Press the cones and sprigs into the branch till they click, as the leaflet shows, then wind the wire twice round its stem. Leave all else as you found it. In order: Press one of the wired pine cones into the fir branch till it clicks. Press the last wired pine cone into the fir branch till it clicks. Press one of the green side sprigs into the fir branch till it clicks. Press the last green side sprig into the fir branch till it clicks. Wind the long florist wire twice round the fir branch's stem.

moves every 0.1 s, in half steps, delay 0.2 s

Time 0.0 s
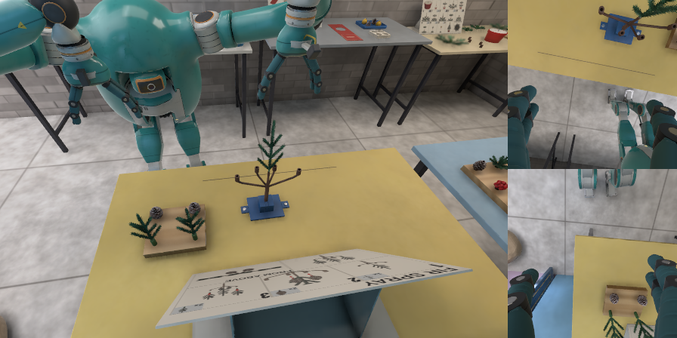C547 R409592381500600500595500531126t500425646i512574647m488574647e342554356 L526574389500600500405500469126t500575645i512426647m488426647e542549454

hold
R500494500 L500494500
R500480500498500499500e503490503 L499478502498500499500e499482504
R499462502e502476507 L499460502e495462507
R499448502498500499500e500462511 L499446502498500499500e493450506
R499444502498500499500e501456513 L499442504498500499500e491450501
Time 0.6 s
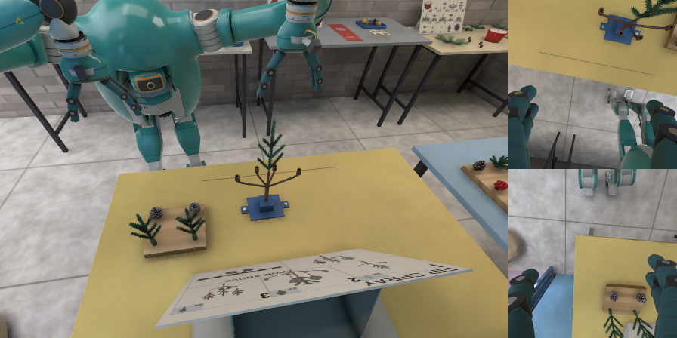C547 R409587381501600499595500531126t500425646i512574647m488574647e342551356 L526569389500600499405500469126t500575645i512426647m488426647e542545454

R502446501e499454515 L499444502e492452504
R499458502e496460516 L499458502e492460504
R497462501e493460519 L499462502e492462504
R500460500e492456521 L499458502e490458505
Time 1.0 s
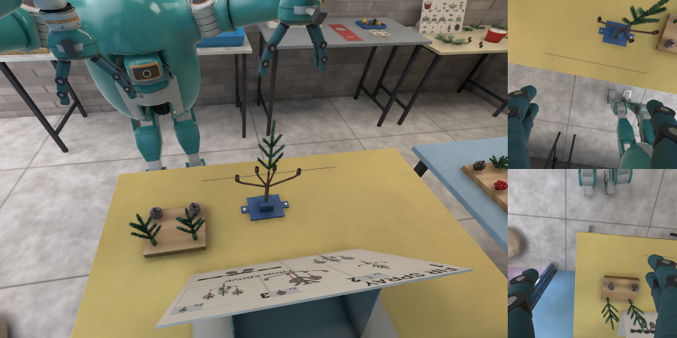C547 R409576381501600498595500531126t500425646i512574647m488574647e342542359 L526558390501600498405500469126t500575645i512426647m488426647e540535455

R500464500498500499500e493460523 L500464500e490462505
R499466502e493464525 L500466500e488464504
R500466500500500500500e491464529 L501468498e483464504
R501476498504500501500e492470533 L501478496e482466504
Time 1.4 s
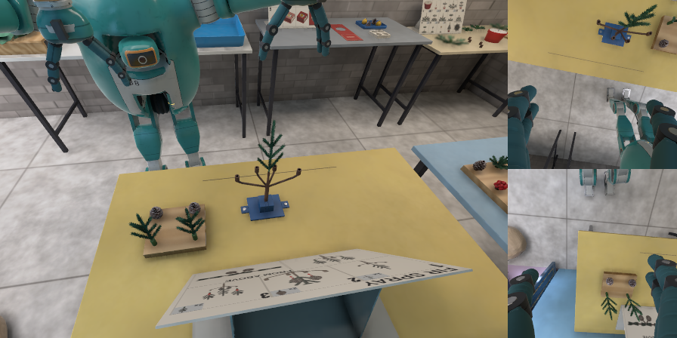C547 R409566382501600497595500531126t500425646i512574647m488574647e340533364 L526548390501600498405500469126t500575645i512426647m488426647e538526456

R501492496504500501500e492484531 L502496494504500501500e480474503
R501508496504500501500e498504516 L500512494
hold
R501504498 L501506496
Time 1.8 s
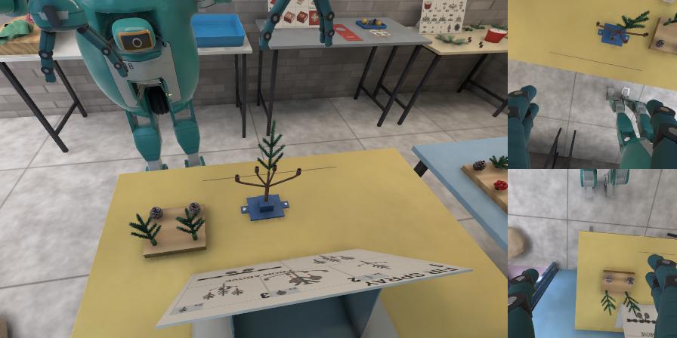C547 R409564381500600500595500531126t500425646i512574647m488574647e339529370 L526547389500600499405500469126t500575645i512426647m488426647e534521456

hold
hold
B500501500
B502504498
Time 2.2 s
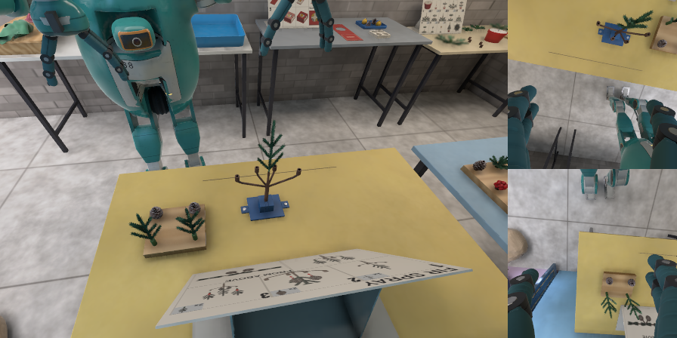C547 R409565381500600500595500531126t500425646i512574647m488574647e339530370 L526548389500600500405500469126t500575645i512426647m488426647e534522456

B506509496
B509514494
L504500500 B512520493
B515525491
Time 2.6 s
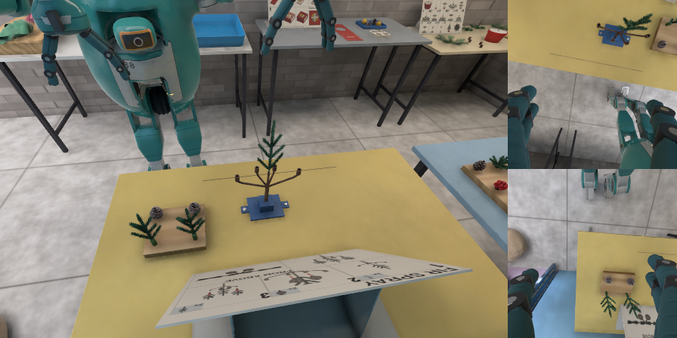C547 R413565380500600500596500530126t500425646i512574647m488574647e342530369 L530548386500600500405500470126t500575645i512426647m488426647e538522454

B518528489
B520531488
B522534487
B523536486
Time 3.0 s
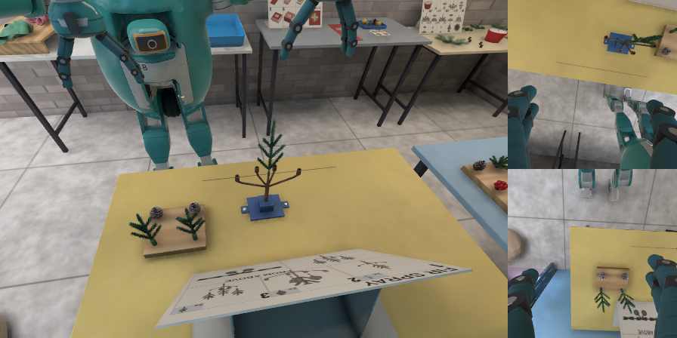C547 R423565376500600500596500527126t500425646i512574647m488574647e352530368 L540548379500600500404500473126t500575645i512426647m488426647e551522446

B523536486
B523536486
B522536486
B521534486
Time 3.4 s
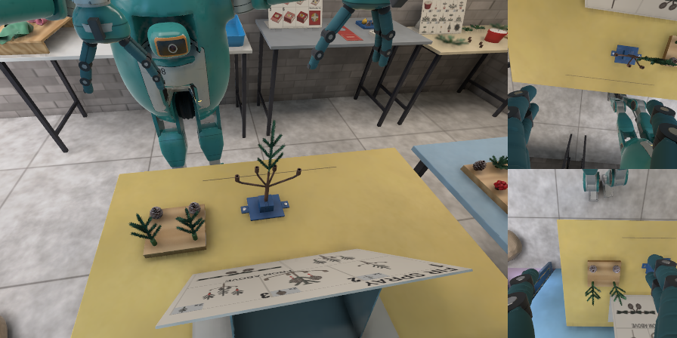C547 R437565371500600500597500523126t500425646i512574647m488574647e366530365 L554548369500600500403500477126t500575645i512426647m488426647e567522435

R500500500 B520532487
B518529489
B516525491
B513521492
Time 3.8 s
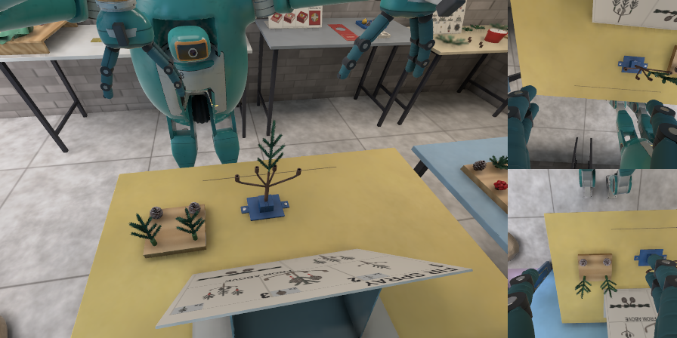C547 R449565365500600500598500519126t500425646i512574647m488574647e378530363 L566548359500600500402500481126t500575645i512426647m488426647e581521425

B510516493
B507511496
B504506498
hold
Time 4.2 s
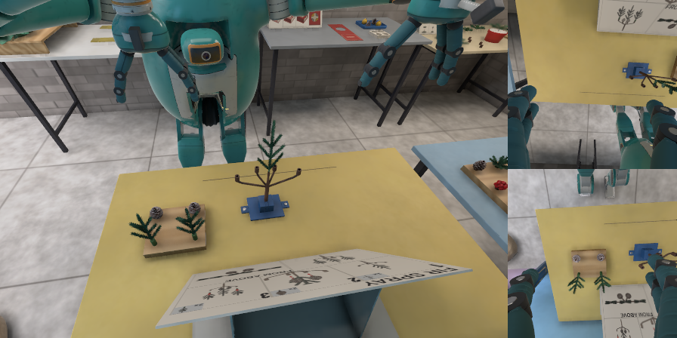C547 R455565362500600500599500517126t500425646i512574647m488574647e384530361 L572548354500600500402500483126t500575645i512426647m488426647e589521419

hold
hold
hold
hold
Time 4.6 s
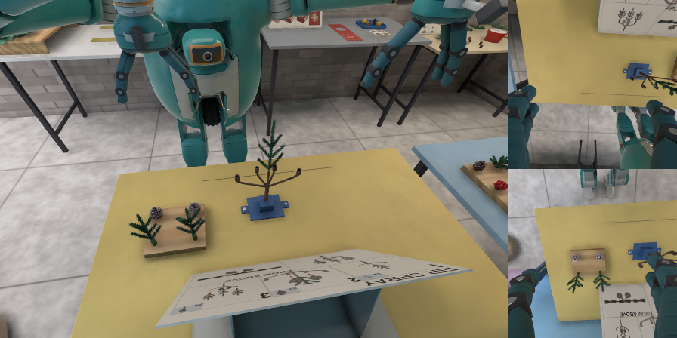C547 R455565362500600500599500517126t500425646i512574647m488574647e384530361 L571548354500600499402500483126t500575645i512426647m488426647e589521419

hold
hold
hold
hold
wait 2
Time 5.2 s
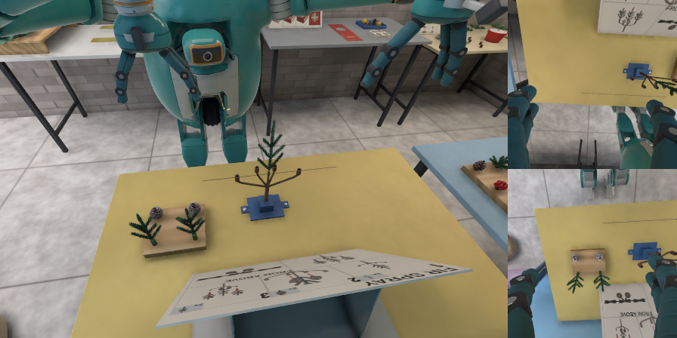C547 R455565362500600500599500517126t500425646i512574647m488574647e384530361 L572548353500600500402500483126t500575645i512426647m488426647e589521419

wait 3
R504518495496496499500t500505500i500495500m500495500e493496502 L499504504499496502500t500495500i500505500m500505500
R506540489491492496500t500512500i500488500m500488500e485494505 L498510506501490503500t500488500i500512500m500512500e506496513
R506568483485486494500e478496507 L498522510502482505500t500488500i500512500m500512500e509492521
R507588477481482493500t500510499i500490499m500490499e476518506 L499530515504474508500t500490500i500511500m500511500e513494528
R507602475480480490500t500507500i500489500m500489500e478546502 L497542518505468510500t500493500i500511500m500511500e516500532
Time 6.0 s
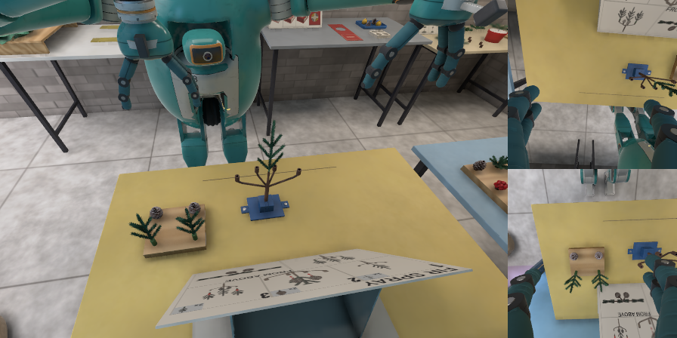C547 R456573360502600494597499523111t500435646i512563647m488563647e382529362 L571550355498600500403498476111t500565646i512437647m488437647e590521421

R509604476478478490500t500506500i500489500m500489500e480564503 L497544520504466512500t500495500i500511500m500511500e518504532
R508606478478478492500t500506500i500488500m500488500e481576506 L495546519504466512500t500495500i500511500m500511500
R508604478478478492500t500506500i500489500m500489500 L497544520503466510500t500494499i500511498m500511498
R509606476478478490500t500507500i500488500m500488500 L496546522505466510500t500492500i500511494m500511494
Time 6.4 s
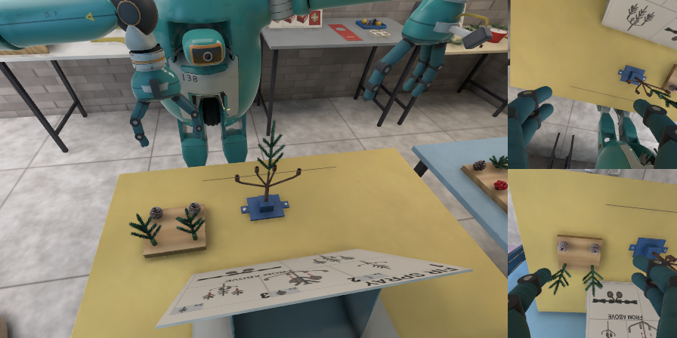C547 R458593355510598481593498536093t500442646i512552647m488552647e378542362 L570558358491600502411492456093t500558646i512448647m488448647e594522428

R509606476478478490500t500508500i500489500m500489500 L496546522504466512500t500492500i500512489m500512489
R510598478479480492500t500509500i500495500m500495500 L499548521504466512500t500491499i500513486m500513486
R510582480483484494500t500509500i500495500m500495500 L499548521504466512500t500491495i500511489m500511489
R508556486489490494500t500509500 L497548520505466510500t500491491i500510494m500510494
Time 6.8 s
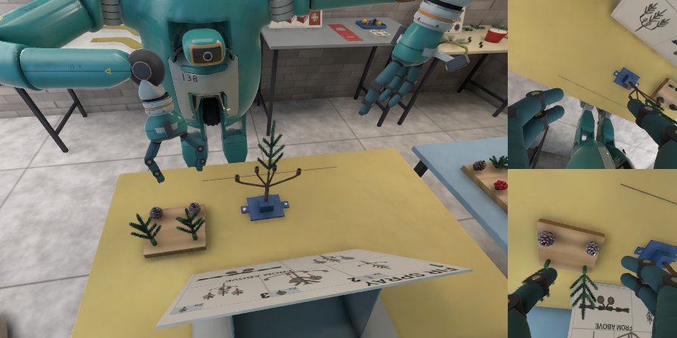C547 R461618349521592468585499553069t500452646i512539647m488539647e374556366 L569569363481598501428487432065t500548646i512465636m488465636e597524435

R504532491493494495500t500499500i500499500m500499500 L496548522505466510500t500491488i500509498m500509498
Rt500505499i500493499m500493499 L496548522504466512500t500489488i500512500m500512500
R498504499t500503500i500499500m500499500 L496546522504466512500t500490492i500511500m500511500
Rt500506499i500496499m500496499 L496546522505466510500t500492496i500505500m500505500
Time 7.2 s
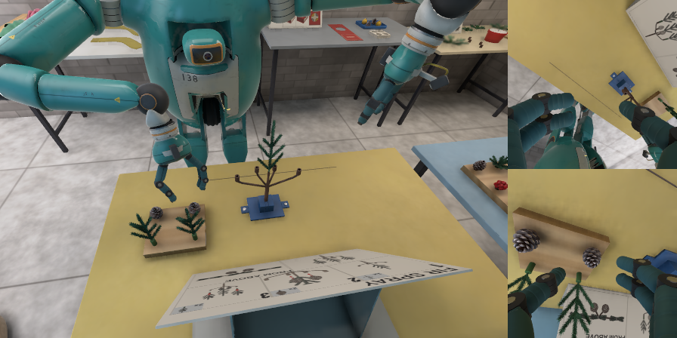C547 R462626347525590464582500557062t500458646i512536647m488536647e373562367 L568578367475597499446485417043t500537635i512476631m488476631e599526442

Rt500503500i500503500m500503500 L494546521505466510500t500494499i500504500m500504500
L495546519504466512500t500495500
L497546520504466512500t500493500
L496546522505466510500t500494500
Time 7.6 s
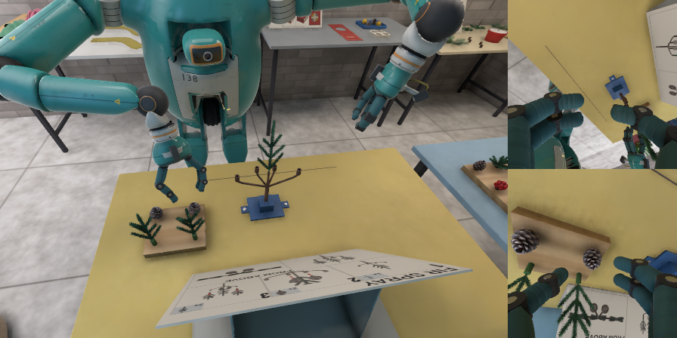C547 R462626347525590464582500557054t500463645i512534646m488534646e373562368 L567588372468594494470484406025t500527629i512484631m488484631e601526449

L494546521503466510500t500494500
L492546521502466511500t500495500
L493546523504466512500t500499499i500501499m500501499
L496546522505466510500t500498498i500503498m500503498
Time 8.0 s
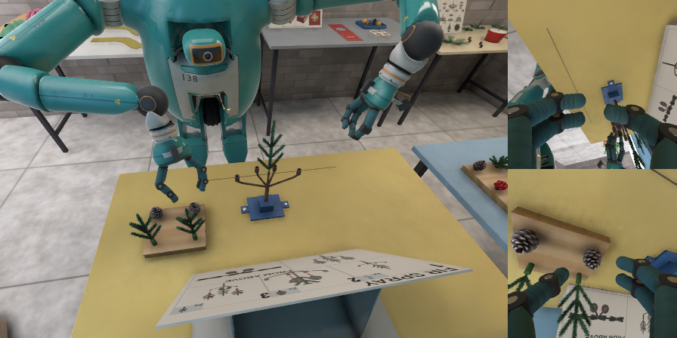C547 R462626347525590464582500557056t500463645i512536646m488536646e373562368 L566598376462592488496485401017t500520630i512485631m488485631e601526455

L499546521505466510500t500498500i500499500m500499500
L499548521504466512500i500499501m500499501
L498548523504466512500
L494548521505466510500
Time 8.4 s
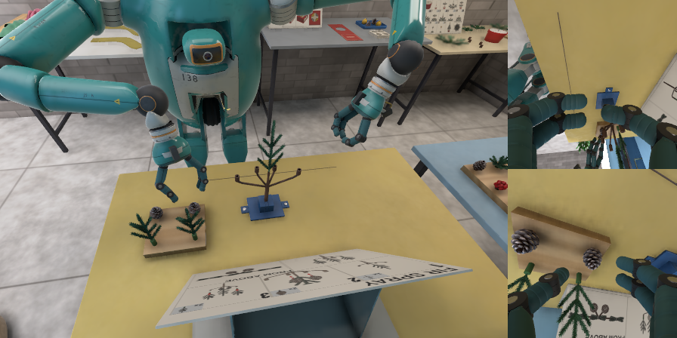C547 R462626347525590464582500557056t500463645i512536646m488536646e373562368 L565608380459589481523489403013t500517629i512486630m488486630e601526459

L492548521505466510500
L492546521503468510500
L497540520503470510500
L497530514504476508500
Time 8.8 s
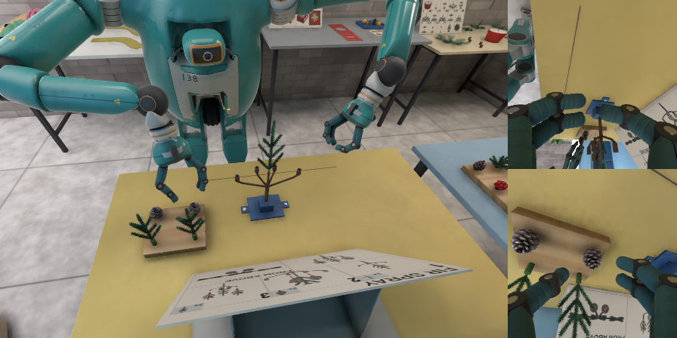C547 R462626347525590464582500557056t500463645i512536646m488536646e373562368 L563620385457586472549496413014t500516629i512485631m488485631e601527462

L498520510502484505500
L498512506501492503500
L499506504500494500500
L499504502500498500500
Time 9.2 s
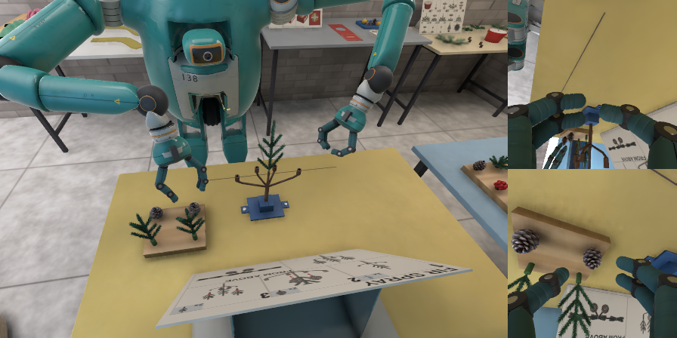C547 R462626347525590464582500557056t500463645i512536646m488536646e373562368 L563624387458585468560500420014t500516629i512485631m488485631e602527462

hold
hold
hold
hold
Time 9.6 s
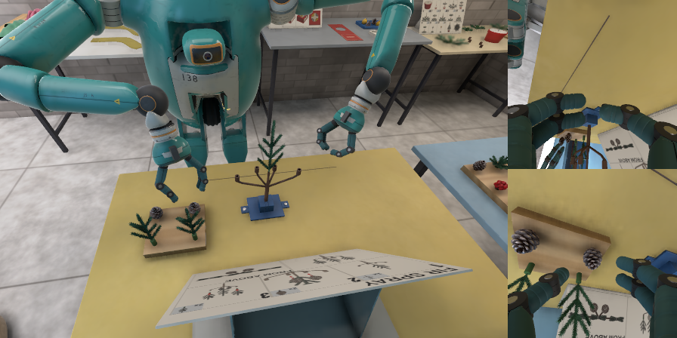C547 R462626347525590464582500557056t500463645i512536646m488536646e373562368 L563625388458585467561500421014t500516629i512485631m488485631e602528463

hold
R500502500 L500502500
hold
R500502500
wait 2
R505516493t500505500i500495500m500495500
R509534488
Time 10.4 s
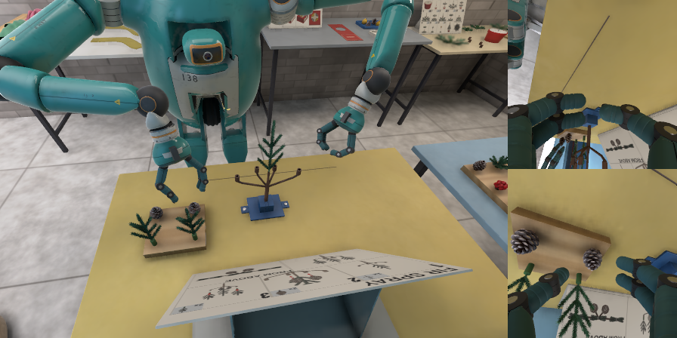C547 R462626347525590464582500557056t500463645i512536646m488536646e373562368 L563625388458585467561500421014t500516629i512485631m488485631e602528462

R510542485t500505500
R512540485t500501500i500499500m500499500
R509534486t500506499i500496500m500496500
R506524489499500502500t500502500i500497500m500497500
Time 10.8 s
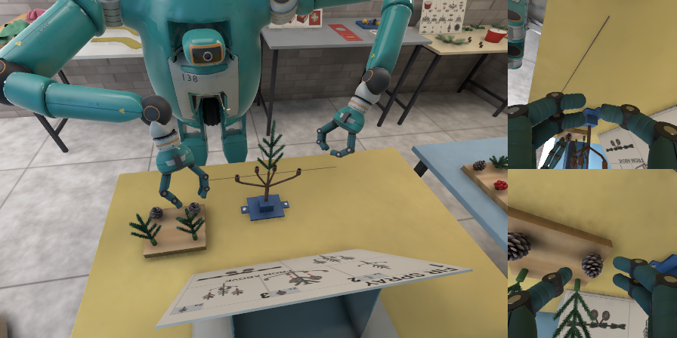C547 R463633344525590464582500557047t500468645i512532646m488532646e376566368 L563625388458585467561500421014t500516629i512485631m488485631e602528462

R502512494t500506499i500496499m500496499
Rt500499500i500499500m500499500
hold
Rt500503501i500497501m500497501
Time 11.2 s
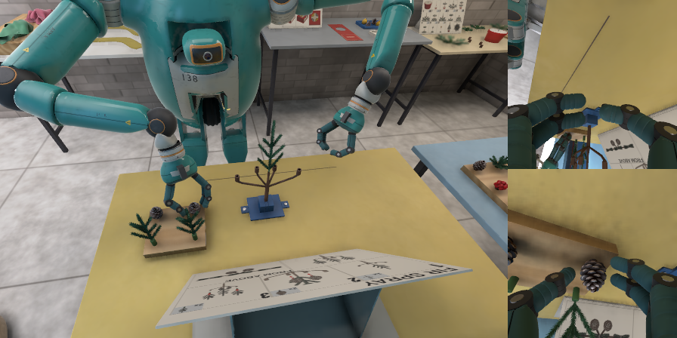C547 R464637342524590464582501557039t500472645i512529646m488529646e377568368 L563625388458585467561500421014t500516629i512485631m488485631e602528462

Rt500504501i500496501m500496501
Ri500495500m500495500
Rt500505500i500495500m500495500
Rt500506500i500494500m500494500
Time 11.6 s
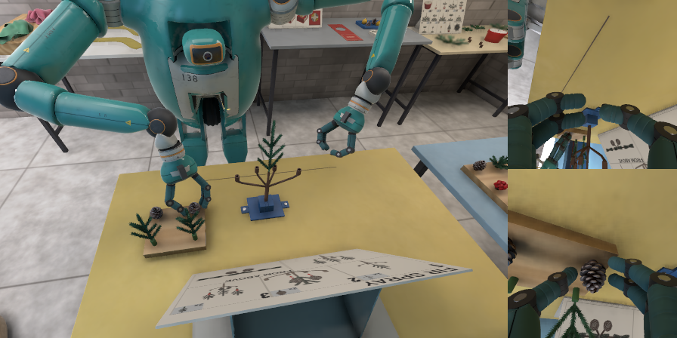C547 R465637342525590464582501557034t500475646i512525647m488525647e377568368 L563625388458585467561500421014t500516629i512485631m488485631e602528462

Rt500506500i500495500m500495500
Rt500501500i500494500m500499500
Rt500506498i500496499m500496499
Rt500514494i500491496m500489496
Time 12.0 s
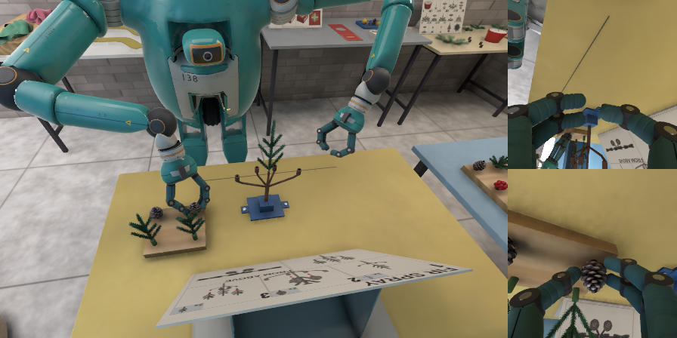C547 R464637342525590464582501557027t500478646i512521647m488522647e377568368 L563625388458585467561500421014t500516629i512485631m488485631e602528462

Rt500522491i500485494m500484494
Rt500522491i500484494m500483494
Rm500483494
Rt500521491i500484494
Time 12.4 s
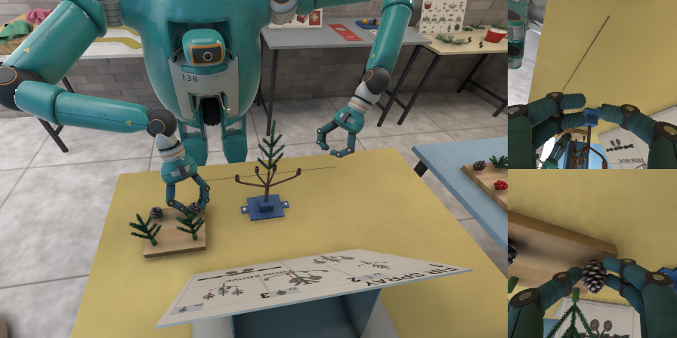C547 R464637342525590464582501557024t500480645i512520646m488521646e377568368 L563625388458585467561500421014t500516629i512485631m488485631e602528462

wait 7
R500484500
R501468503
R504454506
R510448512500498500500
R521434519500496500500
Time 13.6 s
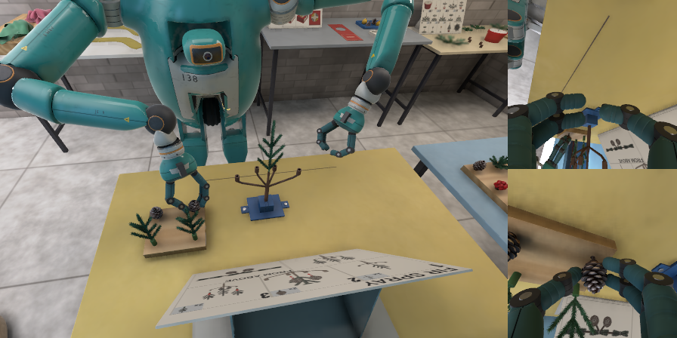C547 R465631343525590464582501557024t500480645i512520646m488521646e377565367 L563625388458585467561500421014t500516629i512485631m488485631e602528462

R531422526500496500500
R536416530500496500500
R535416532502494501500e533452480
R541420533502494501500e542452479
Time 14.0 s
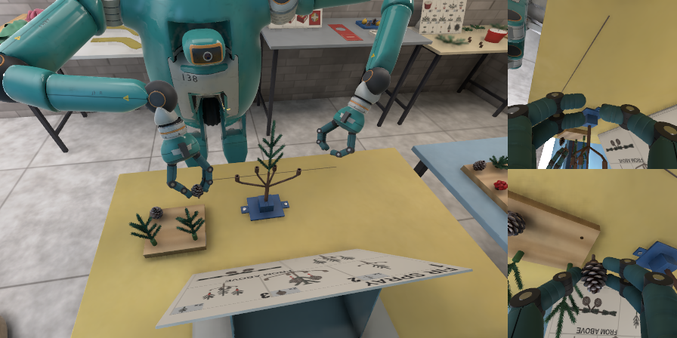C547 R470618347526590464581501559024t500480645i512520646m488521646e381558364 L563625388458585467561500421014t500516629i512485631m488485631e602528462

R552426532500496500500
R570444529500496500500
R585462523500496500500
R592482522500496500500 L500500500
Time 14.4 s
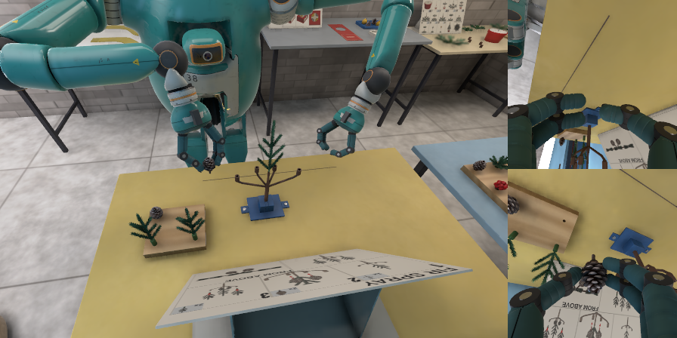C547 R482600355527590465578500562024t500480645i512520646m488521646e393549359 L563625388458585467561500421014t500516629i512485631m488485631e602528462

R591496519
R576506509
R556512500501498498500
R536514494
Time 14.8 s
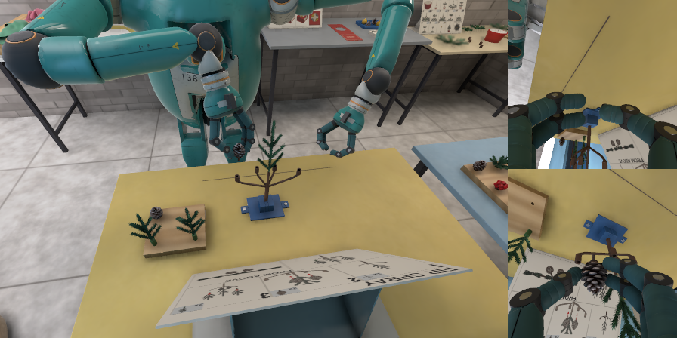C547 R499598359527590466577501564024t500480645i512520646m488521646e412549359 L563625388458585467561500421014t500516629i512485631m488485631e602528462

R521510495
R510504497
hold
hold
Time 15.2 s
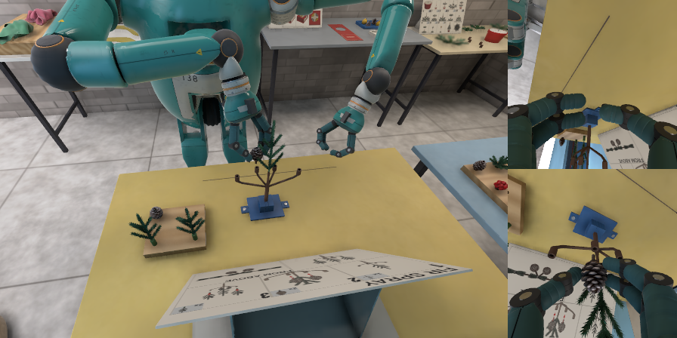C547 R506600358528590467577500564024t500480645i512520646m488521646e417550360 L563625388458585467561500421014t500516629i512485631m488485631e602528462

hold
R500504500
R500508500
R501512503
R501512503
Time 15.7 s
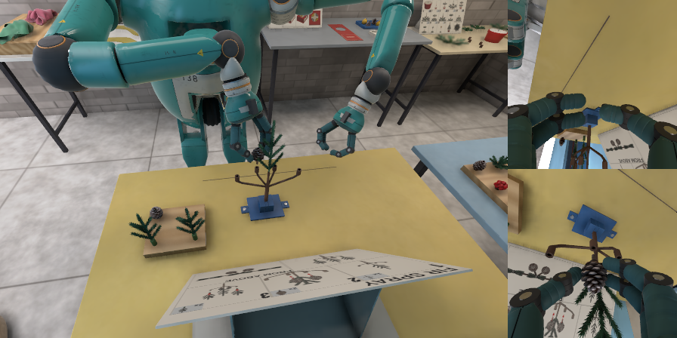C547 R506601358528590466577500564024t500480645i512520646m488521646e417551360 L563625388458585467561500421014t500516629i512485631m488485631e602528462

R500510500
R501508498
R500508500
R500510500
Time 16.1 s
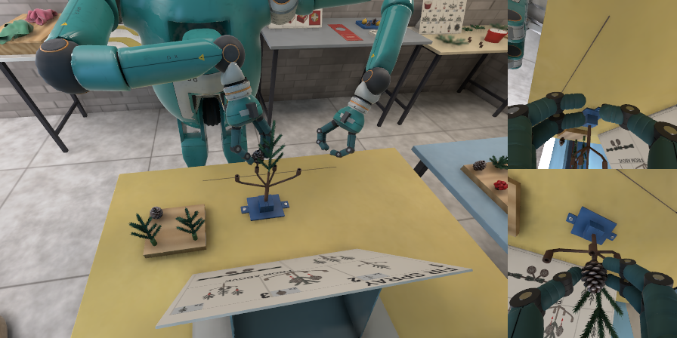C547 R506603358529590467577500564024t500480645i512520646m488521646e417552360 L563625388458585467561500421014t500516629i512485631m488485631e602528462

R500510500
R500512500
R502512501
R502512501
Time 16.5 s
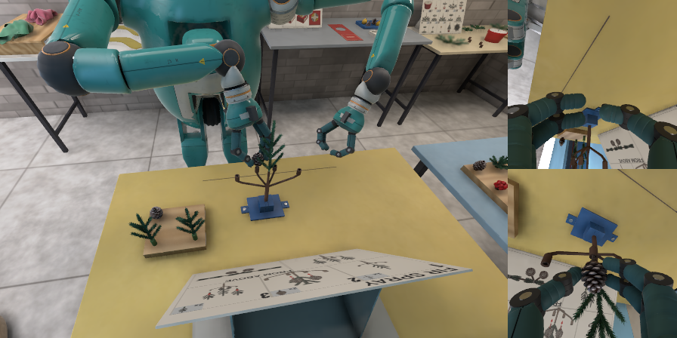C547 R506605358529590466576500564024t500480645i512520646m488521646e417553360 L563625388458585467561500421014t500516629i512485631m488485631e602528462

R502510501
R500510500
hold
L500500500
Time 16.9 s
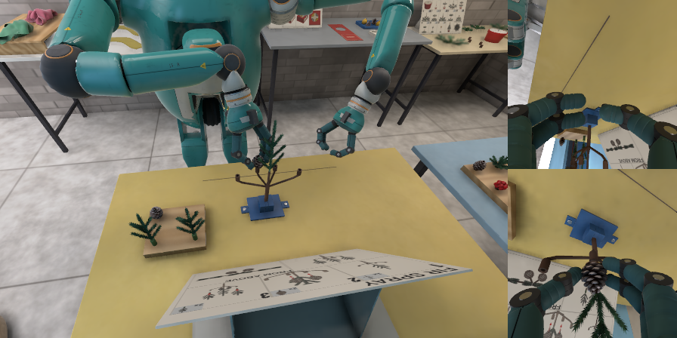C547 R507607358529590466577500564024t500480645i512520646m488521646e417554360 L563625388458585467561500421014t500516629i512485631m488485631e602528462

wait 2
R500504500t500512496i500491497m500490497
Rt500501500i500499500m500499500
Rt500499500i500501500m500501500
R500500500t500498500i500502500m500502500
R496486505t500497500i500504500m500504500
R491466514
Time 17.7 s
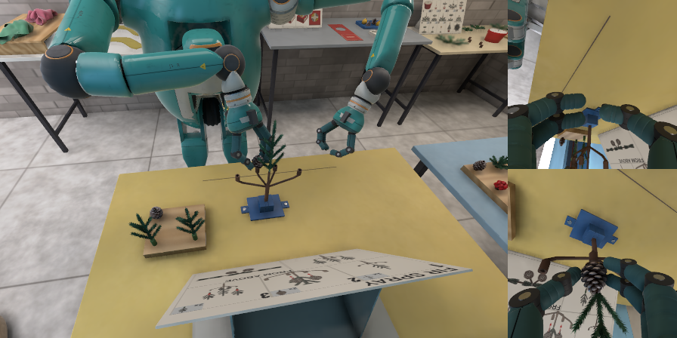C547 R506608358529590466577500564028t500477645i512522646m488523647e417555360 L563625388458585467561500421014t500516629i512485631m488485631e602528462

R483448528t500497500
R476442540499502502500t500496500i500503500m500502500
R464448540501512503500t500488500i500511500m500510500
R450462530504524501500
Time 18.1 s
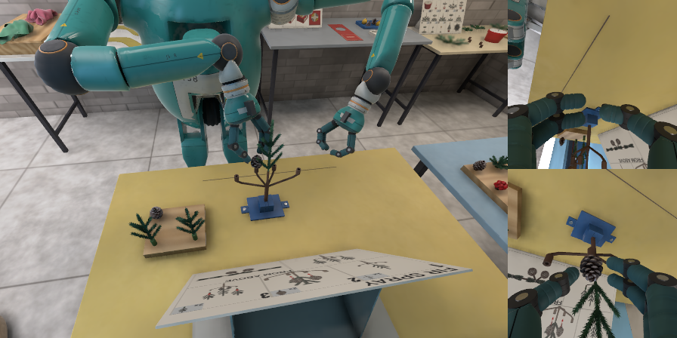C547 R503598364528590466577500564035t500474646i512525647m488526647e416550359 L563625388458585467561500421014t500516629i512485631m488485631e602528463

R442486512506532502500
R439506496506536502500
R442514489506536502500
R444512485506536502500e467504498
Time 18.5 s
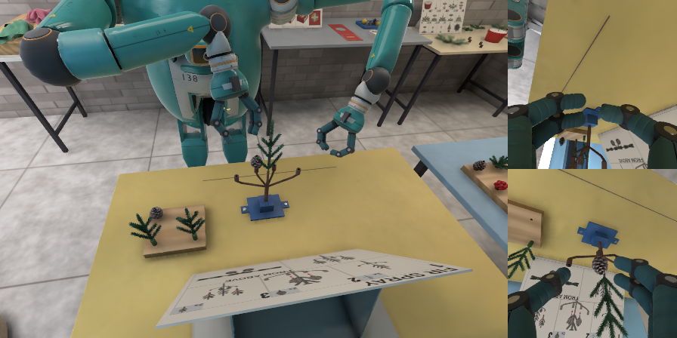C547 R491594367520591464589499546054t500464645i512535647m488535647e411548359 L563625388458585467561500421014t500516629i512485631m488485631e602528462

R444512485506536502500e467492498
R442514484504536501500e465478497
R441516482504536501500e462484499
R437520481504536501500
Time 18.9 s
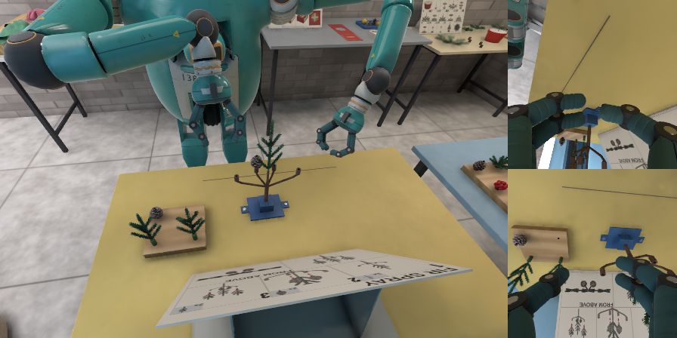C547 R478597364509592463598499521055t500463645i512535647m488536647e404547358 L563625388458585467561500421014t500516629i512485631m488485631e602528462

R429532473503532503500
R423542467501524503500
R426556459497514501500
R431564457494504500500
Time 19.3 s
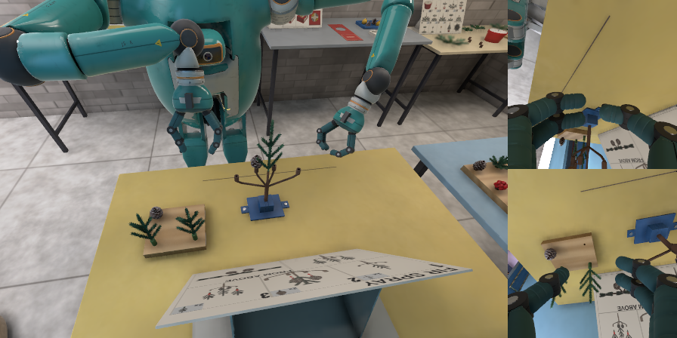C547 R463603358500593464600500498055t500463645i512536647m488536647e391549360 L563625388458585467561500421014t500516629i512485631m488485631e602528462

R433570456493496502500
R436568459491494501500
R441562463492496499500e437530532
R449554470494496500500
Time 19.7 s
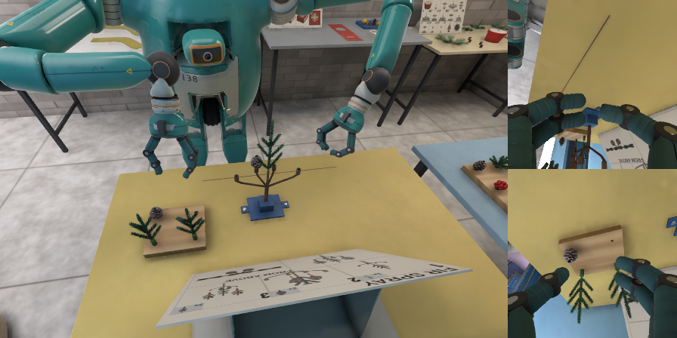C547 R450616350499592460600500497055t500463645i512536647m488536647e376555365 L563625388458585467561500421014t500516629i512485631m488485631e602528462

R465538480
R481520489497498501500
R493508495
hold
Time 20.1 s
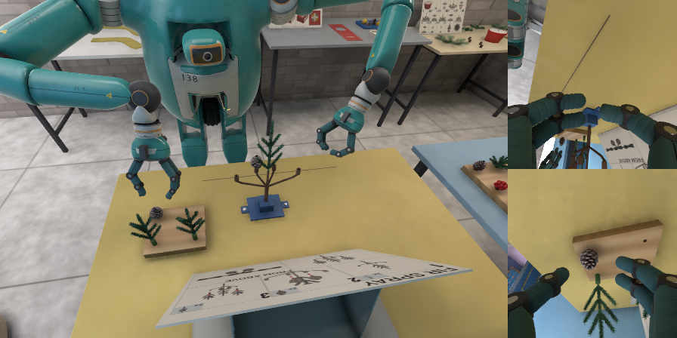C547 R441626344500590456600500500055t500463645i512536647m488536647e368558369 L563625388458585467561500421014t500516629i512485631m488485631e602528462

hold
R500500500
R500502500t500504500i500496500m500496500
R500516494t500505500i500495500m500495500
R499530487t500505500i500495500m500495500
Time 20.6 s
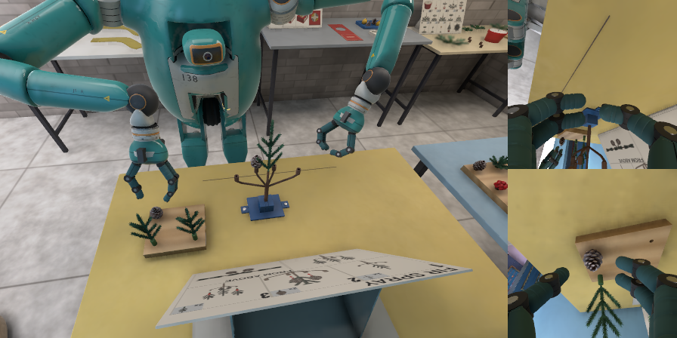C547 R441627344500590456600500500052t500465646i512534647m488534647e367559369 L563625388458585467561500421014t500516629i512485631m488485631e602528462

R501542481t500502500i500499500m500498500
R501544479t500509498i500493499m500493499
R502536484t500503499i500497499m500497499
R502522488t500509498i500493499m500493499
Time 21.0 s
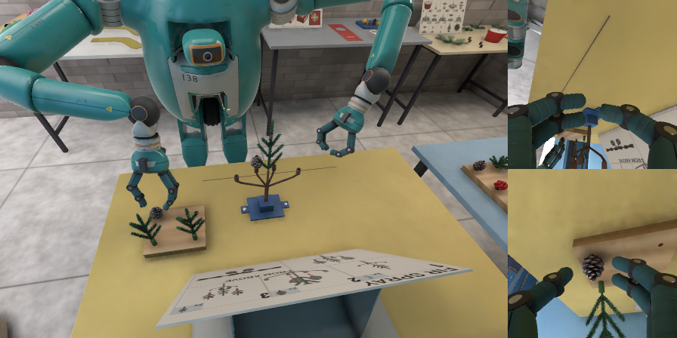C547 R441635340499590456600501500040t500472645i512529646m488529646e369563370 L563625388458585467561500421014t500516629i512485631m488485631e602528462

R502512494t500497501i500501501m500501501
Ri500502501m500502501
hold
Rt500503500i500496500m500496500
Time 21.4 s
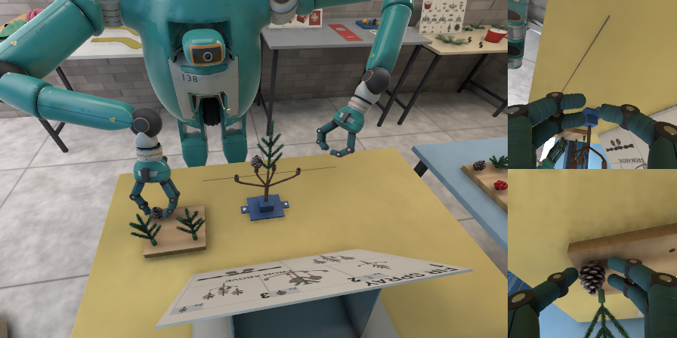C547 R441638339500590456600500500038t500472645i512528647m488527647e369564370 L563625388458585467561500421014t500516629i512485631m488485631e602528462

Rm500495500
Rt500505500i500495500m500495500
Rt500504500i500495500m500495500
Rt500504500i500495500m500495500
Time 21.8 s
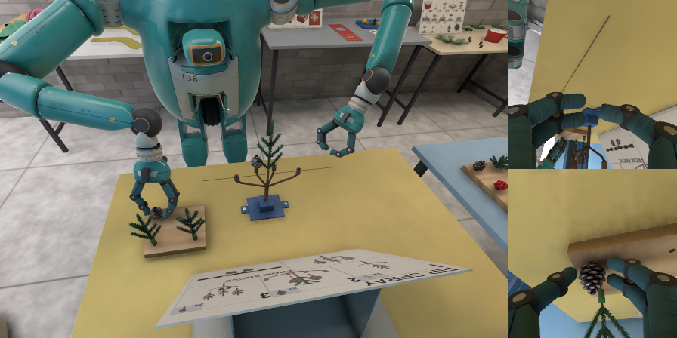C547 R441638339500590456600500500032t500475645i512524647m488523647e369564370 L563625388458585467561500421014t500516629i512485631m488485631e602528462

Rt500504500i500495500m500495500
Rt500499500i500495500m500500499
Ri500495500m500500499
Rt500502500i500499500m500497500
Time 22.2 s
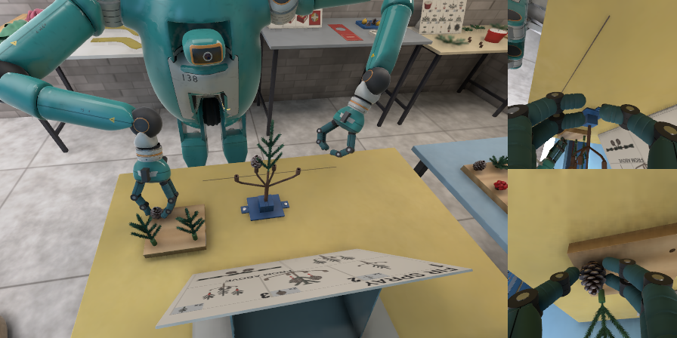C547 R441637339500590456600500500027t500476646i512519647m488522647e369564370 L563625388458585467561500421014t500516629i512485631m488485631e602528462

Rt500511497i500495498m500491498
Rt500518494i500491496m500487496
Ri500490496m500487496
Rm500486495
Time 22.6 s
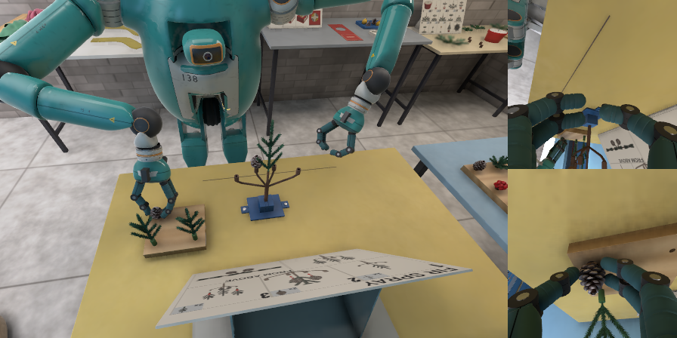C547 R441638339500590456600500500024t500477645i512517646m488521647e369564370 L563625388458585467561500421014t500516629i512485631m488485631e602528462

Rt500515495m500485495
Rt500516495i500491497
Rt500516494
Rt500516494m500484494
Rm500483494
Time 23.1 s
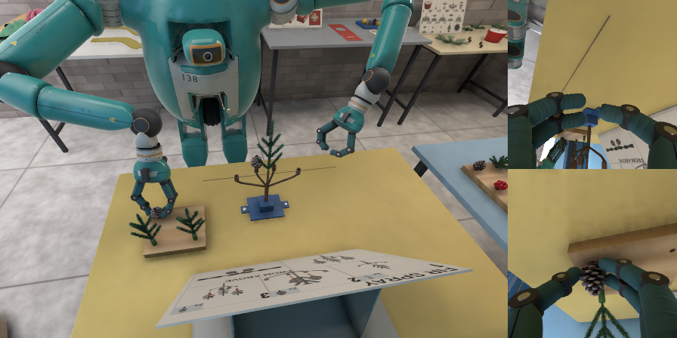C547 R441638339500590456600500500022t500479645i512515645m488521647e369564370 L563625388458585467561500421014t500516629i512485631m488485631e602528462

Rt500517494
R500498500t500517493i500492497m500482493
R502484501t500518493
R503468503i500491497m500481493
R511458511500504500500
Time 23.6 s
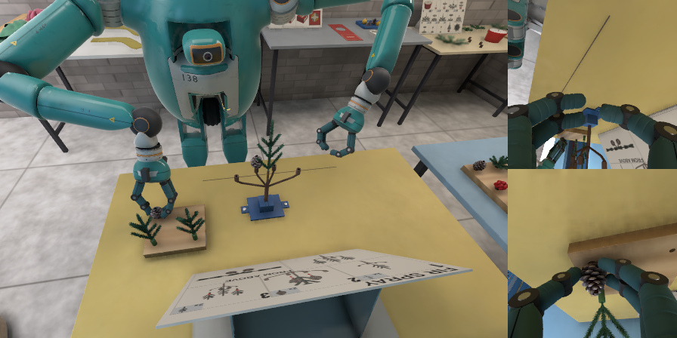C547 R441636339500590456600500500022t500479645i512515645m488521647e369564370 L563625388458585467561500421014t500516629i512485631m488485631e602528462

R523454519500510500500t500519493m500480493
R540450534500516500500
R557446547500522500500t500519492m500480492
R567446555500524500500t500520492i500490496m500479492e588500471
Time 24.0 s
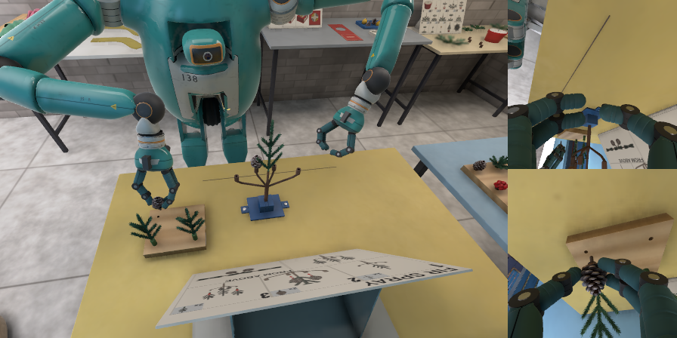C547 R447625344496590456600500491021t500479645i512515645m488521647e374562367 L563625388458585467561500421014t500516629i512485631m488485631e602528462

R571446556500526500500e599482469
R569444556500526500500e608454468
R567442555500526500500e611430471
R571442555502526501500e616416482
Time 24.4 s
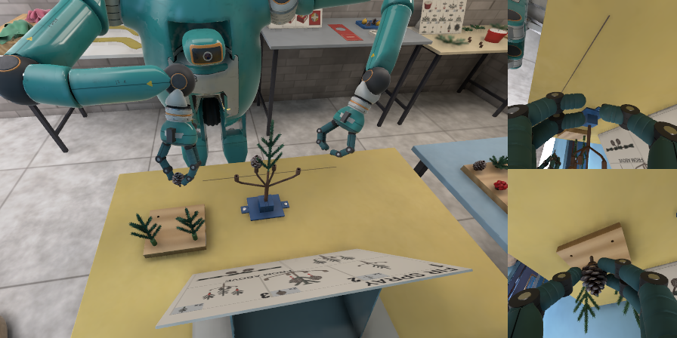C547 R462613356488590457596499473021t500479645i512514645m488521647e394557361 L563625388458585467561500421014t500516629i512485631m488485631e602528462

R576444552502524501500e619412496
R583452546500522500500e618410510
R588460538500520500500e616412522
R596470528502516501500e610434533
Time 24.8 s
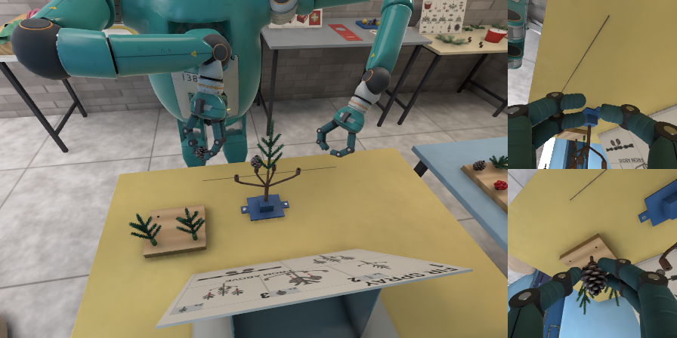C547 R476603366482590460591500458021t500480645i512514645m488521647e419539359 L563625388458585467561500421014t500516629i512485631m488485631e602528462

R600482523503512499500e600472535
R600488518501510498500e591496541
R599492516501510498500
R598494511498510499500t500519492i500491497m500478491
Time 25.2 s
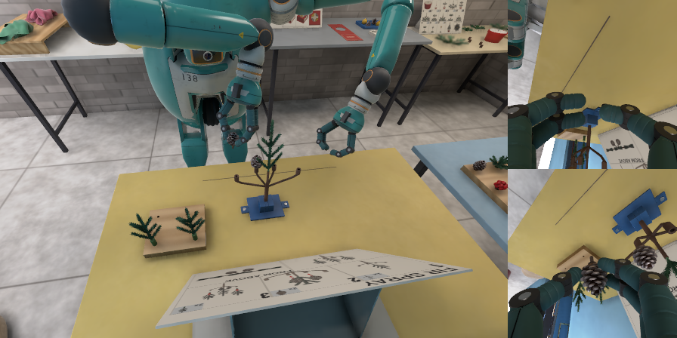C547 R500598372477590463585500448021t500480645i512514645m488521647e442531367 L563625388458585467561500421014t500516629i512485631m488485631e602528462

R592500507498508499500
R571502488499506497500
R548506469
R528510455
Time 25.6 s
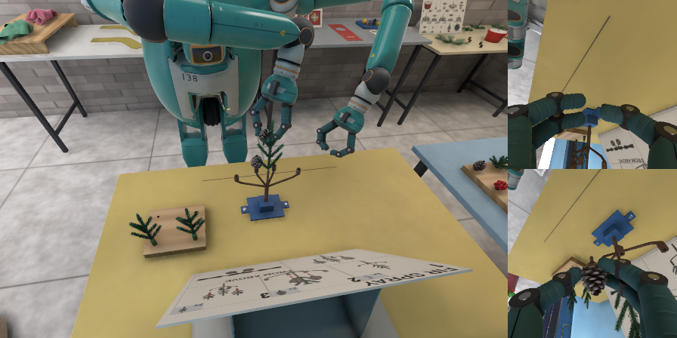C547 R517598372475590464582500443021t500480645i512514645m488521647e458533378 L563625388458585467561500421014t500516629i512485631m488485631e602528463

R515512454500500500500
R508510462
R505508476
R500504487
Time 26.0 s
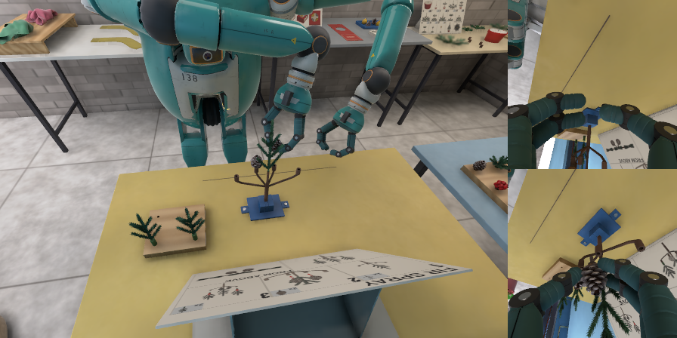C547 R520600363474590465582501442021t500480645i512514645m488521647e461536381 L563625388458585467561500421014t500516629i512485631m488485631e602528463

R500500496
hold
hold
R498506499495500496500
R496512499494500493500
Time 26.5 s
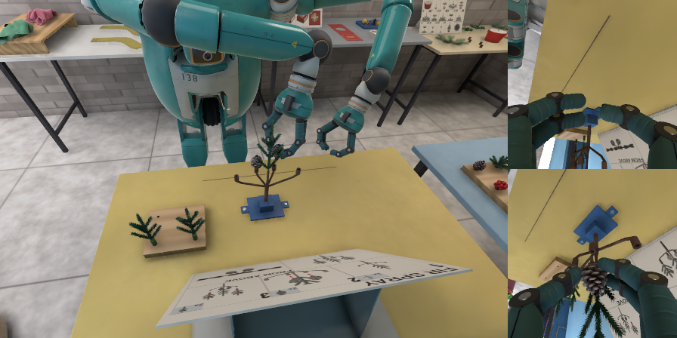C547 R520600362475590464582500442021t500480645i512514645m488521647e461536381 L563625388458585467561500421014t500516629i512485631m488485631e602528463

R494516498495500492500
R496514499495500492500i500492498
R498510499
hold
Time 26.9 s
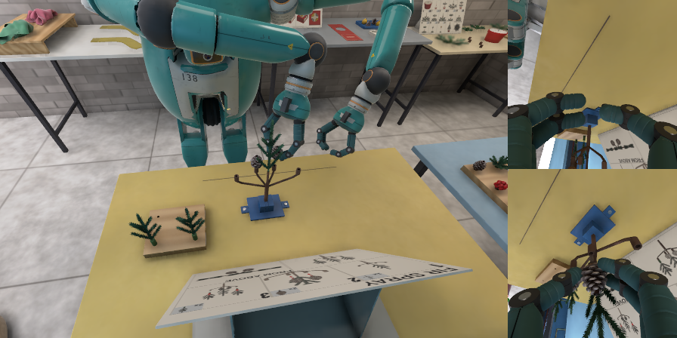C547 R519603362480589460582493443021t500480645i512514645m488521647e458537378 L563625388458585467561500421014t500516629i512485631m488485631e602528463

hold
hold
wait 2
R499504497
R499508497
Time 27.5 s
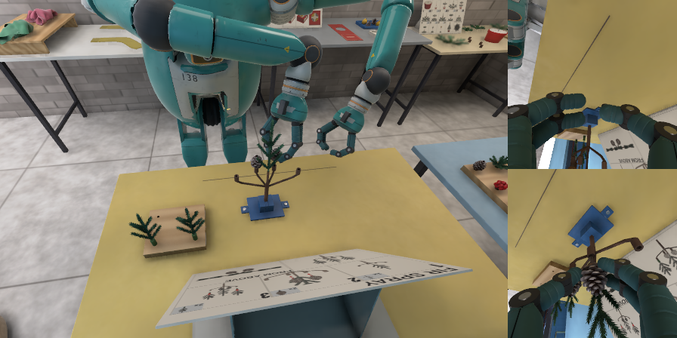C547 R519604362480589460582492443021t500480645i512514646m488521647e458537378 L563625388458585467561500421014t500516629i512485631m488485631e602528463

R501510498
R502510501
R500510500
R500512500e502500501
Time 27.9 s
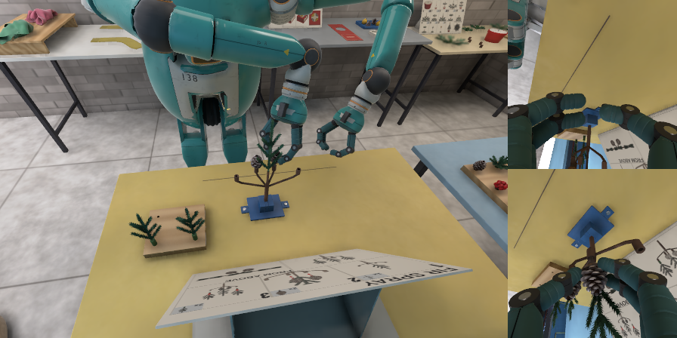C547 R520605361480589460582492443021t500480645i512514646m488521647e458538378 L563625388458585467561500421014t500516629i512485631m488485631e602528463

R500514500m500477490
R500512500
R500508500
hold
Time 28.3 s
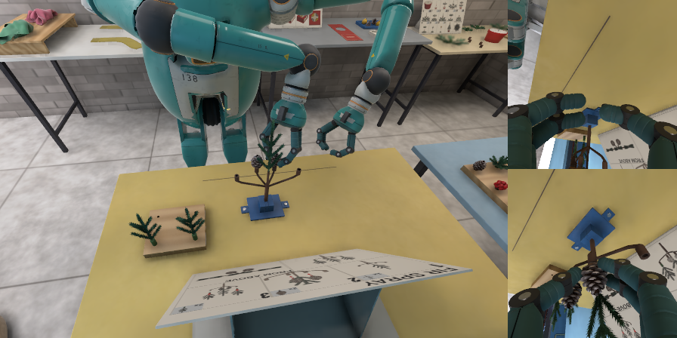C547 R520608361480589460582492443021t500479645i512514646m488521646e459539378 L563625388458585467561500421014t500516629i512485631m488485631e602528462

R498504499500500500500
hold
hold
Rt500510497i500496499m500488496
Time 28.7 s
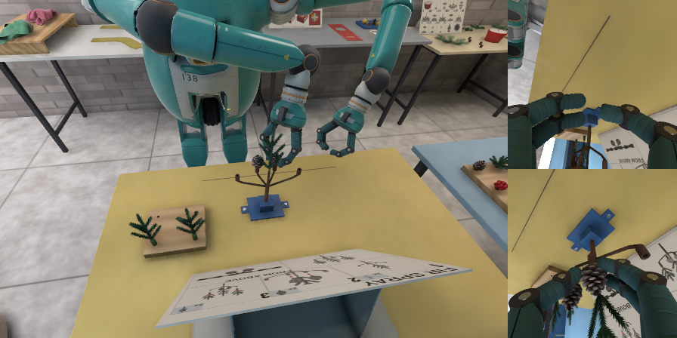C547 R520608362481589459582492443021t500479645i512514646m488521646e459539378 L563625388458585467561500421014t500516629i512485631m488485631e602528462

R497502497t500501500i500499500m500499500
Rt500498500i500502500m500501500
R498500499t500497500i500503500m500502500
R502486507t500497500i500504500m500503500
R504466518t500496500i500510500m500504500
R493448529t500496500i500509500m500504500
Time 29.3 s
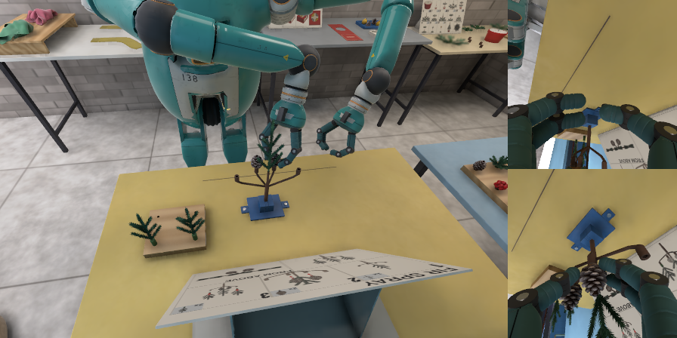C547 R520606362480589460582492443029t500475645i512518646m488524647e458538378 L563625388458585467561500421014t500516629i512485631m488485631e602528462

R478442536i500508500
R449446532502494501500t500498500i500505501
R425458523504486501500e431462455
R407482503507478503500t500499500e411474447
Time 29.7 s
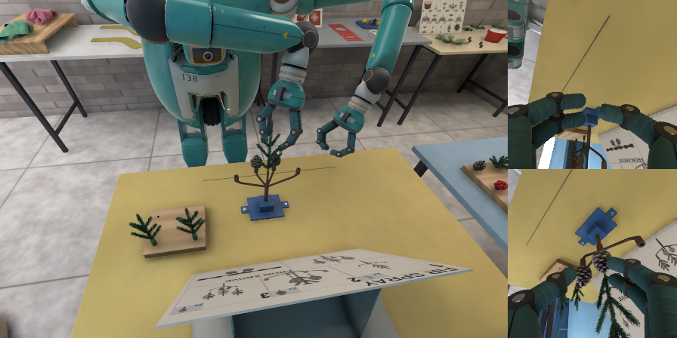C547 R512594369482590459584492446038t500472645i512527646m488528647e454531375 L563625388458585467561500421014t500516629i512485631m488485631e602528463

R398506487509472504500i500501500e396490446
R391520478509472504500
R390520476509472504500
R392518474509472504500
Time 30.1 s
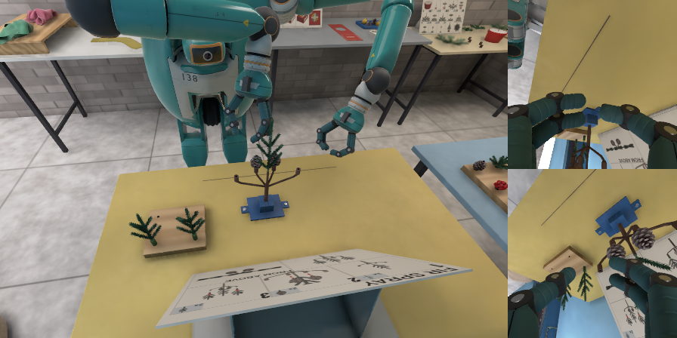C547 R491595367489592461593496463040t500471645i512528647m488528647e432528363 L563625388458585467561500421014t500516629i512485631m488485631e602528462

R397522474507472503500
R412536461503476503500
R434552448500482504500
R468568439494490504500
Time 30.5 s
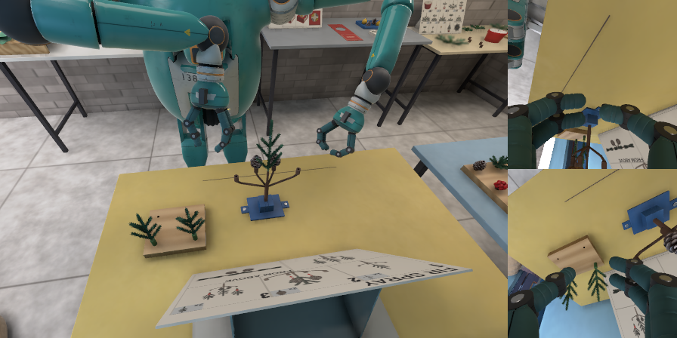C547 R472600361494593463598498480040t500471645i512528647m488528647e407530358 L563625388458585467561500421014t500516629i512485631m488485631e602528463

R497576433488496504500e503538497
R511580431486500503500e522542498
R513576432486502503500e526546499
R510570440487504501500e525544503
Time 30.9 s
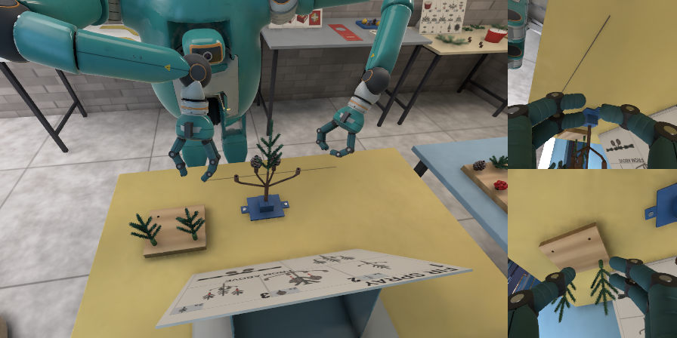C547 R469618345492590456599501484040t500471645i512528647m488528647e404538358 L563625388458585467561500421014t500516629i512485631m488485631e602528462

R510560450487502500500
R509540465491502501500
R504524482496500500500
R501508492
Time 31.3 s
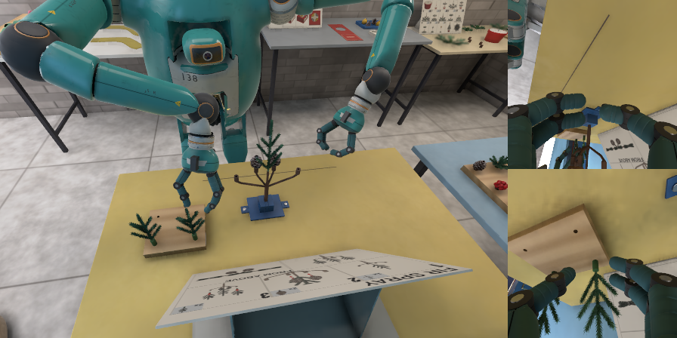C547 R471628336491586450598501482040t500471645i512528647m488528647e409546359 L563625388458585467561500421014t500516629i512485631m488485631e602528463

R499502497498500499500
hold
hold
R502508490t500504500i500496500m500496500
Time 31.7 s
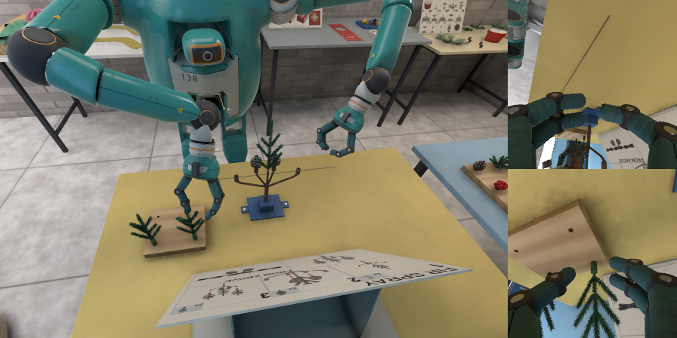C547 R471630335491586449598500483040t500471645i512528647m488528647e409547359 L563625388458585467561500421014t500516629i512485631m488485631e602528463

R500516478t500505500i500495500m500495500
R497522469i500495500m500495500
R494522466t500501500i500499500m500499500
R493524463t500504499i500497499m500497499
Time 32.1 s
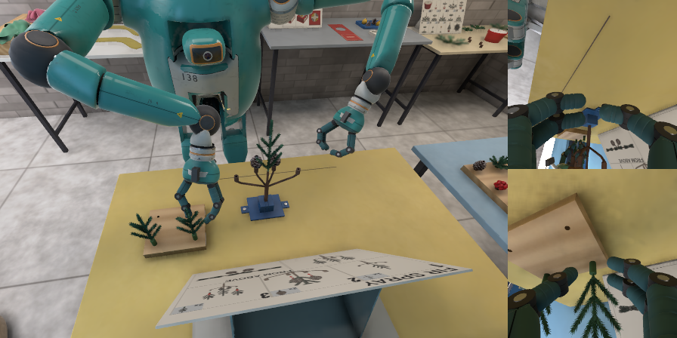C547 R470633330491586449598500482031t500476645i512524647m488523647e409549359 L563625388458585467561500421014t500516629i512485631m488485631e602528463

R493522463t500502500i500498500m500498500
R495516473t500502499i500497499
R497508484t500505499i500495499m500495499
R500504494t500501500i500499500m500499500
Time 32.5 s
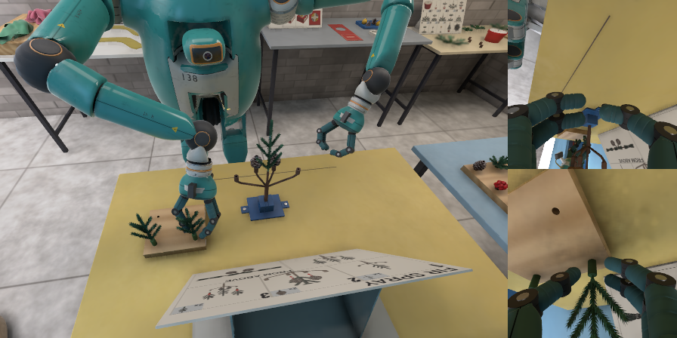C547 R469637323491586449598500483026t500478645i512521646m488522646e409552359 L563625388458585467561500421014t500516629i512485631m488485631e602528463

Rt500504499i500498499m500497499
R500500500t500498501i500502501m500502501
Rt500502501i500498501m500497501
Rt500502501i500497501m500497501
Rt500504501i500496500m500495500
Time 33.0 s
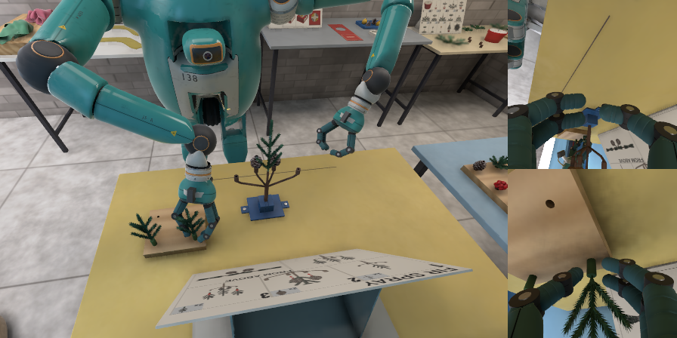C547 R469637323491586449598500483023t500480645i512520646m488520646e409552359 L563625388458585467561500421014t500516629i512485631m488485631e602528463

Rt500504500i500495500m500494500
Rt500505500i500495500m500494500
Rt500505500i500495500m500494500
Rt500505500i500495500m500494500
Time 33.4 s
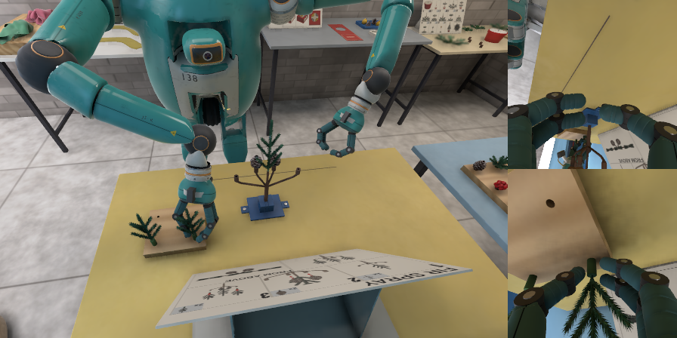C547 R469637323491586449598500483012t500485645i512515647m488514647e409552359 L563625388458585467561500421014t500516629i512485631m488485631e602528463

Rt500499500i500495500m500499500
Ri500495500
Ri500495500
Rt500502500i500497500m500499500
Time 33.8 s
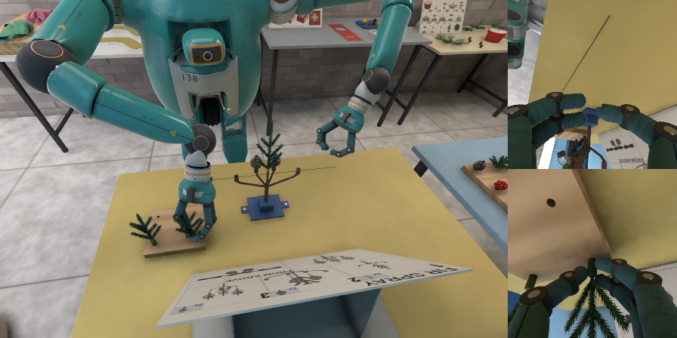C547 R469637323491586449598500483007t500485646i512510647m488510647e409552359 L563625388458585467561500421014t500516629i512485631m488485631e602528463

Rt500506499i500498499m500496499
Rt500507497m500495498
Ri500498498
Ri500496498
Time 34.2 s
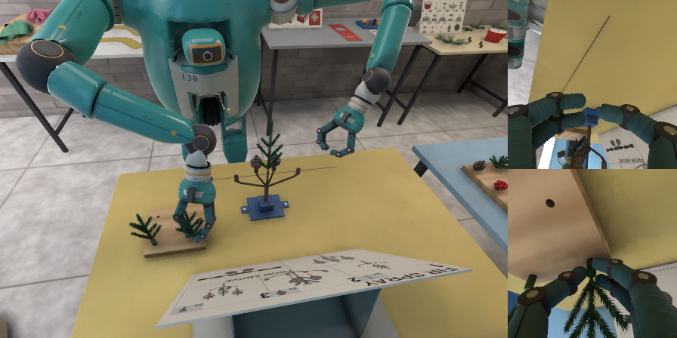C547 R469637323491586449598500483005t500486646i512508647m488509647e409552359 L563625388458585467561500421014t500516629i512485631m488485631e602528463

Rt500506497
Rt500507497i500495498
Rt500507498
hold
hold
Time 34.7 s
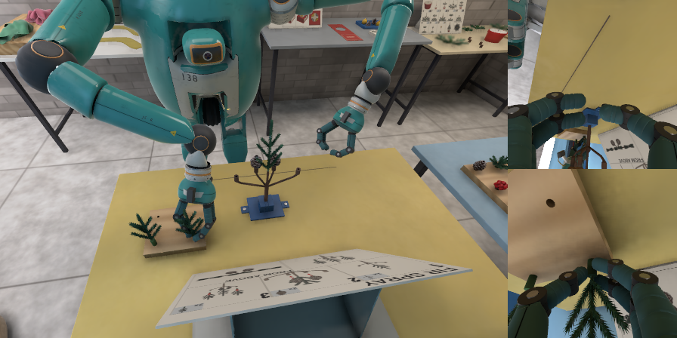C547 R469637323491586449598500483004t500487645i512508646m488508646e409552359 L563625388458585467561500421014t500516629i512485631m488485631e602528463

R500484500
R501466503
R503452516
R504448534e496462494
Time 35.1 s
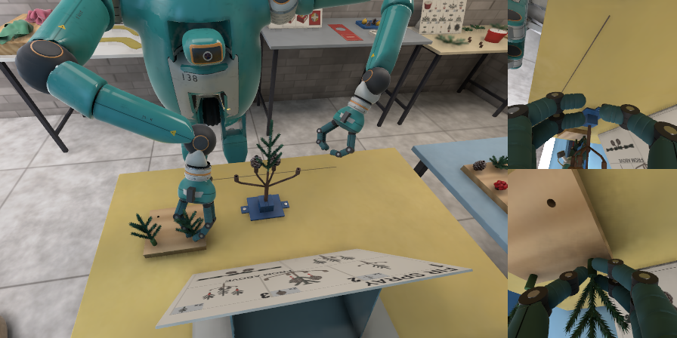C547 R469635323491586449598500483004t500487646i512508646m488508646e408550359 L563625388458585467561500421014t500516629i512485631m488485631e602528463

R504440553e495456496
R504434570e497456497
R510432581t500507497i500494498m500497499e504458500
R515436585t500508496i500493497m500496499e517464500
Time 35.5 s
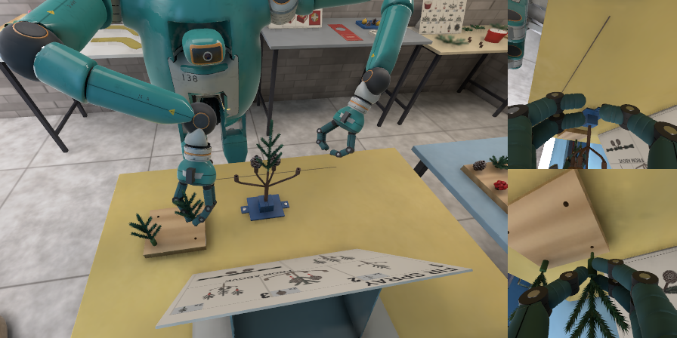C547 R470623331491586449599500483004t500487646i512508646m488508646e407541358 L563625388458585467561500421014t500516629i512485631m488485631e602528463

R523436586t500509496e532466501
R528440585
R532442585t500510496i500492496m500495498
R540444581
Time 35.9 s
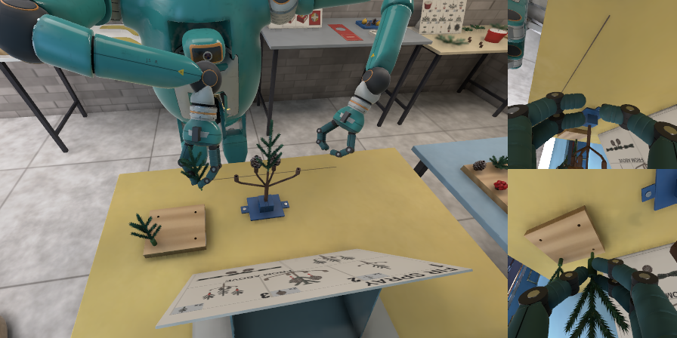C547 R474609349491586449599500483003t500487645i512508646m488507646e412534358 L563625388458585467561500421014t500516629i512485631m488485631e602528462

R561454570
R582466554t500508497i500493497m500497499
R598482535t500507497i500494497m500498499
R605494522i500494498e593498537
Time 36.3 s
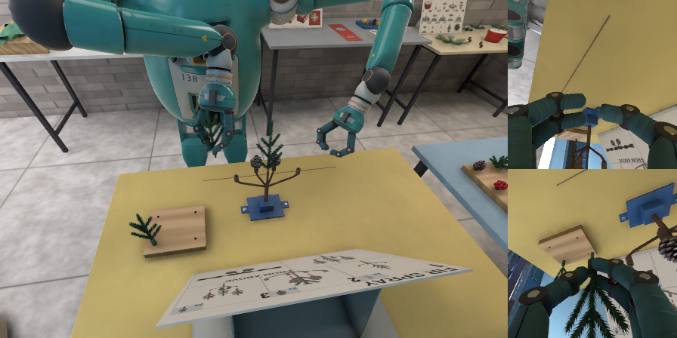C547 R487597367491586449598500483003t500487645i512508646m488507646e428530362 L563625388458585467561500421014t500516629i512485631m488485631e602528462

R607498517
R605496516t500508496i500493497m500497499
R605496516t500509496i500492497m500496499
R604496513t500510496
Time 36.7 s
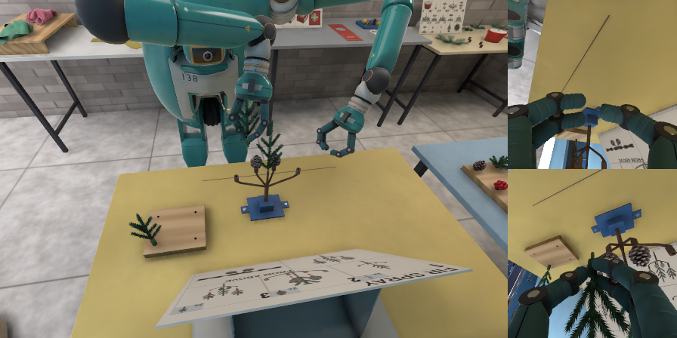C547 R509596371490586449598501482003t500487645i512508646m488507646e448531371 L563625388458585467561500421014t500516629i512485631m488485631e602528463

R599496503
R588500488
R560504460
R528506436
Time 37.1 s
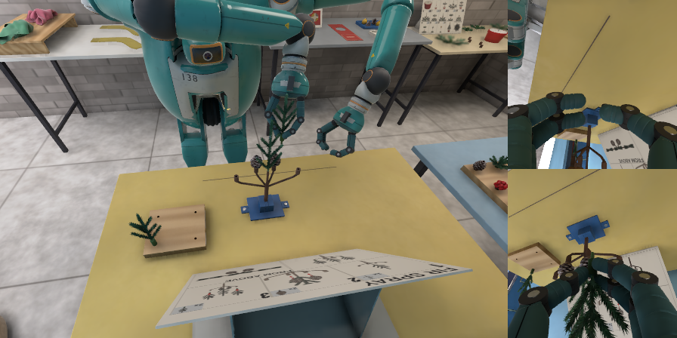C547 R530596372490586450598501482003t500488645i512508646m488507646e464534384 L563625388458585467561500421014t500516629i512485631m488485631e602528463

R508508426
R501510434t500508497i500493497m500497499
R499508452t500506497i500494497m500498499
R499506470e496498494
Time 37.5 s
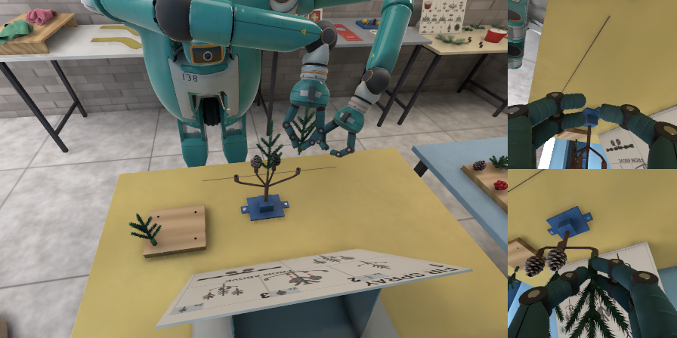C547 R534597360490586450598501482003t500488645i512508646m488507646e466536386 L563625388458585467561500421014t500516629i512485631m488485631e602528462

R499504487
R498500495
hold
hold
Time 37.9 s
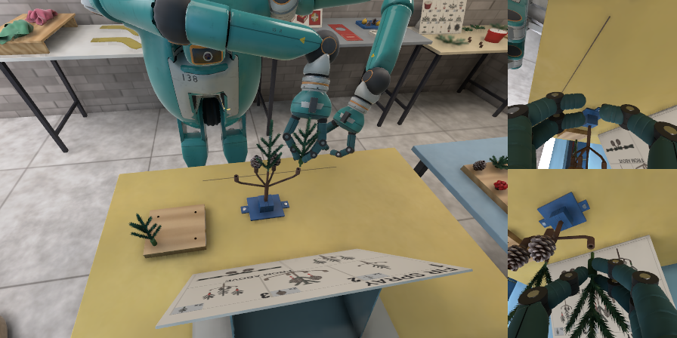C547 R534598355491586449598500483003t500487645i512508646m488507646e465536385 L563625388458585467561500421014t500516629i512485631m488485631e602528462

hold
R503504503499500502500
R504508506498500506500
R504510508498500506500
R502510505
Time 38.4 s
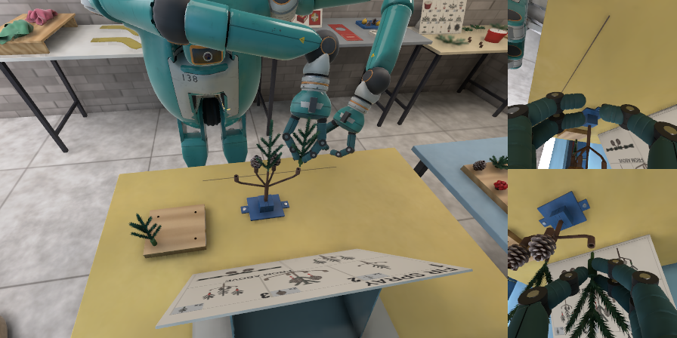C547 R534599355489585449598502483003t500487645i512508646m488507646e467537386 L563625388458585467561500421014t500516629i512485631m488485631e602528462

R500508500
R501508498
R500510500
R499512502
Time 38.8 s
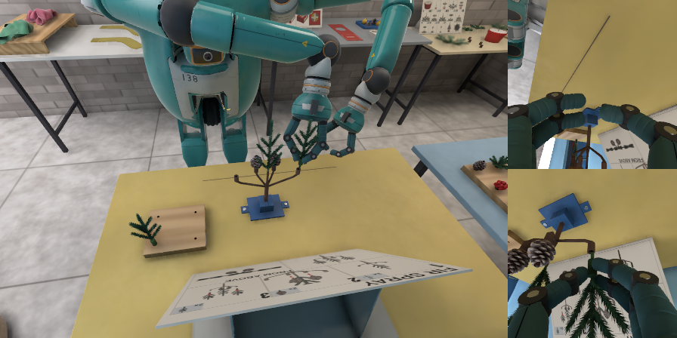C547 R534600356488585448598503483003t500487645i512508646m488507646e467538387 L563625388458585467561500421014t500516629i512485631m488485631e602528462

R502512501
R503512499
R501512498
R500512500
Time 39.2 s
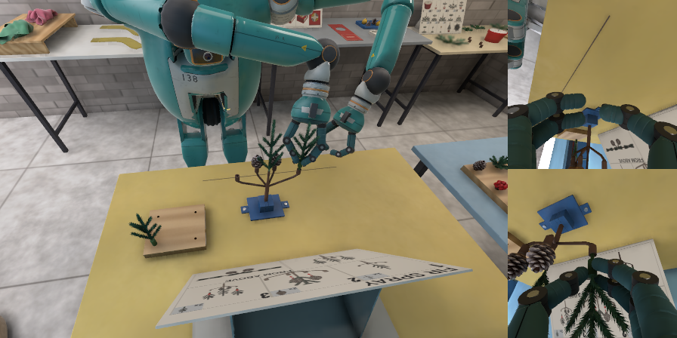C547 R535603356488585448598503483003t500487645i512508646m488507646e468540388 L563625388458585467561500421014t500516629i512485631m488485631e602528462

R500510500
hold
hold
Rt500508497i500493497
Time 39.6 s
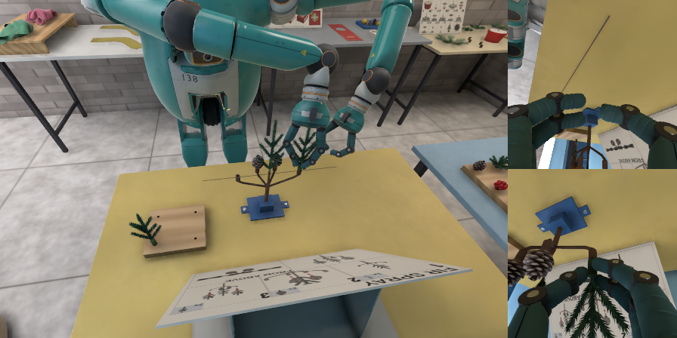C547 R535605355489585448598503483003t500487645i512508646m488507646e468541388 L563625388458585467561500421014t500516629i512485631m488485631e602528462

Rt500509497m500497499
Ri500492497m500496499
hold
Rt500505498i500495498m500498499
R504500500t500501500i500499500m500500499
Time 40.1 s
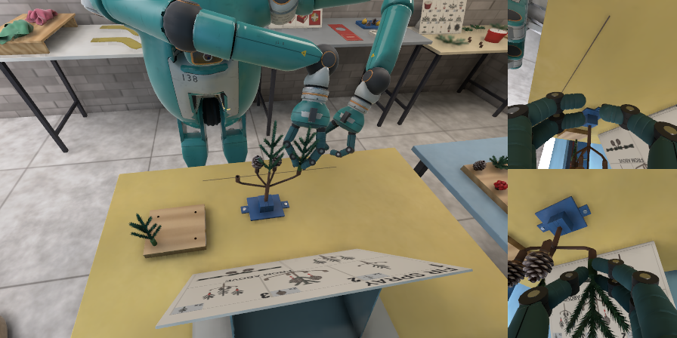C547 R535605355488585448598503483003t500488645i512508646m488507646e468541388 L563625388458585467561500421014t500516629i512485631m488485631e602528462

R509500499t500498500i500501500m500502500
R513500499t500497500i500503500m500503500
R514500508500500500500t500497499i500505500m500504500
R512502524t500494499i500510500m500509500
R512502541t500485499i500517500m500517500
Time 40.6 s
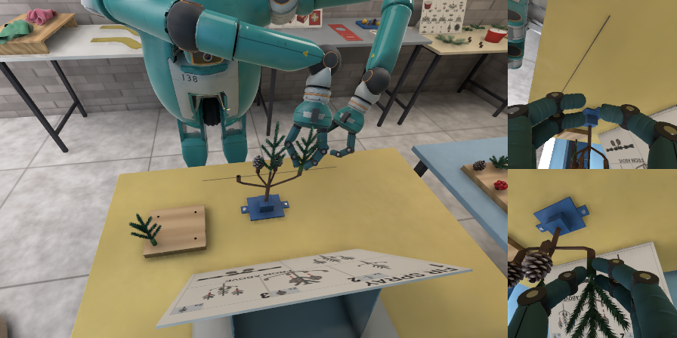C547 R536605355488585448598503482009t500484646i512509646m488510646e470542391 L563625388458585467561500421014t500516629i512485631m488485631e602528462

R509498550t500483500i500518501m500518501
R499486555505502498500t500490500
R483462556513506494500i500508500m500507500
R462448545518504492500t500503500i500501500m500501500e455456444
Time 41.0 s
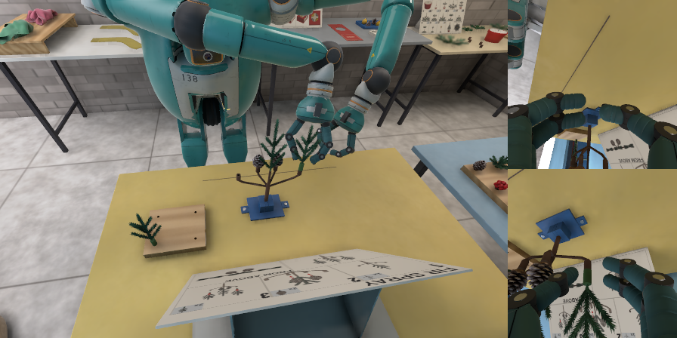C547 R538604366488585449598503482042t500468645i512527647m488528647e471541393 L563625388458585467561500421014t500516629i512485631m488485631e602528462

R434450533519500494500i500499500m500499500e432458425
R413466516517494496500i500498500e414472416
R401492497511486498500
R396504480506482500500
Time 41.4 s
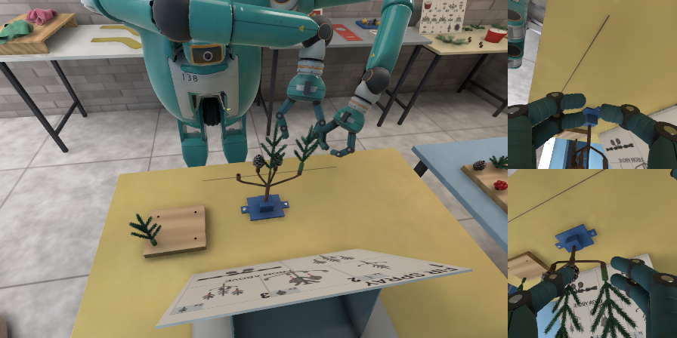C547 R526595374493591460599500483041t500470645i512529647m488529647e458533378 L563625388458585467561500421014t500516629i512485631m488485631e602528462

R393510473504482501500
R391510472504482501500
R390508474504480501500
R391510476504480501500
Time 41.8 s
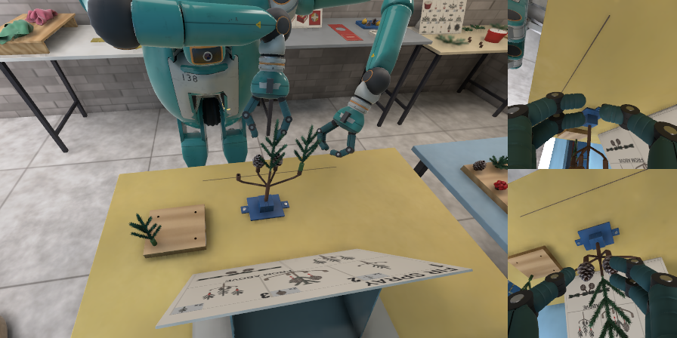C547 R504596369499592462600499497040t500471645i512528647m488528647e435533364 L563625388458585467561500421014t500516629i512485631m488485631e602528462

R393512477505482504500e383496475
R396514476503482503500e382494485
R397514472502480501500
R401520467502478501500
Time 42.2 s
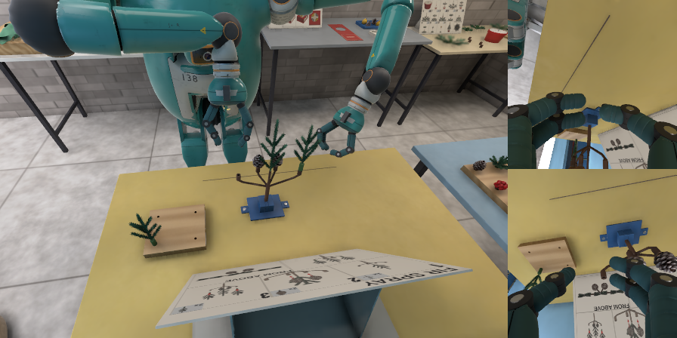C547 R481598364504593464599500511040t500471645i512528647m488528647e410533358 L563625388458585467561500421014t500516629i512485631m488485631e602528462

R411532458498476499500
R421546449494474498500
R431554440493474497500
R437558436491474496500
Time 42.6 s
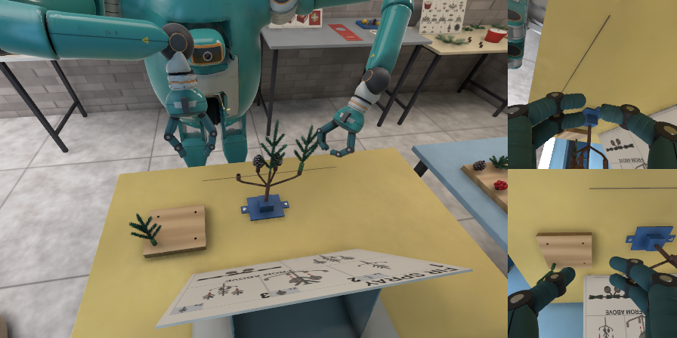C547 R462605355512593464596499529040t500471645i512528647m488528647e383536361 L563625388458585467561500421014t500516629i512485631m488485631e602528463

R441562435489472496500
R440562437489472494500
R438560438491472495500
R440554439491474496500e449506532
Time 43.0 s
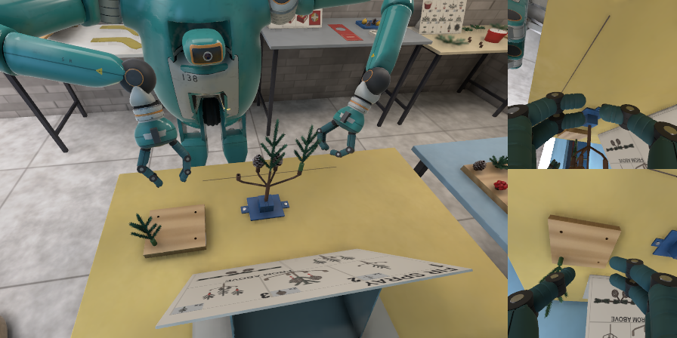C547 R449618341522590461588499548040t500471645i512528647m488528647e365541368 L563625388458585467561500421014t500516629i512485631m488485631e602528463

R448546444491476496500e463502525
R459536455493482497500e475504516
R472526472494490498500e486506510
R486512486496494499500
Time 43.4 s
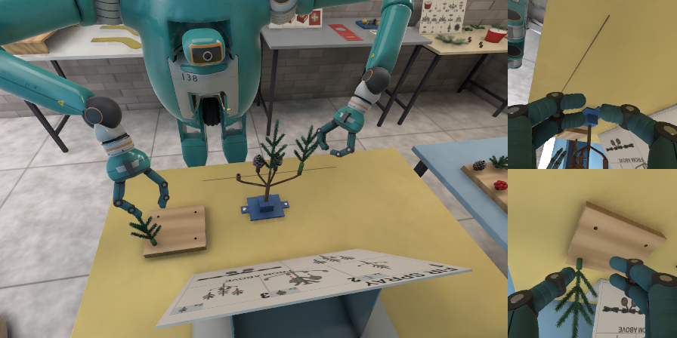C547 R438628330531587461578500562040t500471645i512528647m488528647e357542373 L563625388458585467561500421014t500516629i512485631m488485631e602528462

R494502493
hold
hold
hold
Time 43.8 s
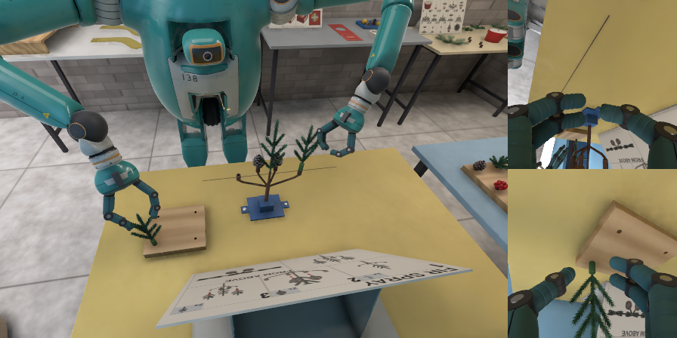C547 R436630328533586460576500564040t500471645i512528647m488528647e356543374 L563625388458585467561500421014t500516629i512485631m488485631e602528463

R510506491t500504500i500495500m500495500
R517514483
R522522476t500504500i500495500m500495500
R522524474t500504500i500496500m500496500
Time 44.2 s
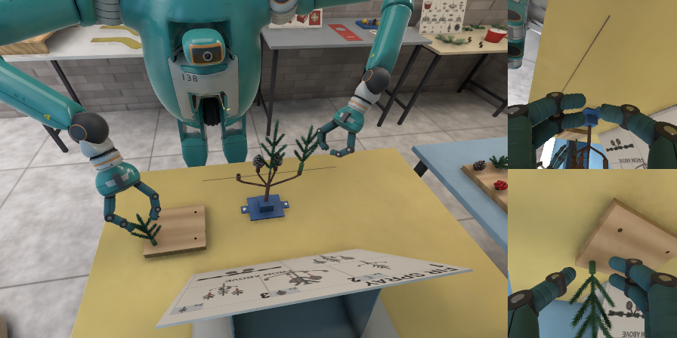C547 R438632325533586460577500564033t500474645i512524647m488524647e358544373 L563625388458585467561500421014t500516629i512485631m488485631e602528463

R523524472i500497499
R521522472i500498500
R515518478t500502499i500497499m500498499
R509510486t500499500i500501500m500499500
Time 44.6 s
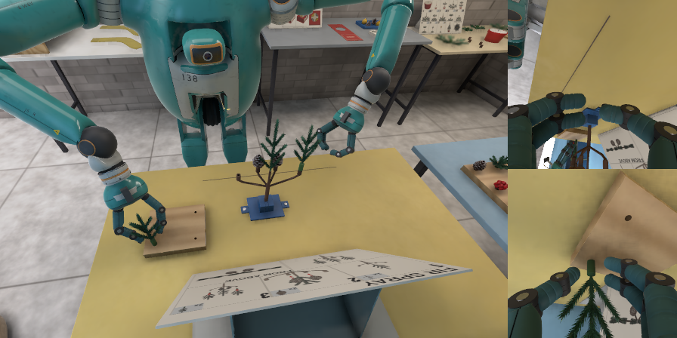C547 R443637319533586461577500564027t500477645i512521646m488521647e364548369 L563625388458585467561500421014t500516629i512485631m488485631e602528462

R505504493t500503500i500498500m500497500
Rt500506499i500496499m500495499
R500500500t500508498i500494499m500494499
Rt500502501i500498501m500497501
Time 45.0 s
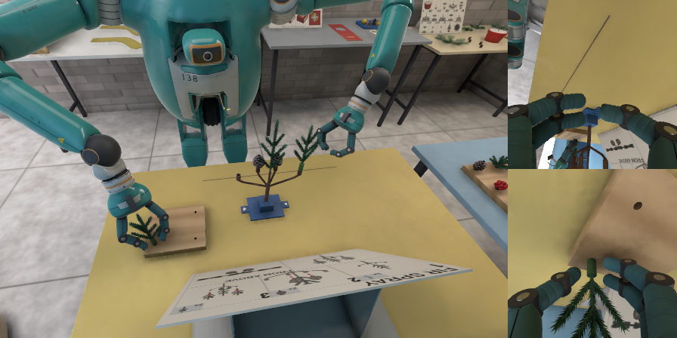C547 R444637318533586460577501564022t500480645i512519646m488519646e366549368 L563625388458585467561500421014t500516629i512485631m488485631e602528462

Rt500502501i500498501m500497501
Ri500497501m500497501
Rt500504501i500495500m500495500
Rt500504501i500495500m500495500
Rt500504500i500495500m500494500
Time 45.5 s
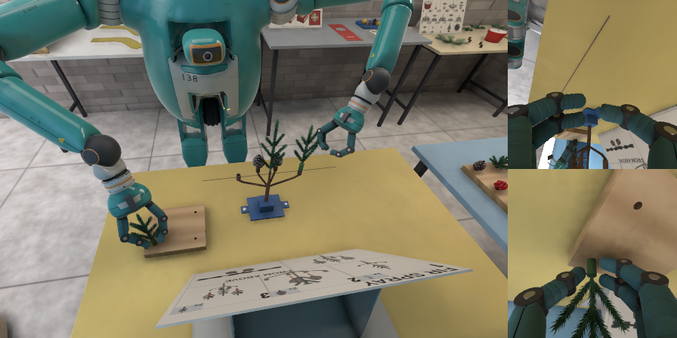C547 R444637318533586460577501564013t500484645i512515647m488514647e366549368 L563625388458585467561500421014t500516629i512485631m488485631e602528462

Rt500506500i500495500m500495500
Rt500503500i500495500m500494500
Rt500502499i500498499m500498499
Rt500506497i500496498m500496498
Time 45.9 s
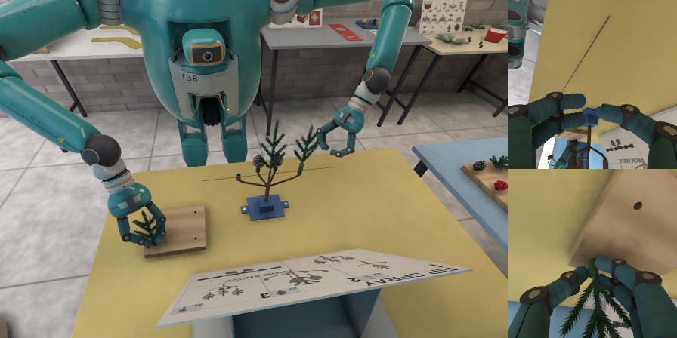C547 R444637318533586460577501564004t500488647i512510647m488509647e366549368 L563625388458585467561500421014t500516629i512485631m488485631e602528462

Rt500510495i500494497m500494497
Rt500511495i500493497m500493497
Rt500511495i500493497m500493497
hold
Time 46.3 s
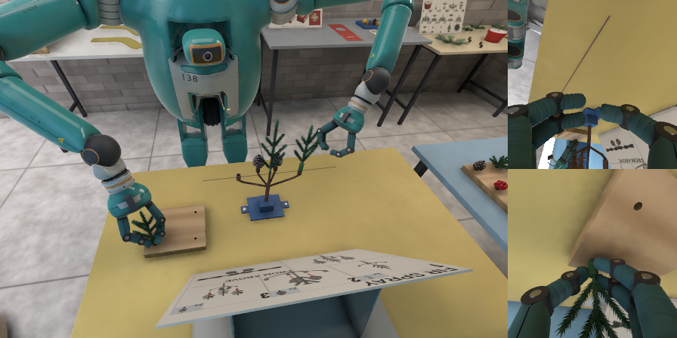C547 R444637318533586460577501564003t500489646i512509646m488508647e366549368 L563625388458585467561500421014t500516629i512485631m488485631e602528462

Ri500493497
hold
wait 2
R500482500
R501464503
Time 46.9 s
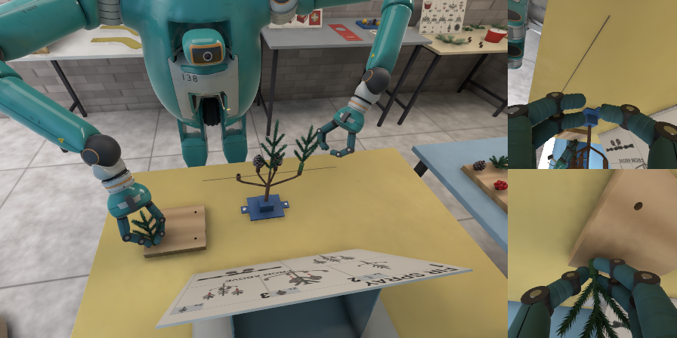C547 R444637318533586460577501564002t500489645i512509646m488507646e366549368 L563625388458585467561500421014t500516629i512485631m488485631e602528462

R512452509
R525448520
R543438533
R557430543
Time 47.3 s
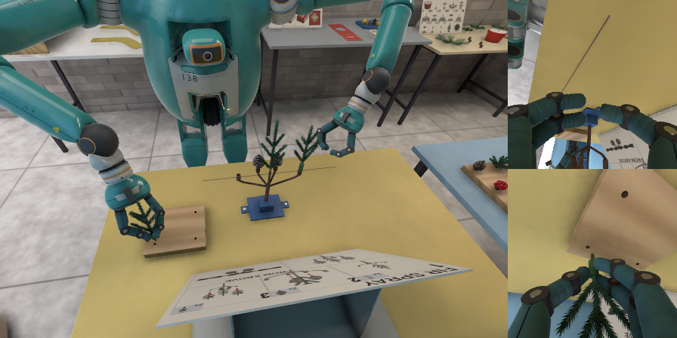C547 R448626321533586460577501564002t500489645i512509646m488507646e366544368 L563625388458585467561500421014t500516629i512485631m488485631e602528463

R564424545
R567426544
R567426542e543462482
R569430543503500499500e550460480
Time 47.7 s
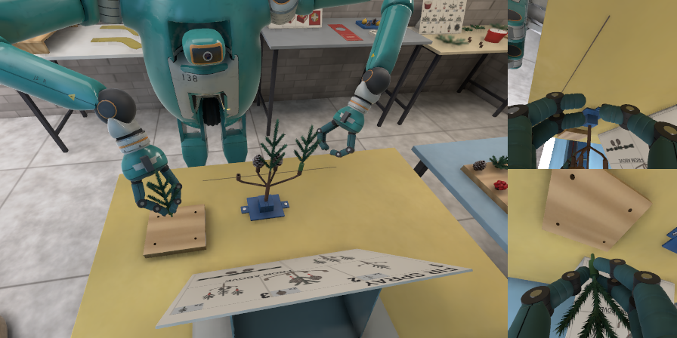C547 R459612330533586460577501564001t500489645i512509646m488507646e371537365 L563625388458585467561500421014t500516629i512485631m488485631e602528463

R575440545e561468480
R583454553
R588464555
R587478552
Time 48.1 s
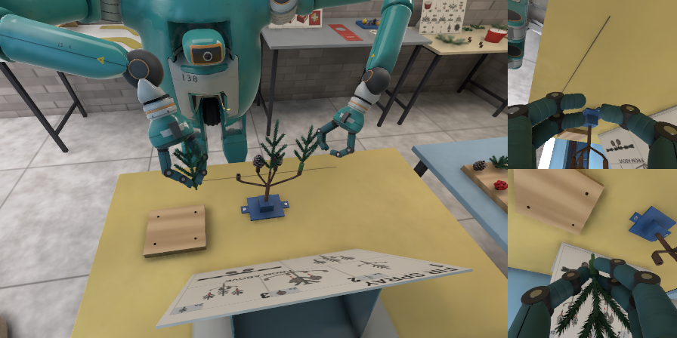C547 R475599340533586461577500564001t500490645i512509646m488507646e384531361 L563625388458585467561500421014t500516629i512485631m488485631e602528462

R577492535
R561502519
R544506504
R527506497
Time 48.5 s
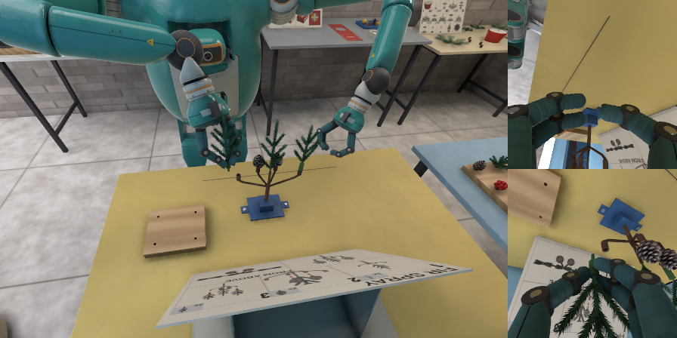C547 R492597348533586461577500564001t500490645i512509646m488507646e400531358 L563625388458585467561500421014t500516629i512485631m488485631e602528462

R511504498
R504502500
hold
hold
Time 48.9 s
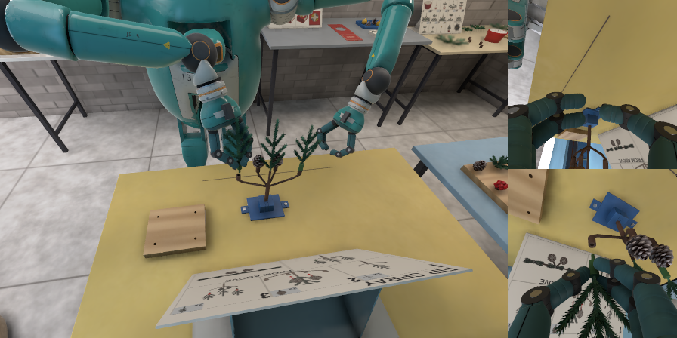C547 R496598347533586461577500564001t500490645i512509646m488507646e404532358 L563625388458585467561500421014t500516629i512485631m488485631e602528462

R498506499505500504500
R496510499511500506500
R498510499514500508500
R498508499514500508500
R498504499509500504500
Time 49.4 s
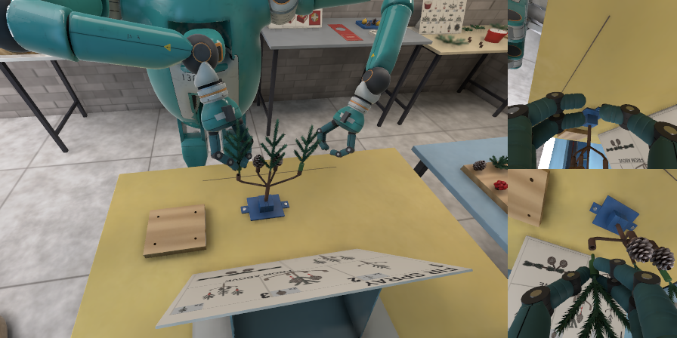C547 R495600348530589467577498564001t500490645i512509646m488507646e405532358 L563625388458585467561500421014t500516629i512485631m488485631e602528462

R500502500
hold
hold
hold
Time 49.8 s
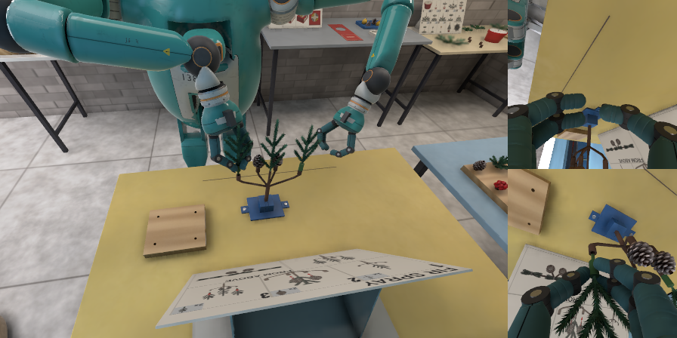C547 R495600348528591471577497564001t500490645i512509646m488507646e405532358 L563625388458585467561500421014t500516629i512485631m488485631e602528462

R499500502
hold
R497504501
R499508502
R500510500
R502512501
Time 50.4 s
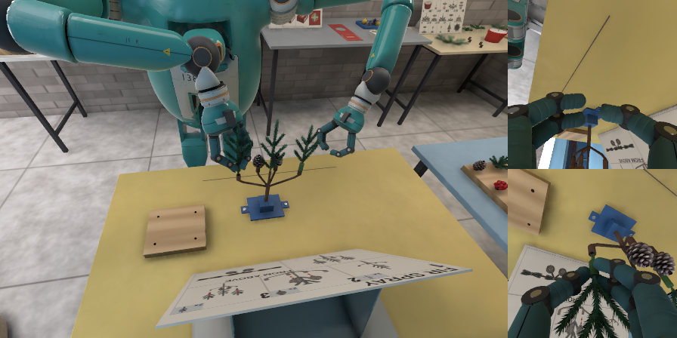C547 R495601348528591471577497564001t500490645i512509646m488507646e405533358 L563625388458585467561500421014t500516629i512485631m488485631e602528462

R502512501e506500500
R500512500
R500512500
R499512502
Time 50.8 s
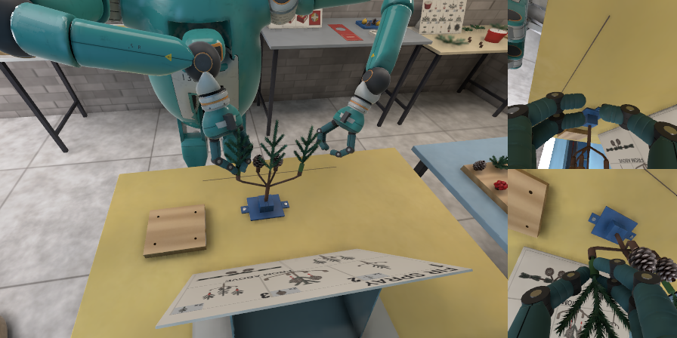C547 R495603348528591470577497564001t500490645i512509646m488507646e406533358 L563625388458585467561500421014t500516629i512485631m488485631e602528462

hold
hold
hold
hold
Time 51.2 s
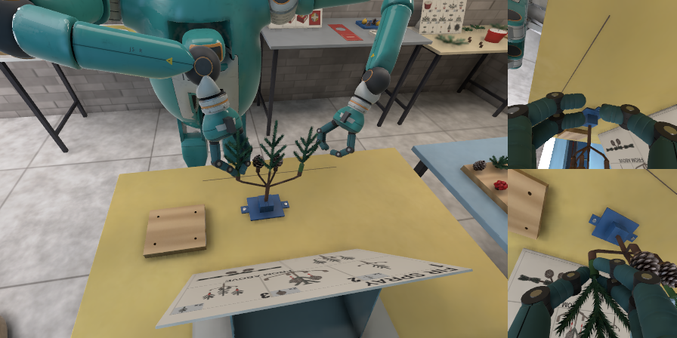C547 R495605348528591470577497564001t500490645i512509646m488506646e406534358 L563625388458585467561500421014t500516629i512485631m488485631e602528462

hold
hold
Rt500509496i500492497m500495498
R501502498t500505498i500496498m500498499 L498500499
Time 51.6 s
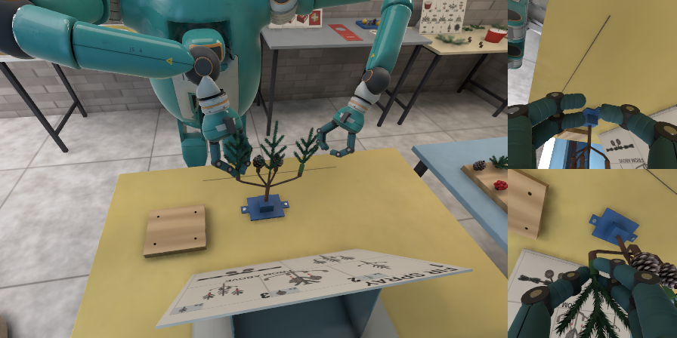C547 R495605348528591470577497564001t500490645i512509646m488506646e406534358 L563625388458585467561500421014t500516629i512485631m488485631e602528462

R499500497t500501500i500499500m500499500 L494502498501502498500
R496500494t500499500i500502500m500502500 L488502498501504496500
R490502492t500497500i500503500m500503500 L481504499502504494500
R484502498t500496500i500504500m500504500 L477504498503506493500
R476502512t500492500i500508500m500511500 L471504498505508491500
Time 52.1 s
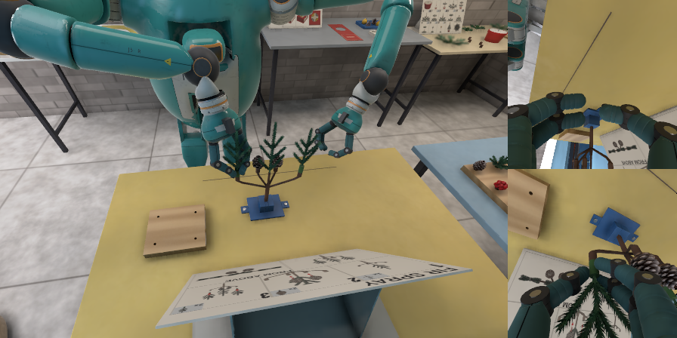C547 R493605347528591471577497564006t500487645i512512646m488509646e404534358 L560626388460586469559499419014t500516629i512485631m488485631e602529461

R470502527t500484500i500518500m500520500 L467504496505508491500
R464504540t500484500i500522499m500524499 L463506495504510489500
R454506549t500488500i500513500m500521498 L461506496505512487500
R445504554i500505500m500508500 L461506496505512487500
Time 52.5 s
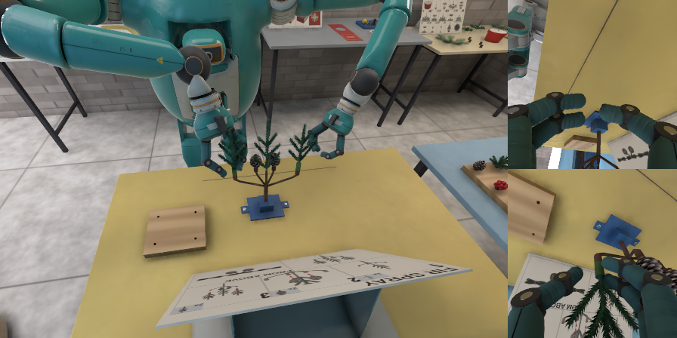C547 R487606353529591470577497564041t500472646i512530646m488530646e399534358 L553627387465590475553498415014t500516629i512485631m488485631e602532457

R447510555502492505500t500501500i500496500m500496500 L462506499507510488500
R458520550503480510500t500502500m500492501 L460504498507510488500
R471524538503470514500 L461504496505512487500
R482524525505466515500 L461508496505512487500
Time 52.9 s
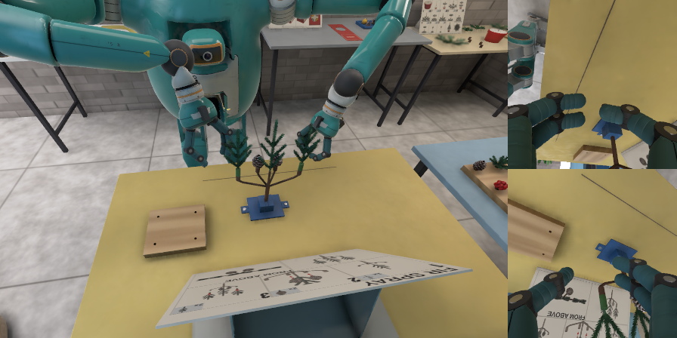C547 R476609364527593474570499571042t500470646i512529646m488530646e392535359 L544628386472594482546497411014t500516629i512485631m488485631e602537450

R489522517505466515500e504488500 L461510496505512487500
R492520514503466514500m500499500 L461508496507512488500
R495520513503466514500 L461506496507510488500e486522448
R493522512505468515500 L460508498504510489500
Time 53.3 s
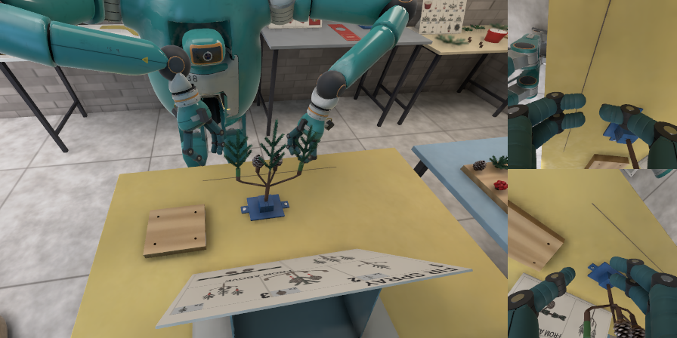C547 R474613368523596482553503585041t500471646i512529646m488528647e392533359 L537630386478597487538496408014t500516629i512485631m488485631e600544440

R495522513506468513500 L459506495504512489500
R497522514506466513500 L458506497507512488500
R496522511503466514500 L459506495507512488500
R496522511503466514500 L459508495505512487500
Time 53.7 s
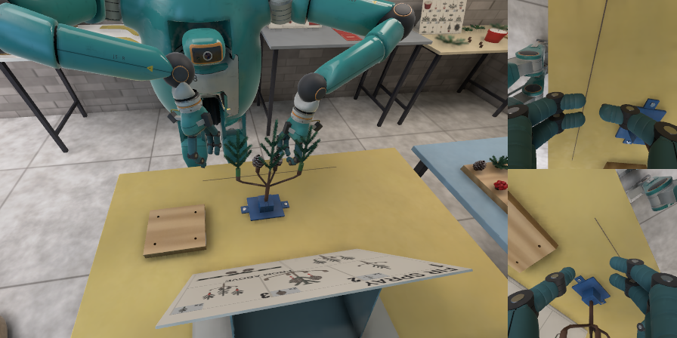C547 R473618371517598491530504595040t500471646i512529646m488528647e395533359 L529631385486599493530497405014t500516629i512485631m488485631e596549428

R496524511503468514500 L456510496505510487500
R497524514503468514500 L450508496505510487500
R498522512504468512500 L446508495504510491500
R496520511504470512500 L446508495503508493500
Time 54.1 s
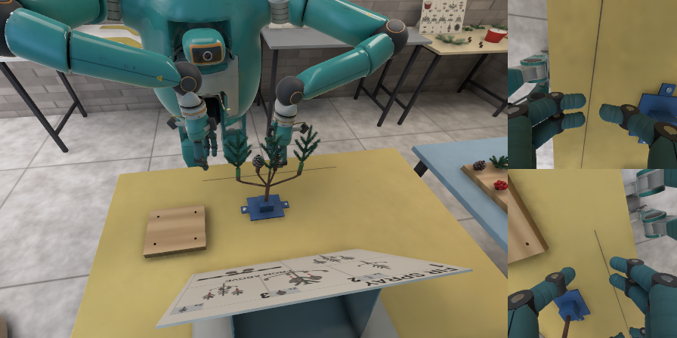C547 R472623374507600497502503600040t500471646i512529646m488528647e401534358 L518633384496600498521499402014t500516629i512485631m488485631e588555416

R496516509505476510500 L450510496504504495500e454518451
R499510508502482507500 L453508495503502497500
R499506504500490504500 L457508495501502498500
R499502502501494503500 L463506495
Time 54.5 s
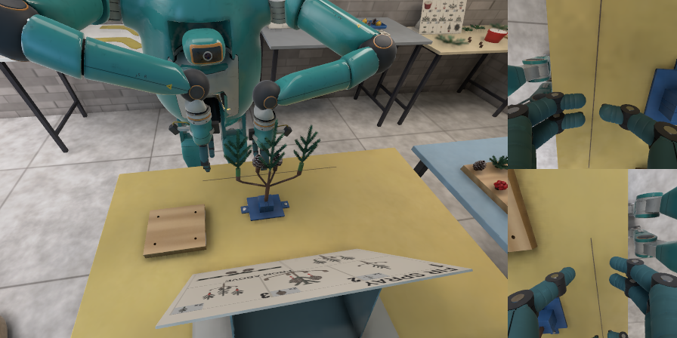C547 R471626376501600499485501599040t500471646i512529646m488528647e405536358 L507635383499600500518500402014t500516629i512485631m488485631e578560405

R499502502501496503500 L472506494
L481504495
L486502497
L490500498
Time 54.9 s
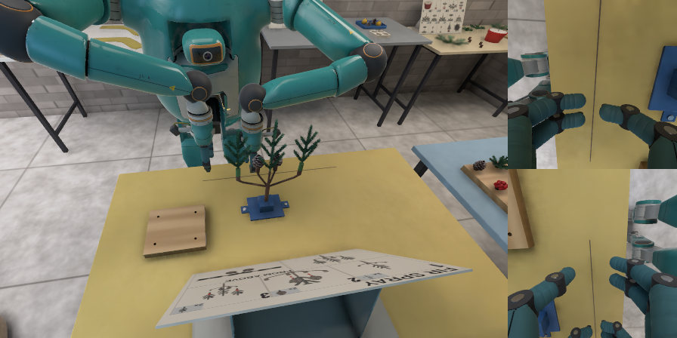C547 R471627376499600500483500598040t500471646i512529646m488528647e406536358 L502636382500600500517500402014t500516629i512485631m488485631e573562401

hold
L498500499
hold
hold
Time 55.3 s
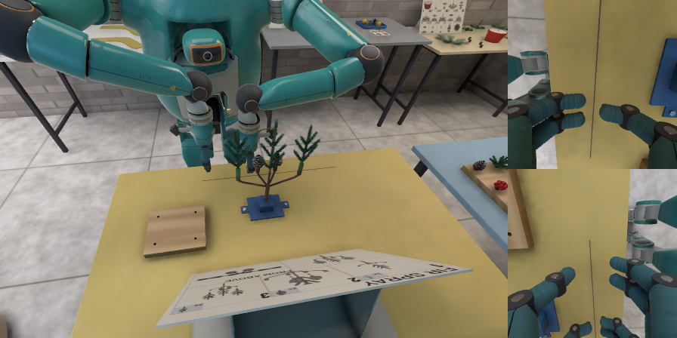C547 R471627376499600500483500599040t500471646i512529646m488528647e406536358 L501636382500600500517500402014t500516629i512485631m488485631e572563400

hold
Rt500498501i500502501m500502501
Rt500487503i500513503m500513503
Rt500470504i500524503m500525503
Rt500463500i500537500m500538500
Rt500469497i500534497m500534497
hold
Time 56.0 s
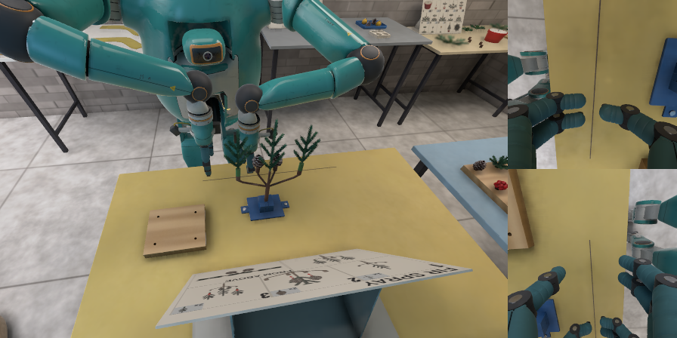C547 R471627376499600500483500599090t500444650i512551650m488552650e406536358 L501636382500600500517500402014t500516629i512485631m488485631e572563401

Rt500489497
hold
Rt500497499
Rt500501500
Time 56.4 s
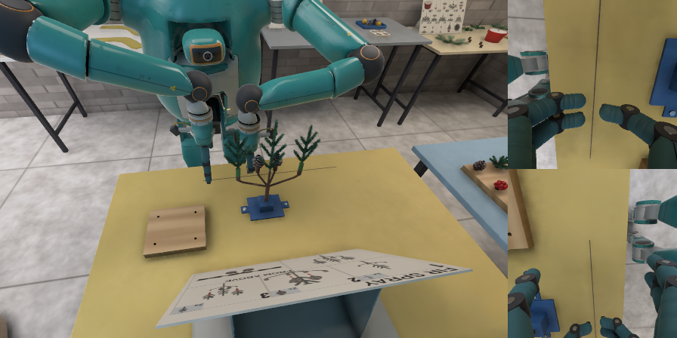C547 R471627376499600500483500599126t500425645i512573647m488573647e406536358 L501636382500600500517500402014t500516629i512485631m488485631e572563401

Rt500501500 L499506497
L500516496
L498522493
L498524493
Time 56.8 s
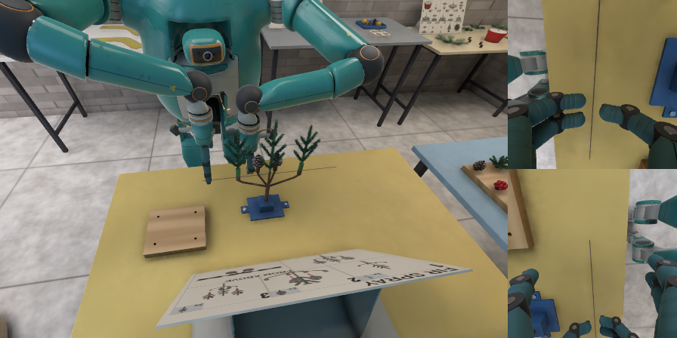C547 R471627376499600500483500599126t500425645i512573647m488573647e406536358 L501639381500600500517500402014t500516629i512485631m488485631e572564401

L500524494
L501524498
L500524500
L500524500
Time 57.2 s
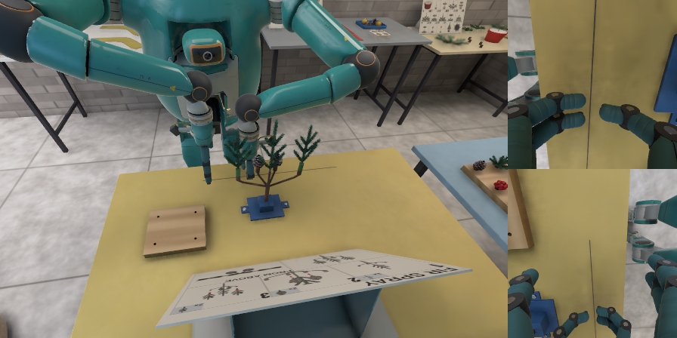C547 R471627376499600500483500599126t500425645i512573647m488573647e406536358 L501644380500600500517500402014t500516629i512485631m488485631e571567401

L503520499
L503516499
L500512500
L500506500
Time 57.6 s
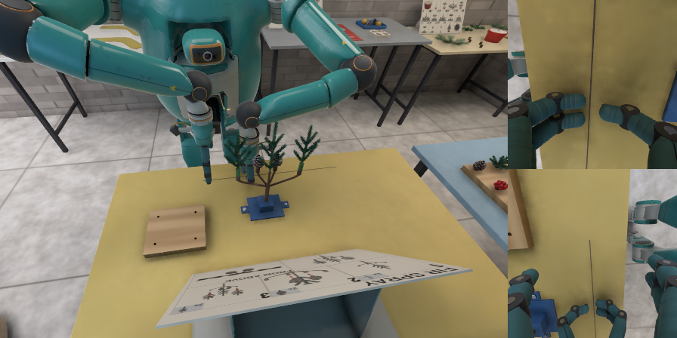C547 R471627376499600500483500599126t500425645i512573647m488573647e406536358 L501648380500600500517500402014t500516629i512485631m488485631e570569402

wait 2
L500500500
L500504500
L500506500
L500508500
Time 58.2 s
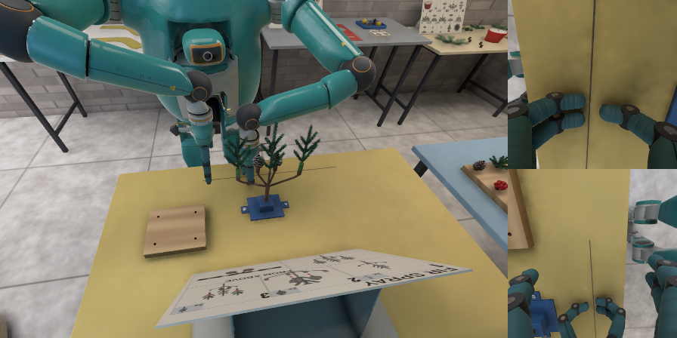C547 R471627376499600500483500599126t500425645i512573647m488573647e406536358 L501649380500600500517500402014t500516629i512485631m488485631e570570402

Lt500495500i500505500m500505500
hold
hold
Lt500497501i500504501m500504501
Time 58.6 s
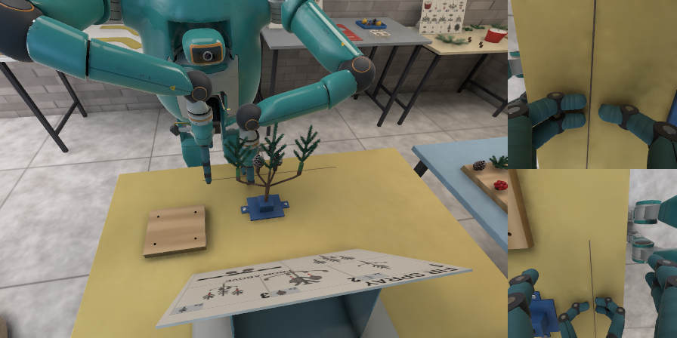C547 R471627376499600500483500599126t500425645i512573647m488573647e406536358 L501649380499600500517500402006t500512629i512489630m488489630e570570402

Lt500497501i500504501m500504501
Li500504501m500504501
Lt500497500i500504500m500505500
Lt500496500i500504500m500505500
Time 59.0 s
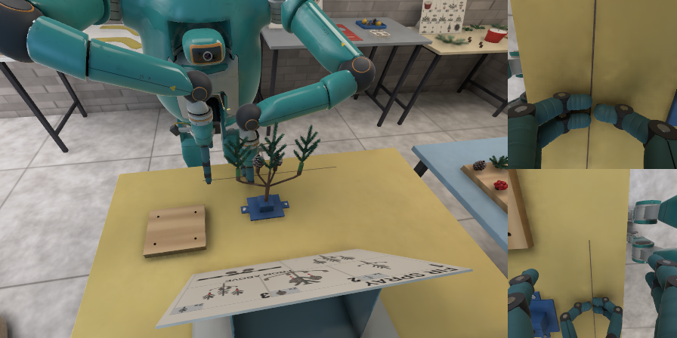C547 R471627377499600500483500599126t500425645i512573647m488573647e406536358 L501649380499600500517500402000t500509629i512493630m488493630e570570402

L500504500i500504501
Lt500497501i500504501m500504501
L502506501t500501500i500505500m500504500
Lt500498499i500502499m500502499
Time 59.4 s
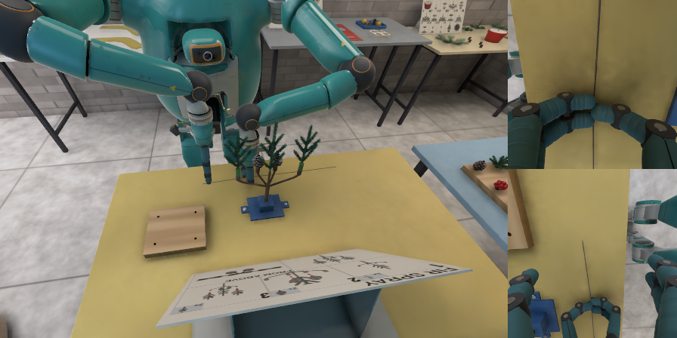C547 R471627376499600500483500599126t500425645i512573647m488573647e406536358 L501648380500600500517500402000t500507630i512496631m488496631e570570402

Lt500496498i500502498m500503498
Lt500496498
hold
hold
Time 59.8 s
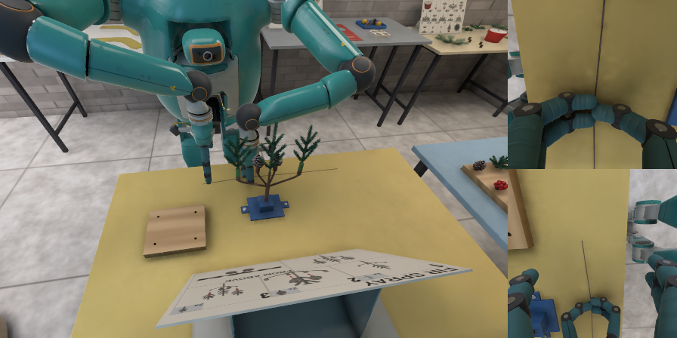C547 R471627376499600500483500599126t500425645i512573647m488573647e406536358 L501649380499600500517500402000t500508630i512496631m488496631e570570402

L500502500
L500496500
L500490500
L502482501
L501478503
L499478502
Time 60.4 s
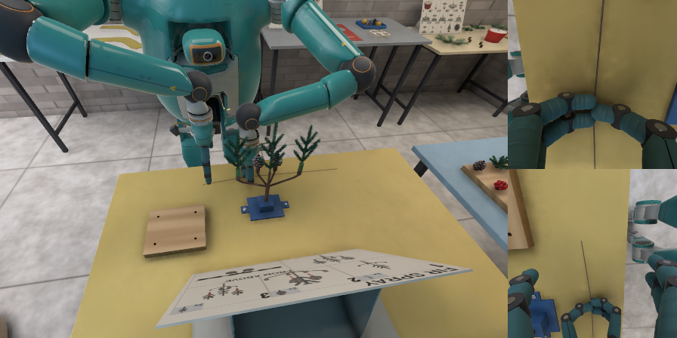C547 R471627376499600500483500599126t500425645i512573647m488573647e406536358 L501647380500600500517500402000t500508630i512496631m488496631e570569402

L500478500
L500478500
L500484500
L500490500
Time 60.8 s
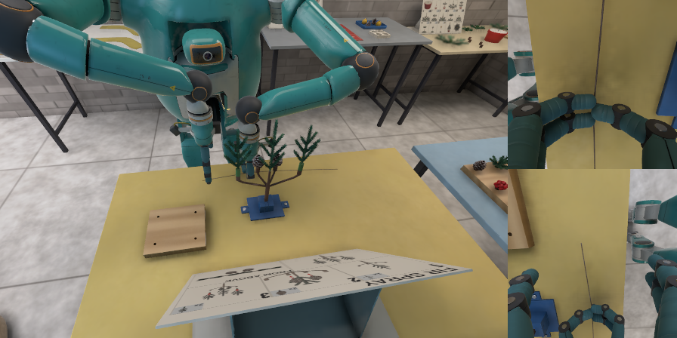C547 R471627376499600500483500599126t500425645i512573647m488573647e406536358 L501642380500600500517500402000t500508630i512496631m488496631e571566401

hold
hold
hold
hold
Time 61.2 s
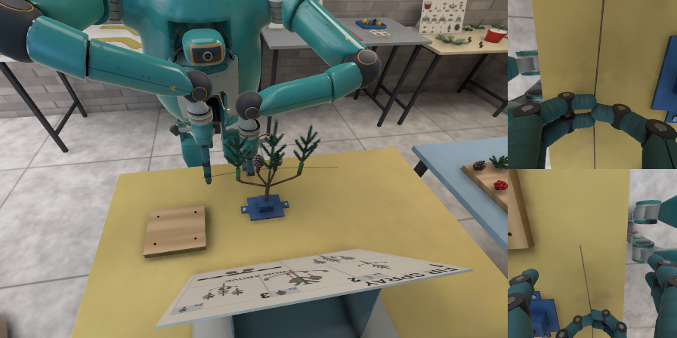C547 R471627376499600500483500599126t500425645i512573647m488573647e406536358 L501640380500600500517500402000t500508630i512496631m488496631e571565401

hold
hold
hold
R501506498t500507500i500493500m500494500
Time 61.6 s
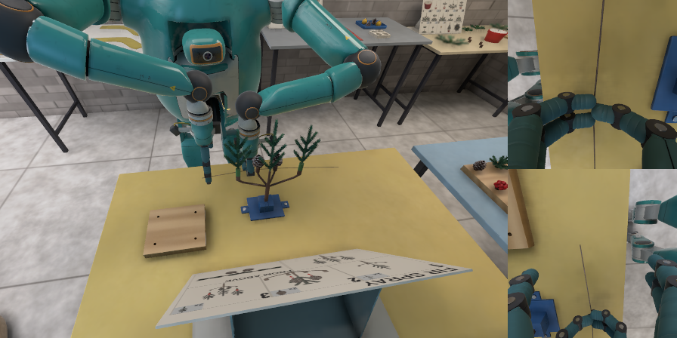C547 R471627376499600500483500599126t500425645i512573647m488573647e406536358 L501640380500600500517500402000t500508630i512496631m488496631e571566401

R500512496500498500500t500512500i500488500m500488500
R500514494t500512500i500488500
R500512494500496500500t500509500i500489500m500490500
R500512494t500507500i500489500m500490500
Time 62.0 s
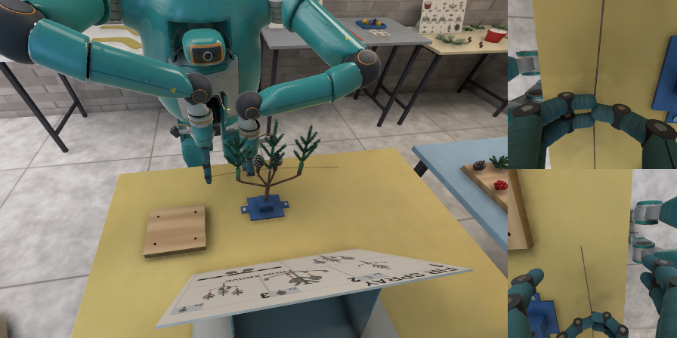C547 R471628376499600500482500598109t500436646i512562647m488563647e406537358 L501640380500600500517500402000t500508630i512496631m488496631e571566401

R500512496t500505500i500489500m500489500
R500512496498498499500t500505500i500489500m500490500
R500512494498496499500t500507500i500489497m500489499
R500514494500496500500t500508499i500488492m500489494
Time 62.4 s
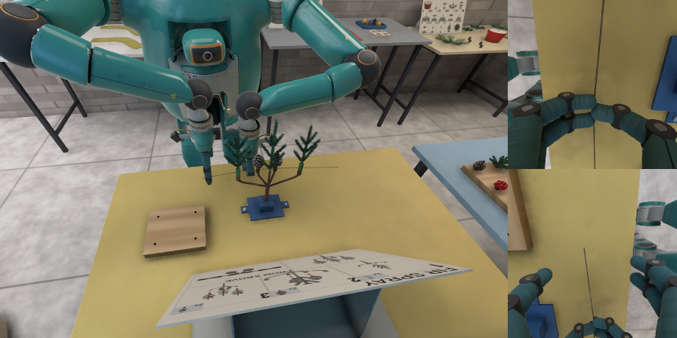C547 R471631374500600499480500598090t500443646i512550647m488551647e406539358 L501640380500600500517500402000t500508630i512496631m488496631e571566401

R502514494t500508500i500488487m500489490
R502512494500498500500t500508498i500488487m500487485
R500514494500496500500t500509494i500489491m500489488
R500520496t500509491i500490496m500489493
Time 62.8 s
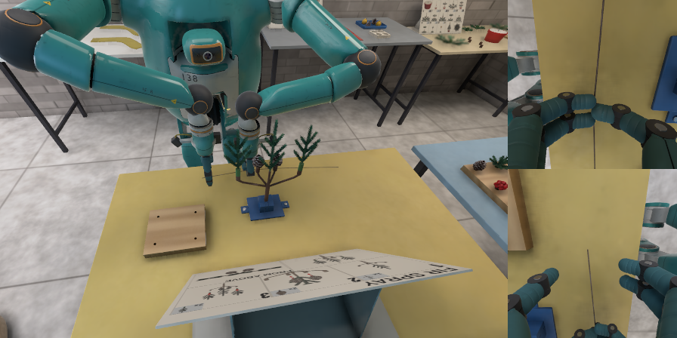C547 R471634373500600499477501597061t500454645i512532633m488533635e407541358 L501640380500600500517500402000t500508630i512496631m488496631e571566401

R501528498t500510488i500491499m500490498e506512500
R500530500t500511489i500495500m500495500
R500528500t500509493i500495500m500495500
R500518500t500507497i500496500m500495500
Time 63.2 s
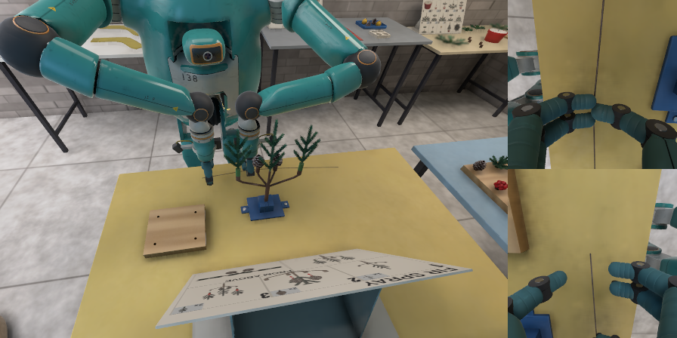C547 R471640372499600500477500597038t500468631i512523631m488523631e408544358 L501640380500600500517500402000t500508630i512496631m488496631e571566401

Rt500506499m500496500
R500500500t500506500
Rt500507500i500495500m500495500
Ri500495500m500495500
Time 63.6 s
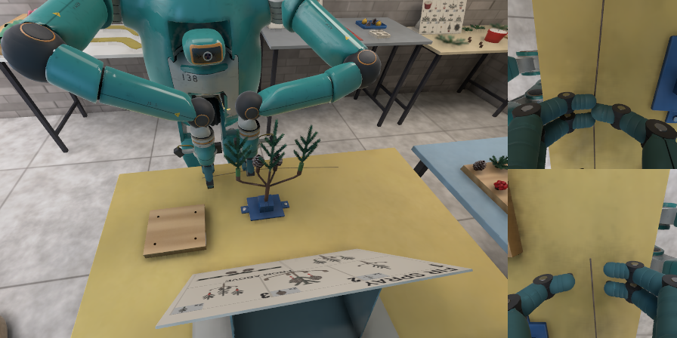C547 R471641372499600499477500597028t500475629i512519631m488519630e408545358 L501640380500600500517500402000t500508630i512496631m488496631e571566401

Rt500504500i500495500m500495500
Rt500504500i500495500m500495500
Rt500504500i500495500m500495500
Rt500504500i500495500m500495500
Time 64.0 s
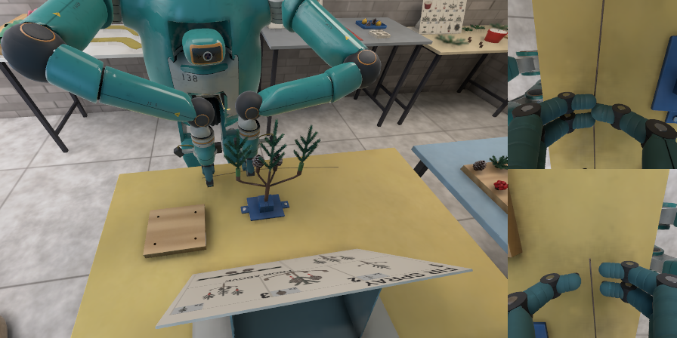C547 R471641373499600499477500597015t500481630i512513631m488513631e408545358 L501640380500600500517500402000t500508630i512496631m488496631e571566401

Rt500505500i500495500m500495500
Rt500505500i500495500m500495500
Rt500505500i500495500m500495500
Rt500505500m500496500
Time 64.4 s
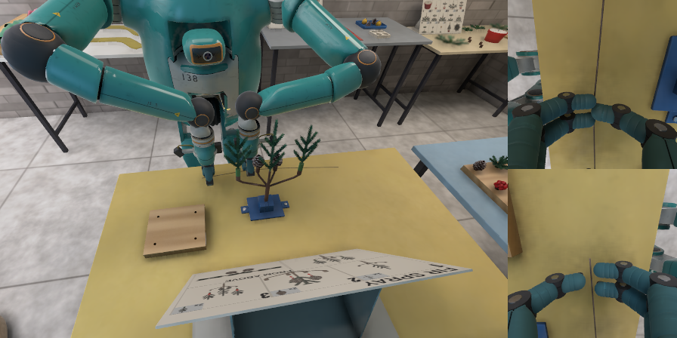C547 R471641373500600499477500597004t500486630i512507631m488507631e408545358 L501640380500600500517500402000t500508630i512496631m488496631e571566401

Rt500505500
Rt500505500i500495500m500495500
Rt500505500m500495500
Rt500505499
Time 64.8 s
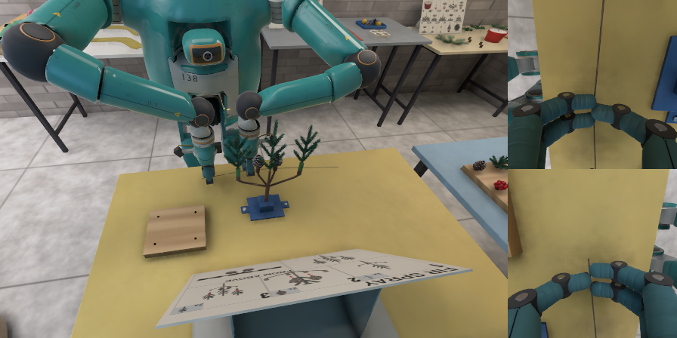C547 R471641373499600499477500597000t500491631i512504632m488504631e408545358 L501640380500600500517500402000t500508630i512496631m488496631e571566401

Rt500503498i500498498m500498498
Rt500505496i500495497m500496497
Rt500507495i500493496m500494496
Ri500493496
Rt500507495
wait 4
Lt500498499i500501499m500501499
Lt500506500i500493500m500493500
Lt500513500i500484500m500484500
Lt500516501i500483500m500484500
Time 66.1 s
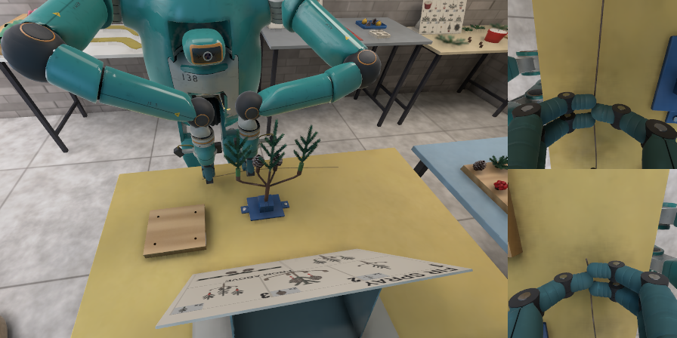C547 R471641373499600499477500597000t500492631i512503632m488503632e408545358 L501640380500600500517500402000t500508630i512495631m488496631e571566401

Li500487500m500486500
hold
hold
Lt500501499
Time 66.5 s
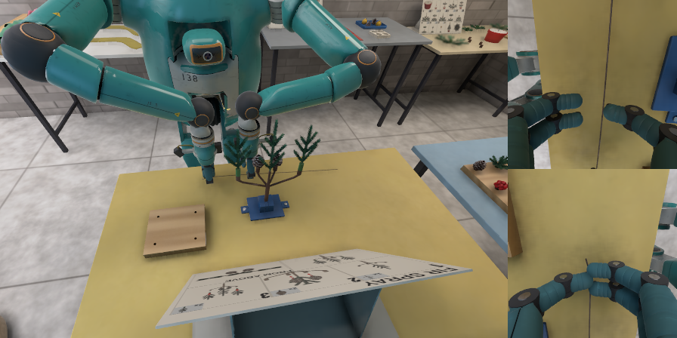C547 R471641373499600499477500597000t500492631i512503632m488503632e408545358 L501640380500600500517500402026t500523630i512479630m488479631e571566401

Lt500500499
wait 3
L504490500
L508472501
L516448504
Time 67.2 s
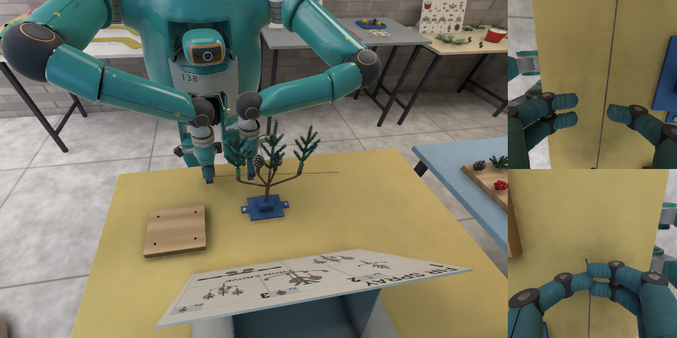C547 R471641373499600499477500597000t500492631i512503632m488503632e408545358 L502639380500600500517500402030t500524629i512477631m488477631e572565401

L524424505
L545420511
L573438517
R500500500501500498500 L595462521e570444569
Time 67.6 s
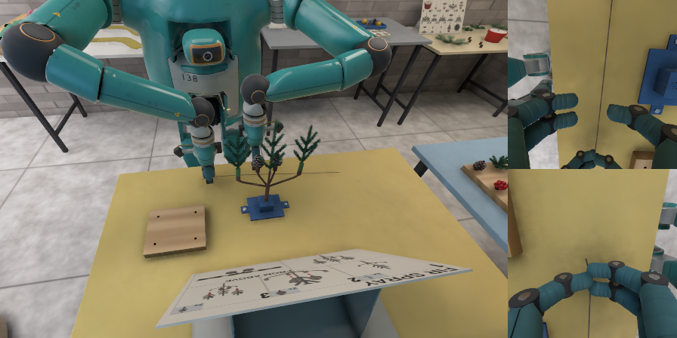C547 R471641372500600499477500597000t500492631i512503632m488503632e408545358 L507625382500600499517499402030t500524629i512477631m488477631e578556404

R500500500501500496500 L602478524e568448581
R498498499501500492500 L605484522e562450592
R497496501502500488500 L607486523
R498494499504500482500 L607488523501498498500
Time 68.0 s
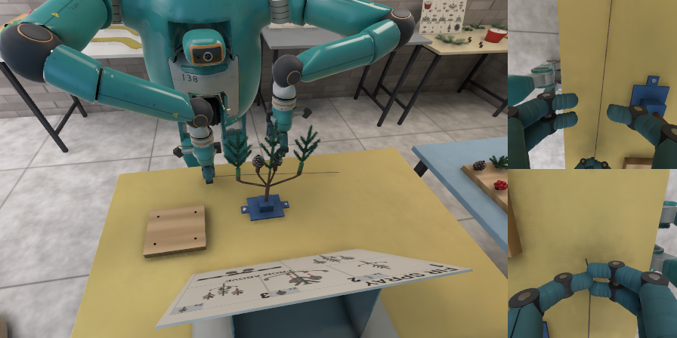C547 R471641372504600500477501597000t500492631i512503632m488503632e406545358 L531619387499600499517499402030t500524629i512477631m488477631e593545421

R498494499505500481500 L606490525
R498492499505500481500 L605494522t500499500i500501500m500501500
R498494499504500482500 L606502520500496500500t500497499i500502499m500503499
R498496499502500488500 L607510521t500499500i500501500m500501500
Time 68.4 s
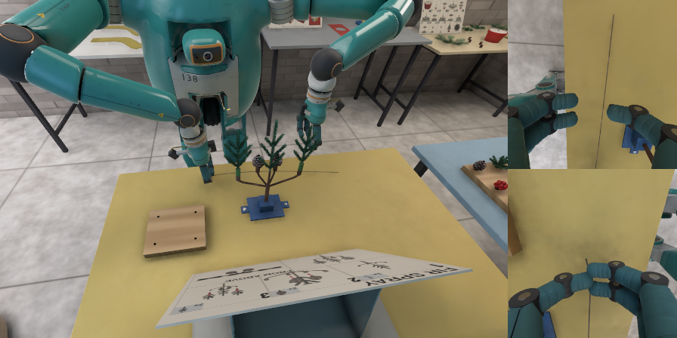C547 R471640372516599503477500597000t500492631i512503632m488503632e397546359 L551617391500600500518500402030t500524629i512477631m488477631e601534442

R500498500501500492500 L610516520501494498500t500498499i500502499m500502499
L603518517501494498500
R499500502501500496500 L588518516t500501500i500500501m500501500
R498500499 L566514512500496500500t500499500i500501500m500502500
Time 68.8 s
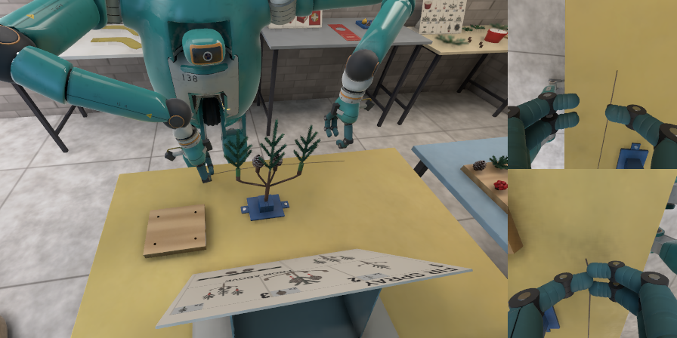C547 R471639373523597505477501597000t500492631i512503632m488503632e393547359 L576621396500600500522500403025t500522628i512479630m488479630e602527456

R498500499 L540508507
L520502503t500498500i500502500
Lt500499500i500501500
Lt500499501i500501501
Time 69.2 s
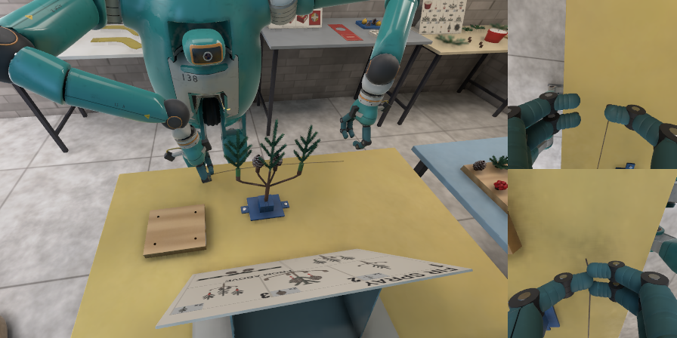C547 R471639373524597505477500597000t500492631i512503632m488503632e392547359 L584622398500600500524500403023t500521629i512480630m488481630e601526460

Lt500499500i500501500m500501500
Lt500501500i500500501m500499500
Lt500500501m500500501
Lt500500501
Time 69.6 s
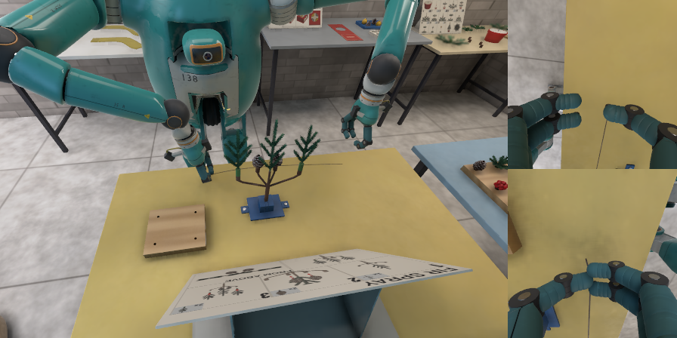C547 R471639373524597505477500597000t500492631i512503632m488503632e392547359 L584622398500600500524500403022t500521629i512481631m488481630e601526460

hold
hold
hold
hold
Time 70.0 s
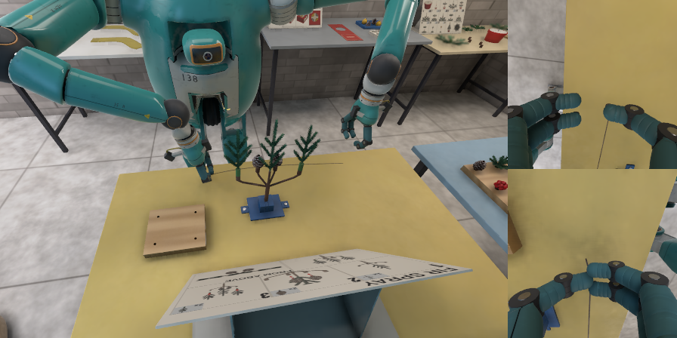C547 R471639372524597505477501597000t500492631i512503632m488503632e392547359 L584622398500600500524500403022t500520630i512480631m488481631e601526460

hold
hold
hold
hold
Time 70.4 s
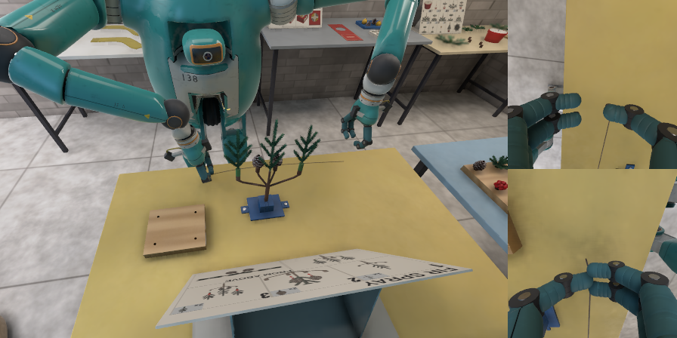C547 R471639372524597505477500597000t500492631i512503632m488503632e392547359 L584622398500600500524500403022t500520630i512480631m488481631e601526460

hold
hold
hold
L490508488500504500500
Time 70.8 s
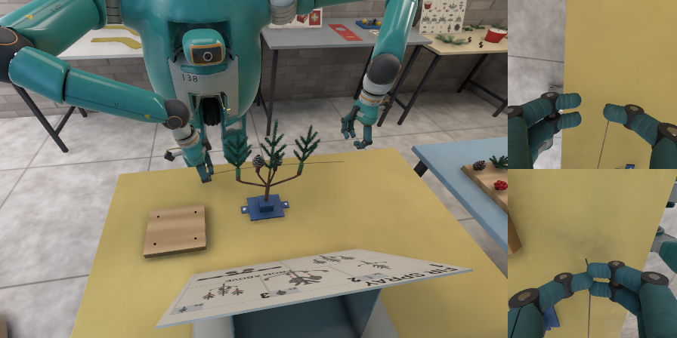C547 R471639373524597505477500597000t500492631i512503632m488503632e392547359 L584622398500600500524500403022t500520630i512480631m488481631e601526460

L478518474500508500500
L464528459500512500500e502534449
L458536452500514500500
L463538463500510500500
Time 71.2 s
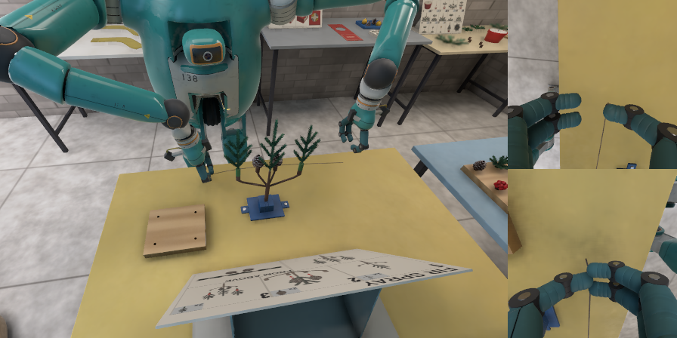C547 R471639373523597505477501597000t500492631i512503632m488503632e392547359 L579626391500600500517500402022t500520630i512480631m488481631e602530454

L473540481500506500500
L483534494
L490526498
hold
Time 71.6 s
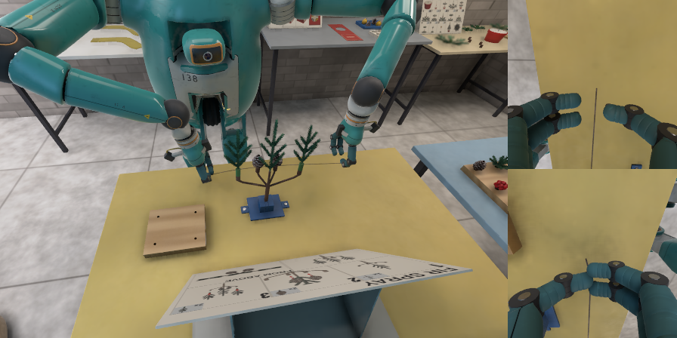C547 R471639373523597505477500597000t500492631i512503632m488503632e392547359 L573634387500600501513501401022t500520630i512480631m488481631e601538445

L498504499
hold
Lt500495500i500506500m500505500
hold
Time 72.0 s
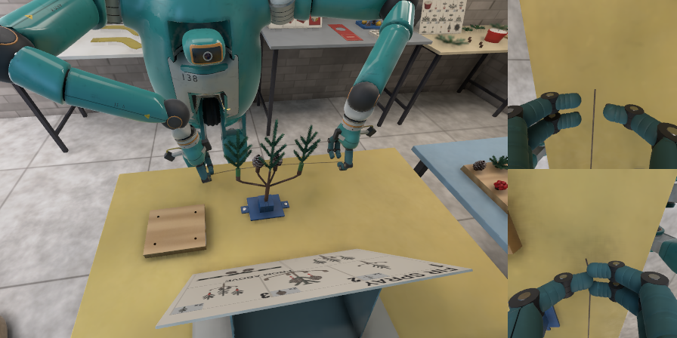C547 R471639373524597505477500597000t500492631i512503632m488503632e392547359 L573635387500600500513500401022t500520630i512480631m488481631e601539445

Lm500505500
Lt500497499i500506499m500506499
Lt500497500i500506500m500505500
Lt500497500m500505500
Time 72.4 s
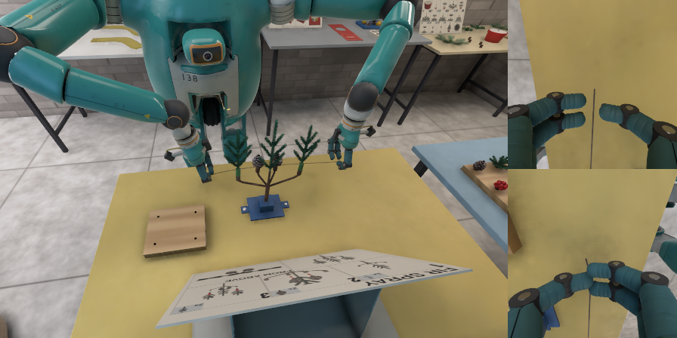C547 R471639372524597505477500597000t500492631i512503632m488503632e392547359 L573635387500600500513500401011t500515630i512486631m488487631e601539445

Lt500497500i500505500m500505500
Lt500496500i500506500m500505500
Lt500496500m500505500
Lt500495500
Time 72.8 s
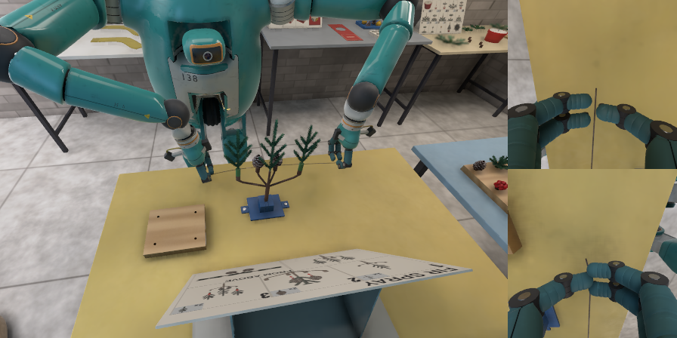C547 R471639373524597505477500597000t500492631i512503632m488503632e392547359 L573635387500600500513500401000t500511630i512494631m488493631e601539445

Lt500495500
Lt500499499i500502499m500501499
Lt500498498i500504498m500503498
Lt500496496i500506497m500506497
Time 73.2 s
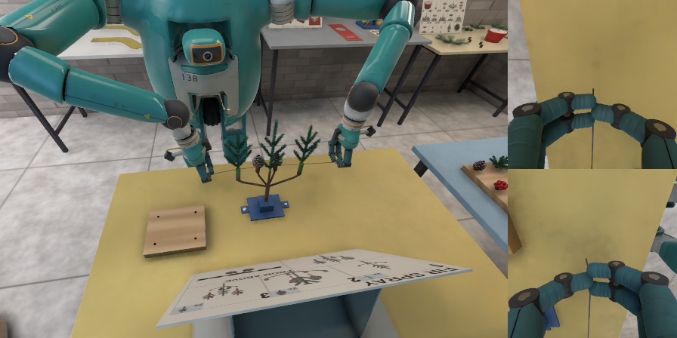C547 R471639373524597505477500597000t500492631i512503632m488503632e392547359 L573635387500600500513500401000t500507630i512496631m488496631e601539445

Lt500495496i500506497
hold
Lt500496498
hold
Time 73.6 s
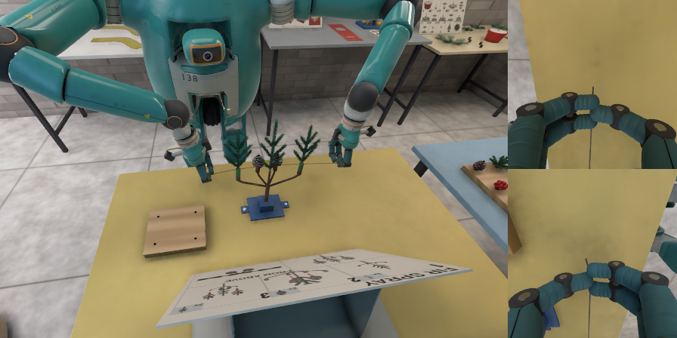C547 R471639373524597505477500597000t500492631i512503632m488503632e392547359 L573635387500600500513500401000t500506628i512499630m488499629e601539445

hold
hold
hold
Lt500498499i500500499m500500499
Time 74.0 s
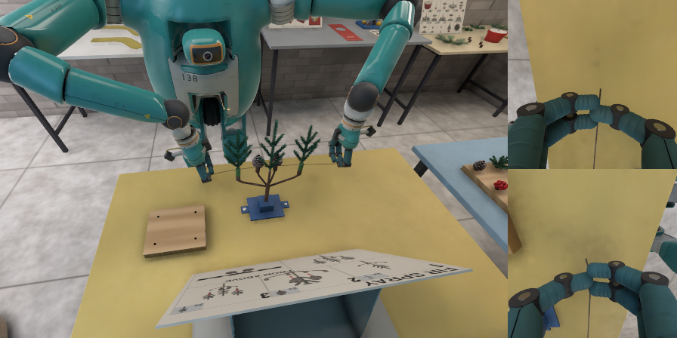C547 R471639373524597505477500597000t500492631i512503632m488503632e392547359 L573635387500600500513500401000t500506628i512499630m488499629e601539445

hold
Lm500501499
Lt500496498i500502498m500502499
Lm500503499
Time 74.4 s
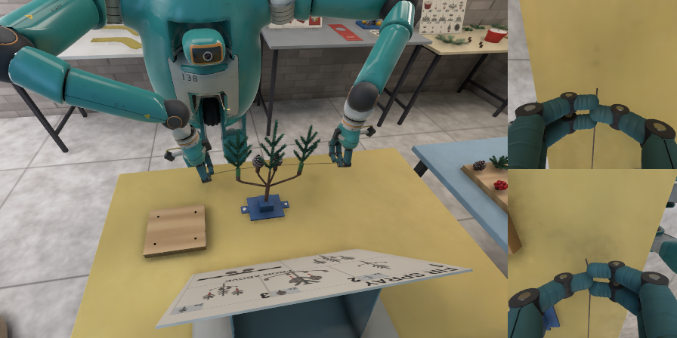C547 R471639373524597505477500597000t500492631i512503632m488503632e392547359 L573635387500600500513500401000t500506628i512498630m488498629e601539445

hold
Lt500497498i500502499m500502499
Lt500498499
hold
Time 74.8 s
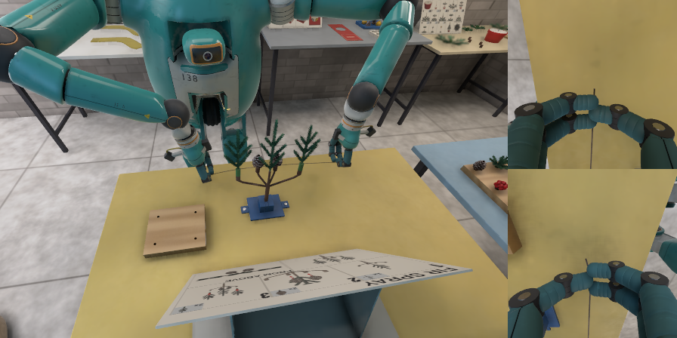C547 R471639373524597505477500597000t500492631i512503632m488503632e392547359 L573635387500600500513500401000t500505628i512498629m488498629e601539445

hold
hold
hold
hold
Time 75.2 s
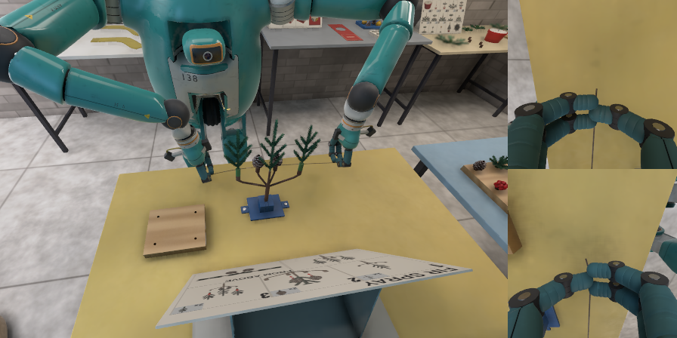C547 R471639373524597505477500597000t500492631i512503632m488503632e392547359 L573635387500600500513500401000t500505628i512498629m488498629e601539445

hold
hold
hold
hold
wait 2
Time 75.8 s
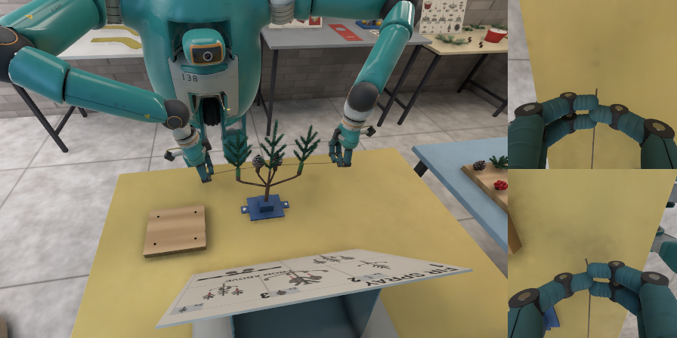C547 R471639373524597505477500597000t500492631i512503632m488503632e392547359 L573635387500600500513500401000t500505628i512498629m488498629e601539445

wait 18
Lt500501500i500498500m500498500
Lt500508501i500491501m500491501
Lt500513501i500488500m500488500
Lt500512501i500486501m500486501
hold
hold
Li500498500
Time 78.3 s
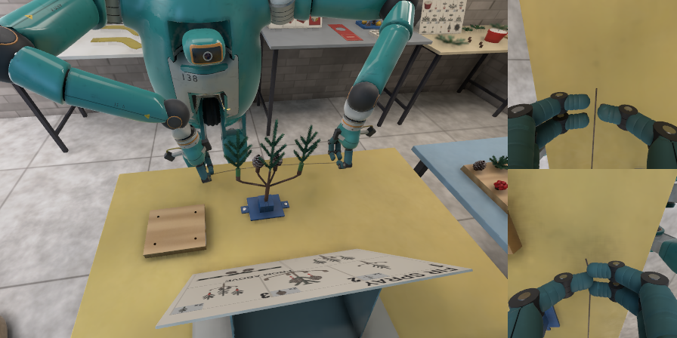C547 R471639373524597505477500597000t500492631i512503632m488503632e392547359 L573635387500600500513500401014t500517629i512485630m488485630e601539445

hold
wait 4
L500504500
L501508498
hold
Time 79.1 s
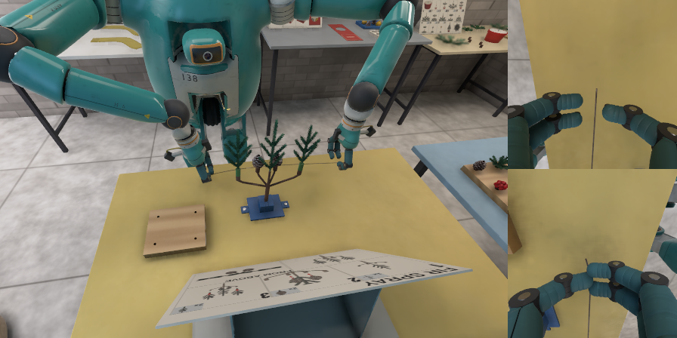C547 R471639373524597505477501597000t500492631i512503632m488503632e392547359 L573635387500600500513500401020t500519629i512482630m488482631e601539445

L500502500
hold
hold
L501504498
L500506496
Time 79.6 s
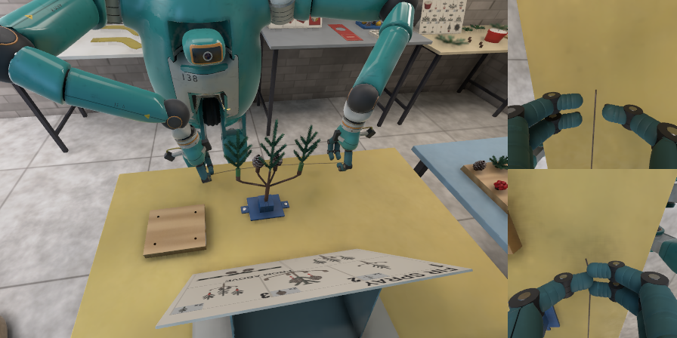C547 R471639373524597505477500597000t500492631i512503632m488503632e392547359 L573636387500600500513500401020t500519629i512482630m488482631e601539444

L500506496
hold
hold
Lt500495500i500504500m500504500
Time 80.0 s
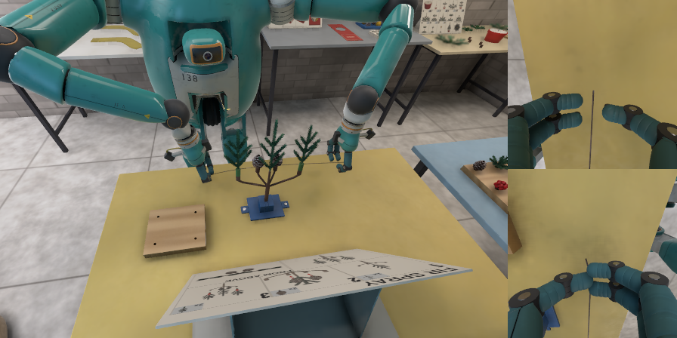C547 R471639372524597505477500597000t500492631i512503632m488503632e392547359 L573637386500600500513500401020t500519629i512482630m488482631e601540444

Lt500494500i500505500m500505500
Lm500505500
Lt500496500i500505500m500505500
Li500505500m500505500
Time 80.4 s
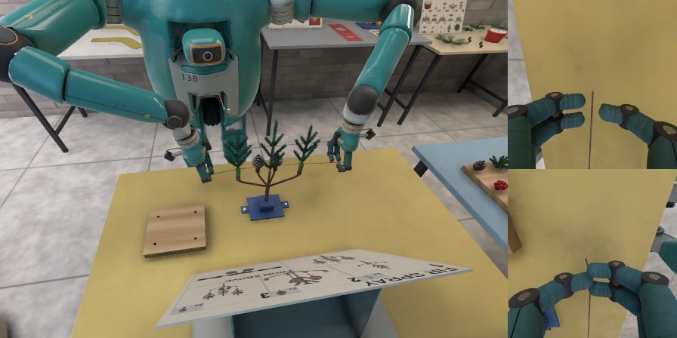C547 R471639373524597505477500597000t500492631i512503632m488503632e392547359 L573637386500600500513500401010t500514629i512486630m488486631e601540444

Lt500497500i500505500m500505500
Lt500497500i500505500m500505500
Lt500496500i500505500m500505500
Lt500496500i500505500m500505500
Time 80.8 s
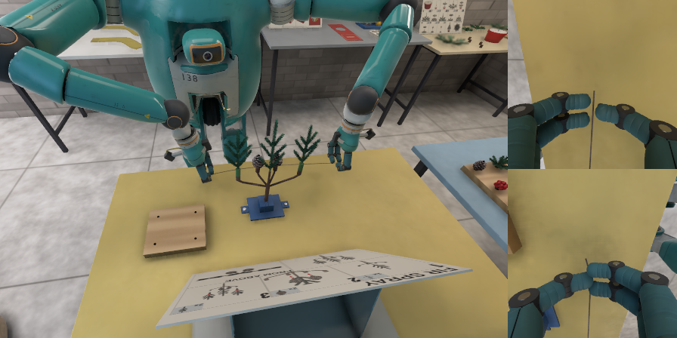C547 R471639373524597505477500597000t500492631i512503632m488503632e392547359 L573637386500600500513500401002t500511630i512491631m488491631e601540444

Lt500496500i500505500m500505500
Lt500495500i500505500m500506500
Lt500495499i500505499m500505499
Lt500498498i500502498m500502498
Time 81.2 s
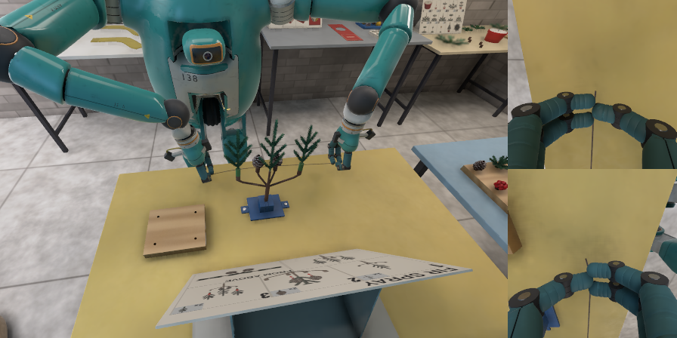C547 R471639373524597505477500597000t500492631i512503632m488503632e392547359 L573637386500600500513500401000t500507631i512496632m488496632e601540444

Lt500496496i500504497m500504497
Lt500494496i500505497m500505497
Lt500493496i500506497m500506497
hold
hold
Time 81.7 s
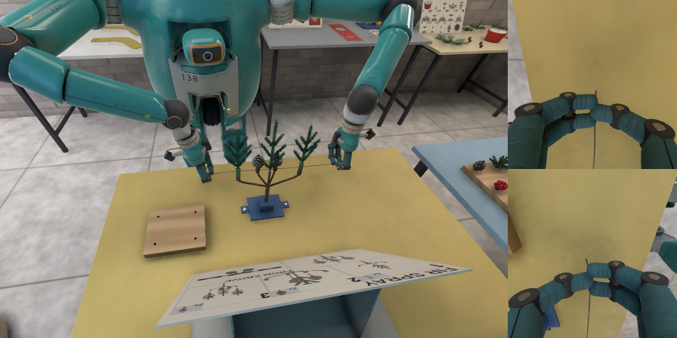C547 R471639373524597505477500597000t500492631i512503632m488503632e392547359 L573637386500600500513500401000t500505629i512499630m488499630e601540444

hold
R500500500498500510500 L502500501
R500500500497500518500 L504500500
R502498501499500519500 L506500500
R501498498498500516500 L506500500
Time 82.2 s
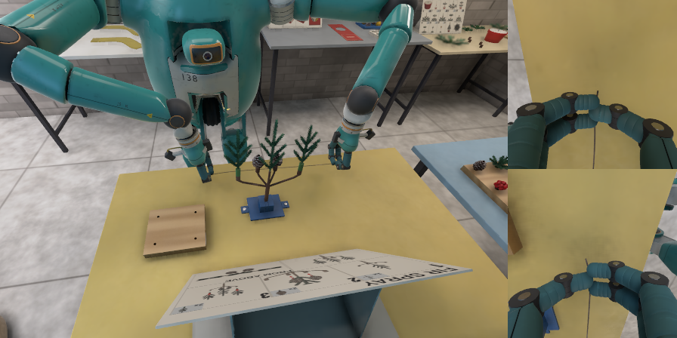C547 R471639373517598504477500597000t500492631i512503632m488503632e396546359 L573637386500600500513500401000t500505629i512499630m488499630e601540444

R498500499498500510500
hold
hold
R498500499
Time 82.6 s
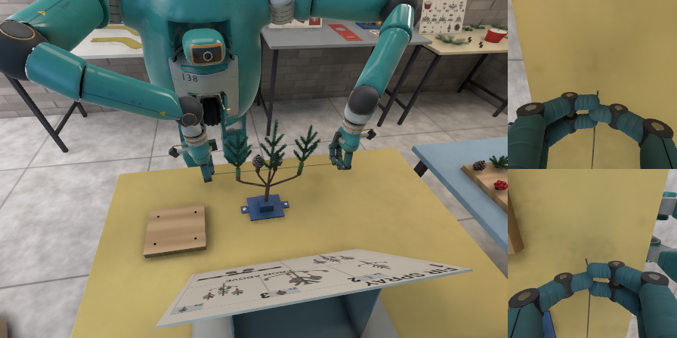C547 R471639373510599503477499597000t500492631i512502632m488503632e401545358 L573637386500600500513500401000t500505629i512499630m488499630e601540444

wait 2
R504500500 L492500499
R513502500 L482500496
L484494485
R506500502501504498500 L494486476
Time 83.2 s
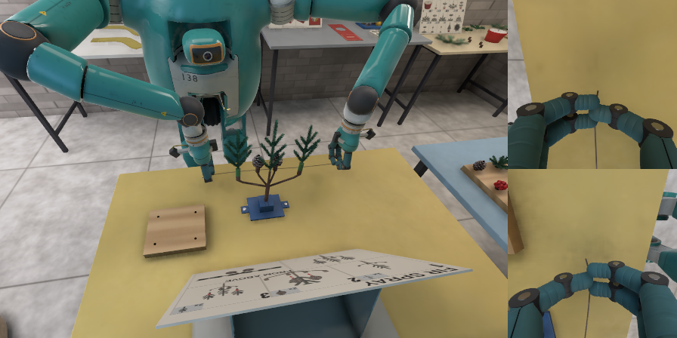C547 R472639373509599503477499597000t500492631i512502632m488502631e402545358 L571637386500600500513500401000t500505629i512499630m488499630e601541443

R504498501501512498500 L500476461501502498500
R503500503500518500500 L502468449
R503500503498526499500 L501468445501504498500
R506500502499532497500 L503470446500504496500
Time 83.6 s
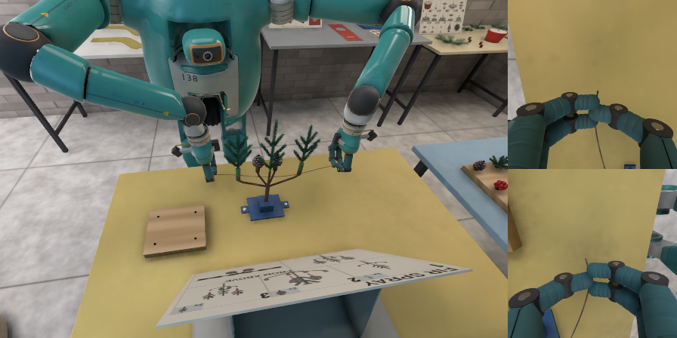C547 R473639373510599503484499599000t500492631i512502632m488502631e402546358 L571633378501600501512500401000t500505629i512499630m488499630e600541439

R506500502499536497500 L499476451500506496500
R505500504499536497500 L498480454501506496500
R505500504499536497500e504504500 L497482456501506496500
R505500504500536500500 L497482458501506496500
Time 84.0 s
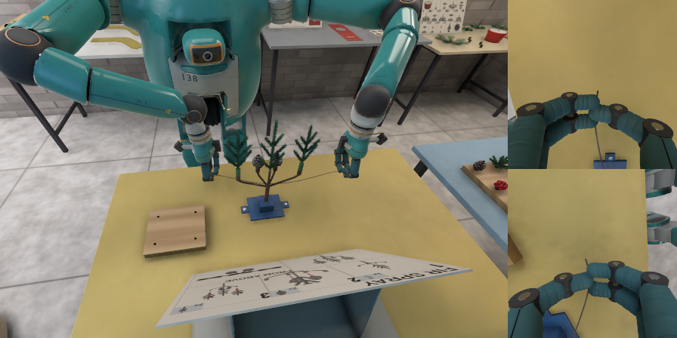C547 R474639374512599499513500599000t500492631i512502632m488502631e402548359 L572627366504600501508501400000t500505629i512499630m488499630e597542431

R506500502500536500500 L497484458500508494500
R506500502499536497500 L493484455500512494500
R503500503499536497500 L490486447500516494500e475500452
R503500503499532497500 L486488439500522494500
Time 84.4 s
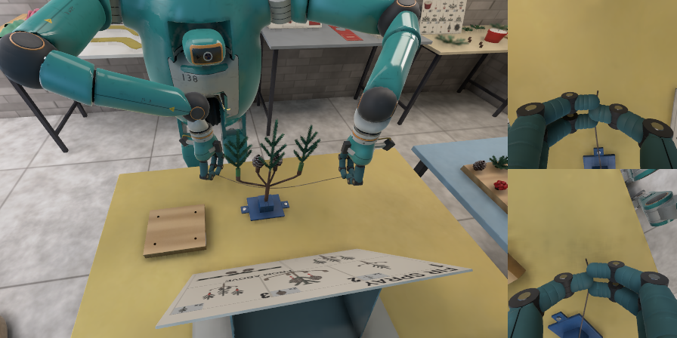C547 R475639374512599495536500593000t500492631i512502632m488502631e403549359 L571624358507600501502501400000t500505629i512499630m488499630e594543423

R501500503500522500500 L480490433501528492500
R497500503500510500500 L473496434501532492500
R493498506500504500500 L469498439500536494500
R491500507 L467498447502536494500
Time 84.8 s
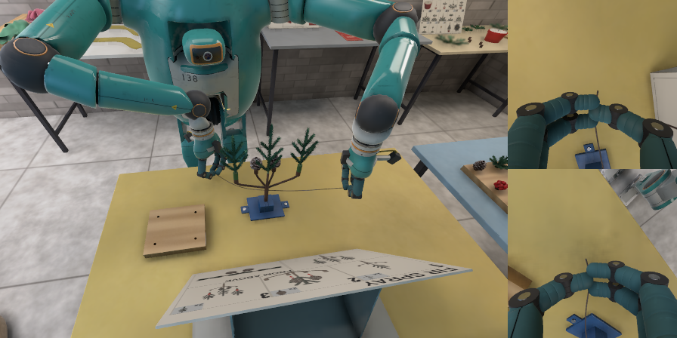C547 R475639375512599493552500586000t500492631i512502632m488502631e403551359 L566622343513599500480503402000t500505629i512499630m488499630e587545411

R489500507 L466498449501536496500
R487500506 L463500450501536498500
R487500506 L460502448501536498500
R489500507 L458502446500536500500
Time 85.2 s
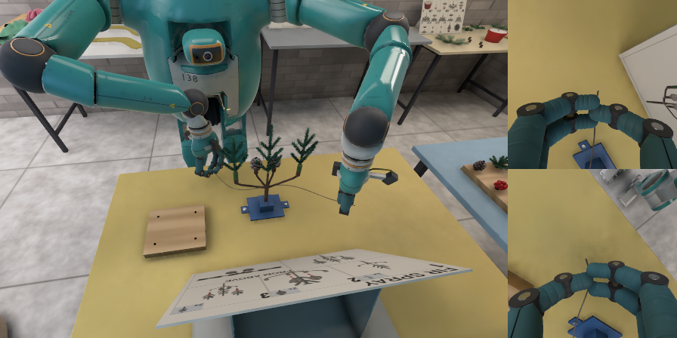C547 R473639376512599493552500585000t500492631i512502632m488502631e401551359 L560621333515599498457505410000t500505629i512499630m488499630e578546402

R491500507 L456500447500536500500
R492500505 L454500451502536501500
R494502504 L452500456502536501500
R495500502 L450500462501536503500
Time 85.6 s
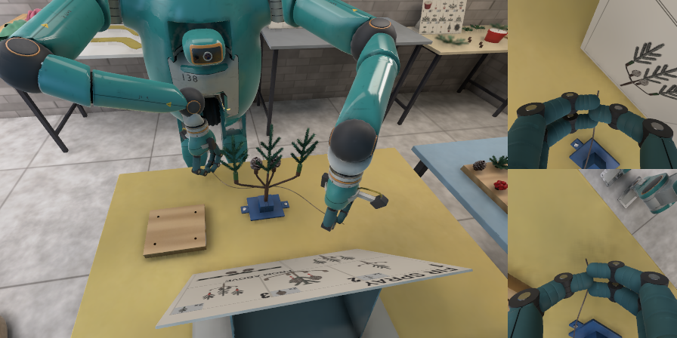C547 R471639378512599493552500585000t500492631i512502632m488502631e399551359 L551621322514599496435506425000t500505629i512499630m488499630e567548393

L448502468501536503500
R497500501499500497500 L447504470500534500500
R499502502497500497500 L446506473500534500500
R499504502498500495500 L446508478501536503500
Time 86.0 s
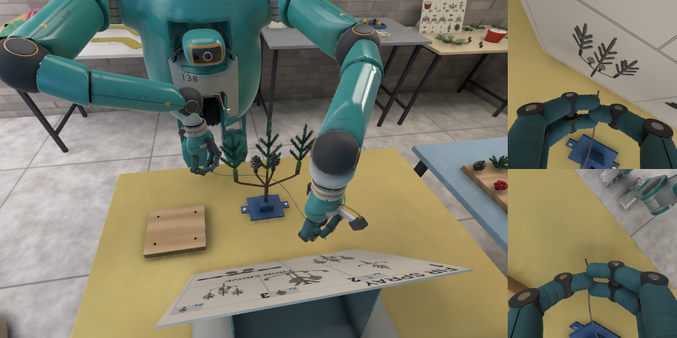C547 R470639378513599492552500585000t500492631i512502632m488502631e398551359 L538622314511599494415506447000t500505629i512499630m488499630e557550387

R499506502496500494500 L446506480501536503500
R497510501496500492500 L447502482501536503500
R500514500496500492500 L445500486501536503500
R500516500496500492500 L447500488504536501500
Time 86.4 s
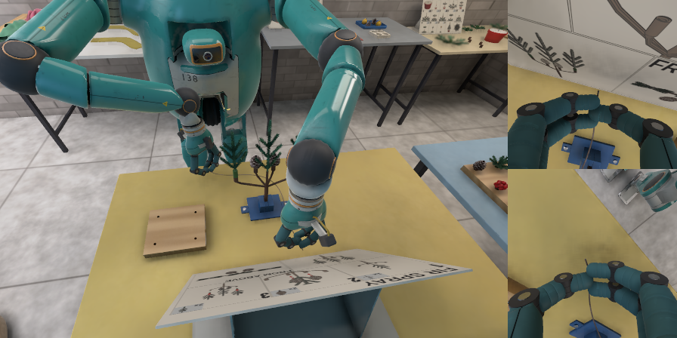C547 R470641378518598490552500586000t500492631i512502632m488502631e396553360 L526623309507599493404504472000t500505629i512499630m488499630e548551383

R503518497494500493500 L447498493504536501500
R504518495496500494500 L446494495503534503500
R506516496498500495500 L448492496503534503500
R506512496498500495500 L448492497505536504500
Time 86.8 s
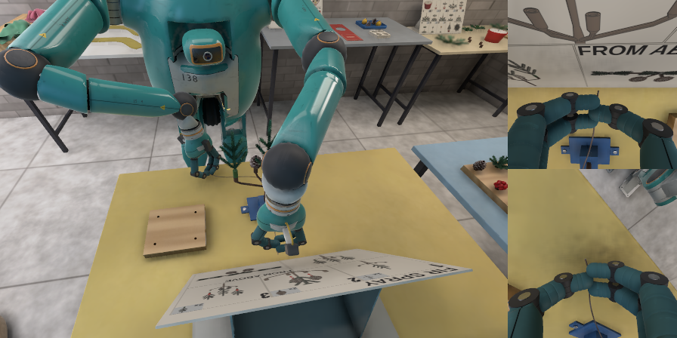C547 R471644377522597487552500586000t500492631i512502632m488502631e394557361 L515622308503600494400503498000t500505629i512499630m488499630e539551381

R506512496 L447494499505536504500
R508510495 L448496502503534503500
R508506496 L456496505503528503500
R505502498 L466498506503522503500
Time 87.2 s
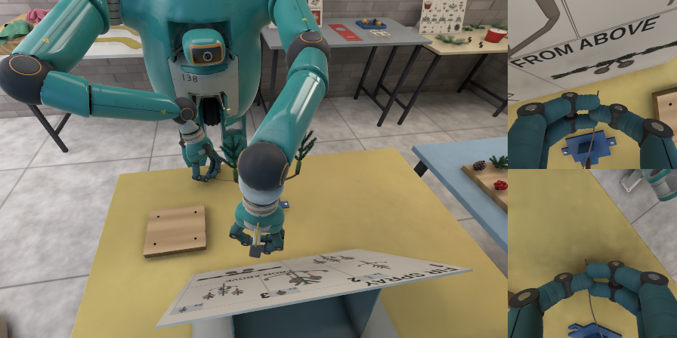C547 R472647377524596486552500586000t500492631i512502632m488502631e394559361 L505621308500600496402501521000t500505629i512499630m488499630e530551379

L478498507501516503500
L485500507501510503500
hold
L497500501
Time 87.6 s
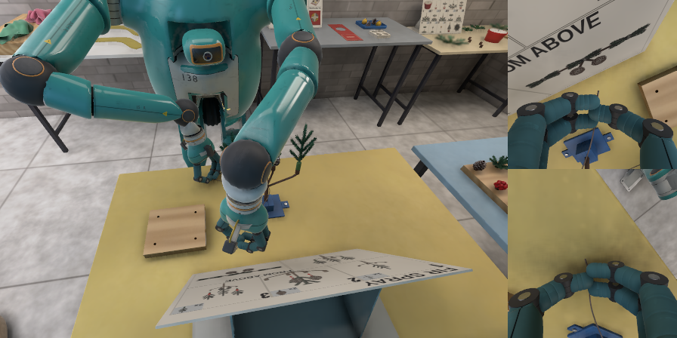C547 R473647376524596486552500586000t500492631i512502632m488502631e395560361 L499621309497600498406498534000t500505629i512499630m488499630e527551379

R500502500 L500500500500500500500
hold
L500500500
hold
L497500501500502500500
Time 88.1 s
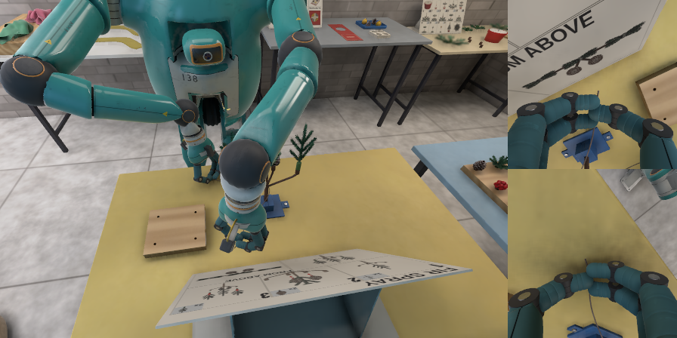C547 R473647376524596486552500586000t500492631i512502632m488502631e395560361 L499621309497600498406498534000t500505629i512499630m488499630e527551379

R500498500 L493500502500504500500
L487500506502510501500
R503500499 L478500509503516503500
R503500497 L469500514502524505500
L464502521504530506500
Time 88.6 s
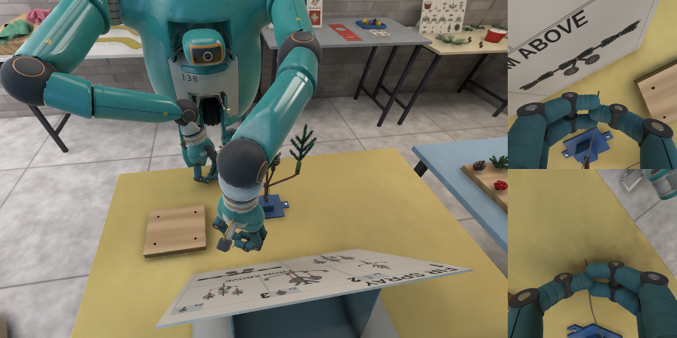C547 R473647376524596486552500586000t500492631i512502632m488502631e395560361 L497621310497600499408497539000t500505629i512499630m488499630e526551379

L462504526506532507500
L461504530508534507500
R501500498 L463502531508534507500
L465502532509534505500
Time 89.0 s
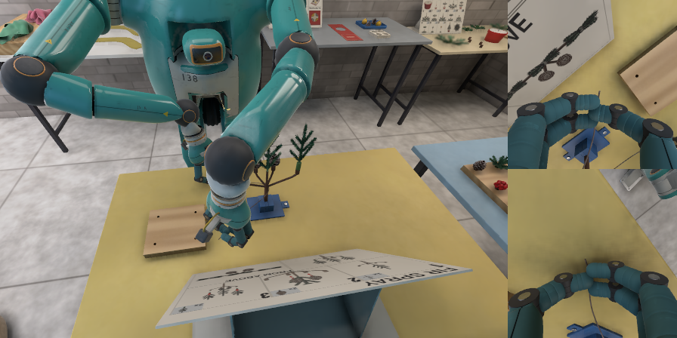C547 R473647376524596486552500586000t500492631i512502632m488502631e395560361 L488621316492600505421491561000t500505629i512499630m488499630e525552379

R502500501 L466502532511534504500
L468500533514534503500
L473500533513534500500
L477502534513534499500
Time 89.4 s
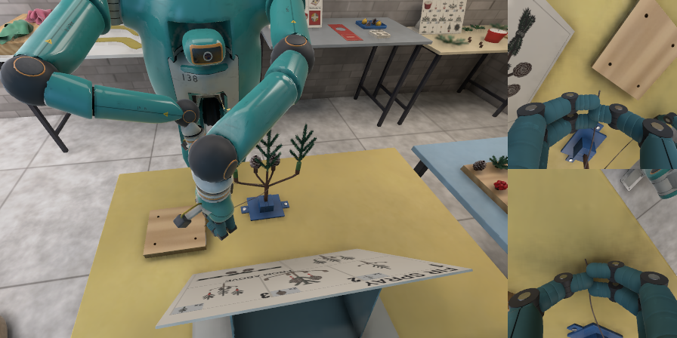C547 R473647376524596486552500586000t500492631i512502632m488502631e395560361 L482621322491599513437484576000t500505629i512499630m488499630e521553379

L478502535513534499500
L478500535514534497500
L482500536512532496500
L483500539513532494500
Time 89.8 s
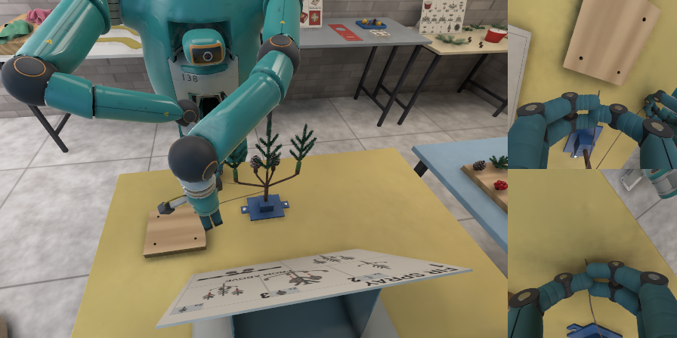C547 R473647376524596486552500586000t500492631i512502632m488502631e395560361 L477622329496597525458476588000t500505629i512499630m488499630e513553380

R499500502 L487500540513534494500
L492500540511534493500
R497500503 L495500541509534493500
R495500502 L499500542509534493500
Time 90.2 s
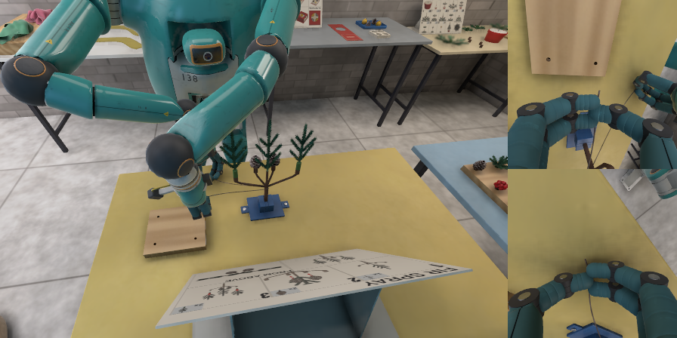C547 R473647376524596486552500586000t500492631i512502632m488502631e395560361 L474622338507594533480469593000t500505629i512499630m488499630e509553380

R492500504 L503500542507534492500
R492500505 L507500543505536493500
R492500505 L513500545502536494500
R490500505 L520502550500536494500
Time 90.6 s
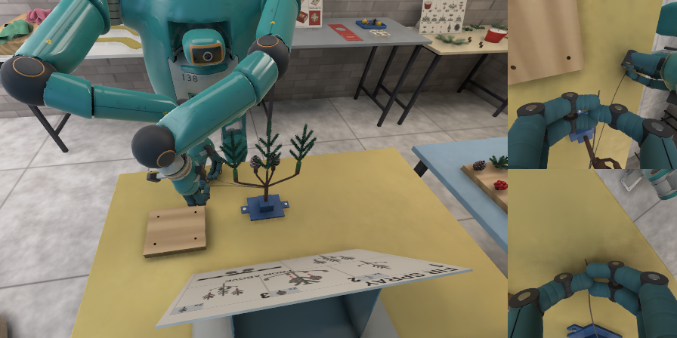C547 R472647377524596486552500586000t500492631i512502632m488502631e394560361 L474621347521592534502464593000t500505629i512499630m488499630e513554380

R490500505 L529506554496528494500e555482495
R492500504 L541512562489514496500e574478498
L544514559484496498500
R499502502 L536516548485480501500
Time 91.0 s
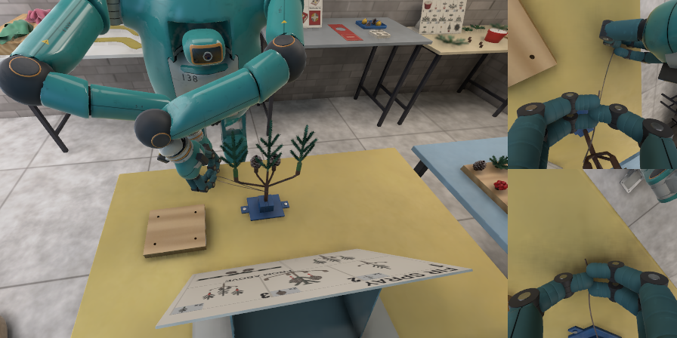C547 R470647378524596486552500586000t500492631i512502632m488502631e392560362 L481623359533591524522468592000t500505629i512499630m488499630e525551379

L527516531489470500500
L523514524491464501500
R501500498 L522512521491464501500
R503500497 L520512520491464501500
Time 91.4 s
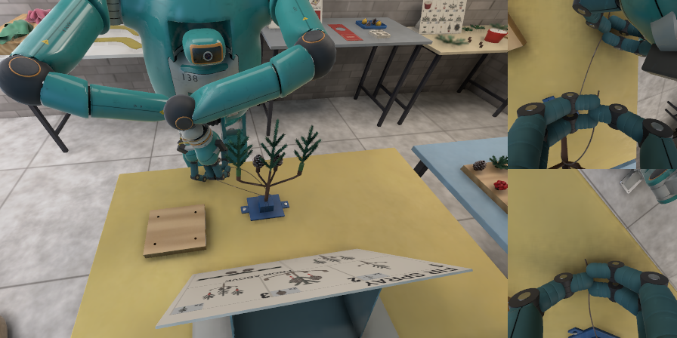C547 R470647378524596486552500586000t500492631i512502631m488502631e392560362 L486626367529593521507476597000t500505629i512500630m488499630e538551381

R505498498 L518512520494464500500
R508498496 L519510518494464500500
R508500495 L519512518493464502500
R511500493 L521512519493464502500
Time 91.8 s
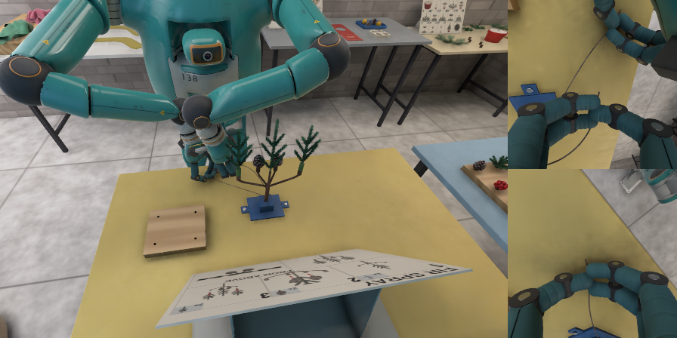C547 R470647378524596486552500586000t500492631i512502631m488502631e393560361 L490628371523595522481482597000t500505629i512500630m488499630e546553383

R514500492 L524512522492466504500
R516500491 L526512527490466505500e558520528
R516500491 L534512530488468510500
R514500492 L542512535485474516500
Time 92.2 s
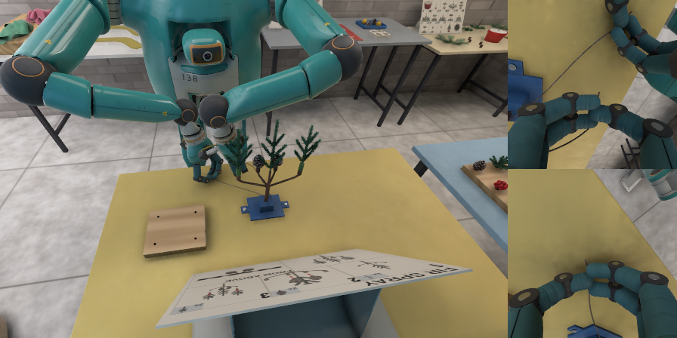C547 R473647376524596486552500586000t500492631i512502631m488502631e395560361 L495631376516596521457488589000t500505629i512500630m488499630e556556388

R511498493 L554508538481480521500
R508500496 L562508538480486525500
L573506532478492526500
L586504522474496524500
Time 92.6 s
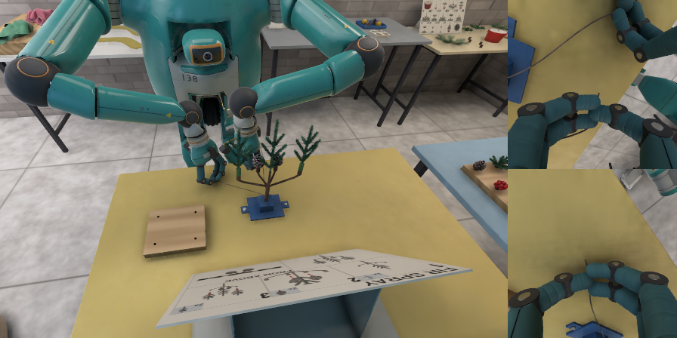C547 R476647375524596486552500586000t500492631i512502631m488502631e397560361 L505633383500599511443492582000t500505629i512500630m488499630e576556402

L591504509472498524500
L588506493472498524500
L576506479476500523500
L560504471481502523500
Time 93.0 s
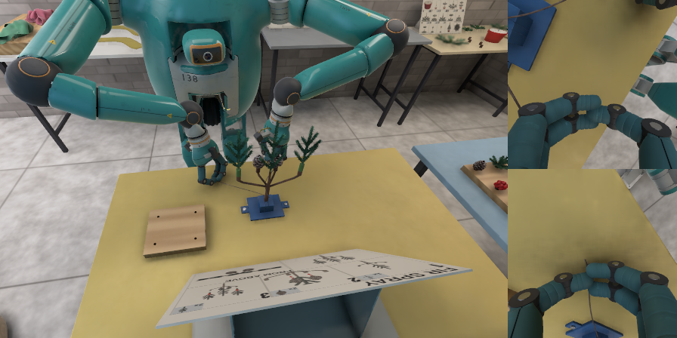C547 R476647375524596486552500586000t500492631i512502631m488502631e397560361 L522634386482598491441497581000t500503628i512501629m488500629e596550428

L542500473486502520500
L529500479492500516500
L518500487496500509500
L508500495499500504500
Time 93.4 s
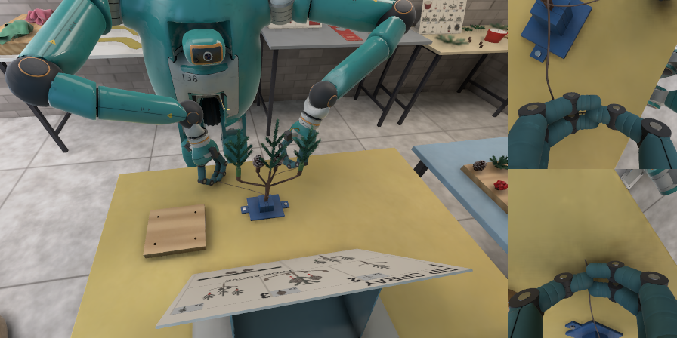C547 R476647375524596486552500586000t500492631i512502631m488502631e397560361 L533635381467592479442498582000t500502628i512501629m488501629e600545439

hold
hold
hold
hold
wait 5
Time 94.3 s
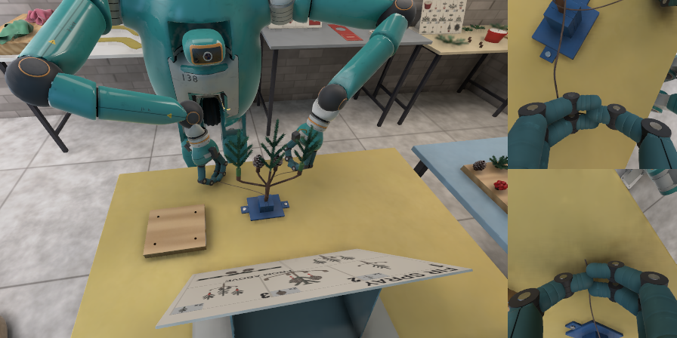C547 R476647375524596486552500586000t500492631i512502631m488502631e397560361 L535634379465591478442497582000t500502628i512501629m488501629e600545440

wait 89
L501500503
L502500507
L505502510
L505502508
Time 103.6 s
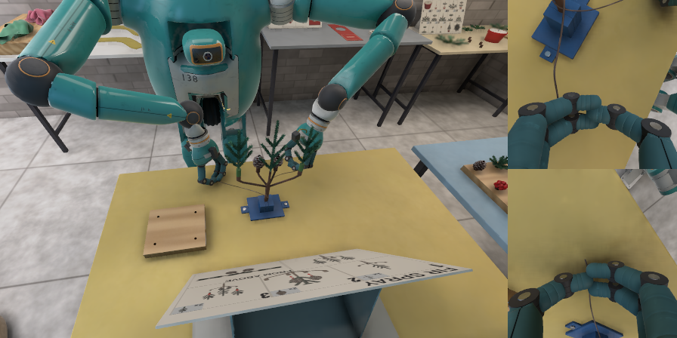C547 R476647375524596486552500586000t500492631i512502631m488502631e397560361 L535634380465591478443497582000t500502628i512501629m488501629e600544440

L506500507
L504500506
L504500508
L504500506
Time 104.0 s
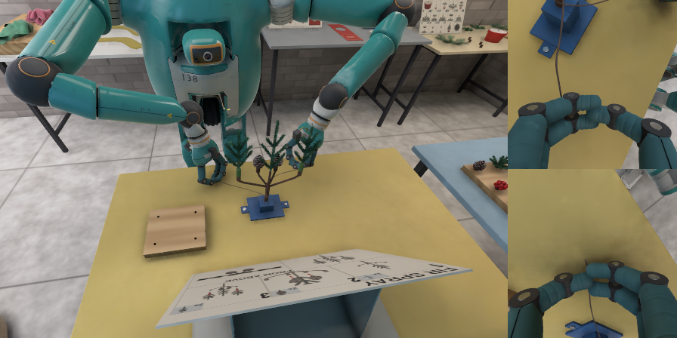C547 R476647375524596486552500586000t500492631i512502631m488502631e397560361 L536635382465591478442497582000t500502628i512501629m488501629e601544442

L502500505
L502500505
L503498503
hold
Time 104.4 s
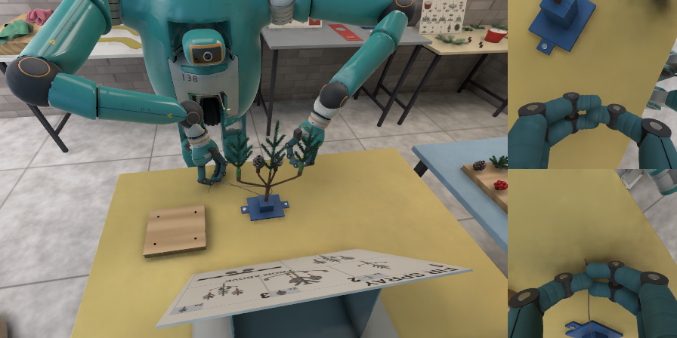C547 R476647375524596486552500586000t500492630i512502632m488502631e397560361 L537635383465591478442497582000t500502628i512501629m488501629e601543443

hold
Lt500503502i500495502m500495501
hold
Lm500496501
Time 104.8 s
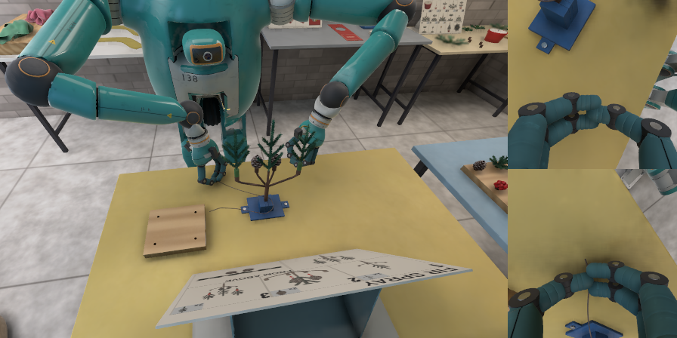C547 R476647375524596486552500586000t500492630i512502632m488502631e397560361 L537634383465591478442497582000t500504629i512499630m488499630e601543443

Lt500499500i500499500m500499500
Lt500498499i500501499m500502499
Lm500502499
Lt500499499m500501499
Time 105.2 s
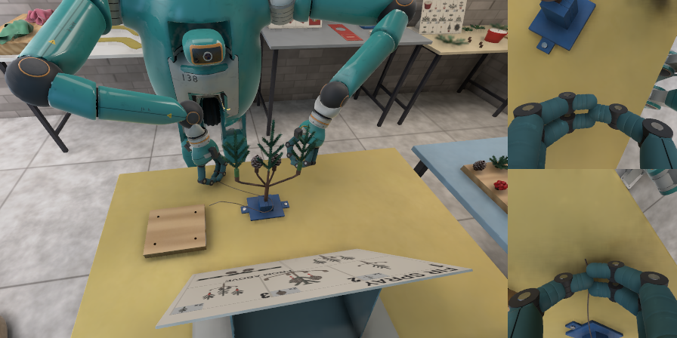C547 R476647375524596486552500586000t500492630i512502632m488502631e397560361 L537634383465591478442497582000t500504629i512497630m488497630e601543443

hold
hold
hold
Lt500499499
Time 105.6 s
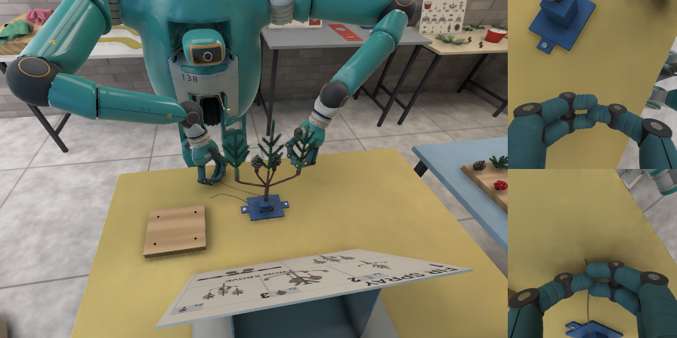C547 R476647375524596486552500586000t500492630i512502632m488502631e397560361 L537634383465591478442497582000t500504629i512497630m488497630e601543443

hold
hold
Lm500501499
hold
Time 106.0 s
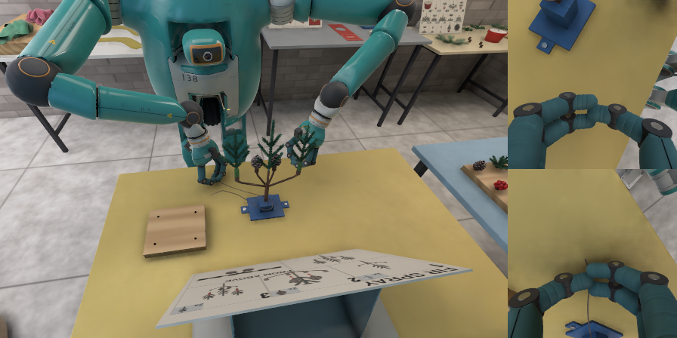C547 R476647375524596486552500586000t500492630i512502632m488502631e397560361 L537634383465591478442497582000t500503628i512497630m488497630e601543443

hold
hold
Lm500501500
Li500502499
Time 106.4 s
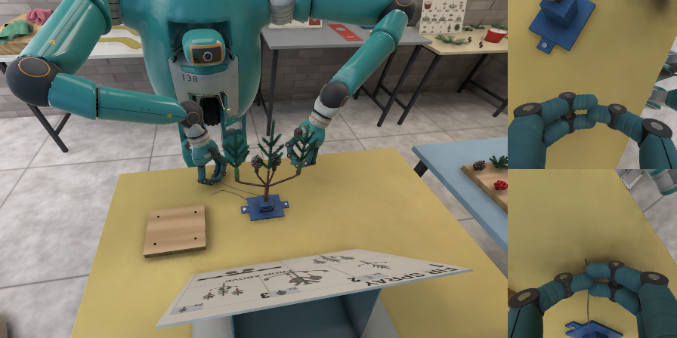C547 R476647375524596486552500586000t500492630i512502632m488502631e397560361 L537634383465591478442497582000t500503628i512497630m488497629e601543443

hold
Li500501499
hold
hold
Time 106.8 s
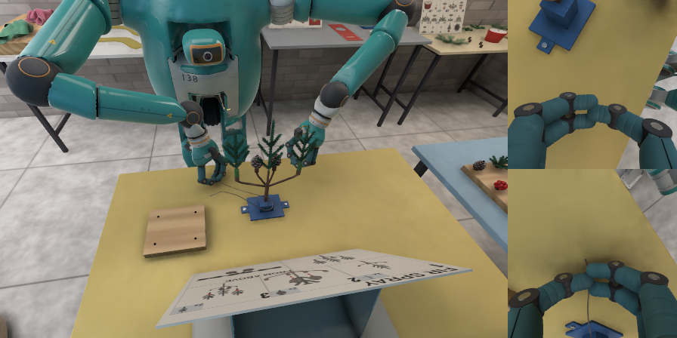C547 R476647375524596486552500586000t500492630i512502632m488502631e397560361 L537634383465591478442497582000t500504628i512497630m488497630e601543443

hold
hold
hold
hold
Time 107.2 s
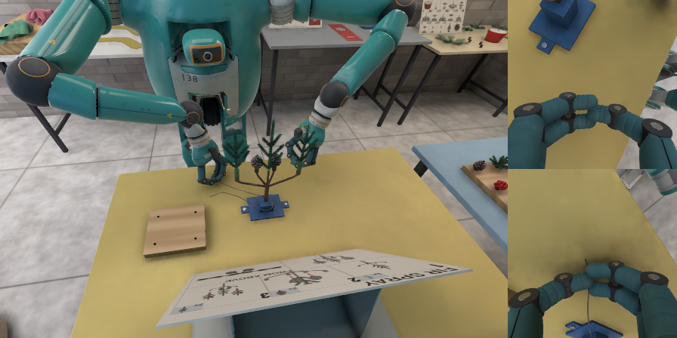C547 R476647375524596486552500586000t500492630i512502632m488502631e397560361 L537634383465591478442497582000t500504628i512497630m488497630e601543443

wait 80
R500490500 L512498485503502499500
R501482498503500499500 L529494468507504498500t500502500i500497500m500498500
R499482497508498496500 L548488446509508499500t500510502i500490501m500490501
R499488497514496492500 L562484431513510499500t500515502i500488501m500485501
R499488497516496491500 L570480422514510497500t500514502i500487501m500486501
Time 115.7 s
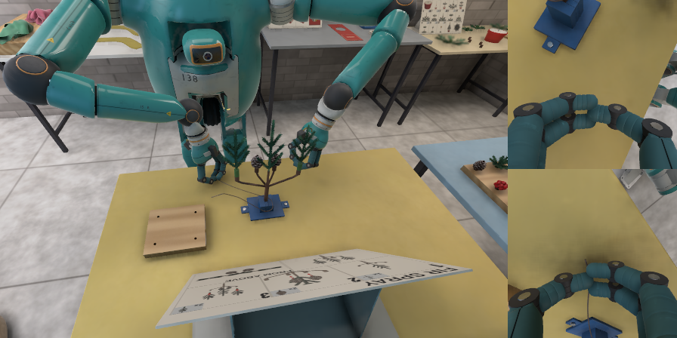C547 R476645374524596487552498586000t500492630i512502632m488502631e396558360 L541634379465592482444495583000t500505628i512496629m488496630e600542440

R499488497519496490500 L570476417514512497500t500509500e479506441
R499490497519496490500 L551474410514514492500t500504499m500496500
R499492497519496490500 L524472402509516488500t500501499
R499494497519496488500 L490474402506518483500i500499500
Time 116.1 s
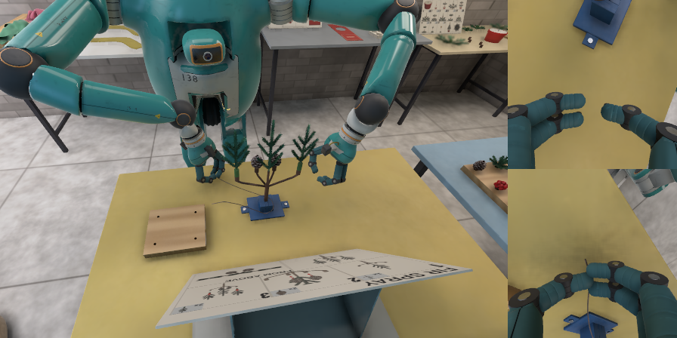C547 R476642374531595500548484586000t500492630i512502632m488502631e390555361 L556629362466594494451487586020t500520630i512483631m488482631e596544428

R499492497519496488500 L466472404501518479500
R498494499516496491500 L451472403500518478500
R498496499514496492500e489496502 L449472402500518478500
R499498497511498493500e491498501 L447472403500518478500
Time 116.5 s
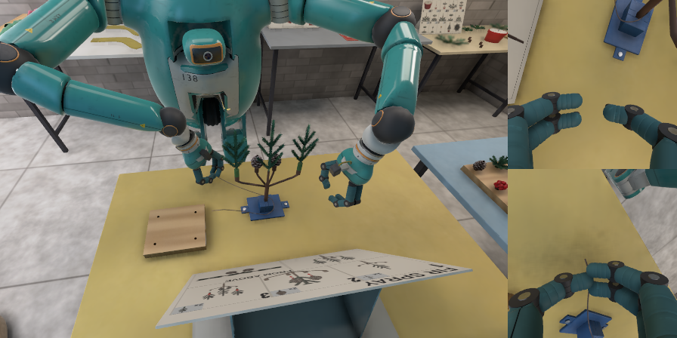C547 R476640374538591514544469584000t500492630i512502632m488502631e386554362 L553623341477597502462489592022t500520629i512481631m488481631e583546407

R501496498508498495500 L443472408497518480500
R500498500506498496500 L431474421498520482500
R500498500503500497500 L420472434497524486500
R500500500503500499500 L407474452496526492500
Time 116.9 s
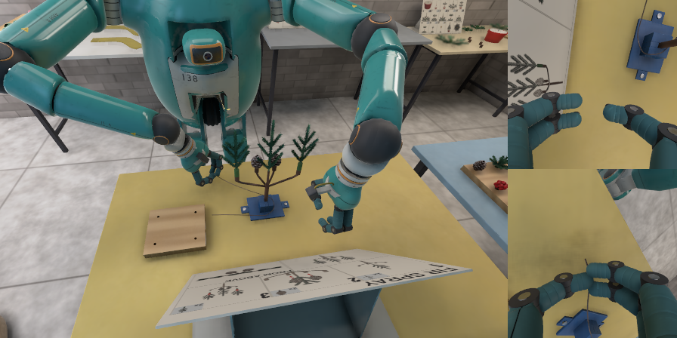C547 R476640374542588522541461582000t500492630i512502632m488502631e385554362 L541617321491600504473494596022t500520629i512481631m488481631e561545388

R500500500503500499500 L401476469495524496500
L397478478494524498500
L395478484496526500500
L391480493497526501500
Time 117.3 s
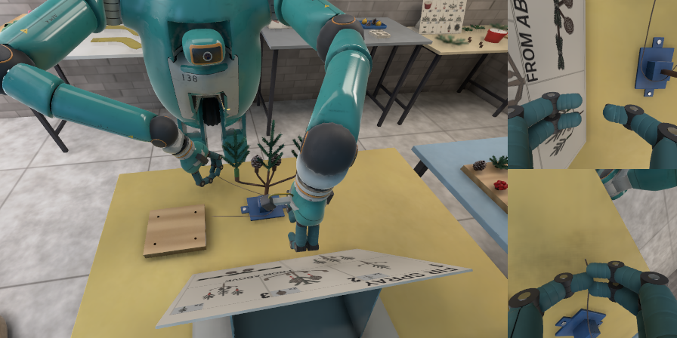C547 R476640374543587523540459582000t500492630i512502632m488502631e384555362 L519611311497600502493497600022t500520629i512481631m488481631e542543381

L392484504498524499500
L395488523496524499500
L400490539496524499500
L407492553498522499500
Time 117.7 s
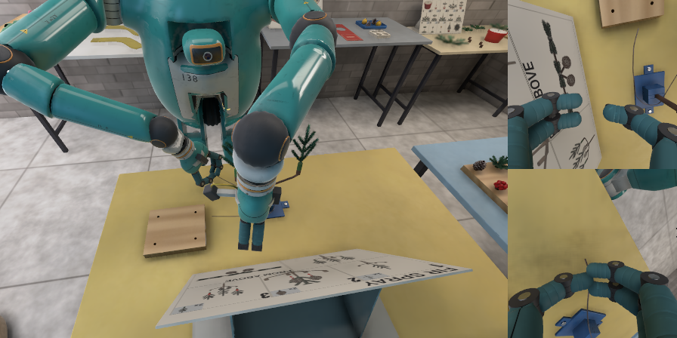C547 R476640374543587523540459582000t500492630i512502632m488502631e384555362 L495608312498600501512499599022t500520629i512481631m488481631e529541379

L410494562501520498500
L420496560501516498500
L433496552499514497500
L455496534500510500500
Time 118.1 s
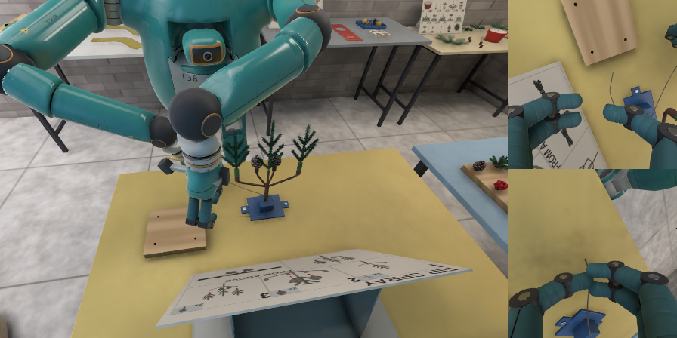C547 R476640374543587523540459582000t500492630i512502632m488502631e384555362 L476606324500600500527500596022t500520629i512481631m488481631e527539378

L474498518500506500500
L489498507
L497500503
hold
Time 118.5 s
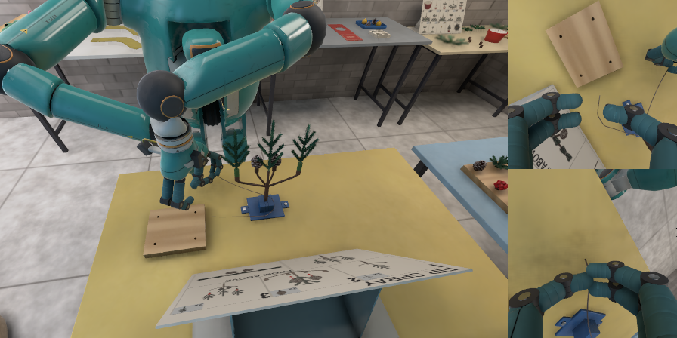C547 R476640374543587523540459582000t500492630i512502632m488502631e384555362 L470606329501600499532500595022t500520629i512481631m488481631e525538378

hold
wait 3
L501500498
hold
hold
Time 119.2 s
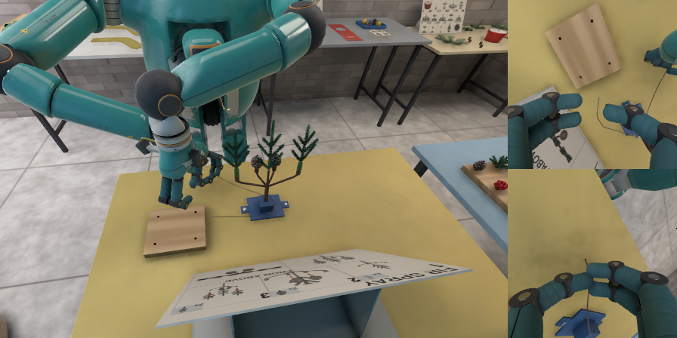C547 R476640374543587523540459582000t500492630i512502632m488502631e384555362 L470606329500600500532500595022t500520629i512481631m488481631e526538378

hold
L502504501500500496500
L504510500500500489500
L507516498499502480500
L510520497497502473500
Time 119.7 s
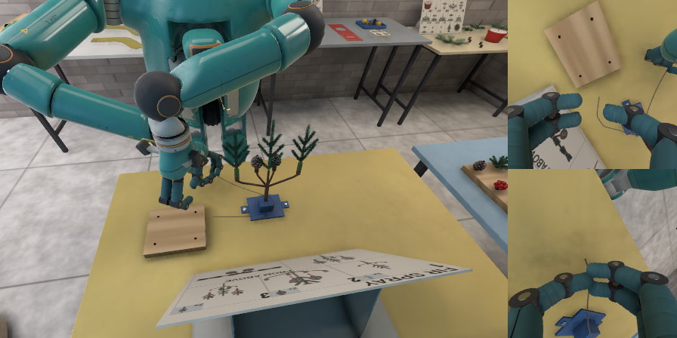C547 R476640374543587523540459582000t500492630i512502632m488502631e384555362 L470607329504600500532499595022t500520629i512481631m488481631e524538378

L511524500497502467500
L513528500496502464500
L515530501497502463500
L517528500497502463500
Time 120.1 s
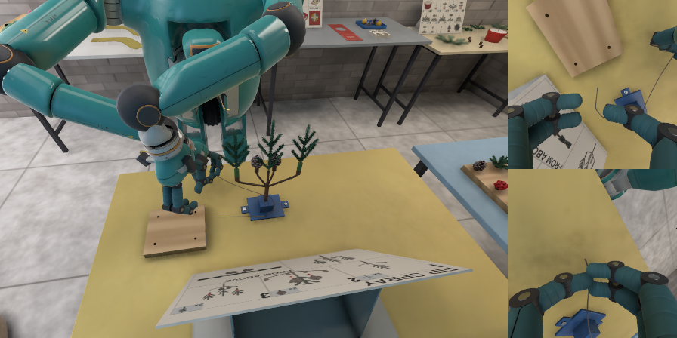C547 R476640374543587523540459582000t500492630i512502632m488502631e384555362 L473612329526596498532493594022t500520629i512481631m488481631e513539378

L517528500497502463500
L517530500496502464500
L519534501497504469500
L521536501497502475500
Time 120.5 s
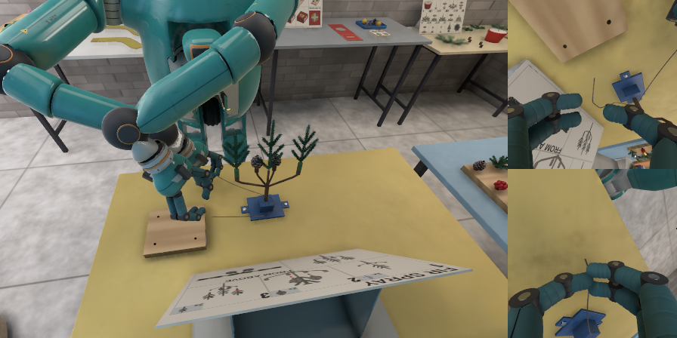C547 R476640374543587523540459582000t500492630i512502632m488502631e384555362 L478618329551586496531486594022t500520629i512481631m488481631e499546382

L522536500499502487500
L522536498500500496500
L518530496
L511524498
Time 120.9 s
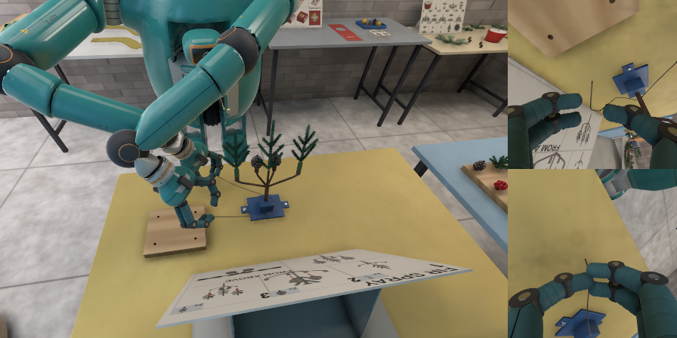C547 R476640374543587523540459582000t500492630i512502632m488502631e384555362 L483626329561579494530484594022t500520629i512481631m488481631e494553384

L504512500
L502504501
hold
hold
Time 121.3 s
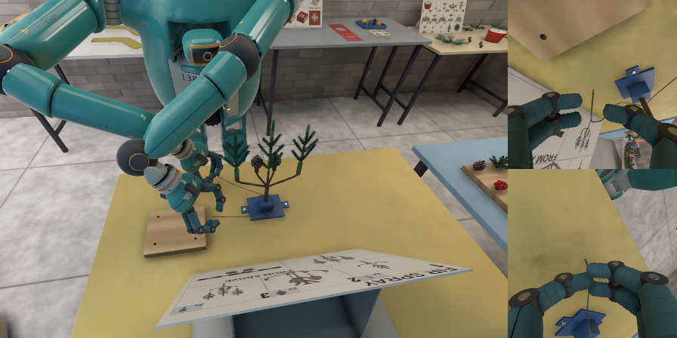C547 R476640374543587523540459582000t500492630i512502632m488502631e384555362 L484628329561579494530484594022t500520629i512481631m488481631e495555384

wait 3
L499502497
L499504497
hold
hold
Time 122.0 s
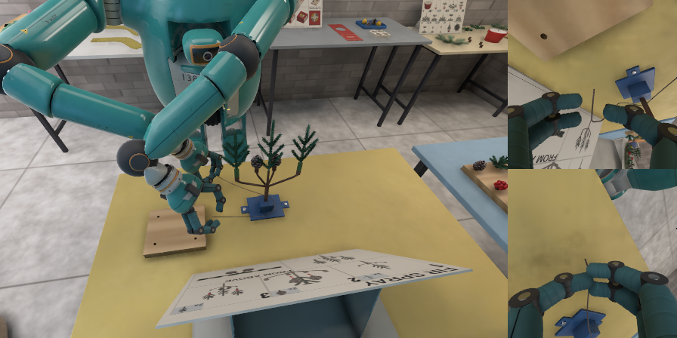C547 R476640374543587523540459582000t500492630i512502632m488502631e384555362 L484629328561579494530484594022t500520629i512481631m488481631e494555385

Lt500495500i500504500m500504500
Li500505500m500505500
Lt500495500i500505500m500505500
Lt500497500i500505500m500505500
Lt500497500i500505500m500505500
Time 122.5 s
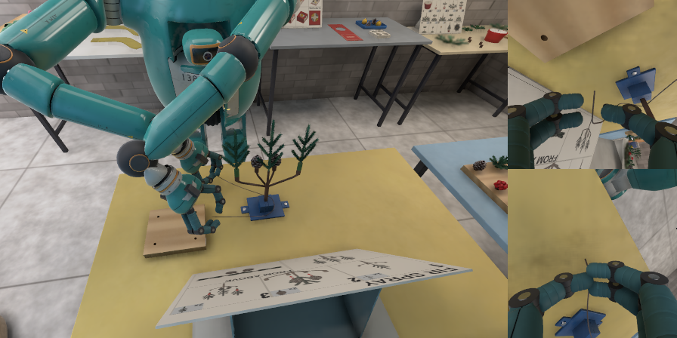C547 R476640374543587523540459582000t500492630i512502632m488502631e384555362 L484629328561579494530484594013t500515629i512485631m488485631e494555385

Lt500497500i500505500m500505500
Lt500497500i500505500m500505500
Lt500496500i500505500m500505500
Lt500496500i500505500m500505500
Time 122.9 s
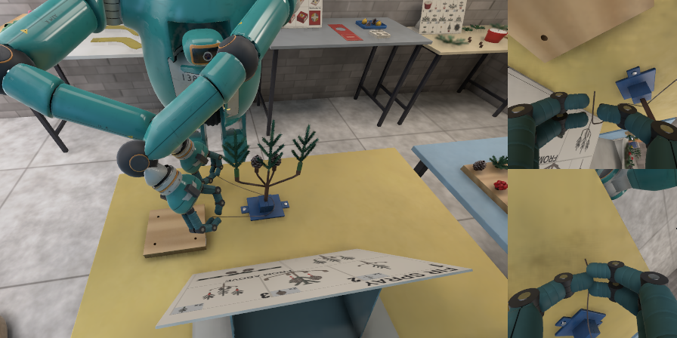C547 R476640374543587523540459582000t500492630i512502632m488502631e384555362 L484629328561579494530484594004t500512630i512491631m488490631e494555385

Lt500496500
Lt500496500i500505500m500505500
Lt500495500i500505500m500506500
Lt500495499i500505499m500505499
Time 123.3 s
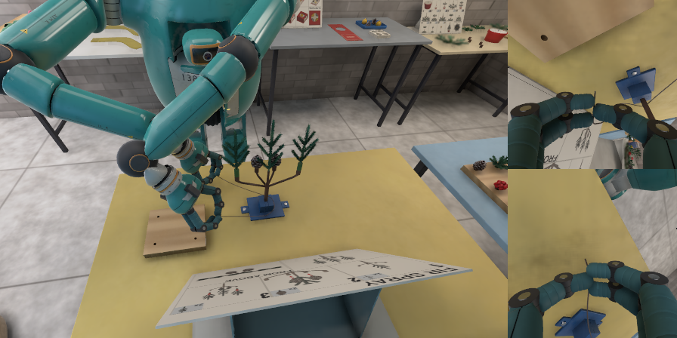C547 R476640374543587523540459582000t500492630i512502632m488502631e384555362 L484629328561579494530484594000t500508630i512495632m488495632e494555385

Lt500498498i500503498m500503498
Lt500495496i500505496m500504496
Lt500493495i500507495m500506496
hold
hold
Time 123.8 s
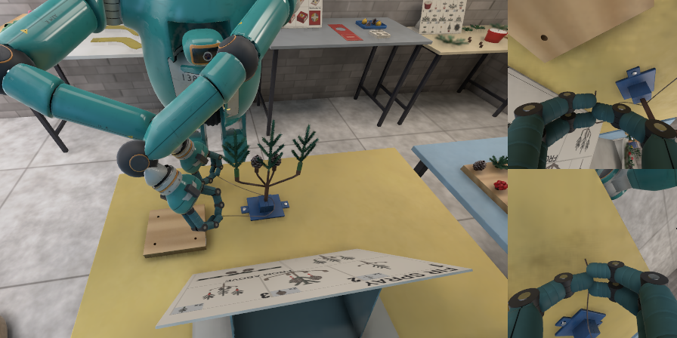C547 R476640374543587523540459582000t500492630i512502632m488502631e384555362 L484629328561579494530484594000t500508631i512497632m488497631e494555385

hold
R500500500497500501500 L498500499
R500500500494502504500 L497500501502500501500
R499500502492502505500 L496500505503498503500
R499500502489502507500 L495500509505498504500
R499502502484504509500 L492498514506498507500
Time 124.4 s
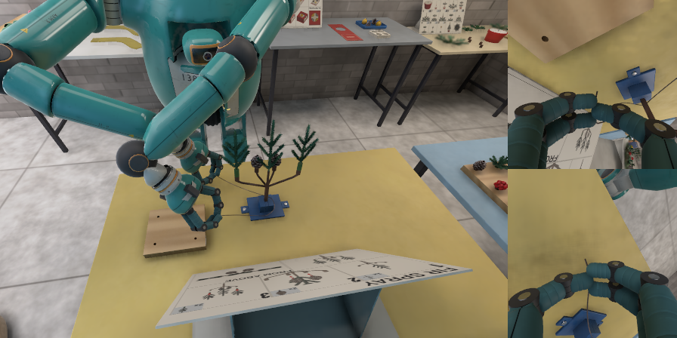C547 R476640374541589520542462582000t500492630i512502632m488502631e385554362 L484629329560580495530483594000t500508631i512497632m488497631e494556385

R500504504478504513500 L489496519507496509500
R500510506473506515500 L484492526511494511500
R497514507470506517500 L479492533512494513500
R492522510470506517500 L476488542515492516500
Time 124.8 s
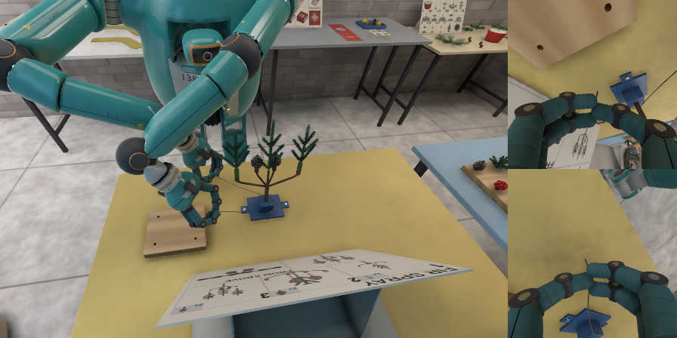C547 R475640374535594507546476586000t500492630i512502632m488502631e390552360 L481628332556583500529480594000t500508631i512497632m488497631e496554383

R488526510473506515500 L478480552519490518500
R482526514484506509500 L484476566522488521500
R478520513 L492474578522490521500
R479512509 L516484583517492517500
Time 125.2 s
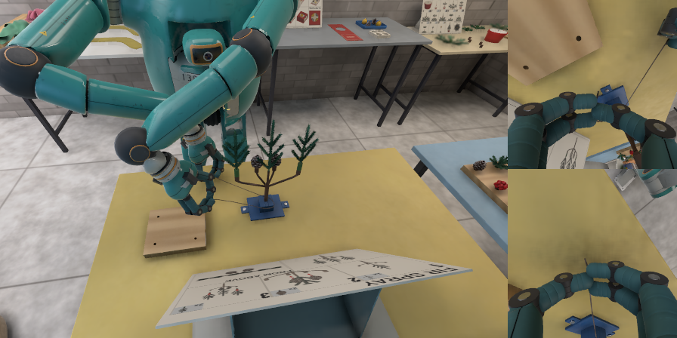C547 R473646376524596486552500586000t500492630i512502632m488502632e396557360 L476625344543589516526471592000t500508631i512497632m488498631e506549380

R486504508 L537494582508494512500
R493500506 L546506571497488507500e592484498
L543516555489478502500e578488504
R500500500 L536518539487470500500
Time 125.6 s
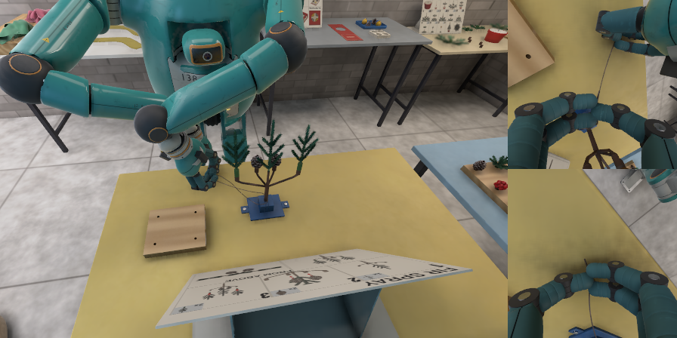C547 R470647378524596486552500585000t500492630i512502631m488503632e393559361 L482623361533592522523469592000t500507630i512497632m488498631e526545379

L527516530489468500500
L523512519489466500500
R501500498 L521514519491464501500
R503500497 L519512518493464502500
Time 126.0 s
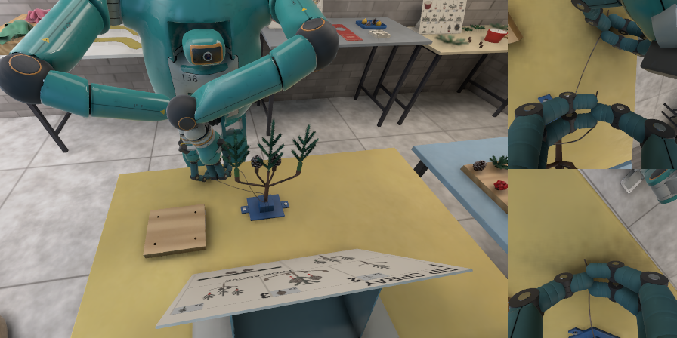C547 R470647378524596486552500585000t500492630i512502631m488502632e394559361 L488626368528594521501478598000t500507630i512497632m488498631e537545380

R505500498 L517510517494466500500
R508500496 L516510519494466500500
R508500495 L520512520493464502500
R511500493 L522512521492464504500
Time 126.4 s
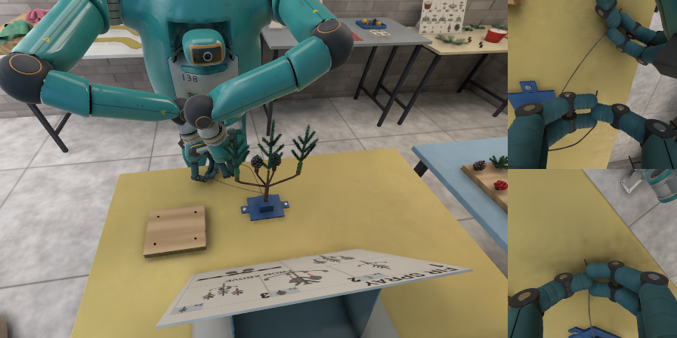C547 R471647377523596486552500585000t500492630i512502631m488502631e394559361 L492629372522595522476484596000t500507630i512497632m488498631e545546382

R514500492 L524510522492466504500
R516498491e518492498 L529512526489468507500
R516498491 L534512530487470512500
R514500492 L544512536485476518500
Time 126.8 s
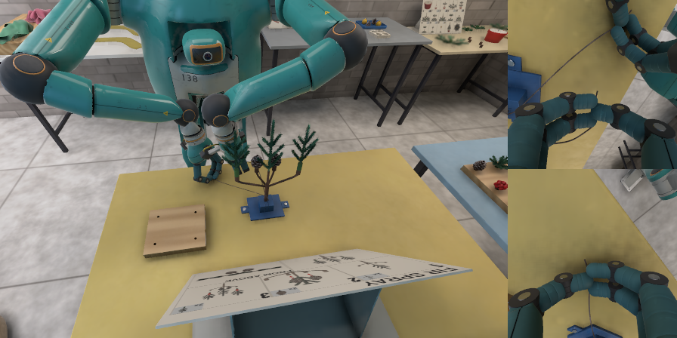C547 R473647376524596486552500585000t500492631i512502631m488502631e397558360 L496631376515597521455488588000t500507630i512497631m488498631e555547386

R508502495 L554512538483482523500
R504498495 L568508536479488526500
L576504531478494526500
L578504521477498521500
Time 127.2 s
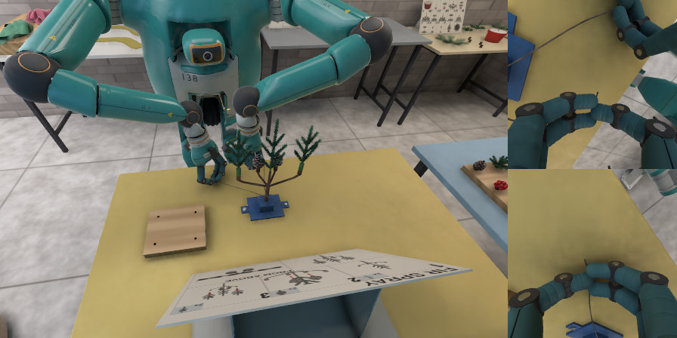C547 R475647375523596486552500586000t500492631i512502631m488502631e399557360 L505633383498599510442491581000t500507630i512497631m488498631e576547400

L572506508479498516500
L555504501485498511500
L533502497488500508500
L516500497
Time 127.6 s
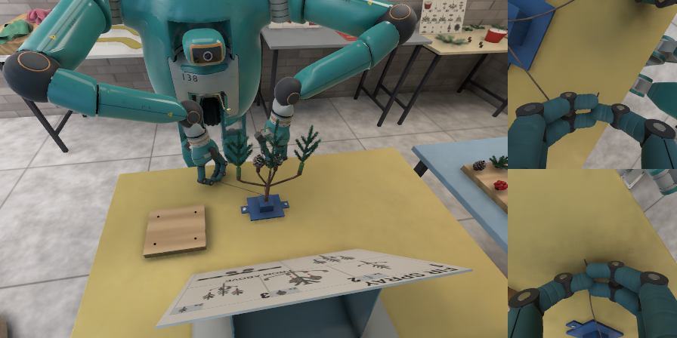C547 R476647374524596486552500586000t500492631i512502631m488502631e399557360 L522634386483598492441496581000t500507630i512498631m488497631e592543420

hold
R500500500
hold
hold
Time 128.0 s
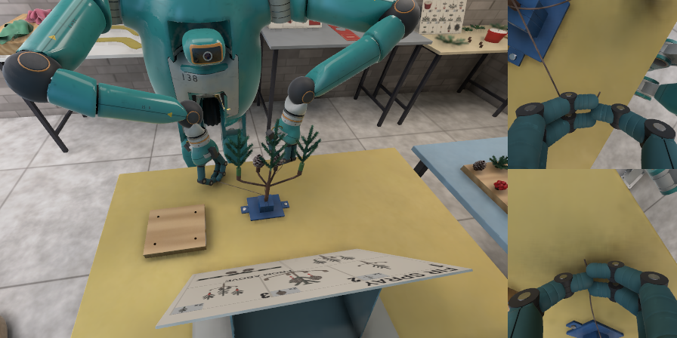C547 R476647374524596486552500585000t500492631i512502631m488502631e399557360 L524634386481598490442497581000t500507630i512498631m488497631e594543423

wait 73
L510500497497500503500
L522500493493500508500
L538502484488498515500e520480544
L547504477486500520500
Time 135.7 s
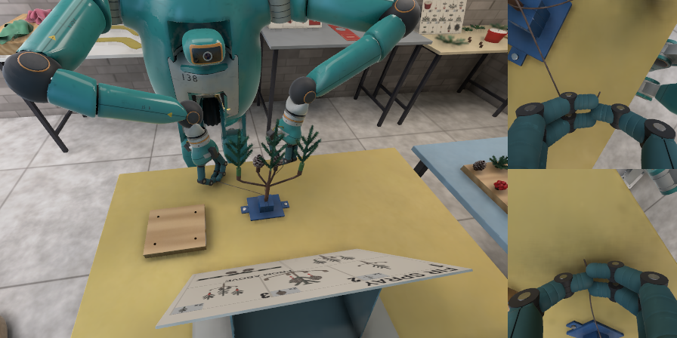C547 R476647374524596486552500586000t500492631i512502631m488502631e399557360 L526634385479597488442498581000t500507630i512498631m488497631e595542426

L551504468488502527500
L553504460491504531500
L550502453496504528500
L545502449502504524500e504526508
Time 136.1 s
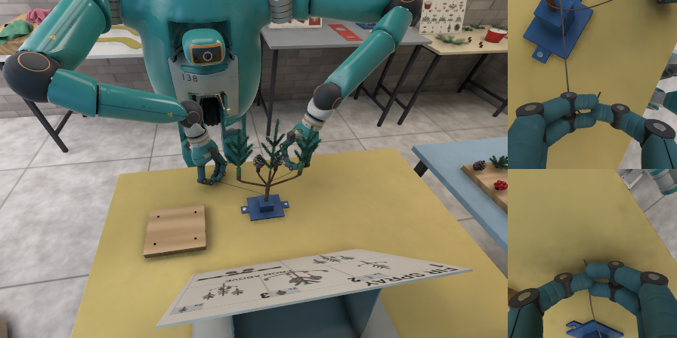C547 R476647374524596486552500586000t500492631i512502631m488502631e399557360 L537635377459589480444493583000t500507630i512498631m488497631e599538435

L538502446509506522500e498542493
L534500438517510517500
L529496423524516511500
L520498420526518499500
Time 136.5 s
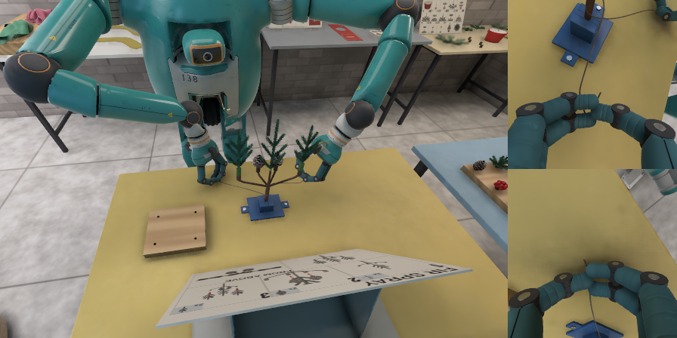C547 R476647374524596486552500586000t500492631i512502631m488502631e399557360 L544635367447584488450480584000t500507631i512498631m488498631e598545432

L512500421522520487500
L507498426517520477500
L498496431511520472500
L488494436505522470500
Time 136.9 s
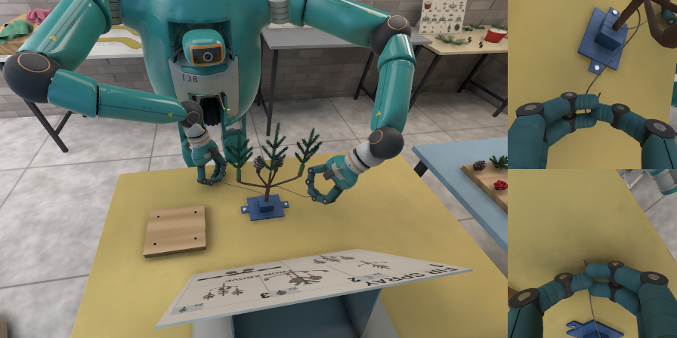C547 R476647374523596486552500585000t500492631i512502631m488502631e399557360 L547634349454588512461468587000t500507631i512498631m488498631e586551412

L480494439501522468500
L473490436497522469500
L464488435492522471500
L452486439491524473500
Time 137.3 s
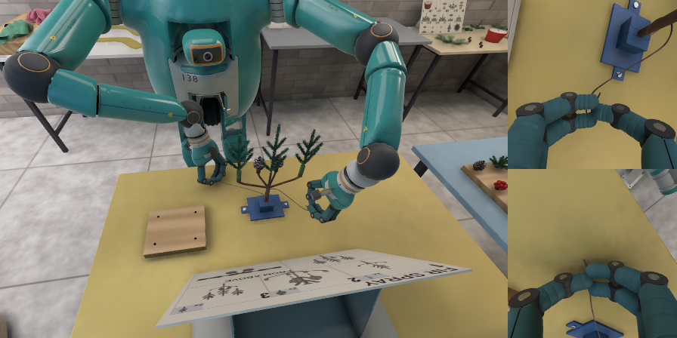C547 R476647374523596486552500585000t500492631i512502631m488502631e399557360 L544633338474595518469475592000t500507631i512498631m488498631e571550396

L440484443488524474500e420480453
L428480447487524478500
L420476453486526482500
L411478469487526484500
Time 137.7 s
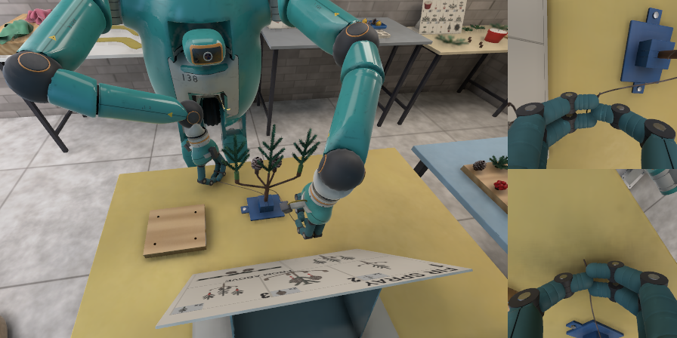C547 R476647374524596486552500585000t500492631i512502631m488502631e399557360 L530629324497599512485488598000t500507631i512498631m488498631e554547386

L408474483487526489500
L408474500493526491500
R500500500 L409478515502524490500
L416488524511520483500
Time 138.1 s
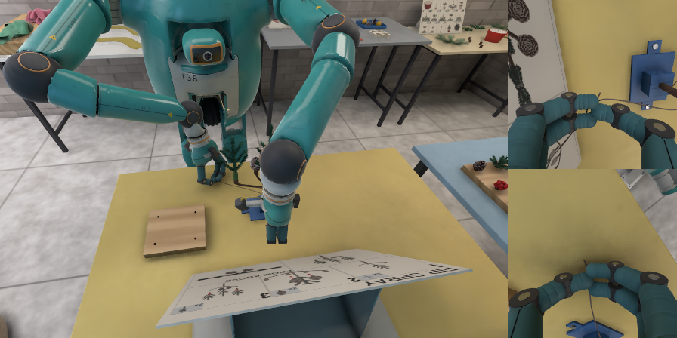C547 R476647374523596486552500586000t500492631i512502631m488502631e399557360 L511624321507600505503495600000t500507631i512498631m488498631e542543381

L427496528517514477500
L437504530517512472500
L448508530512514468500
L456514532507518471500
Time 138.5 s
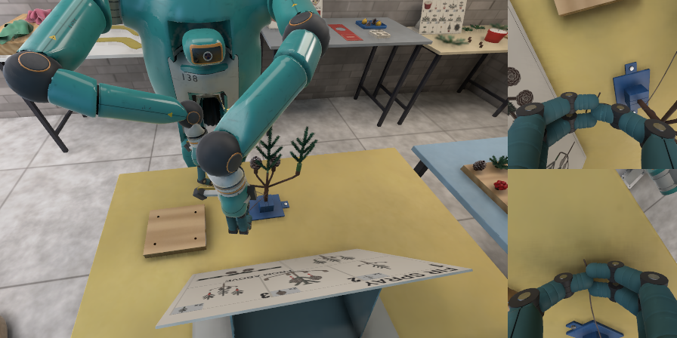C547 R476647374523596486552500585000t500492631i512502631m488502631e399557360 L497623326522597513512484598000t500507631i512498631m488498631e523543378

L459518536504520474500
L464520538499522480500
L470522536498524489500
L481518529498518495500
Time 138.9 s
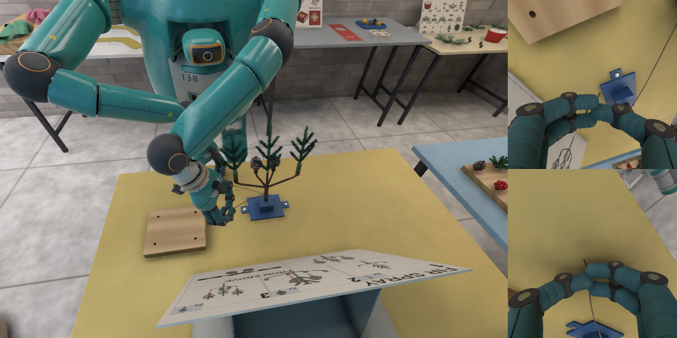C547 R476647374524596486552500585000t500492631i512502631m488502631e399557360 L489626334542590511523478595000t500507631i512498631m488498631e510546379

L488512521498512499500
hold
L499502502
hold
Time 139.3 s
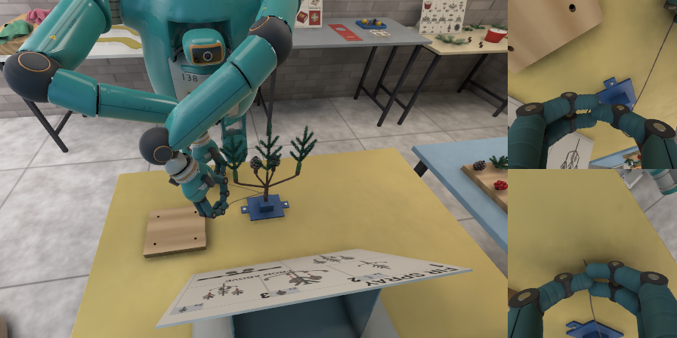C547 R476647374524596486552500586000t500492631i512502631m488502631e399557360 L486629338545589505531479593000t500507631i512498631m488498631e511545379

hold
hold
hold
hold
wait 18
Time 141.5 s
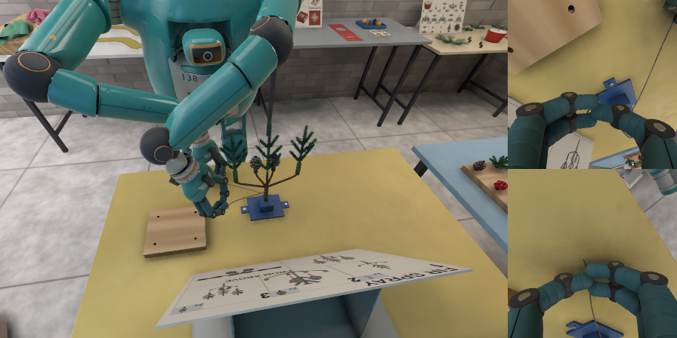C547 R476647374524596486552500586000t500492631i512502631m488502631e399557360 L486629338545589505531479593000t500507631i512498631m488498631e511545379

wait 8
L495504507497504501500
L492510516495510502500
L487516529493512508500
L485518541489510517500e540474496
L489516547486502525500e557470496
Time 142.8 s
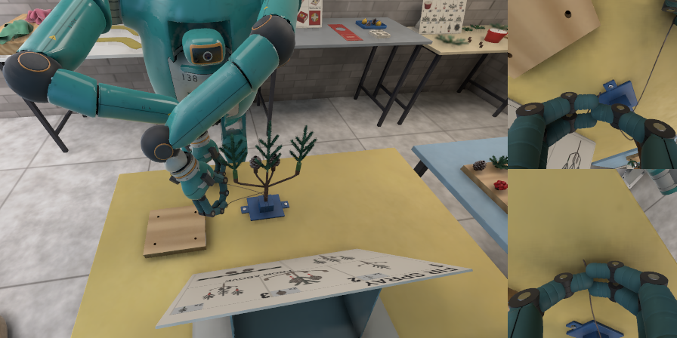C547 R476647374524596486552500586000t500492631i512502631m488502631e399557360 L485631340544590501536482592000t500507631i512498631m488498631e514543379

L493512547487492529500
L497510542492484531500
L502506535494480532500
R500500500 L504504534498476529500
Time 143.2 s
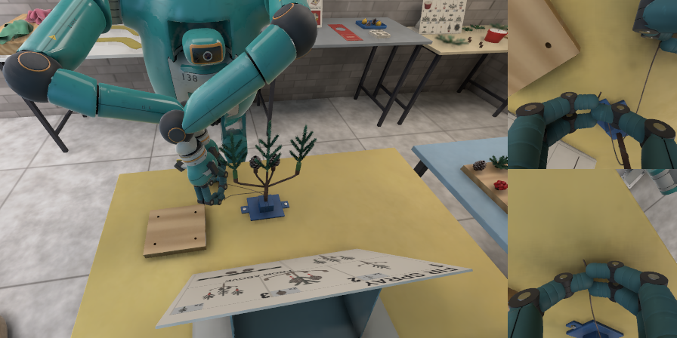C547 R476647374524596486552500586000t500492631i512502631m488502631e399557360 L482634350527596492537497593000t500507631i512498631m488498631e527538378

L508504531498474527500
L510502530499472525500
R500500500 L513502528500470523500
L514500526500470523500
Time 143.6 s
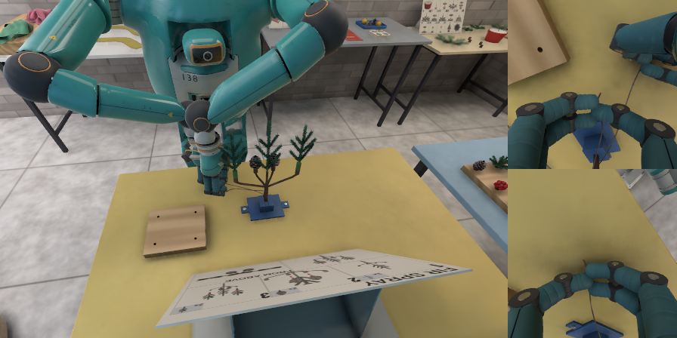C547 R476647374524596486552500586000t500492631i512502631m488502631e399557360 L484635357506600492517507598000t500507631i512498630m488498631e542538381

L514500526499470521500
L514500525497470520500
L516500525497468520500
L519500522496468518500
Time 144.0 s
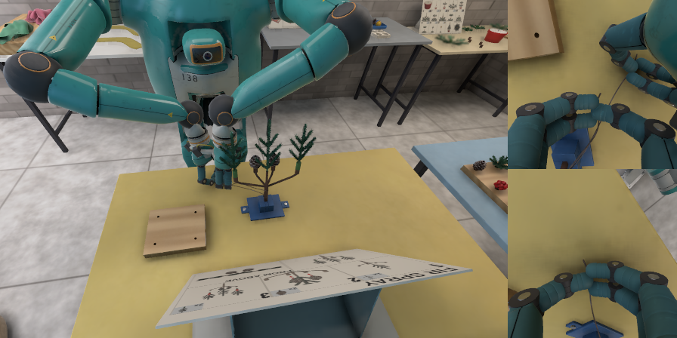C547 R476647374524596486552500586000t500492631i512502631m488502631e399557360 L486635362493599491496509600000t500507631i512498630m488498631e554539385

L521498523496468518500
L520498520493468519500
L523498519493468519500
L523500517495468519500
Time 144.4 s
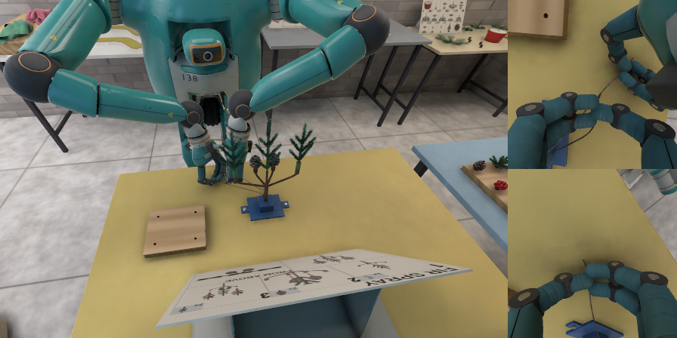C547 R476647374524596486552500586000t500492631i512502631m488502631e399557360 L490634367481597483468510594000t500507631i512499630m488498631e565542391

L526500516495468519500
L524502515496468518500
L523502513496468518500e542524541
L522500510496468518500e540524543
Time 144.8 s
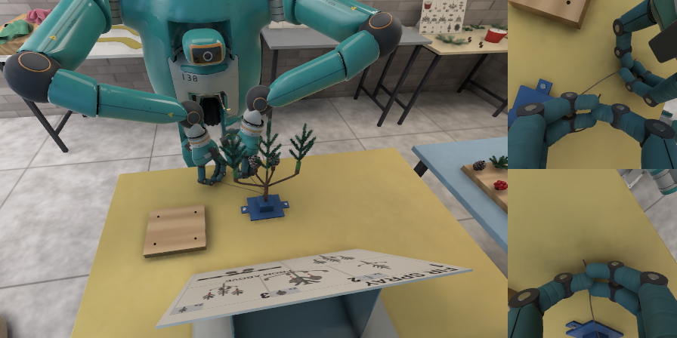C547 R476647374524596486552500586000t500492631i512502631m488502631e399557360 L495634370474593475449508585000t500507631i512499630m488498631e577547401

L522500508496468518500e536526546
L523500507498466516500
L523502507498466516500
L521502506499466519500
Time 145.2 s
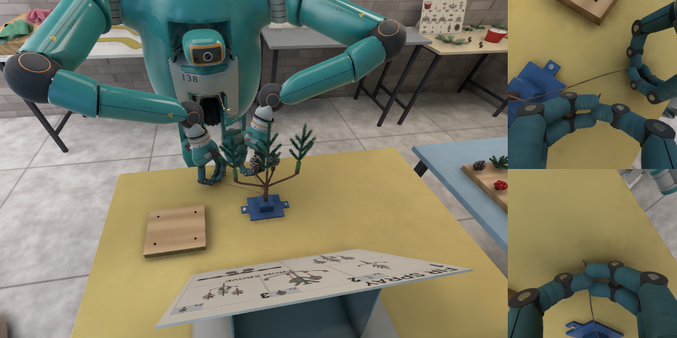C547 R476647374524596486552500586000t500492631i512502631m488502631e399557360 L500634372469588464427502568000t500507631i512499630m488498631e584552410

L522502504499466519500
L521500501500468517500
L521500501500468517500
L519500501501468520500
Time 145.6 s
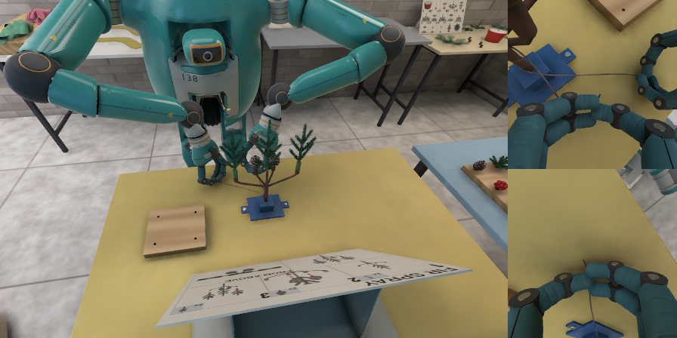C547 R476647374524596486552500586000t500492631i512502631m488502631e399557360 L504634373467584456413491548000t500507631i512499630m488497631e590558420

L519502501503468520500
L519502501505470521500e514510535
L517500500505470521500e513506533
L517500500507472522500
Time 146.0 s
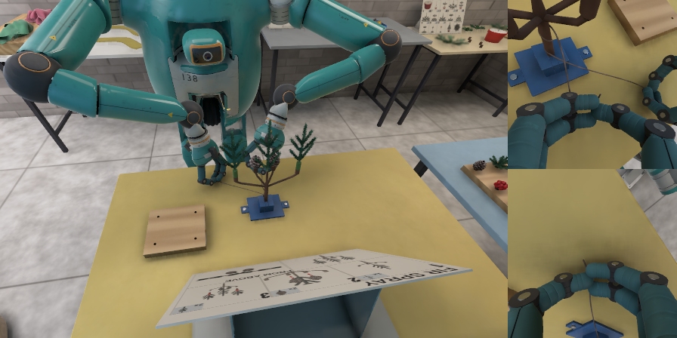C547 R476647374524596486552500586000t500492631i512502631m488502631e399557360 L508634373466580451406477527000t500507631i512499630m488498631e593561428

L516500502509472522500
L517502500511472521500
L518502498513472522500
L518502498515474523500
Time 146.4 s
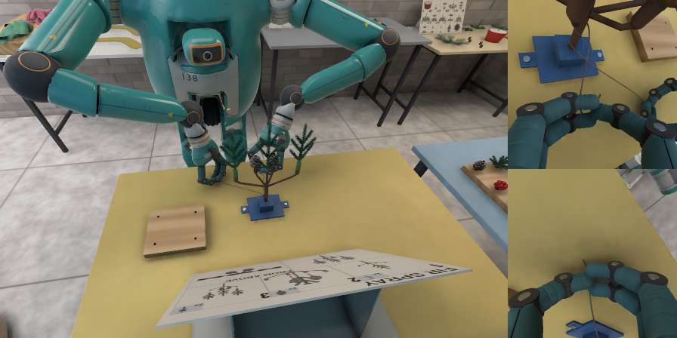C547 R476647374524596486552500586000t500492631i512502631m488502631e399557360 L512634373464578448408462508000t500507631i512499630m488498631e596562434

L517500500516474521500
L517498500516474519500
L517500500519474518500
L518500498519476518500
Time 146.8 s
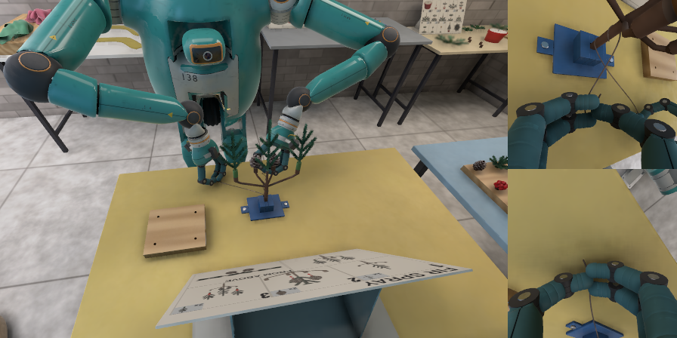C547 R476647374524596486552500586000t500492631i512502631m488502631e399557360 L515634372462577449415449485000t500507631i512499630m488498631e597561438

R500498500 L520500499519476518500e506482502
R500496500 L520500499522474517500
R500496500 L518500498522474517500
R500494500 L518500498520474516500
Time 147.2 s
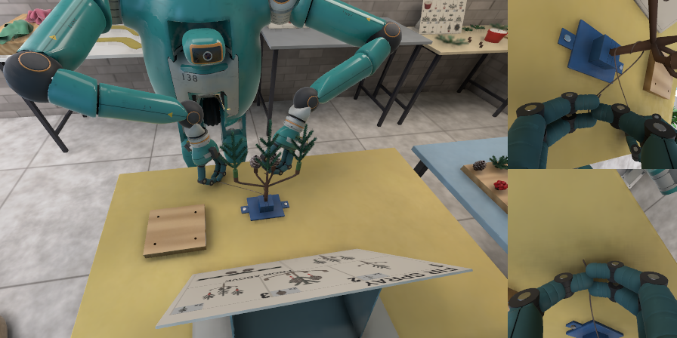C547 R476647374524596486552500586000t500492631i512502631m488502631e399557360 L519634372461579453428442462000t500508631i512499630m488498631e598558439

R500494500 L520502499520474516500
R500492500 L522500500522474515500
R500492500 L522500498522474515500
R500492500 L523502496520474516500
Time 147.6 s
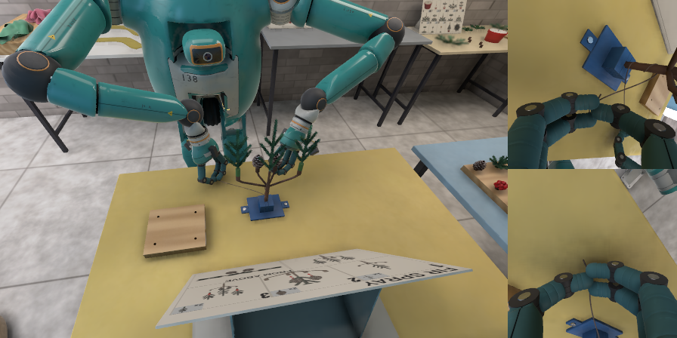C547 R476646374524596486552500585000t500492631i512502631m488502631e399556360 L523634372460581458445442440000t500508631i512499630m488498631e599556440

R501490498 L524502494520474516500
R501488498500498500500 L526500493522474517500
R499486497 L527500491522476517500
R496484492500498500500 L528500487524476515500
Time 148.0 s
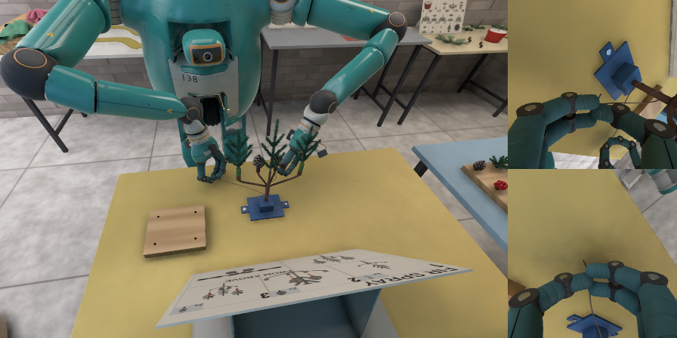C547 R476643374524596486552500586000t500492631i512502631m488502631e399555359 L528634371458583463465447423000t500508631i512499630m488498631e600553441

R494484487500496500500 L531500480526478516500
R493480480503492499500 L537502469529484515500
R489478472503490499500 L539502459530492511500
R487482465503488499500 L532500450528502506500
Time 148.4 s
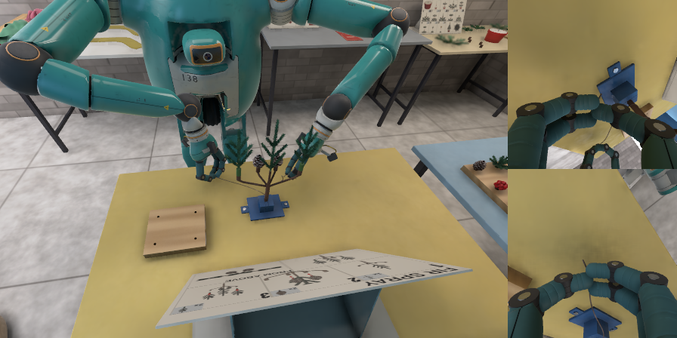C547 R475640372524596487549500587000t500492631i512502631m488503631e396551359 L534634368453583470485459410000t500508631i512499630m488498631e599552439

R488490463503486499500 L522500446525512503500
R490496469503488499500 L512498457517512500500e474512443
R493500478503492499500 L506498472510510497500
R495500490 L503498486
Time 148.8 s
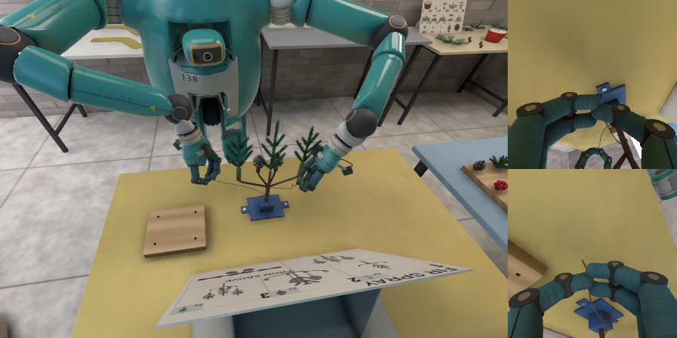C547 R473637365526596491541498591000t500492631i512502631m488503632e392545359 L540635358449585489483477404000t500507631i512499630m488498631e595556428

R497502497500498500500
R500500500
hold
R500500500 L501500498503500499500
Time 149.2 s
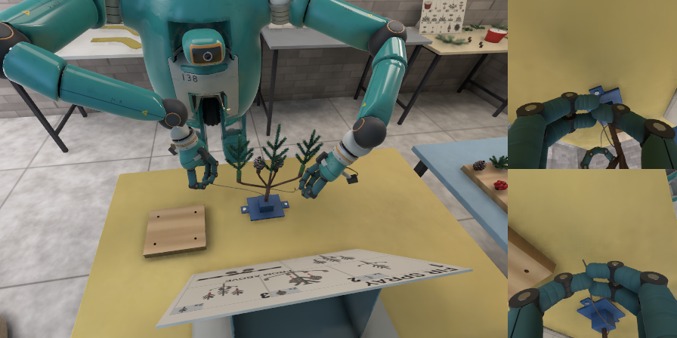C547 R472637363526596492538497592000t500492631i512501631m488503632e391545359 L541634356450586492479480404000t500507631i512499630m488498631e593556425

R498502495500498500500 L503500493505502498500
R494502487502496501500 L502500484506506496500
R493500474503490499500 L500498470509512493500
R491500462503486499500 L498496461511516489500
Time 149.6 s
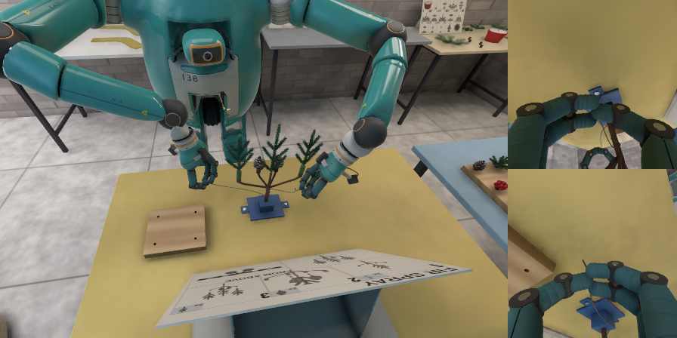C547 R472637363526596493537497593000t500492631i512501631m488503632e391544359 L541634355450587495478482404000t500507631i512499630m488498631e592556423

R490500452504484500500 L492494452512520485500
R493500444504480500500m500494496 L486492446510524480500
R499498440504478500500 L478488445507526477500
R504500439504478500500 L473484447502526477500
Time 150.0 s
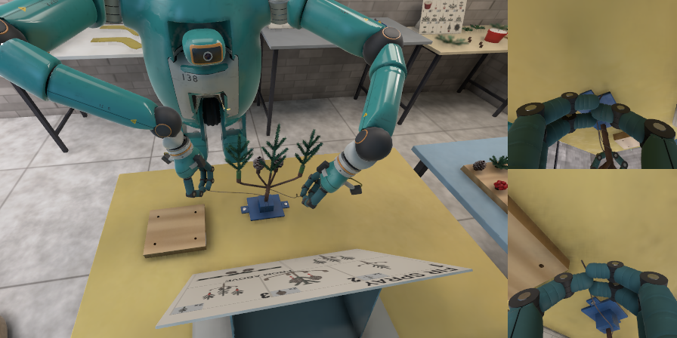C547 R470637354527596498527494596000t500492631i512501631m488503632e390543359 L540633346458590508465492407000t500507631i512499630m488498631e582557408

R508500439504478500500 L465480451498526478500
R513500437504476501500e531520497 L459476457493526478500
R518498436504474501500e546522498 L449472464493528478500
R522498436504474501500e556528500 L440468473493528480500
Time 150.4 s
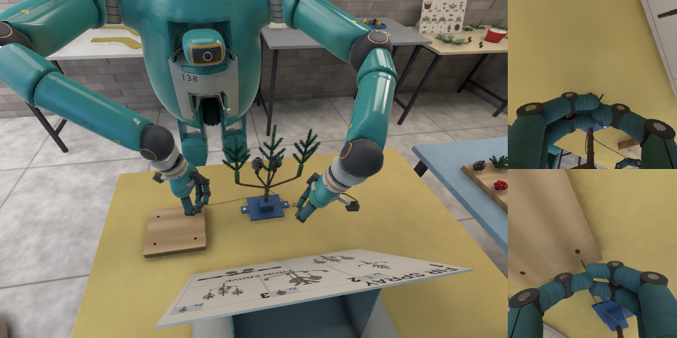C547 R471637341527596506511491599000t500492631i512501631m488503632e394546359 L535630335476596515446500416000t500507631i512499630m488497631e568554395

R526500437503476503500e568532500 L427466485493530485500
R529502440503476503500e580532502 L420472498496530488500
R529500451501480503500 L425480506501528492500
R523498466499486502500 L434488511503526497500
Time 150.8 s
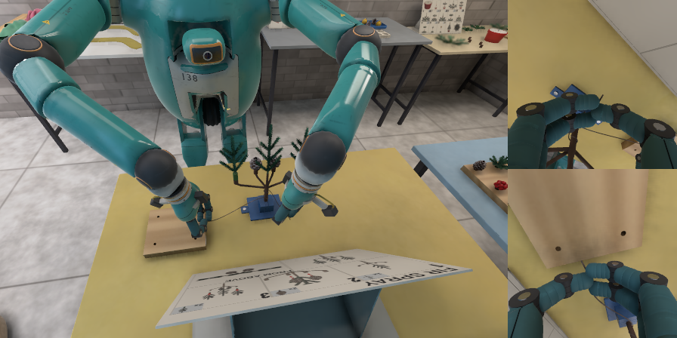C547 R476637328523596515492487599000t500492631i512501631m488503632e409553359 L521623330491599514429504429000t500507630i512499630m488497632e557549387

R513500482 L450500513506518500500
R505500491500498500500 L468506511506512502500
L485504505
L495502502
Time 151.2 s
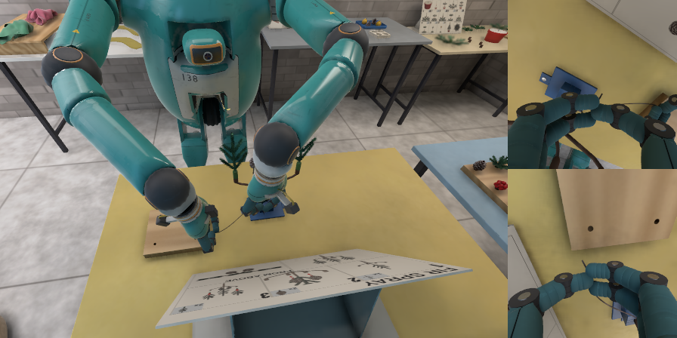C547 R481637322521596517483486598000t500492631i512501631m488503632e418556361 L509621333496598517419507442000t500507630i512499630m488497632e550548384

hold
hold
L501500498
R499500497 L500500496
L496498492
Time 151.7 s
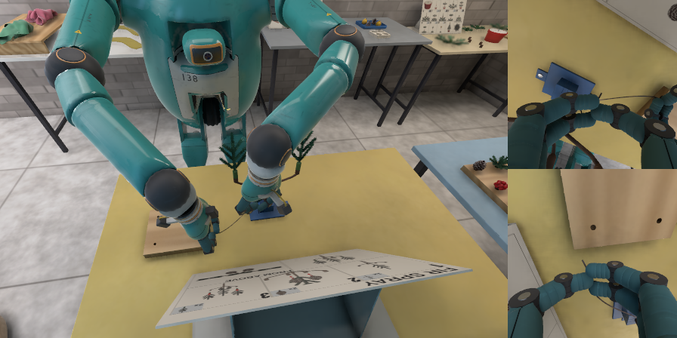C547 R481637322521596517483486598000t500492631i512501631m488503632e418556361 L508622333496598518418507443000t500507630i512499630m488497632e550549384

R499500497 L497498490
R496500499 L498498489
R496500499 L497498490
R497500497 L496498492
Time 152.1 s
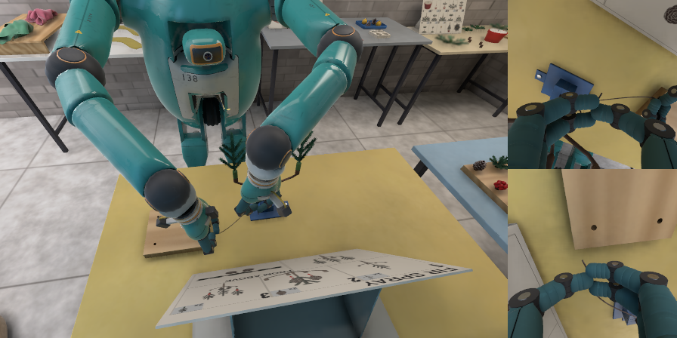C547 R481637322521596517483486598000t500492631i512501631m488503632e418556361 L507621331496598518418507443000t500507630i512499630m488497632e548549383

R497500497 L496498492
L496498492
R497502497 L496498492
R497502497 L496500492
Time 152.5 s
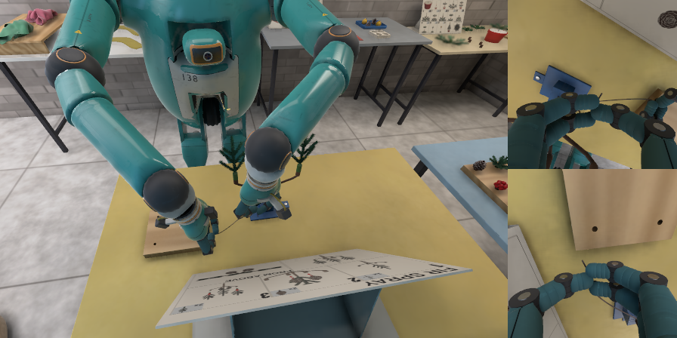C547 R480637321521596517483486598000t500492631i512501631m488503632e418556361 L507621330496598518418507443000t500507630i512499630m488496632e546549383

R500500500 L500500500
L499500502
R498500499
hold
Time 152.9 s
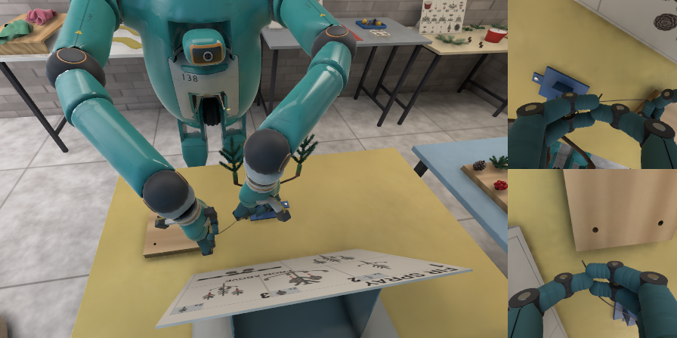C547 R480637321521596517483486598000t500492631i512501631m488503632e418556361 L507621330496598518418507443000t500507630i512499630m488496632e546549383

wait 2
Li500504498
Lt500498497i500499499m500502497
Lt500509499i500487501m500490499
Lt500518500i500478501m500485498
Lt500520501i500481500m500481499
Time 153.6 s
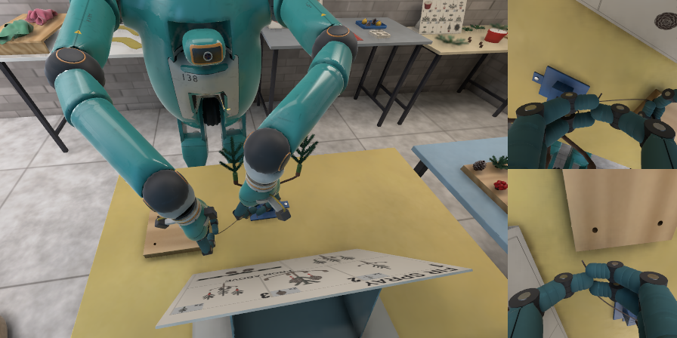C547 R480637321521596517483486598000t500492631i512501631m488503632e418556361 L507621329496598518418507443001t500510629i512493630m488492631e546549382

L500502500i500485500m500485500
Lt500506501
hold
Lt500501500
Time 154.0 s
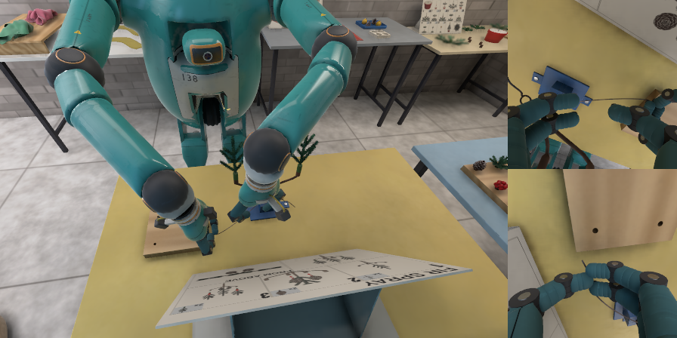C547 R480637321521596517483486598000t500492631i512501631m488503632e418556361 L507621329496598518418507443034t500527630i512476631m488476631e545549382

Lt500500499
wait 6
L500498500
Rt500502497i500501498m500499497 L504488500
Rt500492499i500513500m500511499 L509472499
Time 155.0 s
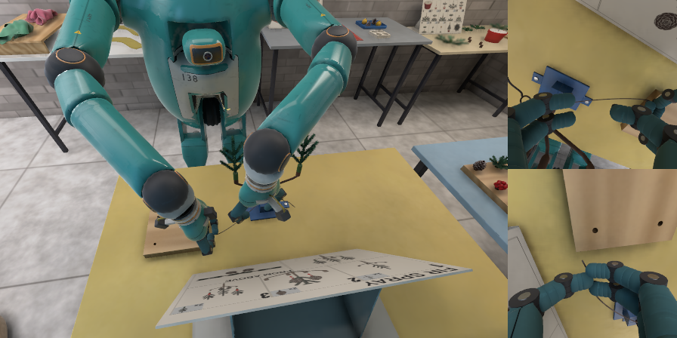C547 R480637321521596517483486598000t500492631i512501631m488503632e418556361 L507621330496598518418507443036t500527630i512474631m488474631e545549382

R500500500t500483500i500521500m500516499 L517462496
Rt500481501i500518500m500520499 L524458494500498500500
Ri500515500m500515500 L541464488498492499500
L563474481496484499500
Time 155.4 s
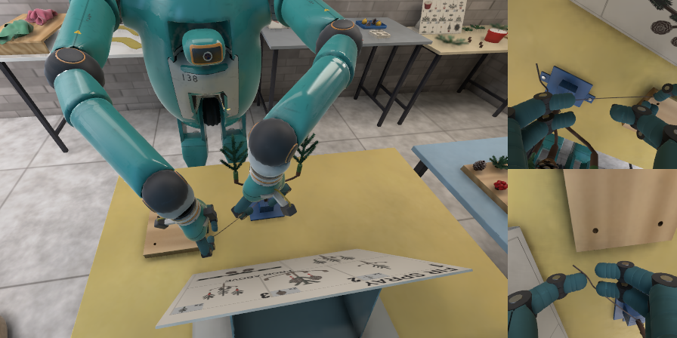C547 R480637321521596517483486598022t500478630i512518631m488517631e418556361 L510614329496598518418507443036t500527630i512474631m488474631e548545383

R500488500 L581480477492478499500
R500472500 L592482477490476498500
R496458500t500501499 L594484488490472498500
R490454505t500501499 L593486503492470499500
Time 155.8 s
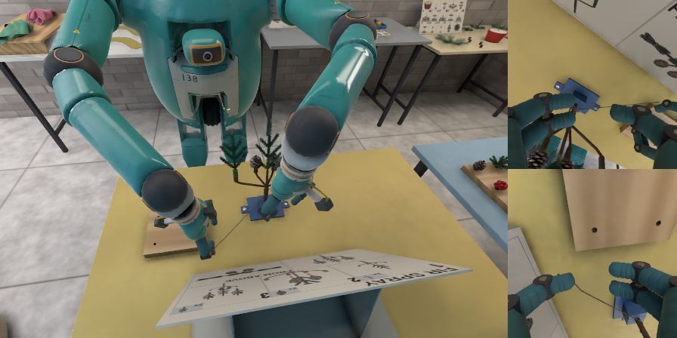C547 R480634321521596517483486598036t500472630i512526631m488526631e417554360 L526609324495599512427504431036t500527630i512474631m488474631e556542386

R470454512 L589488529494468498500
R450454520 L581490552496466499500
R435452525e416454496 L573494568497466501500
R431450530e414452502 L569492577497466501500
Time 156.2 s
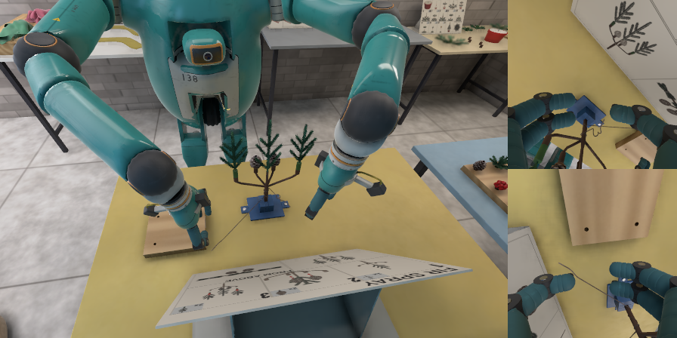C547 R472623324521596517483486598036t500473629i512526631m488526631e405547358 L547606331493600505449501414036t500527630i512474631m488474631e572539396

R438456528e425460506 L570492580497466501500
R449464521e441472508 L571494578499468502500
R465474513e463480507 L564494569499470502500
R480484507 L551496558499474502500
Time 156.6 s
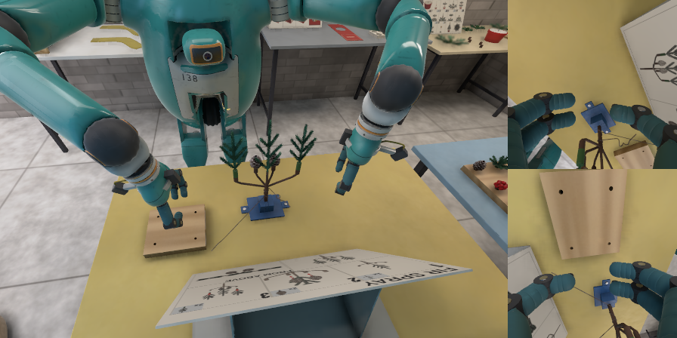C547 R460614329521596517484487598036t500473629i512526631m488526631e389538359 L562605348492600501471499404036t500527630i512474631m488474631e589535415

L534498541499484502500
R497500501 L519500524500492500500
L509498510500496500500
hold
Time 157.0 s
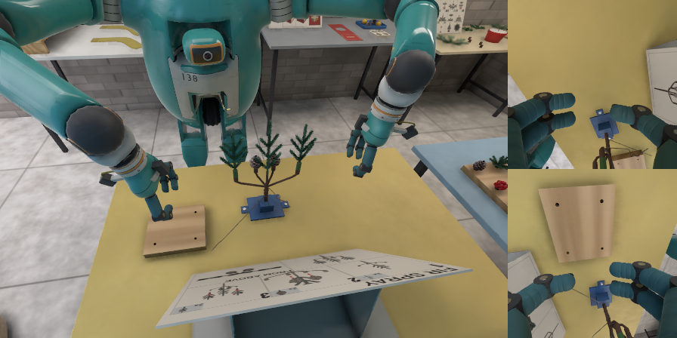C547 R458613330521596517483486598036t500473629i512526631m488526631e386536360 L568604356491600499482498402036t500527630i512474631m488474631e595532426

hold
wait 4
R502498501 L501498498
hold
hold
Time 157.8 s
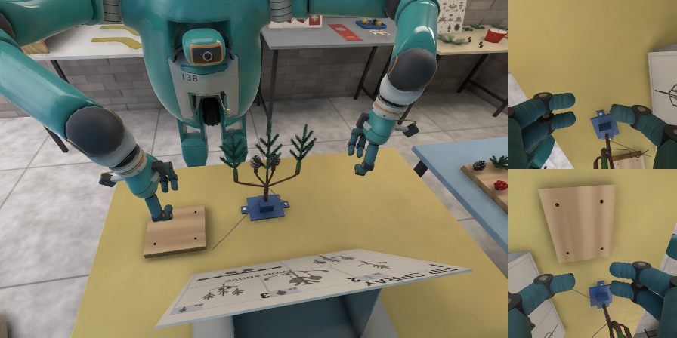C547 R458613330521596517483486598036t500473629i512526631m488526631e386536360 L568604356491600499482498402036t500527630i512474631m488474631e595532426

hold
hold
hold
hold
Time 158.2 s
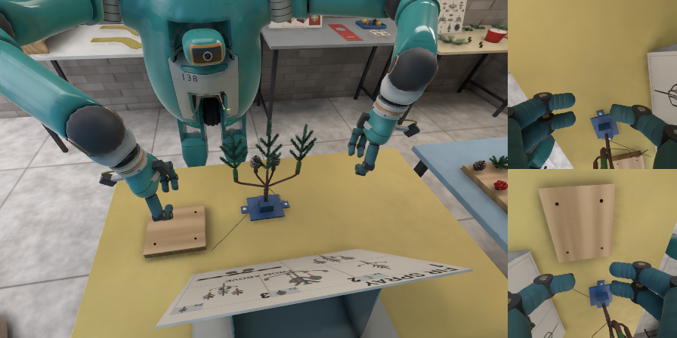C547 R458613330521596517483486598036t500473629i512526631m488526631e386536360 L568604355491600499482498402036t500527630i512474631m488474631e595532426

hold
hold
hold
hold
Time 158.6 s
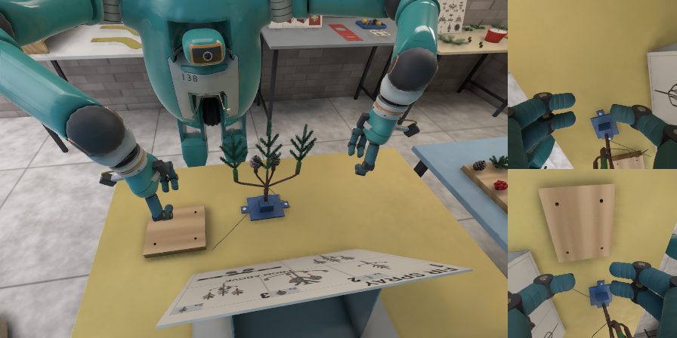C547 R458613330521596517483486598036t500473629i512526631m488526631e386536360 L568604355491600499482498402036t500527630i512474631m488474631e595532426

done
